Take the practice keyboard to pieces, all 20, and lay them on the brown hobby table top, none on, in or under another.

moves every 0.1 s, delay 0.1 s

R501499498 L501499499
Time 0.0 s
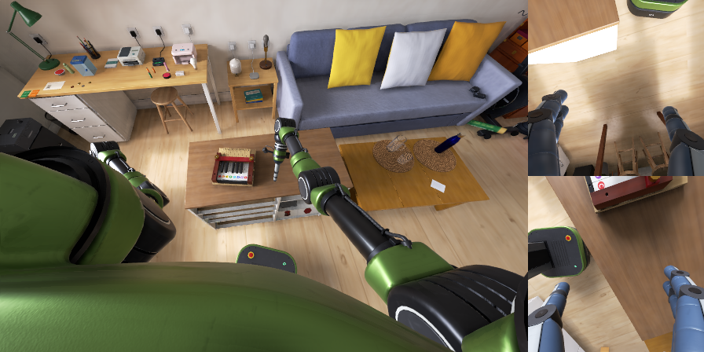C564 R518707365500600500522500598126t500425646i512574647m488574647e541626301 L337707331499600500478500403126t500575645i512426647m488426647e406641292

B503501504
B509504515
B518507531
B526511545
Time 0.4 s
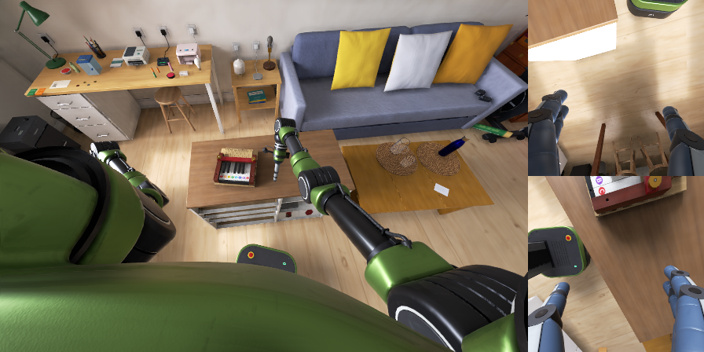C563 R518707366499600501522499598126t500425646i512574647m488574647e541626301 L336707332498600500478500402126t500575645i512426647m488426647e406641294

L499501502 B533515556
B538517564
B541519570
B541519572
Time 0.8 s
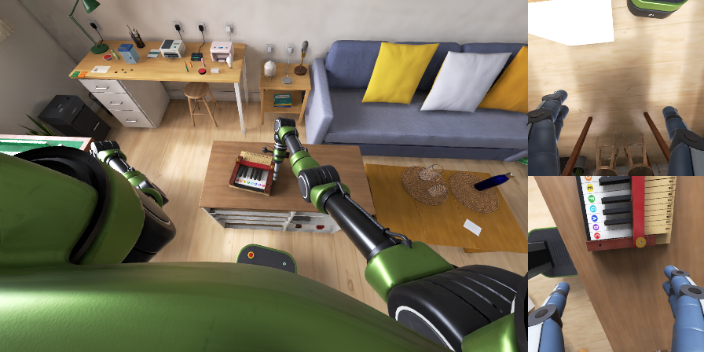C563 R518707366500600500522500598126t500425646i512574647m488574647e540625302 L336707332499600500478500402126t500575645i512426647m488426647e405640293

B540519569
B537517564
B532514556
B525511544
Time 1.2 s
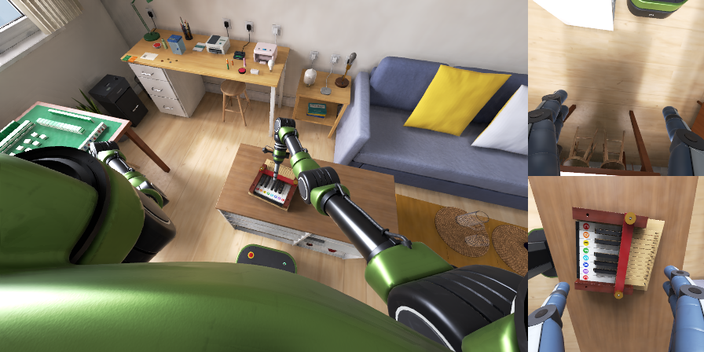C564 R518707365500600500522500598126t500425646i512574647m488574647e541626300 L336707331499600500478500402126t500575645i512426647m488426647e406641291

B517508530
B508504515
hold
hold
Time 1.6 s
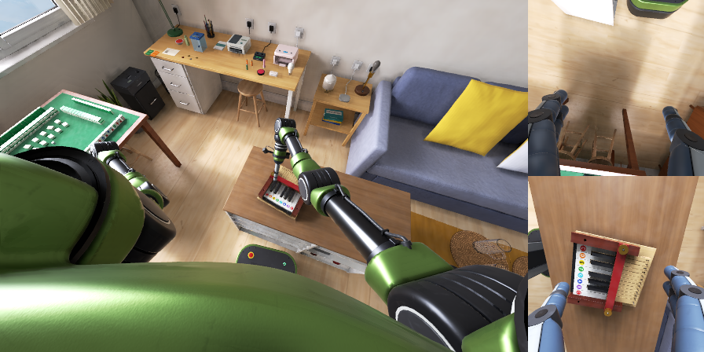C564 R519708364500600500522500598126t500425646i512574647m488574647e542627298 L337708330499600500478500402126t500575645i512426647m488426647e407641290

hold
hold
hold
hold
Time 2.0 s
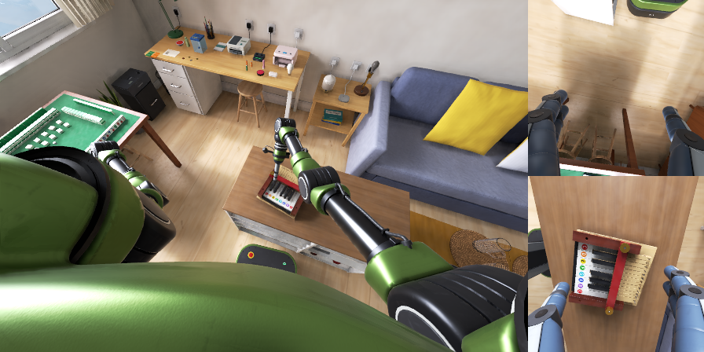C563 R518707365500600500522500598126t500425646i512574647m488574647e541626302 L336707332499600500478500402126t500575645i512426647m488426647e405641293

hold
hold
hold
R506501499501504499500t500506500i500494500m500494500 L507500511503499502500t500494500i500506500m500506500
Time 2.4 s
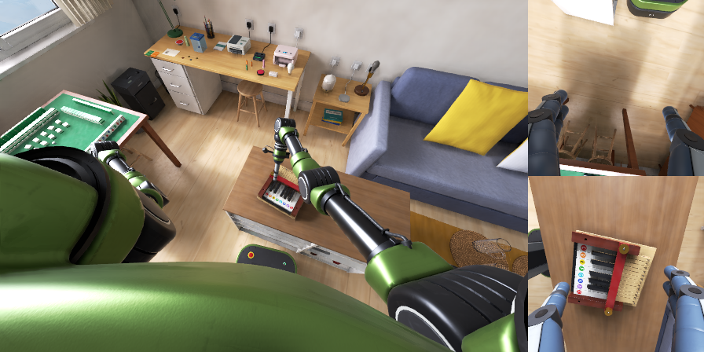C564 R518707365500600500522500598126t500425646i512574647m488574647e541626300 L337707331499600500478500403126t500575645i512426647m488426647e406641292

R510504501502507498500t500512500i500488500m500488500 L513502525505497503500t500488500i500512500m500512500
R515508503503511498500i500489500m500489500 L522505541509496504500t500488500i500512500m500512500
R518509503504514497500t500511499i500490499m500490499 L528505550511494505500t500489500i500511500m500511500
R520509502505516497500t500511500i500489500m500489500 L536506555513493505500t500489500i500511500m500511500
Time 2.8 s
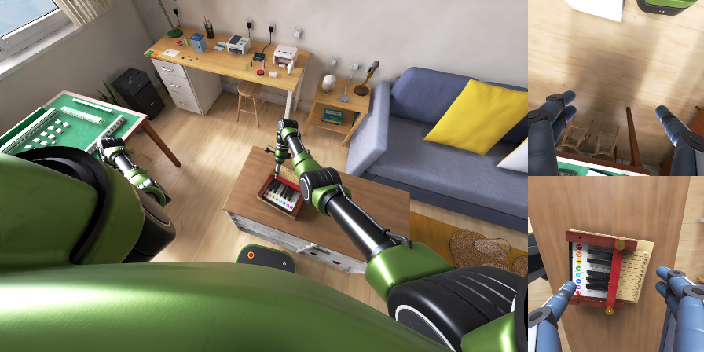C563 R521709366501600502528498596111t500435646i512563647m488563647e542627301 L340708338496600505480504402111t500565646i512437647m488437647e408641294

R520508501505517497500t500511500i500489500m500489500 L540505556513492505500t500489500i500511500m500511500
R521508500505517497500t500512500i500488500m500488500 L543504554513492503500t500489500i500511500m500511500
R520508500504517497500t500511500i500489500m500489500 L544503554513491502500t500489500i500511500m500511500
R520507499504517498500t500511500i500489500m500489500 L547503552513491501500t500489500i500511500m500511500
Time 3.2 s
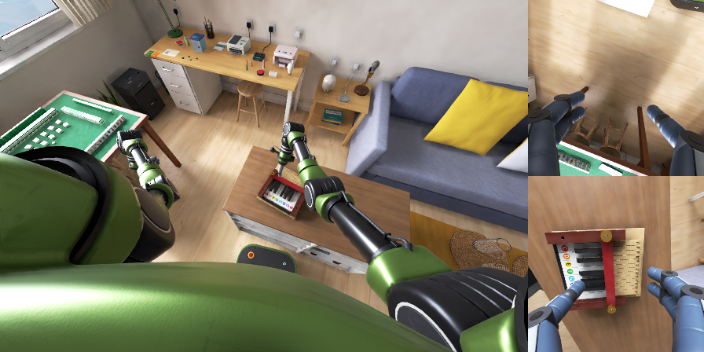C564 R528712367506600507547491588082t500450646i512549647m488549647e546632296 L353711360488597519489518402083t500551646i512450647m488450647e413642298

R520507498504517498500t500512500i500488500m500488500 L550502551513490501500t500489500i500511500m500511500
R520506497504517498500t500512500i500488500m500488500 L553502548512490500500t500489500i500512500m500512500
R521506496503517498500t500512500i500488500m500488500 L556501546511489499500t500488500i500512500m500512500
R520505495503518499500t500512500i500488500m500488500 L558501542511489498500t500488500i500512500m500512500
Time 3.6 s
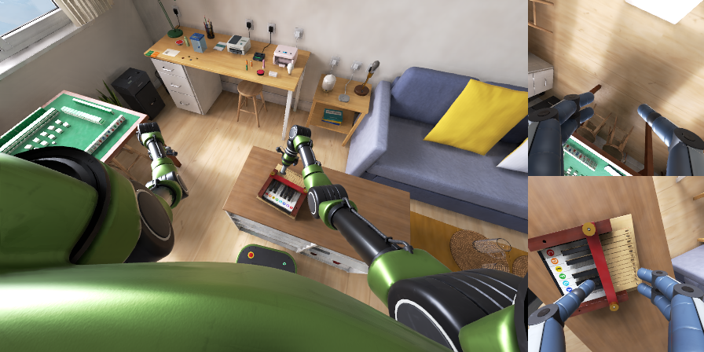C564 R535715367511599509564486576055t500463646i512536647m488536647e549637292 L369712377484594531500532405057t500538646i512464647m488464647e420642302

R519505495503518499500t500505499i500496499m500496499 L560501538510488497500t500498500i500501500m500501500
R519505494503518499500t500521493i500484496m500484496 L563502533509488496500t500486496i500511497m500511497
R519504494502517499500t500503500i500498500m500498500 L565502531508487495500t500496500i500504500m500504500
R518504493502517500500t500518494i500485496m500485496 L567501527507487494500t500487497i500511498m500511498
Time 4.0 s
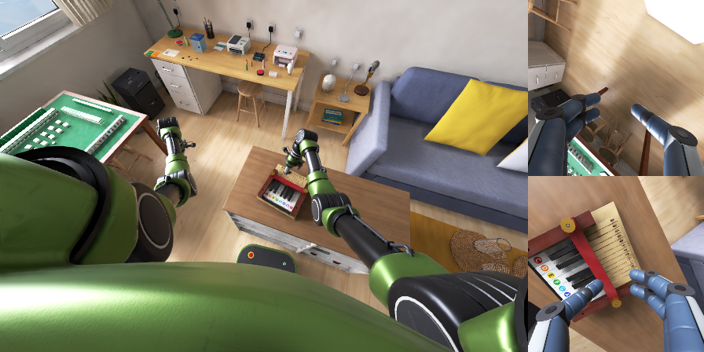C564 R541717366514599510578483561027t500479643i512523645m488523645e552642287 L389713391482590539514541410036t500526645i512473646m488473646e427642305

R517503493502518500500t500494503i500502502m500502502 L568500524506487494500t500473488i500522493m500522493
R516503491502518500500 L568499519505487493500t500495499i500504499m500504499
R516502491502518500500 L568499515504487493500t500509503i500495502m500495502
R516501490502517501500 L568500510503487492500i500488504m500488504
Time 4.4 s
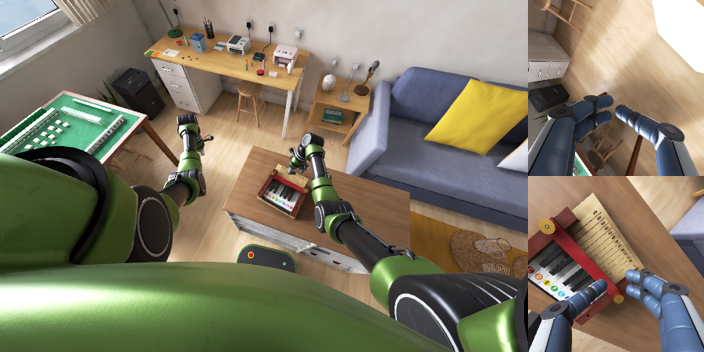C564 R546718363516598508588482543027t500478645i512522646m488522646e555645282 L411713399481589542531546416006t500510640i512486643m488486643e435643307

R516501490502517501500 L569501507502487492500
R515500490501517501500 L570502503500487491500i500497501m500497501
R514501489501518501500 L571502500499487491500
R514500489501518502500 L572502495497487491500
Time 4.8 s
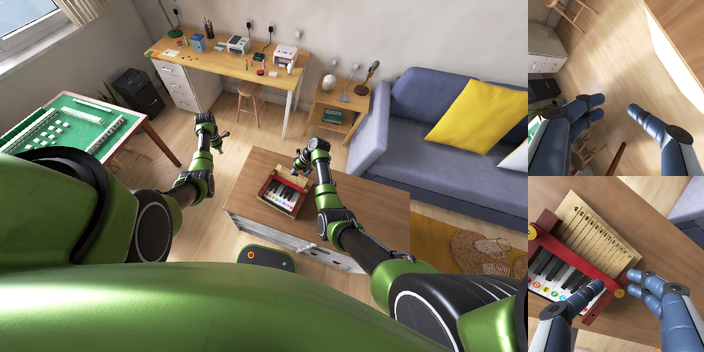C564 R551718361516598507595482525031t500475645i512523647m488523647e557649276 L434714403483590540547543423031t500525645i512477646m488477646e443644308

R514500488501518502500 L572501491497487491500
R513499488501518503500 L570501487495487491500
R511499488501517503500 L569502483494488491500
R511498487501517503500 L567501479493488492500
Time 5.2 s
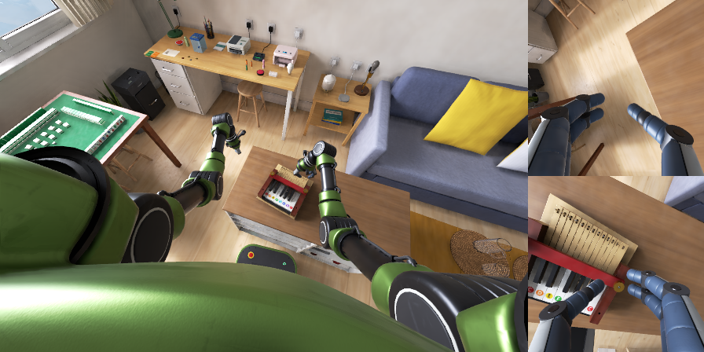C564 R555718357515599504599485504031t500475645i512523647m488523647e559652270 L457715400486593534562535430031t500525645i512476647m488476647e450644307

R510497488501517503500 L566501476492489492500
R509497486500517504500 L565500474491489492500
R509497486500517504500 L565500472490489492500
R508497485500517504500 L564500469490489493500
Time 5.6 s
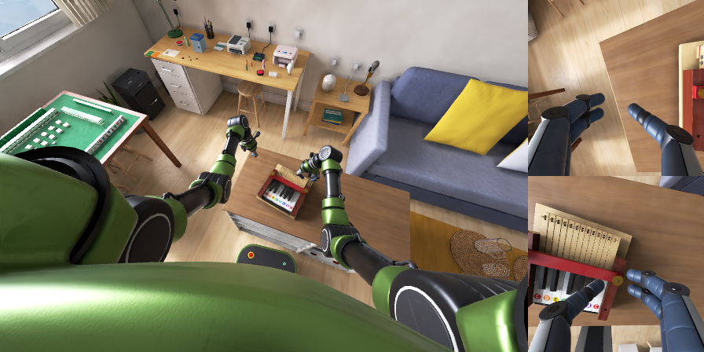C564 R559718353512599502598489484031t500475645i512523647m488523647e560654264 L480716393490597523574523436031t500525645i512476647m488476647e457645306

R508496486501517504500 L563500467489490494500
R507495486501517505500 L561498464488490494500
R506495486501517505500 L558497463487491494500
R505494486500517505500 L549496465488492495500
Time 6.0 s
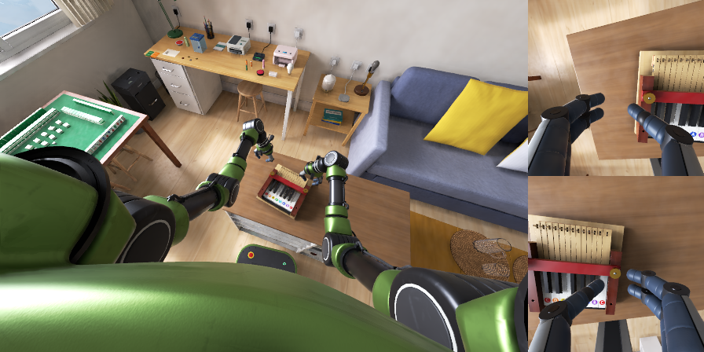C563 R561717348507600501594494465031t500475645i512523647m488523647e561657258 L501716382495599510582510444031t500525645i512476647m488476647e463645304

R504494487500516505500 L539496470490494496500
R502495491500511504500 L524497480
hold
L503499496498499499500
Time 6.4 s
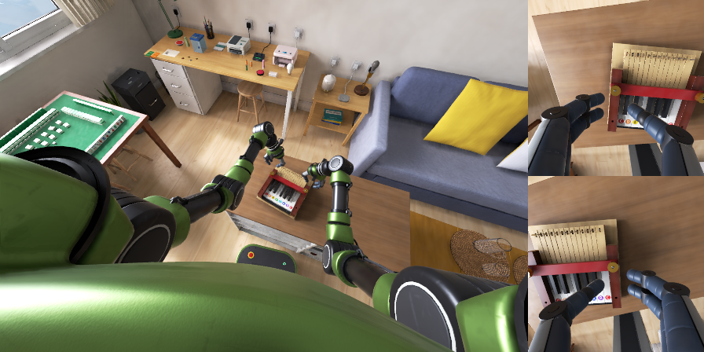C563 R562715345501600500587499451031t500475645i512523647m488523647e560658252 L513715373498600499586501449031t500525645i512476647m488476647e467646302

hold
L500500499
hold
L500499499
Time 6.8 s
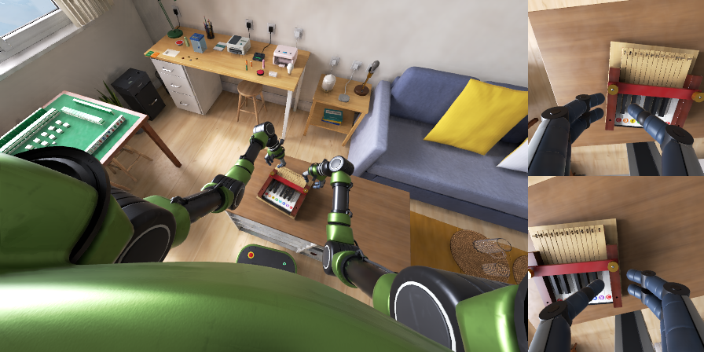C563 R562715345501600500587499450031t500475645i512523647m488523647e561658251 L514715373499600498586500450031t500525645i512476647m488476647e468645302

hold
hold
R499499498 L499498499
L499498498
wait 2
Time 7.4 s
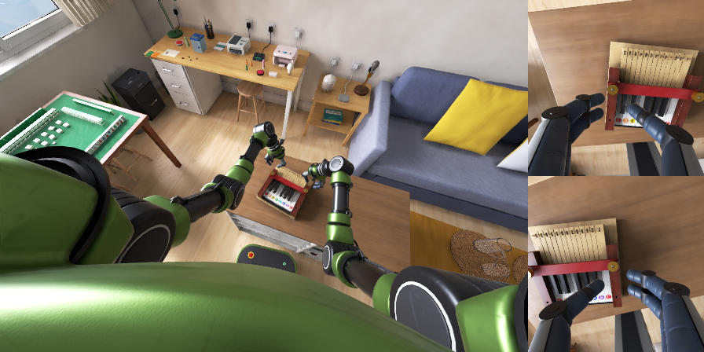C563 R562715345501600500587499450031t500475645i512523647m488523647e561658251 L514714373499600498586500449031t500525645i512476647m488476647e468646302

hold
hold
R500504499e500505501 L499504499e501504502
R500512499e500513501 L499512499e501512502
R500522499e500521501 L499522499e501520502
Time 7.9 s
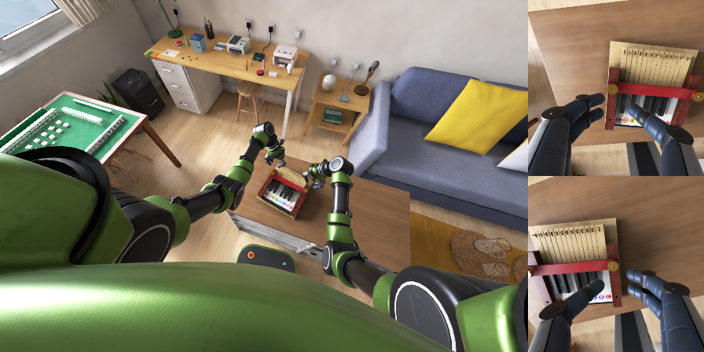C563 R562715344501600500587499450031t500475645i512523647m488523647e561658251 L514714373499600498586500449031t500525645i512476647m488476647e467646302

R500529499e500525502 L500529499e501524502
R499532499e500527502 L500532500e501525503
R499530499e500527502 L500530500e501526502
R499525499e500527501 L500524499e501527501
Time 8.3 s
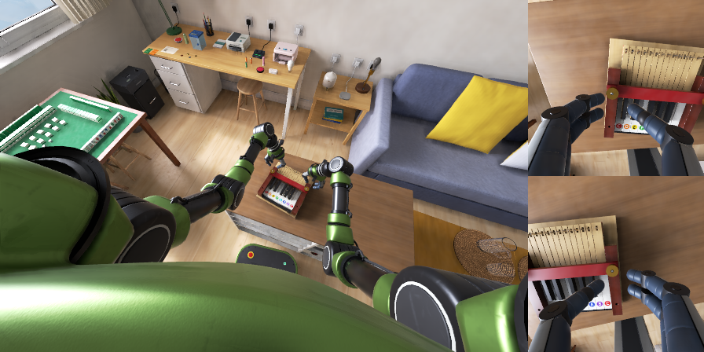C563 R562716344501600500587499450031t500475645i512523647m488523647e561658251 L514716373499600498586500449031t500525645i512476647m488476647e468645302

R500516499e500522501 L500515499e500523500
R500507499
hold
hold
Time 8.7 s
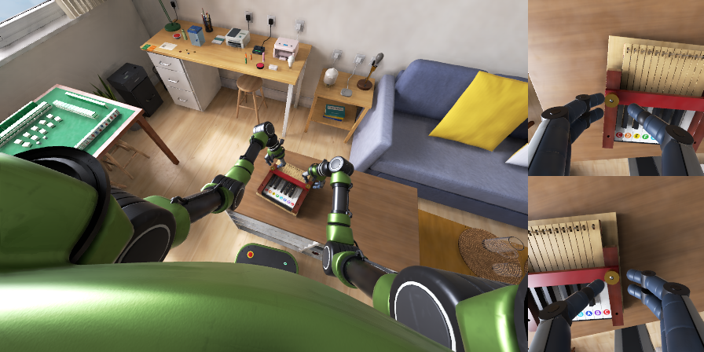C564 R562715344501600500587499450031t500475645i512523647m488523647e561658251 L514714373499600498586500450031t500525645i512476647m488476647e467646302

hold
R494508499 L496510497
R490516500500501500500 L493519496501501500500
R490523499 L493525496
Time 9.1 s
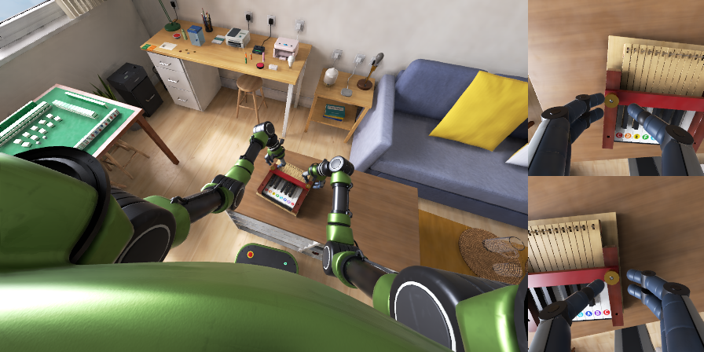C563 R562715344501600500587499450031t500475645i512523647m488523647e560658251 L514714373499600498586500449031t500525645i512476647m488476647e467646302

R494523498 L495524499
R498516488 L498517509
R498508479 L502509517
R491502484 L509503512
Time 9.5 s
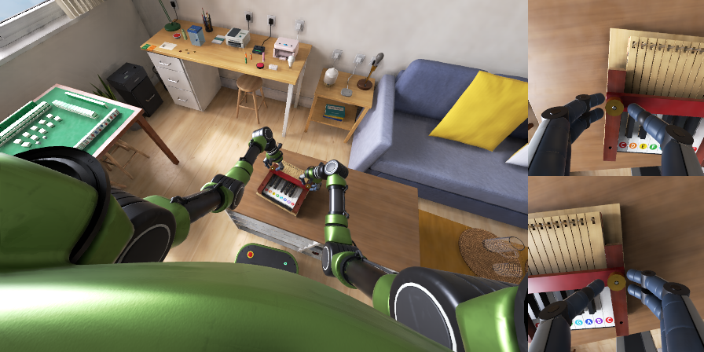C563 R559723344501600500586499449031t500475645i512523647m488523647e560659250 L512723373499600498586500449031t500525645i512476647m488476647e468645303

R485500498 L515500499
R487499514 L513499484
R495499523 L505499475
R507499525 L492499472
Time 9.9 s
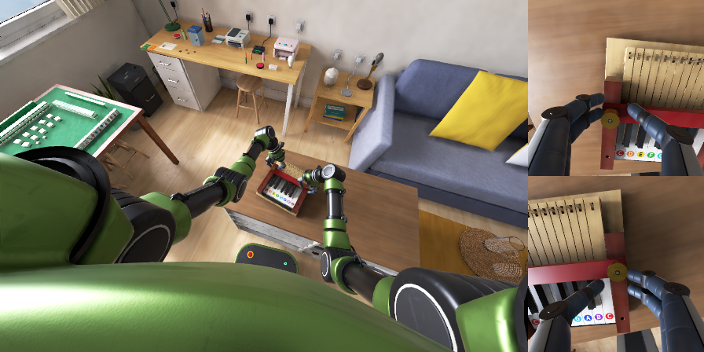C563 R556723341501600500586499449032t500475645i512525647m488523647e559659248 L516724375499600499586500449033t500525645i512476647m488473647e470642307

R516499522 L481500475m500509498
R522498511i500492498 L475500487m500512497
R523498498i500497499m500493498 L475501499i500508498m500507498
R516499483 L483500514i500507498m500501500
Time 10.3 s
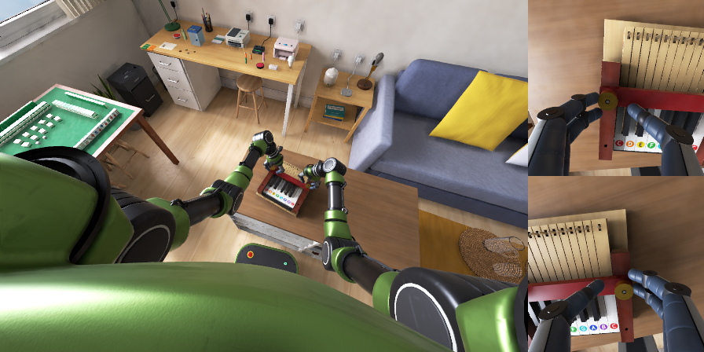C564 R560723348501600500586499449034t500475645i512524647m488528648e561657255 L512724368499600499586500449034t500525645i512471648m488476646e466648298

R507499475i500501500m500498499 L493499524i500502500
R493500474 L507499525m500498501
R483500476m500501500 L517498523
R476501486t500508498 L522499512t500493499
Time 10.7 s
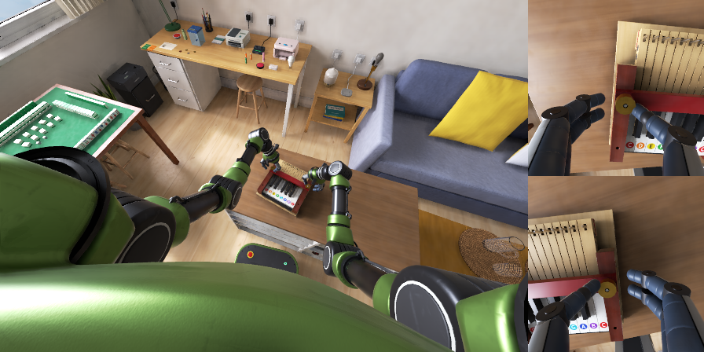C563 R563723343501600501586500449038t500468647i512524646m488523646e561659250 L509724373500600498586500448037t500531646i512476647m488477646e466645304

R476500500t500509498 L523499498t500492499
R483499515t500504499 L517499483t500497500
R493499524t500500501 L507500473t500499500
R506498526t500499501 L493499471t500501500
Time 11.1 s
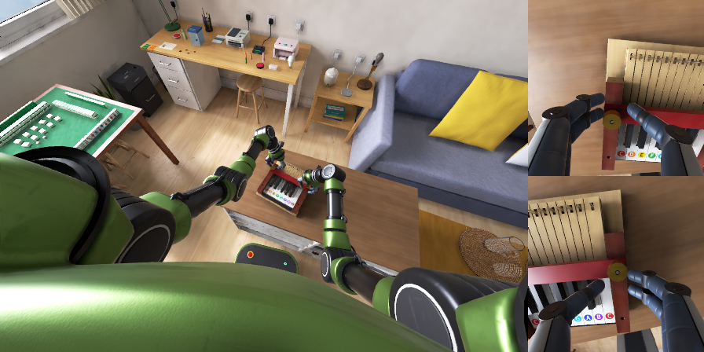C563 R556723341501600500586499449031t500476645i512526647m488524646e559659247 L516724375499600499586500449031t500524645i512476647m488475647e470642307

R516498522i500493499 L482500474m500508499
R523498511i500491499m500497500 L477499487t500501500m500512498
R524500498i500496500m500492500 L476500498i500507498
R516500483i500499500m500493500 L484499514i500507498m500501499
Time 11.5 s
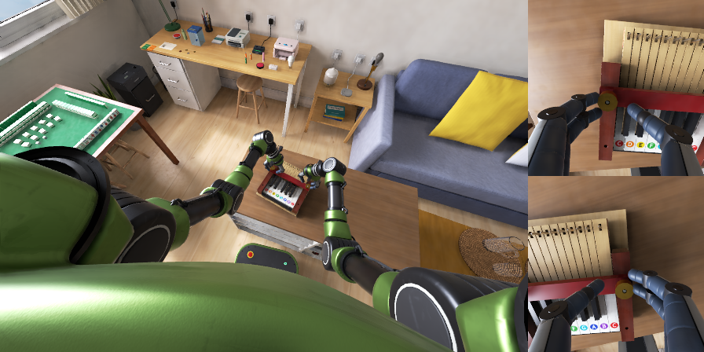C563 R559723348501600500586499449034t500475646i512524647m488529647e561657255 L512723368499600499586500449034t500525645i512471648m488475647e466648298

R506501474i500501500m500498500 L493498524i500503499m500499500
R493501473 L506498526i500501500
R482503475 L516497522i500499500
R476503485t500508498 L521498511t500493499
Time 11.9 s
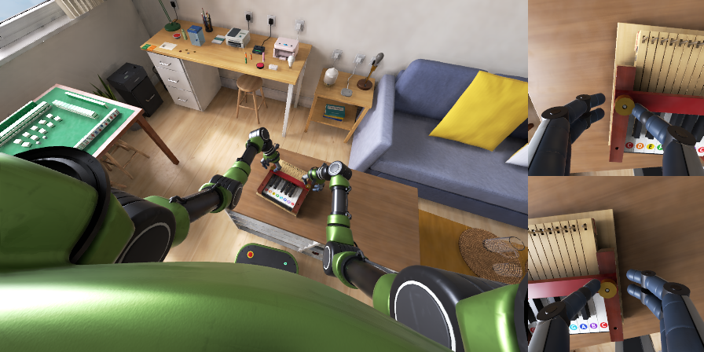C563 R563723343501600501586500449038t500468647i512523647m488523647e561659250 L509724373499600498586500448037t500531646i512477646m488477646e466645304

R476502500t500508498 L522499496t500493499
R483499516t500503499 L516500482t500498499m500499500
R494499525t500499500 L506500474
R507498527 L493500473t500501500
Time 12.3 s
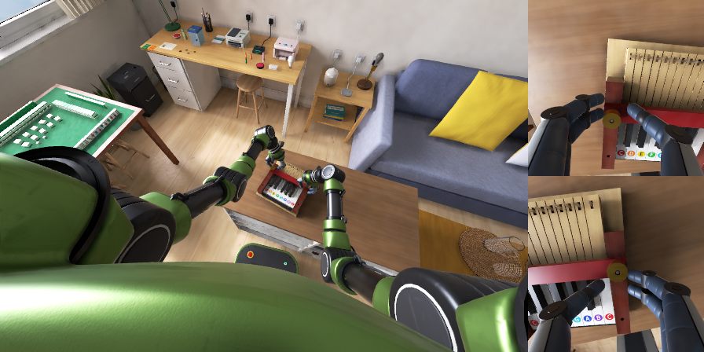C563 R555724341501600500586499449031t500476645i512525647m488523647e559659247 L515723375499600499586500449031t500524645i512476646m488475647e470642307

R517498523i500493499 L483501475m500508499
R523497512i500491498 L477501487i500501500m500511498
R524497499i500496499 L475502498i500507499m500507499
R516498484i500499500m500493498 L483500513i500507499m500502500
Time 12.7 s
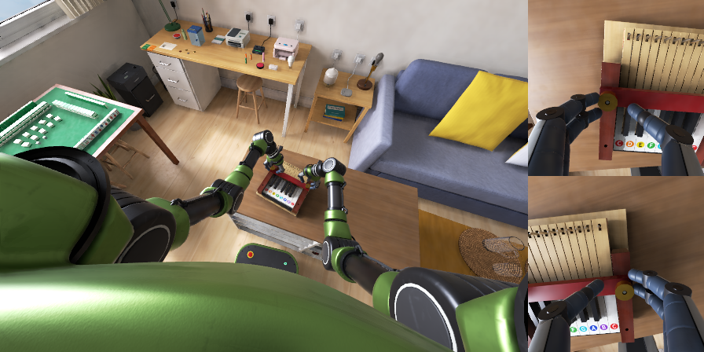C563 R558724348501600500586499449036t500475645i512525647m488530648e561657255 L513723369499600500586501448036t500525645i512470647m488474647e466648298

R506498474m500498499 L493499523i500503500m500499500
R493499473i500501501 L507498524i500501500
R482500477t500502500i500501500 L517497522i500499500
R476501487t500508499 L522497511t500493499
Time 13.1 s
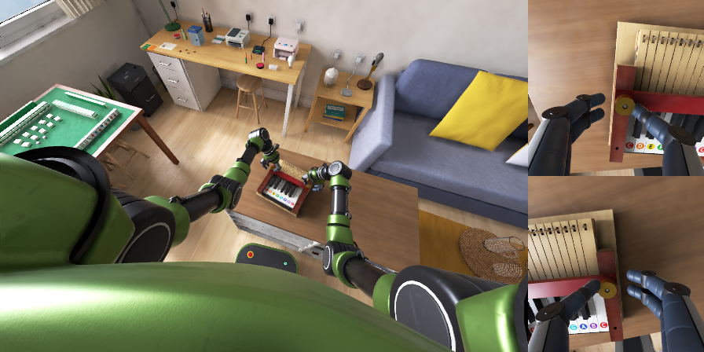C563 R563723343501600501586500449038t500468646i512524647m488523646e561659250 L509724373499600498586500448037t500531646i512477646m488477646e466645304

R476500501t500509499 L523497497t500493499
R483499515t500504499 L517498483t500498499
R492499522t500500499 L508498475t500501500
R497498519t500499500 L501499478t500501500m500502500
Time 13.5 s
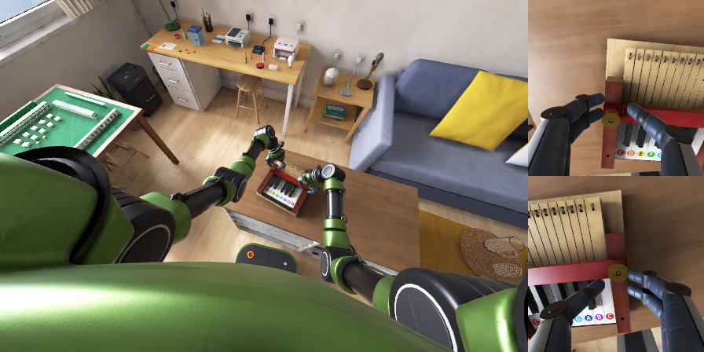C563 R556723342501600500586499449031t500476645i512526647m488523646e559659248 L516723375499600499586500449032t500524645i512476646m488474647e470642307

R499498512i500492499 Lm500509499
Ri500489498m500499500 Lm500514498
Ri500487498m500496500 L501501495i500503500m500516498
Ri500485497m500494499 Lm500518497
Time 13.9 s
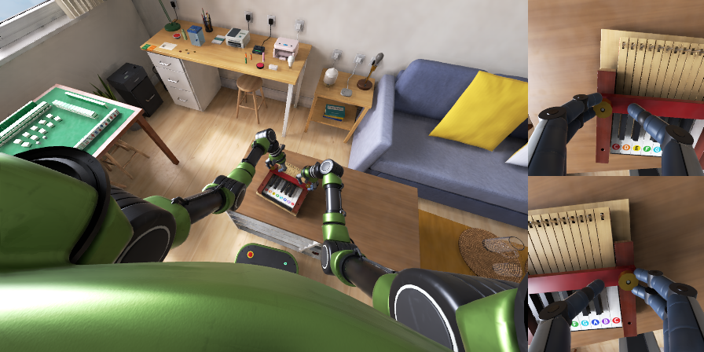C563 R555723346501600499586499449038t500475645i512533648m488529647e559658253 L516723371499600500586501449039t500525645i512472647m488465648e469646302

Ri500484497m500492499 Li500506499m500520496
Ri500483496m500490498 Lm500521496
Ri500482496m500489498 Li500507499m500523495
Ri500481496m500488498 Lm500524494
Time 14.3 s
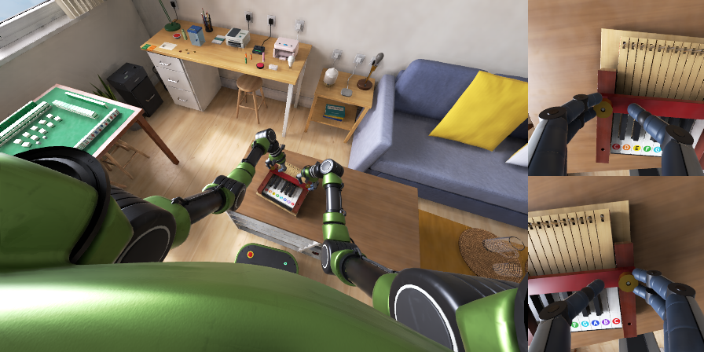C563 R556723346501600499586499449038t500475645i512531648m488530647e559658253 L516723371499600500586501449038t500525645i512473647m488467648e469646302

Ri500480495m500487498 Li500507499m500525494
Ri500480495m500486498 Li500507498m500527493
Ri500479494m500485497 Li500508498m500528492
R501499505i500479494m500485497 L498501492m500529491
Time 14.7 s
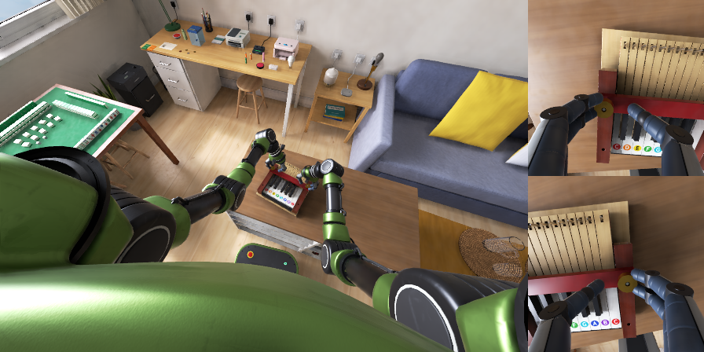C563 R556723346501600499586498449036t500475645i512529648m488529647e559658253 L515723371499600500586501449037t500525645i512474647m488468648e468646302

R508499509i500478493m500484496 L489501486m500530491
R516498509i500479493m500483496 L482501486m500530490
R520498503m500482496 L477501493i500510498
R518499492i500503501m500482495 L479501506i500512498m500503499
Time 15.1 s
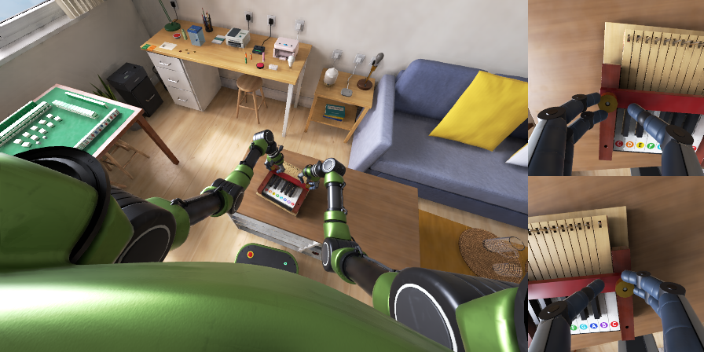C563 R558723348501600499586499449027t500475645i512512643m488528647e560658254 L513723369499600500586501449027t500525645i512471647m488489643e466648299

R511499480i500513505m500487496 L487500519i500509498m500484506
R499500474i500515505m500494498 L499499524i500499500m500480507
R487500474i500511503m500506502 L512498524i500495501m500483505
R479501480m500511503 L520498518i500494501
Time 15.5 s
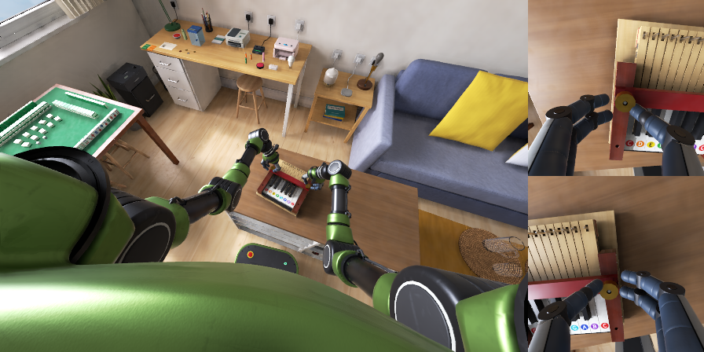C563 R563723344501600501586500449026t500471646i512518645m488511643e561659251 L508724372499600498586500448028t500529646i512482645m488485644e465646302

R476501493t500507499m500512503 L523498505t500492499i500496501m500496501
R479500509t500504499 L520499489
R487499520t500501500 L511499478t500499500
R500499525 L498499472
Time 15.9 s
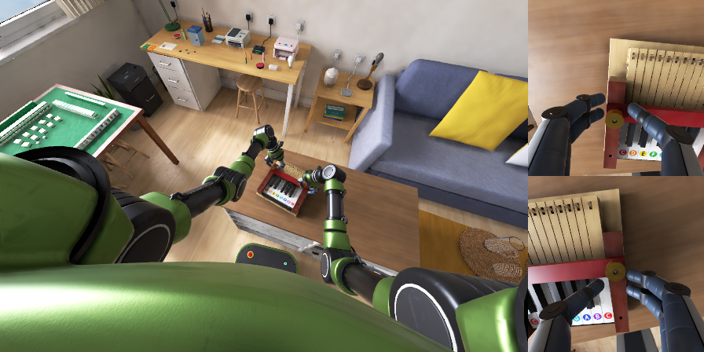C563 R557723340501600500586499449030t500475646i512523646m488521646e559659247 L514723376499600499586500449031t500525645i512477646m488477646e470642307

R513499525t500499500 L485500471
R521500516i500489499 L478500480m500510498
R525499506i500490499 L474501491m500508498
R521500491i500497500m500492499 L479501507i500507499m500502500
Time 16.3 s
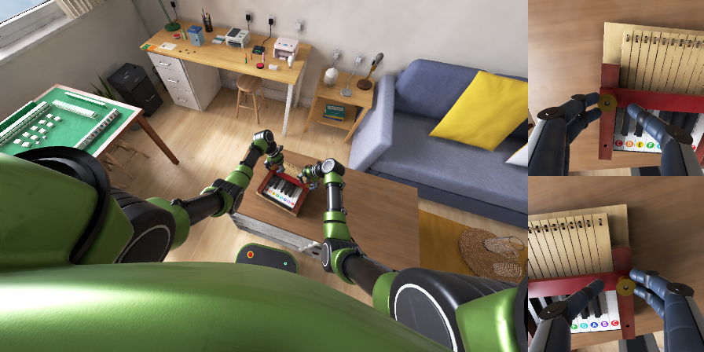C563 R558723348501600500586499449035t500475645i512526647m488530647e560658255 L512723368499600499586500449035t500525645i512470648m488475647e466648298

R512499478i500501500m500496499 L487499521
R499499473m500499500 L500498525i500501500
R487499474 L512498524m500499500
R479501481t500506499 L520498518
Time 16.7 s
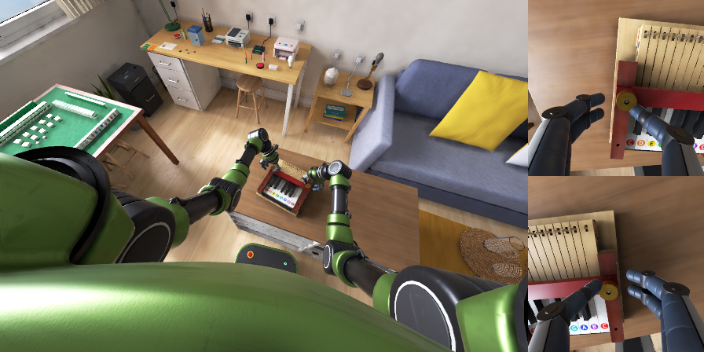C563 R563723344501600501586500449036t500470646i512523647m488523646e561659250 L508723372499600498586500448036t500530646i512477647m488477647e465646302

R476501494t500508499 L523499505t500491499
R479500510t500505499 L520500490t500492499
R487499521t500501500 L512500478t500498500
R500499525 L500499473t500501500
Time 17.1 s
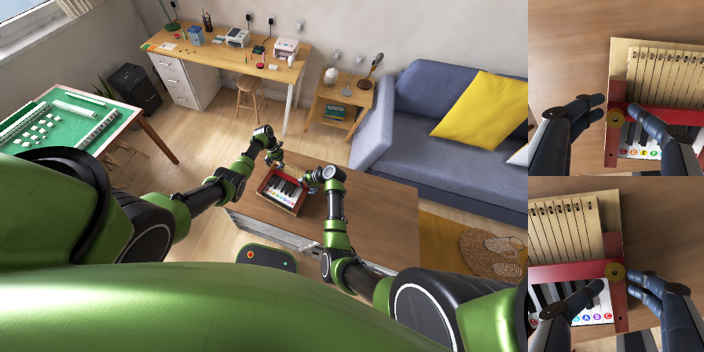C563 R556724341501600500586499449031t500476645i512524647m488524647e559659247 L514723375499600499586500449031t500524646i512477647m488476646e469642307

R513499524t500499500i500494499 L488499472
R521499516i500490498 L480500482m500509499
R524498506i500491498m500495499 L475501492m500508499
R520499491i500498500m500493499 L479500507i500508498m500502500
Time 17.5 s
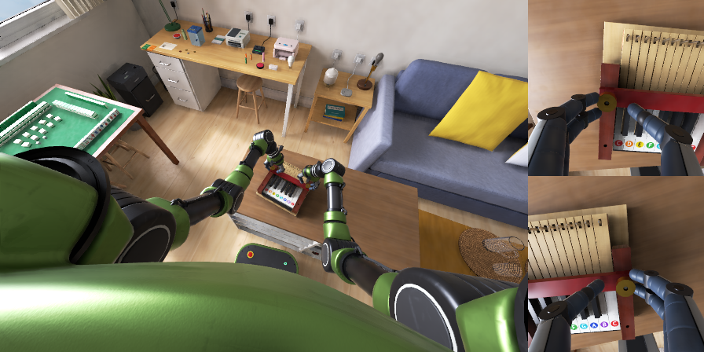C563 R558723348501600500586499449035t500475645i512525647m488530648e560658255 L512723368499600499586500449036t500525646i512470648m488475647e466648298

R511499478 L487498520i500504499
R499500473i500502501m500499500 L500498525i500501500
R486500474 L513498524m500499500
R478501480 L521499518t500495499i500499500
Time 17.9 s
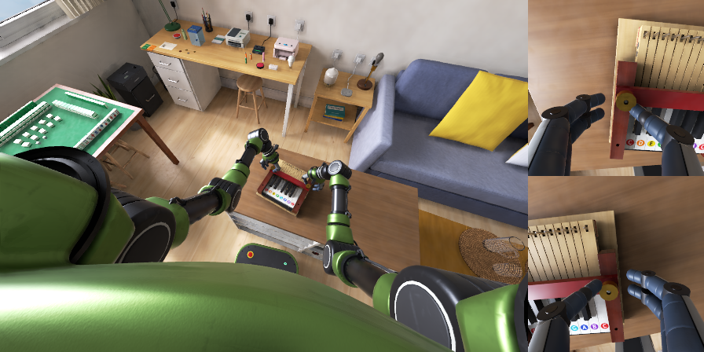C563 R563723344501600501586500449036t500470646i512523646m488523647e561659251 L508723372499600498586500448035t500530646i512477646m488477647e465646302

R475500494t500508499 L524499505t500492498
R479498511 L521499490t500494499
R488498522t500501500 L512499478t500499500
R500499526 L500499473
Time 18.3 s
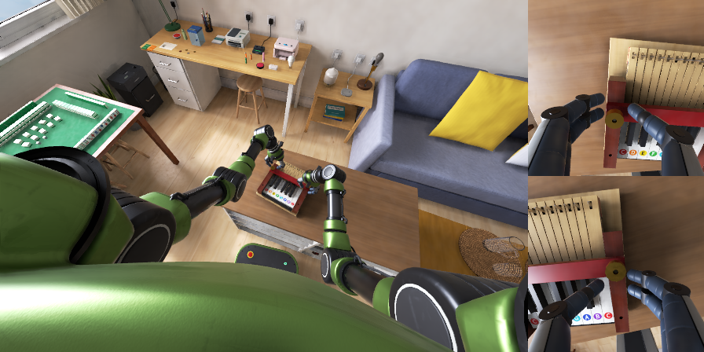C563 R556723341501600500586499449031t500476645i512524647m488523647e559659247 L515723375499600499586500449031t500525645i512476646m488476647e469642307

R512499525i500493499 L487500472
R520499516i500489498 L479500482m500510498
R525498506i500490498 L474502493i500505499m500510498
R521499491i500497499m500491498 L479502508i500508499m500503500
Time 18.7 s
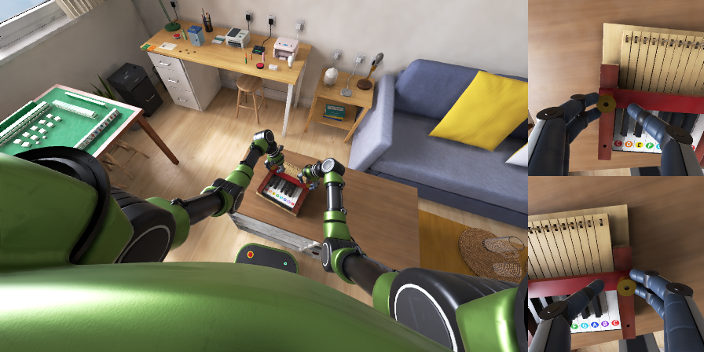C563 R558723348501600500586499449035t500476645i512526647m488531648e560658255 L513723369499600499586500449036t500525645i512469648m488474647e466648299

R513499477i500501500m500495499 L488500521m500500501
R500499471m500499500 L500499525i500501500m500498500
R487499473 L513498524m500499500
R479501480 L520498518t500494499
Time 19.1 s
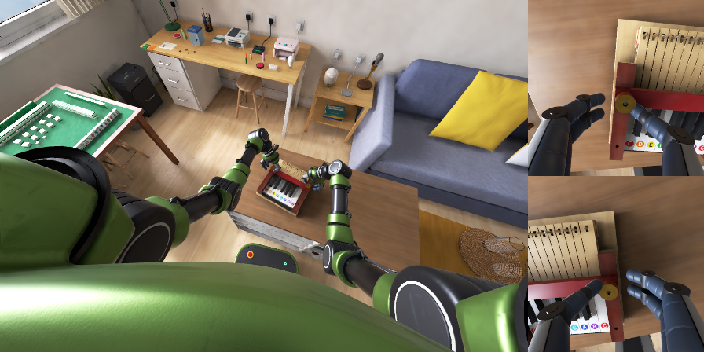C563 R563723344501600501586500449036t500470646i512523646m488523646e561659250 L508723372499600498586500448036t500530646i512477646m488477647e465646302

R475501494t500509498 L523498505t500492498
R479500509 L520498489t500495499
R488500520t500501500 L512498476t500499500
R497499522 L504499473
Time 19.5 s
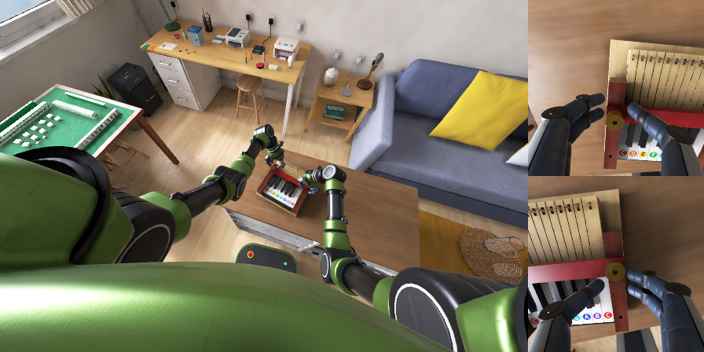C563 R556723340501600500586499449030t500476645i512524646m488524647e559659246 L515723376499600499586500449031t500524645i512476647m488476647e470641308

Ri500495500 L500499479t500501500
Rt500499500i500490499 L500500488t500501500m500511498
R499499504i500488498 Lm500514497
Ri500486498m500496499 Li500505499m500516497
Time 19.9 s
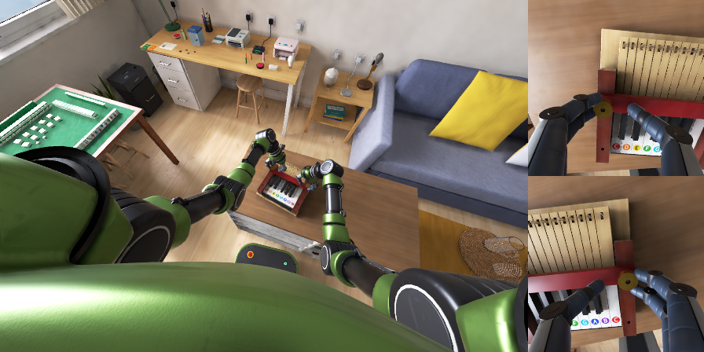C563 R555723345501600499586499449037t500475645i512533648m488527647e559658252 L516723371499600500586501449038t500525645i512472647m488466648e469646301

Ri500485497m500495499 Li500506499m500517496
Ri500484497m500493499 Li500508499m500519496
Ri500482496m500492498 Li500509498m500520495
Ri500481496m500491498 Li500510498m500522495
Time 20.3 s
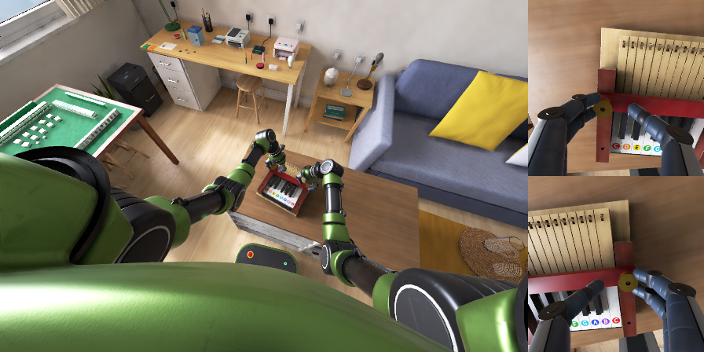C563 R555723346501600499586499449038t500475645i512531648m488529647e559658252 L516723370499600500586501449039t500525645i512471647m488467648e468646301

Ri500480496m500490498 Li500510498m500523494
Ri500480495m500489498 Li500511498m500524494
R498499502i500479495 L501500494i500512498m500525493
R505499507i500478494m500488497 L495500490m500526492
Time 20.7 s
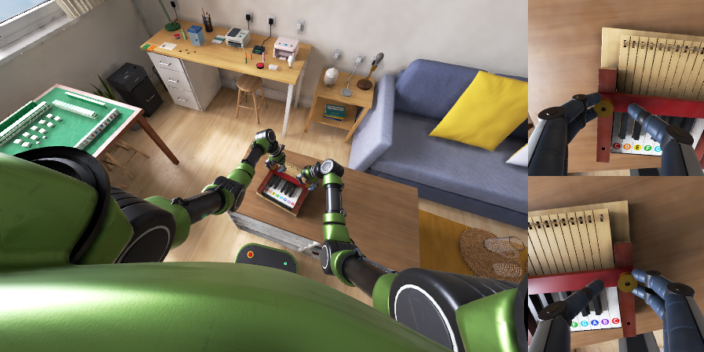C563 R556723346502600499586498449037t500475645i512530648m488528647e559658252 L515723370499600500586501449037t500525645i512472647m488469648e468646301

R514499511i500478494m500488497 L487501485i500513497m500526492
R521499508i500479494m500487497 L481502489i500514497m500524492
R523499499i500489496m500485497 L478502498i500517496m500513495
R517500485i500508503m500487497 L483501512i500515496m500491504
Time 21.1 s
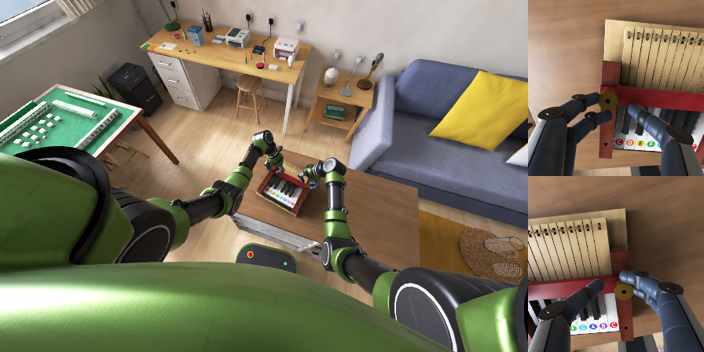C563 R560723348501600500586499449026t500475645i512511643m488526647e561658255 L512723368499600499586501449026t500525645i512472647m488492641e466649298

R508499475i500515504 L492500522m500483506
R494499472i500515504m500505501 L505498525i500499500m500483506
R483500474i500509502m500509502 L517497523i500492502m500489503
R476501483t500509499 L522497513t500494499i500490503
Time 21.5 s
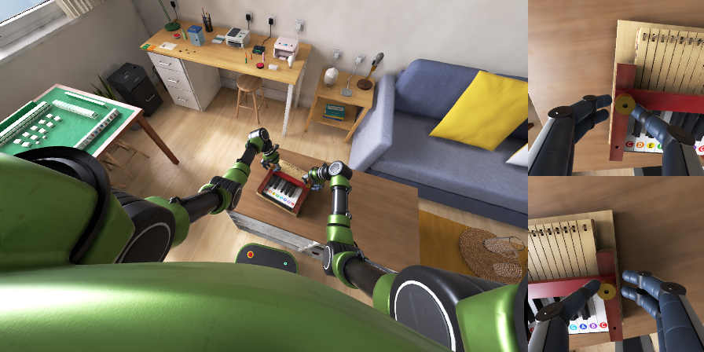C564 R563723343501600501586500449032t500468647i512520646m488515644e561659250 L509724372499600498586500449029t500530646i512486644m488481645e466646303

R476500498t500510499 L523498498t500493499
R482499514t500504499 L516499483t500497500
R491499524t500500499 L507499475t500499500
R505499526t500499500 L494500472t500501500
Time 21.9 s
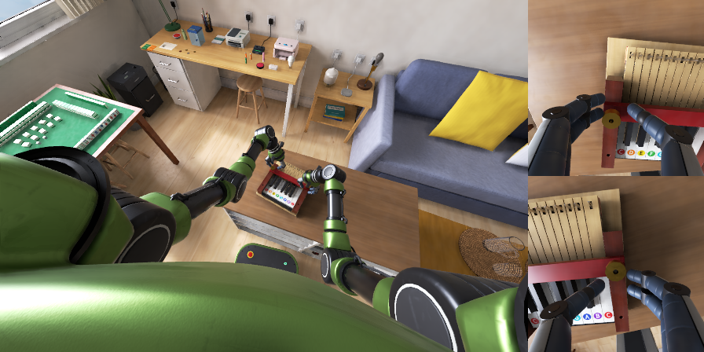C563 R556723341501600500586499449030t500476645i512524647m488523646e559659247 L515723375499600499586500449032t500524645i512477647m488473647e470642307

R516499523 L484500475m500509498
R523499512i500491498 L478500485m500512497
R524499501i500495499m500495500 L476500497i500508498m500507498
R516500485i500499500m500494500 L482499513i500509498m500501500
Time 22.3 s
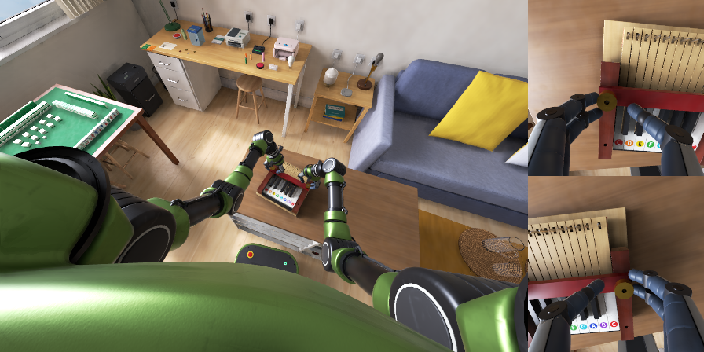C563 R559723348501600500586499449034t500475645i512525647m488528647e561658255 L512723368499600499586500449035t500525645i512470648m488476646e466649298

R506500475m500498500 L491499524i500503499
R493500473 L505500526m500498501
R482501475m500501500 L516500523i500499501
R477501486 L522500512t500493499
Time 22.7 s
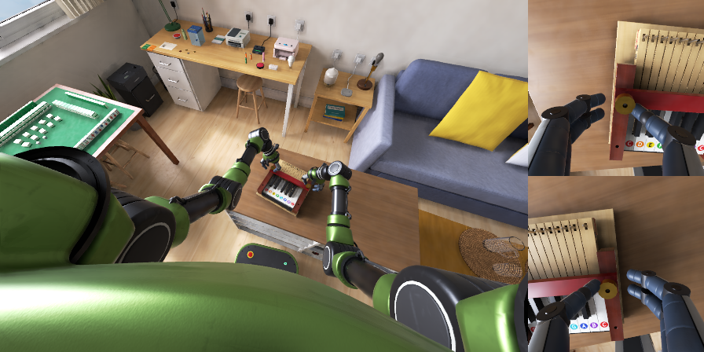C563 R562723343501600501586500449037t500469647i512523647m488523647e561659250 L509723373499600498586500448036t500531646i512477646m488477646e466645303

R477500501t500507499 L524499498t500493499
R483499516t500502500 L517498484t500497500
R492499524 L507497475t500499500
R505497526t500499500 L493498473t500501500
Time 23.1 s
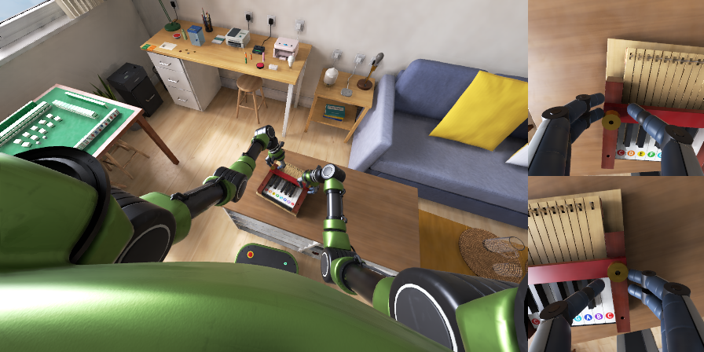C563 R555723341501600500586499449031t500476646i512525647m488524647e559659247 L516723375499600499586500449032t500524645i512476647m488474647e470642307

R516496523 L483499474m500508498
R522497512i500490498 L476500486m500512498
R524499500m500492499 L475501497i500506498m500508498
R517500484i500499500m500492498 L482501513i500507498m500502500
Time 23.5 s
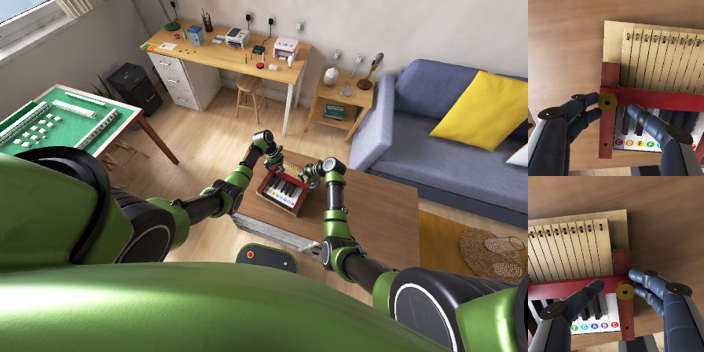C563 R559723349501600500586499449035t500475646i512525647m488529648e561657255 L512723368499600499586500449035t500525645i512471648m488475647e466648298

R508500474m500497499 L491500523i500502499m500499500
R495499472m500499500 L505499525
R484500475m500501500 L516498521
R478501485t500506499 L522498512t500493499
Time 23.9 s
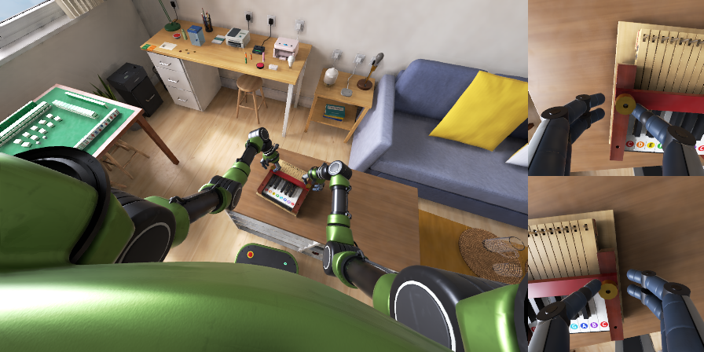C563 R563722343501600501586500449037t500469646i512524647m488523646e561659250 L508723373499600498586500448037t500531646i512477646m488477646e466645303

R477500499t500508498m500501500 L524498499t500492499
R483499514t500503499 L518499484t500497499
R492500523t500501500 L508498476t500499500
R506499526t500499501 L493499472t500501500
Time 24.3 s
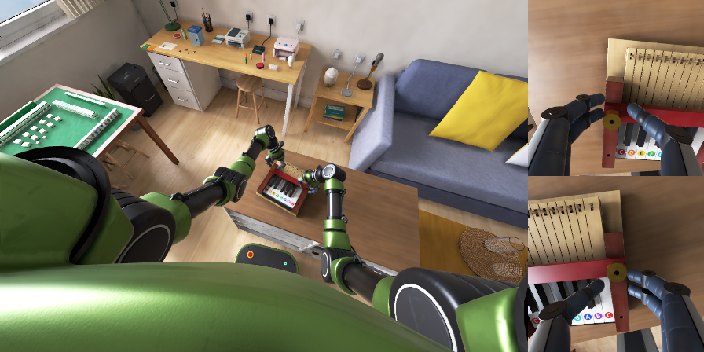C563 R556723341501600500586499449031t500476645i512524647m488524646e559659247 L515723375499600499586500449031t500524645i512477646m488475646e470642307

R515499522 L482500474
R522499511i500492498 L476500486m500511498
R523499499i500496499m500493499 L476501496m500507499
R510499488i500499500m500494499 L489498509i500506499m500502500
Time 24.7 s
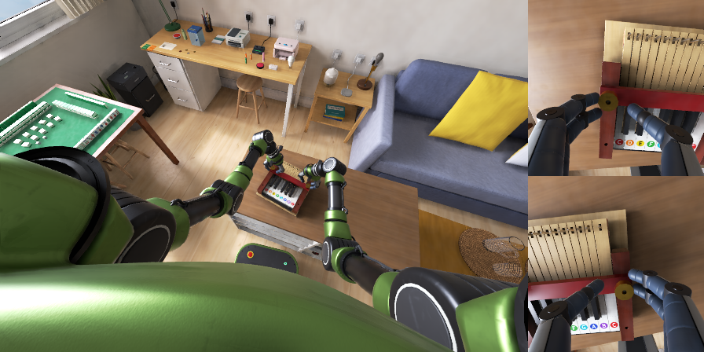C563 R559723348501600500586499449034t500475646i512525647m488528647e561657255 L512723368499600499586500449034t500525645i512471647m488475646e466649298

R495499484m500498500 L504498514i500502500m500499500
R489499487 L510497512
Rm500501500
hold
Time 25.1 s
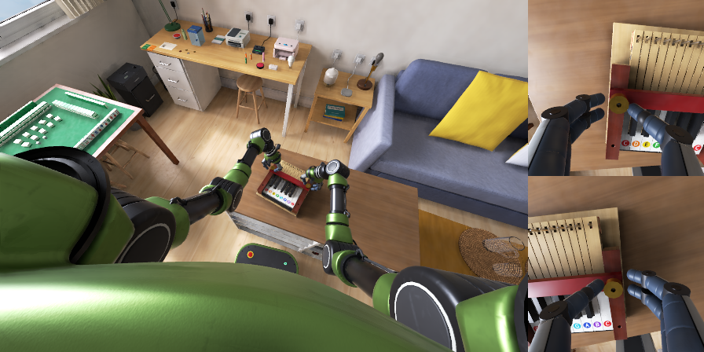C563 R560723345501600500586499449032t500475646i512524647m488523647e560658251 L511722371499600499586500449031t500525645i512477646m488477646e466646301

Rt500504500i500496500m500497500 Lt500497500i500503500m500502500
Rt500506500i500495500m500495500 Lt500496500i500505500m500504500
Rt500506500i500495500 Lt500496500
Rt500501499i500495500m500495500 Lt500496500i500505500m500504500
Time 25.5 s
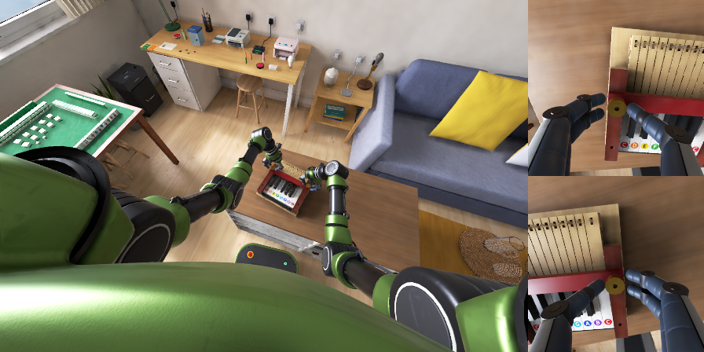C563 R560723344501600500586499449027t500477646i512521647m488522647e560659251 L511722372499600499586500449027t500523645i512479646m488478646e467646302

Rt500500499i500495500m500495500 Lt500501500i500505500m500504500
Ri500495500m500495500 Lt500501500i500505500m500504500
Ri500495500m500495500 Li500505500m500504500
Ri500495500m500495500 Li500505500m500504500
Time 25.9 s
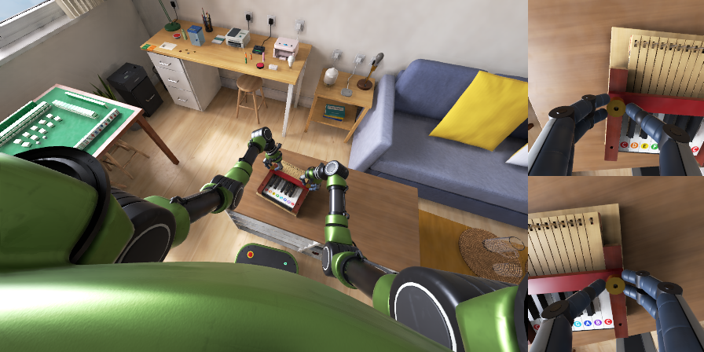C563 R560723344501600500586499449021t500477646i512516647m488516647e560659251 L511722372499600499586500449022t500522645i512484647m488482646e467646302

Ri500494500m500500499 Li500502500m500504500
R499498499t500506498i500497498m500497498 L500498499i500499500m500501500
R499496499t500512496i500494497m500493497 L501497499t500494498i500504498m500502499
R499495499t500512496i500494496m500491497 L501496499t500489496i500509496m500506497
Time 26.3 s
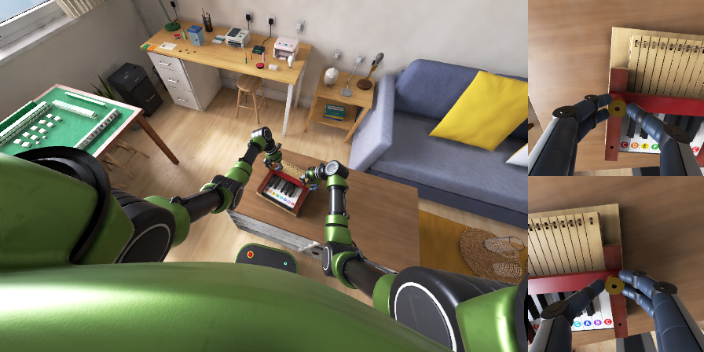C563 R560723344501600500586499449019t500477645i512512647m488515646e560659251 L511722372499600499586500449020t500523646i512486647m488485647e467646302

R499495499t500510497i500493497 L501495499t500489496m500507497
R499496499 Lt500491497
Lm500507498
hold
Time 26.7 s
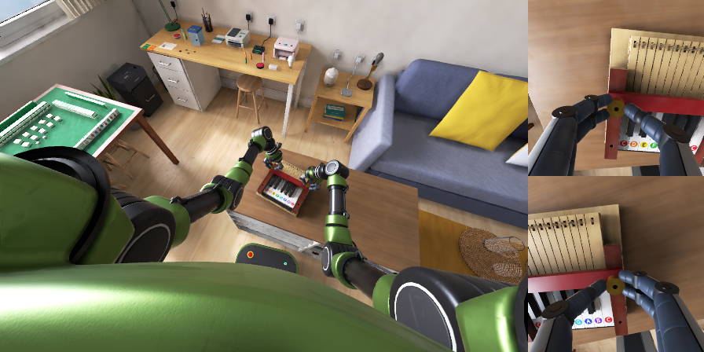C563 R560722344501600500586499449017t500479645i512512646m488515646e560659250 L512721372499600499586500449017t500520644i512487646m488485646e467646302

Lt500492498
hold
hold
R503490496 L499493497
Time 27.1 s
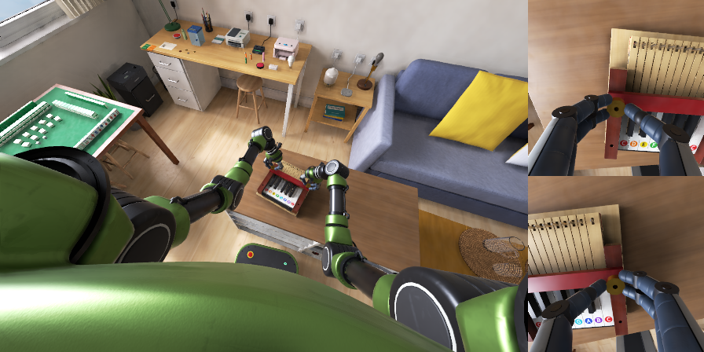C563 R560721344501600500586499449017t500479645i512512646m488515646e560659250 L512721372499600499586500449017t500520645i512487646m488485646e467646302

R509482490 L498488495
R524484478500501500500 L496485493
R540491466 L493485490
R553500456500502500500 L489489482
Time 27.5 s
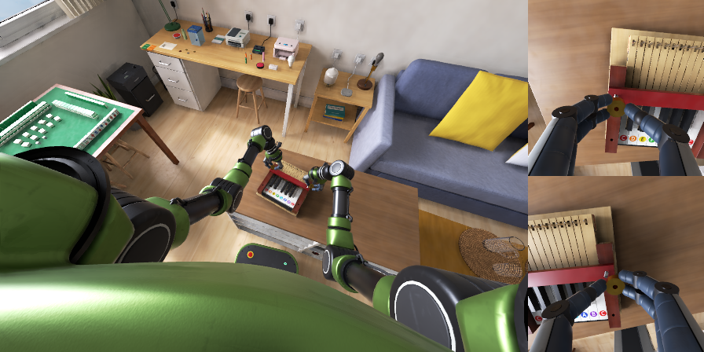C564 R564717340501600500586499449017t500479645i512512646m488515646e560659248 L511718371499600499586500449017t500520645i512487646m488485646e466647300

R561504452500502500500 L484494473
R564508449500502500500t500510497i500492497m500489496 L481499467
R565509448500502499500t500512496i500491497m500488496 L479503464
R566510447500503499500t500513495i500490496m500487495 L477507462
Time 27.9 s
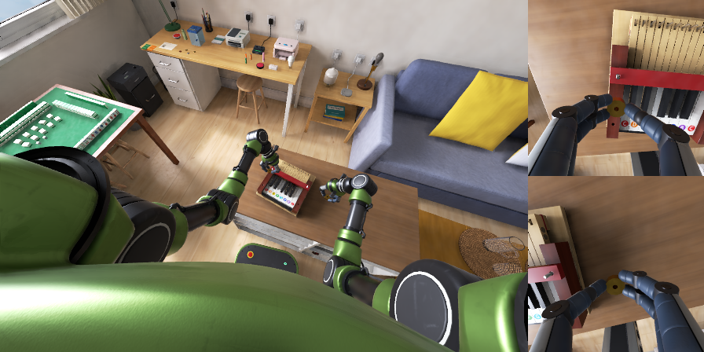C563 R584719325500600501585500447017t500479645i512512646m488515646e561660239 L506716363499600499586500449017t500520645i512487646m488485646e462652292

R567510446 L476510461
R568510445499503499500 L476513460
R568510444t500513496 L476515460
R567509445499502499500 L476516460
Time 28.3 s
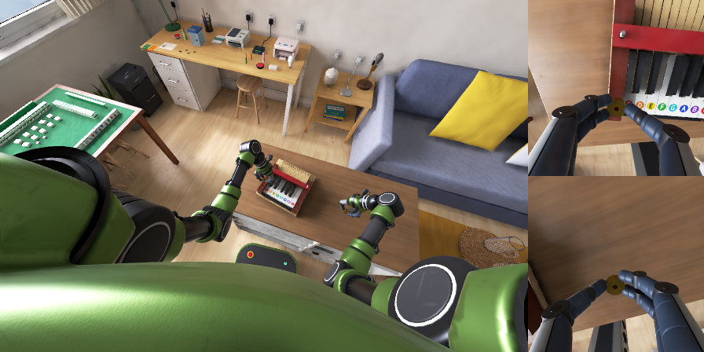C563 R607722308500600501583500444016t500480644i512512646m488515646e561661235 L498720350499600499586500449017t500520645i512487646m488485646e457657279

R566508446499502499500 L477516461
R566508446499503499500 L479518464
R568509446 L482521467
R570509445499502499500 L484524471
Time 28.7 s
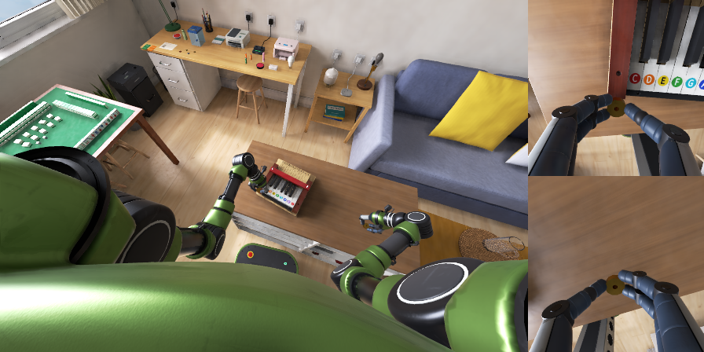C563 R629725290501600501582500442016t500480645i512512646m488514646e567660237 L491725338499600499586500449017t500520645i512487646m488485646e452660266

R570510446499502499500 L485526474
R562518451499502500500 L489525481
R551527460499502500500 L493523489
R532533474 L496522494
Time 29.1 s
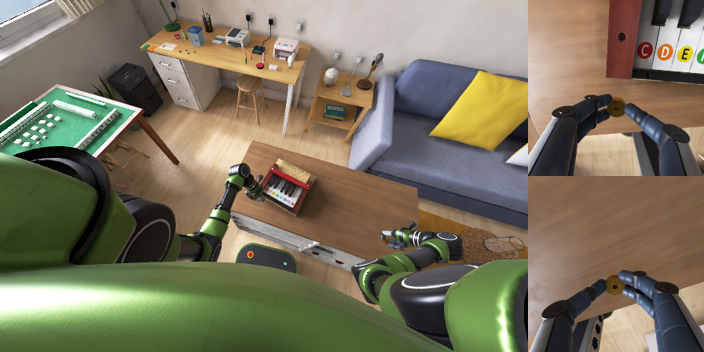C563 R649729275500600501580500440016t500480645i512512646m488514646e582657239 L487733331499600499586500449017t500520645i512487646m488485646e450661258

R516534486499501499500 L498520498
R504526495 L498516500m500508497
R500516498t500510497i500493498m500490497 L498512500t500494498i500506498m500506498
Rt500503499i500498499m500497499 Lt500498499i500502499m500502499
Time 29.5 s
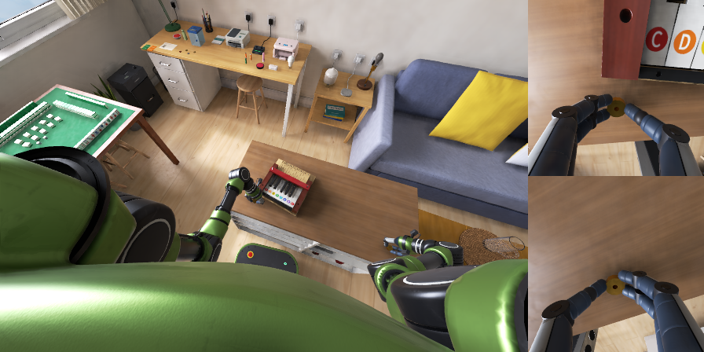C563 R657741269500600500579500439016t500480645i512512646m488514646e592653239 L486740329499600499586500449017t500520645i512487646m488485646e449661258

Rt500499500i500501500m500501500 L499503499t500501500i500499500m500499500
Rt500498500i500502500m500502500 Lt500502500i500498500m500497500
Rt500497500i500503500m500503500 Lt500503500i500497500m500496500
Rt500496500i500504500m500504500 Lt500504500i500496500m500496500
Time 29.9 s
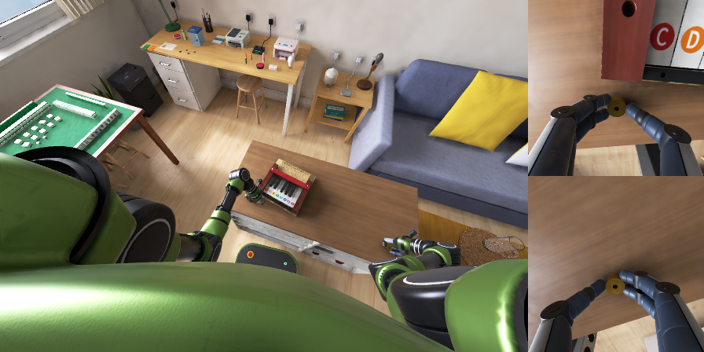C563 R657742269501600500579500439021t500477645i512514646m488517647e593653240 L486742329499600499586500449021t500522645i512485646m488483646e450661259

Rt500492500i500512500m500509500 Lt500507500i500489500m500491500
Rt500495500 Lt500504500
Rt500499501
hold
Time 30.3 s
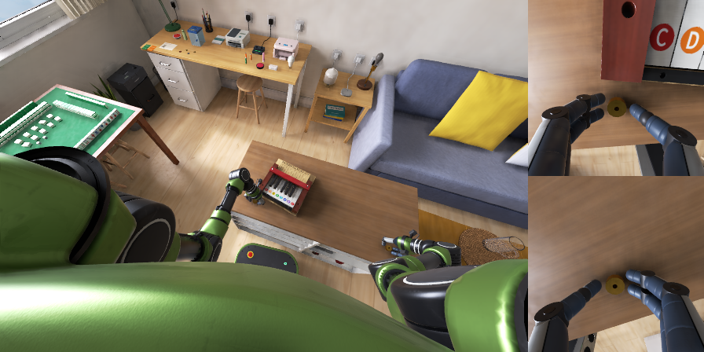C563 R657742269501600500579499439036t500471645i512524646m488524647e593653240 L486742329499600499586500449035t500528645i512476646m488476646e450661259

hold
R497499501 L500499499
R496499502 L502499499
hold
L501499499
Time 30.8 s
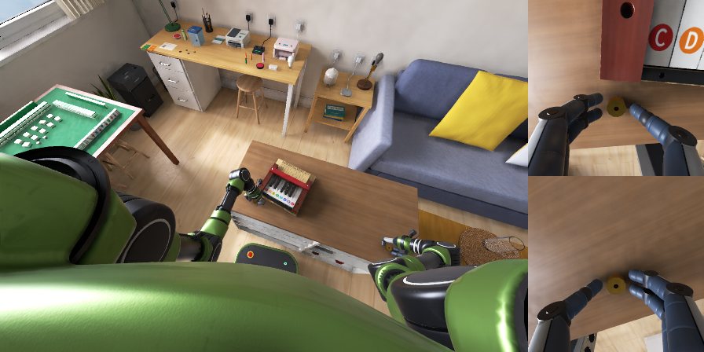C563 R657742269501600500579499439036t500473646i512526646m488526647e593653240 L487742329499600499586500449037t500528645i512474646m488474646e450661259

hold
L499499499
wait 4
R499498500
L498500499
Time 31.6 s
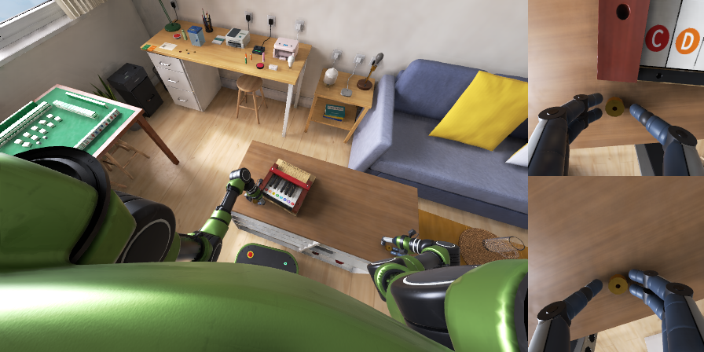C563 R656742270501600500579499439036t500473646i512526646m488526647e592653240 L487741329499600499586500449037t500528645i512474646m488474646e450661259

hold
R498499500
L499500500
hold
hold
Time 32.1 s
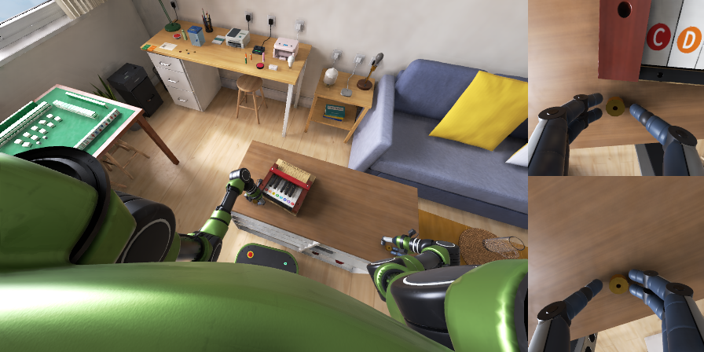C563 R656742270501600500579499439036t500473646i512526646m488526647e592653240 L487741329499600499586500449037t500528645i512474646m488474646e450661258

R500487499 L499489499
R498474500500499499500t500496500i500504500m500504500 L498478500
R489462507501493497500t500495500i500505500m500505500 L499464507
R476458516502487494500 L499456517500500501500t500502500i500498500m500498500
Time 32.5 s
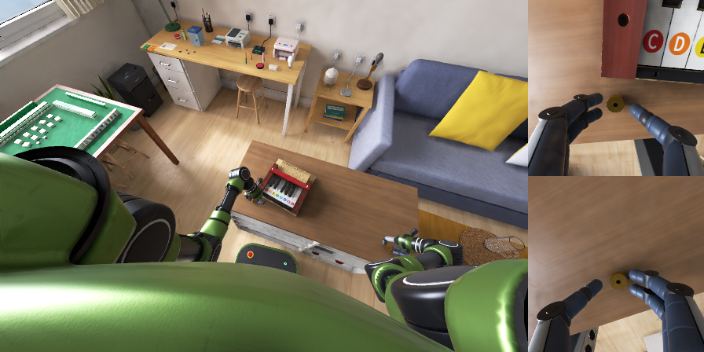C563 R656739270501600500580499439037t500472646i512527646m488526647e591654239 L487739329499600499586500449037t500528645i512474646m488474646e449661258

R459465529503481493500 L501459536
R444475538503477492500 L501467553500500501500
R435485544503474494500 L502474566501500501500
R432489546503473495500 L502477570
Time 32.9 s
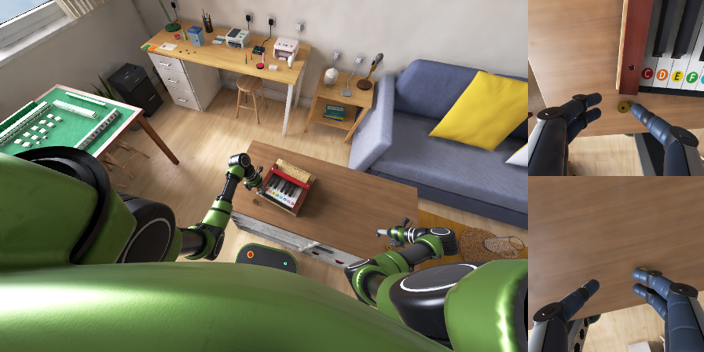C563 R643726280509599504591493458046t500468646i512531646m488531647e577658239 L487725342498600499586501449040t500530645i512472646m488472646e451660265

R432490547503473496500 L502479567501500502500
R432490548503474497500 L502481561
R432490549503474498500 L503484551
R433490549503474498500 L502486541
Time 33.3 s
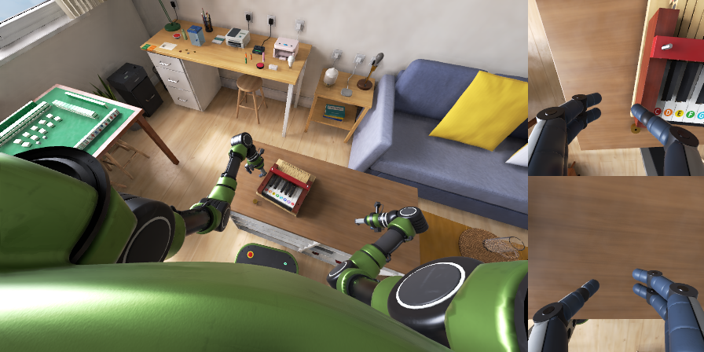C563 R621723296512599510599489487046t500468646i512531646m488531647e564660236 L488718364496600500586503449041t500530645i512472646m488472646e456655286

R433490549502473499500 L502491525
R433489549501473499500 L500495512501500500500
R433490550501473499500 L500498503
R432491550501474500500
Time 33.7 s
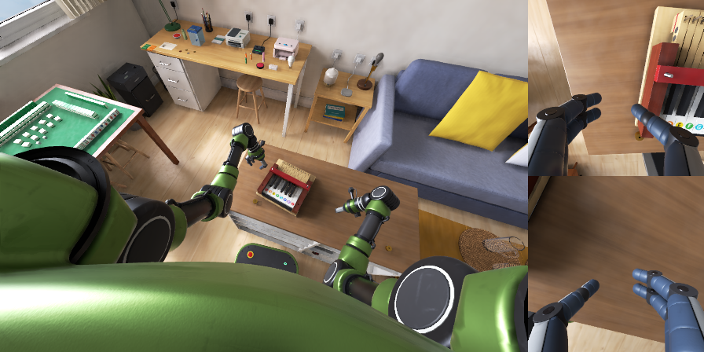C563 R599720312511598515598487517046t500468646i512531646m488531647e561661236 L488716372496600500586503449041t500530645i512472646m488472646e457651296

R433492549501474500500
R434492549501474500500
R434494549501473499500
R434496549500473499500
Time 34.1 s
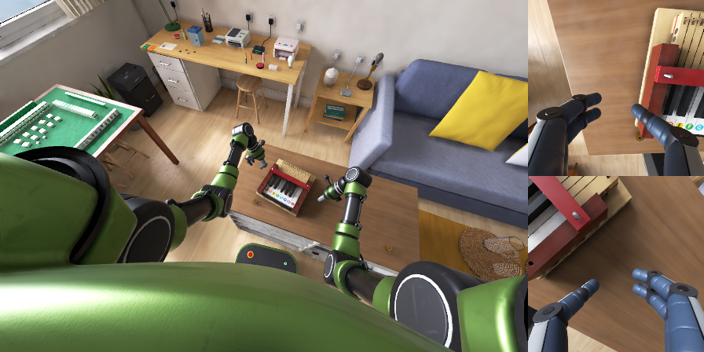C563 R577717329507598518588486545046t500468646i512531646m488531647e561660243 L489716372496600500586504449041t500530645i512472646m488472646e458651296

R432498548500473499500
R432500548500474498500
R433501548497475498500
R438502546494477498500
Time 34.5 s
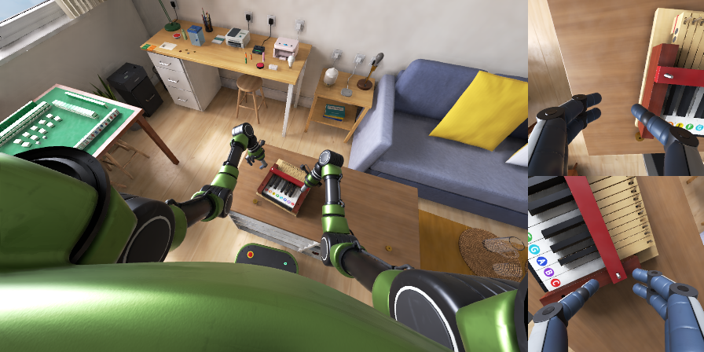C563 R555717345504598519570484569046t500468646i512531646m488531647e559657258 L489716372496600500586504449041t500530645i512472646m488472646e458651296

R447501539491480498500
R459501530490484498500
R475499518492490499500
R488498508
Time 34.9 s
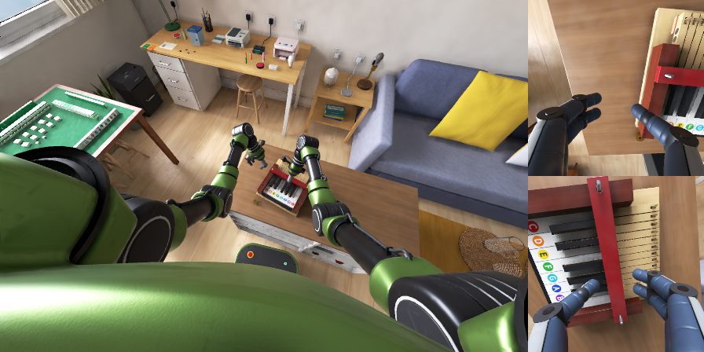C564 R538718357504600509553490584046t500468646i512531646m488531647e553646280 L489716372496600500586504449041t500530645i512472646m488472646e458651295

hold
hold
hold
hold
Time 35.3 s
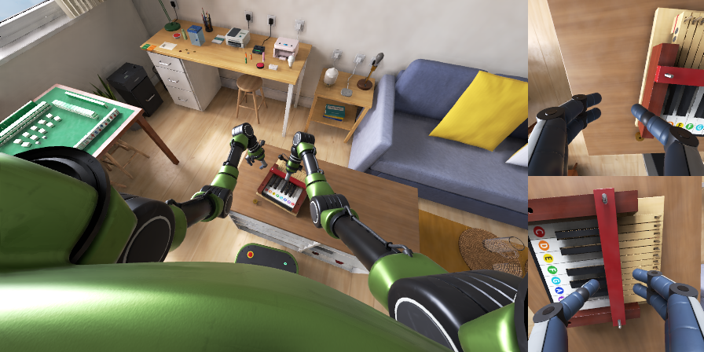C563 R536718359503600507551492586046t500468646i512531646m488531647e551642286 L489716372496600500586504449041t500530645i512472646m488472646e458651296

hold
hold
R501500498 L501499499
L501499499
hold
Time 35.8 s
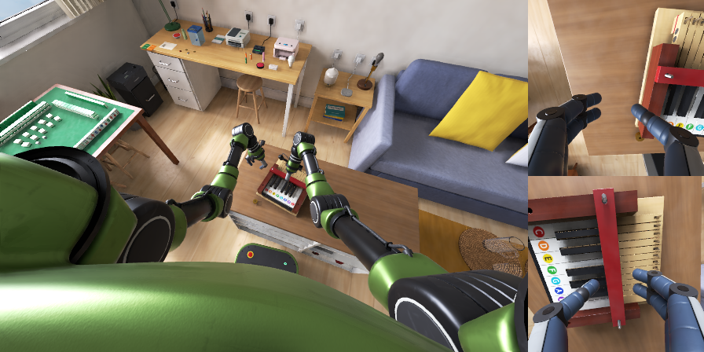C564 R536718359503600507551492586046t500468646i512531646m488531647e551642286 L489716372496600500586503449041t500530645i512472646m488472646e458651296

R501499499
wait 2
R499508499
R498517498500499500500
R498522498
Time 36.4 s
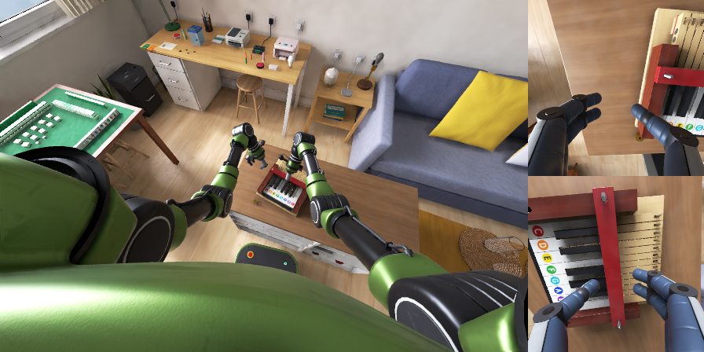C564 R536719359503600507551492586046t500468646i512531646m488531647e551642286 L489716372496600500586503449041t500530645i512472646m488472646e458651296

R499521499
R499516499
R500512499
R500506499
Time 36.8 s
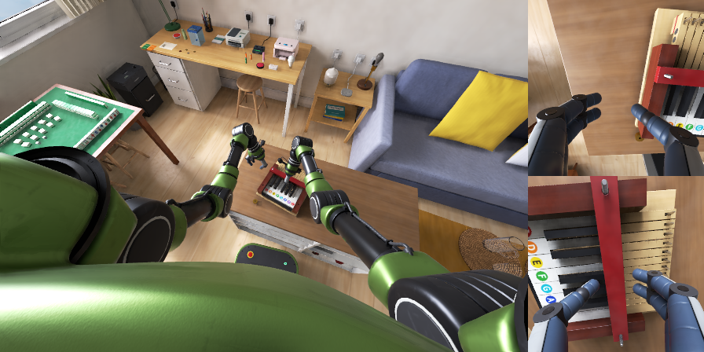C564 R536726359503600507550493586046t500468646i512531646m488531647e551640289 L489716372496600500586503449041t500530645i512472646m488472646e458651296

hold
hold
Rt500505500i500496500m500495500
Rt500506500i500495500
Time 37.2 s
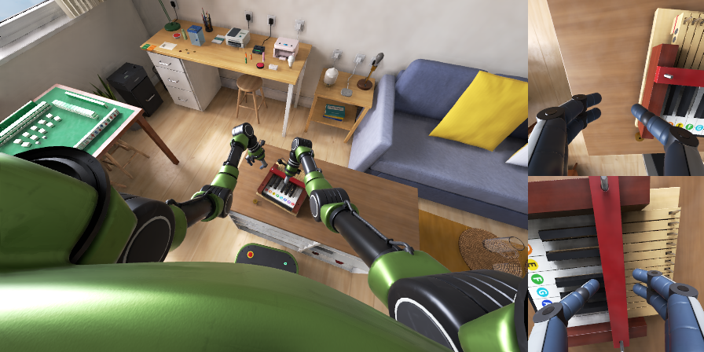C564 R536728359503600507550493586046t500468646i512531646m488531647e550639290 L489716372496600500586503449041t500530645i512472646m488472646e458651296

Rm500494500
Rt500506500i500495500m500494500
Rt500506500i500495500m500494500
Rt500506500i500495500m500494500
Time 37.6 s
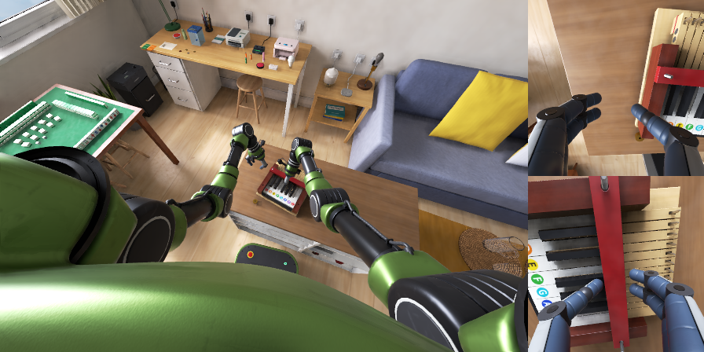C564 R536728359503600507550493586034t500474646i512526646m488525647e550639290 L489716372496600500586503449041t500530645i512472646m488472646e458651296

Rt500506500i500495500m500494500
Rt500501499i500495500m500494499
Ri500495500m500499499
R500497499t500505498i500498499m500496498
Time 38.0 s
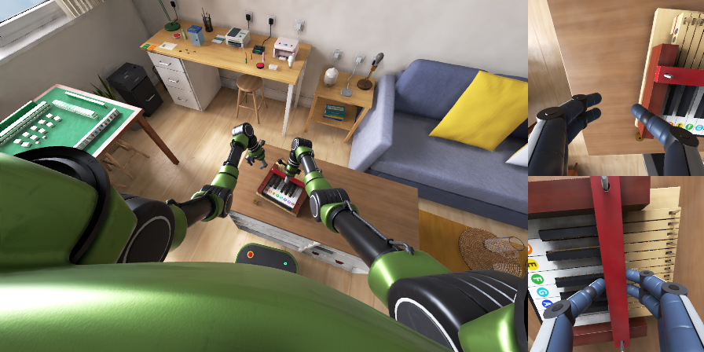C564 R536728359503600507550492586025t500478646i512521647m488520647e550639290 L489716372496600500586503449041t500530645i512472646m488472646e458651296

R500495499t500512497i500496499m500494498
R499490499t500516495i500493497m500490497
R500487499t500515495i500491497m500489497
R500483499
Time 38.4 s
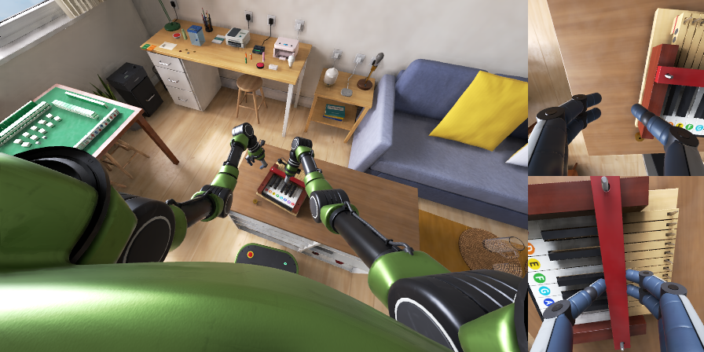C564 R536726359503600507550492586023t500480645i512520647m488520647e550640289 L489716372496600500586503449041t500530645i512472646m488472646e458651296

R500481500
R500480500
R500481499
R500486499
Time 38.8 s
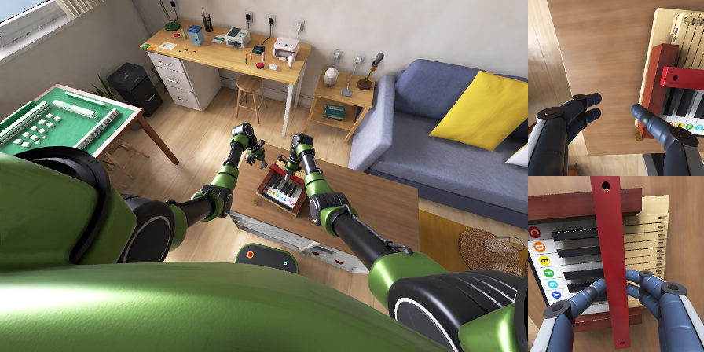C564 R536721359503600507550492586023t500480645i512520646m488520647e551641287 L489716372496600500586503449041t500530645i512472646m488472646e458651296

hold
hold
hold
hold
R507499491500509500500
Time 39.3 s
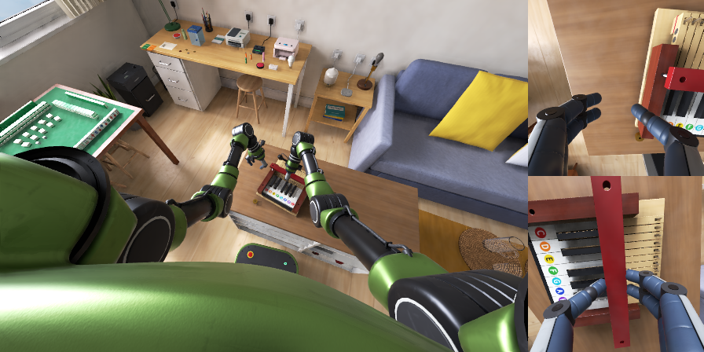C564 R535718359503600507550492586023t500480645i512520646m488520647e551642286 L489716372496600500586503449041t500530645i512472646m488472646e458651296

R514499482500518500500 L502499498
R522499472500528500500 L509500493
R526498467500534500500 L518500488
R528498463500537500500 L529501481
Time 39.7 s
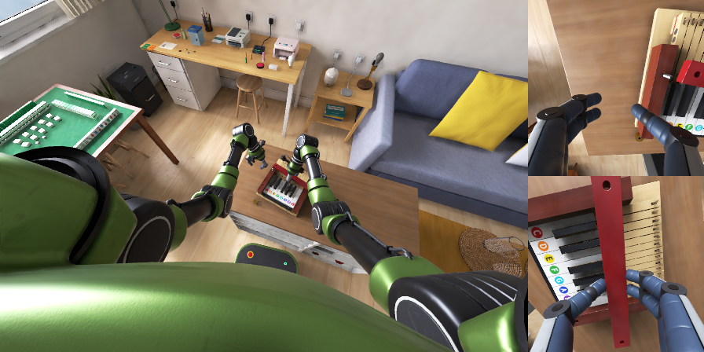C564 R539718355504600506563492577023t500480645i512520646m488520647e553647279 L490716372496600500586503449041t500530645i512472646m488472646e458651295

R528498463500538500500 L536501477
R527499463500538500500 L537501476
R528500464500538500500 L532500479
R528501464500538500500 L521499486
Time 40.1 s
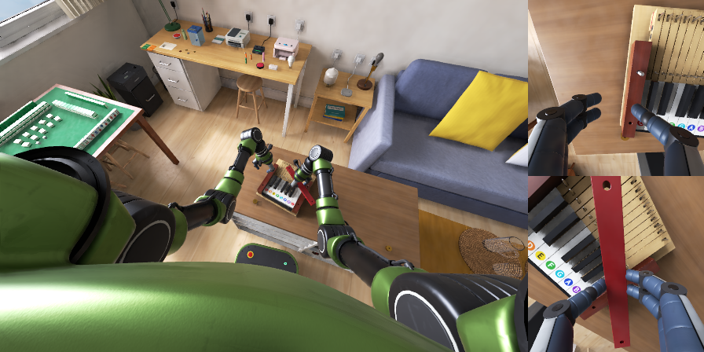C563 R549717343507600504590492543023t500480645i512520646m488520647e558655262 L500716366496600500586504449041t500530645i512472646m488472646e461652291

R528500464500538500500 L510500492
R527499464500538500500
R527499464500538500500
R527501465500538500500
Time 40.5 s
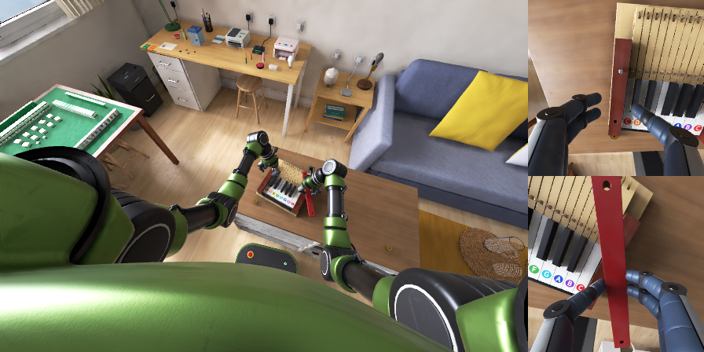C563 R557718333507600501600492506023t500480645i512520646m488520647e559660246 L505716362496600500586504449041t500530645i512472646m488472646e462653290

R527505466500538500500
R525515470500537499500
R521528476500534499500i500490496m500488496
R514543484500524499500
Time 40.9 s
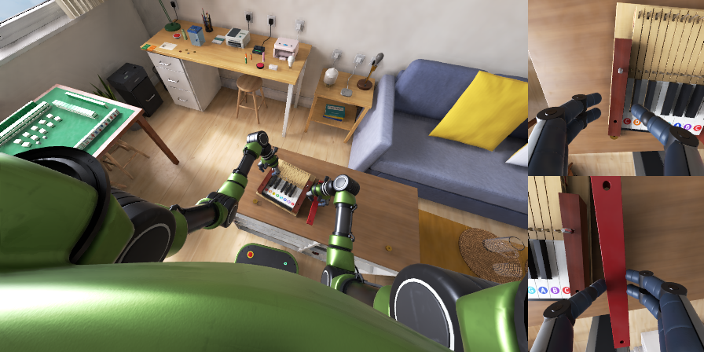C563 R567719320506600497590493458023t500480645i512520646m488520647e557661231 L505717362496600500586504449041t500530645i512472646m488472646e462653290

R507553491
R502551496501505499500
R500542499
R500528499
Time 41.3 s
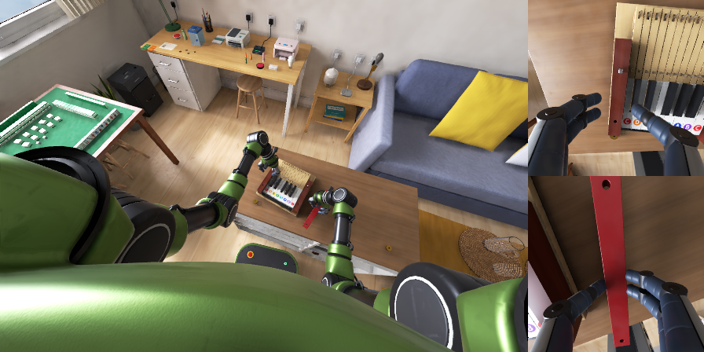C563 R570733316506600495580492440023t500480645i512520646m488520647e556661228 L505717363496600500586504449041t500530645i512472646m488472646e462653290

R499516499t500510497i500493498m500491497
R499507499t500503499i500497499m500497499
Rt500499500i500501500m500501500
Rt500497500i500502500m500502500
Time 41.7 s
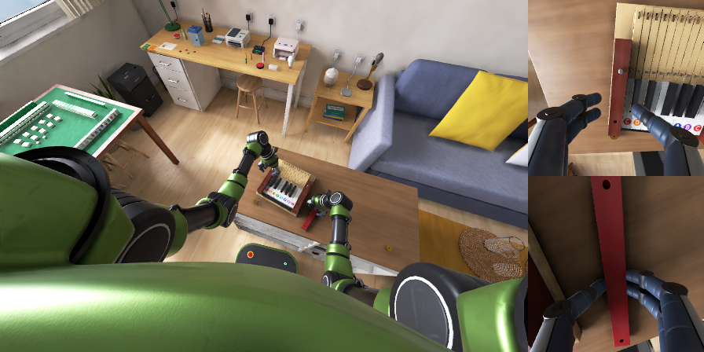C563 R570742316507600496579492440023t500480645i512521646m488520647e556661229 L505717362496600500586504449041t500530645i512472646m488472646e462653290

Rt500496500i500503500m500503500
Rt500495501i500503500m500503500
Rt500492501i500505500m500505500
Rt500490501i500503500m500503500
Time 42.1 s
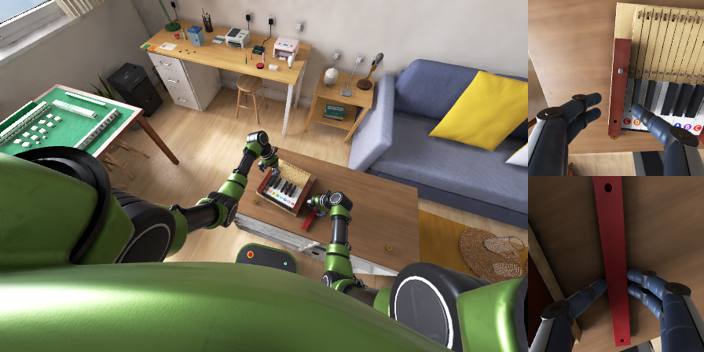C563 R571743316507600496579492440028t500479645i512524646m488524647e556661229 L505717363496600500586504449041t500530645i512472646m488472646e462653290

Rt500490501
Rt500491501
Rt500493501
R500500499t500494501
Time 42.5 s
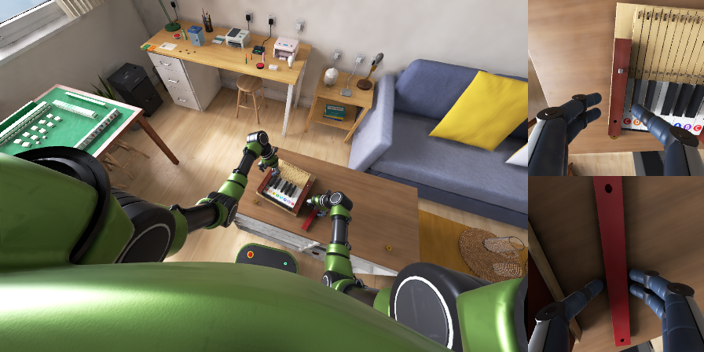C563 R571742316507600496579493440038t500472645i512527646m488527647e556661229 L505717363496600500586504449041t500530645i512472646m488472646e462653290

R500498499
R500490499
R499479499t500497501
R498464501500499501500t500502500
R496453504500497501500i500501501m500502500
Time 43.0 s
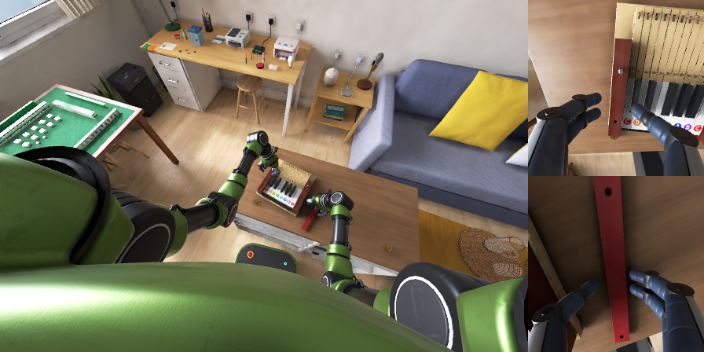C563 R571740316507600496579493440043t500467646i512527646m488527647e556661228 L505717363496600500586504449041t500530645i512472646m488472646e462653290

R488448513500495501500i500501500
R479449523501494501500t500502499i500501500
R469460532501493502500t500501500
R464473536501494502500t500501500
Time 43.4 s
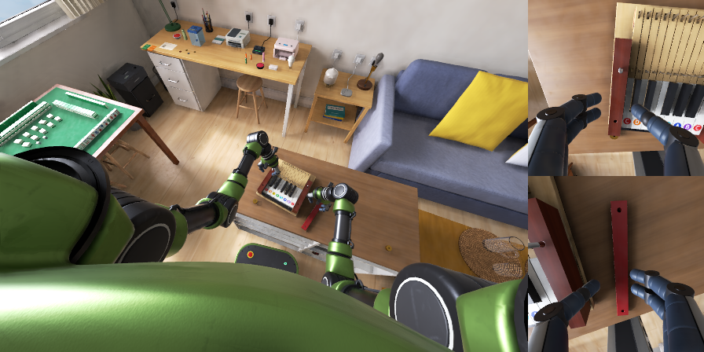C563 R567724320506600497582494443041t500470646i512528647m488528647e556661229 L505716363496600500586504449041t500530645i512472646m488472646e462653290

R466485534500495502500
R471493528500496501500
R481497517501497501500
R490498508
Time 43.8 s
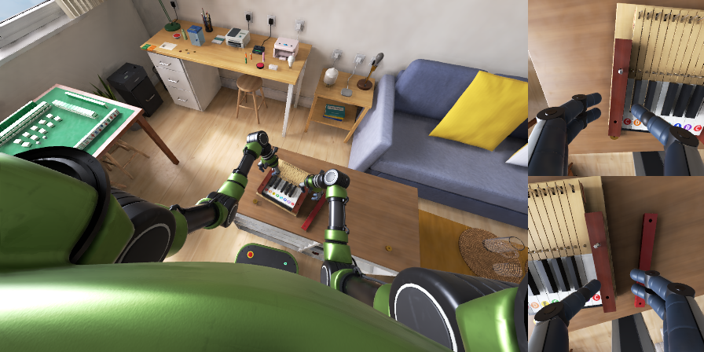C563 R556717331504600498586495449041t500470646i512528647m488529647e558661238 L505717362496600500586504449041t500530645i512472646m488472646e462653290

hold
hold
hold
R500513501 L501513500500499500500
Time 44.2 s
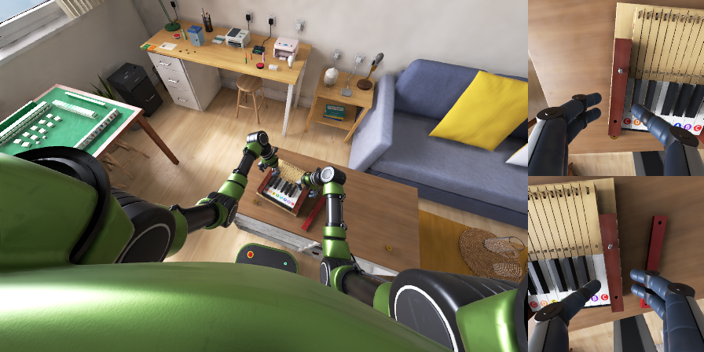C563 R554717334504600499586496450041t500470646i512528647m488529647e558660240 L505717362496600500586504449041t500530645i512472646m488472646e462653290

R499526503 L503527501
R499535503 L503536500
R499535502 L503535500
R499526500 L501526500
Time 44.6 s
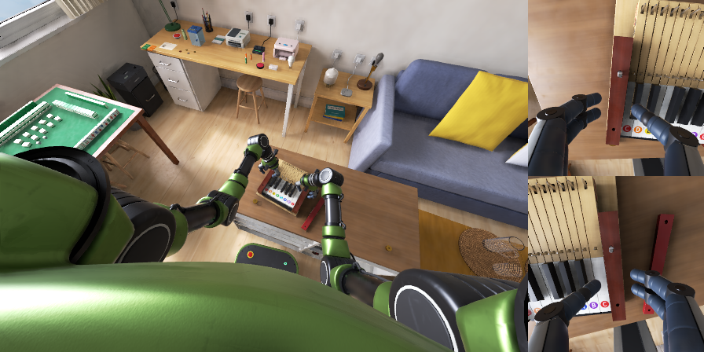C563 R554722334504600498586496450041t500470646i512528647m488529647e558660241 L506722363496600500586503449041t500530645i512472646m488472646e463652291

R499517499 L500516500
L500508499t500500501
hold
hold
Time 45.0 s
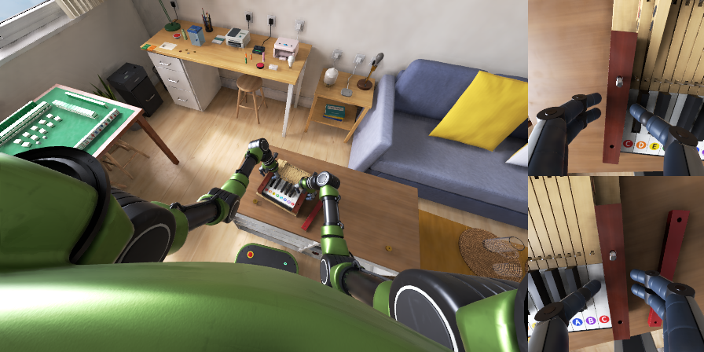C563 R554731335504600499586496450041t500470646i512528647m488529647e558660242 L506730363496600500586503450038t500528644i512472646m488472646e463651293

Rt500504500i500496500m500495499 Lt500498501i500504500m500504500
Rt500505500i500495500m500494499 Lt500497501i500505500
Rt500505500 Lt500496500m500504500
Rt500505500i500495500m500495500 Lt500495500i500505500m500504500
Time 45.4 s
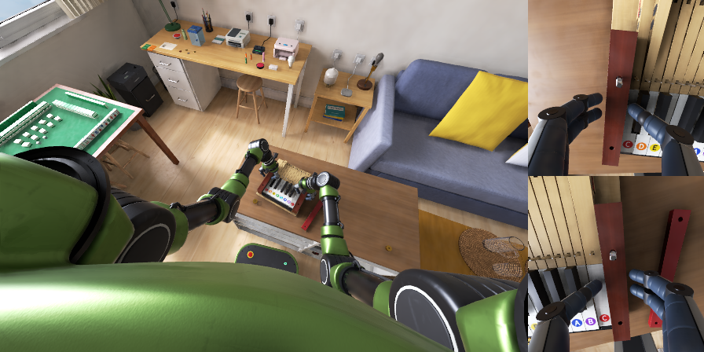C563 R554731335504600499586496450035t500473646i512526647m488525647e558660242 L506731363496600500586503450033t500524645i512474646m488474646e464651293

Rt500505500i500495500m500496500 Lt500495500i500505500m500504500
Rt500505500i500495500m500496500 Lt500496500m500504500
Rt500505500i500495500m500495500 L499499499t500501500i500499500m500504500
Rt500504498i500497499m500497499 Lt500496498i500503499m500502499
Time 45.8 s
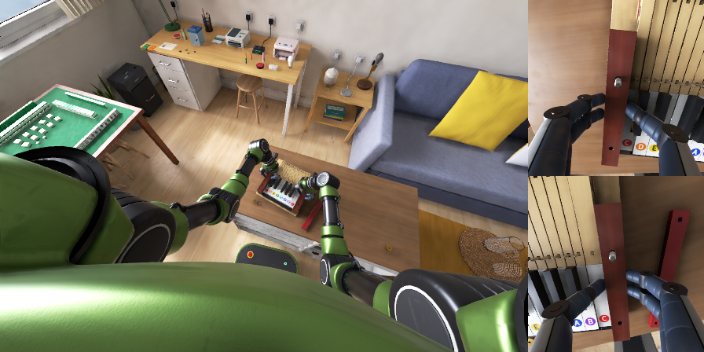C563 R554731335504600499586496450026t500478646i512521647m488521647e558660242 L506731363496600500586503450026t500521646i512478647m488478646e463651293

Rt500512495i500491497m500491497 Lt500487495i500510497m500508497
Rt500519491i500485494m500485494 Lt500479491i500516495m500513495
Rt500520491i500484494m500484494 Lt500479491i500516494m500515495
R500497499t500520492i500483494m500484494 L500497499m500515495
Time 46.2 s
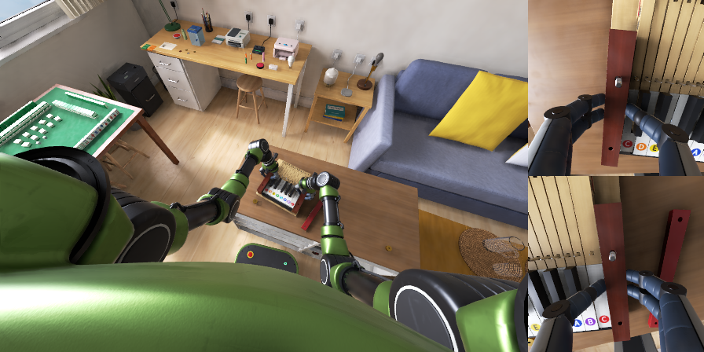C563 R554731334504600499586496450023t500480645i512520647m488520646e558660242 L506731363496600500586503450023t500519645i512479646m488479646e463651293

R499494499 L499494499t500481492i500516494
R499490499 L499490499
R499486499 L499486499
R499481500 L500481499
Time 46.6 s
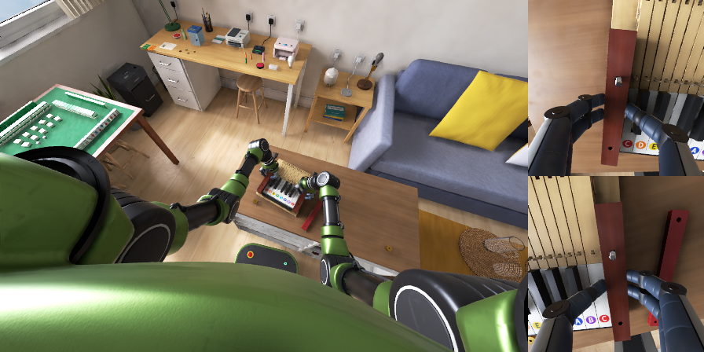C563 R553730334504600499586496450022t500481644i512520646m488520646e558660242 L506730363496600500586504450022t500519644i512479646m488479646e463652292

R500477500 L500477499
R500473500 L500473498
R500471500 L500471499
R500469500 L500469499
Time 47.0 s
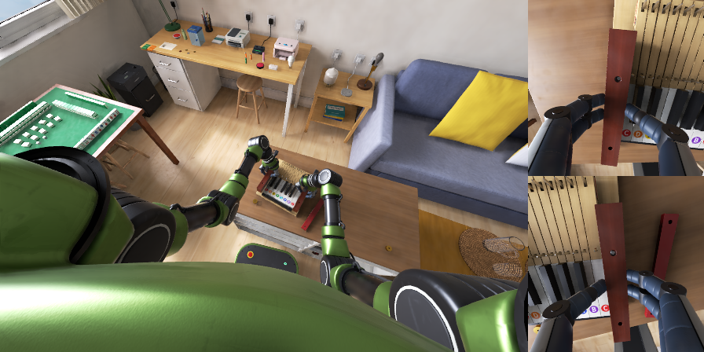C563 R553724334504600499586496450022t500481644i512520646m488520646e558660241 L506724363496600500586504450022t500519644i512479646m488479646e463653291

R501469499 L499468499
R500471499 L499471499
R500476499 L499476499
R499484499 L499484499
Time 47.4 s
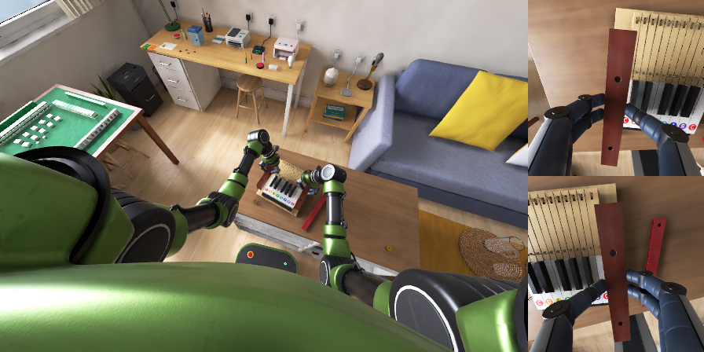C563 R554714335504600499586496450022t500481644i512520646m488520646e558660241 L506713363496600501586504450022t500519644i512479646m488479646e462653290

R500491499
hold
hold
hold
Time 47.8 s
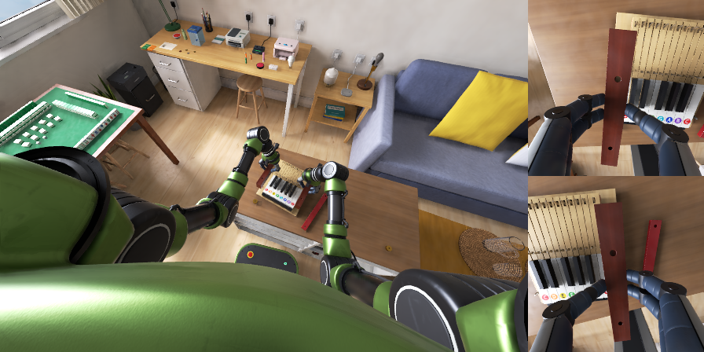C563 R554710335504600499586496450022t500481644i512520646m488520646e558660241 L506709363496600500586504450022t500519644i512479646m488479646e462653290

R505499493500502500500 L493499499500498500500
R513499485500503500500 L485499499500497500500
R524499475500506500500 L476500499500495500500
R533499467500507500500 L470500499500493500500
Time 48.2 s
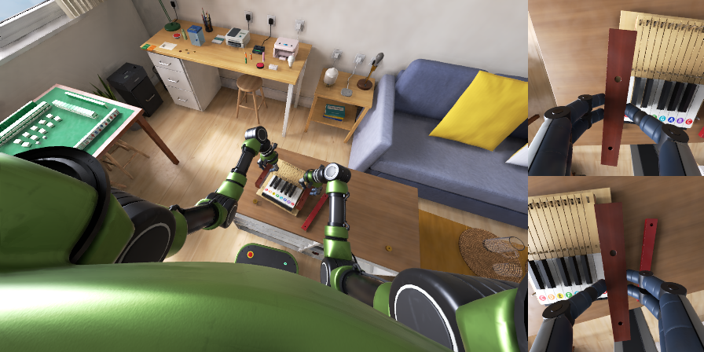C564 R556710332504600499585496448022t500481644i512520646m488520646e558660239 L503710363496600500587503451022t500519644i512479646m488479646e461653289

R540503459500508500500 L466502499500492500500
R545509453499507500500t500518493i500483493m500483494 L464505499500491501500
R545515453499505499500 L466509501501491501500
R542518457 L470514500500492501500
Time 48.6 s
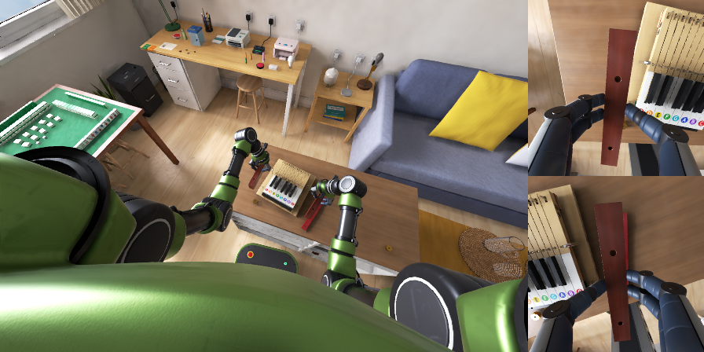C563 R570711319503600498581497441022t500481644i512520646m488520646e557661230 L492711363496600500591504460022t500519644i512479646m488479646e457655286

R534517465 L479517500500494500500
R525514473 L487518500500496500500
R515508484 L494513499
R507504491500500500500
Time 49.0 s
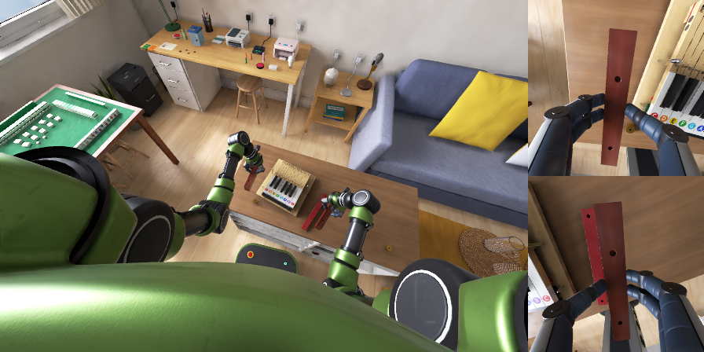C563 R581717308503600498580496440022t500481644i512520646m488520646e553661223 L486717363496600499594504466022t500519644i512479646m488479646e455656284

hold
hold
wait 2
R500501499 L499501499
R500507499e501509501 L499508499e500508501
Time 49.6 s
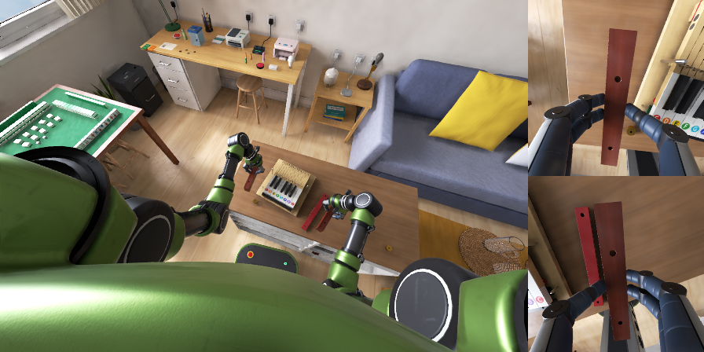C563 R582718307503600498580496440022t500481644i512520646m488520646e552661223 L485718363496600500594504466022t500519644i512479646m488479646e454656284

R500517499e501518501 L499517499e500517501
R499525499e501525501 L500526499e500525501
R499530500e501527501 L500530499e500527501
R500530500e501527501 L500530499t500482493i500517494m500516494e500527501
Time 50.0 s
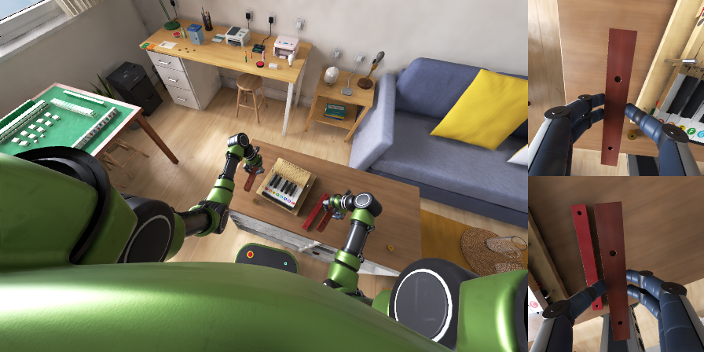C563 R582718307503600498580496440022t500481644i512520646m488520646e552661223 L485718363496600500594504466022t500519644i512479646m488479646e454656284

R500526499e501527501 L500525499e500527501
R500517499e500524501 L500517499e500524500
hold
hold
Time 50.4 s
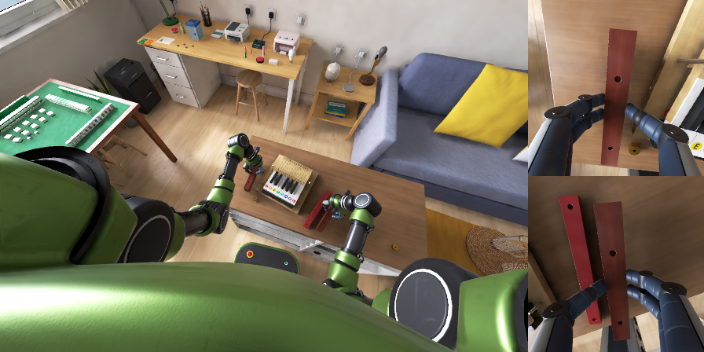C563 R582719307503600498580496440022t500481644i512520646m488520646e552661222 L485719363496600499594504466022t500519644i512479646m488479646e454656284

hold
hold
R500505499 L499504499
R500510499t500514495i500487495m500487495 L499508499t500486495i500513496m500512496
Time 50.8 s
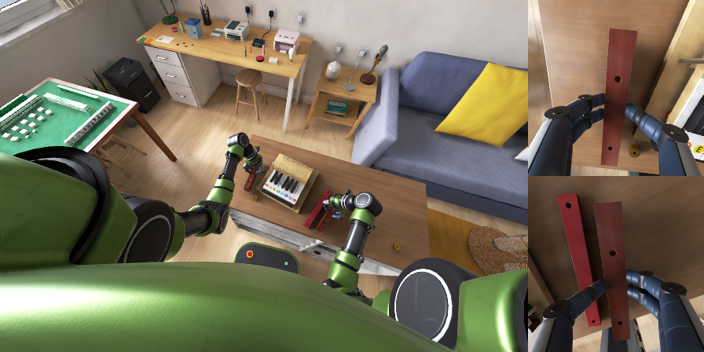C563 R582718307503600498580496440022t500481644i512520646m488520646e552661223 L485718363496600500594504466022t500519644i512479646m488479646e454656284

R500509499t500505499i500495499m500496499 Lt500495499i500504499m500504499
Rt500499500i500501500m500501500 L500504499t500501500i500499500m500499500
Rt500498500i500502500m500502500 Lt500502500i500498500m500498500
Rt500497500i500503500m500503500 Lt500503500i500497500m500497500
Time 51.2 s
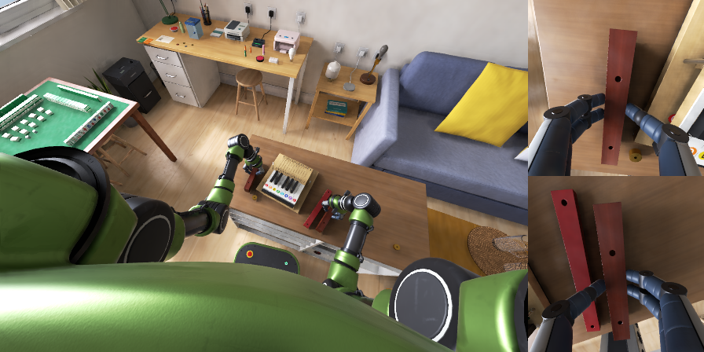C563 R582720307503600498580496440024t500479645i512520647m488521646e552661223 L485720363496600500594504466024t500520645i512479646m488478646e454656284

Rt500497500i500504500m500504500 Lt500504500i500496500m500496500
Rt500495500i500505500m500505500
Lt500504500m500498500
Lt500503500
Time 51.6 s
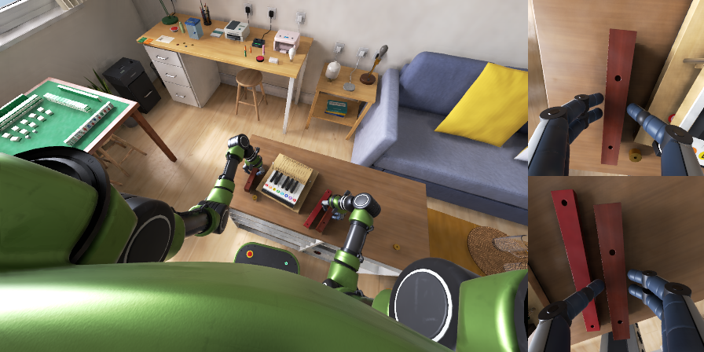C563 R582720307503600498580496440034t500474645i512525647m488525647e553661223 L485720363496600500594504466033t500524645i512474647m488474646e455656284

Lt500503500i500499500m500499500
hold
L499499499
R501498498 L498496500
R501490498 L499485499
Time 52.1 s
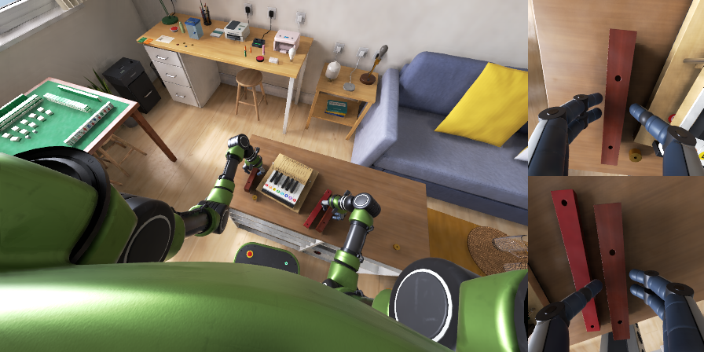C563 R582720307503600498580496440037t500473645i512527647m488527647e553661223 L485720363496600500594504466037t500528645i512473647m488473646e455656284

R500481498 L502474495501500499500t500497500i500504500m500503500
R500469499 L513470479504503494500t500489500i500512500m500511500
R500461500 L525473460507506489500i500512500
R499458500 L536481443510508484500t500489500i500512500m500511500
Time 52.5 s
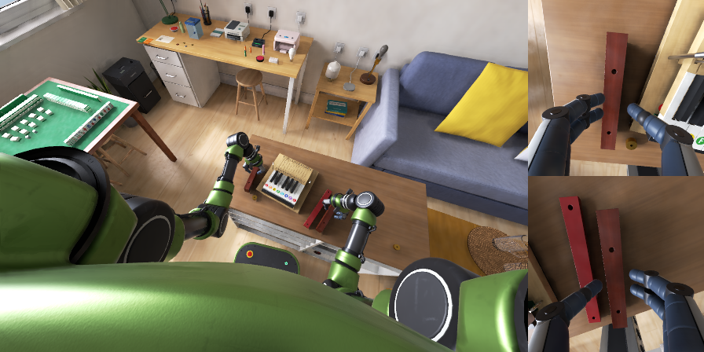C563 R582714307503600498580496440037t500473645i512527647m488527647e552661222 L487713360499600502594502465026t500522645i512479647m488478646e454657281

R499462499 L543488433511510482500t500498499i500502499m500502499
R499474499 L546493429512511481500t500492497i500507497m500506498
L546495430512511480500t500498500i500501500m500502500
L545495431512510480500t500493498i500506499m500506499
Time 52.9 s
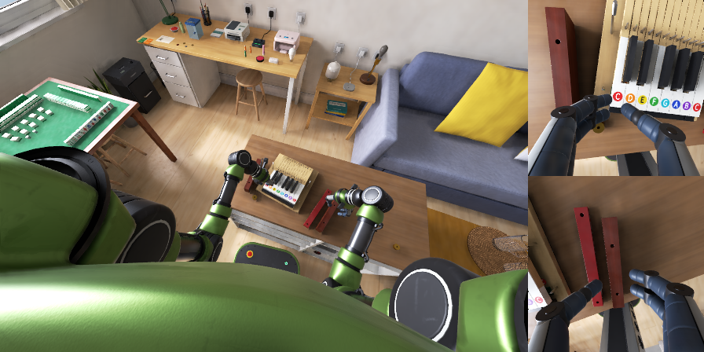C563 R582702307503600498580496440037t500473645i512527647m488527647e553661224 L502709339519597514588489454010t500514644i512488645m488486645e450661260

L543494434511510481500t500489495i500510497m500510497
L536495442509509483500t500502501i500499501m500499501
L528497453508507486500t500497499i500503499m500503499
L518499470t500506504i500495502m500496502
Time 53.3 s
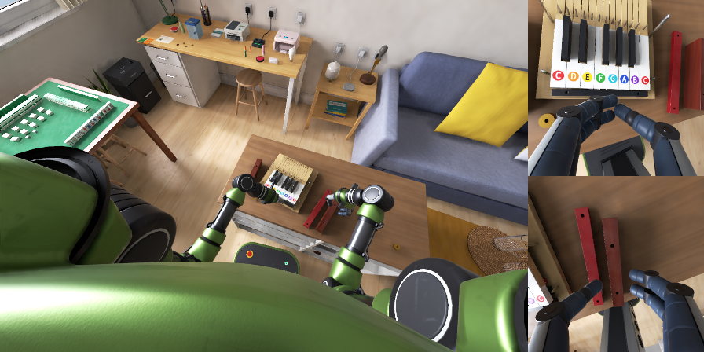C563 R582702307503600498580496440037t500473645i512527647m488527647e553661225 L516707319540589522579479443000t500508642i512492645m488491645e442660241

L509500484502502495500t500499500i500502500m500502500
Lt500492496i500508497m500507497
Lt500503501i500498501m500498501
Lt500504503m500497502
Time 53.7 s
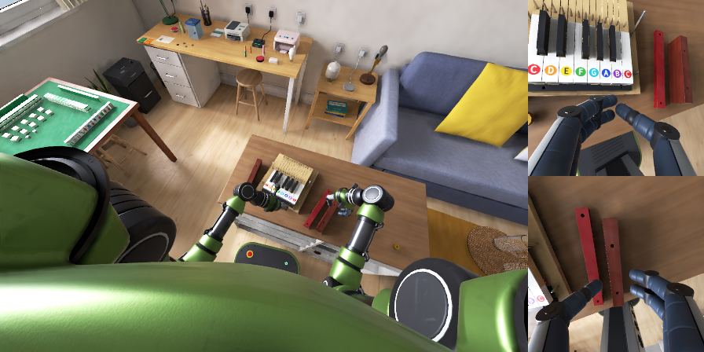C563 R582702308503600498580496440037t500473645i512527647m488527647e553661225 L520707314545586524577476440000t500506642i512495644m488494644e438658236

hold
Rt500497501i500502501m500502501
Rt500486504i500514503m500514503
Rt500469504i500530503m500530503
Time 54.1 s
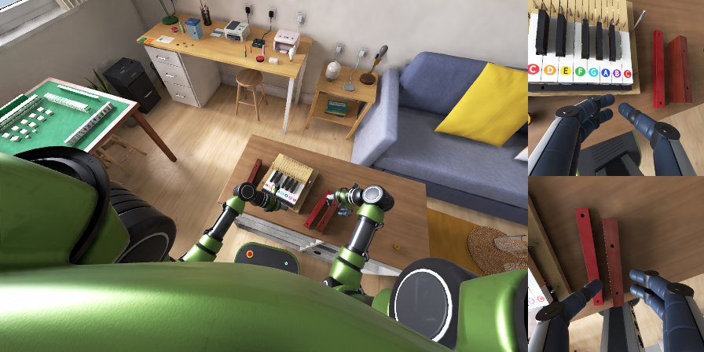C563 R582702308503600498580496440039t500471646i512528647m488528647e553661225 L520707314545586524577476440005t500512646i512490646m488489647e438658236

Rt500462501i500541500m500540500
Rt500465497i500534497m500534497
Ri500521496m500521496
Rt500490497
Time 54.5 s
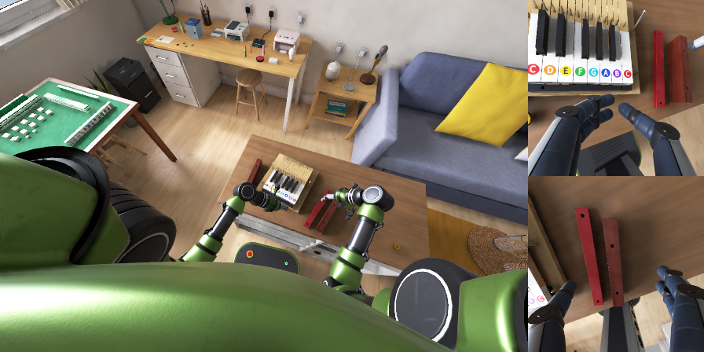C563 R582702307503600498580496440120t500431648i512568648m488568648e553661224 L520707314545586524577476440006t500512646i512490646m488489647e438658236

hold
hold
R494499508t500508500i500492500m500492500
R488499519500499499500t500512500i500488500m500488500
R481499533501498498500t500511500i500489500m500488500
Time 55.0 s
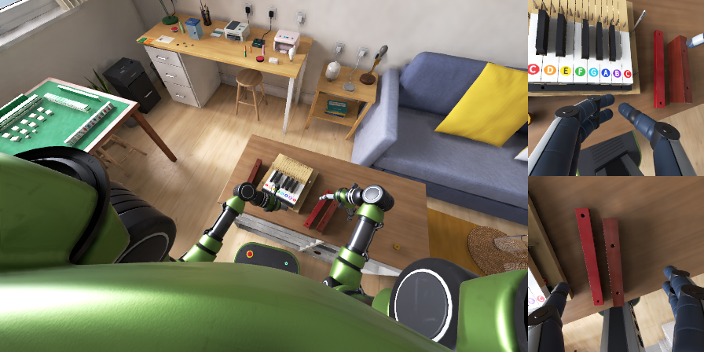C563 R582702308503600498580496440126t500425646i512573647m488573647e554661225 L520707314545586524577476440006t500512646i512489646m488489647e438658236

R475499544501497498500t500510499i500489499m500489499
R470498555502496498500t500511500i500489500m500489500
R466498562502496498500t500511500i500489500m500488500
R464498565502496498500t500512500i500488500m500488500
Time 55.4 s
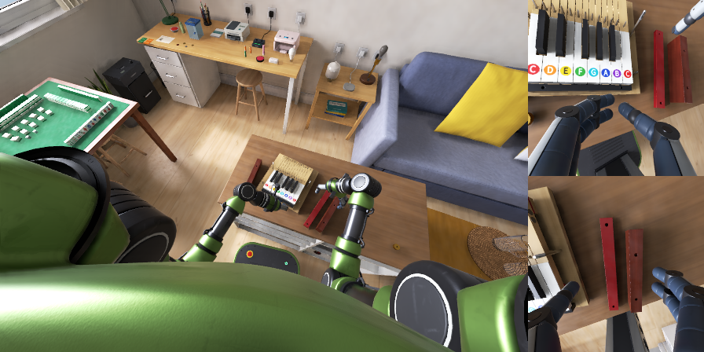C563 R576702319505600498581495441101t500439646i512558647m488558647e557661233 L520707314545586524577476440006t500512646i512489646m488489647e438658236

R463497565502496498500t500511498i500488496m500488495
R464498562503496498500t500511494i500488492m500488491
R467498558503496499500t500512488i500487486m500487485
R472499548502496499500t500513486i500488487m500489488
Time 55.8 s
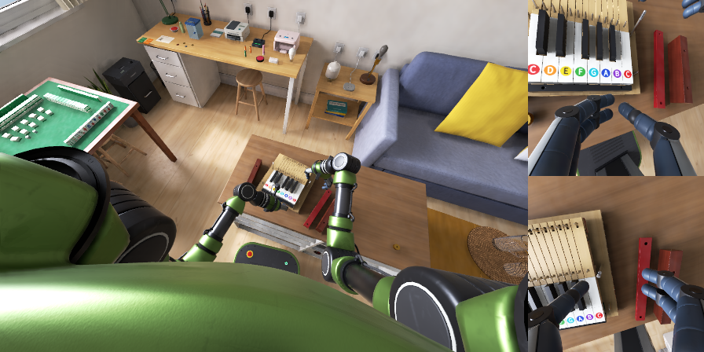C563 R563701343509600500584493446068t500455644i512541643m488540643e560659250 L520707314545586524577476440006t500512646i512489646m488489647e438658235

R478498538502497499500t500512489i500489491m500490492
R486499523t500511494i500490496m500490497
Rt500510498i500490499m500489499
Rt500512499i500488500m500488500
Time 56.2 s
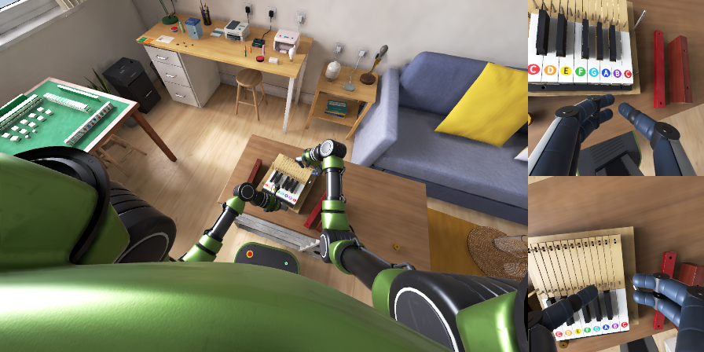C563 R555701357510599502586493449040t500470630i512527631m488527631e559656261 L520707313545586524577476440006t500512646i512489646m488489647e438658235

Rt500502499i500499500m500499500
Rt500506497i500496498m500496498
Rt500505500i500496500m500496500
Rt500504501
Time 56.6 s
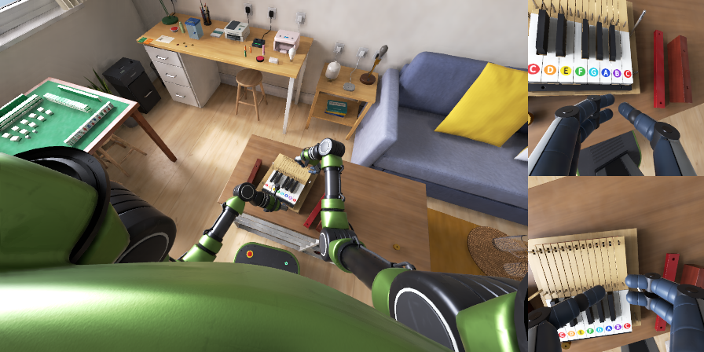C563 R554701358510599503586493449024t500478629i512520630m488520630e559655262 L520707313545586524577476440006t500512646i512489646m488489647e438658235

R500501499t500503502 L502500501
R501511500t500504498i500497499m500497499 L512504507
R502523501t500512493i500491496m500492496 L523508514
R503536502t500501500i500499500m500500501 L534514520
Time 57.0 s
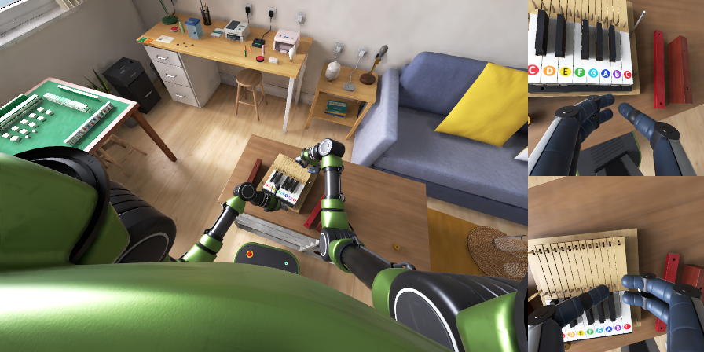C563 R554702358510599503586493449015t500483630i512515631m488515630e559655262 L520707314545586524577476440006t500512646i512489646m488489647e439659236

R503542502t500497502i500502501m500502501 L538518523
R502541501500499500500t500494504 L531521520
R501534499 L521522516
R499524498 L510516509
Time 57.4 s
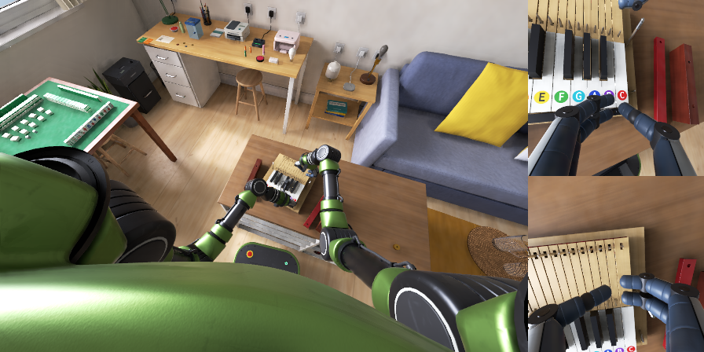C563 R555715359510599503586493449012t500485629i512514630m488514630e559655263 L532713321545586524577476440006t500512646i512489646m488489647e444661247

R498515498
hold
Lm500498501
R500504498t500498502
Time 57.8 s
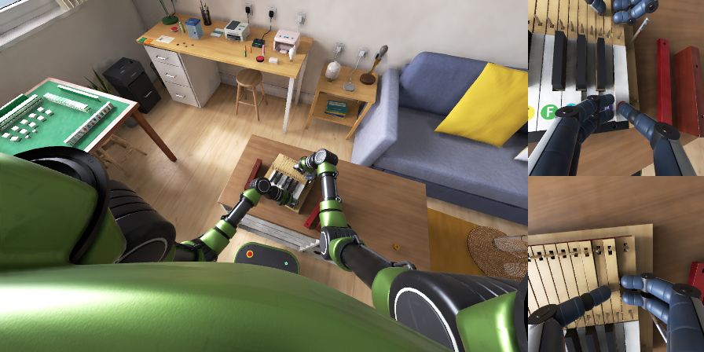C563 R555721359510599503586493449012t500486628i512515630m488515630e559655263 L535717324546586524576476440005t500512646i512489646m488491646e447661251

Rt500501502i500496500m500496500 Lm500497501
Rt500502502m500495500
Rt500502502i500495500 Lm500496502
Rt500502502i500495500m500495500
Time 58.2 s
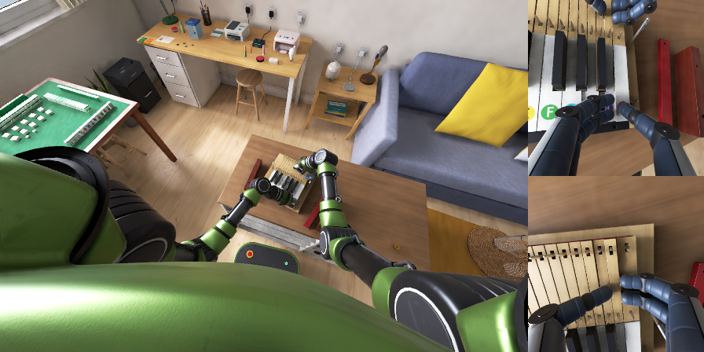C563 R555721359509599503586494449008t500488628i512513630m488512630e559655264 L535717324546586524577476440005t500512646i512489646m488491646e447661251

Rt500498502i500500501m500500501 Lm500495502
Rt500501500i500498499m500498499
Rt500502499i500497498m500497498 Lm500494502
hold
R500502497t500502500m500497499 Lm500494503
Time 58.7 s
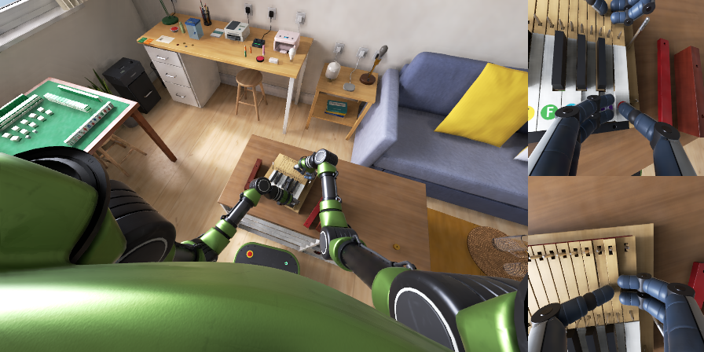C563 R555721359510599503586493449004t500489628i512511630m488511630e559655264 L535717324546586524577476440005t500512646i512489646m488491646e447661251

Lm500493503
R500501498
hold
R499501498
Lm500492503
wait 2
Rt500503499m500496498 Lm500492504
Lm500491504
Rt500504499i500496498
hold
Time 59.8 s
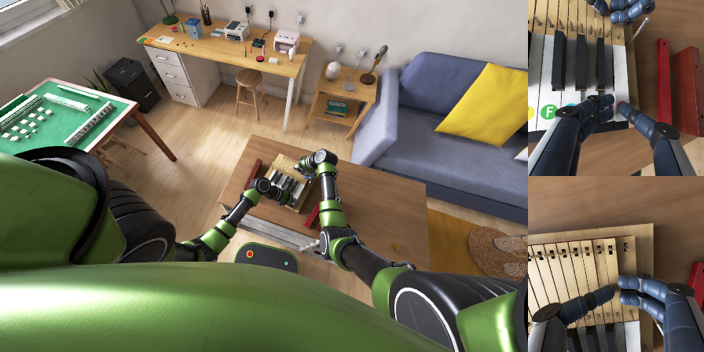C563 R555721359510599503586493449003t500490627i512510630m488510630e559655263 L535717324546586524577476440005t500512646i512489646m488490646e446661251

Rt500505498i500495497m500495497
Lm500490504
hold
Rt500506497i500493497m500493497
R499501498
Rt500507496i500493496m500492496
Lm500489503
hold
Rt500509495i500492495m500491495
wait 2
Rt500510493i500490494m500490494 Lm500489504
hold
Lm500488504
Rt500511493i500489494m500489494
hold
Rt500512492i500489493m500488493
hold
Rt500513491i500488493
hold
Rt500514490i500487492m500487492 Lm500488504
L499501499
R499500498 L496493494
R500498499t500515489i500486491m500486491 L490485487m500488504
R500496499499500501500 L479480482
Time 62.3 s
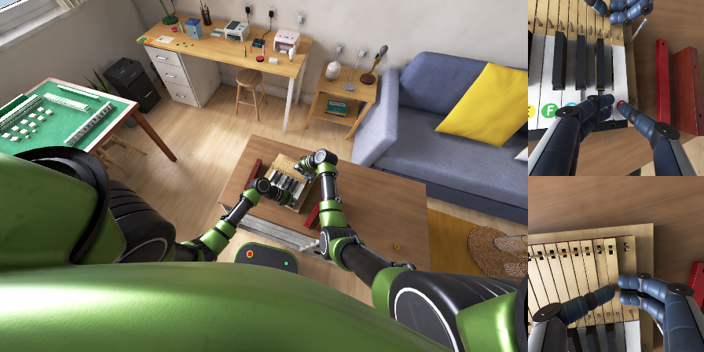C563 R555721359510599503586493449003t500490628i512510630m488510631e559655263 L535716324546586524577476440007t500512646i512489646m488486648e446661251

R500493499t500516488i500485491m500485491 L467477482m500501499
R499489499 L456480488m500508497
R499485499t500517487i500485490m500484490 L449485498m500510497
R500482499 L446491508
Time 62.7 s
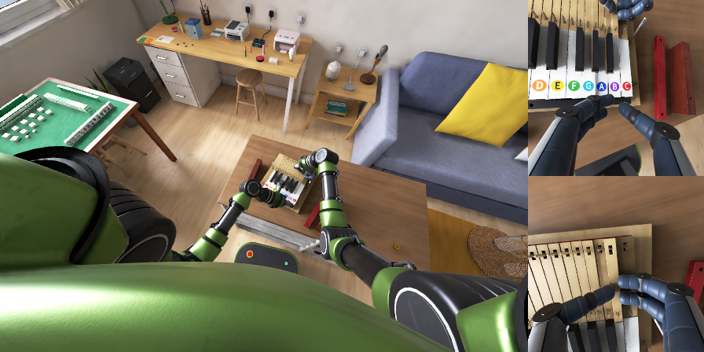C563 R555719359509600502586493450003t500490628i512510631m488510631e559655263 L523709318546586524576476440009t500512646i512489646m488483648e441660241

R500478499 L447494514m500504499
R500472500498500501500t500518486i500484490m500483489 L455496515m500502499
R500466500496500502500 L465498512500500500500
R501462501495500503500t500519485i500483489m500483488 L478499508
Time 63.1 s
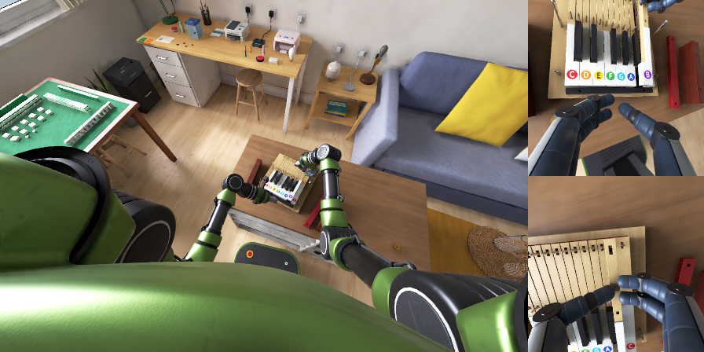C563 R555713359509600502586494450003t500490628i512510631m488510631e559655263 L508707322546585524576475440006t500512646i512489646m488488647e443659236

R501464500495500503500
R501474500t500520484i500482488m500482488 L496500501501500500500
hold
hold
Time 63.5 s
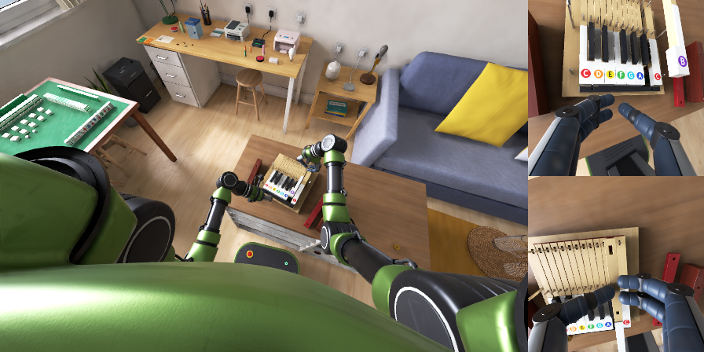C563 R555701359506600497586494450003t500490628i512510631m488510631e560654267 L503706324546585524576475440006t500512646i512489646m488489647e445659236

Rt500521482i500481487m500481486 L500499499500500500500
hold
hold
R509499493499501500500 L506500496
R519499485t500522480i500480486m500480485 L512500492
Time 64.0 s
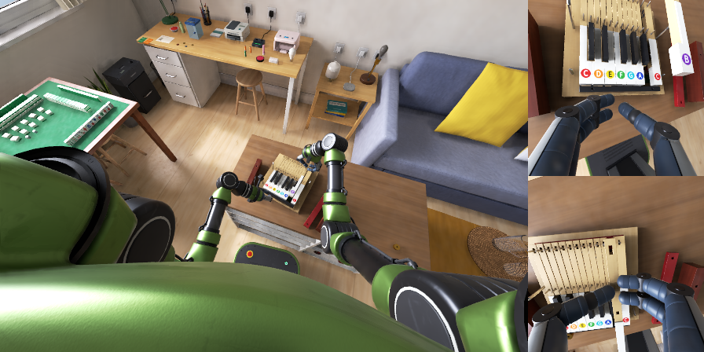C563 R555700359505600496586493450003t500490628i512510630m488510631e560653267 L503706324546585524576475440006t500512646i512489646m488489647e445659236

R534499474500502500500 L518500488500501500500
R545500465500502500500 L520500487
R556502459500503500500t500523479i500479485m500479484 L515500490
R563504456
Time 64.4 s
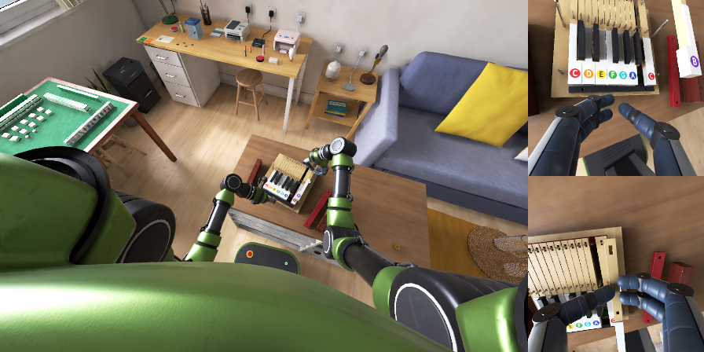C563 R564700352505600496585493448003t500490627i512510630m488510631e562655262 L508707321546585524576475440006t500512646i512489646m488489647e443659235

R566508455500503500500 L503499497
R567512455500503500500t500524477i500478484m500478483 L501499499499500500500
R566516454500503500500
R566517454500503499500
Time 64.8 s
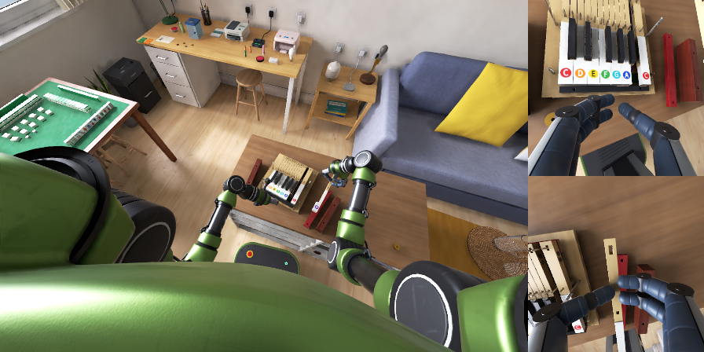C563 R583702340505600496584494446003t500490627i512510630m488510631e566658252 L510707320547585523576475439006t500512646i512489646m488489647e442659235

R566517454499503499500 L499500499
R566517455499503499500
R566517456499503499500
R564520457500503499500
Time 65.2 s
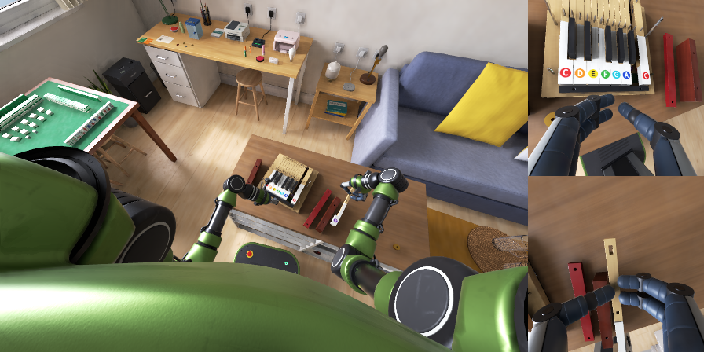C563 R605708325505600496582494443003t500490627i512510630m488510631e569659247 L510706320546586523576475440006t500512646i512489646m488489647e443659236

R555528462500503499500
R543536469
R526539480499502499500
R512536489
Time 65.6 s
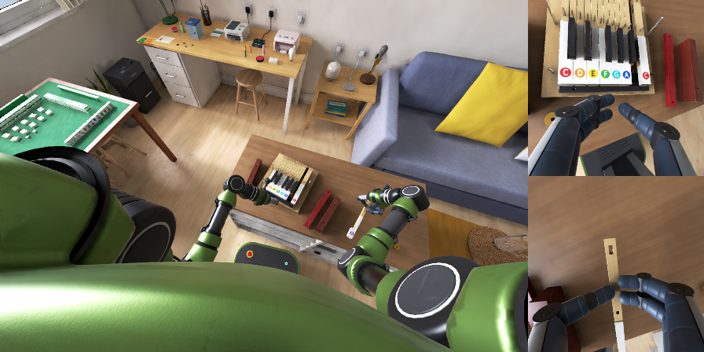C563 R627717311504600496580494440003t500490627i512510630m488510631e574658246 L510707320546586523576475440006t500512646i512489646m488489647e442659236

R502527495
R499516498t500519484i500482489m500482488
R499507500t500507496i500493497m500493497
Rt500499500i500501500m500501500
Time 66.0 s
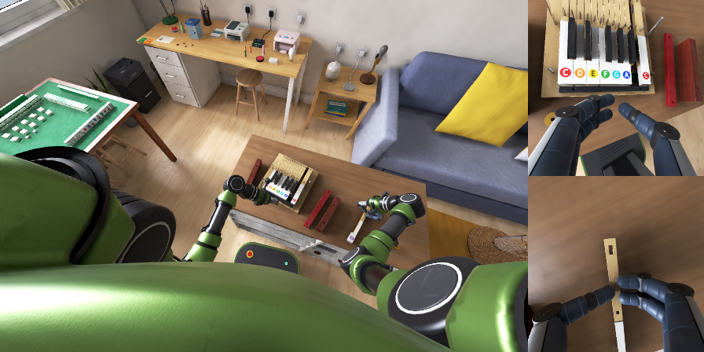C563 R630728308505600496579493439003t500490627i512510630m488510631e576658246 L510707320546586523576475440006t500512646i512489646m488489647e442659236

Rt500498500i500502500m500502500
Rt500496500i500504500m500504500
Ri500504500m500505500
Rt500497501i500503500
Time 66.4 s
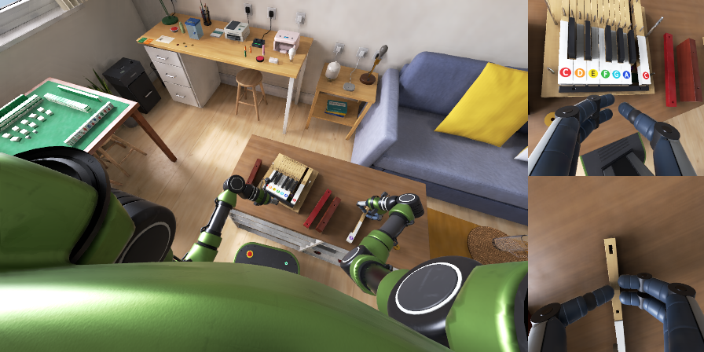C563 R630728309505600495579493439006t500488628i512512631m488512631e576658247 L510707320546586523576475440006t500512646i512489646m488489647e442659236

Rt500498502
hold
Rt500498501
R499496499
R500486499
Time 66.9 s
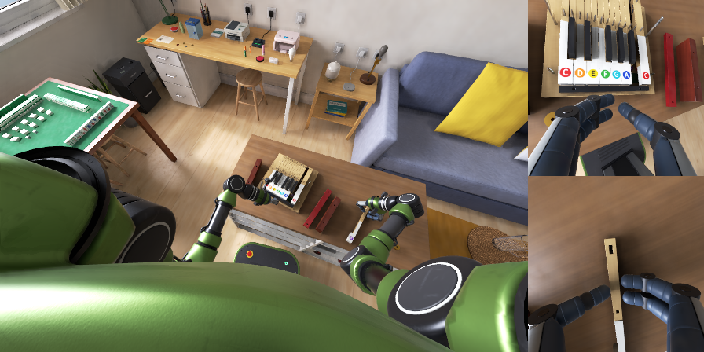C563 R630728309505600495579493439013t500484629i512515631m488515631e576658247 L510707320546586523576475440006t500512646i512489646m488489647e443659236

R498474501
R492461505501499500500
R481455512
R463461523501498500500
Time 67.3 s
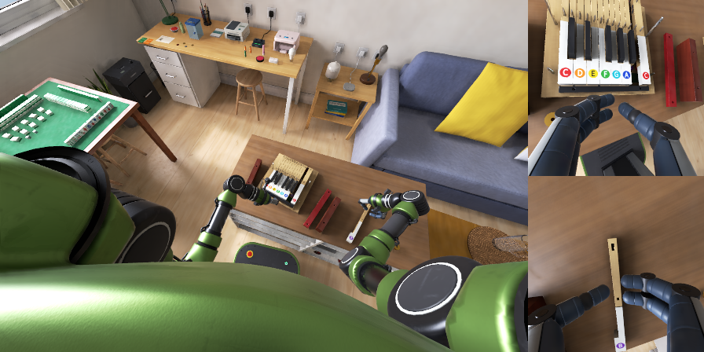C563 R629720310506600496579493440014t500484629i512515631m488515631e575658246 L510707320546586523576475440006t500512646i512489646m488489647e442659236

R447471533501497500500
R437480540501497499500
R433484542501497499500
R432485543
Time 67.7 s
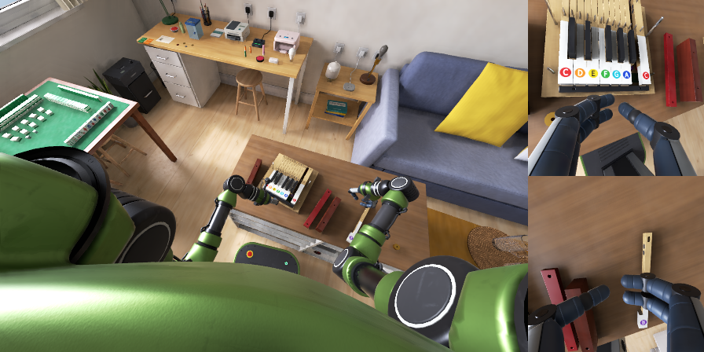C563 R612710321507600497581493442014t500484629i512515631m488515631e570659246 L510707320546586523576475440006t500512646i512489646m488489647e443659236

R432485542502498500500
R432485543502497500500
R432486543502497500500
R432488544502497500500
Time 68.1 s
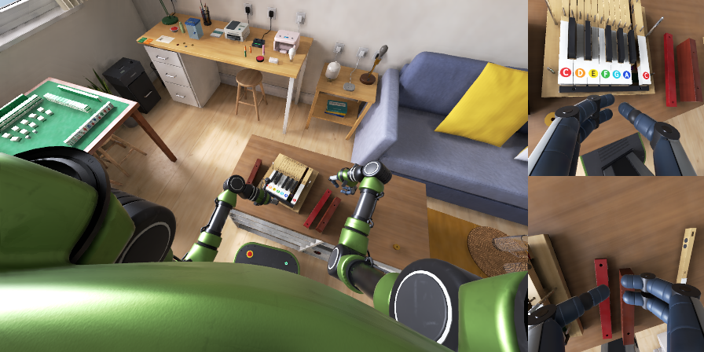C563 R593706333508600498582493444014t500484629i512515631m488515631e565659248 L510707320546586523576475440006t500512646i512489646m488489647e443659236

R431491544502498500500
R431494543502497500500
R432496543
R433497542502497500500
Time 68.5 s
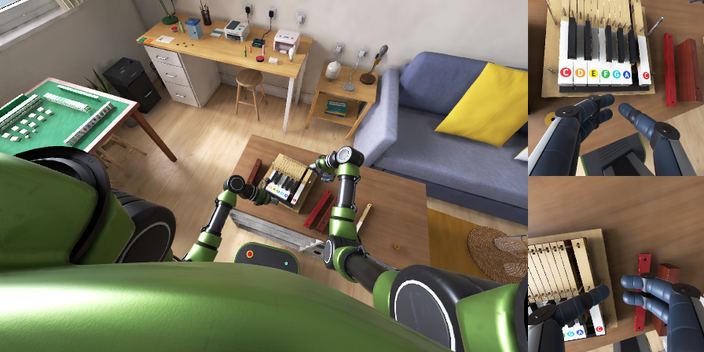C563 R567703349509600500584492447014t500484629i512515631m488515631e562657255 L510707320546586523576475440006t500512646i512489646m488489647e443659236

R436498540
R446498534502498500500
R458499528
R475499517502499500500
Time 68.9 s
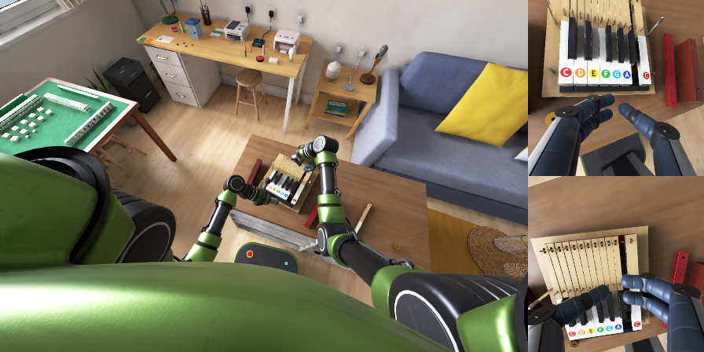C563 R547702362509600501585493449014t500484629i512515631m488515631e558654266 L510707320546586523576475440006t500512646i512489646m488489647e443659235

R488499508
hold
hold
hold
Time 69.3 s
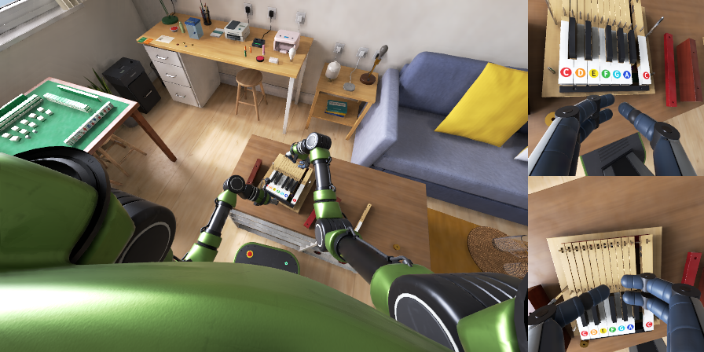C563 R543702365509600502586493449014t500484629i512515631m488515631e556652270 L510707320546586523576475440006t500512646i512489646m488489647e443659235

R501510499 L512504506
R502522498 L525508512
R502535497 L536514519501499500500
R503541497 L540518523
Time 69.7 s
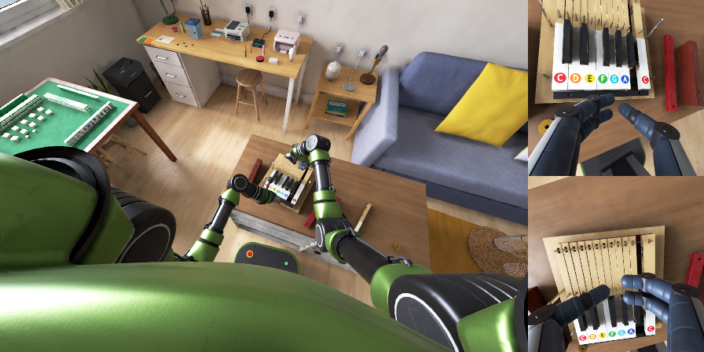C563 R543706365509600503586493449014t500484629i512515631m488515631e556653270 L515708322546586523576475440006t500512646i512489646m488489647e443659238

R502539498 L532522521
R501533498 L520522516
R500523499 L509516508
R499514499 L503508503
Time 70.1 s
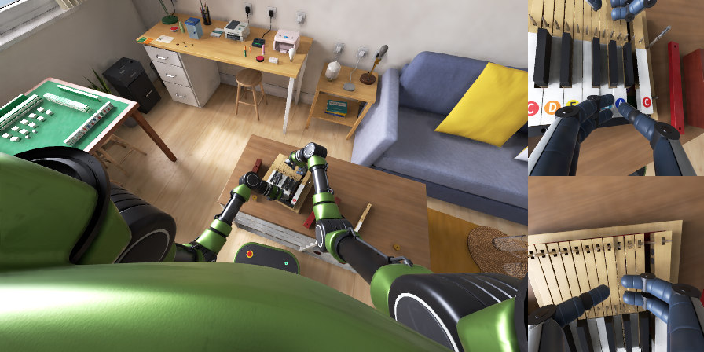C563 R543719365509600502586493449014t500484629i512515631m488515631e556653269 L524716329546586524576475440006t500512646i512489646m488489647e446661248

hold
hold
hold
Rt500498502i500496500m500495500
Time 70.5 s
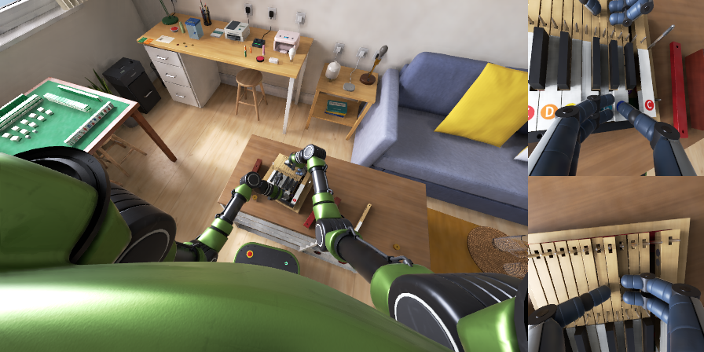C563 R543721365509600503586494449013t500485628i512515631m488515631e556652270 L525717330546585524576475440005t500512646i512489646m488490646e447661250

Ri500495500 Lm500498501
Ri500495500m500499500
Ri500495500m500502500 Lm500498502
Ri500495500 Lm500497502
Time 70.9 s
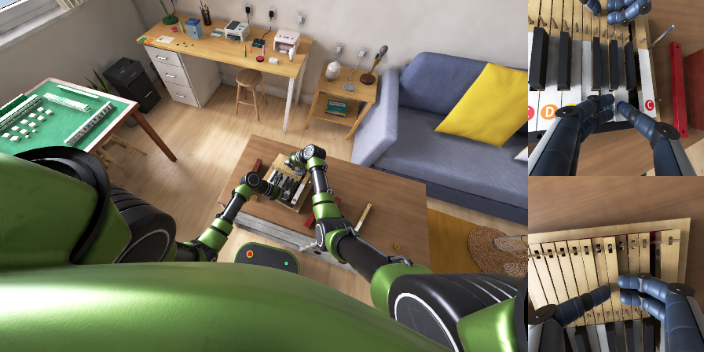C563 R543721365509600503586494449009t500485628i512510631m488512631e556652270 L525717330546585524576476440005t500512646i512489646m488490646e447661250

Rt500501500i500498499m500497499
Ri500498498m500495498
Rt500502499
Lm500496502
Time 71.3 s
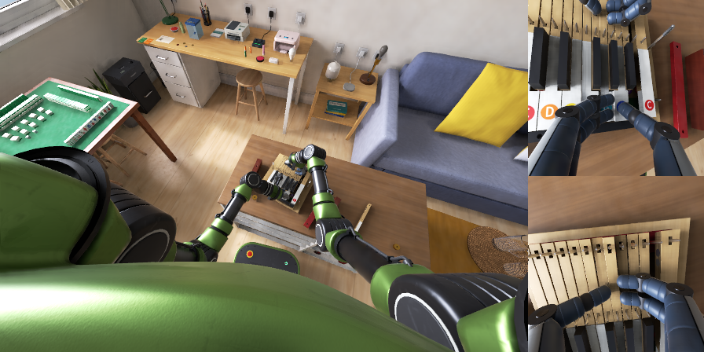C563 R543721365509600503586494449008t500485628i512510631m488511630e556652270 L525717330546585524576476440005t500512646i512489646m488490646e447661250

Rt500501500m500499500
hold
Lm500495502
hold
hold
hold
Lm500494502
hold
hold
Rm500498499
hold
Lm500494503
hold
Lm500493503
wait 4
Lm500492502
Ri500498500
hold
hold
Lm500492503
hold
hold
hold
L500502500
hold
Rt500501501
hold
Rm500498498
hold
Rt500501500 Lm500491504
hold
Rm500498499
hold
hold
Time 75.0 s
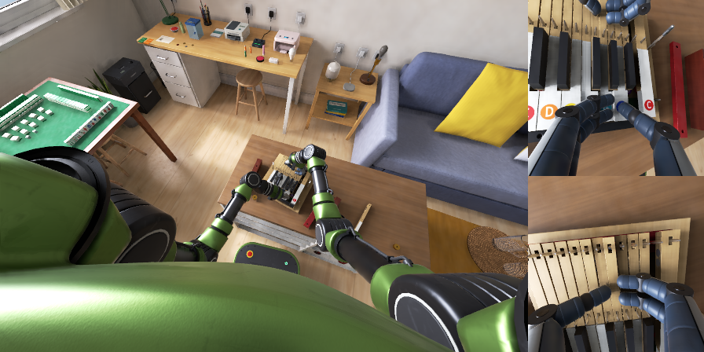C563 R543721365509600503586494449007t500485628i512510631m488510629e556652270 L525716330546585524576475440005t500512646i512489646m488490647e447661251

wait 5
R501502498 Lm500490504
R501501498
Lm500490503
R501500498 Lm500489503
hold
Rt500501500i500498499m500499500
R500499498t500501500i500498499
hold
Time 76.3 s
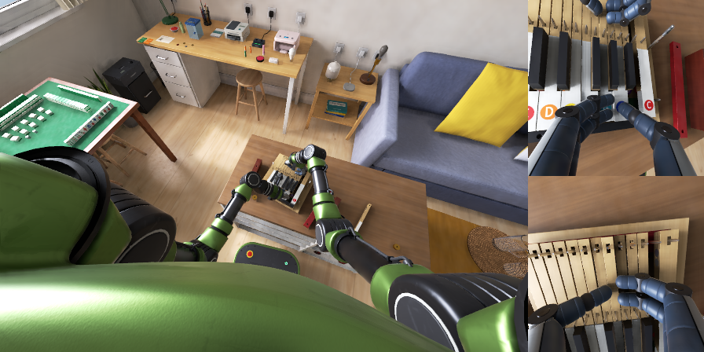C563 R543721365509600503586494449005t500487628i512508630m488509629e556652270 L525716330546585524576475440006t500512646i512489646m488489646e447661250

R500499499t500502500i500498499m500499500
Rm500498500
Rt500503499i500497498 Lm500489504
Rt500503499i500496498m500498499
Rt500504498m500498499
Ri500495498m500498499
Rt500505497i500494497m500498499
Rm500498499
Rt500506497m500498499
Ri500493496m500498499
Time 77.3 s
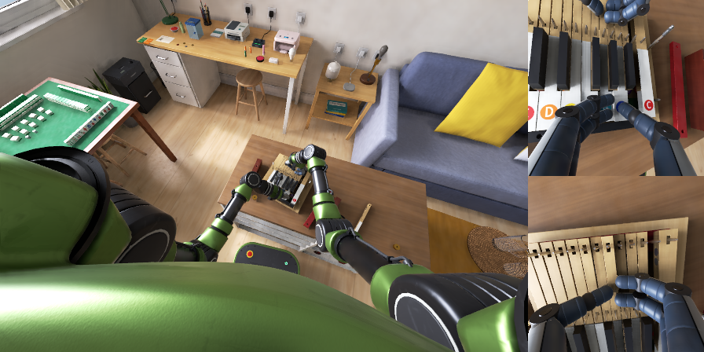C563 R543721365509600503586494449001t500488628i512508630m488504628e556653270 L525716330546585524576475440006t500512646i512489646m488489646e447661250

Rt500507496i500492496
R500499500t500508496m500498500
Ri500491495m500498499
Rt500509495i500490495 Lm500488504
Rt500509494i500489494m500498499
Rt500510494m500498499
hold
Rt500511493i500488493m500498499
hold
Rt500512492i500486492m500498499
hold
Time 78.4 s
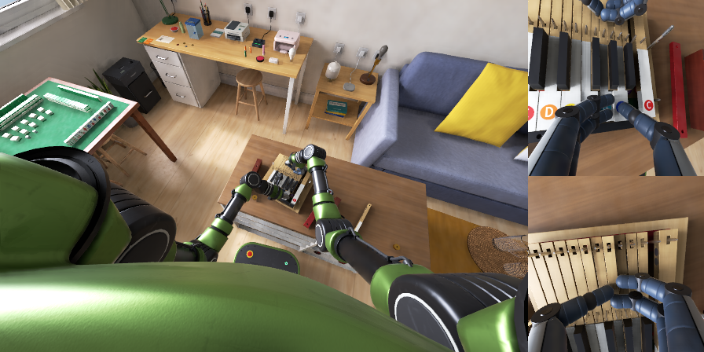C563 R543721365509600503586493449000t500489628i512509631m488499626e556652270 L525716330546585524576475440006t500512646i512489646m488489646e447661250

hold
Rt500507496i500492496
Rt500499500i500499500m500501500
Rt500498500i500501500m500502500
Rt500497500i500503500m500503500
Rt500496500i500505500m500504500
Rt500497501i500506500m500511503
Rt500499501m500511504
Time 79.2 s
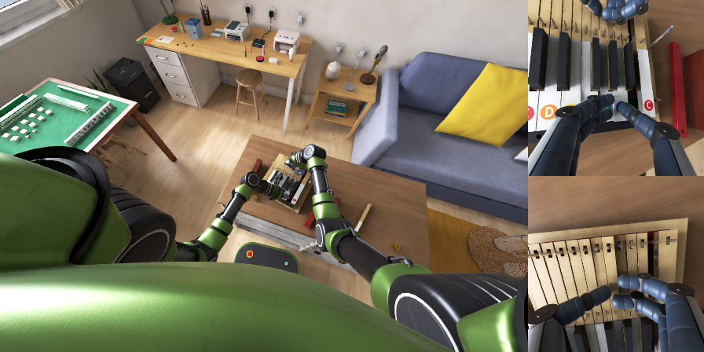C563 R543720365509600503586494449005t500485628i512512631m488503626e556652270 L525716330546585524576475440006t500512646i512489646m488489646e447661250

Rm500510504
R500501499t500500501i500501500
R500503499
R500505499
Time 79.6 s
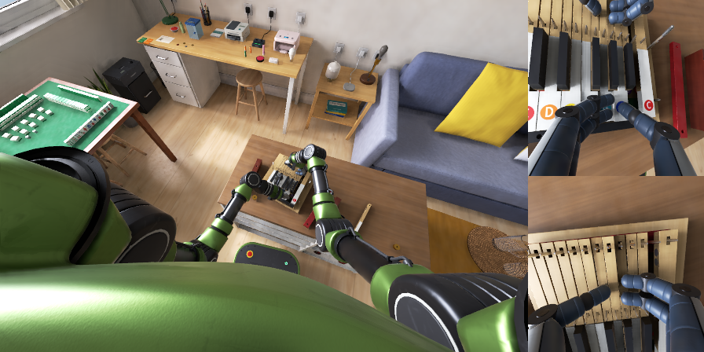C563 R543720365509600503586494449012t500485629i512515631m488513630e556652270 L525716330546585524576475440006t500512646i512489646m488489646e447661250

hold
Rt500498501
Lm500488504
Rt500502502i500495500m500497501
Rt500503502m500496501
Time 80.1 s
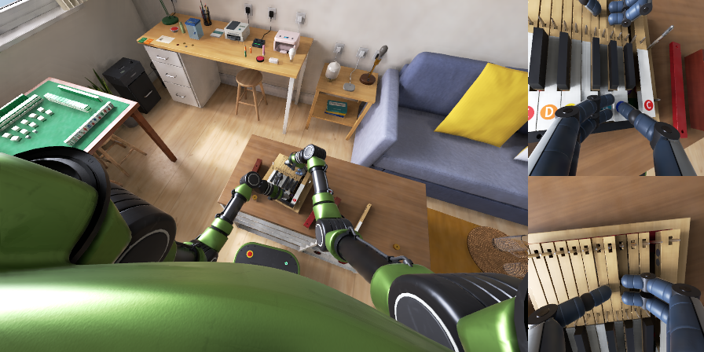C563 R543721366509600503586494449011t500486628i512515631m488514630e556652270 L525716330546585524576475440006t500512646i512489646m488489647e447661251

Ri500494500
Rt500503501i500494499m500495500
Rt500498501i500499499m500497499
Rt500502499i500497498m500497498
hold
R500503498t500503499i500497498
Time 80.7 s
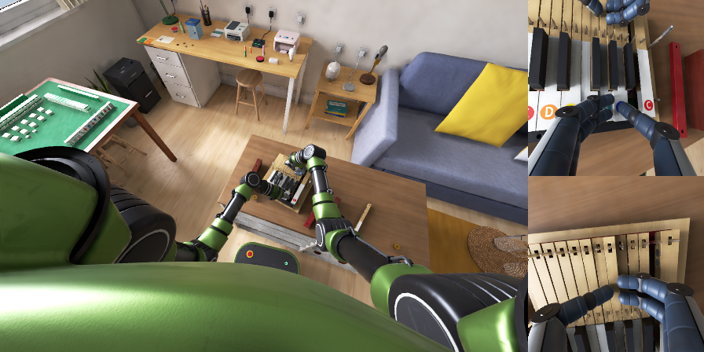C563 R543721366509600503586494449004t500488628i512510631m488510631e556652270 L525716330546585524576475440006t500512646i512489646m488489647e447661251

R500502498i500497499
hold
R500501497
hold
Rt500504499i500496498m500496498
R500501498
Rt500505498i500495498
Ri500495497m500495497
R500500498t500506497i500494497
Rm500494497
hold
Rt500507496i500493496
hold
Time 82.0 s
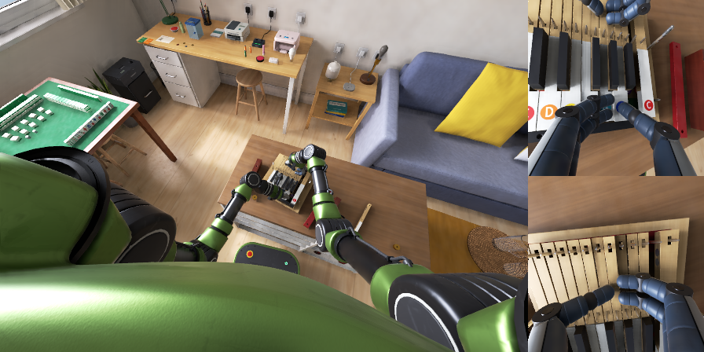C563 R543721365509600503586494449003t500489628i512509631m488510631e556652270 L525716330546585524576475440006t500512646i512489646m488489647e447661250

Rt500509495i500492495m500493496
hold
hold
Rt500510494i500491495m500492495
R501500498
Rt500511493i500490494m500491495
hold
hold
Rt500513492i500489493m500490494
hold
hold
Rt500514490i500488492m500489493
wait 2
Rt500515490i500487492m500487492 L498498496
R500499499499500499500 L495489490
R500497499t500516488i500486491 L486482484
R500495499 L474477481m500494502
R500491499t500517488m500486491 L462478485m500507498
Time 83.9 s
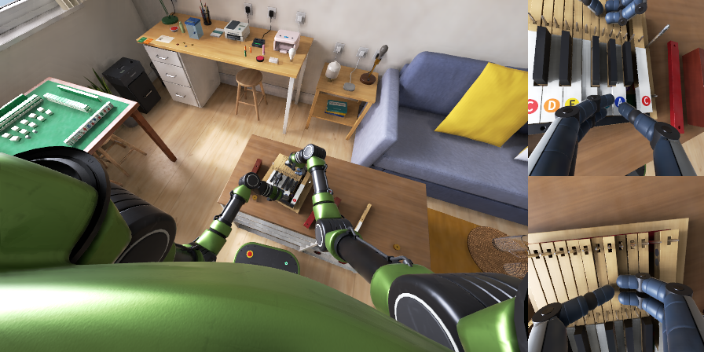C563 R543720365510600502586493449003t500489628i512509631m488510631e556652269 L523714327546586524576475440011t500512646i512489646m488479650e445661247

R500487499 L452482493m500510497
R500483499t500518487i500485490m500485490 L447487504m500510496
R500480500 L446492512
R500475500499500501500 L452496515
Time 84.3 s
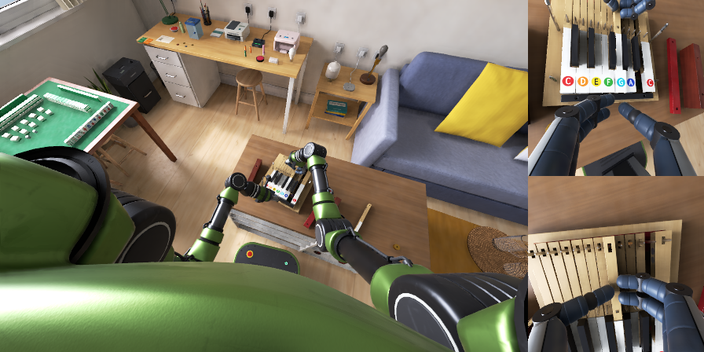C563 R543717365510599502586493449003t500489628i512509631m488510631e556652270 L509707325547585524576475440007t500512646i512489646m488486648e444660239

R500470500497500502500t500519485i500484489m500484489 L460498514
R500466501495500503500 L472498510
R500464501494500503500 L484499506
R500470500495500503500t500520484i500483488m500483488 L493499502500500500500
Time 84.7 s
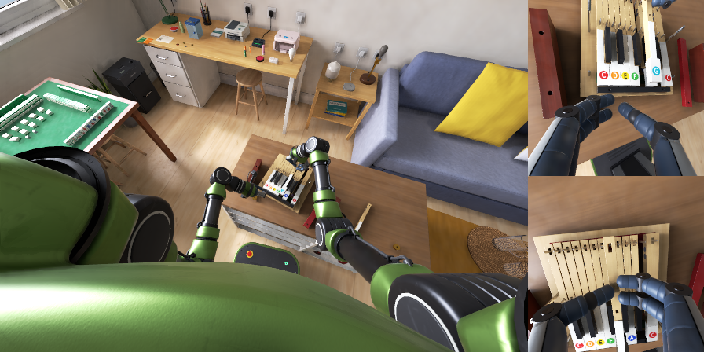C563 R543708365508600500586493449003t500489628i512510631m488510631e556652271 L495706329547585524576475440006t500512646i512489646m488488646e448660239

R500481499
hold
Rt500521483i500482488m500482488
hold
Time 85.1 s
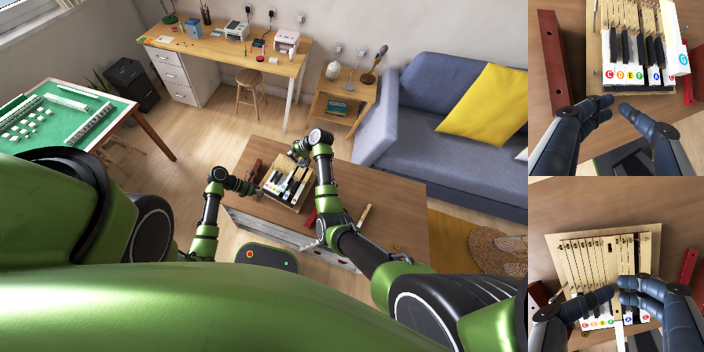C563 R543701365506600495586493450003t500489628i512510631m488510631e556651273 L493706329547585524576475440006t500512646i512489646m488488646e448660240

Rt500522482i500481487m500481487
R502499498 L501500499
R510499492 L507500496
R521498485500501500500t500523480i500480486m500480486 L513500492501500501500
R536499475 L518499488
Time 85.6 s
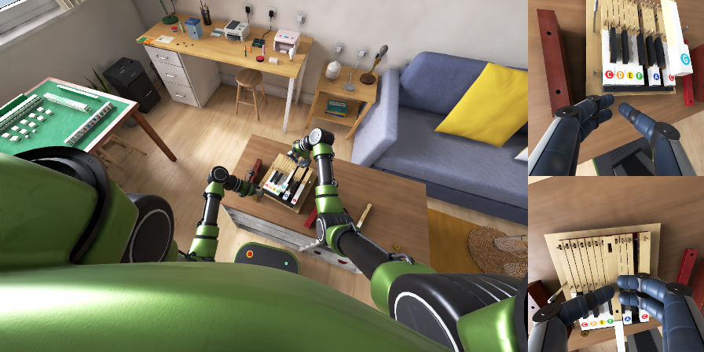C563 R544700365506600495586493450003t500489628i512510631m488510631e557651273 L493706329547585524576475440006t500512646i512489646m488488646e448660240

R548499466500502500500 L519499487
R558500458500502500500t500524479i500479485m500479485 L514500490
R564500454500503500500 L508500494
R567502452500503499500
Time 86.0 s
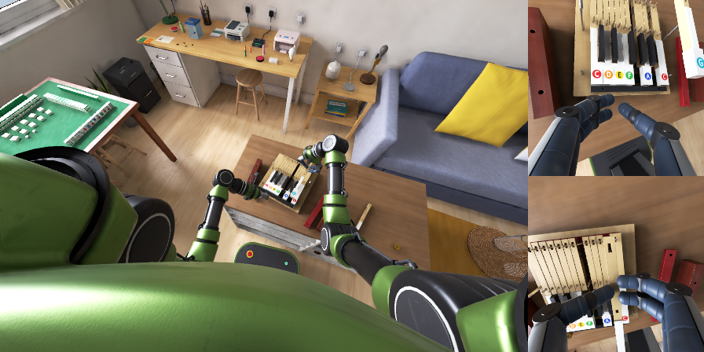C563 R558700355505600496585493448003t500489628i512510631m488510631e561655264 L499706326546586524576476440006t500512646i512489646m488488646e446659237

R569505451500503499500t500525477i500478484m500478484 L501500499500500500500
R568510451500503499500 L500500499
R567514451500503499500
R567518451500503499500t500525476i500477483m500477483
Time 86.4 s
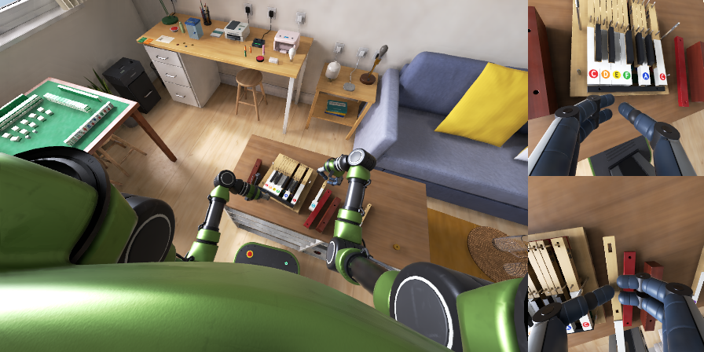C563 R581702340505600496583493445003t500490628i512510631m488510631e564658252 L500707326546585524576476440006t500512646i512489646m488488646e446659237

R568520451500503499500
R569523452499503500500
R567526454499503499500
R558532461499503499500
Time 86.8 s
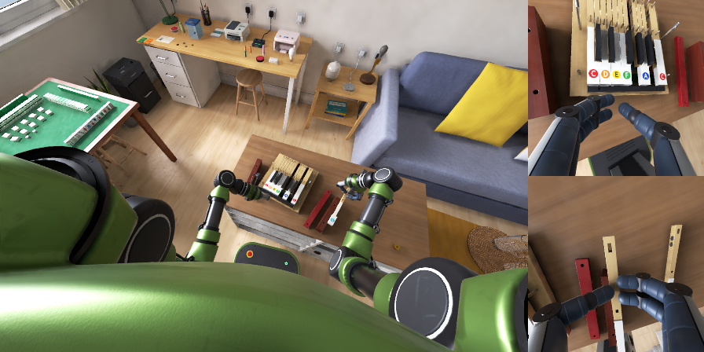C563 R600707326505600497582494443003t500489628i512510631m488510631e567659246 L500707326546585524576476440006t500512646i512489646m488488646e446659237

R547538469500502499500
R530540480
R516537490500501499500
R505528496
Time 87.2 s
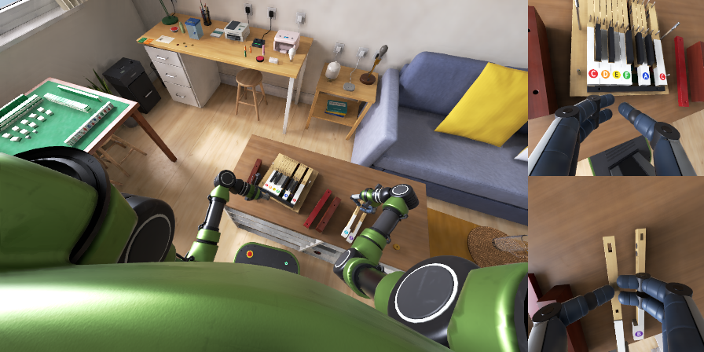C563 R620720314505600496580494440003t500489628i512510631m488510631e571659245 L500707326546586524576476440006t500512646i512489646m488488646e446659237

R501518499t500520483i500482488m500482488
Rt500508495i500493496m500493496
R499503499t500499500i500501500m500501500
Rt500498500i500502500m500502500
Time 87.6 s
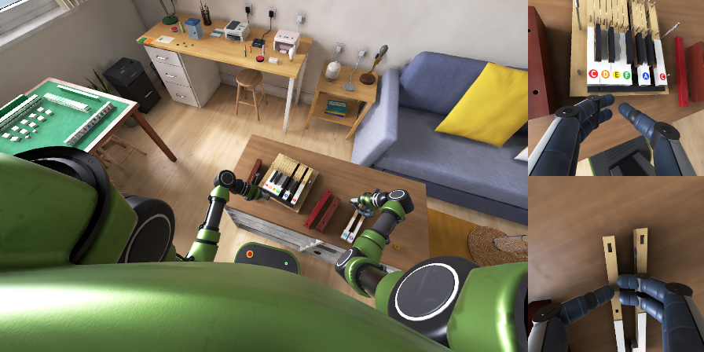C563 R622728313506600496579493440003t500489628i512509631m488509631e572659245 L500707326546586524576476440006t500512646i512489646m488488646e446659237

Rt500496500i500504500m500504500
Ri500506500m500506500
Rt500497501i500504500m500504500
Rt500498501
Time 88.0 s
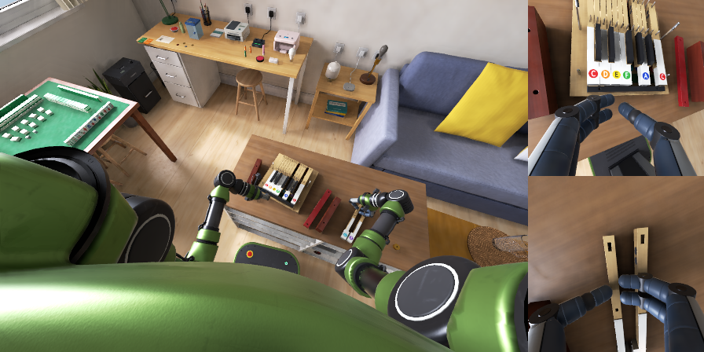C563 R622728313506600496579493440009t500486628i512513631m488513631e571659245 L500707326546586524576476440006t500512646i512489646m488488646e446659237

hold
hold
R500497500
R500487500
R498474501
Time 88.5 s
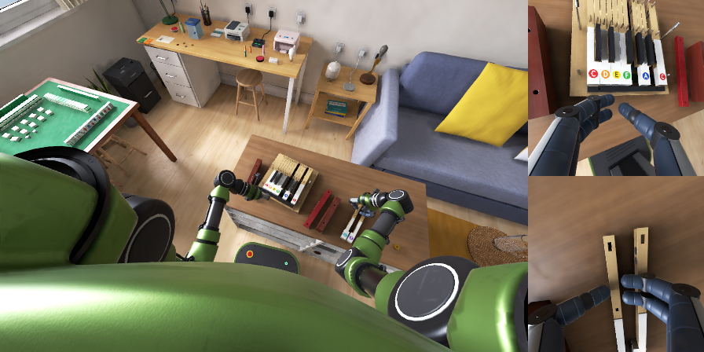C563 R622728313506600496579493440013t500484629i512515631m488515631e571659245 L500707326546586524576476440006t500512646i512489646m488488646e446659237

R491460505501499500500
R481453512
R463457524501498499500
R448466534501498499500
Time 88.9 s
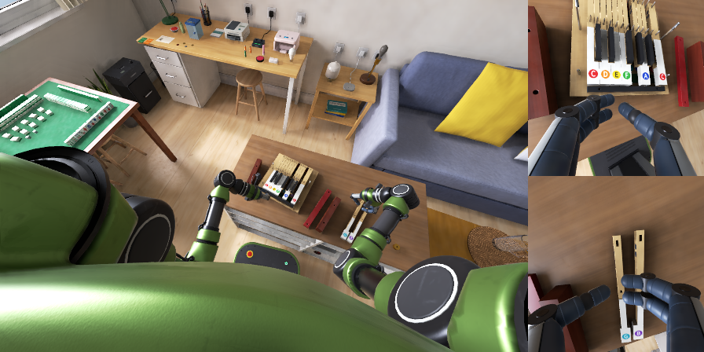C563 R619717314506600497580493440013t500484629i512515631m488515631e570659244 L500707326546586524576476440006t500512646i512489646m488488646e446659237

R437475541501497499500
R434480543501497500500
R432482544501497500500
R431484544502497500500
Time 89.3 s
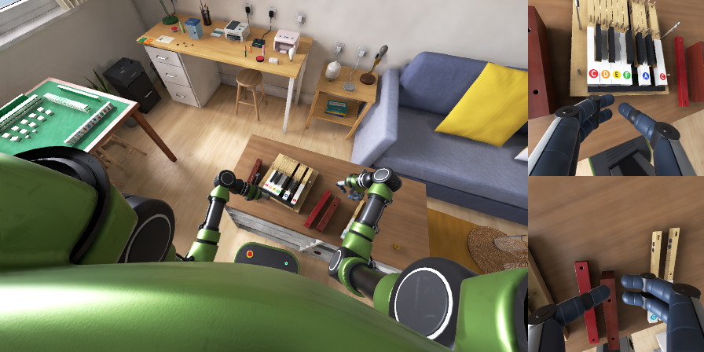C563 R599707329508600498582492443013t500484629i512515631m488515631e566659246 L500707326546586524576476440006t500512646i512489646m488488646e446659237

R431485543
R432487542502498500500
R433491543502498500500
R434496543502497500500
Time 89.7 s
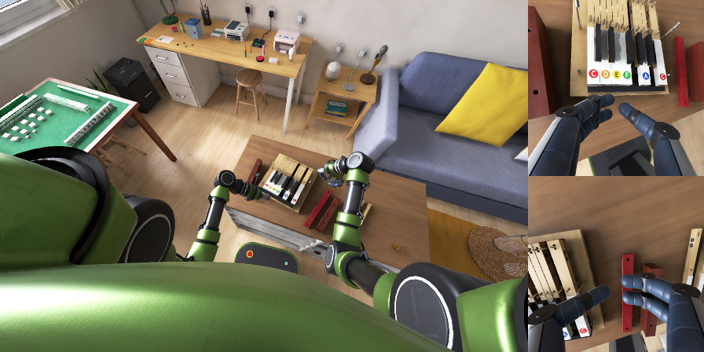C563 R576702343509600499583492445013t500484629i512515631m488515631e563658251 L500707326546586524576476440006t500512646i512489646m488488646e446659237

R433499545502497500500
R433499545502497500500
R434499544502497500500
R437498541
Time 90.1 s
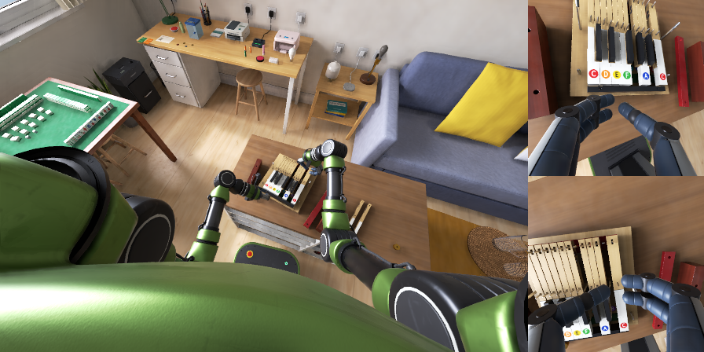C563 R554702358510600501585492447013t500484629i512515631m488515631e559656261 L500707326546586524576476440006t500512646i512489646m488488646e446659237

R447498534502498500500
R458499527
R474499516
hold
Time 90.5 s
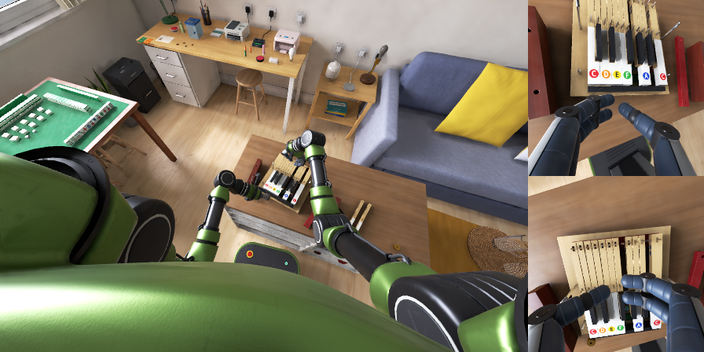C563 R537702369510599502586493449013t500484629i512515631m488515631e554651272 L500707325546586524576476440006t500512646i512489646m488488646e446659237

hold
R500499500
hold
hold
R500511499 L512504507
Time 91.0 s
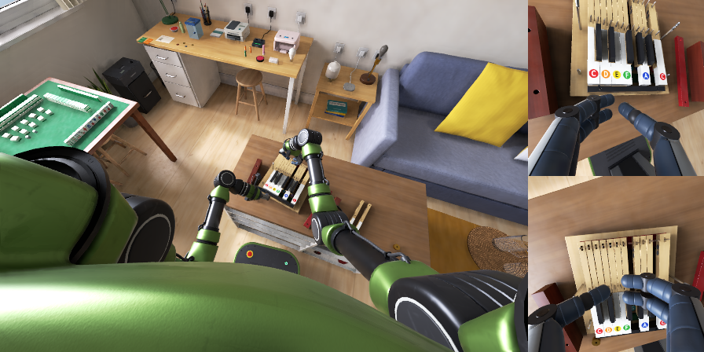C563 R534702370510600503586493449013t500484629i512515631m488515631e553650275 L500707326546585524576476440006t500512646i512489646m488488646e446659237

R499523499 L524508515
R499536499 L535514522
R500542500 L538518525
R500540500 L532522521
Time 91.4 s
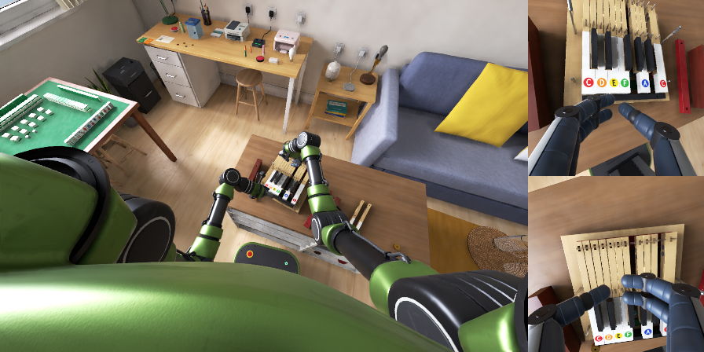C563 R534708370510600503586493449013t500484629i512515631m488515631e553650275 L506709330546586524576476440006t500512646i512489646m488488646e446660243

R500533500 L522522515
R500522499 L511516508
R500514498
hold
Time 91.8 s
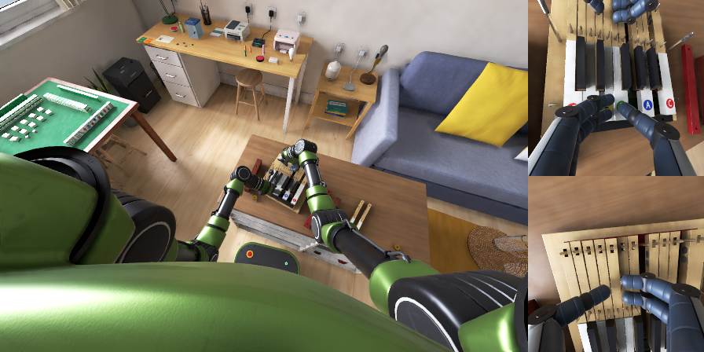C563 R534720370509600502586493449013t500484629i512515631m488515631e552649275 L514716335546586524576476440006t500512646i512489646m488488646e448661251

Rt500499501 L500501499500500500500
Rt500498502 Lm500499501
Rt500502502i500495500m500495500
Rt500503502
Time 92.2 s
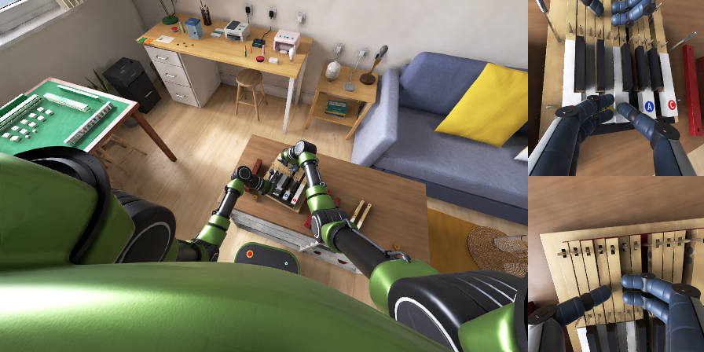C563 R534721371509600503586494449012t500486628i512515631m488515631e553649276 L515717336546586524576476440005t500512646i512489646m488490646e448661252

Ri500494500m500495500
Rt500504501i500500499m500500499 Lm500498502
Rt500502498i500496497m500496497
Lm500497502
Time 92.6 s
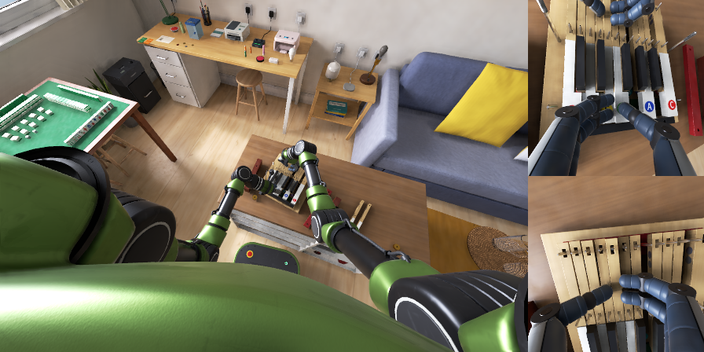C563 R534721371509600503586494449008t500488629i512513632m488513632e553649277 L515717337546586524576476440005t500512646i512489646m488490646e448661252

R501504497 L501501499
Ri500496499m500496499
Rt500503500i500497499m500497499
Lm500496502
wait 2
Lm500495502
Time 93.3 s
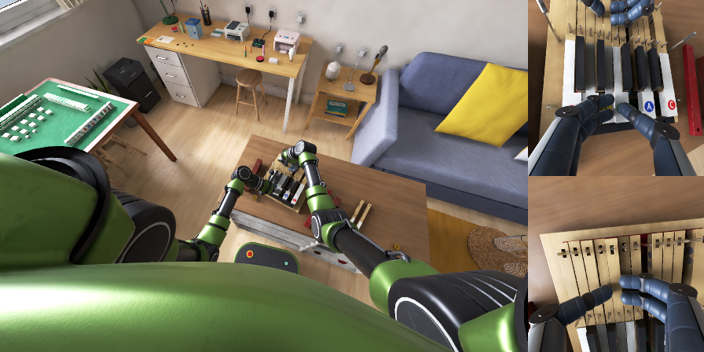C563 R534721371509600503586494449008t500487628i512513631m488513631e552649276 L515716336546586524576476440005t500512646i512489646m488489646e448661252

hold
Lm500495501
hold
hold
Lm500495502
hold
Rt500503499
hold
hold
hold
Ri500497499 Lm500495503
hold
Lm500494503
hold
hold
hold
hold
hold
hold
hold
Lm500493502
hold
hold
hold
hold
Rm500497499
hold
hold
Lm500493503
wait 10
R501503497
R501502497t500503498
hold
hold
R500500497t500501500m500498499
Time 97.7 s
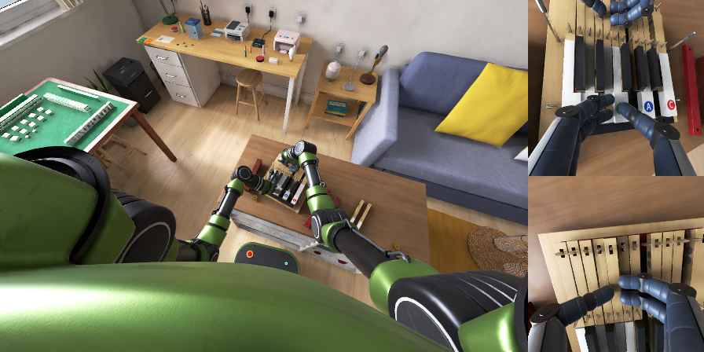C563 R534721371509600503586493449005t500489627i512511630m488511630e553649276 L515716336546586524576476440006t500512646i512489646m488489646e448661252

Rt500500501i500498499
hold
Rt500501500i500498499m500498499 Lm500492503
Ri500497499m500497499
Rt500502500
Rt500503499
Ri500496498m500496498
Rt500504498i500495498m500495498
Rt500505498
Rt500505497i500495497
Rt500506497i500494497m500494497
hold
Rt500507496i500493496m500493496
hold
Rt500508495i500492496
hold
Rt500509495m500492496
hold
Rt500510494i500491495m500491495
Lm500491503
Rt500511493i500490495m500490495
hold
Rt500512492i500489494m500489494
hold
Rt500513491
hold
Rt500514490i500488493m500488493
hold
R500500498i500487492m500487492 L499500499
R500499499 L496493494
R500498499t500515489i500486491m500486491 L491485488
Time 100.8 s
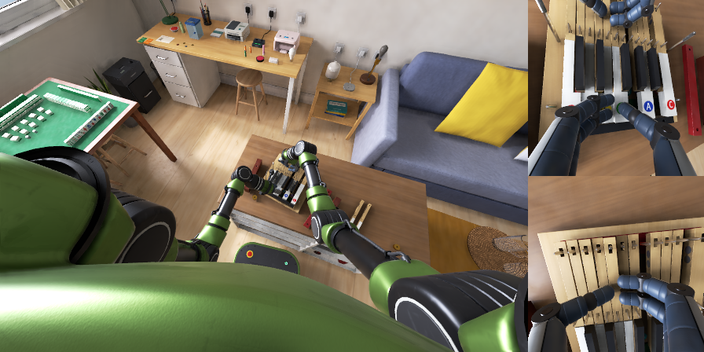C563 R534721370509600503586493449004t500489627i512510630m488510630e552649276 L515716336546586524576476440006t500512646i512489646m488488647e448661252

R500496499 L480479483m500494502
R500493499 L469477481m500504499
R500489499t500516488i500485491m500485491 L457480488m500507498
R500485499 L449485498m500507497
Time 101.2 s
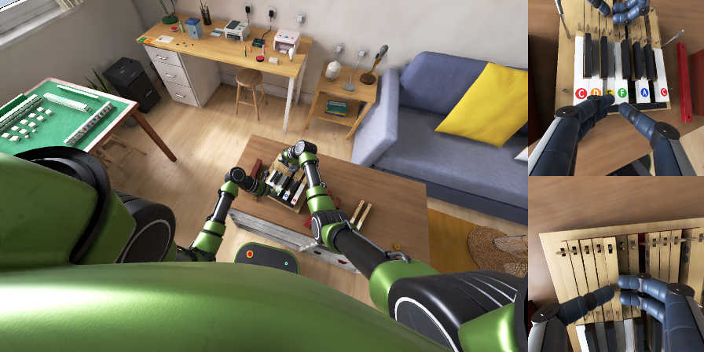C563 R534720370509600503586493449004t500489627i512510630m488510630e552649275 L509711331546586524576476440009t500512646i512489646m488481649e446660245

R500481499t500517487i500484490m500484490 L446490508
R500478499 L448494514m500502499
R500472500498500501500t500518486m500484489 L455496515
R500467501496500502500 L465498513500500500500
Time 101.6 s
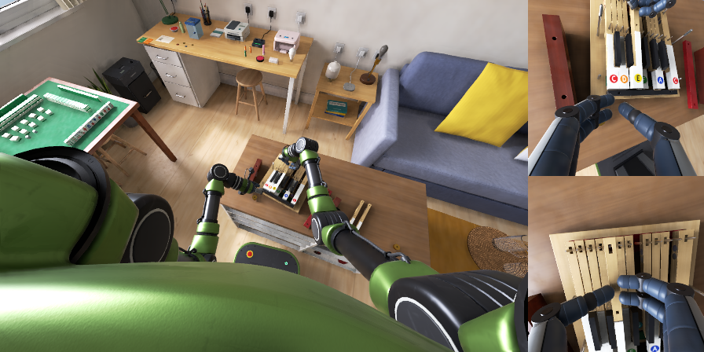C563 R534714370509600503586493449004t500489627i512510631m488510631e553650274 L490706333546585524576476440006t500512646i512489646m488488647e449660243

R501464501494500503500t500519485i500483489m500483489 L478499508
R501466500494500504500 L489499504
R501476499
R501486499t500520484i500482488m500482488
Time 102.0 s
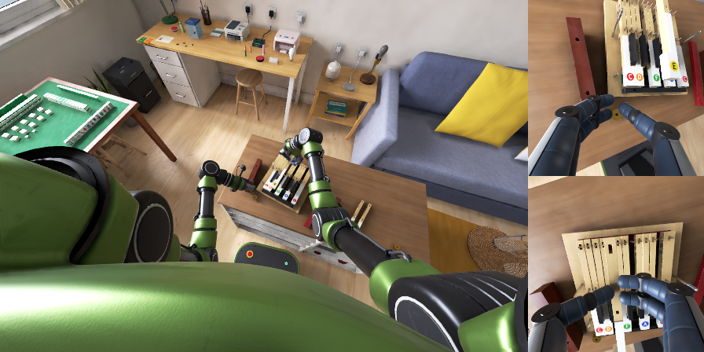C563 R534703370506600497586493450004t500489627i512510631m488510631e553648277 L483706336547585524576475440006t500512646i512489646m488488647e450661246

hold
hold
Rt500521483i500481487m500481487
hold
R505499496t500522481i500480486m500480486 L506500495
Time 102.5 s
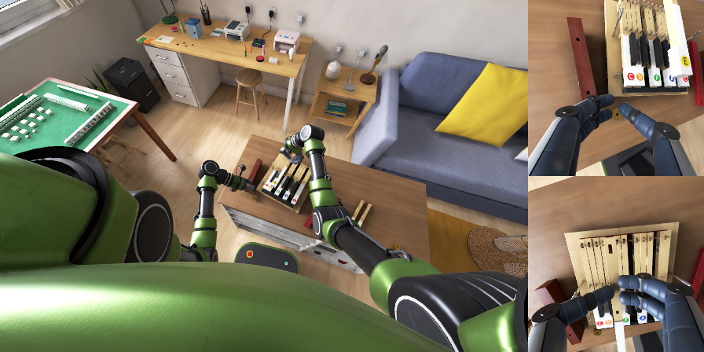C563 R534701370505600496586493450004t500489627i512510631m488510631e553648278 L483706336546585524576476440006t500512646i512489646m488488647e450661246

R513499489 L517501488
R527499479500501500500 L527501481
R541499467500502500500 L533501478
R553499457t500523480i500479485m500479485 L529500480
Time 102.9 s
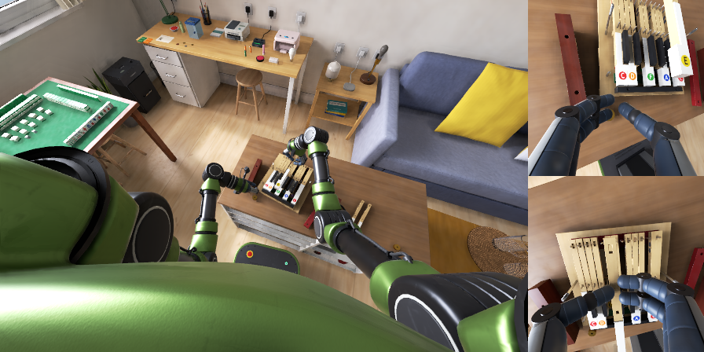C563 R540700366505600496586493449004t500490627i512510631m488510631e555649275 L489707332546585524576476440006t500512646i512489646m488488647e450660243

R562500451500503500500 L519500487
R566500449t500524479i500478485
R566500448500503499500t500524478i500478484m500478484
R566503448499503499500
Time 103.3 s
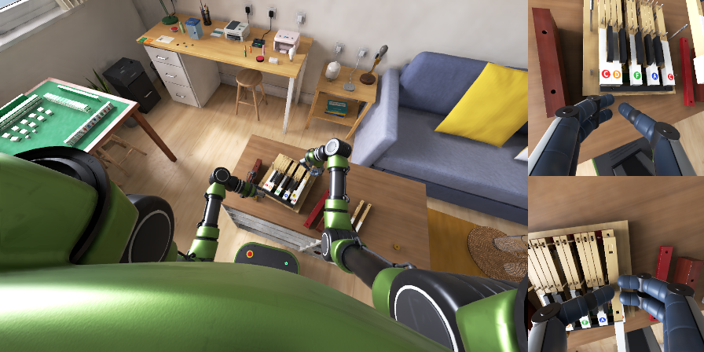C563 R560701351505600497584494447004t500490627i512511631m488510631e560656262 L494707329546585524576476440006t500512646i512489646m488488647e448660239

R566508448499503499500
R566514449499503500500
R565519450500503499500
R564523451500503499500
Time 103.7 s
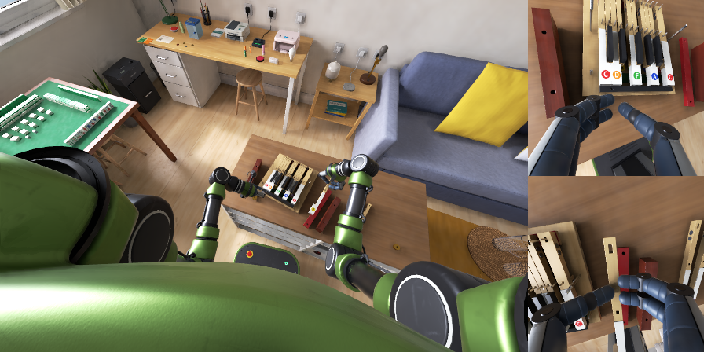C563 R582704335505600496583494444004t500490627i512511631m488510631e563659249 L495707329546585524576476440006t500512646i512489646m488488647e448660239

R564526450500503499500
R560531454500503499500
R551539461499503499500
R535544472
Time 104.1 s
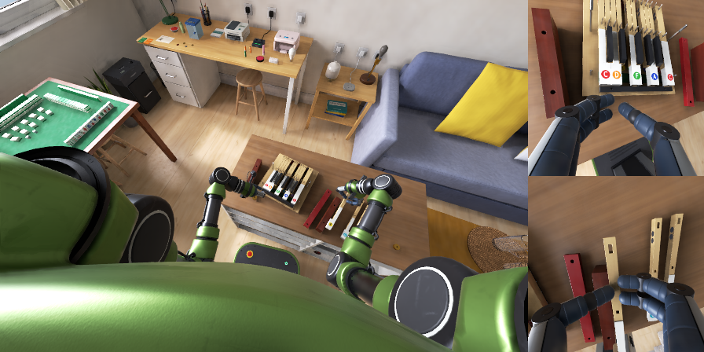C563 R603713320505600497581494441004t500490627i512511631m488510631e564660242 L495707329546585524576476440006t500512646i512489646m488488647e448660240

R519543484
R507534493
R501522498
R500512500t500514490i500488493m500488493
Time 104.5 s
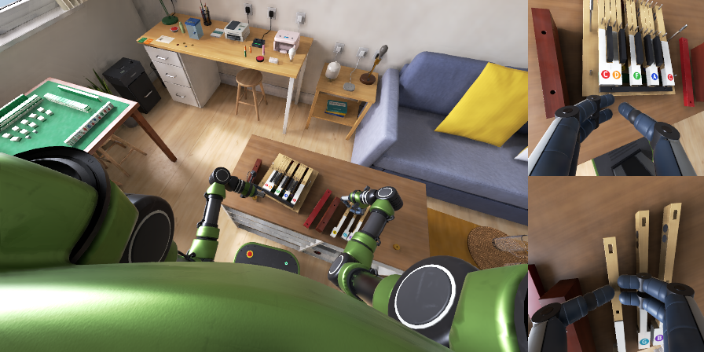C563 R610726314505600496580493440004t500490627i512511631m488510631e565660241 L494707329546585524576476440006t500512646i512489646m488488647e448660240

Rt500501500i500499500m500499500
Rt500498500i500501500m500501500
Rt500497500i500503500m500503500
Rt500496500i500504500m500504500
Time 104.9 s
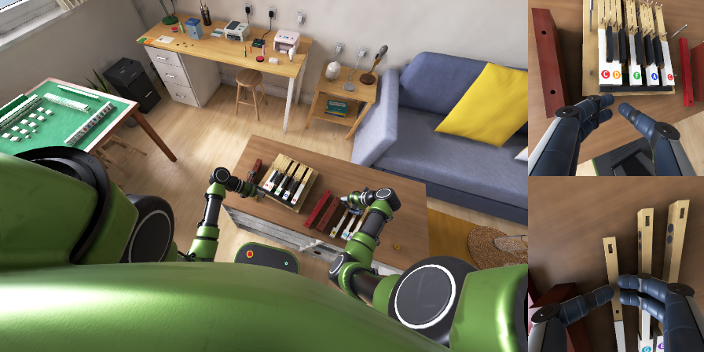C563 R610728315506600496580493440004t500489627i512511631m488511631e566660242 L495707329546585524576476440006t500512646i512489646m488488647e448660240

hold
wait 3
R500499499
R500493499
R500482499
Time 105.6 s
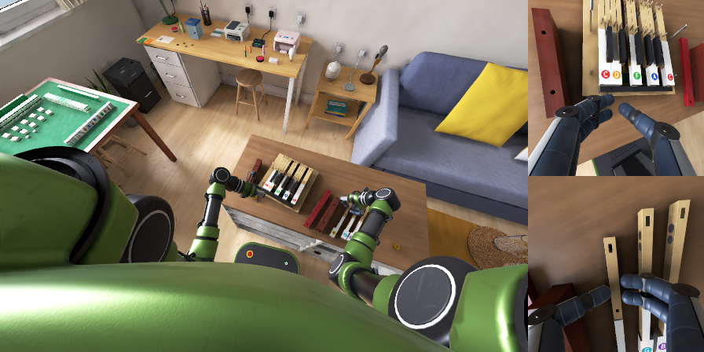C563 R610728315506600496580493440012t500485627i512514631m488514631e566660241 L495707329546585524576476440006t500512646i512489646m488488647e448660240

R496468501t500500501i500501500m500501500
R490456505501499500500t500499502
R476454515
R460460527501498499500t500499501
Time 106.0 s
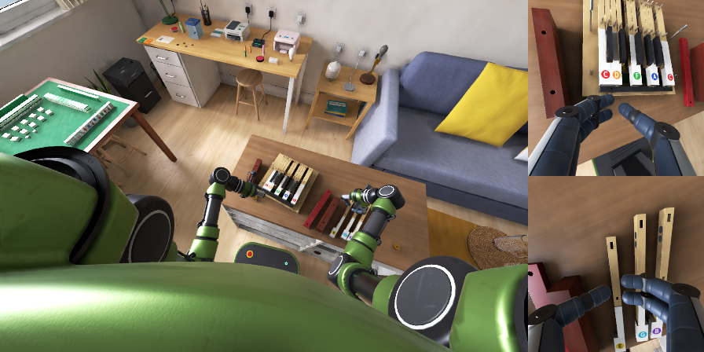C563 R609720315506600496580493440013t500485628i512515631m488515631e565660241 L495707329546585524576476440006t500512646i512489646m488488647e448660240

R447470538501498499500
R440477544501497499500
R438480547502497500500
R437481549502497500500
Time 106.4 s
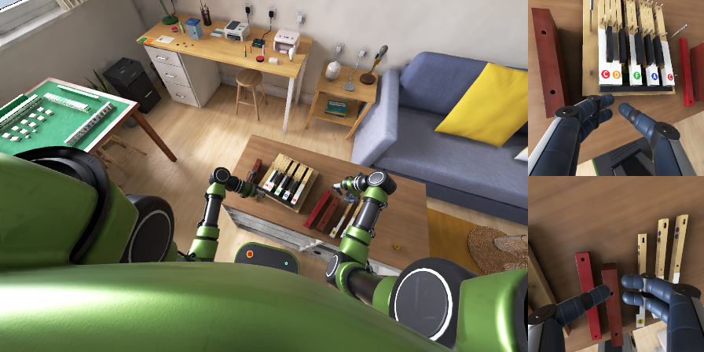C563 R594708326507600497581492442014t500484629i512515631m488515631e563660243 L495707329546585524576476440006t500512646i512489646m488488647e448660240

R436483549502498500500
R435486548502498500500
R435490547502497500500
R435494546502497500500
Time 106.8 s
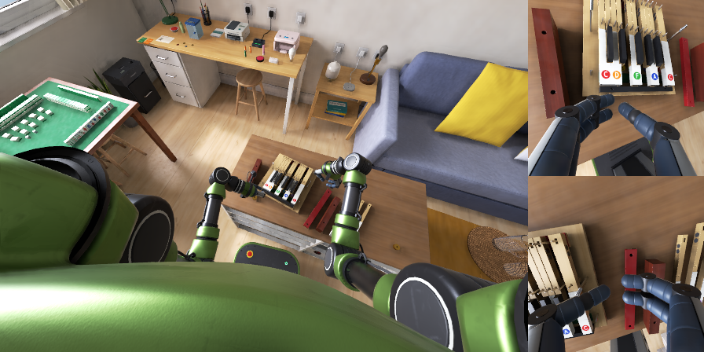C563 R573703342508600499583492444014t500484629i512515631m488515631e562659251 L495707329546585524576476440006t500512646i512489646m488488647e448660240

R435497546502497500500
R436499546502498500500
R437500545502498500500
R440500543502498500500
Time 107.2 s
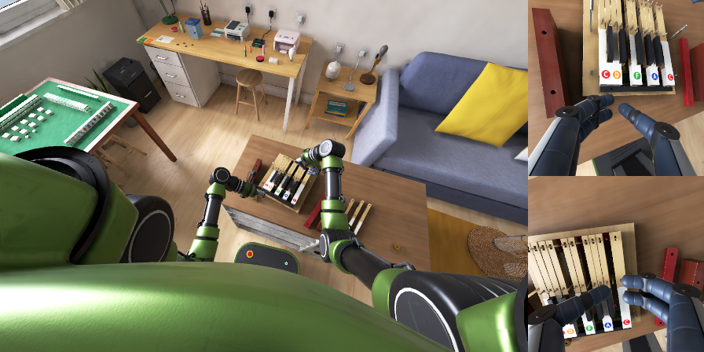C563 R551702357509600500585492447014t500484629i512515631m488515631e558655263 L495707329546585524576476440006t500512646i512489646m488488647e448660239

R446500538502498500500
R456500532502498500500
R470500522
R483500512
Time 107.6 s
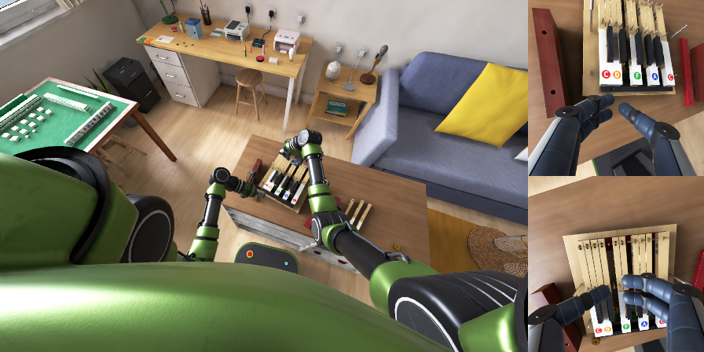C563 R535702369510600502585493449014t500484629i512515631m488515631e552649275 L495707329546585524576476440006t500512646i512489646m488488647e448660239

hold
hold
hold
R501499499
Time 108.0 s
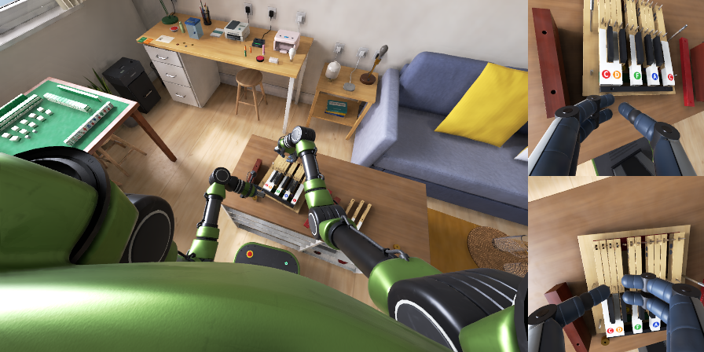C563 R529702374510600503586493449014t500484629i512515631m488515631e550647278 L495707329546585524576476440006t500512646i512489646m488488647e448660239

R501501499 L502500500
R500510498 L512504506
R499521497 L524509514
R499532497 L536514520
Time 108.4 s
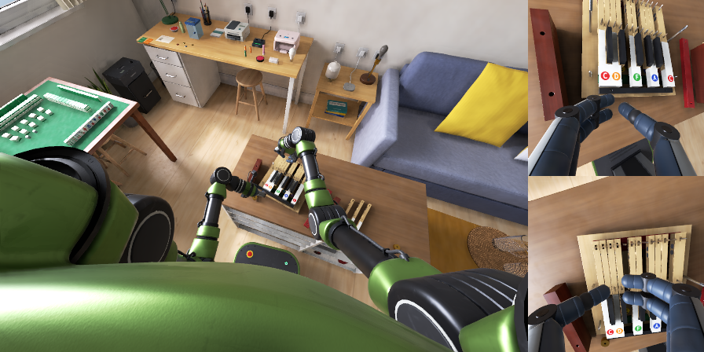C563 R529703374509600503586493449014t500484629i512515631m488515631e550647278 L496707329546585524576476440006t500512646i512489646m488488647e448660240

R499539498 L540518522
R499538498 L532521519
R499532498 L520522515500501500500
R499522498 L509516508
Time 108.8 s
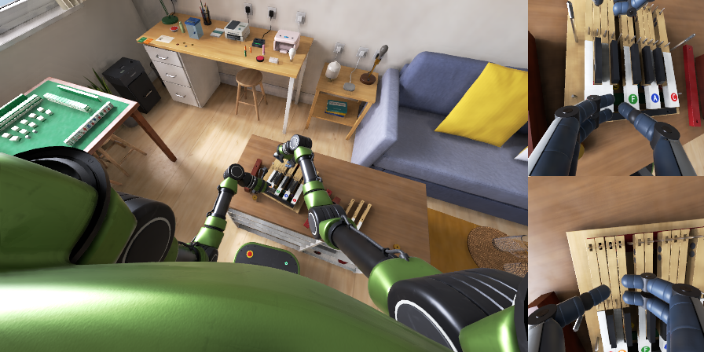C563 R528716373509600502586493449014t500484629i512515631m488515631e550647279 L508714337546585524576476440006t500512646i512489646m488488647e448661249

R500514498 L504509503500500500500
L501503500
hold
R501502499t500498501
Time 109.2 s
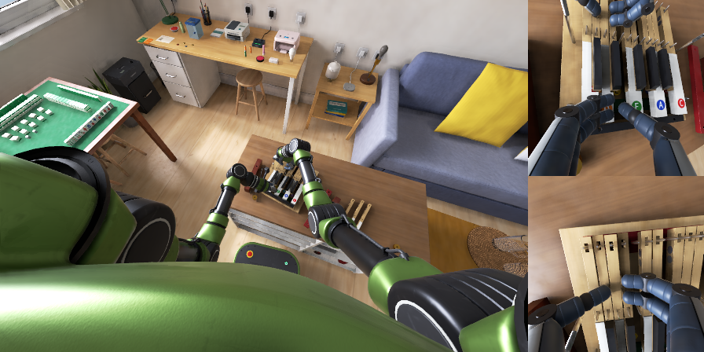C563 R528721374509600503586494449013t500485628i512515631m488515631e550647280 L510717339546585524576476440005t500512646i512489646m488490646e449661253

Rt500503501i500495499m500495499 Lm500497502
Rm500494499
Ri500495500
Rt500499501i500498500m500498500 Lm500495503
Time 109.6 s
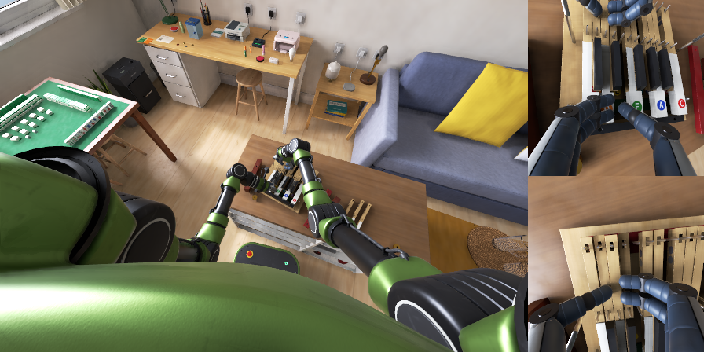C563 R528721374509600503586494449008t500487629i512512631m488512631e550647280 L510717339546585524576476440004t500512646i512489646m488491645e449661253

Rt500506497i500495497m500494497
Rt500516489i500487492m500487492 Lm500494503
Rt500524479i500480486m500480486
Rt500523479i500479485m500479485 Lm500493503
Ri500478485m500478484
hold
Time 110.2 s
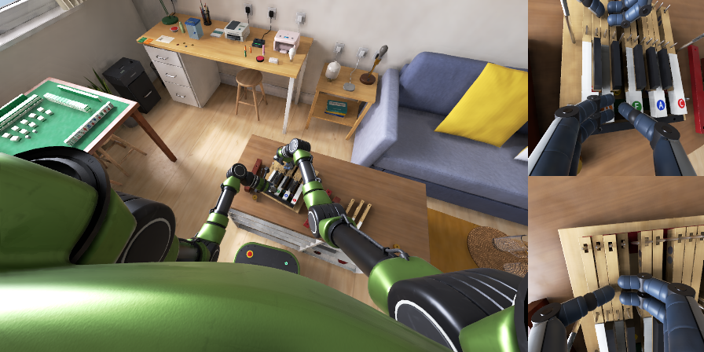C563 R528721374509600503586494449004t500490627i512511630m488511630e550647280 L509717339546586524576476440005t500512646i512489646m488491646e449661253

R500499499t500523479 Lm500492503
hold
Lm500491503
hold
R500498499 Lm500490504
hold
Lm500490504
Lm500489504
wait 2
R500498499 L498497496m500488504
R500497499 L495489490
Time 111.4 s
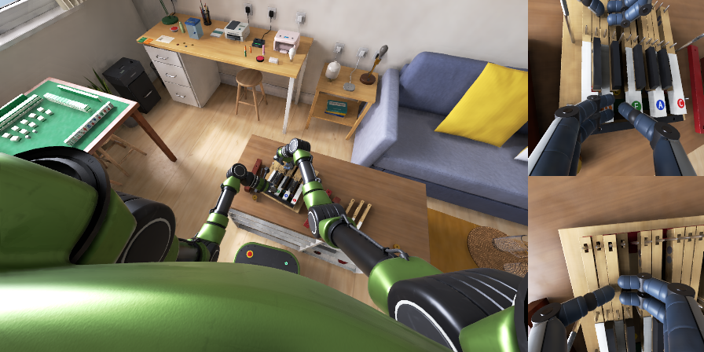C563 R528721373510600503586493449004t500490627i512511630m488511630e550647280 L509717339546586524576476440005t500512646i512489646m488490646e449661253

R500496499 L486482484
R500494499 L474477481
R500490499 L462478484m500505498
R500487499 L452482493m500509497
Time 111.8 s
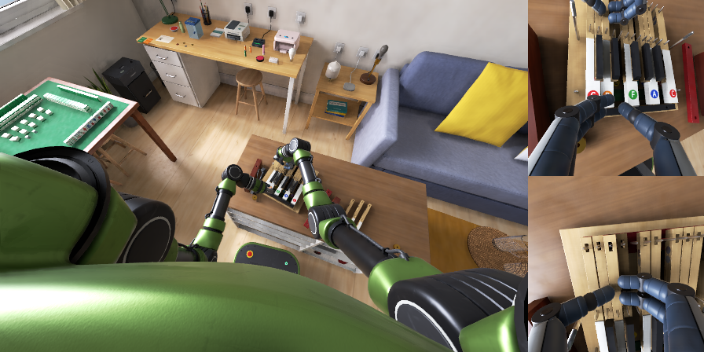C563 R528720373509600503586493449004t500490627i512511630m488511630e550647279 L505712335546586524576476440010t500512646i512489646m488479650e448661247

R500484500 L447488503
R500481500 L446493512
R500475500499500501500 L451496515
R500469500497500502500 L459497515
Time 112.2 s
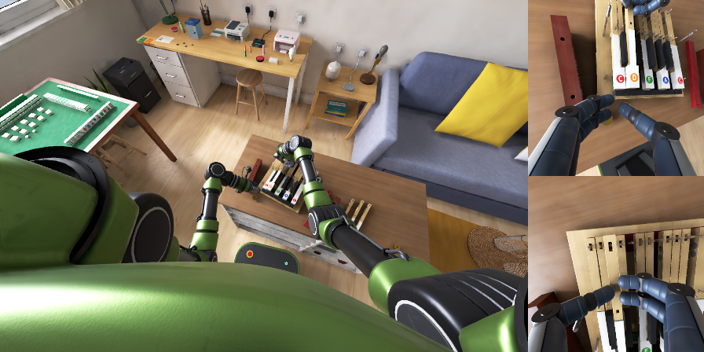C563 R528714373509600503586493449004t500490627i512511630m488511630e550647279 L487707335547585524576475440006t500512646i512489646m488488647e449661245

R501466499496500502500 L471498510
R501465499495500503500 L484499505500500500500
R501471499495500503500 L493499501
R501481499
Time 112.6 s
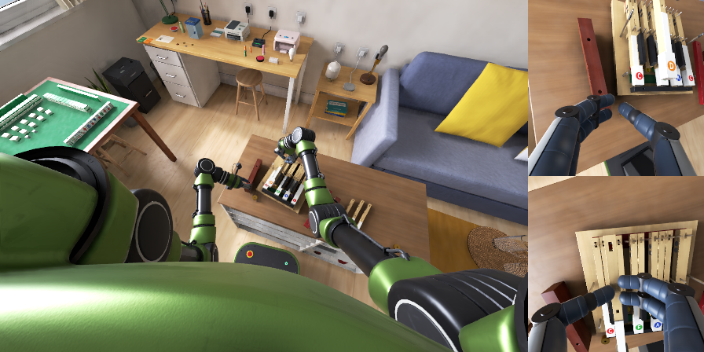C563 R528704373507600499586494450004t500490627i512511630m488511630e551647279 L478707338547585524576475440006t500512646i512489646m488488647e450661249

R501491499 L500499500
hold
hold
hold
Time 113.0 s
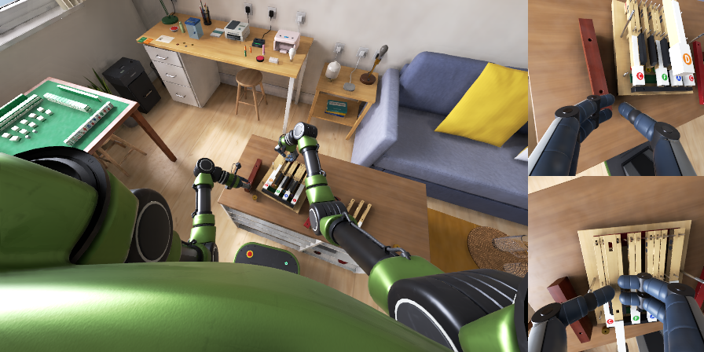C563 R528700373505600496586494450004t500490627i512511630m488511630e551646281 L478707339547585524576475440006t500512646i512489646m488488647e450661250

R511499497 L511497504498500505500t500504500i500496501m500497500
R524499495500501500500 L523495510496499510500t500505500i500495501m500496500
R541499493500502500500 L538492517494498515500i500495500
R556499490500503500500 L547491522492497518500
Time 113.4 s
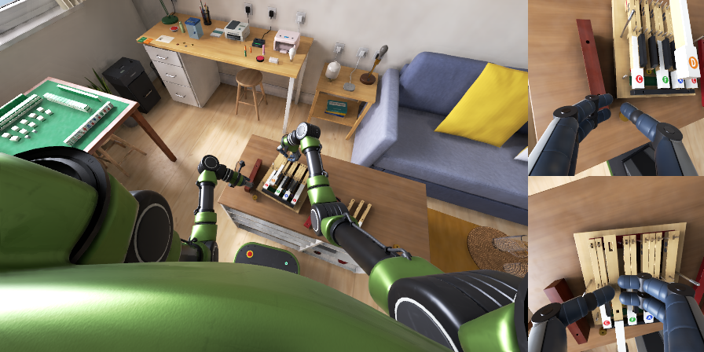C563 R531700373505600497586494450004t500490627i512511630m488511630e552646281 L480706340543588522577477440011t500515646i512487647m488486647e450661252

R568498489500504500500 L553491524491497520500
R575499487500504500500 L554491525491496521500
R579500488500504499500 L554491525491496521500
R580500489500504499500 L552491525491497521500
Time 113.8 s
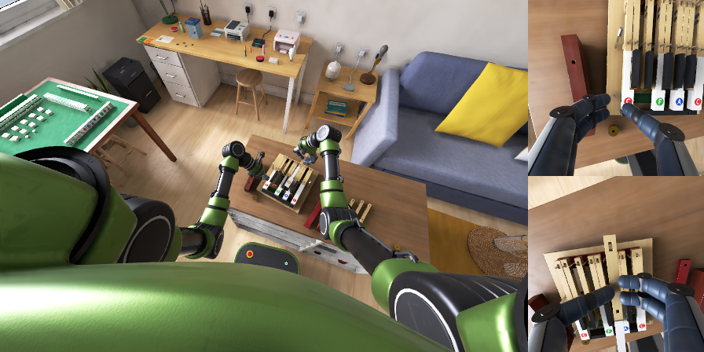C563 R554700370505600496584494446004t500490627i512511630m488511630e559648277 L498704349518598512583491446016t500517646i512484646m488484647e451660265

R581500489500504499500 L547492523492497519500
R579503489500504499500 L540494520493498516500
R570517489500504499500 L527496512496498510500
R556534491500504499500 L514497506498499505500
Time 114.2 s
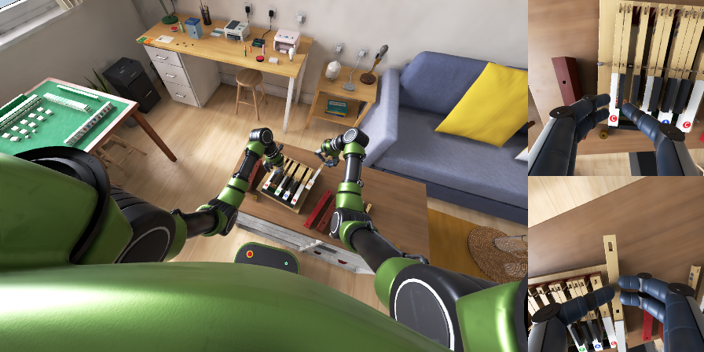C564 R578701367506600496581493442004t500490627i512511630m488511630e568648275 L511702356498600504586503448016t500517646i512484646m488484647e462655283

R535550493
R517557496
R505554497
R500544498
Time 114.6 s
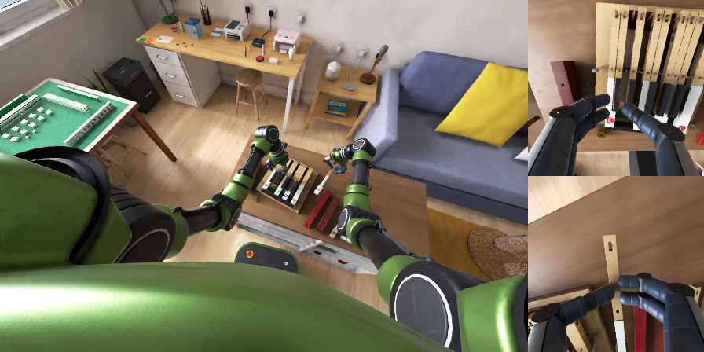C563 R592715365506600496579493440004t500490627i512511630m488511630e573647277 L514702358494600502586506449016t500517646i512484646m488484647e464653287

R499530499501500500500
R499518499t500519485i500483489m500482489
Rt500507496i500493497m500493497
Rt500499500i500501500m500501500
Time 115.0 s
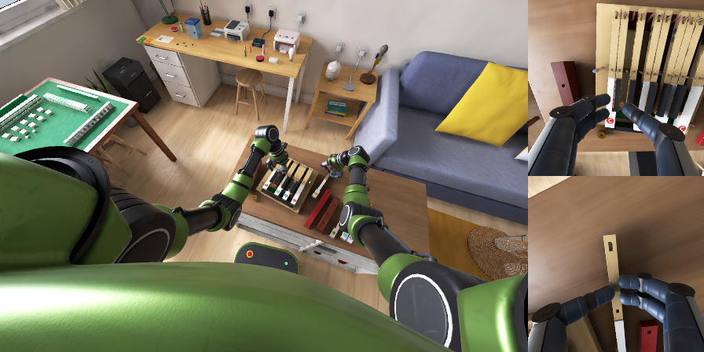C564 R593728365506600496579493440004t500490627i512511630m488511631e575645279 L514702358494600502586506449016t500517646i512484646m488484647e465653287

Rt500498500i500502500m500502500
Rt500496500i500503500m500504500
Ri500504500m500504500
Rt500497502
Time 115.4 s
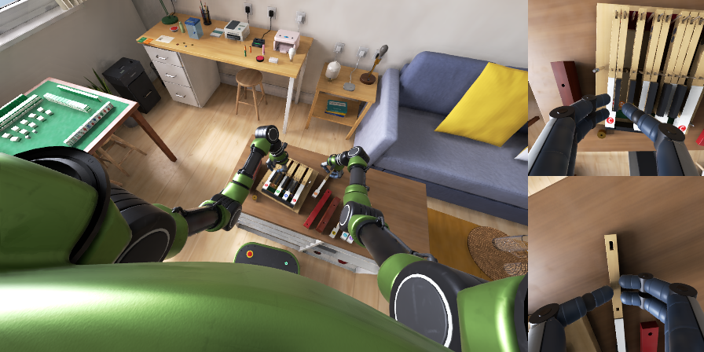C563 R593728365506600497579493440007t500488627i512512631m488512631e575645279 L514702358494600502586506449016t500517646i512484646m488484647e465653287

Rt500498502
Rt500498502
R500499498
R500497498
R500488498
R500477499
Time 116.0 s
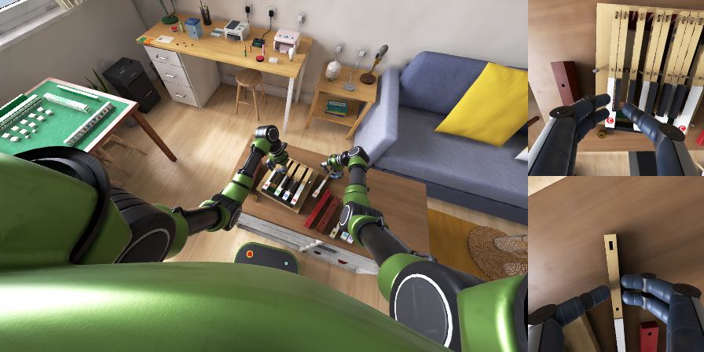C563 R593728365506600497579493440013t500484629i512515631m488515631e575645279 L514702358494600502586506449016t500517646i512484646m488484647e465653287

R500464499
R500454499
R500451499
R500455499
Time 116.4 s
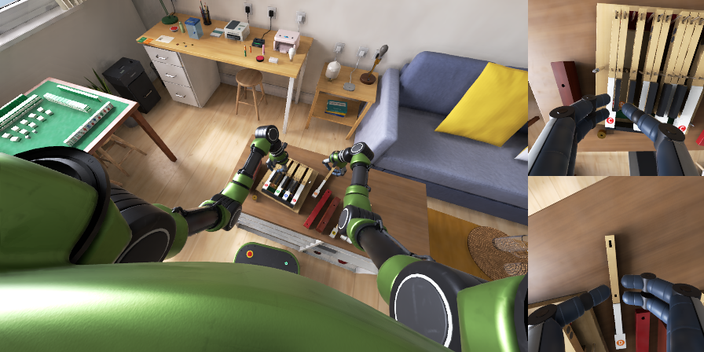C563 R593718365506600497579494440014t500484629i512515631m488515631e574647276 L514702358494600502586506449016t500517646i512484646m488484647e465653287

R500469499
hold
hold
hold
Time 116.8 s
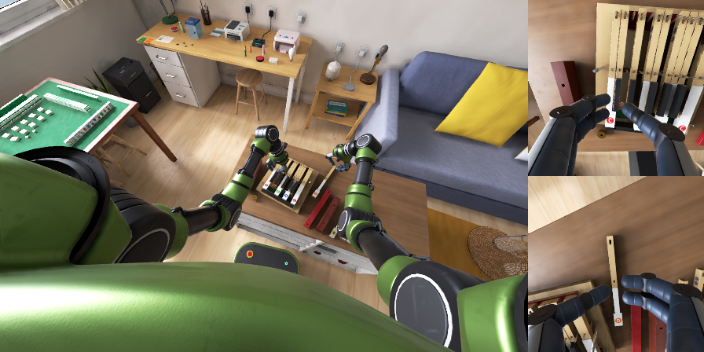C563 R593707365506600497579494440014t500484629i512515631m488515631e574648275 L514702358494600502586506449016t500517646i512484646m488484647e465653287

hold
hold
hold
R499499499 L499500499
R498499499 L498500499
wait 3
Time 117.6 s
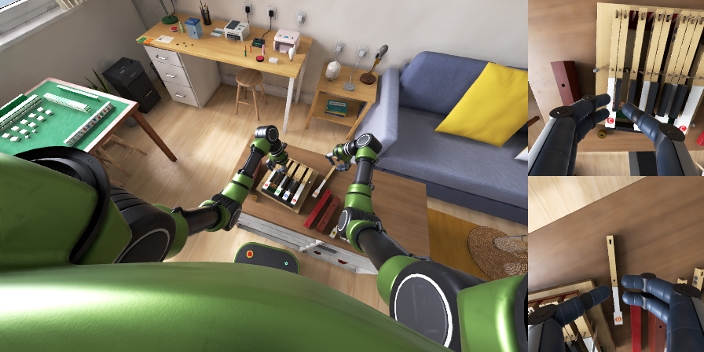C563 R593706365506600497579493440014t500484629i512515631m488515631e574648275 L514702358494600502586506449016t500517646i512484646m488484647e464654287

Rt500499501
Rt500492507i500507506m500507506
Rt500474517i500525516m500525516
Rt500454517i500540517m500540517
Rt500453510i500547510m500547510
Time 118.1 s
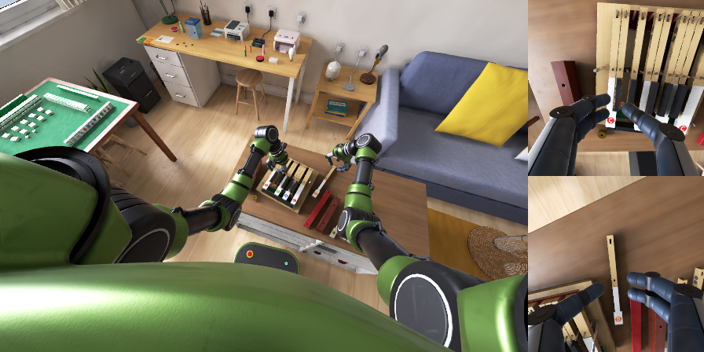C563 R593706365506600497579493440042t500469641i512529642m488529642e573648275 L514702358494600502586506449016t500517646i512484646m488484647e464654287

hold
Rt500481497i500522498m500522498
hold
hold
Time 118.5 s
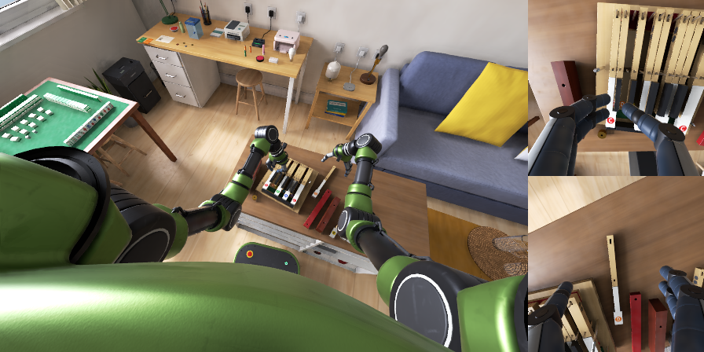C563 R593706365506600497579493440125t500428646i512570647m488570648e573648275 L514702358494600502586506449016t500517646i512484646m488484647e464654287

Rm500502499 L500514500
L500528500
L500538499
L499537499
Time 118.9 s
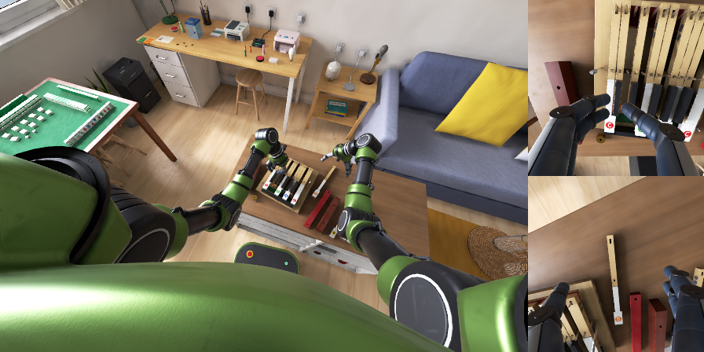C563 R593706365506600497579493440126t500425645i512573647m488573647e573648275 L514706358494600501586506449016t500517646i512484646m488484647e464654287

L499528498
L499518499
hold
hold
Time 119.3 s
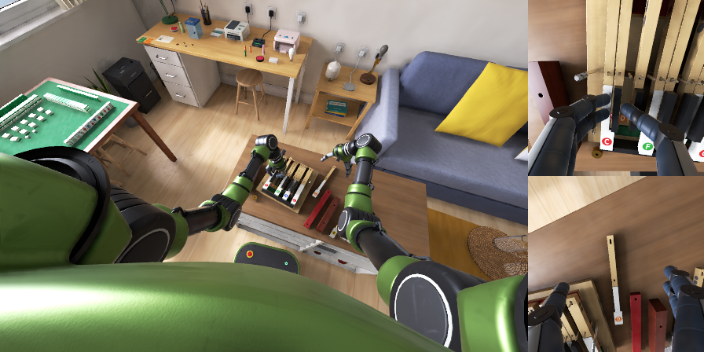C563 R593706365506600497579493440126t500425645i512573647m488574646e574648275 L514716358494600501586506449014t500515645i512484646m488484647e464654287

hold
Lt500497500i500504500m500505499
Lt500496500m500506499
Li500505500
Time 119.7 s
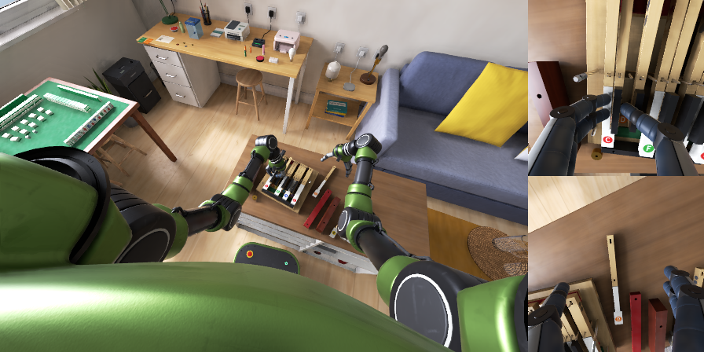C563 R593706365506600497579493440126t500425645i512573647m488574646e574648275 L514717358494600502586506449011t500514645i512485646m488486647e464654287

Lt500501500i500505500m500505500
L500501499501500500500i500505500m500499500
L500499498505500499500i500505500m500499500
L500497498510500499500i500501500m500501500
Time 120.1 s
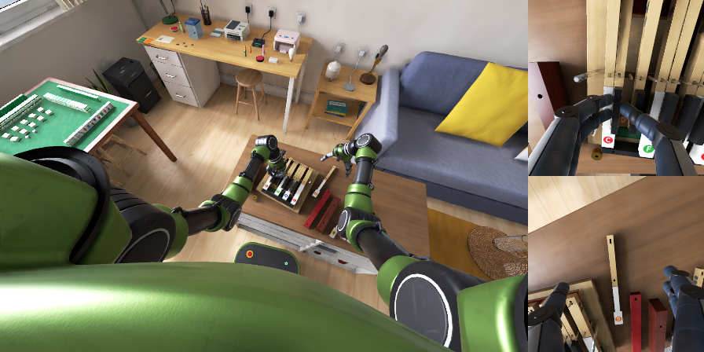C563 R593706365506600497579493440126t500425645i512573647m488574646e574648275 L514717358494600503586507449008t500514645i512489647m488488647e465654287

L500494498510500499500t500483492i500513494m500515494
L500490498508500500500t500468480i500526485m500528486
L500487499t500459468i500535477m500535478
L500485499t500461470
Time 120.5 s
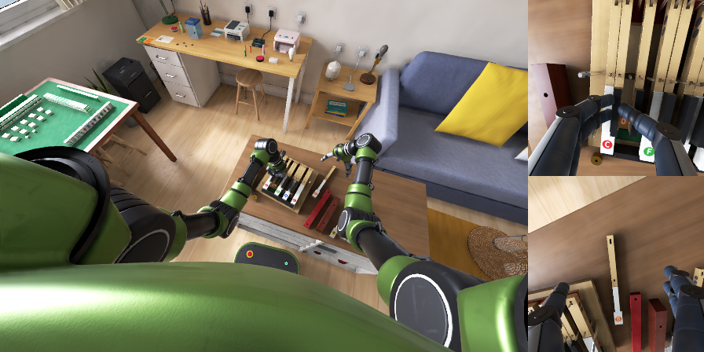C563 R593706365506600497579493440126t500425645i512573647m488574646e573648275 L514715358494599513586511450003t500511643i512490646m488490646e463656282

L500483499501500500500
L500481499t500463472i500535477m500535477
L500476499
L500471498
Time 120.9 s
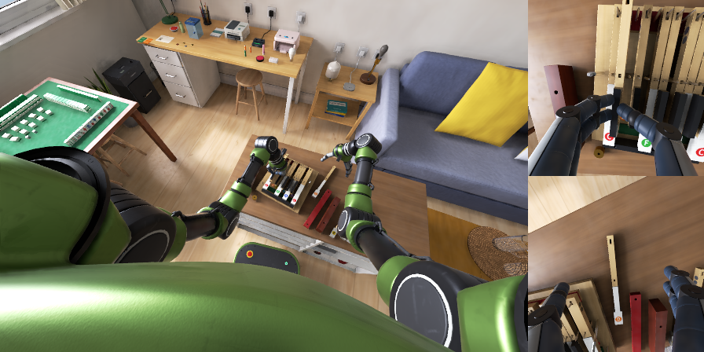C564 R593706365506600497579493440126t500425645i512573647m488574646e574648275 L514709358494599514586512450002t500510643i512490646m488490646e462656281

L500468499
L499470499
L499479500
L499488500
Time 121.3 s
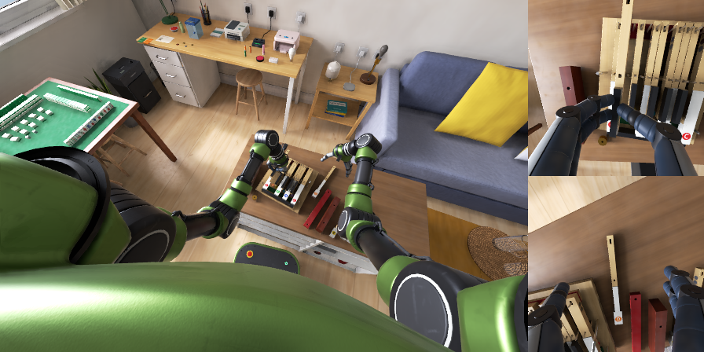C563 R593706365506600497579493440126t500425645i512573647m488574646e573648275 L514701358494599514586512450002t500510643i512490646m488490646e463656282

hold
hold
Lt500464473
hold
R494498497t500509500i500492500m500491500 L496499502500499500500
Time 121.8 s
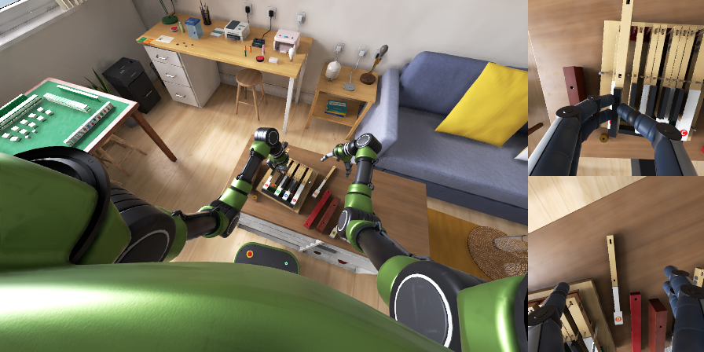C563 R593706365506600497579493440126t500425645i512573647m488574646e573648275 L514698358494599514586512450002t500510643i512490646m488490646e463655282

R485496493500499500500t500512500i500488500m500487500 L488499507500498500500
R471493487500498500500t500512500i500489500m500488500 L476499516500497500500
R458490482500497500500t500511500i500490500m500489500 L464499524500496501500
R447488478500496500500t500511500i500490500m500488500 L453500532499495501500
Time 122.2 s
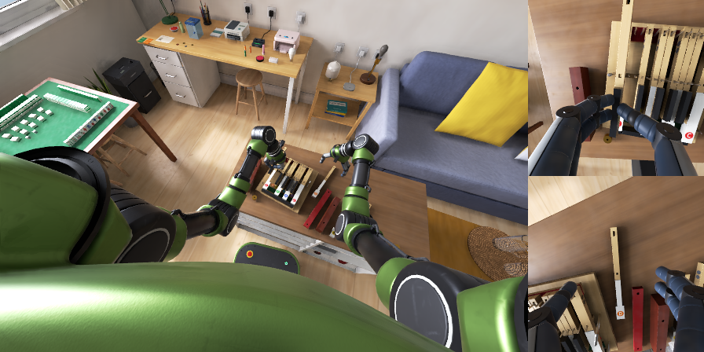C563 R587705362506600497580493441107t500437646i512562647m488561647e571649273 L509698361494599513587512452002t500510643i512490646m488490646e462655283

R438488475500496500500t500511500i500489500m500488500 L445502538499494501500
R433491473500496500500t500511500i500490500m500489500 L441507543499494501500
R431494471500496500500t500511500i500489500m500488500 L441514544499493501500t500464474i500536476
R433497471500495500500t500511500i500489500m500488500 L442521543499493501500
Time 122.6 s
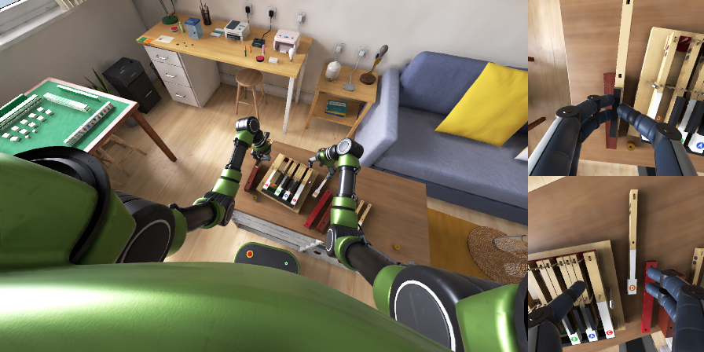C563 R568702354506600497583493444081t500450646i512550647m488548647e564655263 L492699374492599511590512458002t500510643i512490646m488490646e459653290

R436500471t500511500i500489500m500488500 L443528540499493501500
R444501474499496501500t500511500i500489500m500488500 L450535534499494501500
R454501478499497501500t500512500i500488500m500488500 L461542525499495501500
R468500484t500512500i500488500m500488500 L475543515499496501500
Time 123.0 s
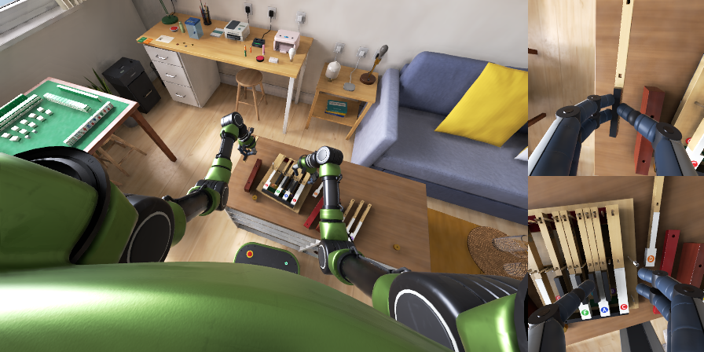C563 R549702346507600498585493448058t500462646i512539647m488535647e558658253 L476708386491599509593512464002t500510643i512490646m488490646e454648301

R482499490t500513500i500487500m500488500 L487540507
R493500495t500513500i500487500m500488500 L496530502
Rt500506500i500488500m500494500 L500520499
Rt500506500i500494500m500494500 L501510499t500480490i500520490m500520491
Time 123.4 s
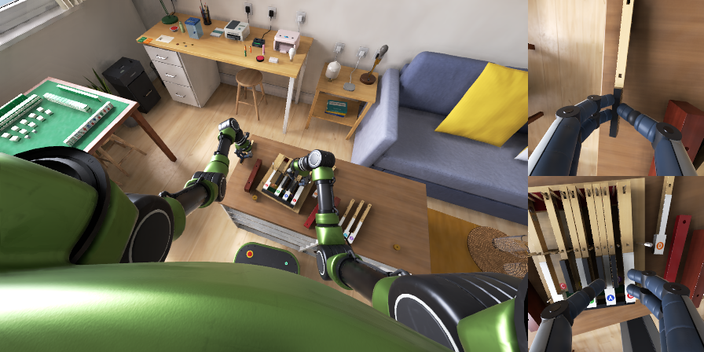C564 R541702342506600497586493449026t500478646i512522647m488520647e556659250 L469722390490599507594512467002t500510643i512490646m488490646e453645307

Rt500505499i500496499m500496499 Lt500499500i500501500m500501500
Rt500516494i500490496m500488496 Lt500501500i500499500m500499500
Rt500502500i500498500m500499500 L500500499t500502500i500497500m500498500
Rt500498501 Lt500503499i500497499m500497499
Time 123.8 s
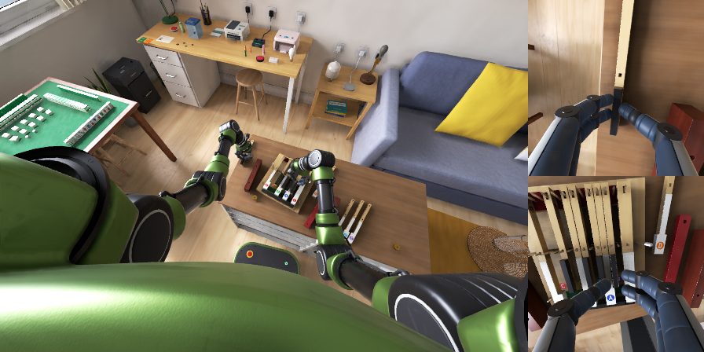C563 R541702342506600497586493449013t500485645i512516646m488515646e556659250 L469724390490599507594512467006t500512644i512489647m488488647e453644307

Lt500505500i500493500m500493499
Ri500502500 Lt500508501
Lt500506502m500495500
Lt500503502
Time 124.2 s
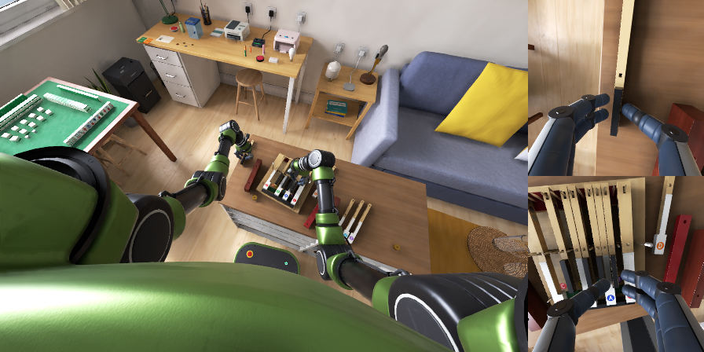C563 R541702342506600497586493449015t500483646i512516647m488515647e556659250 L469724390490599507594512467019t500518644i512482647m488482646e453644307

hold
L500493499
L500483498
L500470498
L499458498
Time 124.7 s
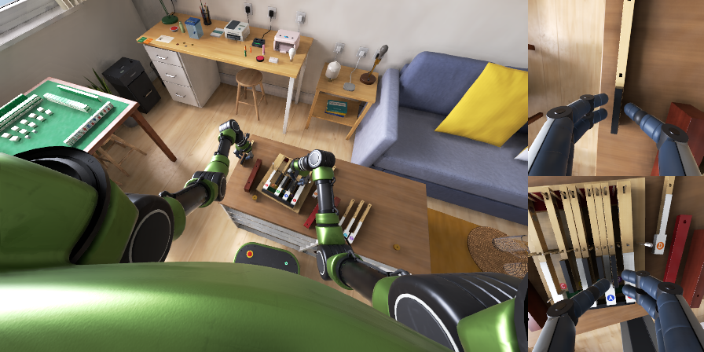C564 R541702342506600497586493449015t500483646i512516646m488516647e556659250 L469722390490599507594512467022t500520645i512481647m488481646e452645307

L499452499
L499452499
L500462499
L500477499
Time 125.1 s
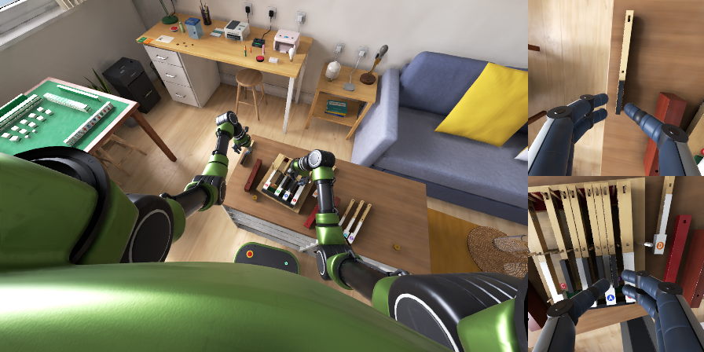C563 R541702342506600497586493449015t500483646i512516646m488516647e556659250 L469710390490599508594512467022t500520645i512481647m488481646e452646304

hold
hold
hold
hold
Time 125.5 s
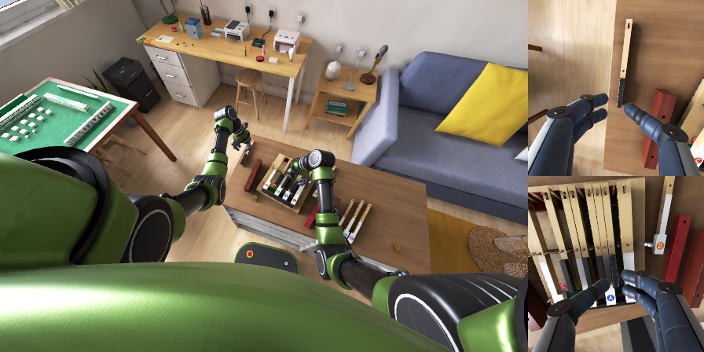C563 R541702342506600497586493449015t500483646i512516646m488516647e556659250 L469703390490599507594512467022t500520645i512481647m488481646e452646304

hold
L501499499
hold
R501499499
L501499499
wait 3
R500515499501499500500
R501529498
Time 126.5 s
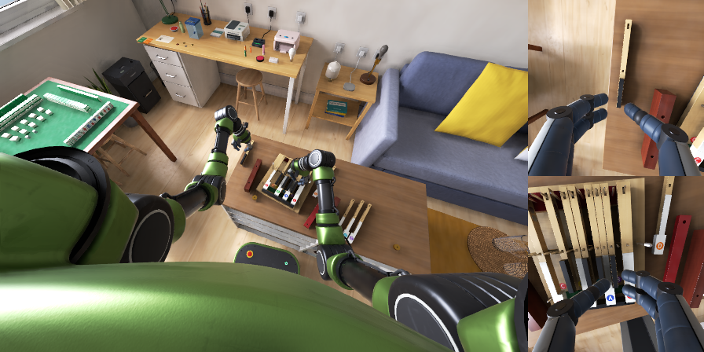C563 R541702342506600497586493449015t500483646i512516646m488516647e556659250 L469703390490599507594512467022t500520645i512481647m488481646e452646304

R501539498
R501538498
R500529499500500500500
R500518499
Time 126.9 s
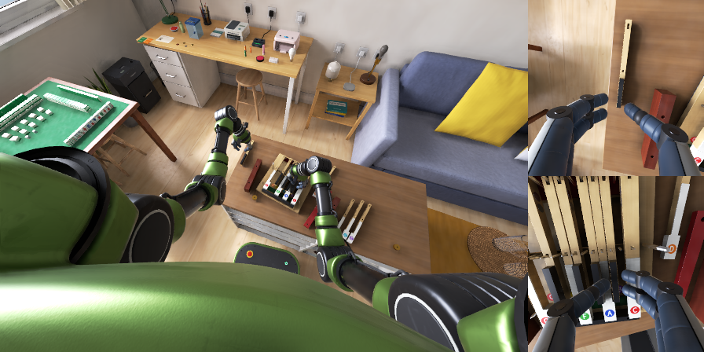C563 R541714342506600497586493450015t500483646i512516646m488516647e556659249 L469703390490599507594512467022t500520645i512481647m488481646e452646304

R500508499
R500504499
Rt500497501 L500499499
Rt500502501i500496500m500496500
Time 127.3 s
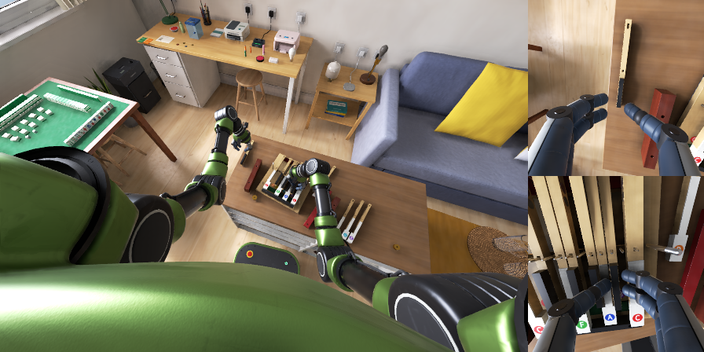C563 R541717342506600498586494450013t500486645i512516646m488516647e556659249 L469703390490599507594512467022t500520645i512481647m488481646e452646305

Rt500503501m500495500
Ri500496500m500495500
Rt500504501i500495500m500495500
R501502498500500499500t500499500i500495500m500500499
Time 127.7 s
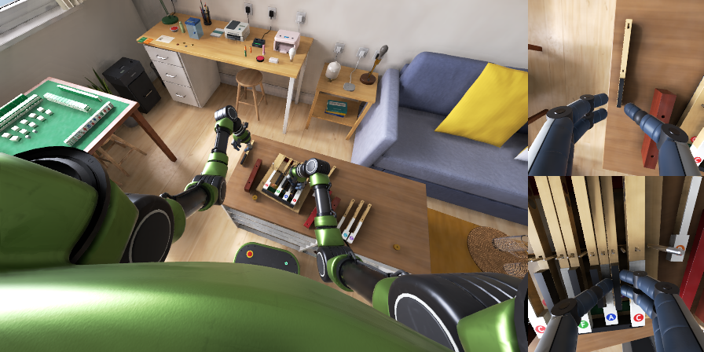C563 R541717342506600498586494450008t500488645i512513647m488513647e556659249 L469703390490599507594512467022t500520645i512481647m488481646e453646305

R501501498502500495500t500516492i500487495m500486494
R500500497505500491500t500531479i500475486m500473485
R499496498505500491500t500541467i500466478m500464478
R499491498504500493500
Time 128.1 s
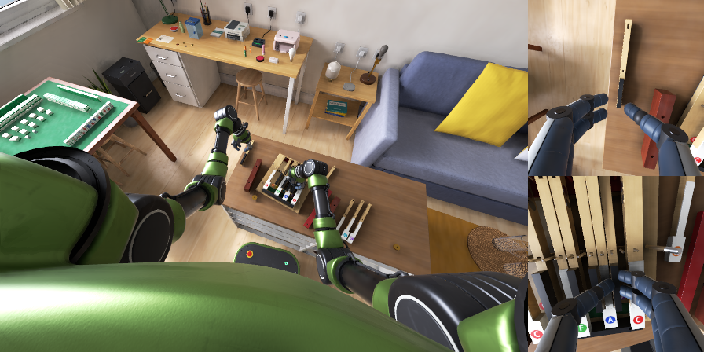C563 R541717342511599501586491450003t500490644i512511646m488511646e556659247 L469703390490599507594512467022t500520645i512481647m488481646e452646304

R500486499502501496500t500538470
R501484499i500466478m500465478
R501482499t500537471
R501481499500500499500
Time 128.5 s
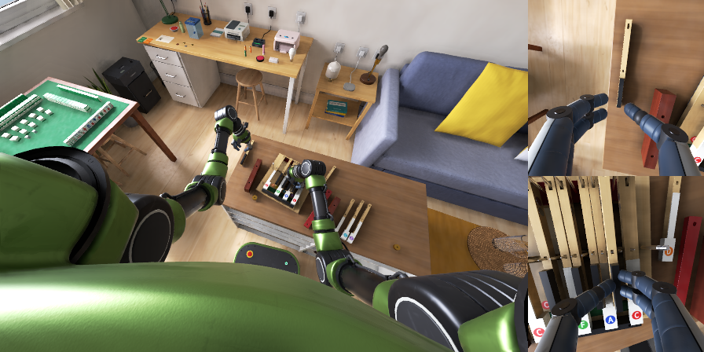C563 R541713342516599503585488449002t500491643i512511646m488511646e555660246 L469703390490599507594512467022t500520645i512481647m488481646e452646304

R500476500
R499471500
R498467499
R499468498
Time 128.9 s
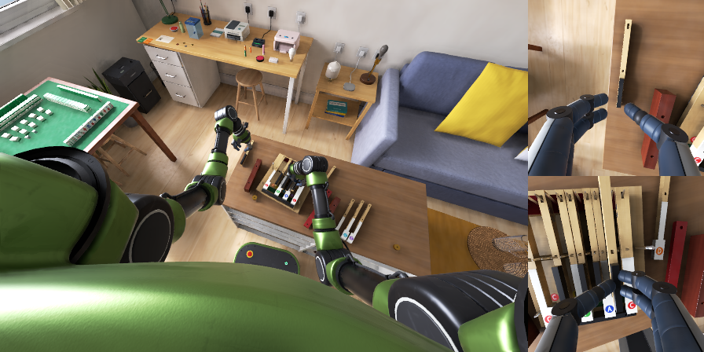C563 R541706342517599503585487449002t500491643i512511646m488511646e555659246 L469703390490599507594512467022t500520645i512481647m488481646e452646304

R500477498
R500487499
hold
hold
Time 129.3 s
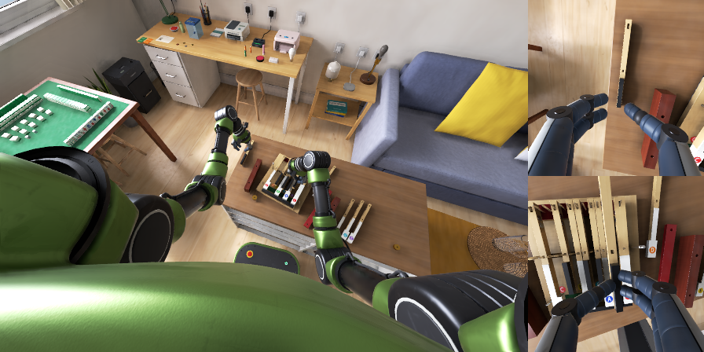C563 R541698342517599503585487449002t500491643i512511646m488511646e555659248 L469703390490599507594512467022t500520645i512481647m488481646e452646304

Rt500537473i500465477
hold
R506500499
R517500498
R533500498500501500500
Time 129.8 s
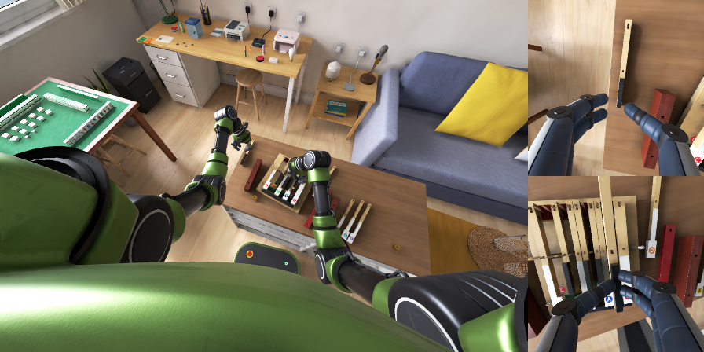C563 R541698342517599503585487449002t500491643i512511646m488511646e555659248 L469703390490599507594512467022t500520645i512481647m488481646e452646304

R548500498500502501500
R563499497
R574499496499503500500
R581501496499503500500
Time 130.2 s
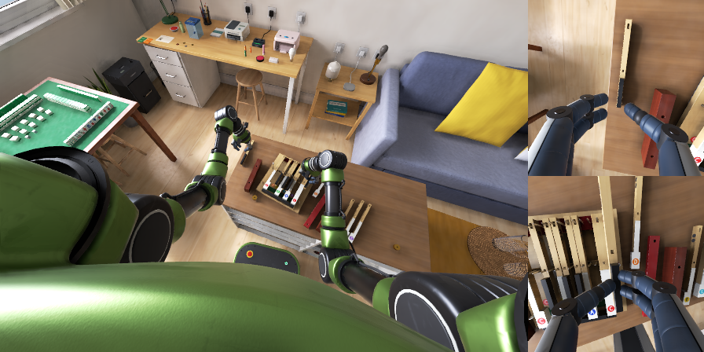C563 R558698342516599502584488448002t500491643i512511646m488511646e558659247 L469703390490599507594512467022t500520645i512481647m488481646e452646304

R582504496499503500500
R582509495499503500500
R581512495499503500500t500536473i500465475
R580516494499503500500
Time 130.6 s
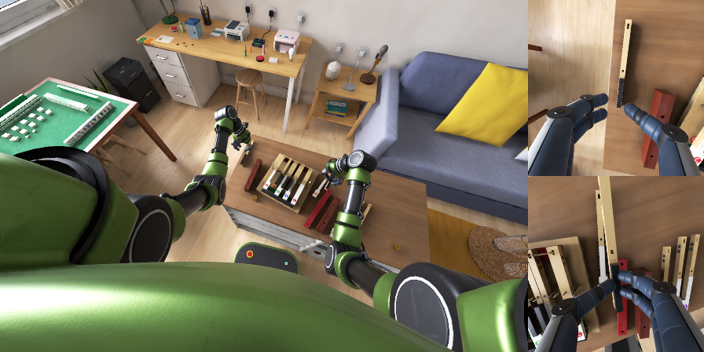C563 R585700341515599501583488445002t500491643i512511646m488511646e563658250 L469703390490599507594512467022t500520645i512481647m488481646e452646304

R579517494499503500500
R578518494499503500500
R579519494499504500500
R574524494
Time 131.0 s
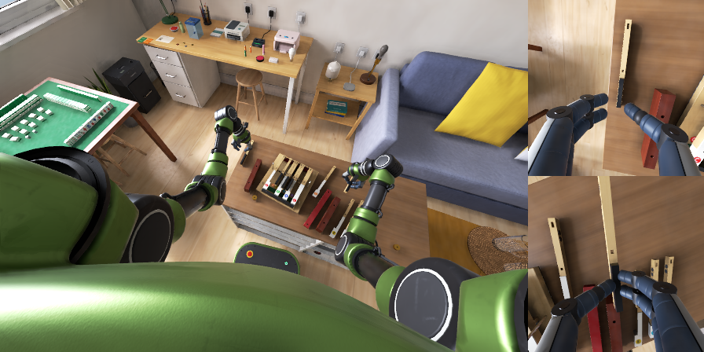C563 R608705340514599499581488443002t500491643i512511646m488511646e572656256 L469703390490599507594512467022t500520645i512481647m488481646e452646304

R562534494499503500500
R543539495
R523539497
R509531499
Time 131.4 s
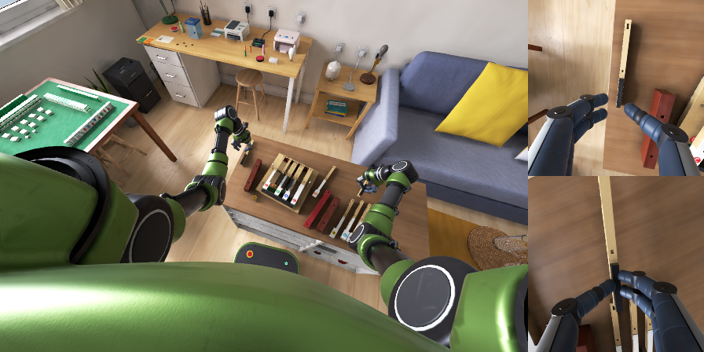C564 R631717338513599497579488440002t500491643i512511646m488511646e582651262 L469703390490599507594512467022t500520645i512481647m488481646e452646304

R501521500
R499511500t500520490i500480490m500480491
R498505500t500501500i500499500m500499500
Rt500498500i500501500m500501500
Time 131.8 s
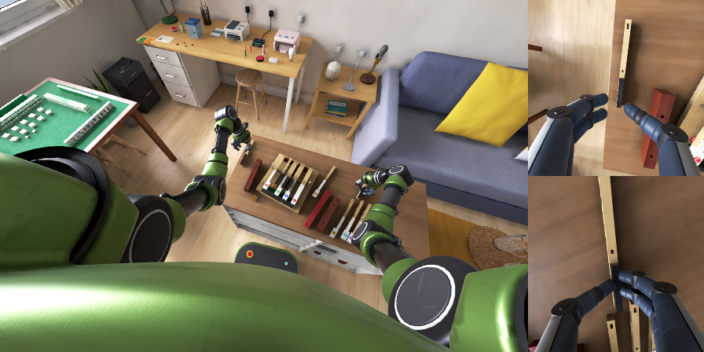C563 R632724338513599497579487440003t500491643i512511646m488511646e585650264 L469703390490599507594512467022t500520645i512481647m488481646e452646304

R499502499t500498500i500502500m500502500
Rt500497499i500503499m500503499
Rt500495500i500506499m500506499
Rt500492501i500506500m500506500
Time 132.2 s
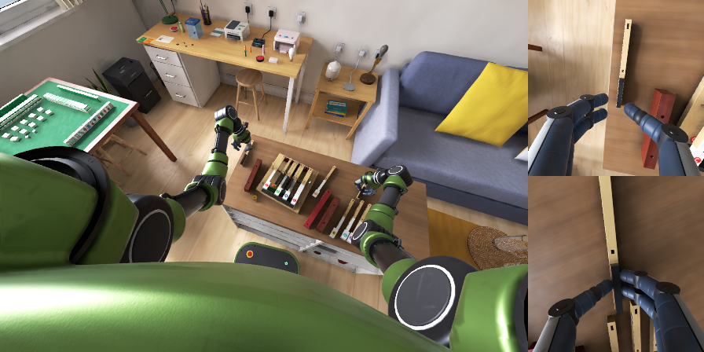C564 R632725338514599497579487440010t500487643i512514646m488514646e585650264 L469703390490599507594512467022t500520645i512481647m488481646e452646304

Rt500493502i500504501m500504501
Rt500496502
R500498499
R499491499
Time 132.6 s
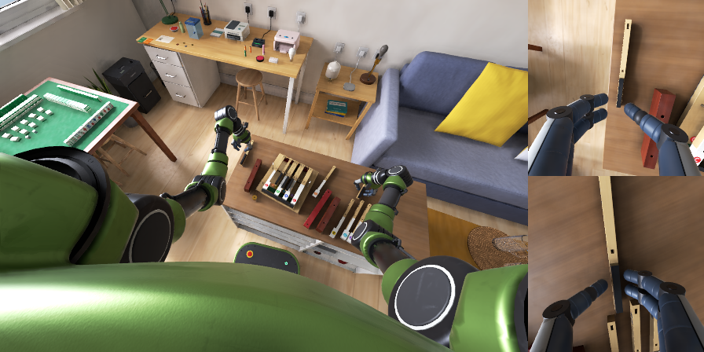C563 R632725338514599497579487440022t500480645i512519647m488519647e585650264 L469702390490599507594512467022t500520645i512481647m488481646e452646304

R499480498
R489469499t500503499i500497499m500496499
R474462500500499501500t500515495i500488496m500487496
R454463502t500505498i500495498m500495498
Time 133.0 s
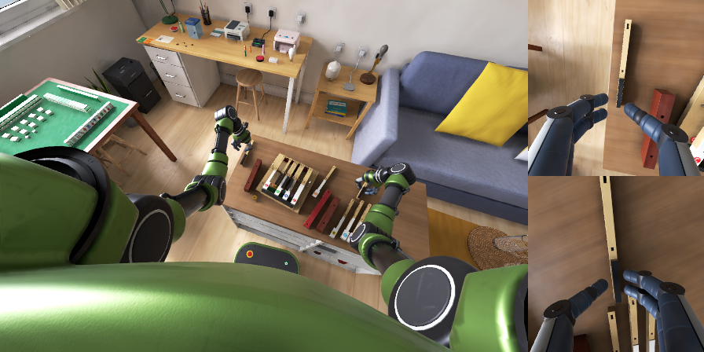C564 R630718338514599497579487440019t500481645i512518646m488517647e583651263 L469703390490599507594512467022t500520645i512481647m488481646e452646304

R436470504500498502500t500516493i500487495m500487495
R424478505499497502500t500494503i500504502m500505502
R418483506499497502500
R416484506500497502500
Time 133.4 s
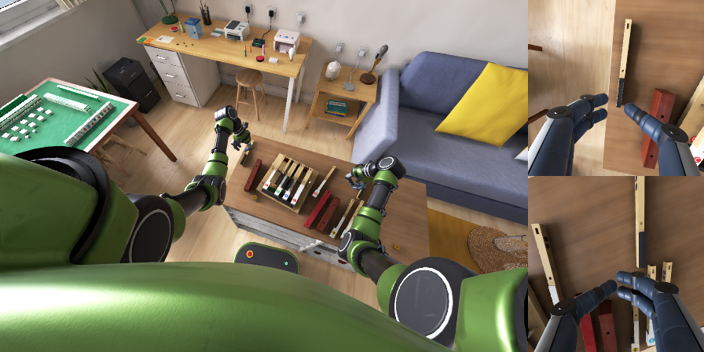C563 R610709340512599497581488442003t500490642i512510644m488510644e574655258 L469703390490599507594512467022t500520645i512481647m488481646e452646304

R416484506500497503500
R417485506500497503500
R417487506500497503500
R418491506500497503500
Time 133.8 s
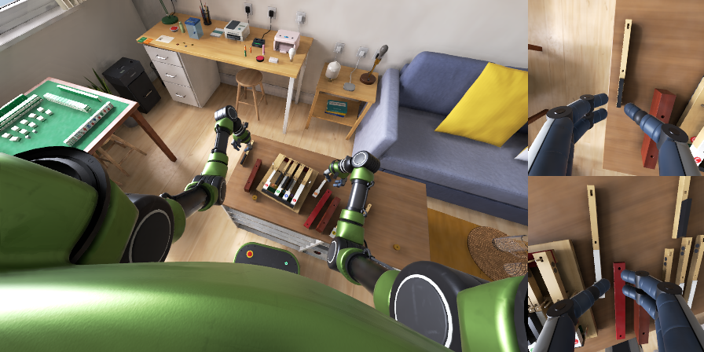C563 R582704342510599497583490445015t500483645i512515646m488516646e565658253 L469703390490599507594512467022t500520645i512481647m488481646e452646304

R417496505500497503500
R419498505500497503500
R422499504500497502500
R432499504500497502500
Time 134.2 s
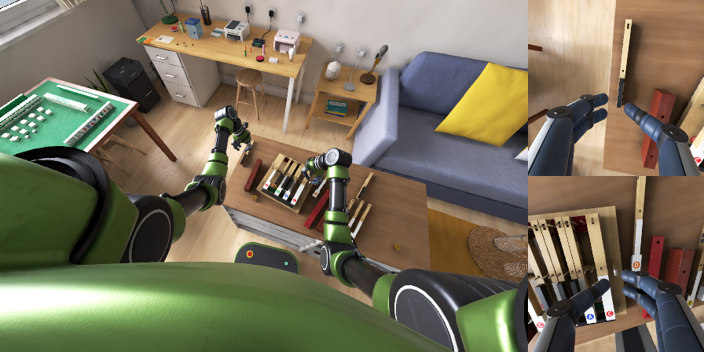C563 R555702344508600497585492448015t500483645i512515646m488516646e559658252 L469703390490599507594512467022t500520645i512481647m488481646e452646304

R443499504
R461499503500499502500
R478499501
hold
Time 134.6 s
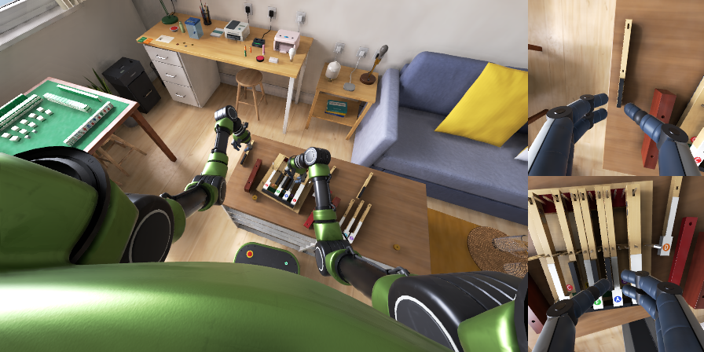C563 R537702345507600497586492450015t500483645i512515646m488516646e555658253 L469703390490599507594512467022t500520645i512481647m488481646e452646304

hold
hold
R500499499
R500501499
R500513500
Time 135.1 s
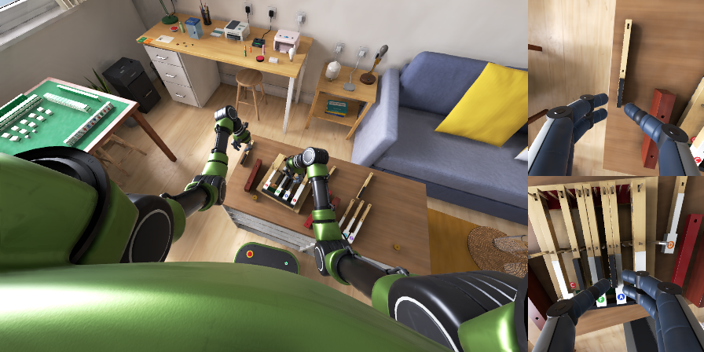C563 R536702345506600497586493450015t500483645i512515646m488516646e555658253 L469703390490599507594512467022t500520645i512481647m488481646e452646304

R499527501
R500536500
R501537500
R501528499
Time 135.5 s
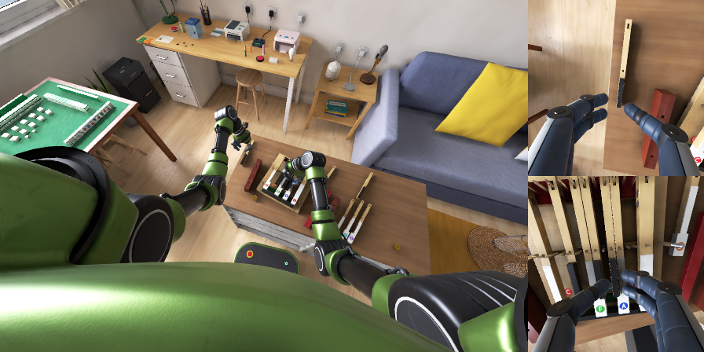C563 R535711346506600497586493450015t500483645i512515646m488516646e555658253 L469703390490599507594512467022t500520645i512481647m488481646e452646304

R501517499
R500508499
hold
Rt500497501
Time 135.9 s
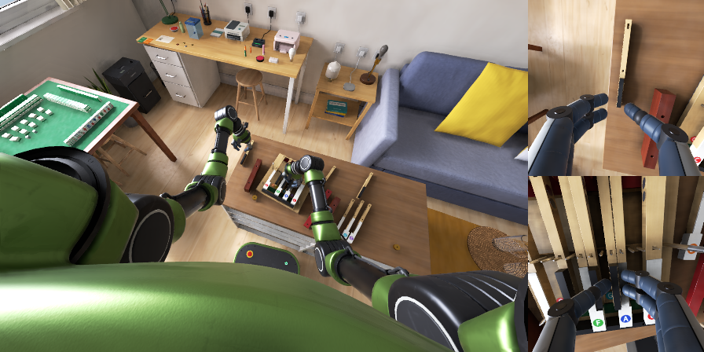C563 R536716346506600497586493450013t500485645i512515646m488516646e555658253 L469703390490599507594512467022t500520645i512481647m488481646e452646304

Rt500502501i500496500m500496500
Rt500503501m500495500
Rt500498501i500496500
Ri500495500m500495500
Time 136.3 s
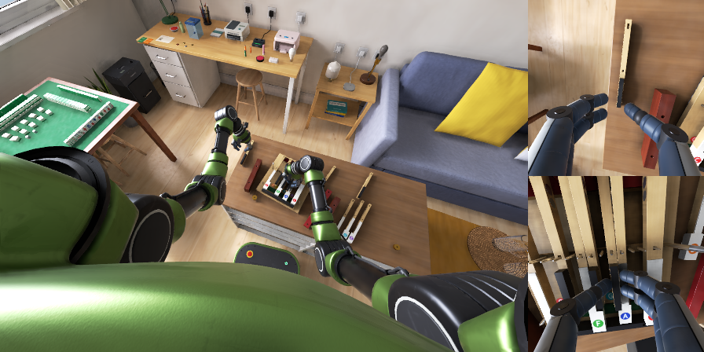C563 R536717346506600497586493450009t500487645i512513646m488513647e555658253 L469703390490599507594512467022t500520645i512481647m488481646e452646305

Rm500499500
Ri500495500
R499500500501500500500i500495500m500501500
R499499500503500496500i500495500
R498497499506500492500t500508497i500493497m500493497
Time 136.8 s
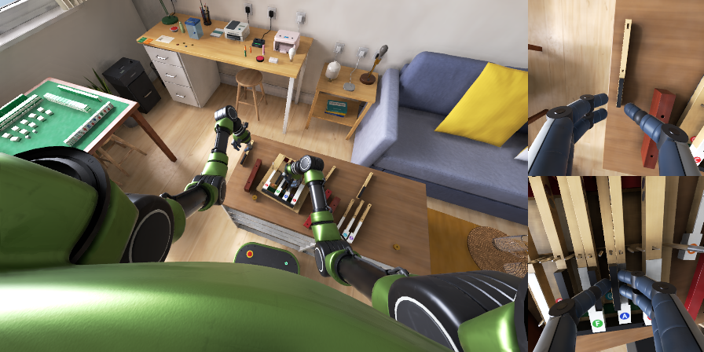C563 R536717346506600497586493449008t500485645i512511647m488511647e555658253 L469703390490599507594512467022t500520645i512481647m488481646e452646305

R498494499505500491500t500526486i500480489m500479490
R499491499504500493500t500538473i500469480m500468481
R500488499502500496500t500540468i500466476m500466478
R501485499t500539470i500465476
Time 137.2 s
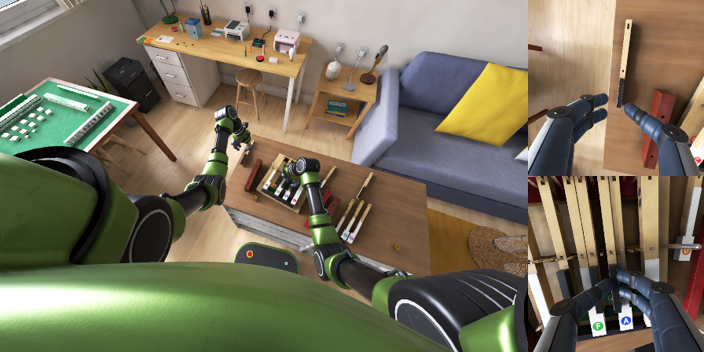C563 R535715346515599502585489449003t500488644i512509647m488509646e554659250 L469703390490599507594512467022t500520645i512481647m488481646e452646304

R500483499t500537471
R500480499t500537472
R500476499
R500471499
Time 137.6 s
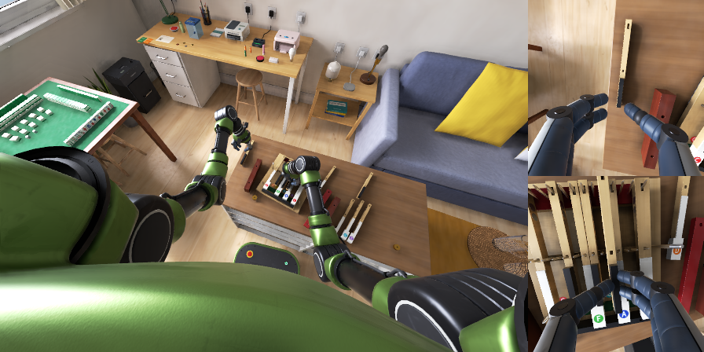C563 R536710346516599503585488449002t500490643i512509646m488509646e554659250 L469703390490599507594512467022t500520645i512481647m488481646e452646304

R500469499
R499470499
R499478499
hold
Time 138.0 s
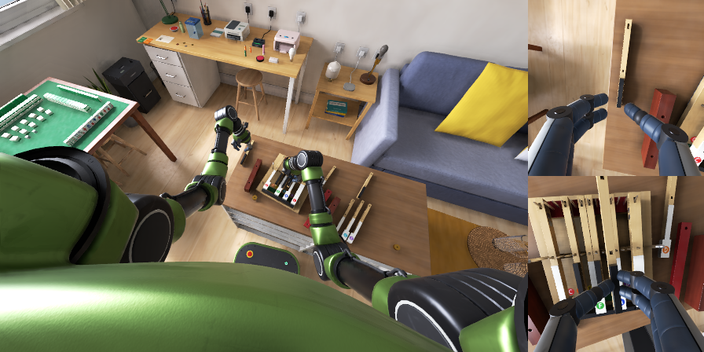C563 R535701346516599504585488449002t500490643i512509646m488509646e554659251 L469703390490599507594512467022t500520645i512481647m488481646e452646304

hold
Rt500536473i500464475
hold
hold
R512499498
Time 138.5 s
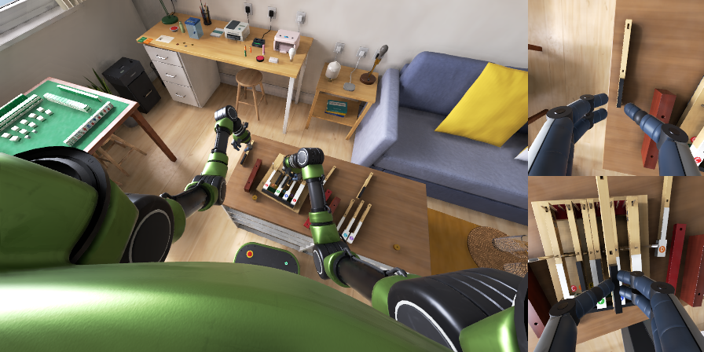C563 R535698346516599503585488449002t500490643i512509646m488509646e554658252 L469703390490599507594512467022t500520645i512481647m488481646e452646304

R526499497500501500500
R546500495499502500500
R561501493499503500500
R573501491499503500500
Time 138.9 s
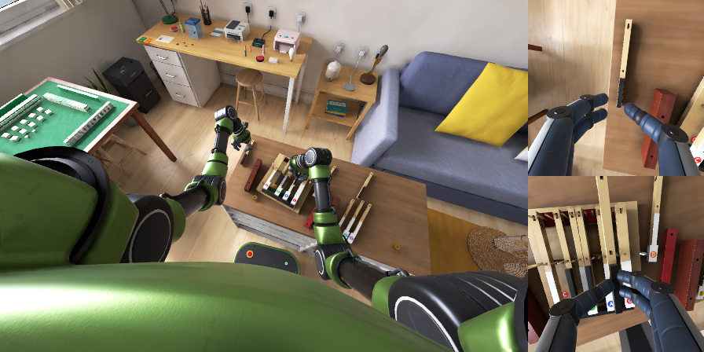C563 R545698345516599503584487448002t500490643i512509646m488509646e555659251 L469703390490599507594512467022t500520645i512481647m488481646e453646304

R581500490499503500500
R584502490499503501500
R585505490499503501500
R584512490499504500500
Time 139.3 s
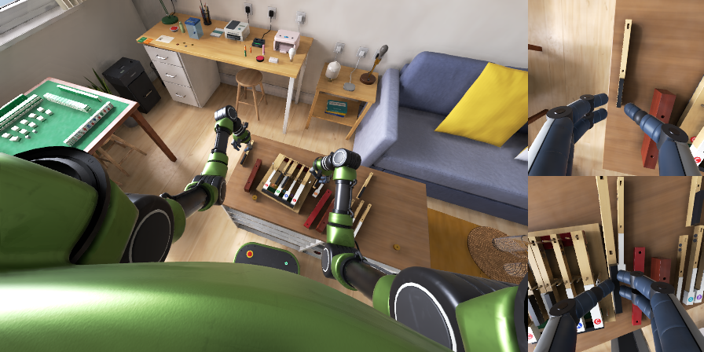C563 R571699342515599501583488445002t500490643i512509646m488509646e560659250 L469703390490599507594512467022t500520645i512481647m488481646e452646304

R583518490499504500500t500536474i500464474
R582523489499504500500
R581526490499503500500
R570534491499503500500
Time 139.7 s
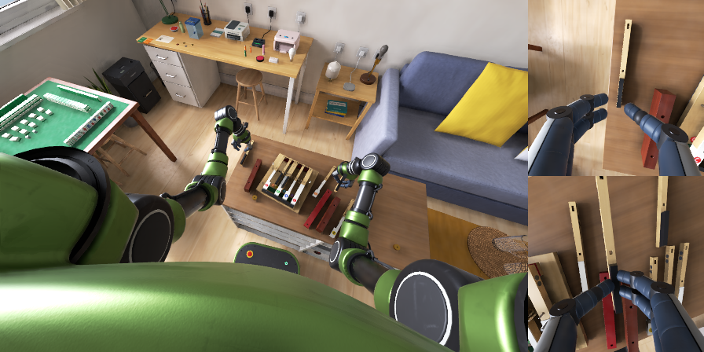C563 R599705340514599499580488442002t500490643i512509646m488509646e567658253 L469703390490599507594512467022t500520645i512481647m488481646e452646304

R556541493499503500500
R535544495
R517540497
R505530498
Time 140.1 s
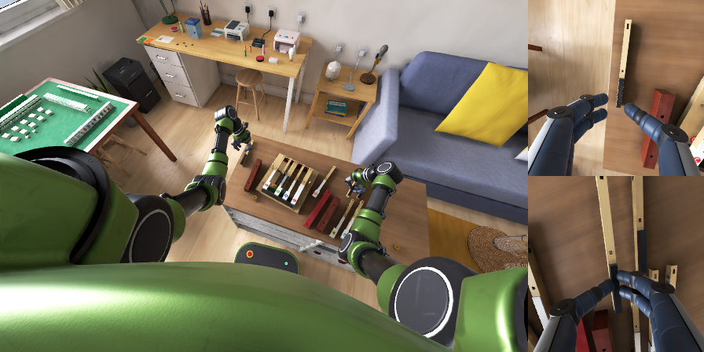C563 R616718338513599497579488440002t500490643i512509646m488509646e575655257 L469703390490599507594512467022t500520645i512481647m488481646e452646304

R500518499t500528483i500471482m500473485
R499508499t500510495i500489495m500490496
R499503499t500499500i500501500m500501500
Rt500498500i500502500m500502500
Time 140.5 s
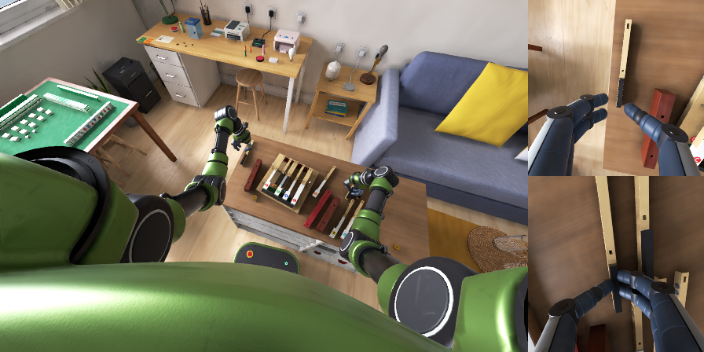C563 R617724338513599497579488439004t500488643i512509646m488510646e576655258 L469703390490599507594512467022t500520645i512481647m488481646e452646304

Rt500498500i500503500m500503500
Rt500497500i500504500m500504500
Rt500494501i500509500m500507500
Rt500492502i500507500
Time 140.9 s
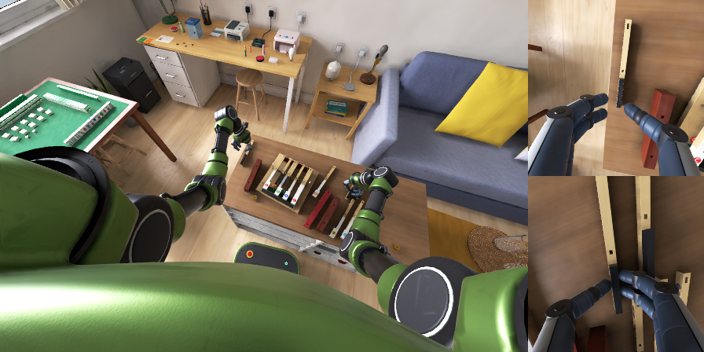C564 R617725338513599497579488439010t500485643i512512647m488513646e576655258 L469703390490599507594512467022t500520645i512481647m488481646e452646304

Rt500495502
Rt500499501
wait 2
R499496499
R499485499
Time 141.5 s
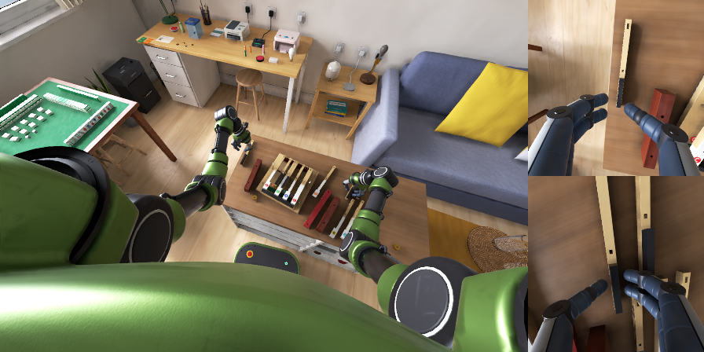C563 R617725338513599497579488439022t500480645i512519647m488519646e576655258 L469703390490599507594512467022t500520645i512481647m488481646e452646304

R495472500t500503500i500497500m500497500
R479462502500499500500t500510497i500492498m500492498
R460459504500498501500t500502500i500497500m500498500
R439465507499497502500t500511496i500490497m500491497
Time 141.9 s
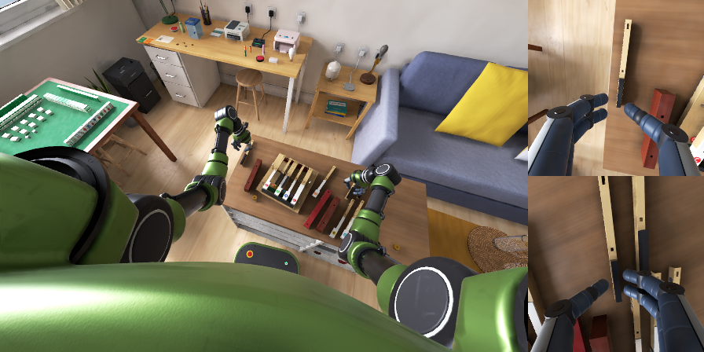C563 R615718338514599498579488440016t500483645i512517646m488516646e574655257 L469703390490599507594512467022t500520645i512481647m488481646e452646304

R425472509499497502500t500497502i500502501m500502501
R418477510499497502500i500502501
R417479511500497503500
R416482512500497503500
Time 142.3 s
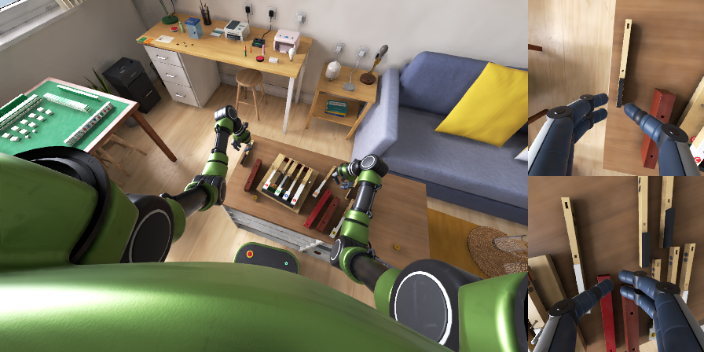C563 R593708341512599497581488442011t500486645i512514646m488514646e567657253 L469703390490599507594512467022t500520645i512481647m488481646e452646304

R414487513500497503500
R413492512500497503500
R413495511500496503500
R416496511500496503500
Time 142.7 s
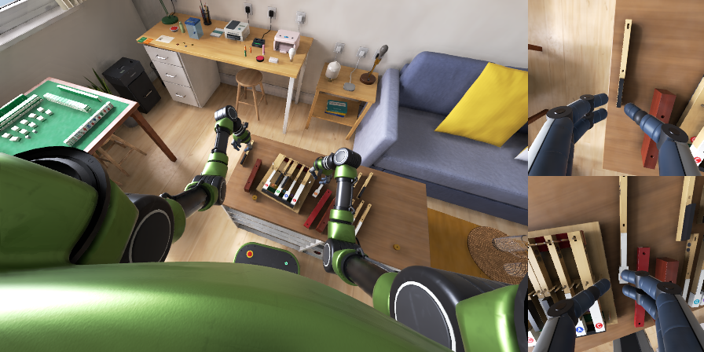C563 R565703345510599497583490445015t500483646i512516647m488516646e560658253 L469703390490599507594512467022t500520645i512481647m488481646e452646304

R421497510500497503500
R433498508500498503500
R447500507500498503500
R467500504
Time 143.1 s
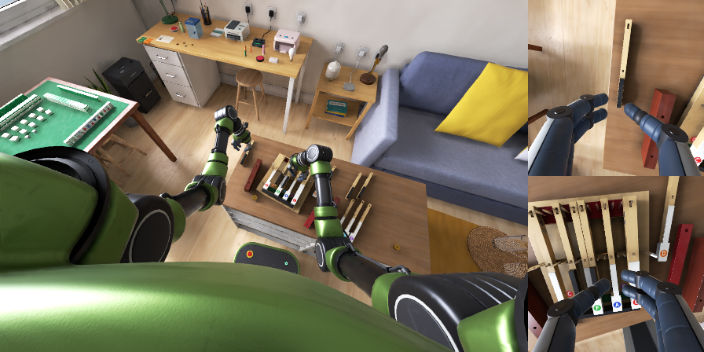C563 R538702348508600497585492448015t500483646i512516647m488516646e555657256 L469703390490599507594512467022t500520645i512481647m488481646e452646304

R484500501
hold
hold
hold
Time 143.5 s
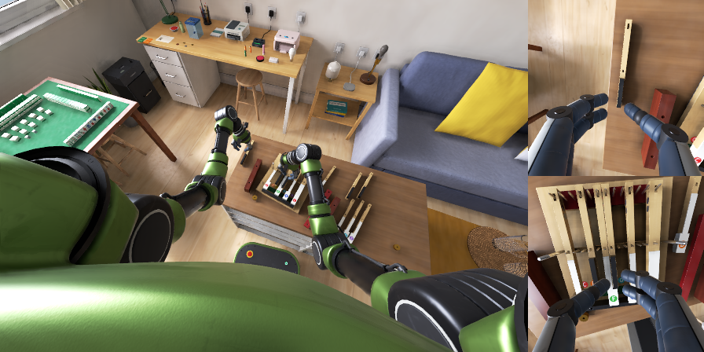C563 R530702349506600497586493450015t500483646i512516647m488516646e553657258 L469703390490599507594512467022t500520645i512481647m488481646e452646304

R501513498
R501527497
R501537496
R501538497
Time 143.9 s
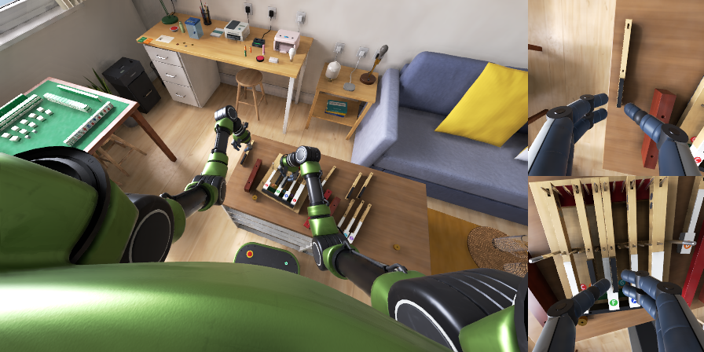C563 R530707349506600497586493450015t500483646i512516647m488516646e553657257 L469703390490599507594512467022t500520645i512481647m488481646e452646304

R501529498
R501518499
R501508499501500500500
hold
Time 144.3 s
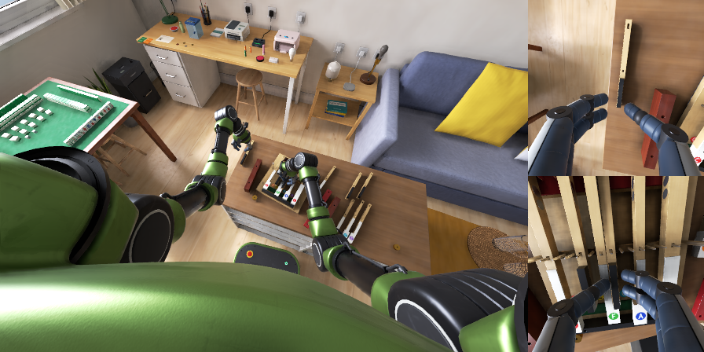C563 R530716349506600497586493450015t500484645i512516647m488516646e553657256 L469703390490599507594512467022t500520645i512481647m488481646e452646304

Rt500499500
Rt500504500i500496500m500497500
Ri500495500m500496500
Ri500495500m500496500
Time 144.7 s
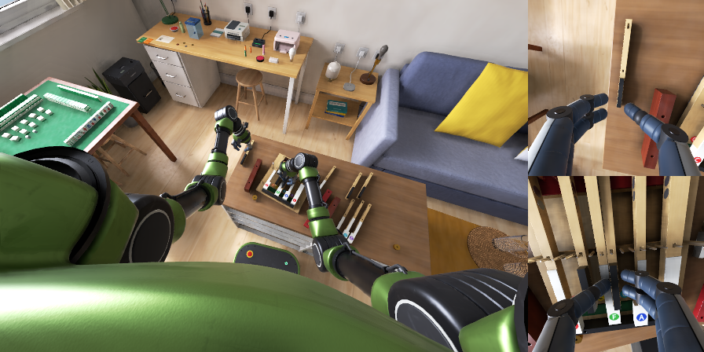C563 R530717349506600498586494450012t500485645i512514647m488515646e553657256 L469703390490599507594512467022t500520645i512481647m488481646e452646305

Rt500504500i500495500m500496500
R501501498500500499500t500499500i500499499m500495500
R500500498503500495500t500501500i500498499m500499500
R500499498505500491500t500517491i500485493m500487494
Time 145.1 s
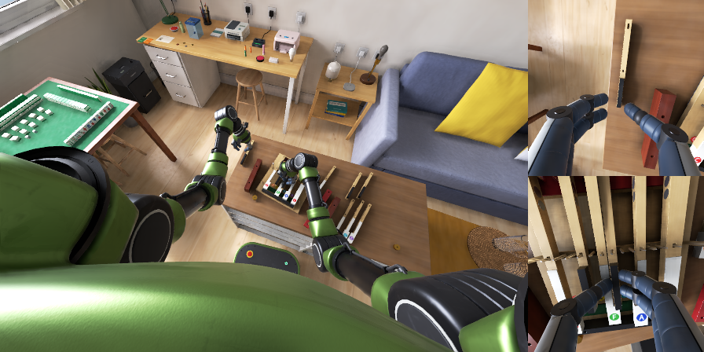C563 R530716349506600498586494450008t500487645i512512647m488511647e553657256 L469703390490599507594512467022t500520645i512481647m488481646e452646304

R499495498505500491500t500533479i500473486m500475486
R499491499503500493500t500541467i500465478m500466478
R500486499502500496500m500467479
R500484499t500539470
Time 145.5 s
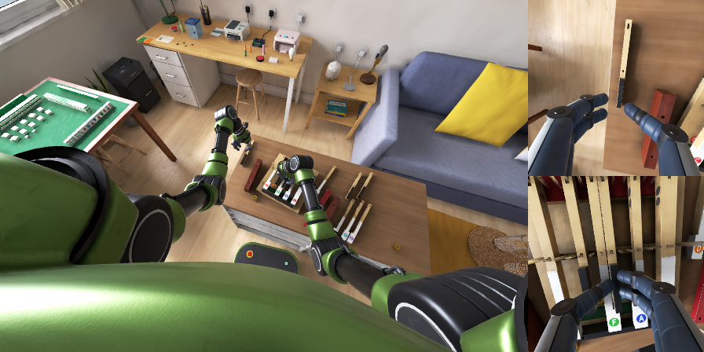C564 R530716349515599502585489449003t500490643i512510646m488510646e553658254 L469703390490599507594512467022t500520645i512481647m488481646e452646304

R500482498t500538471
R500480498i500465477
R501476498
R501472499
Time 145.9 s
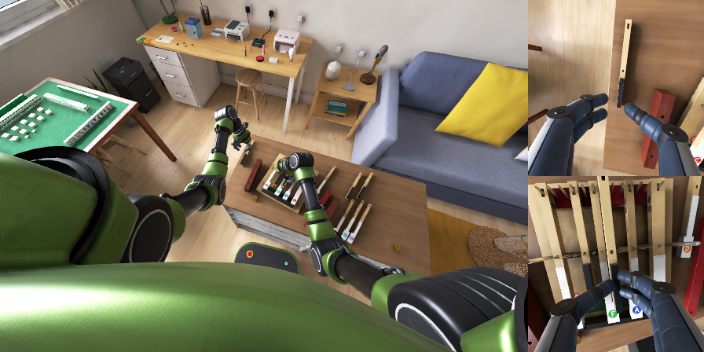C563 R530709349516599503585488449002t500490643i512510646m488510646e552658254 L469703390490599507594512467022t500520645i512481647m488481646e452646304

R502469499
R501470499
R501479499
R500488499
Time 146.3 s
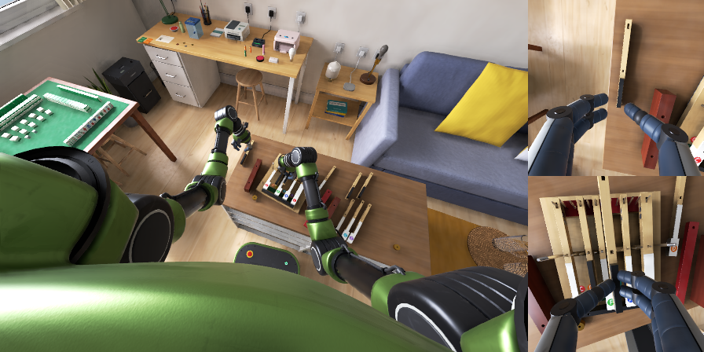C563 R530701349516599503585488449002t500490643i512510646m488510646e552658254 L469703390490599507594512467022t500520645i512481647m488481646e452646304

Rt500537472
hold
hold
hold
R511499498500501500500
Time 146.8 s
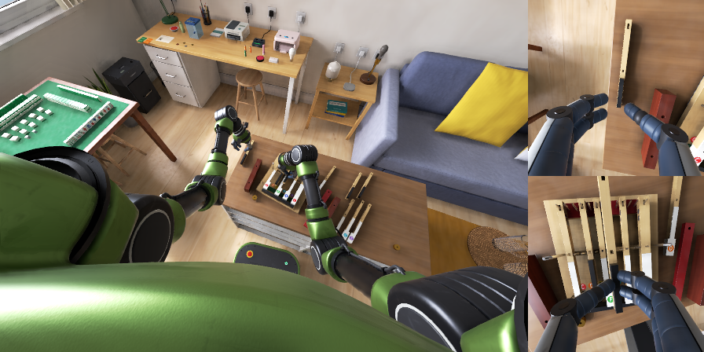C563 R530698349516599503585488449002t500490643i512510646m488510646e552657255 L469703390490599507594512467022t500520645i512481647m488481646e452646304

R524499496
R542499494500502500500
R557500492499502500500
R570500491499503500500
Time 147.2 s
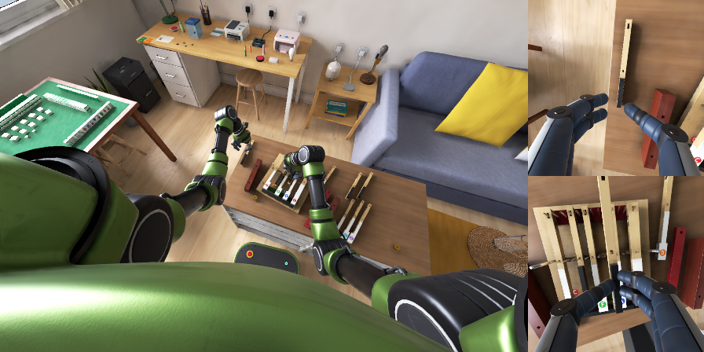C564 R539698348516599503584488448002t500490643i512510646m488510646e554658254 L469703390490599507594512467022t500520645i512481647m488481646e452646304

R579500490499503501500
R582501489499504501500
R582503488499504500500
R580508487499504500500
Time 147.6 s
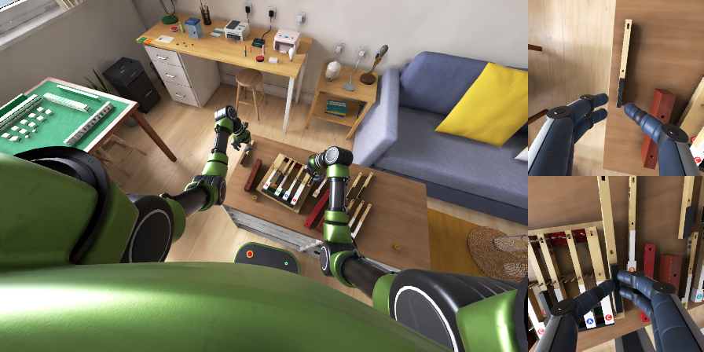C563 R564698345515599501583488445002t500490643i512510646m488510646e559658251 L469703390490599507594512467022t500520645i512481647m488481646e452646304

R578514488499503500500t500537473i500464476m500466478
R574522489498503500500
R570529491498503500500
R559539492499504500500
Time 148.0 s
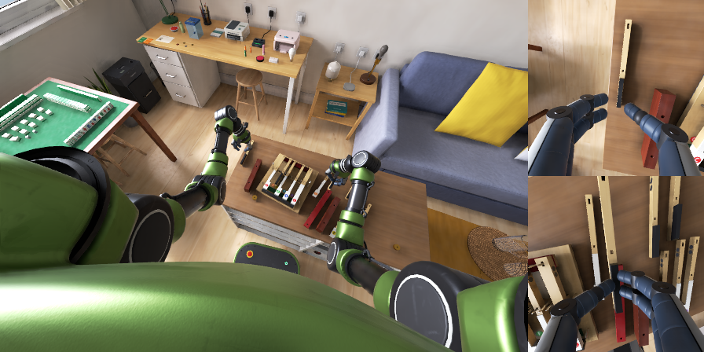C563 R590704342514599499581488442002t500490643i512510646m488510646e565658252 L469703390490599507594512467022t500520645i512481647m488481646e452646304

R546545494499503500500
R528546495
R514540497500501499500
R504529499
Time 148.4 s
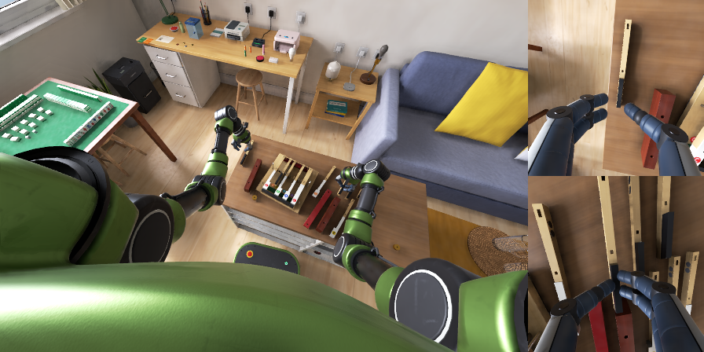C563 R604719340513599497579488440002t500490643i512510646m488510646e570656255 L469703390490599507594512467022t500520645i512481647m488481646e452646304

R500517499t500529482i500472484m500473485
R499508500t500511495i500489496m500490496
R499503499t500499500i500501500m500501500
Rt500498500i500502500m500502500
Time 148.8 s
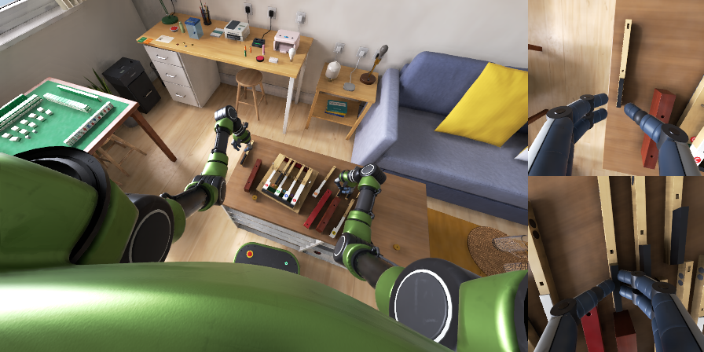C563 R605724340514599497578487439004t500489643i512510646m488511646e571656256 L469703390490599507594512467022t500520645i512481647m488481646e452646304

Rt500497500i500503500m500503500
Rt500497500i500504500m500504500
Rt500494501i500507500m500506500
Rt500493502
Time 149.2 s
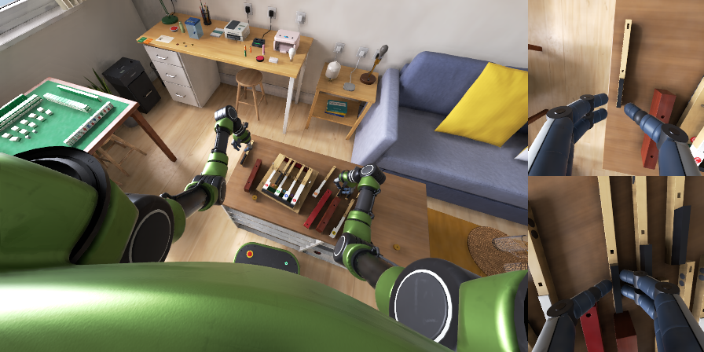C563 R605725340514599497578487439010t500486643i512514647m488514646e571656256 L469703390490599507594512467022t500520645i512481647m488481646e452646304

Rt500496502i500504500
Rt500498501
hold
R500499499
R501496499
R500486499
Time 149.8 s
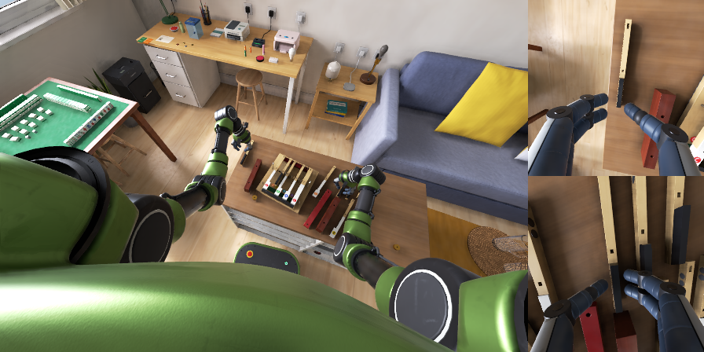C563 R605725340514599497578487439021t500481645i512519647m488519646e571656256 L469703390490599507594512467022t500520645i512481647m488481646e452646304

R496474500t500502500i500497500m500497500
R481462502500499501500t500509497i500492498m500493498
R464456504500498501500t500502500i500497500m500498500
R445458507500497502500t500512495i500490496m500491497
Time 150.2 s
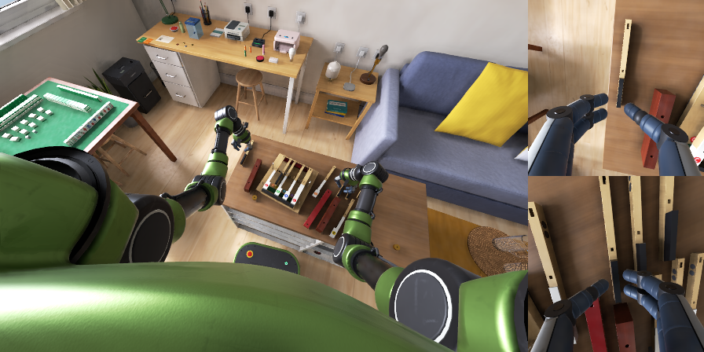C563 R603718340514599497579487440017t500483645i512517646m488516646e570657255 L469703390490599507594512467022t500520645i512481647m488481646e452646304

R432463510500497502500t500497501i500501500m500502501
R423472512499497503500t500497502i500502501m500502501
R418478515499497503500
R415487515499497503500
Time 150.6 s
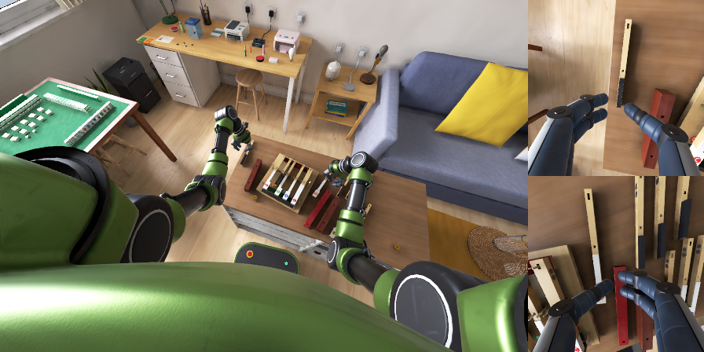C563 R583705344512599498581489442010t500486644i512513645m488514646e564658253 L469703390490599507594512467022t500520645i512481647m488481646e452646304

R414493516500497503500
R414498515500496503500
R415500514500496503500
R417500514500497503500
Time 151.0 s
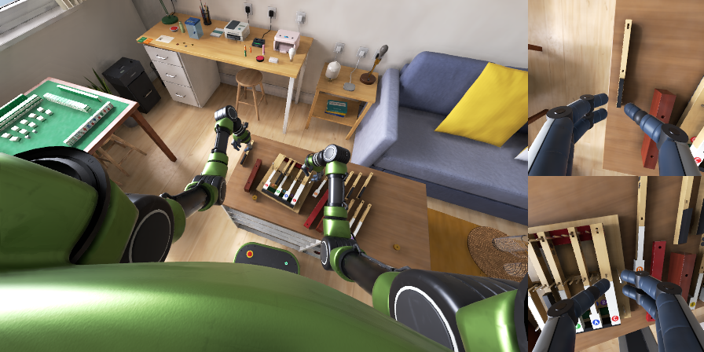C563 R558702348510599497583490445015t500483646i512515646m488516646e558657256 L469703390490599507594512467022t500520645i512481647m488481646e452646304

R422499513501497503500
R434499511
R449499508501498502500
R468499505
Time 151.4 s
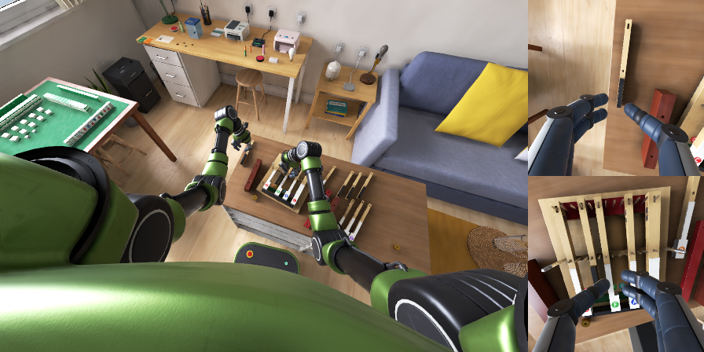C564 R529702353508600497585492448015t500483646i512515647m488516646e552656261 L469703390490599507594512467022t500520645i512481647m488481646e452646304

hold
hold
R500499499500500501500
hold
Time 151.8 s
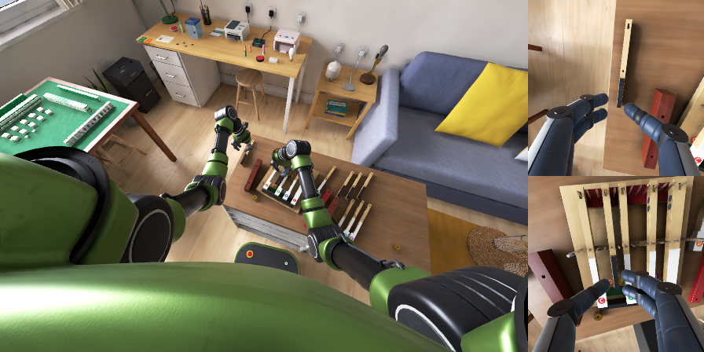C564 R521702354507600498586493449015t500483646i512515647m488516646e550655263 L469703390490599507594512467022t500520645i512481647m488481646e452646304

hold
R501513498
R502527497500499500500
R502536496
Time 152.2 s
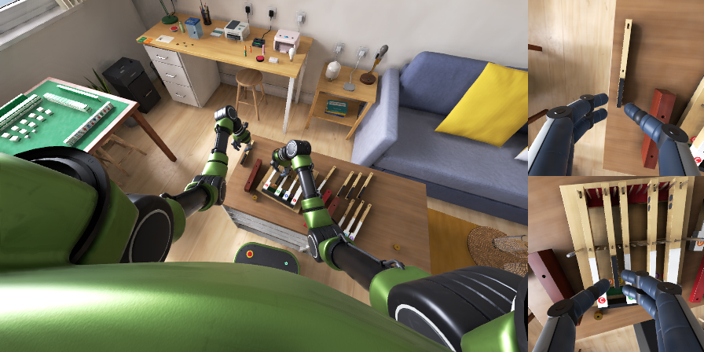C563 R521703354506600497586494449015t500483646i512515647m488516646e550655263 L469703390490599507594512467022t500520645i512481647m488481646e452646304

R502536497
R501527498
R501517499
R500508499
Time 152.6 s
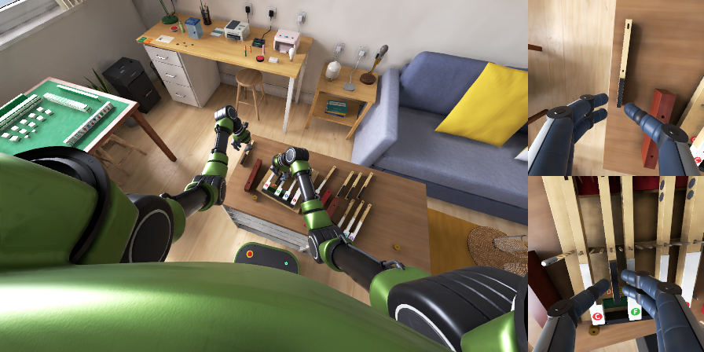C564 R521715354506600497586493450015t500483646i512515647m488516646e550655262 L469703390490599507594512467022t500520645i512481647m488481646e452646304

hold
hold
Rt500505500i500496500m500497500
Rt500506500i500495500m500496500
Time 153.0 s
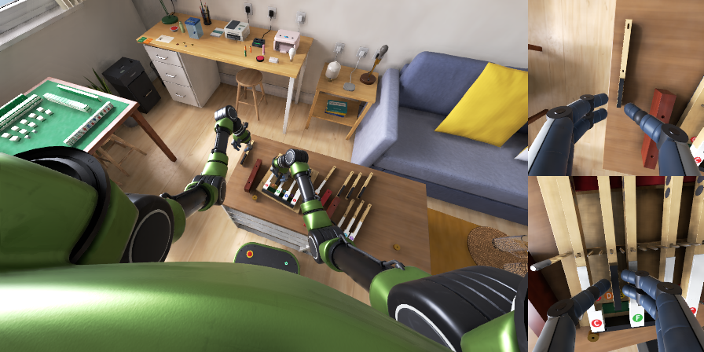C564 R521717354506600497586493450015t500483646i512515647m488516646e550655262 L469703390490599507594512467022t500520645i512481647m488481646e452646304

Rt500506500m500496500
Rt500501499i500495500m500496500
Rt500500499i500499500m500496500
Rt500502499m500501500
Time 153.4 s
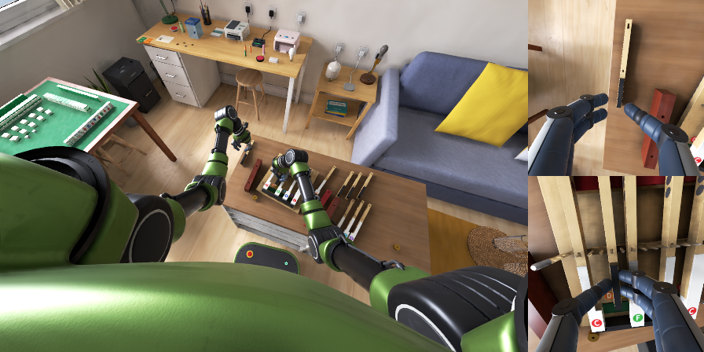C564 R521717354506600497586493450008t500487646i512511647m488512647e550655262 L469703390490599507594512467022t500520645i512481647m488481646e452646304

Rt500520491i500487494m500488495
Rt500536478i500474486m500476487
R501499499501500499500t500543465i500464477m500466478
R501497498503500496500t500542466
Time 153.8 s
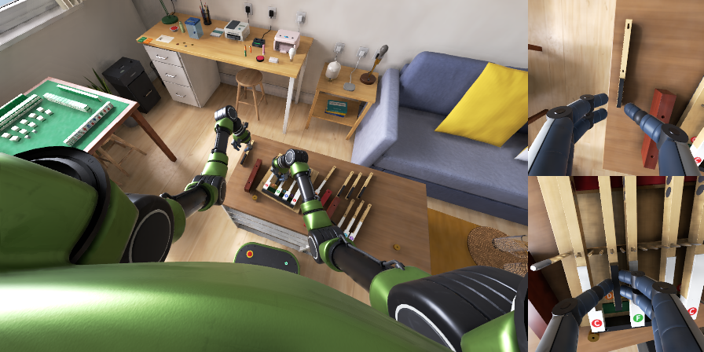C564 R521717354506600497586493450004t500490645i512510646m488511646e550655262 L469703390490599507594512467022t500520645i512481647m488481646e453646304

R501496498505500492500t500540468
R500492497505500491500
R501489497504500492500
R501486498
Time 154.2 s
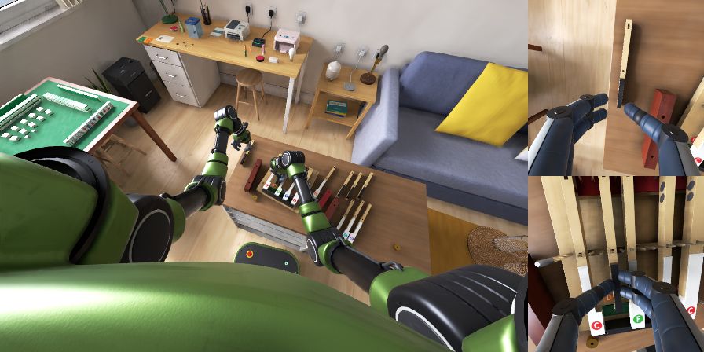C564 R521716353514599502586489450003t500490644i512510646m488510645e550655260 L469703390490599507594512467022t500520645i512481647m488481646e453646304

R502484498
R502482498
R502479497
R501474496
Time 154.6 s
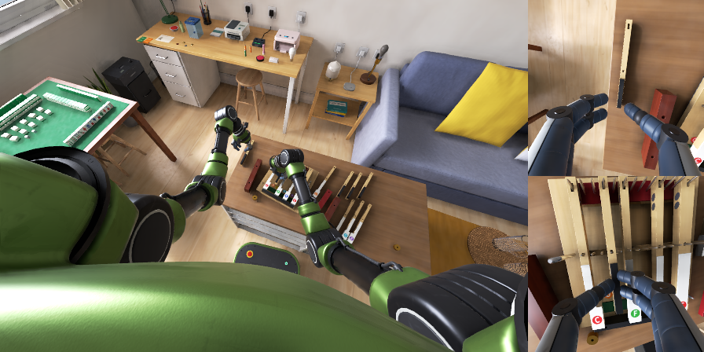C564 R521711353516599503585487450003t500490644i512510646m488510645e549656259 L469703389490599507594512467022t500520645i512481647m488481646e453646303

R500469495
R500468495t500532474i500474482m500471482
R499470498t500517488i500486492m500485492
R501501500t500482513i500513510m500513510
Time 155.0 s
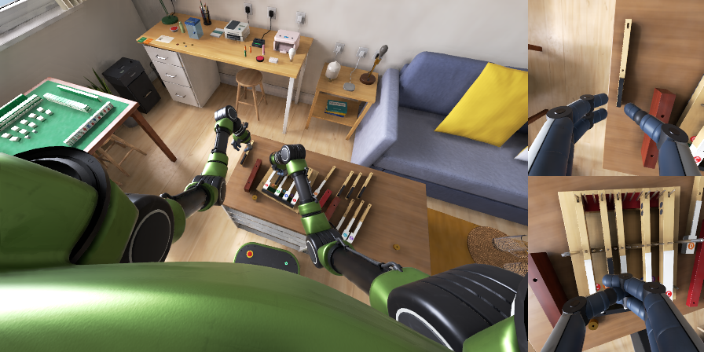C563 R521702353516599503585487449000t500510632i512492636m488494637e549656260 L469702390490599507594512467022t500520645i512481647m488481646e452647304

Rt500485513i500512510m500511510
Rt500492506i500505504m500505504
Rt500510493i500488493m500488493
Rt500509494i500488494m500489494
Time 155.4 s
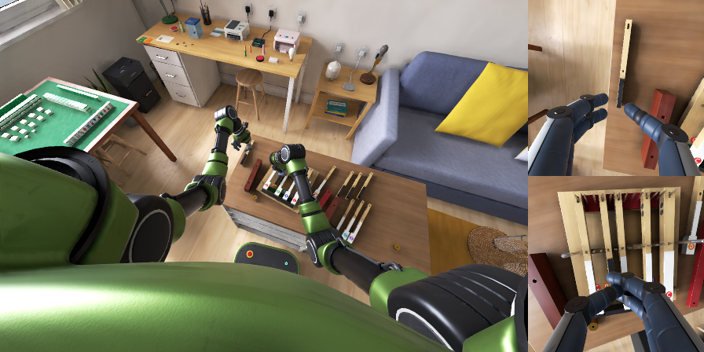C564 R521703353517599503585487450000t500508638i512497643m488497643e549656260 L469703390490599507594512467022t500520645i512481647m488481646e452646304

Rt500520484i500479486m500479486
R500499499t500520484i500480486m500479486
Rt500510493i500489493m500488493
Rt500505498i500494497m500494497
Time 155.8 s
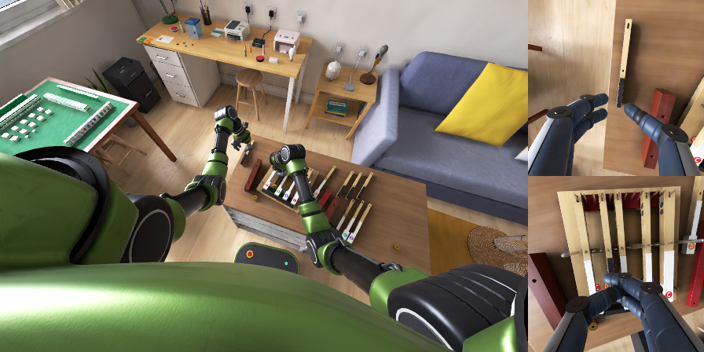C563 R521704353517599503585487449000t500511636i512493640m488493640e549656260 L469703390490599507594512467022t500520645i512481647m488481646e452646304

Rt500506497m500493497
Rt500505497i500494497m500494497
Rt500499501i500498499m500498499
Rt500497503i500500501m500499500
Rt500498502i500499500
Rt500498502i500499499
Rt500486507i500508503m500508503
Rt500486508
Rt500492504i500503501m500503501
Rt500498502i500498499m500498499
Rt500497502i500499499
Rt500500501i500497498m500496498
Rt500495503i500501500m500500501
hold
Rt500492505i500503502m500502502
Rt500491505i500504502m500504501
Rt500488506i500506503m500506502
Rt500486507i500508503m500508503
Rt500493504i500503501m500502501
Rt500496503i500500499m500499500
Rt500497502i500499499
Rt500496503i500500501
Rt500494504i500502501m500502500
Rt500490506i500505503m500504502
R500498499499500502500t500488507i500507503m500507503
R500495500496500508500t500483507i500511503m500511503
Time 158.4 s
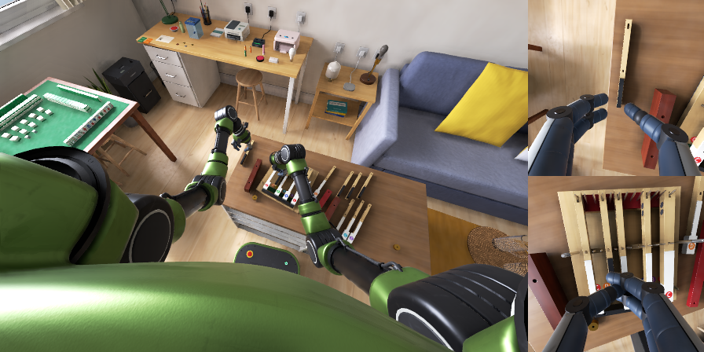C563 R521704353517599503585487449000t500508638i512496643m488496643e549656260 L469703390490599507594512467022t500520645i512481647m488481646e452646304

R500493501494500511500t500478507i500517503m500517503
R501494501495500509500t500475507i500519503m500519503
Ri500519504
hold
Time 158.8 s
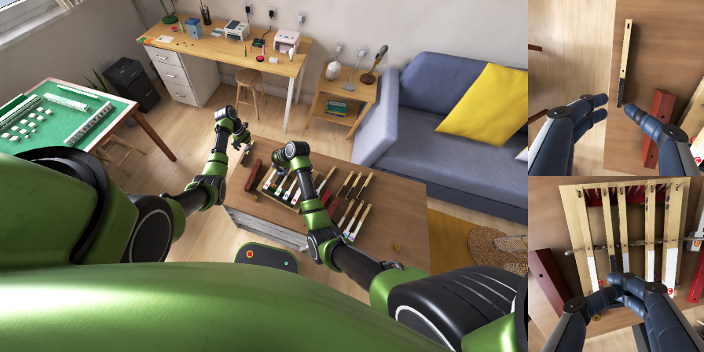C563 R521702353508600498586492450000t500507636i512497641m488497641e550655262 L469703390490599507594512467022t500520645i512481647m488481646e452646304

hold
Ri500519507
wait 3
Rt500468510i500527507m500527507
Rt500464510i500531507m500531507
Rt500464510
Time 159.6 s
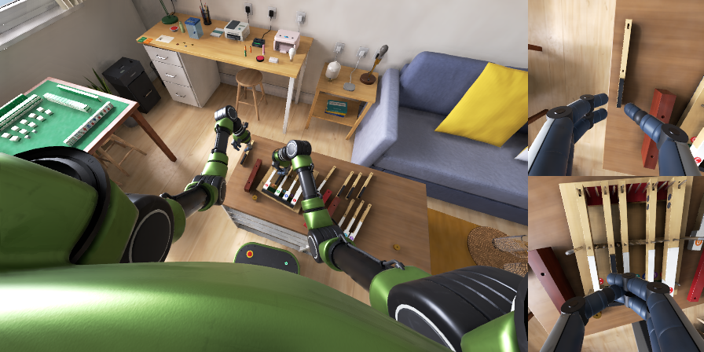C564 R521702353506600497586493450000t500507635i512497639m488497639e550655263 L469703390490599507594512467022t500520645i512481647m488481646e452646304

hold
hold
Ri500507501
hold
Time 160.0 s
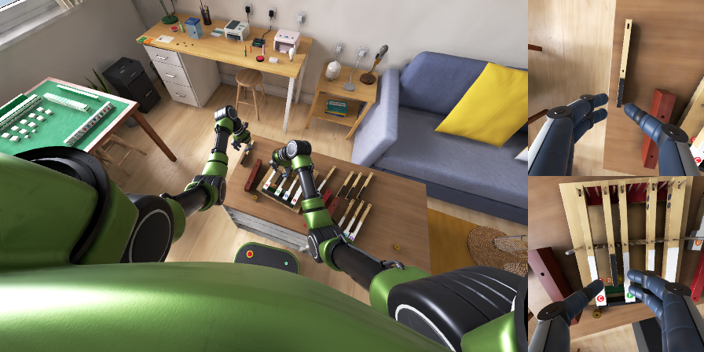C563 R521702354506600497586493450036t500473645i512526646m488526646e550655263 L469703390490599507594512467022t500520645i512481647m488481646e452646304

Rt500506500i500494500m500494500
Rt500511500i500488500m500488500
Rt500507500i500495500m500495500
Rt500514495i500488496m500489496
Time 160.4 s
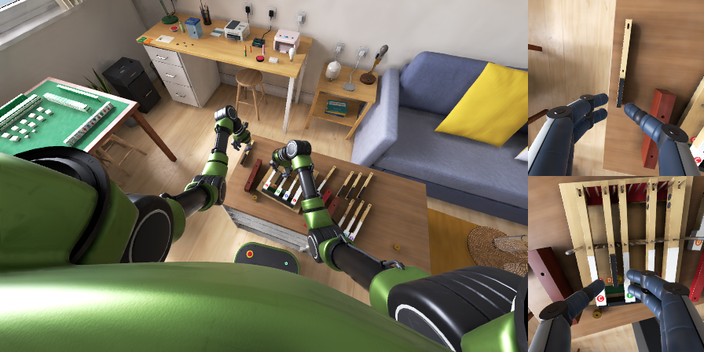C564 R521702353506600497586493450030t500476645i512523647m488523647e550655263 L469703390490599507594512467022t500520645i512481647m488481646e452646304

Rt500503500i500496500m500496500
Rt500513496i500489497m500489497
Rt500495503i500503502m500503502
Rt500505499i500496499m500496499
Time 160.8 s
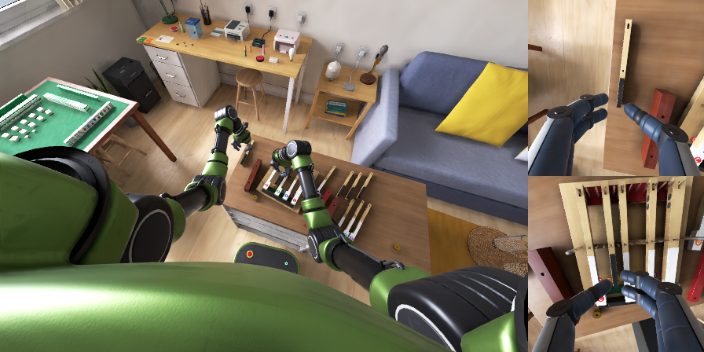C564 R521702353506600497586493450012t500485644i512514645m488515645e550655263 L469703390490599507594512467022t500520645i512481647m488481646e452646304

Rt500495503i500504502m500504502
hold
hold
hold
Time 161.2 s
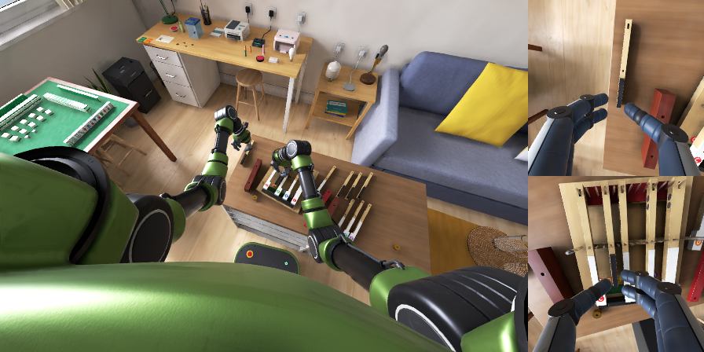C564 R521702353506600497586493450014t500484646i512515647m488516646e550655263 L469703390490599507594512467022t500520645i512481647m488481646e452646304

R501514499t500499500
R501528500501501501500
R501538500
R501537500
R500528499
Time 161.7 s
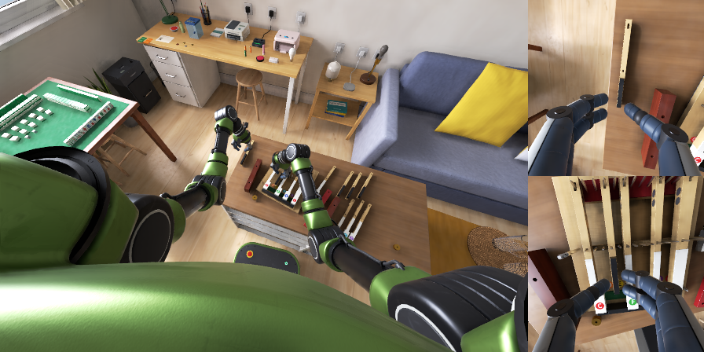C563 R521709354506600497586494450016t500483646i512516647m488516647e550655262 L469703390490599507594512467022t500520645i512481647m488481646e452646304

R500517499
R500508499
hold
hold
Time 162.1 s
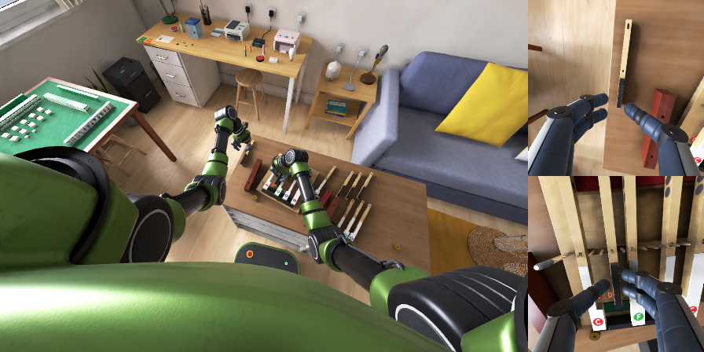C564 R521717354505600498586494449016t500483646i512516647m488516647e550655262 L469703390490599507594512467022t500520645i512481647m488481646e452646304

Rt500505500i500496500m500496500
Ri500495500m500495500
Rt500505500i500495500m500495500
Rt500506500i500494500m500495500
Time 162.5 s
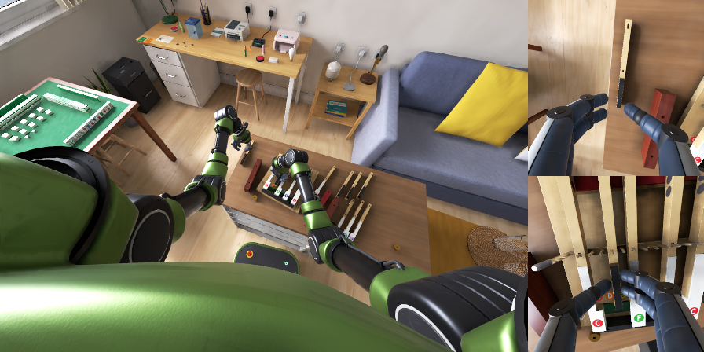C563 R521717354505600498586494449010t500486646i512514647m488514647e550655262 L469703390490599507594512467022t500520645i512481647m488481646e452646304

R500499499500500499500t500502499i500499499m500499499
R500498498503500495500t500515493i500488495m500489495
R499496498505500491500t500528482i500478488m500478488
R499493498506500491500t500535475i500470483m500471484
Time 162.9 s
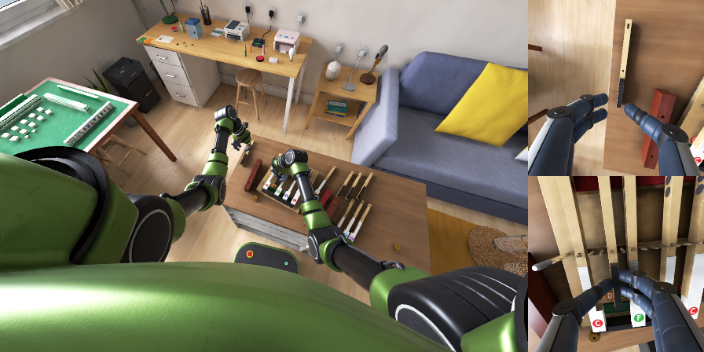C563 R521717354506600498586494449007t500488646i512512647m488512647e550655262 L469703390490599507594512467022t500520645i512481647m488481646e452646304

R499490499504500493500
R500487499t500532477m500471484
R501485499t500532478
R501483499i500470483
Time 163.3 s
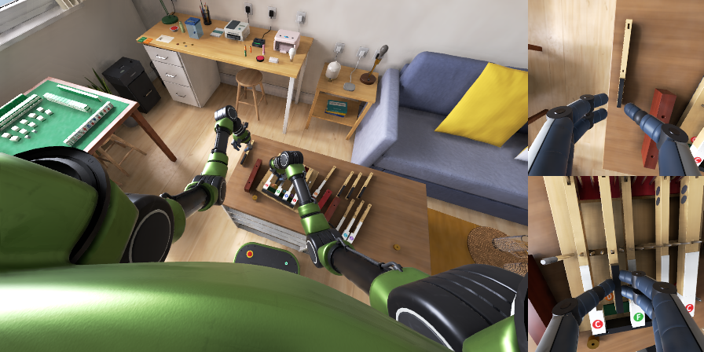C564 R520714354515599503585488449003t500491644i512511647m488511646e549656260 L469703390490599507594512467022t500520645i512481647m488481646e453646304

R501481499
R500475499
R500470499
R500468499
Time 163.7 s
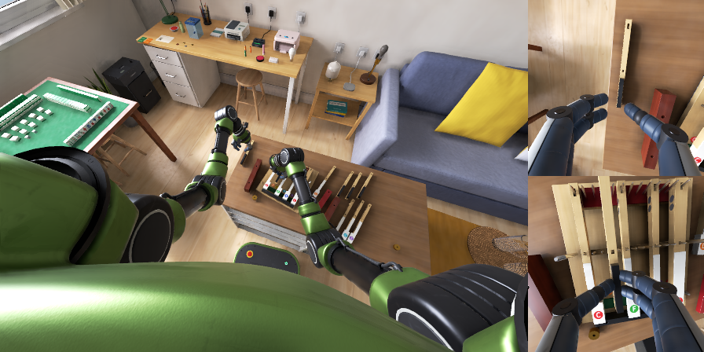C564 R520708354516599504585488449003t500491644i512511647m488511646e549656260 L469703390490599507594512467022t500520645i512481647m488481646e452646304

R500469499
R500478499
hold
R500496499
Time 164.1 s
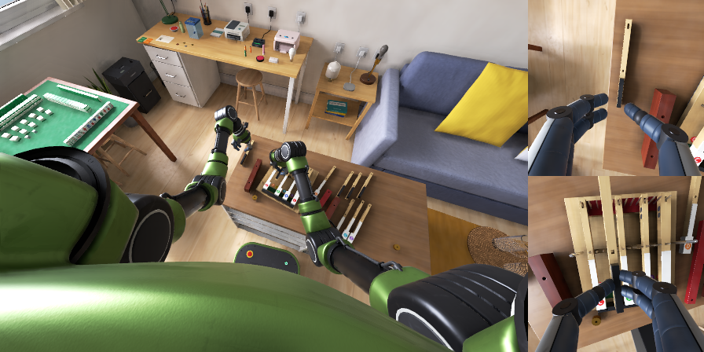C563 R520699354516599504585488449003t500491644i512511647m488511646e549655261 L469703390490599507594512467022t500520645i512481647m488481646e452646304

R500498499
hold
hold
R512500499t500531479i500470482 L513499495500501500500t500499500i500501500m500501501
R525500499500501500500 L527498490499503500500
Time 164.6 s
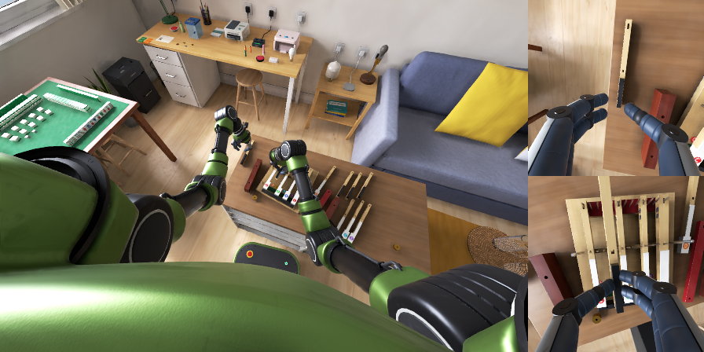C564 R520698354516599503585488449003t500491644i512511647m488511646e549655261 L469703390490599507594512467022t500520645i512481647m488481646e452646304

R542500499500502500500 L546498486498505499500
R556500499499503500500 L560497483498506499500
R570500499499503500500 L571497479497507499500
R578500499499503501500 L576496476497508498500
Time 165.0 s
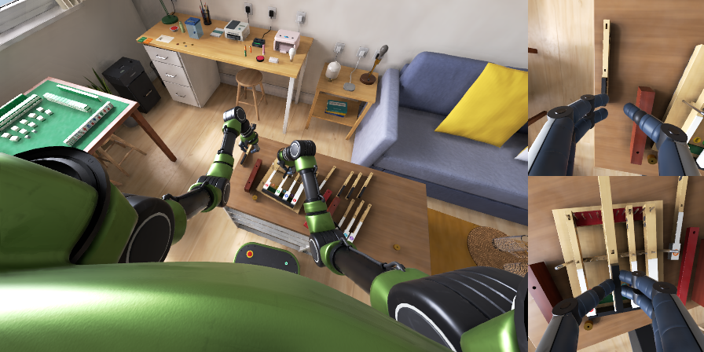C563 R532698354516599503584488447003t500491644i512511646m488511646e552656260 L482702386491599506592511463020t500519645i512482647m488482647e457647303

R582499498499503501500 L577497476497509498500
R582499497499504500500 L573498478497508498500
R580499497499504500500 L563499481497507498500
R579499497499504500500 L550499484498505499500
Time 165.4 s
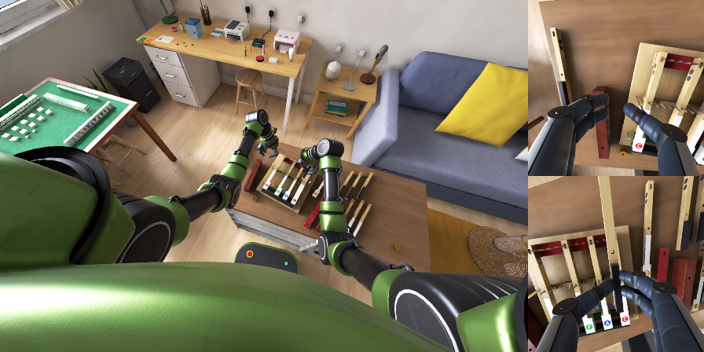C563 R557698354515599501582488444003t500491644i512511646m488511646e558656260 L506702380493600504588508454020t500519645i512482647m488482647e466645303

R580498498499503500500 L532499490499503499500
R580500498499503500500 L516499494499502499500
R572514498499503500500
R559532498499503500500t500530480i500469481
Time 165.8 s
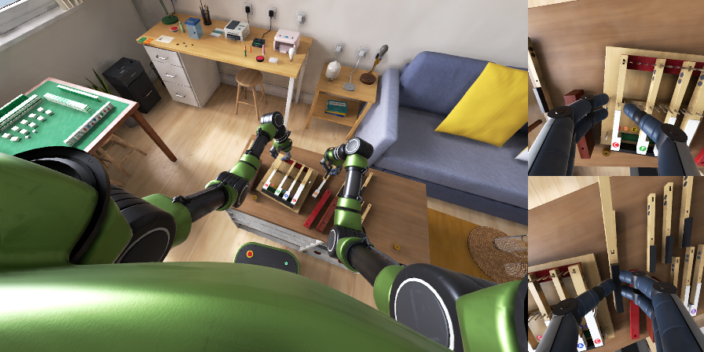C563 R584698354514599499580488441003t500491644i512511646m488511646e566654263 L519702376493600502586507450020t500519645i512482647m488482647e471643304

R537549498 L499499499
R519558498
R506555498
R501545499
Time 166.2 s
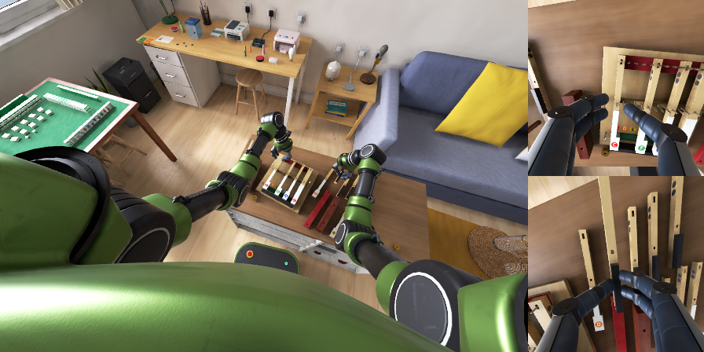C564 R599709354513599497579488439003t500491644i512511646m488511646e572652266 L520702376494600501586506449020t500519645i512482647m488482647e471643304

R499529499
R498517499t500524487i500476487m500477489
Rt500509496i500491496m500492497
R498503499500500500500t500499500i500501500m500501500
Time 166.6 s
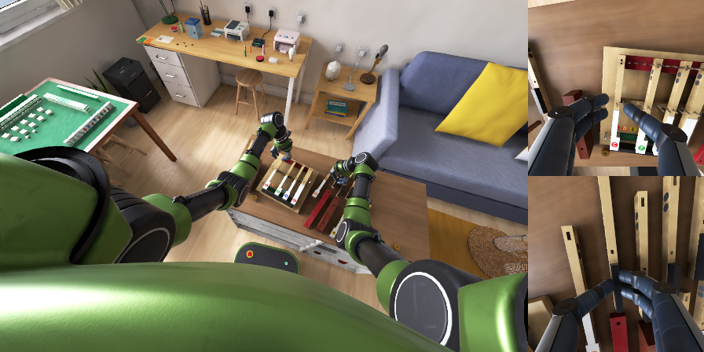C564 R600724354513599497579488439003t500491644i512511646m488511646e573652267 L520702376494600501586506449020t500519645i512482647m488482647e471643304

Rt500498500i500502500m500502500
Rt500497500i500503500m500503500
Rt500496500i500504500m500504500
Rt500493501i500506500m500506500
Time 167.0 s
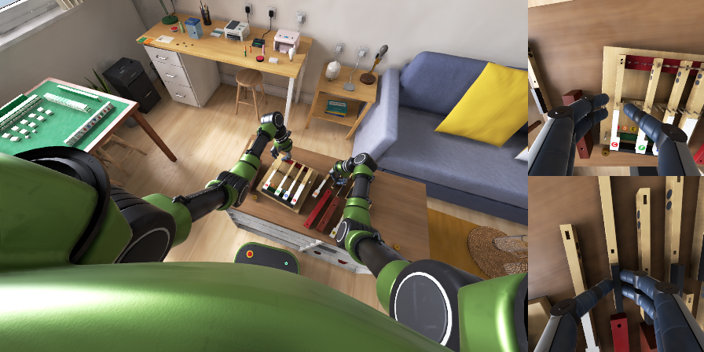C563 R600725354513599497579488439009t500488644i512514647m488514646e573652267 L520702376494600501586506449020t500519645i512482647m488482647e472643304

Rm500504500
Ri500503500
hold
Rt500499500
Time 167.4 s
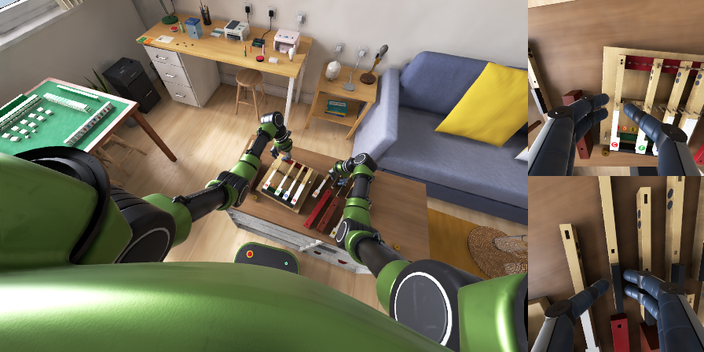C563 R600725354513599497579488439021t500481645i512519647m488519646e573652267 L520701376494600501586506449020t500519645i512482647m488482647e471643304

R500498499t500499500
R500496498
R500488498
R499477498
R500464499
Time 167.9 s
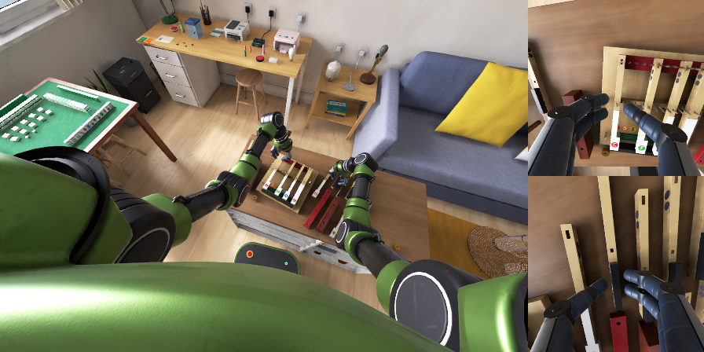C564 R600724353513599497579488439022t500480645i512519647m488519646e572652266 L520702376494600501586506449020t500519645i512482647m488482647e471643304

R500454499
R500451499
R500455498
R499469498
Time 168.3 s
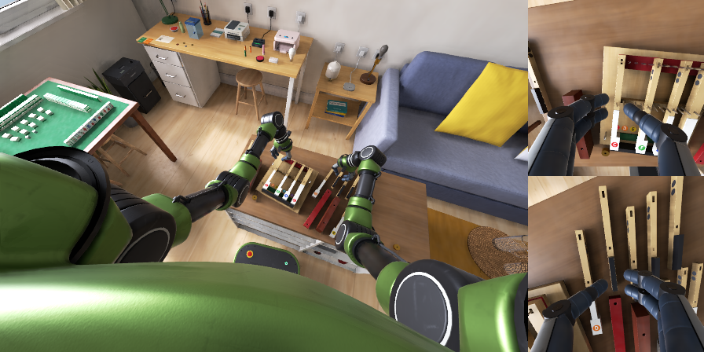C563 R600709353513599498579488439022t500480645i512519647m488519646e572653265 L520702376494600501586506449020t500519645i512482647m488482647e471643304

hold
hold
hold
hold
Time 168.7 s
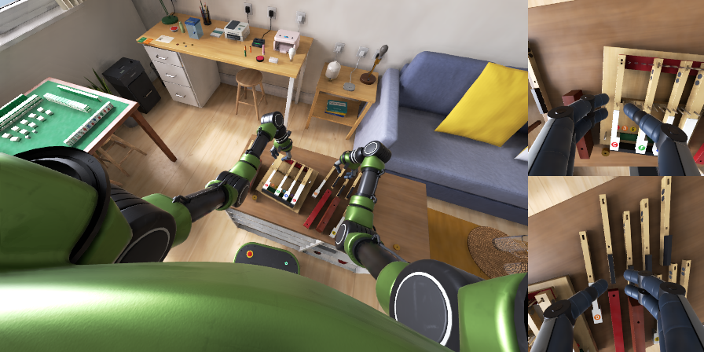C563 R600703353513599497579488439022t500480645i512519647m488519646e572653265 L520702376494600501586506449020t500519645i512482647m488482647e471643304

L500510499
L500521499
L500533499
L500538499
L500537499
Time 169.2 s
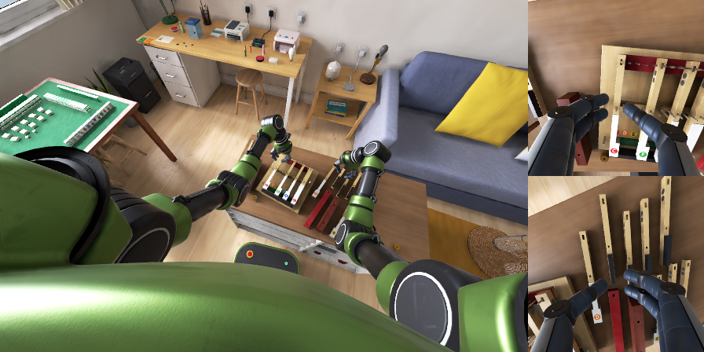C563 R600703353513599497579488439022t500480645i512519647m488519646e572653265 L520706376494600501586506449020t500519645i512482647m488482647e472643305

L501531499
L500521499
L500513499
hold
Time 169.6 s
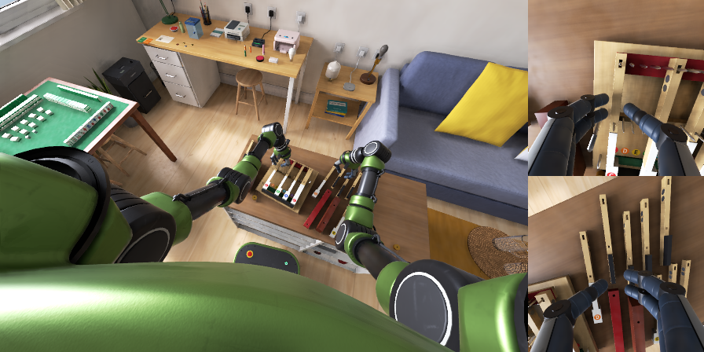C564 R600703353513599497579488439022t500480645i512519647m488519646e572653265 L520718376494600501586506449020t500519645i512482647m488482647e473641307

hold
hold
Lt500496500i500504500m500505500
Lt500495500i500505500m500506500
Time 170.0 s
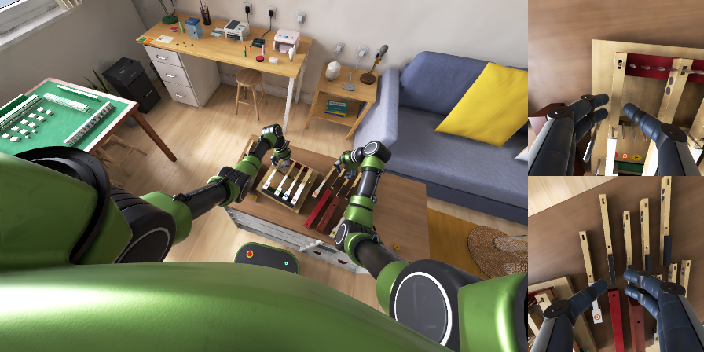C563 R600703353513599497579488439022t500480645i512519647m488519646e572653265 L520720376494600501586506449020t500519645i512482647m488482647e473641307

Lt500495500i500505500m500506500
Lt500495500i500505500m500506499
Lt500497500i500505500m500501499
Lt500499500i500501500m500503499
Lt500491496i500507497m500509497
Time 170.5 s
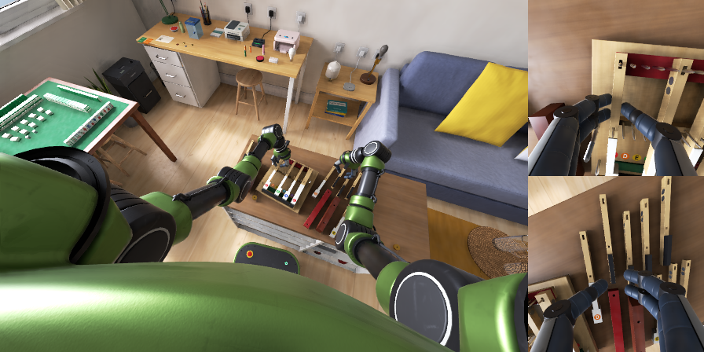C563 R600703353513599497579488439022t500480645i512519647m488519646e572653265 L520720376494600501586506449010t500514646i512487647m488487647e473641307

Lt500482491i500513493m500516493
Lt500477487i500518491m500520491
L499497499t500478488
L499495499t500479489
L499491499
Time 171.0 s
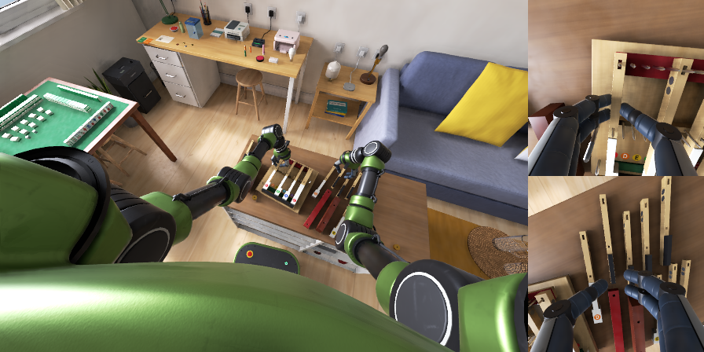C564 R600703353513599497579488439022t500480645i512519647m488519646e572653265 L520720376494600501586506449007t500512644i512488646m488488647e473641307

L499486499
L499480499
L500473500
L499466499
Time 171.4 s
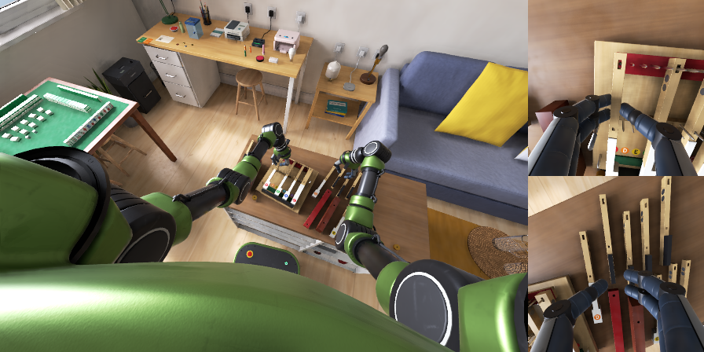C564 R600703353513599497579488439022t500480645i512519647m488519646e572653265 L520716376494600502586506449007t500512644i512488646m488488647e472642306

L499462499
L499463498
L500468498
L500478498
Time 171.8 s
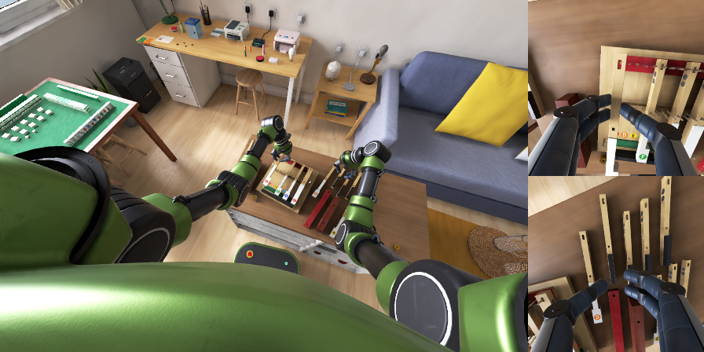C564 R600703353513599497579488439022t500480645i512519647m488519646e572653265 L520705376494600502586506449007t500512644i512488646m488488647e472643304

hold
hold
hold
hold
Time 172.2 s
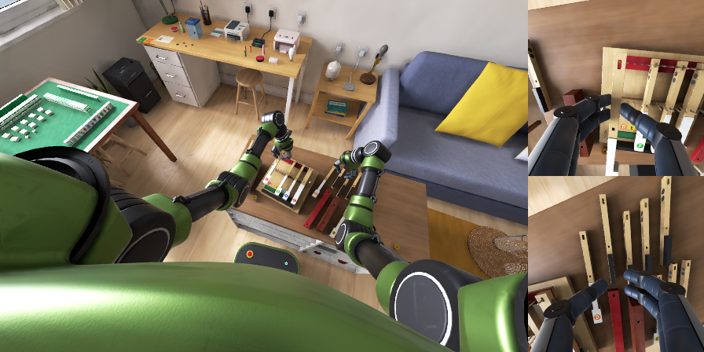C564 R600703353513599497579488439022t500480645i512519647m488519646e572653265 L520700375494600502586506449007t500512644i512488646m488488647e472643304

R490499499t500496500i500504500m500504500 L489499497500499500500
R479498500500499501500 L478499495500498500500
R463497500500497502500 L461499492500496500500
R450495500500496503500 L448499490500495500500
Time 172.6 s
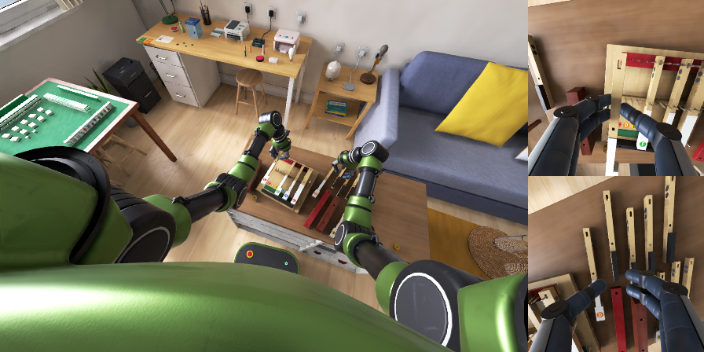C564 R596703353513599497579488440028t500477645i512522647m488522646e571653265 L516700375494600502587506450007t500512644i512488646m488488647e470644303

R439495500500495503500 L437499488500495500500
R433495500500494503500 L431501487500494500500
R432497500499494504500 L427508485500494500500
R436499500499495504500 L427517484500493501500
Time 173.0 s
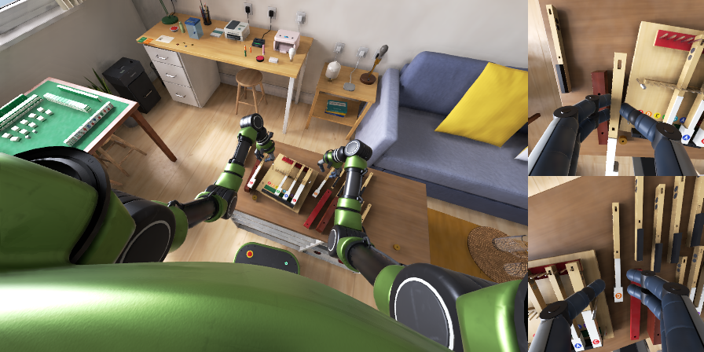C563 R580702353510599498582490444029t500476645i512523647m488523646e566655262 L499700371494600501589506455007t500512644i512488646m488488647e461651295

R447499500500496504500 L430527483500493501500
R459500500500496503500 L437536484500493501500
R475499499 L450544487500494501500
R487499499 L465549491500495501500
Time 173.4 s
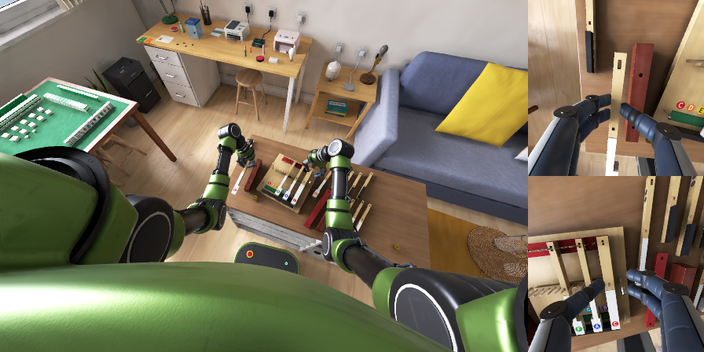C563 R561702354507600498585493449029t500476645i512523647m488523646e561655261 L476708366494600501593506462007t500512644i512488646m488488647e453655286

L481546494
L492538496
L498526498
L499515499500500500500t500485493i500514494m500515493
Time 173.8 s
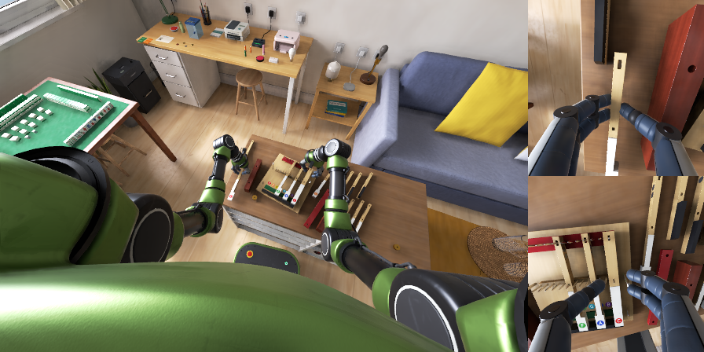C563 R558702354506600497586494450029t500476645i512523647m488523646e560655261 L467724364494600500594506466007t500512644i512488646m488488647e450656283

L500507499t500495498i500505498m500505498
Lt500501500i500499500m500499500
Lt500502500i500498500m500498500
Lt500503500i500497500m500497500
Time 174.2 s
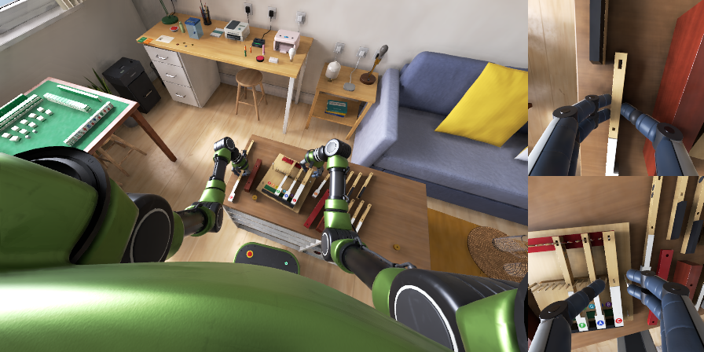C563 R558702354506600497586494450029t500476645i512523647m488523646e560656261 L467727364494600500594506466010t500514645i512487646m488487647e450656284

Lt500503500i500496500m500496500
Lt500505500i500495500m500494500
hold
Lm500497500
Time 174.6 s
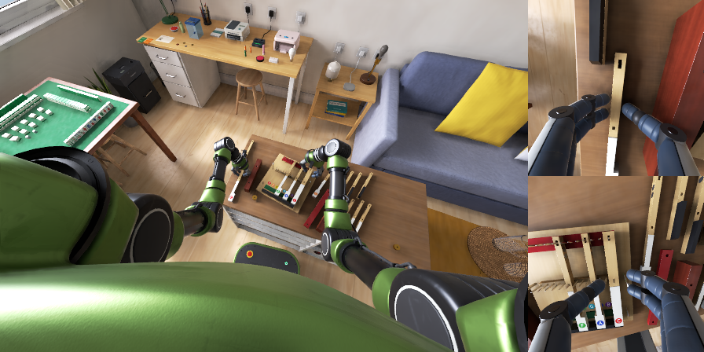C563 R558702354506600497586494450029t500476645i512523647m488523646e560656261 L467727364494600500594506466019t500518645i512482646m488482647e450656284

Lt500501501
Lt500501501
L500499499
L499497499
L499489499
L500478499
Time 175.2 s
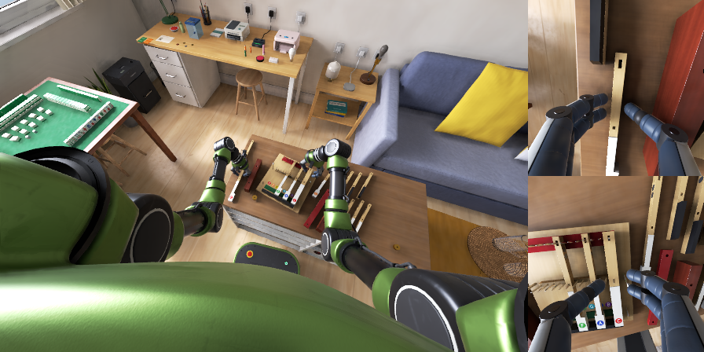C563 R558702354506600497586494450029t500476645i512523647m488523646e560655261 L467727364494600500594506466022t500520646i512481647m488480647e450656284

L501464499
L501454499
L499451499
L499456498
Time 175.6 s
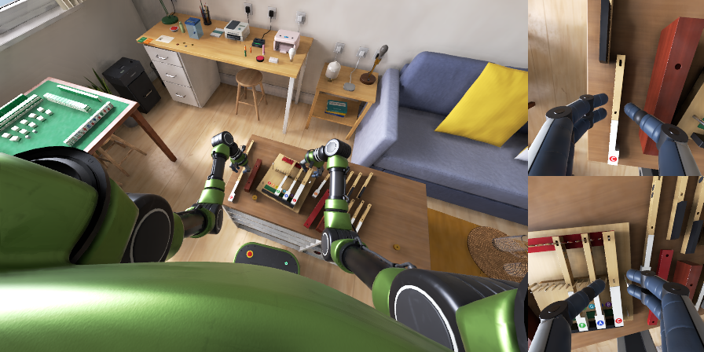C563 R558702354506600497586494450029t500476645i512523647m488523646e560656261 L467715364494600501594506466022t500520646i512481646m488480647e450657282

L499470498
L499484498
hold
hold
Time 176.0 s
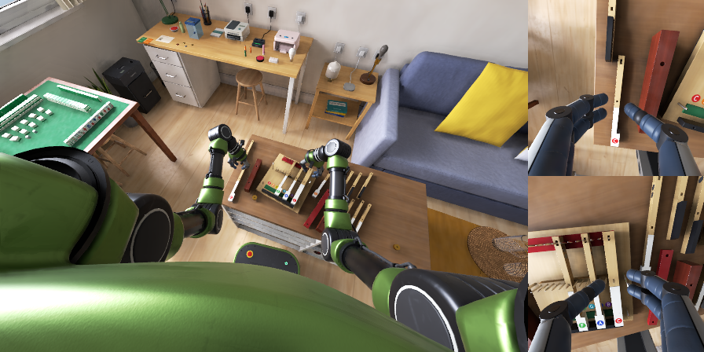C563 R558702354506600497586494450029t500476645i512523647m488523646e560656261 L467706364494600501594506466022t500520646i512481646m488480647e450657282

hold
R499510500
R498522501
R498534501
R499539501
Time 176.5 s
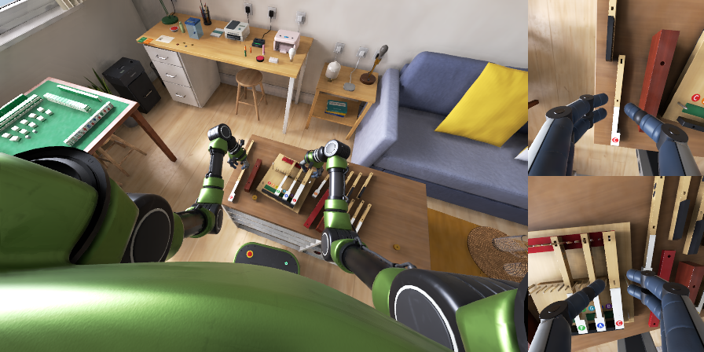C563 R558705354506600497586494450029t500476645i512523647m488523646e560656262 L467706364494600500594506466022t500520646i512481646m488480647e450657282

R500538500
R500532499
R501523499
R501514499
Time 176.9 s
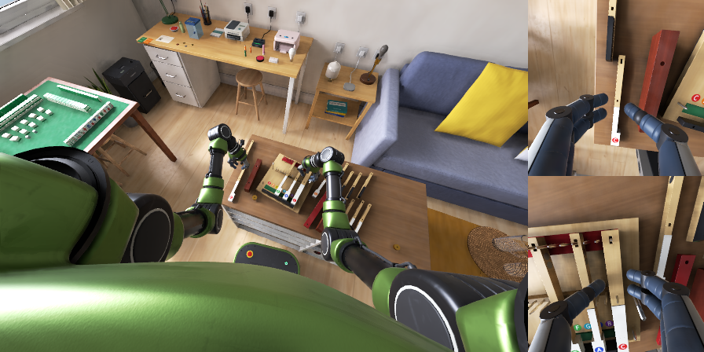C563 R557716354506600497586493450029t500476645i512523647m488523646e560655262 L467706364494600500594506466022t500520646i512481646m488480647e450657282

R501507499
hold
hold
Rt500504500i500495500m500496500
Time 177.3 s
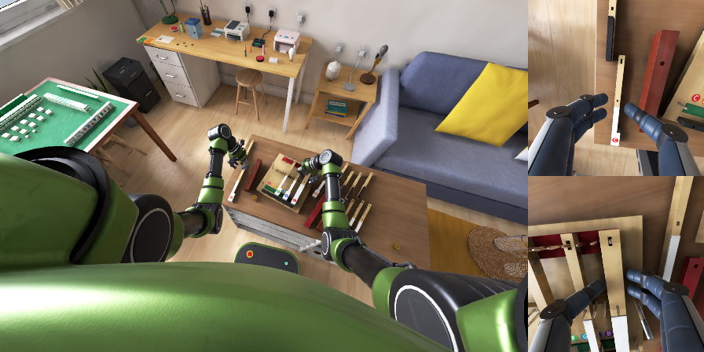C563 R558721354506600497586494450029t500476645i512523647m488523646e560655262 L467706364494600500594506466022t500520646i512481646m488480647e450657282

Ri500494500m500495500
Rt500504500
Rt500504500i500494500m500495500
Rt500499500i500494500m500495500
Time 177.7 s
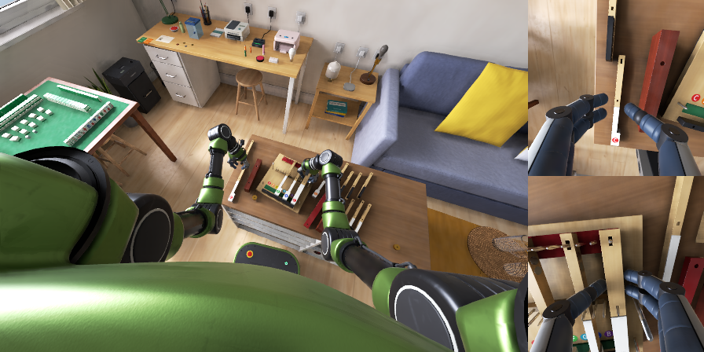C563 R558721354506600497586494450022t500480645i512518647m488519646e560655262 L467706364494600500594506466022t500520646i512481646m488480647e450657282

Rt500499500i500499499m500495500
Rt500505498i500496498m500497499
Rt500516495i500490496m500492497
Rt500523490i500484494m500486494
Rt500523489i500482493m500484493
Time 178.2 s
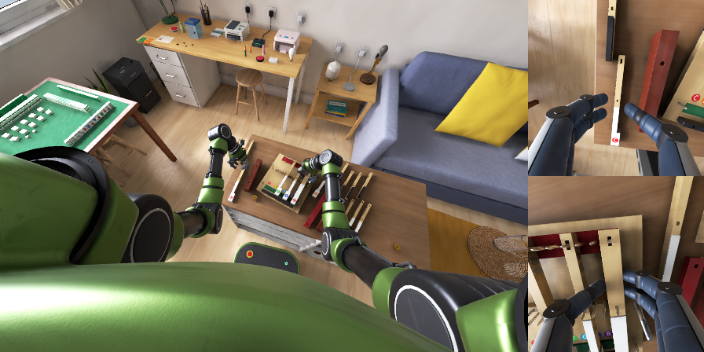C563 R558721354506600497586494450019t500480645i512516646m488516647e560655262 L467706364494600500594506466022t500520646i512481646m488480647e450657282

Rm500483493
R500497499t500521490i500481492
R500495499
R500491499
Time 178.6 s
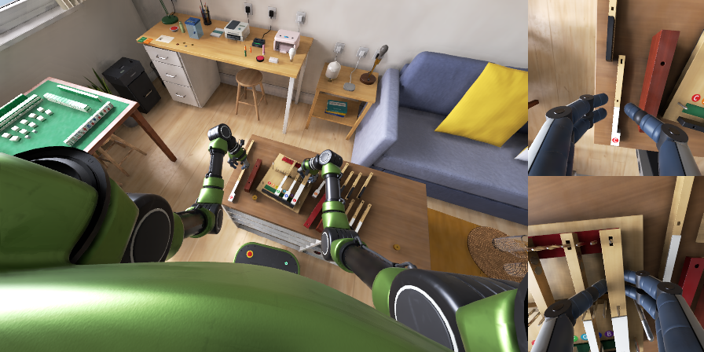C563 R558721354506600497586494450016t500483644i512516646m488516647e560655262 L467706364494600500594506466022t500520646i512481646m488480647e450657282

R501487499
R501480499
R500474499
R500466499
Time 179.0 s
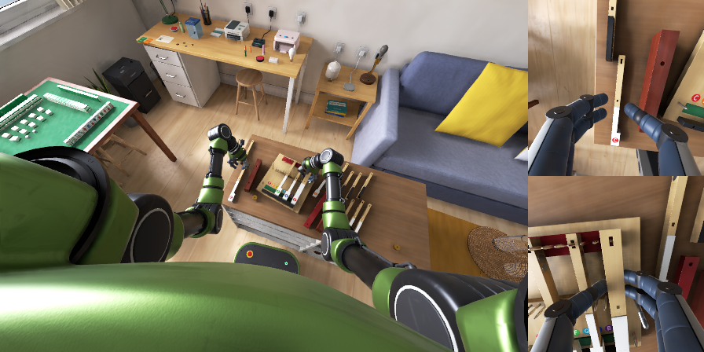C563 R558717354506600498586494450016t500483644i512516646m488516647e560655262 L467706364494600500594506466022t500520646i512481646m488480647e450657282

R500461499
R500461499
R500467499
R500479499t500521491m500482492
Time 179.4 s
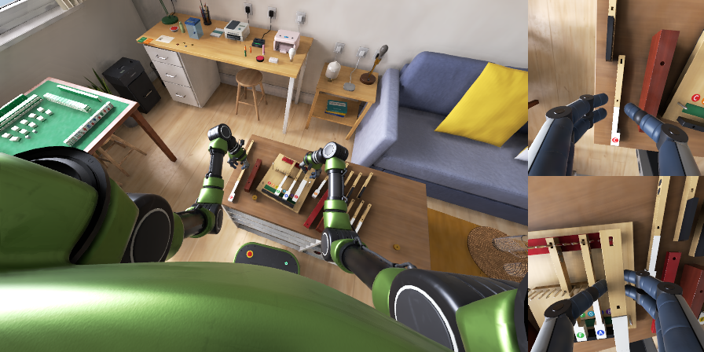C563 R558706354506600498586494450016t500483644i512516646m488516647e560655262 L467706364494600500594506466022t500520646i512481646m488480647e450657282

R500489499
hold
hold
hold
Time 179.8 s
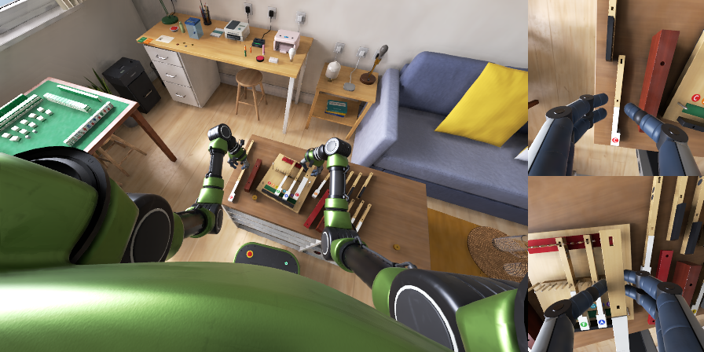C563 R558701354506600498586494450016t500483644i512516646m488516646e560655262 L467706364494600500594506466022t500520646i512481646m488480647e450657282

R509499494
R520499487500501500500
R535499478
R547500470500502500500
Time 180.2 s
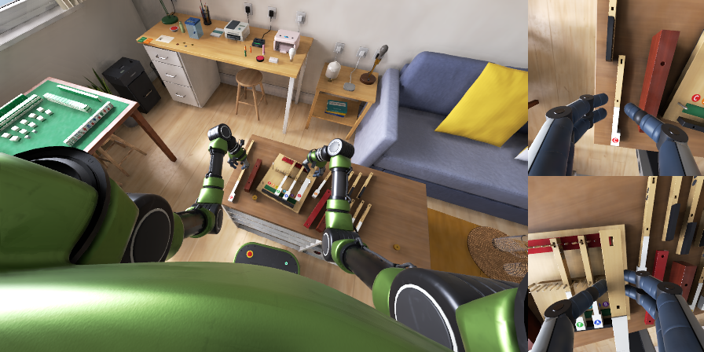C564 R561700352506600497586494449016t500483644i512516646m488516646e561656261 L467706364494600500594506466022t500520646i512481646m488480647e450657282

R558501464500502500500
R565504460500502500500
R569506458499502500500
R570507457499503500500
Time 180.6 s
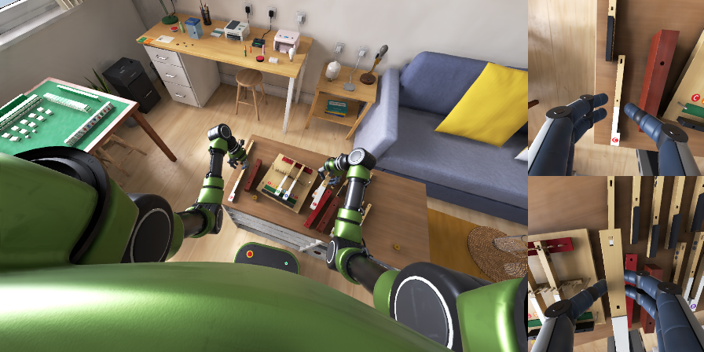C563 R581701341505600498585494447016t500483644i512516646m488516646e564658254 L467706364494600500594506466022t500520646i512481646m488480647e450657282

R569509457
R569509457500503499500
R569510457
R570510457499502499500
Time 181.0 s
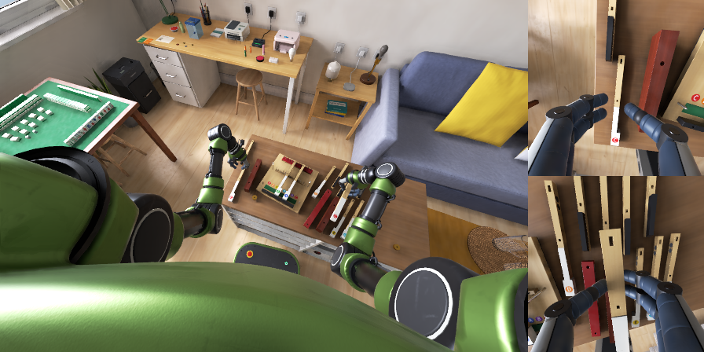C563 R604704327505600498583494445016t500483644i512516646m488516646e568658248 L467706364494600500594506466022t500520646i512481646m488480647e450657283

R571511457499502499500
R571512458499503499500
R570513458
R570513458500502500500
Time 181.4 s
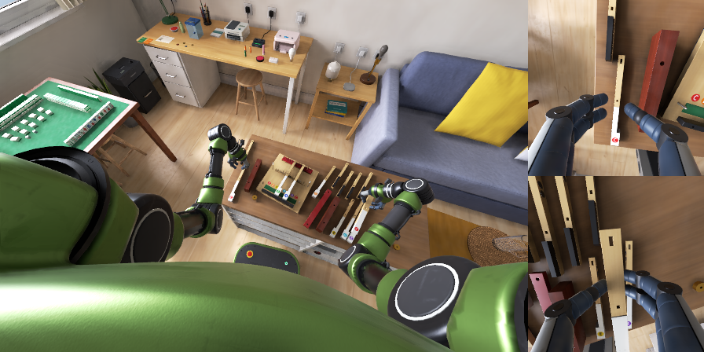C563 R627708314505600497582494443016t500483644i512516646m488516646e574658247 L467706364494600500594506466022t500520646i512481646m488480647e450657283

R570512459500502500500
R568514461500503499500
R558522466
R546531473499502499500
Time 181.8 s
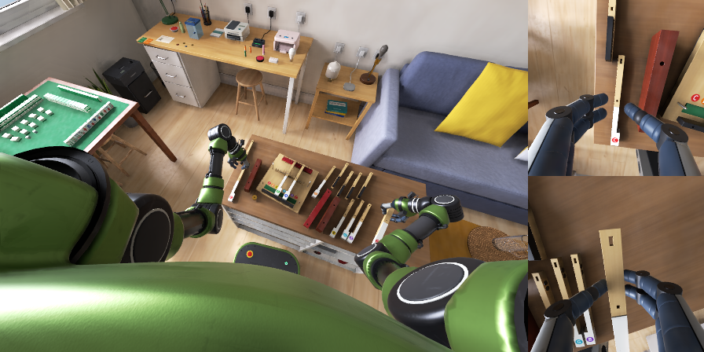C563 R651714301505600497580495440016t500483644i512516646m488516646e586654248 L466706364494600500594506466022t500520646i512481646m488480647e450657283

R528536482
R513534490
R503525496
R499515498t500515494i500486495m500486494
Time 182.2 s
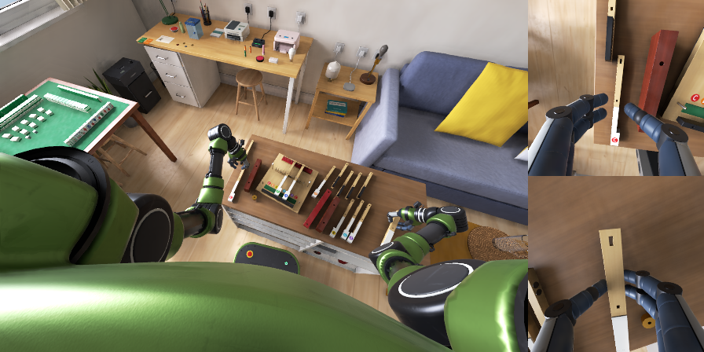C563 R660725295505600497579494439016t500483644i512516646m488516646e595650249 L466706364494600500594506466022t500520646i512481646m488480647e449657283

Rt500505498i500495498m500495498
Rt500499500i500501500m500501500
R499500500t500498500i500502500m500502500
Rt500497500i500503500m500503500
Rt500496500i500504500m500504500
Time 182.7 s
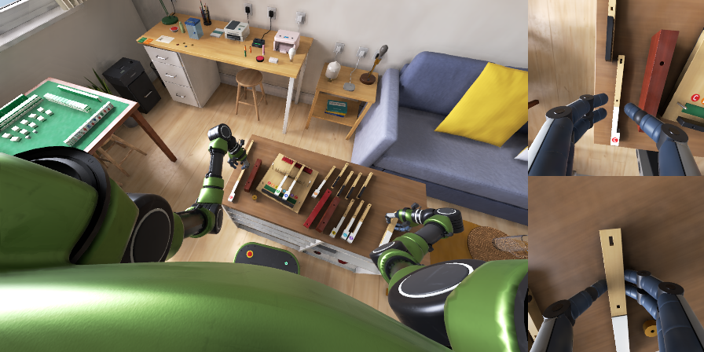C563 R660728295506600496579493439020t500481644i512518647m488518647e596650250 L466706364494600500594506466022t500520646i512481646m488480647e450657283

Rt500493501i500506500m500506500
Rt500491502i500504500m500504500
Rt500491502
Rt500491502
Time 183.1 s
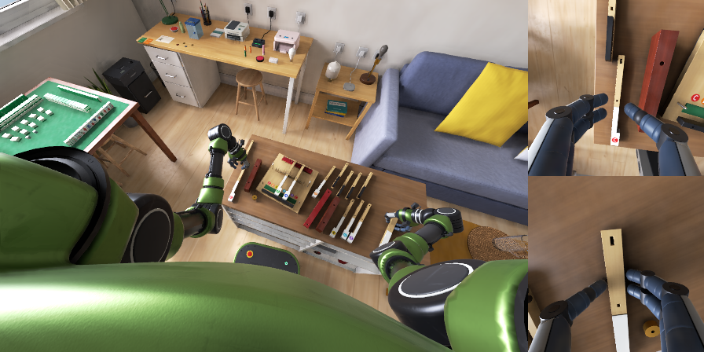C563 R660728295505600496579493439027t500479644i512523647m488523647e596650250 L466706364494600500594506466022t500520646i512481646m488480647e450657283

Rt500492502
R498500499
R498500500
Rt500494501
Rt500495501
Rt500496501
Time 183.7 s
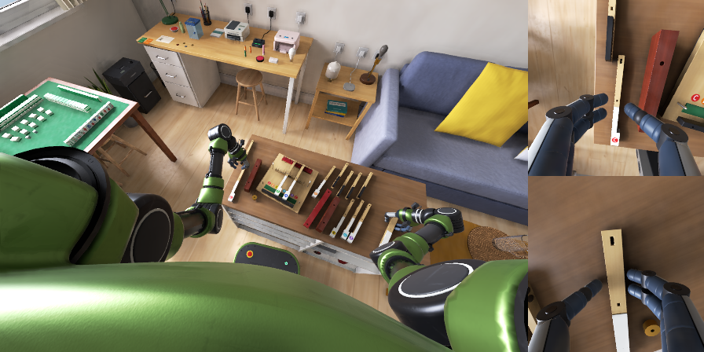C563 R660727295505600497579494439035t500472646i512524647m488524647e596650250 L466706364494600500594506466022t500520646i512481646m488480647e450657283

hold
Rt500498501
hold
R498494499
R499482499t500499500
R493467504t500506500i500494500m500494500
R481456511500499500500t500507499
R462458521500498500500t500507499
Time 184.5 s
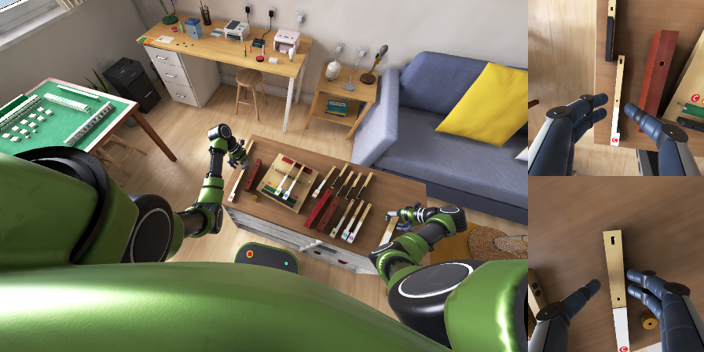C563 R660724295505600496579494439036t500470646i512524647m488524647e594651249 L466706364494600500594506466022t500520646i512481646m488480647e449657283

R444469531t500504499i500499499m500499499
R431480539500498500500t500507498i500495499m500495499
R424486542500498500500t500503500i500499500m500499500
R423488544500497501500t500506498i500495499m500495499
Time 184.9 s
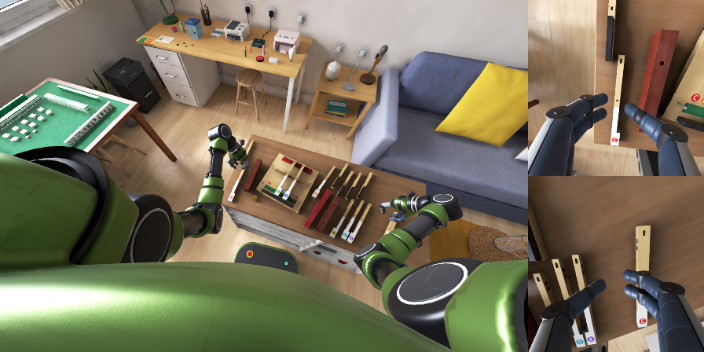C563 R644712305506600496580493441022t500479645i512518646m488518646e584655249 L466706364494600500594506466022t500520646i512481646m488480647e450657283

R424488545t500513495i500490496m500490496
R424488544501498501500t500500501i500502500m500502500
R424488542501498501500
R423489540501497501500
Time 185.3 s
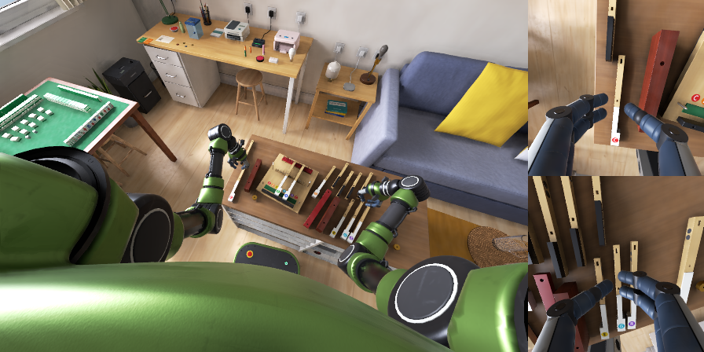C563 R622708318506600496582493443007t500488642i512511644m488511644e573658248 L467706364494600500594506466022t500520646i512481646m488480647e450657283

R423490541
R423490542501498500500
R423490543501498500500
R423490543501497501500
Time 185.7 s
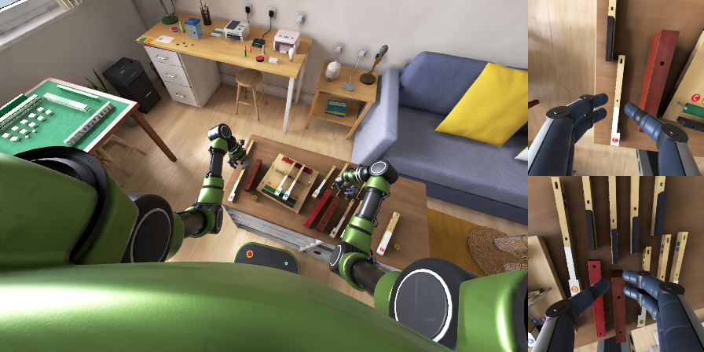C563 R594704333506600496583493445019t500482646i512518646m488518646e567658250 L467706364494600500594506466022t500520646i512481646m488480647e450657283

R423492543
R425495543501498501500
R428498542501498501500
R436499538501498501500
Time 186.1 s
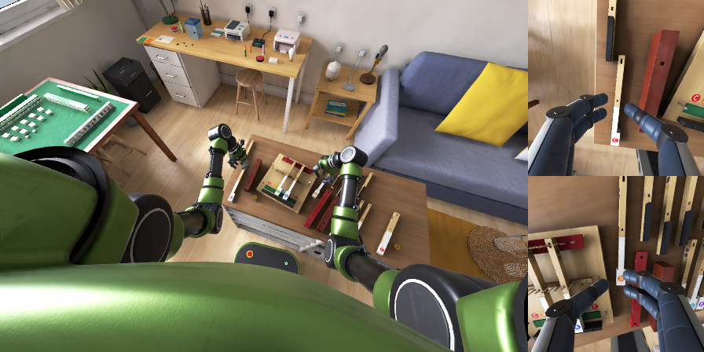C563 R569702347506600497585493448019t500481646i512518646m488518646e562657257 L467706364494600500594506466022t500520646i512481646m488480647e450657283

R447499532501498500500
R462499522
R479499512
hold
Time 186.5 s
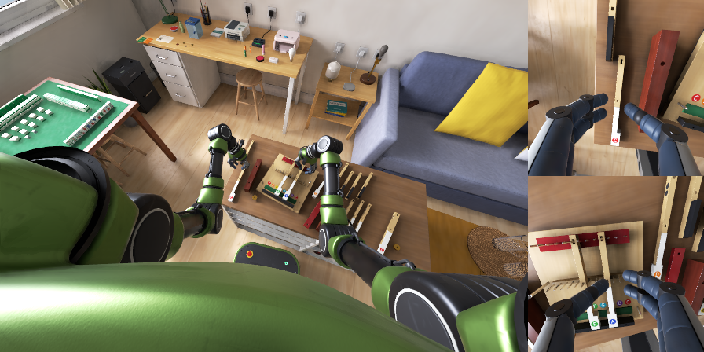C564 R550702358507600497586493449019t500481646i512518646m488518646e558654266 L467706364494600500594506466022t500520646i512481646m488480647e450657282

R499499501500500501500
hold
hold
R501510499
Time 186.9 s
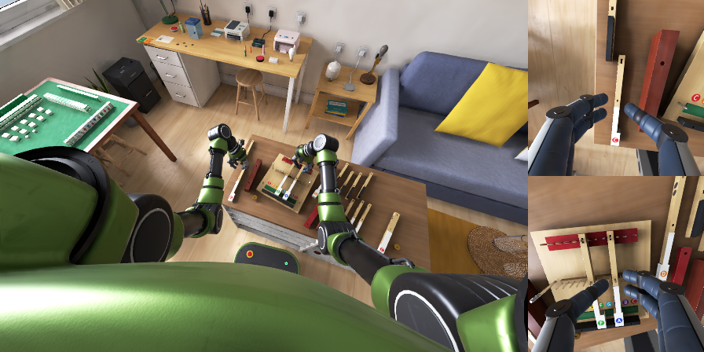C563 R547702360506600497586493450019t500481646i512518646m488518646e558653267 L467706364494600500594506466022t500520646i512481646m488480647e450657282

R501521499
R501533498
R501539498
R501537499
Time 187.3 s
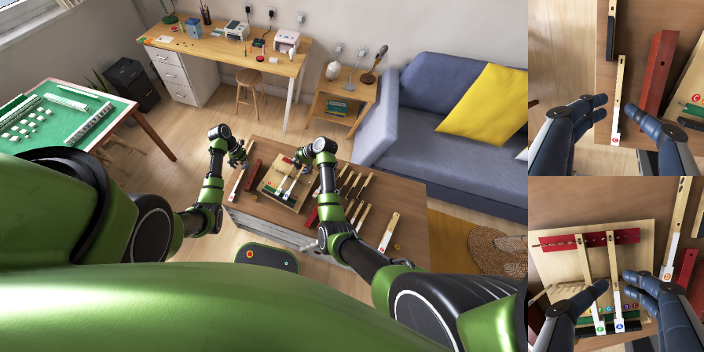C563 R548707360506600497586493450019t500481646i512518646m488518646e558653267 L467706364494600500594506466022t500520646i512481646m488480647e450657282

R501531500
R500521500
R500514499
hold
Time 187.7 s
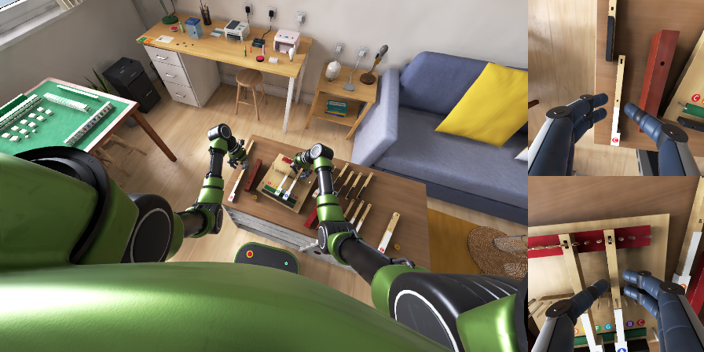C563 R548719360506600497586493450019t500481646i512518646m488518646e558653267 L467706364494600500594506466022t500520646i512481646m488480647e450657282

hold
hold
Rt500505500i500497501m500497501
Rt500506500i500496501m500496501
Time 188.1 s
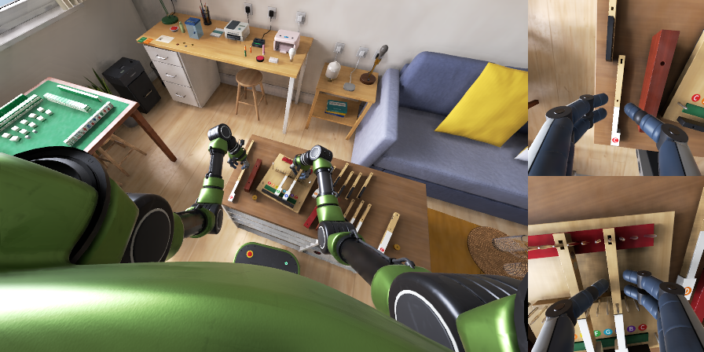C563 R548720360506600497586494449019t500481646i512518646m488518646e558653267 L467706364494600500594506466022t500520646i512481646m488480647e450657282

Ri500495500m500495500
Rt500501500i500494500m500494500
Ri500494500m500494500
Ri500494500m500494500
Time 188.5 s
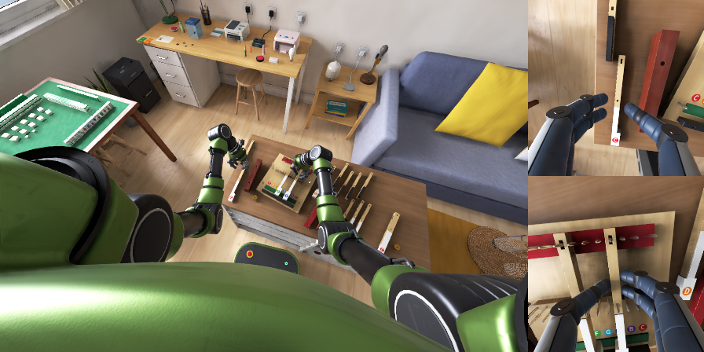C563 R548720360506600497586494450011t500485646i512513647m488513647e558653267 L467706364494600500594506466022t500520646i512481646m488480647e450657282

Rt500507497i500497498m500497498
R500500499t500516493i500491495m500491495
Rt500524488i500486492m500486492
Rt500524488i500483492m500483492
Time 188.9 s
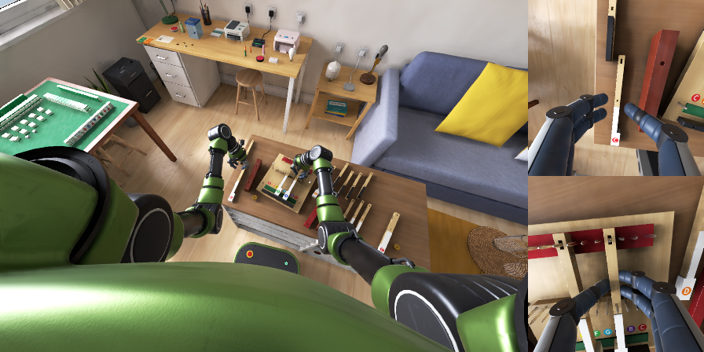C563 R548720360506600497586494449008t500486645i512511647m488511647e558653267 L467706364494600500594506466022t500520646i512481646m488480647e450657282

hold
R501497499
R501495499
R501491499t500522489
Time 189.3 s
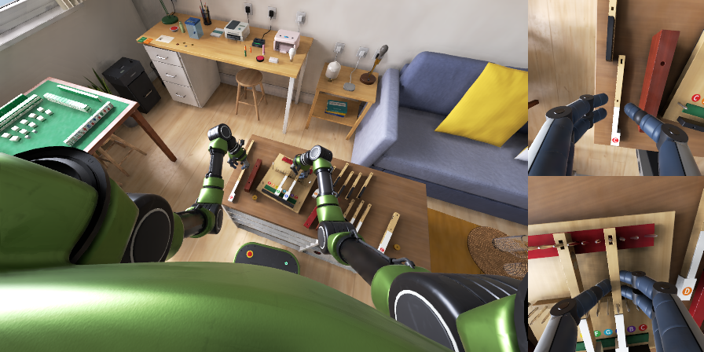C563 R548720360506600497586494450006t500488645i512511646m488511646e558653267 L467706364494600500594506466022t500520646i512481646m488480647e450657282

R501486499
R501480499
R501474500
R501467499
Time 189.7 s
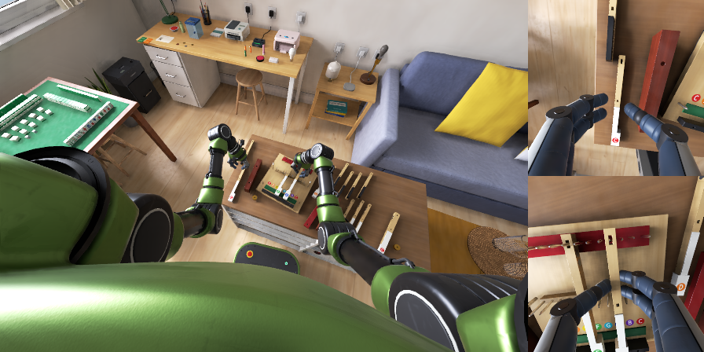C564 R548716360506600497586494449006t500487645i512511646m488511646e558653267 L467706363494600500594506466022t500520646i512481646m488480647e450657282

R500461500
R499462499
R499468499500499500500
R500479499
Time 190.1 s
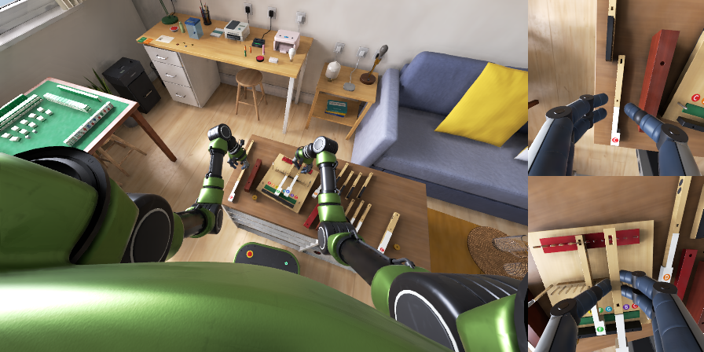C563 R548704360506600498586494450006t500488645i512511646m488511646e558653267 L467706364494600500594506466022t500520646i512481646m488480647e450657282

R500489499
hold
hold
hold
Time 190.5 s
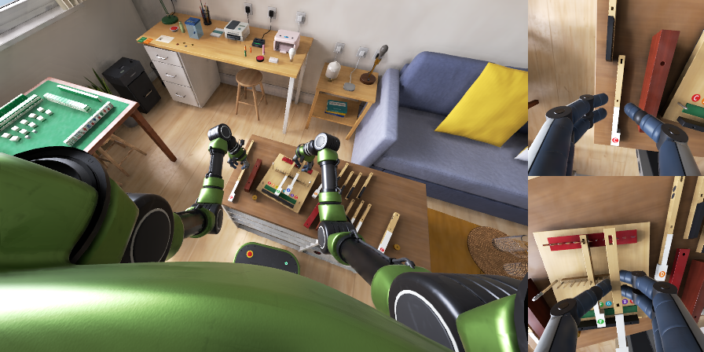C563 R548700360506600498586494450006t500488645i512511646m488511646e558653267 L467706364494600500594506466022t500520646i512481646m488480647e450657282

R509500493500501500500
R520500487
R535500478
R547499472500502500500
R558500465
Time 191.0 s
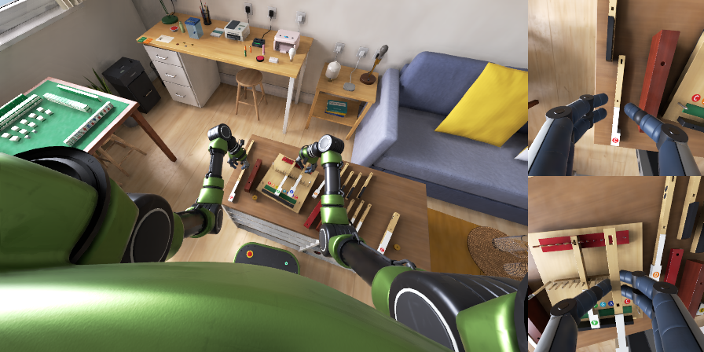C564 R553700357506600498586494449006t500488645i512511646m488511646e559654264 L467706364494600500594506466022t500520646i512481646m488480647e450657282

R564501460500503500500
R568503458
R568505457499502500500
R570507457499502500500
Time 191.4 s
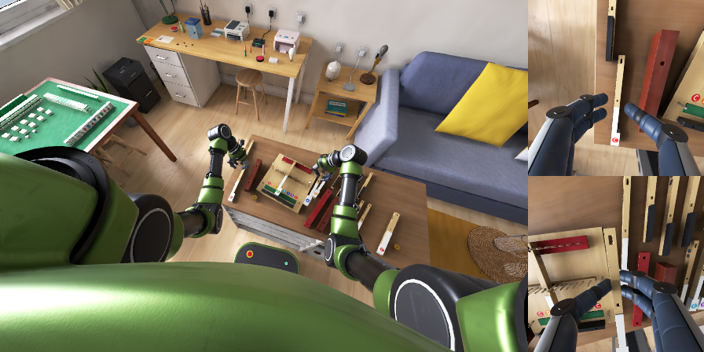C563 R571701347505600498585494447006t500488645i512511646m488511646e563657255 L467706364494600500594506466022t500520646i512481646m488480647e450657282

R570508457499503499500
R571510455
R571511455499503499500
R570512455
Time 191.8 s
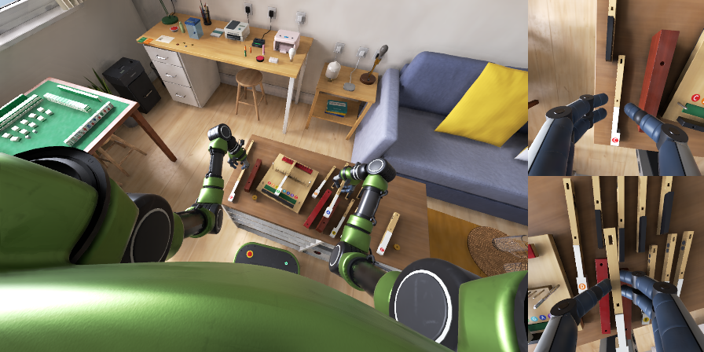C563 R597704331505600497583494445006t500488645i512511646m488511646e567658249 L467706364494600500594506466022t500520646i512481646m488480647e450657283

R569512456500503500500
R568512457t500521490i500483492m500482492
R568513458500503499500
R568513458499502499500
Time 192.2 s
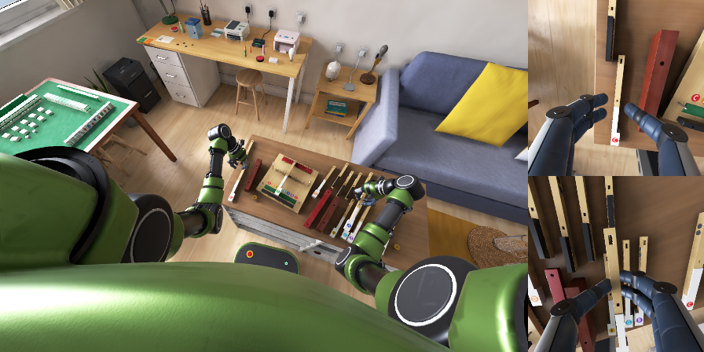C563 R620708317505600498582495442006t500488645i512511646m488511646e572658247 L467706364494600500594506466022t500520646i512481646m488480647e450657283

R566515460499502499500
R558524465499502499500
R546534471
R528538481
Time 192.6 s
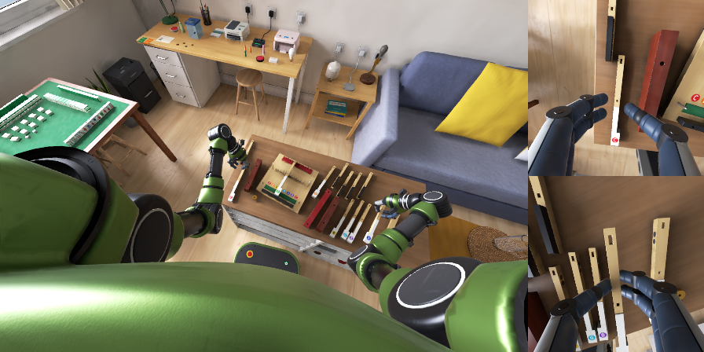C563 R640713306505600497580494441006t500488645i512511646m488511646e582656248 L466706364494600500594506466022t500520646i512481646m488480647e450657283

R513535490500501499500
R503525496
R499516498t500516493i500487494m500486494
R499508499t500506498i500495498m500495498
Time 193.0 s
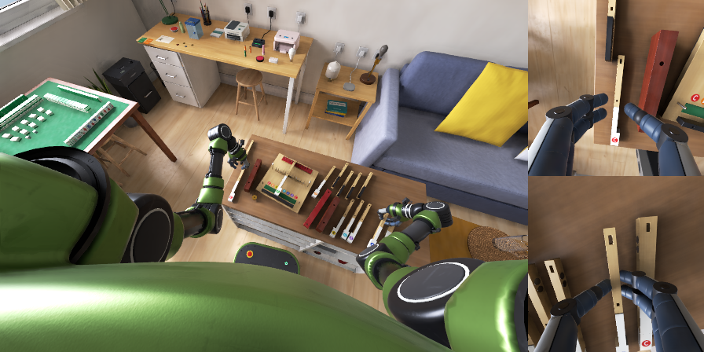C563 R649726300505600497579494439006t500488645i512511646m488511646e587654248 L466706364494600500594506466022t500520646i512481646m488480647e449657283

Rt500499500i500501500m500501500
R500500500t500498500i500502500m500502500
Rt500497500i500503500m500503500
Rt500495500i500503500m500504500
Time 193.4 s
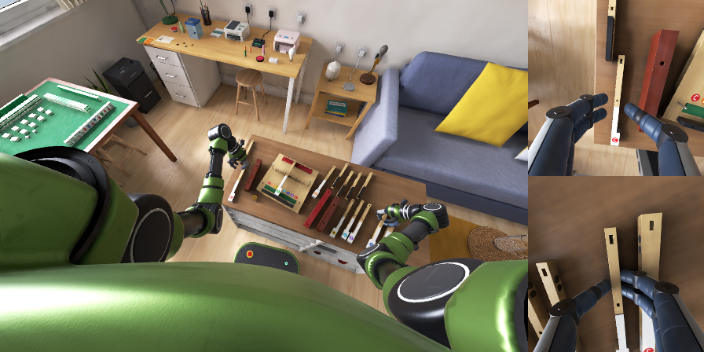C563 R650728300506600497579494439010t500486645i512513647m488513647e588654249 L467706364494600500594506466022t500520646i512481646m488480647e450657283

Rt500493501i500505500m500506500
Rt500492501m500504500
Rt500493501
Rt500493501
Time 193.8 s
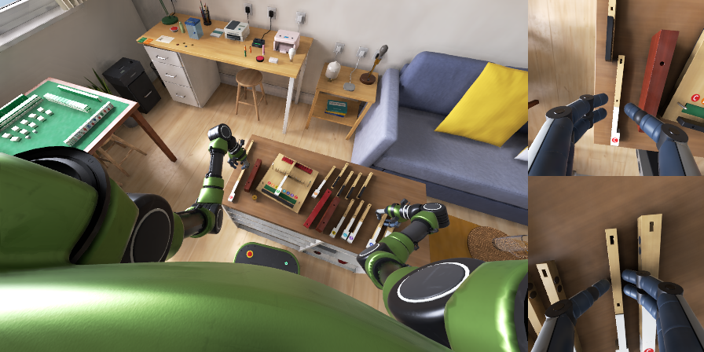C563 R650728300506600497579494439019t500482645i512518647m488518647e588654248 L466706364494600500594506466022t500520646i512481646m488480647e450657283

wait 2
R499499500
hold
Rt500498501
Rt500499501
hold
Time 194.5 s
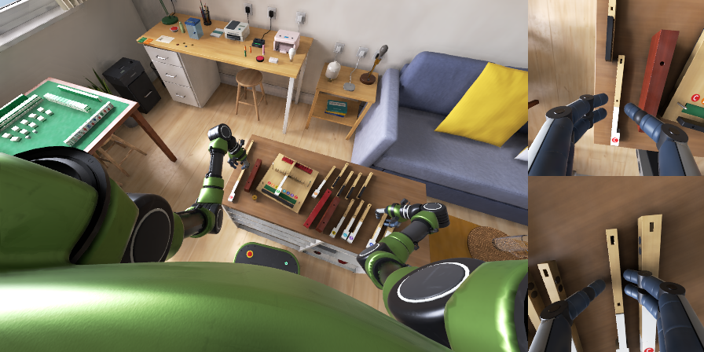C563 R650727300506600497579494439025t500477646i512519647m488519647e588654249 L466706364494600500594506466022t500520646i512481646m488480647e450657283

Rt500500501
hold
R499494499t500501500
R499484499
R495470502t500504499i500498500m500498500
R486459508500499500500t500509497i500494498m500494498
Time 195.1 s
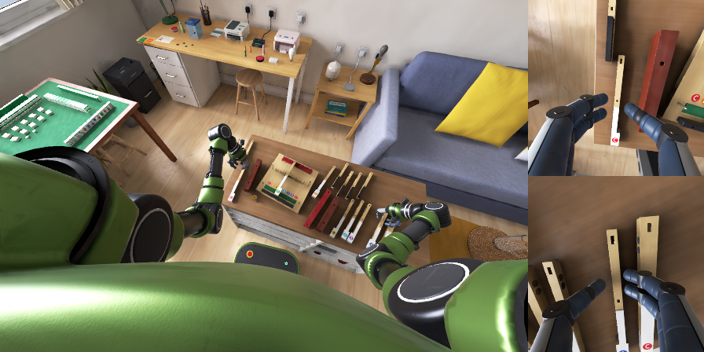C563 R649725300506600497579494439024t500478646i512519647m488519647e587654248 L466706364494600500594506466022t500520646i512481646m488480647e450657283

R471458517t500505498i500497499m500497499
R453466527500498500500t500500501i500501500m500501500
R439477535t500497501
R432484539500498501500
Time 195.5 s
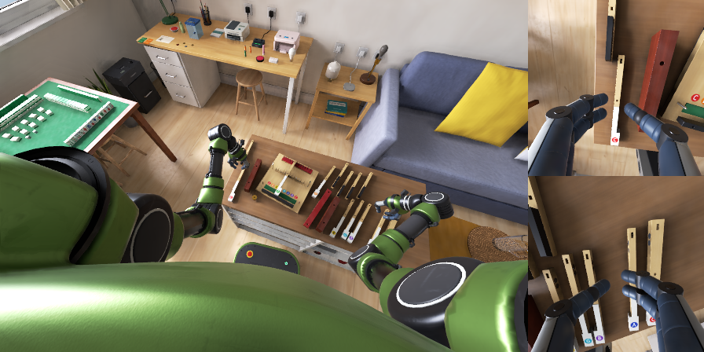C563 R642713305506600497580493440015t500483644i512516646m488515646e581656248 L466706364494600500594506466022t500520646i512481646m488480647e450657283

R430488540500498501500t500499500
R430488540500498501500
R431488540500498500500
R431489540501498500500
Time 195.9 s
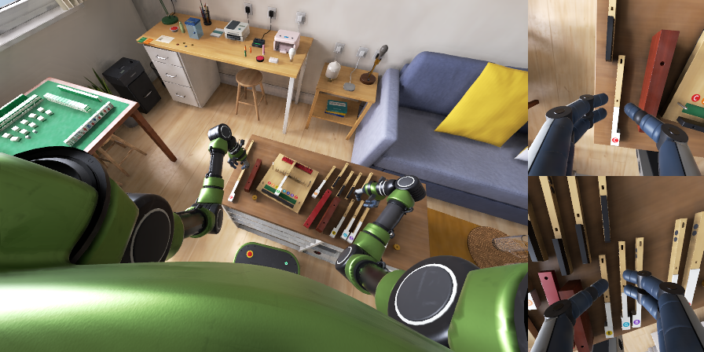C563 R619709318506600496581493442020t500481645i512518646m488518646e572658247 L467706364494600500594506466022t500520646i512481646m488480647e450657283

R431490540501498501500
R430490540501498501500
R430489541501498501500
R430488542501498501500
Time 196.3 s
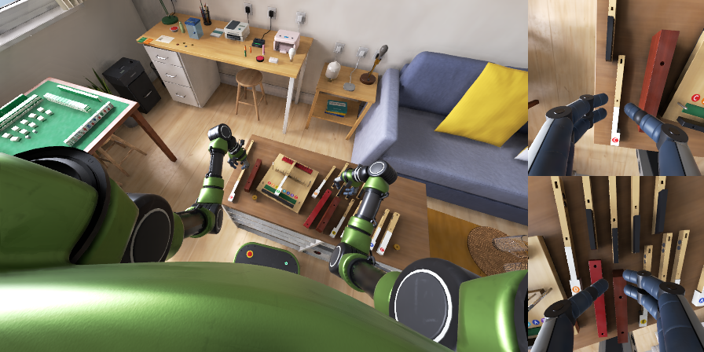C563 R593705333506600497583493444020t500481645i512518646m488518646e567659249 L467706364494600500594506466022t500520646i512481646m488480647e450657283

R430490542500497501500
R430493542
R429496542501498500500
R428497541501498501500
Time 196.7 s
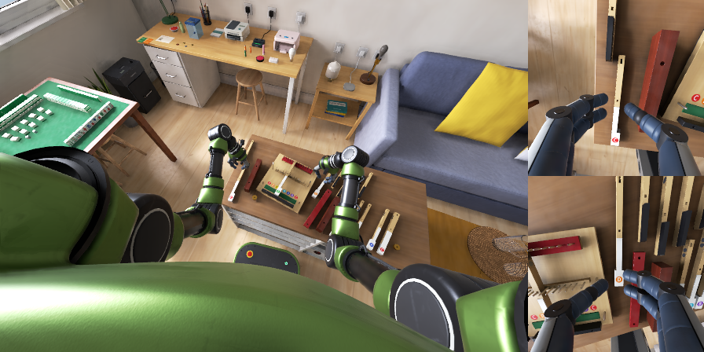C563 R570702347506600496584493446020t500481645i512518646m488518646e563657256 L467706364494600500594506466022t500520646i512481646m488480647e450657283

R430498540501498501500
R434499538501498501500 L500499499
R442500533501498500500
R453500526
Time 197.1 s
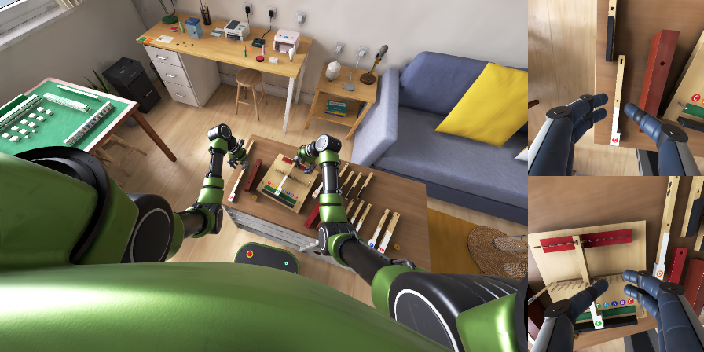C563 R547702360506600497585493448020t500481645i512518646m488518646e558654266 L467706364494600500594506466022t500520646i512481646m488480647e450657282

R466500518
hold
hold
R499499500
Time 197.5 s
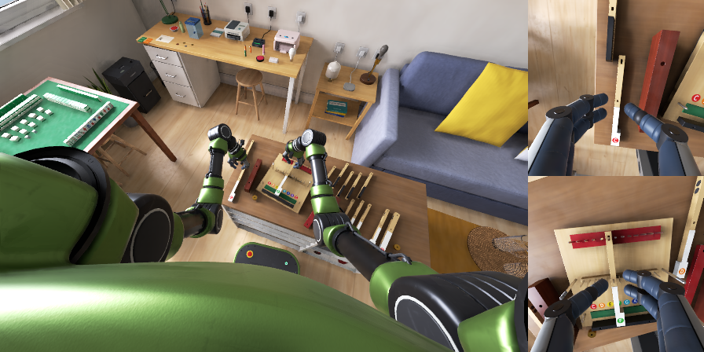C564 R536702366507600497586493449020t500481645i512518646m488518646e554650273 L467706363494600500594506466022t500520646i512481646m488480647e450657282

R500499499
hold
R500501499
R501510499500499500500
R501522500
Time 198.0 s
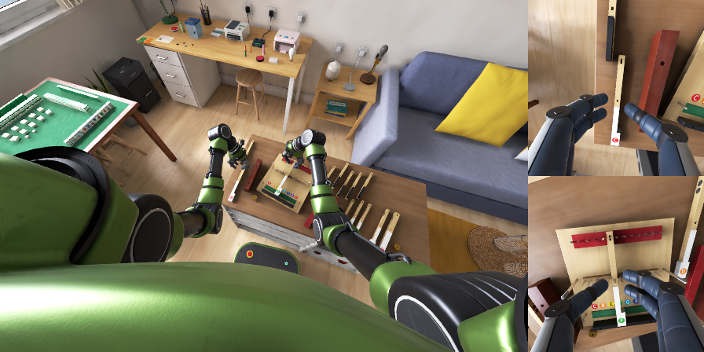C563 R536702366506600497586493449020t500481645i512518646m488518646e554650273 L467706364494600500594506466022t500520646i512481646m488480647e450657282

R501533500
R501539500
R501537499
R501531499
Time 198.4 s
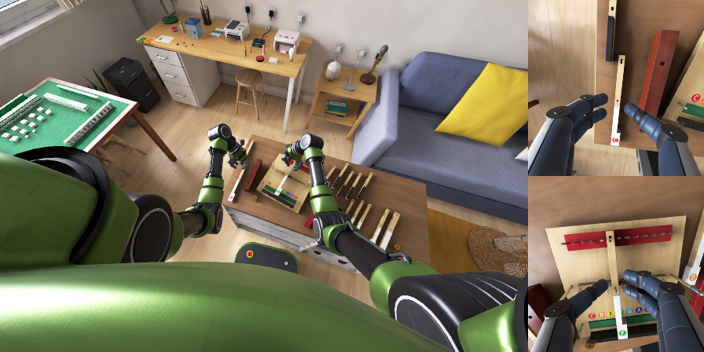C563 R536711367506600497586493450020t500481645i512518646m488518646e554650274 L467706364494600500594506466022t500520646i512481646m488480647e450657282

R501521499
R501514499
hold
hold
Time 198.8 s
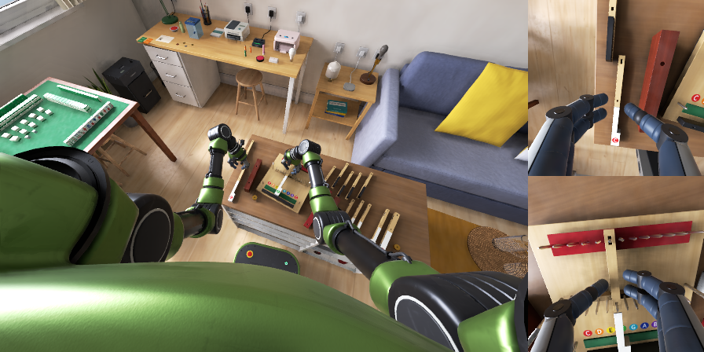C563 R536720366506600497586493450020t500481645i512518646m488518646e554650275 L467706364494600500594506466022t500520646i512481646m488480647e450657282

R500500499
Rt500504500i500496500m500496500
hold
Rt500504500i500496500m500495500
Rt500505500i500495500m500495500
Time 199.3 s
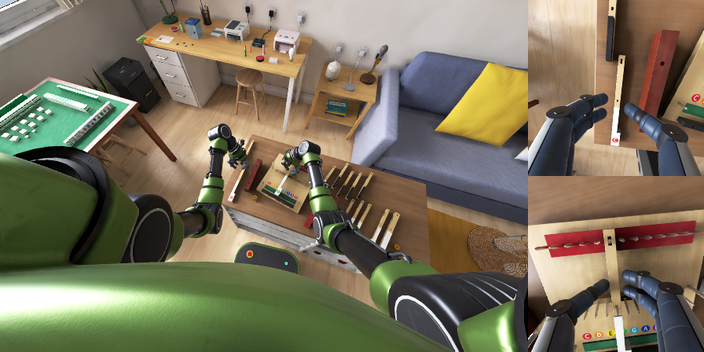C563 R536721367506600497586493450015t500483645i512516646m488516646e554650275 L467706364494600500594506466022t500520646i512481646m488480647e450657282

Rt500499500m500495500
Rt500499500i500495500m500495500
Rt500501500i500499500m500499500
R500497499t500511496i500495498m500495497
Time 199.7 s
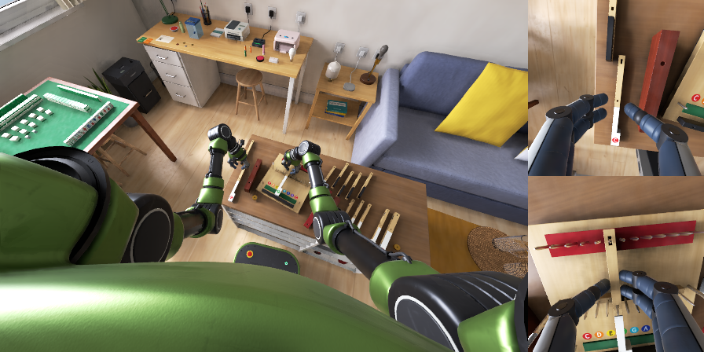C563 R536721367506600497586493450011t500484646i512512647m488511647e554650275 L467706364494600500594506466022t500520646i512481646m488480647e450657282

R500495499t500520492i500489495m500489495
R500491499t500524488i500484492m500483492
R501486499m500483492
R501479498i500483493
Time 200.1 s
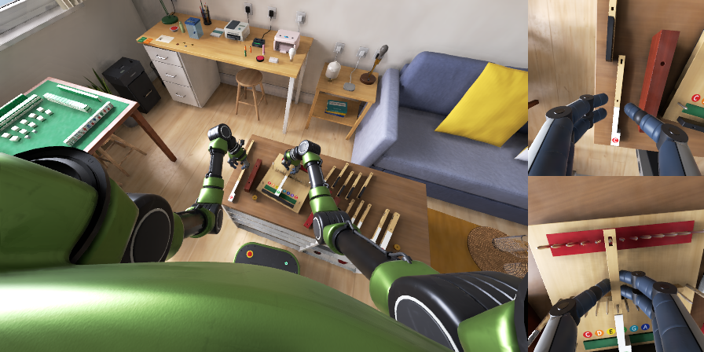C564 R536720366506600497586493450007t500487645i512511646m488511646e554650274 L467706363494600500594506466022t500520646i512481646m488480647e450657282

R501473497i500483492m500482492
R502467498
R502462498
R501463499
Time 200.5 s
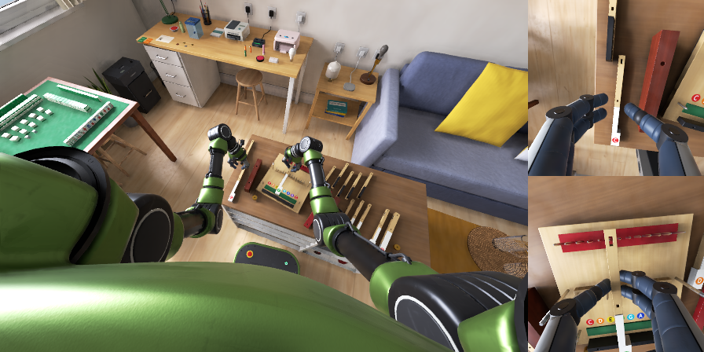C563 R537712366506600498586493450006t500487645i512511646m488511646e554650273 L467706364494600500594506466022t500520646i512481646m488480647e450657282

R501468500
R500479500
hold
hold
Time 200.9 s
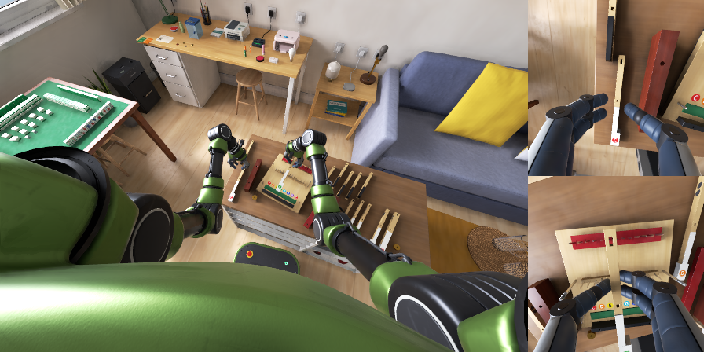C563 R537701367506600498586493450006t500487645i512511646m488511646e554650273 L467706364494600500594506466022t500520646i512481646m488480647e450657282

hold
R501498499
hold
R506498496
R514499490
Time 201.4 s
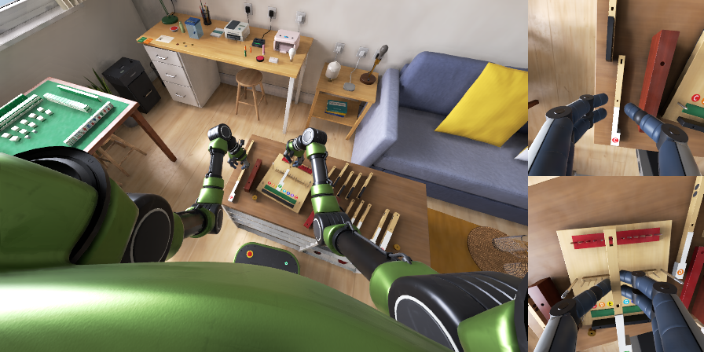C563 R537700367506600497586493450006t500487645i512511646m488511646e554650274 L467706364494600500594506466022t500520646i512481646m488480647e450657282

R527499481
R540500473500501501500
R552500466500502501500
R561499459500503500500
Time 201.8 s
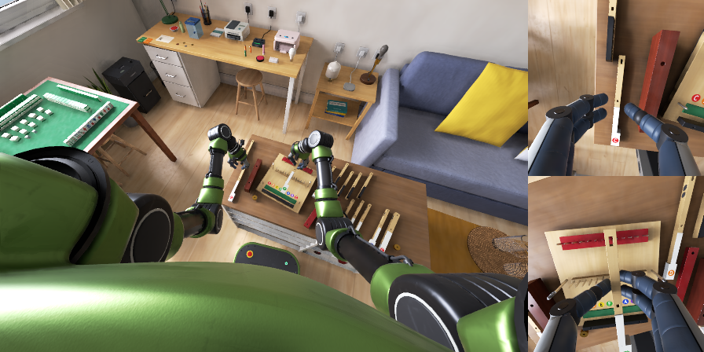C564 R544700362506600498586493450006t500487645i512511646m488511646e557652269 L467706363494600500594506466022t500520646i512481646m488480647e450657282

R567499455
R568499454499502500500
R568501454499502500500
R568505455499503500500
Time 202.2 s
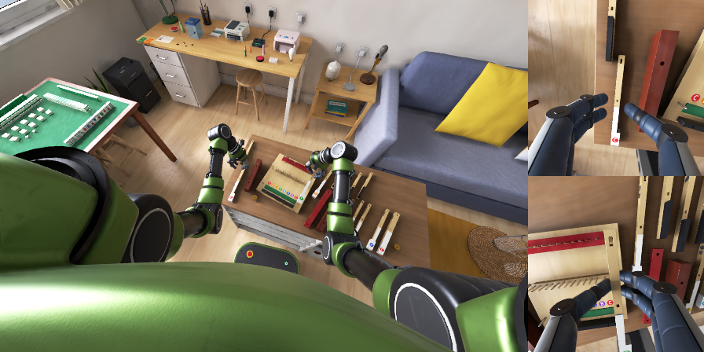C563 R565700349505600498585494447006t500487645i512511646m488511646e562657257 L467706364494600500594506466022t500520646i512481646m488480647e450657282

R569509454
R571512454499503499500
R571514454
R570515454500503499500
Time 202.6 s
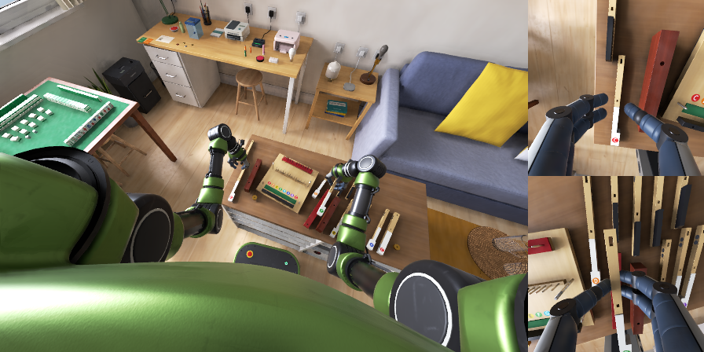C563 R588703334505600497583494445006t500487645i512511646m488511646e565659249 L467706364494600500594506466022t500520646i512481646m488480647e450657283

R569516454
R568515454499502499500t500520490m500481491
R568515453499502499500
R569515453499503500500
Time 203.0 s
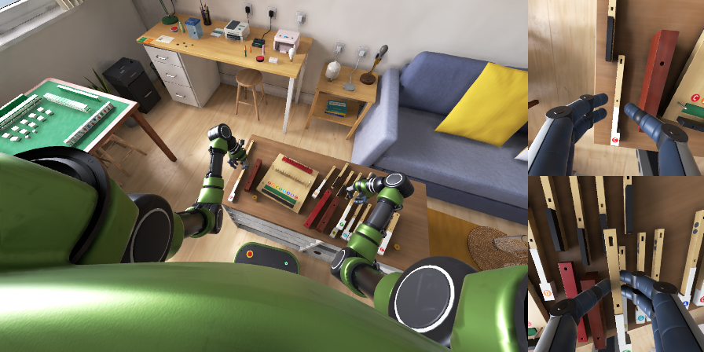C563 R612708319505600497582494442006t500487645i512511646m488511646e569659245 L467706364494600500594506466022t500520646i512481646m488480647e450657283

R564520457
R555529464499502500500
R539536475499502499500
R523537486
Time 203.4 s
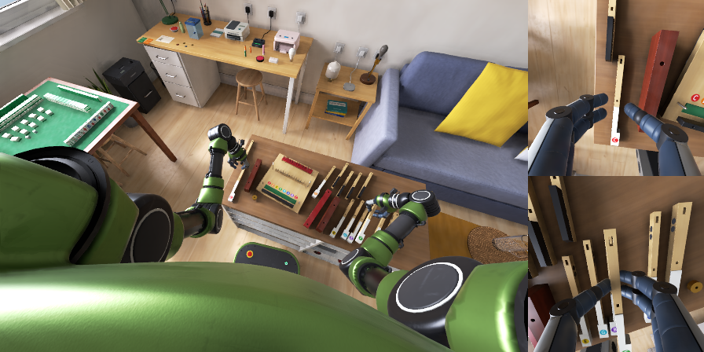C563 R633715306504600497580495440006t500487645i512511646m488511646e576658245 L467706364494600500594506466022t500520646i512481646m488480647e450657283

R510531494
R503521498500500499500
R500512499t500510496i500491496m500490496
Rt500501500i500499500m500499500
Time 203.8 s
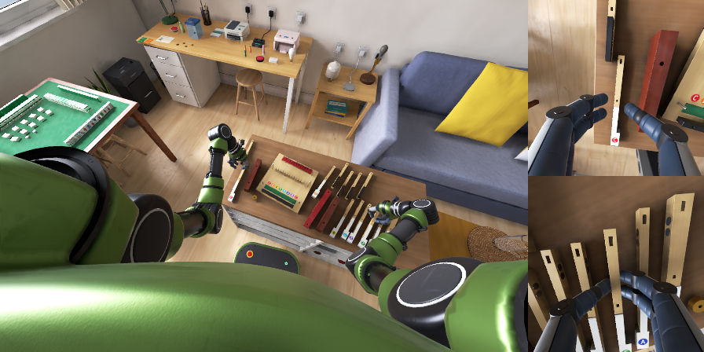C563 R639725302505600496579494439006t500487645i512511646m488511646e579657246 L466706364494600500594506466022t500520646i512481646m488480647e450657283

R499501500t500499500i500501500m500502500
Rt500498500i500503500m500503500
Rt500497499i500504499m500504499
Rt500495500i500506500m500506500
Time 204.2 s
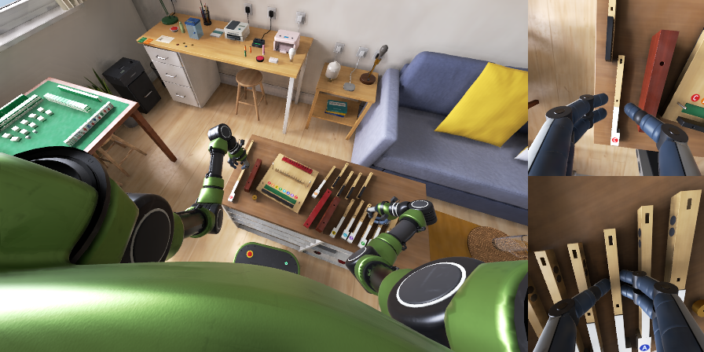C563 R639728302505600496579494439011t500485645i512513647m488513647e580657246 L467706364494600500594506466022t500520646i512481646m488480647e450657283

Rt500495500
Rt500497500
Rt500499500
hold
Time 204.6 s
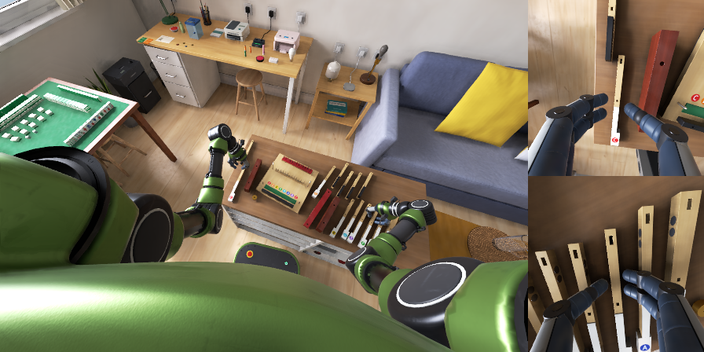C563 R639727302505600496579494439021t500480645i512518647m488519647e579657246 L467706364494600500594506466022t500520646i512481646m488480647e450657283

Rt500500501
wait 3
R499487499
R497475500500499500500
R487464502501493500500
R472461505502486500500
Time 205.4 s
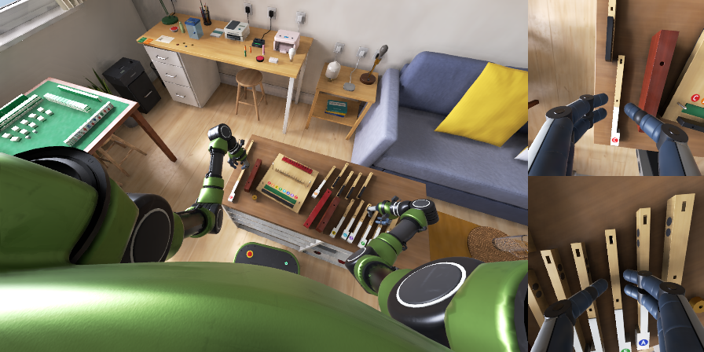C563 R639724302505600497579494440021t500480646i512518647m488519647e579657246 L466706364494600500594506466022t500520646i512481646m488480647e450657283

R451469510504479500500
R435481515505474500500
R424492517505472500500
R420496517505471500500
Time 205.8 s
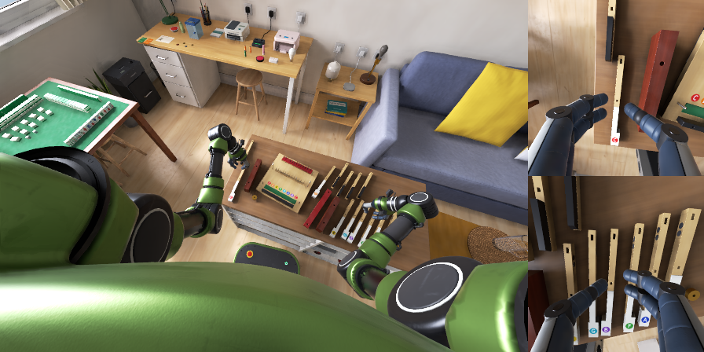C563 R626714306506600501590495457021t500480646i512519647m488519647e571659243 L466706364494600500594506466022t500520646i512481646m488480647e450657283

R419498516506471500500
R419499516506471500500
R420500516505471501500
R420502517504471501500
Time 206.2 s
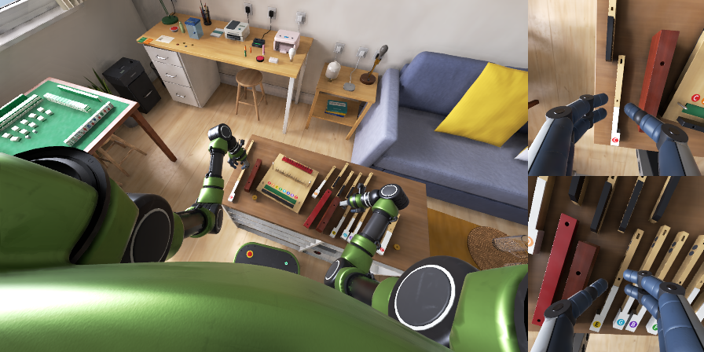C563 R600713312506599509599496488021t500480646i512519647m488519647e561661236 L467706364494600500594506466022t500520646i512481646m488480647e450657283

R420502518504471502500
R420501519504471502500
R420500519504470502500
R420499519503470502500
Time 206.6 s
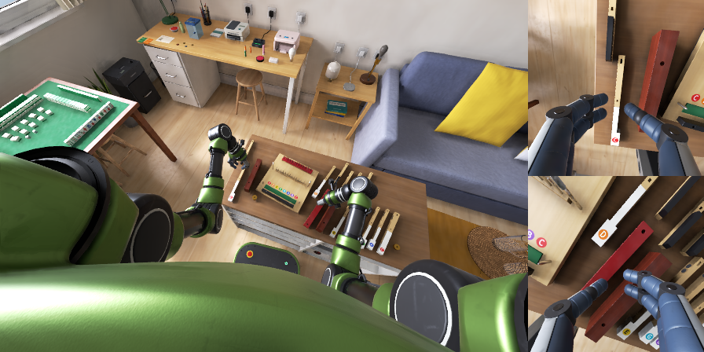C563 R573713318501599515598496521021t500480646i512519647m488519647e558661234 L467706364494600500594506466022t500520646i512481646m488480647e450657283

R419498518503471502500
R419498518502471502500
R419498518502471502500
R419499519503471501500
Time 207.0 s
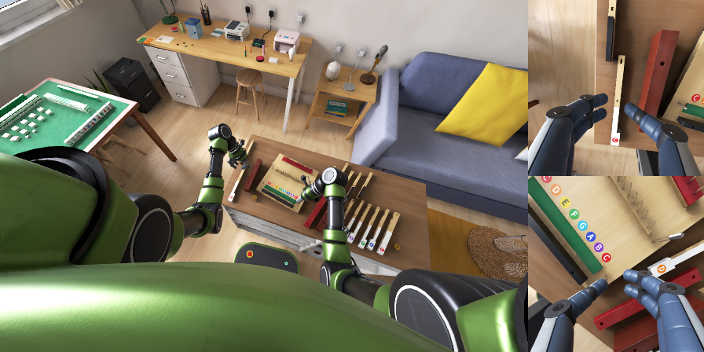C563 R547713324495598517585496552021t500480646i512519647m488519647e557661238 L467706364494600500594506466022t500520646i512481646m488480647e450657283

R422499518503472501500
R426499517503474501500
R438499515503478502500
R452499512502482502500
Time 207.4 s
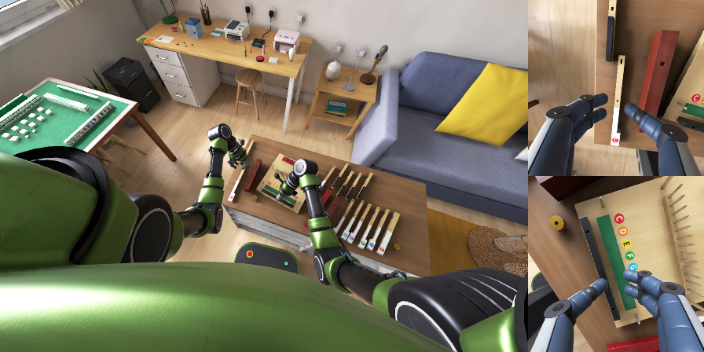C563 R521713330489598517564494576021t500480646i512519647m488519647e553659249 L467706364494600500594506466022t500520646i512481646m488480647e450657283

R471499507502489502500
R486499503501494501500
hold
hold
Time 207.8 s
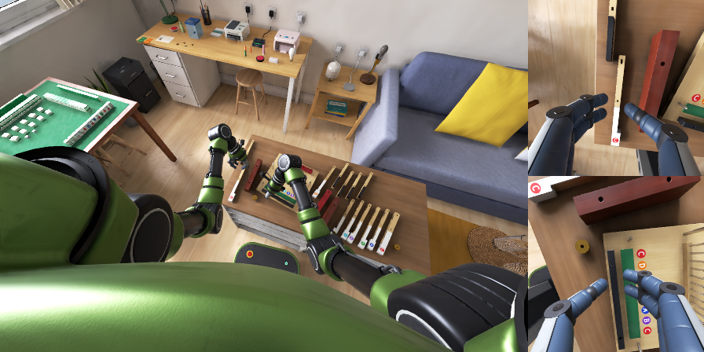C563 R509713333486598517552493585021t500480646i512519647m488519647e549657256 L467706364494600500594506466022t500520646i512481646m488480647e450657282

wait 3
R501500499
hold
hold
R502508498500501500500
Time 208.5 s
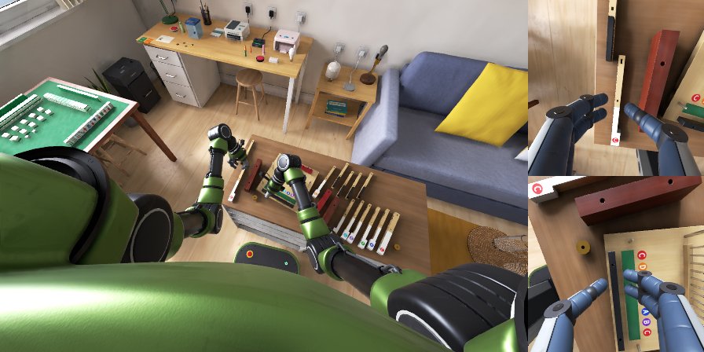C563 R508713333485597517551493586021t500480646i512519647m488519647e549657256 L467706364494600500594506466022t500520646i512481646m488480647e450657283

R502515497
R502521496
R501521497
R501517498
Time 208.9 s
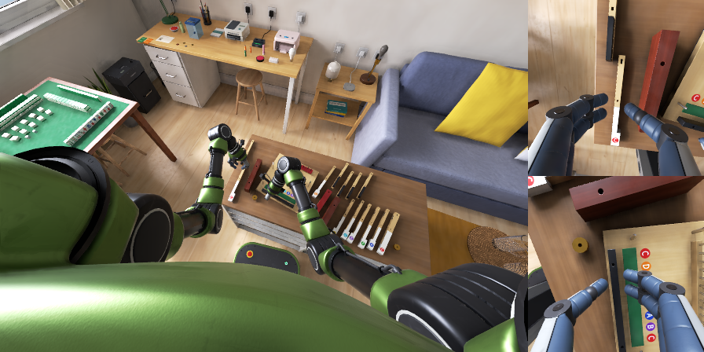C563 R508717333485597517552493585021t500480646i512519647m488519647e549657256 L467706364494600500594506466022t500520646i512481646m488480647e450657283

R500512498
hold
hold
hold
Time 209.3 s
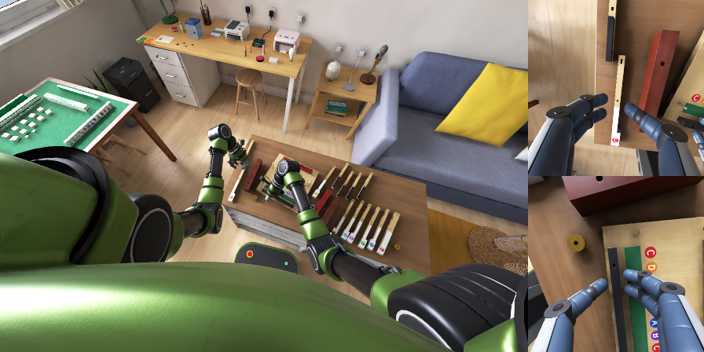C563 R508722333485597517552493585021t500480646i512519647m488519647e549657256 L467706364494600500594506466022t500520646i512481646m488480647e450657283

Rt500505500i500496500m500496500
Rt500506500i500495500m500495500
Rt500506500i500495500m500495500
Rt500506500i500495500m500495500
Rt500506500i500495500m500495500
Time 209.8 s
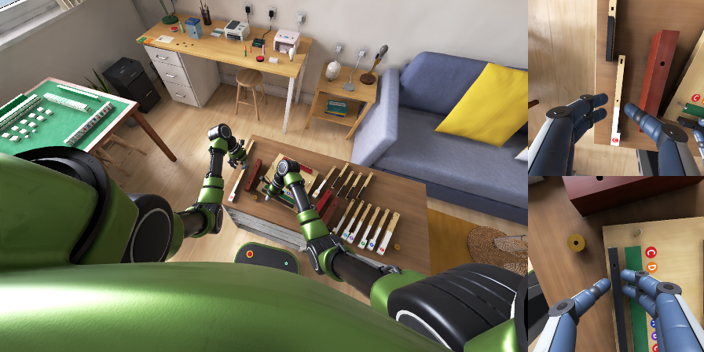C563 R508722333485597517552493585012t500485646i512515647m488515647e549657256 L467706364494600500594506466022t500520646i512481646m488480647e450657283

Rt500501500i500498500m500494500
Rt500508496i500494497m500494497
R501500499t500516492i500488495m500488495
Rt500522488i500484493m500484492
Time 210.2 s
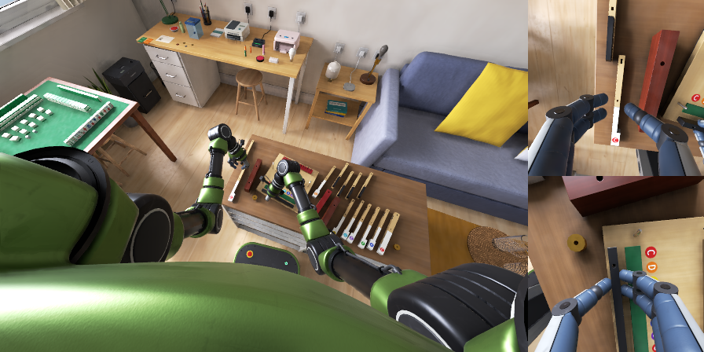C563 R508722333485597517552493585008t500487646i512512647m488512647e549657256 L467706364494600500594506466022t500520646i512481646m488480647e450657283

R501498499
R501495499i500484493
R500490499t500520490m500483492
R500486498i500483493
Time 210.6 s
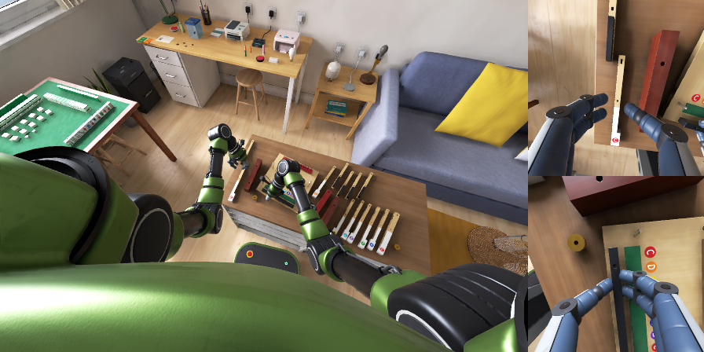C563 R508721333485597517552493585006t500489645i512512646m488512647e549657256 L467706364494600500594506466022t500520646i512481646m488480647e450657283

R499480498
R499476499
R500480499
hold
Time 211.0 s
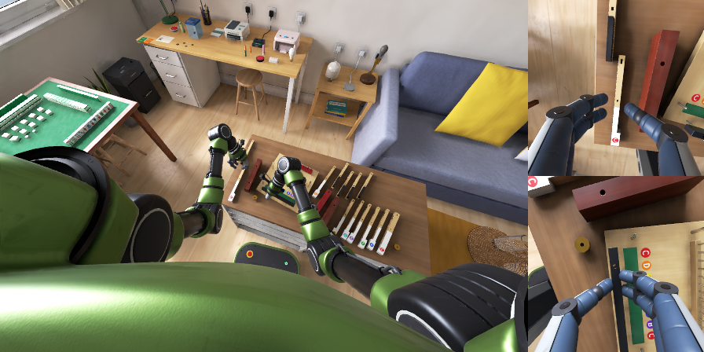C563 R508715332485597517552493585006t500489645i512512646m488512647e550657255 L467706364494600500594506466022t500520646i512481646m488480647e450657283

hold
hold
hold
R497499489 L499493493t500508500i500492500m500492500
R493501477 L497486486502500500500t500516500i500484500m500484500
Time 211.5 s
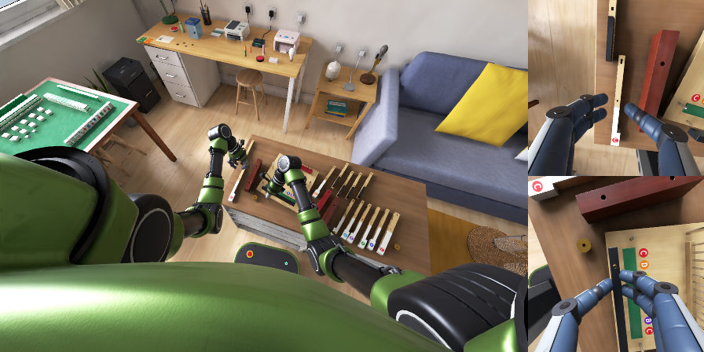C563 R508713332485597517552493585006t500489645i512512646m488512647e550657255 L467706364494600500594506466023t500520646i512481647m488480647e450657283

R490511466 L495476476507500499500t500524500i500476500m500477500
R489522462 L495468467512500498500t500527500i500473500m500473500
R493531471 L494463462515500498500
R497534484 L493462461516500498500m500488499
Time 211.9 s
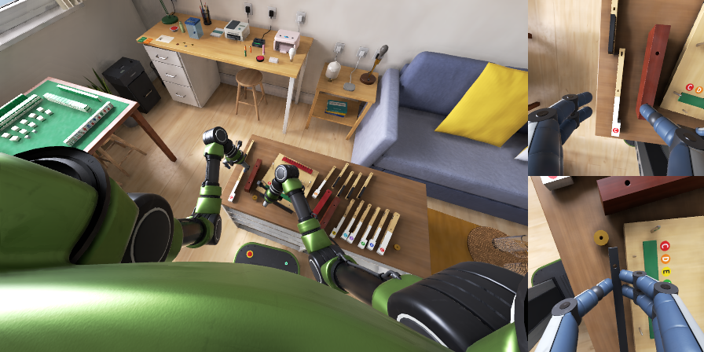C563 R505718322485597517552493585006t500489645i512512646m488512647e551659247 L465698356495599509594508467074t500547646i512455647m488455648e450659274

R500527495 L493467466513500498500
R501518499t500515493i500487494m500487494 L493474473509500499500i500498500
Rt500505498i500495498m500495498 L495483483505500499500
Rt500499500i500501500m500501500
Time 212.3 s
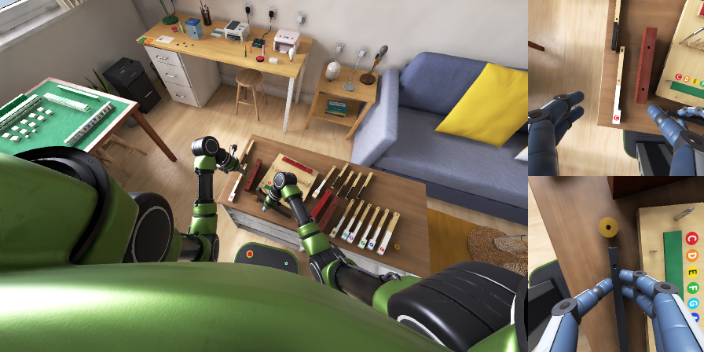C563 R505726320485597517552493585006t500489645i512512646m488512647e551660246 L463687346497597523594511468088t500553646i512448647m488448647e449661258

Rt500498500i500502500m500502500
Rt500497500i500503500m500503500
Rt500496500i500504500m500504500
Rt500494500i500505500m500505500
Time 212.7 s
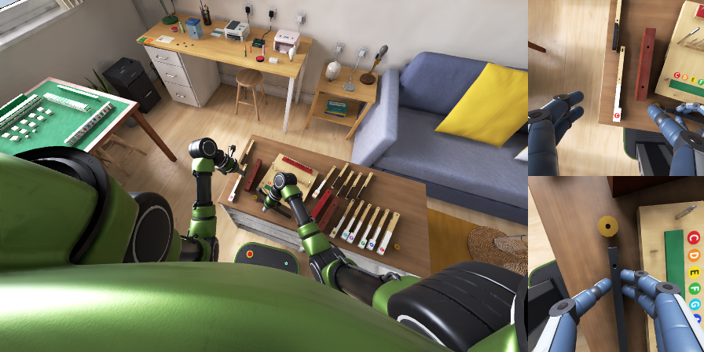C563 R505727320485597517552493585012t500486645i512515647m488515647e551660246 L463686345497597525594510469089t500553646i512448647m488447647e449661256

hold
Ri500502500m500502500
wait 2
R500499500
R501497500
R501486500
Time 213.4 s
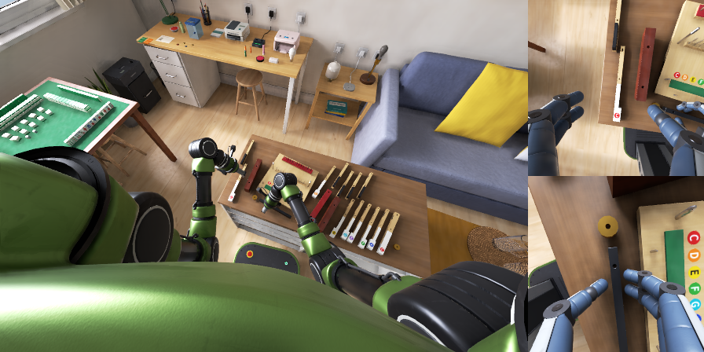C563 R505727320485597517552493585021t500480645i512519647m488519647e551660246 L463686345497597524594510469089t500553646i512448647m488447647e449661256

R501473499
R501458498502500501500
R501447497504500503500t500495500i500504500m500504500
R499440490507500506500t500487500i500513500m500513500
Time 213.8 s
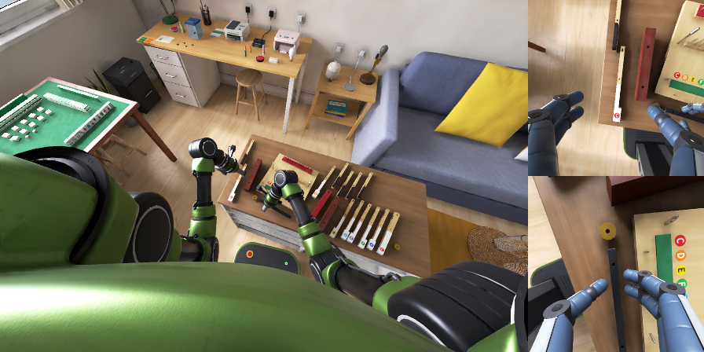C563 R505719320485597517552493585021t500480645i512519647m488519647e552660245 L463686345497597524594510469089t500553646i512448647m488447647e449661256

R497438482510500508500t500479500i500521500m500521500
R494442470510500508500t500475500i500526500m500526500
R491447461509500508500t500477500i500524499m500524499
R488452454507500507500i500516499m500516499
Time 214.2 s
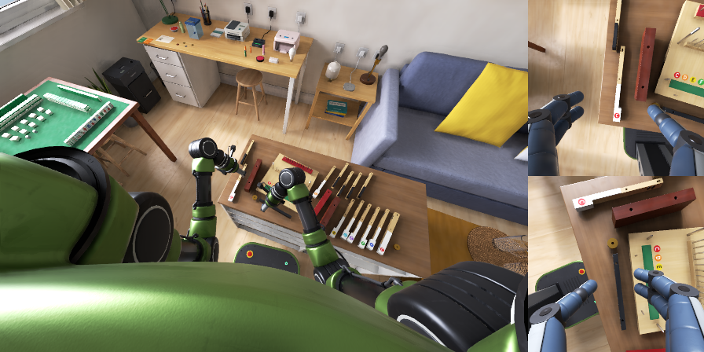C563 R504702317479594525552489585050t500465645i512533647m488533647e555661236 L463686345497597524594510469089t500553646i512448647m488447647e449661256

R488456452505500506500i500508500
R490462456504500504500i500503500
R493468464502500503500
R497479477
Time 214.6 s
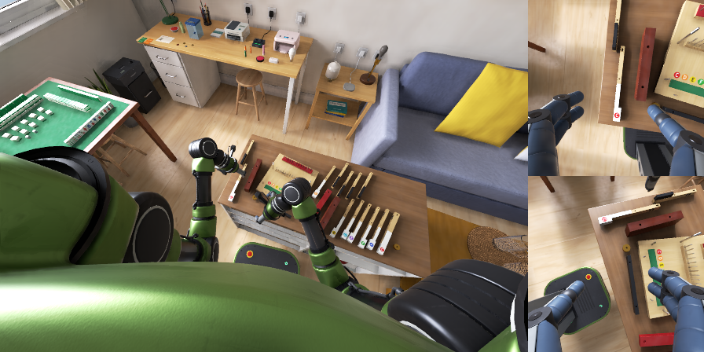C563 R500684302472590533554486583088t500447645i512553647m488552646e560661225 L463686345497597524594510469089t500553646i512448647m488447647e449661256

R499489488
hold
hold
hold
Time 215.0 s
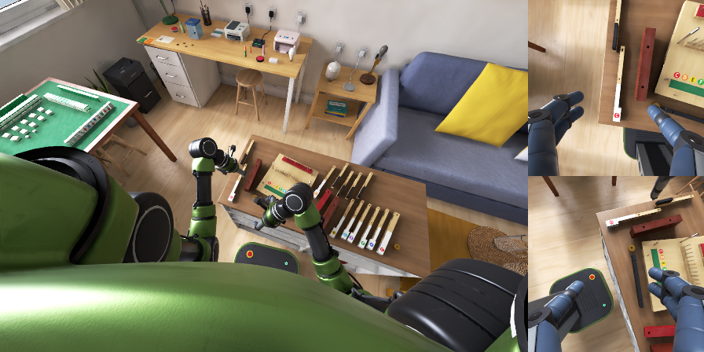C563 R500679296470589534554486583089t500446645i512553647m488552646e562660222 L463686345497597524594510469089t500553646i512448647m488447647e449661256

hold
hold
R499500499
hold
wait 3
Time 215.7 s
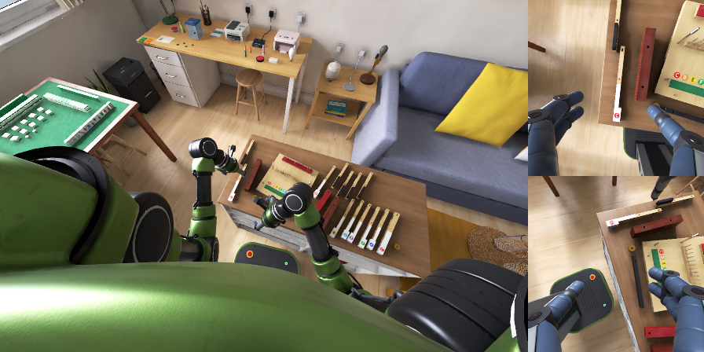C563 R499679296470589534554486583089t500446645i512553647m488552646e562660222 L463686345497597524594510469089t500553646i512448647m488447647e449661256

R500499498
hold
hold
hold
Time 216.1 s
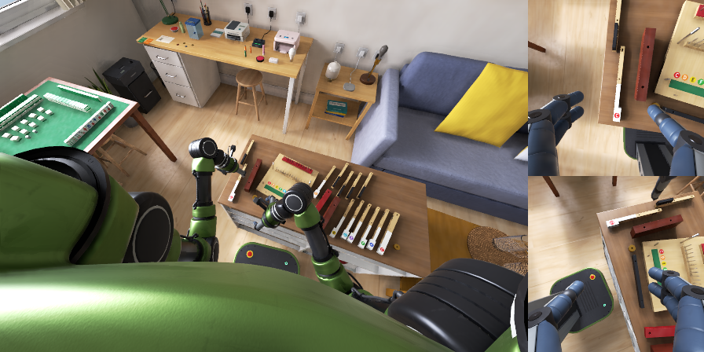C563 R499679296470589534554486583089t500446645i512553647m488552646e562660222 L463686345497597524594510469089t500553646i512448647m488447647e449661256

R500500499
hold
hold
hold
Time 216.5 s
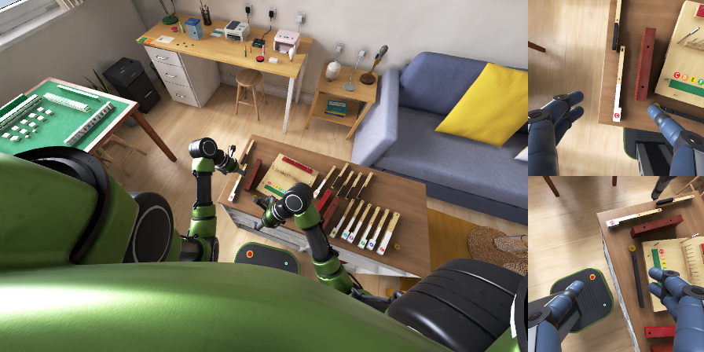C563 R499679296470589534554486583089t500446645i512553647m488552646e562660222 L463686345497597524594510469089t500553646i512448647m488447647e449661256

done
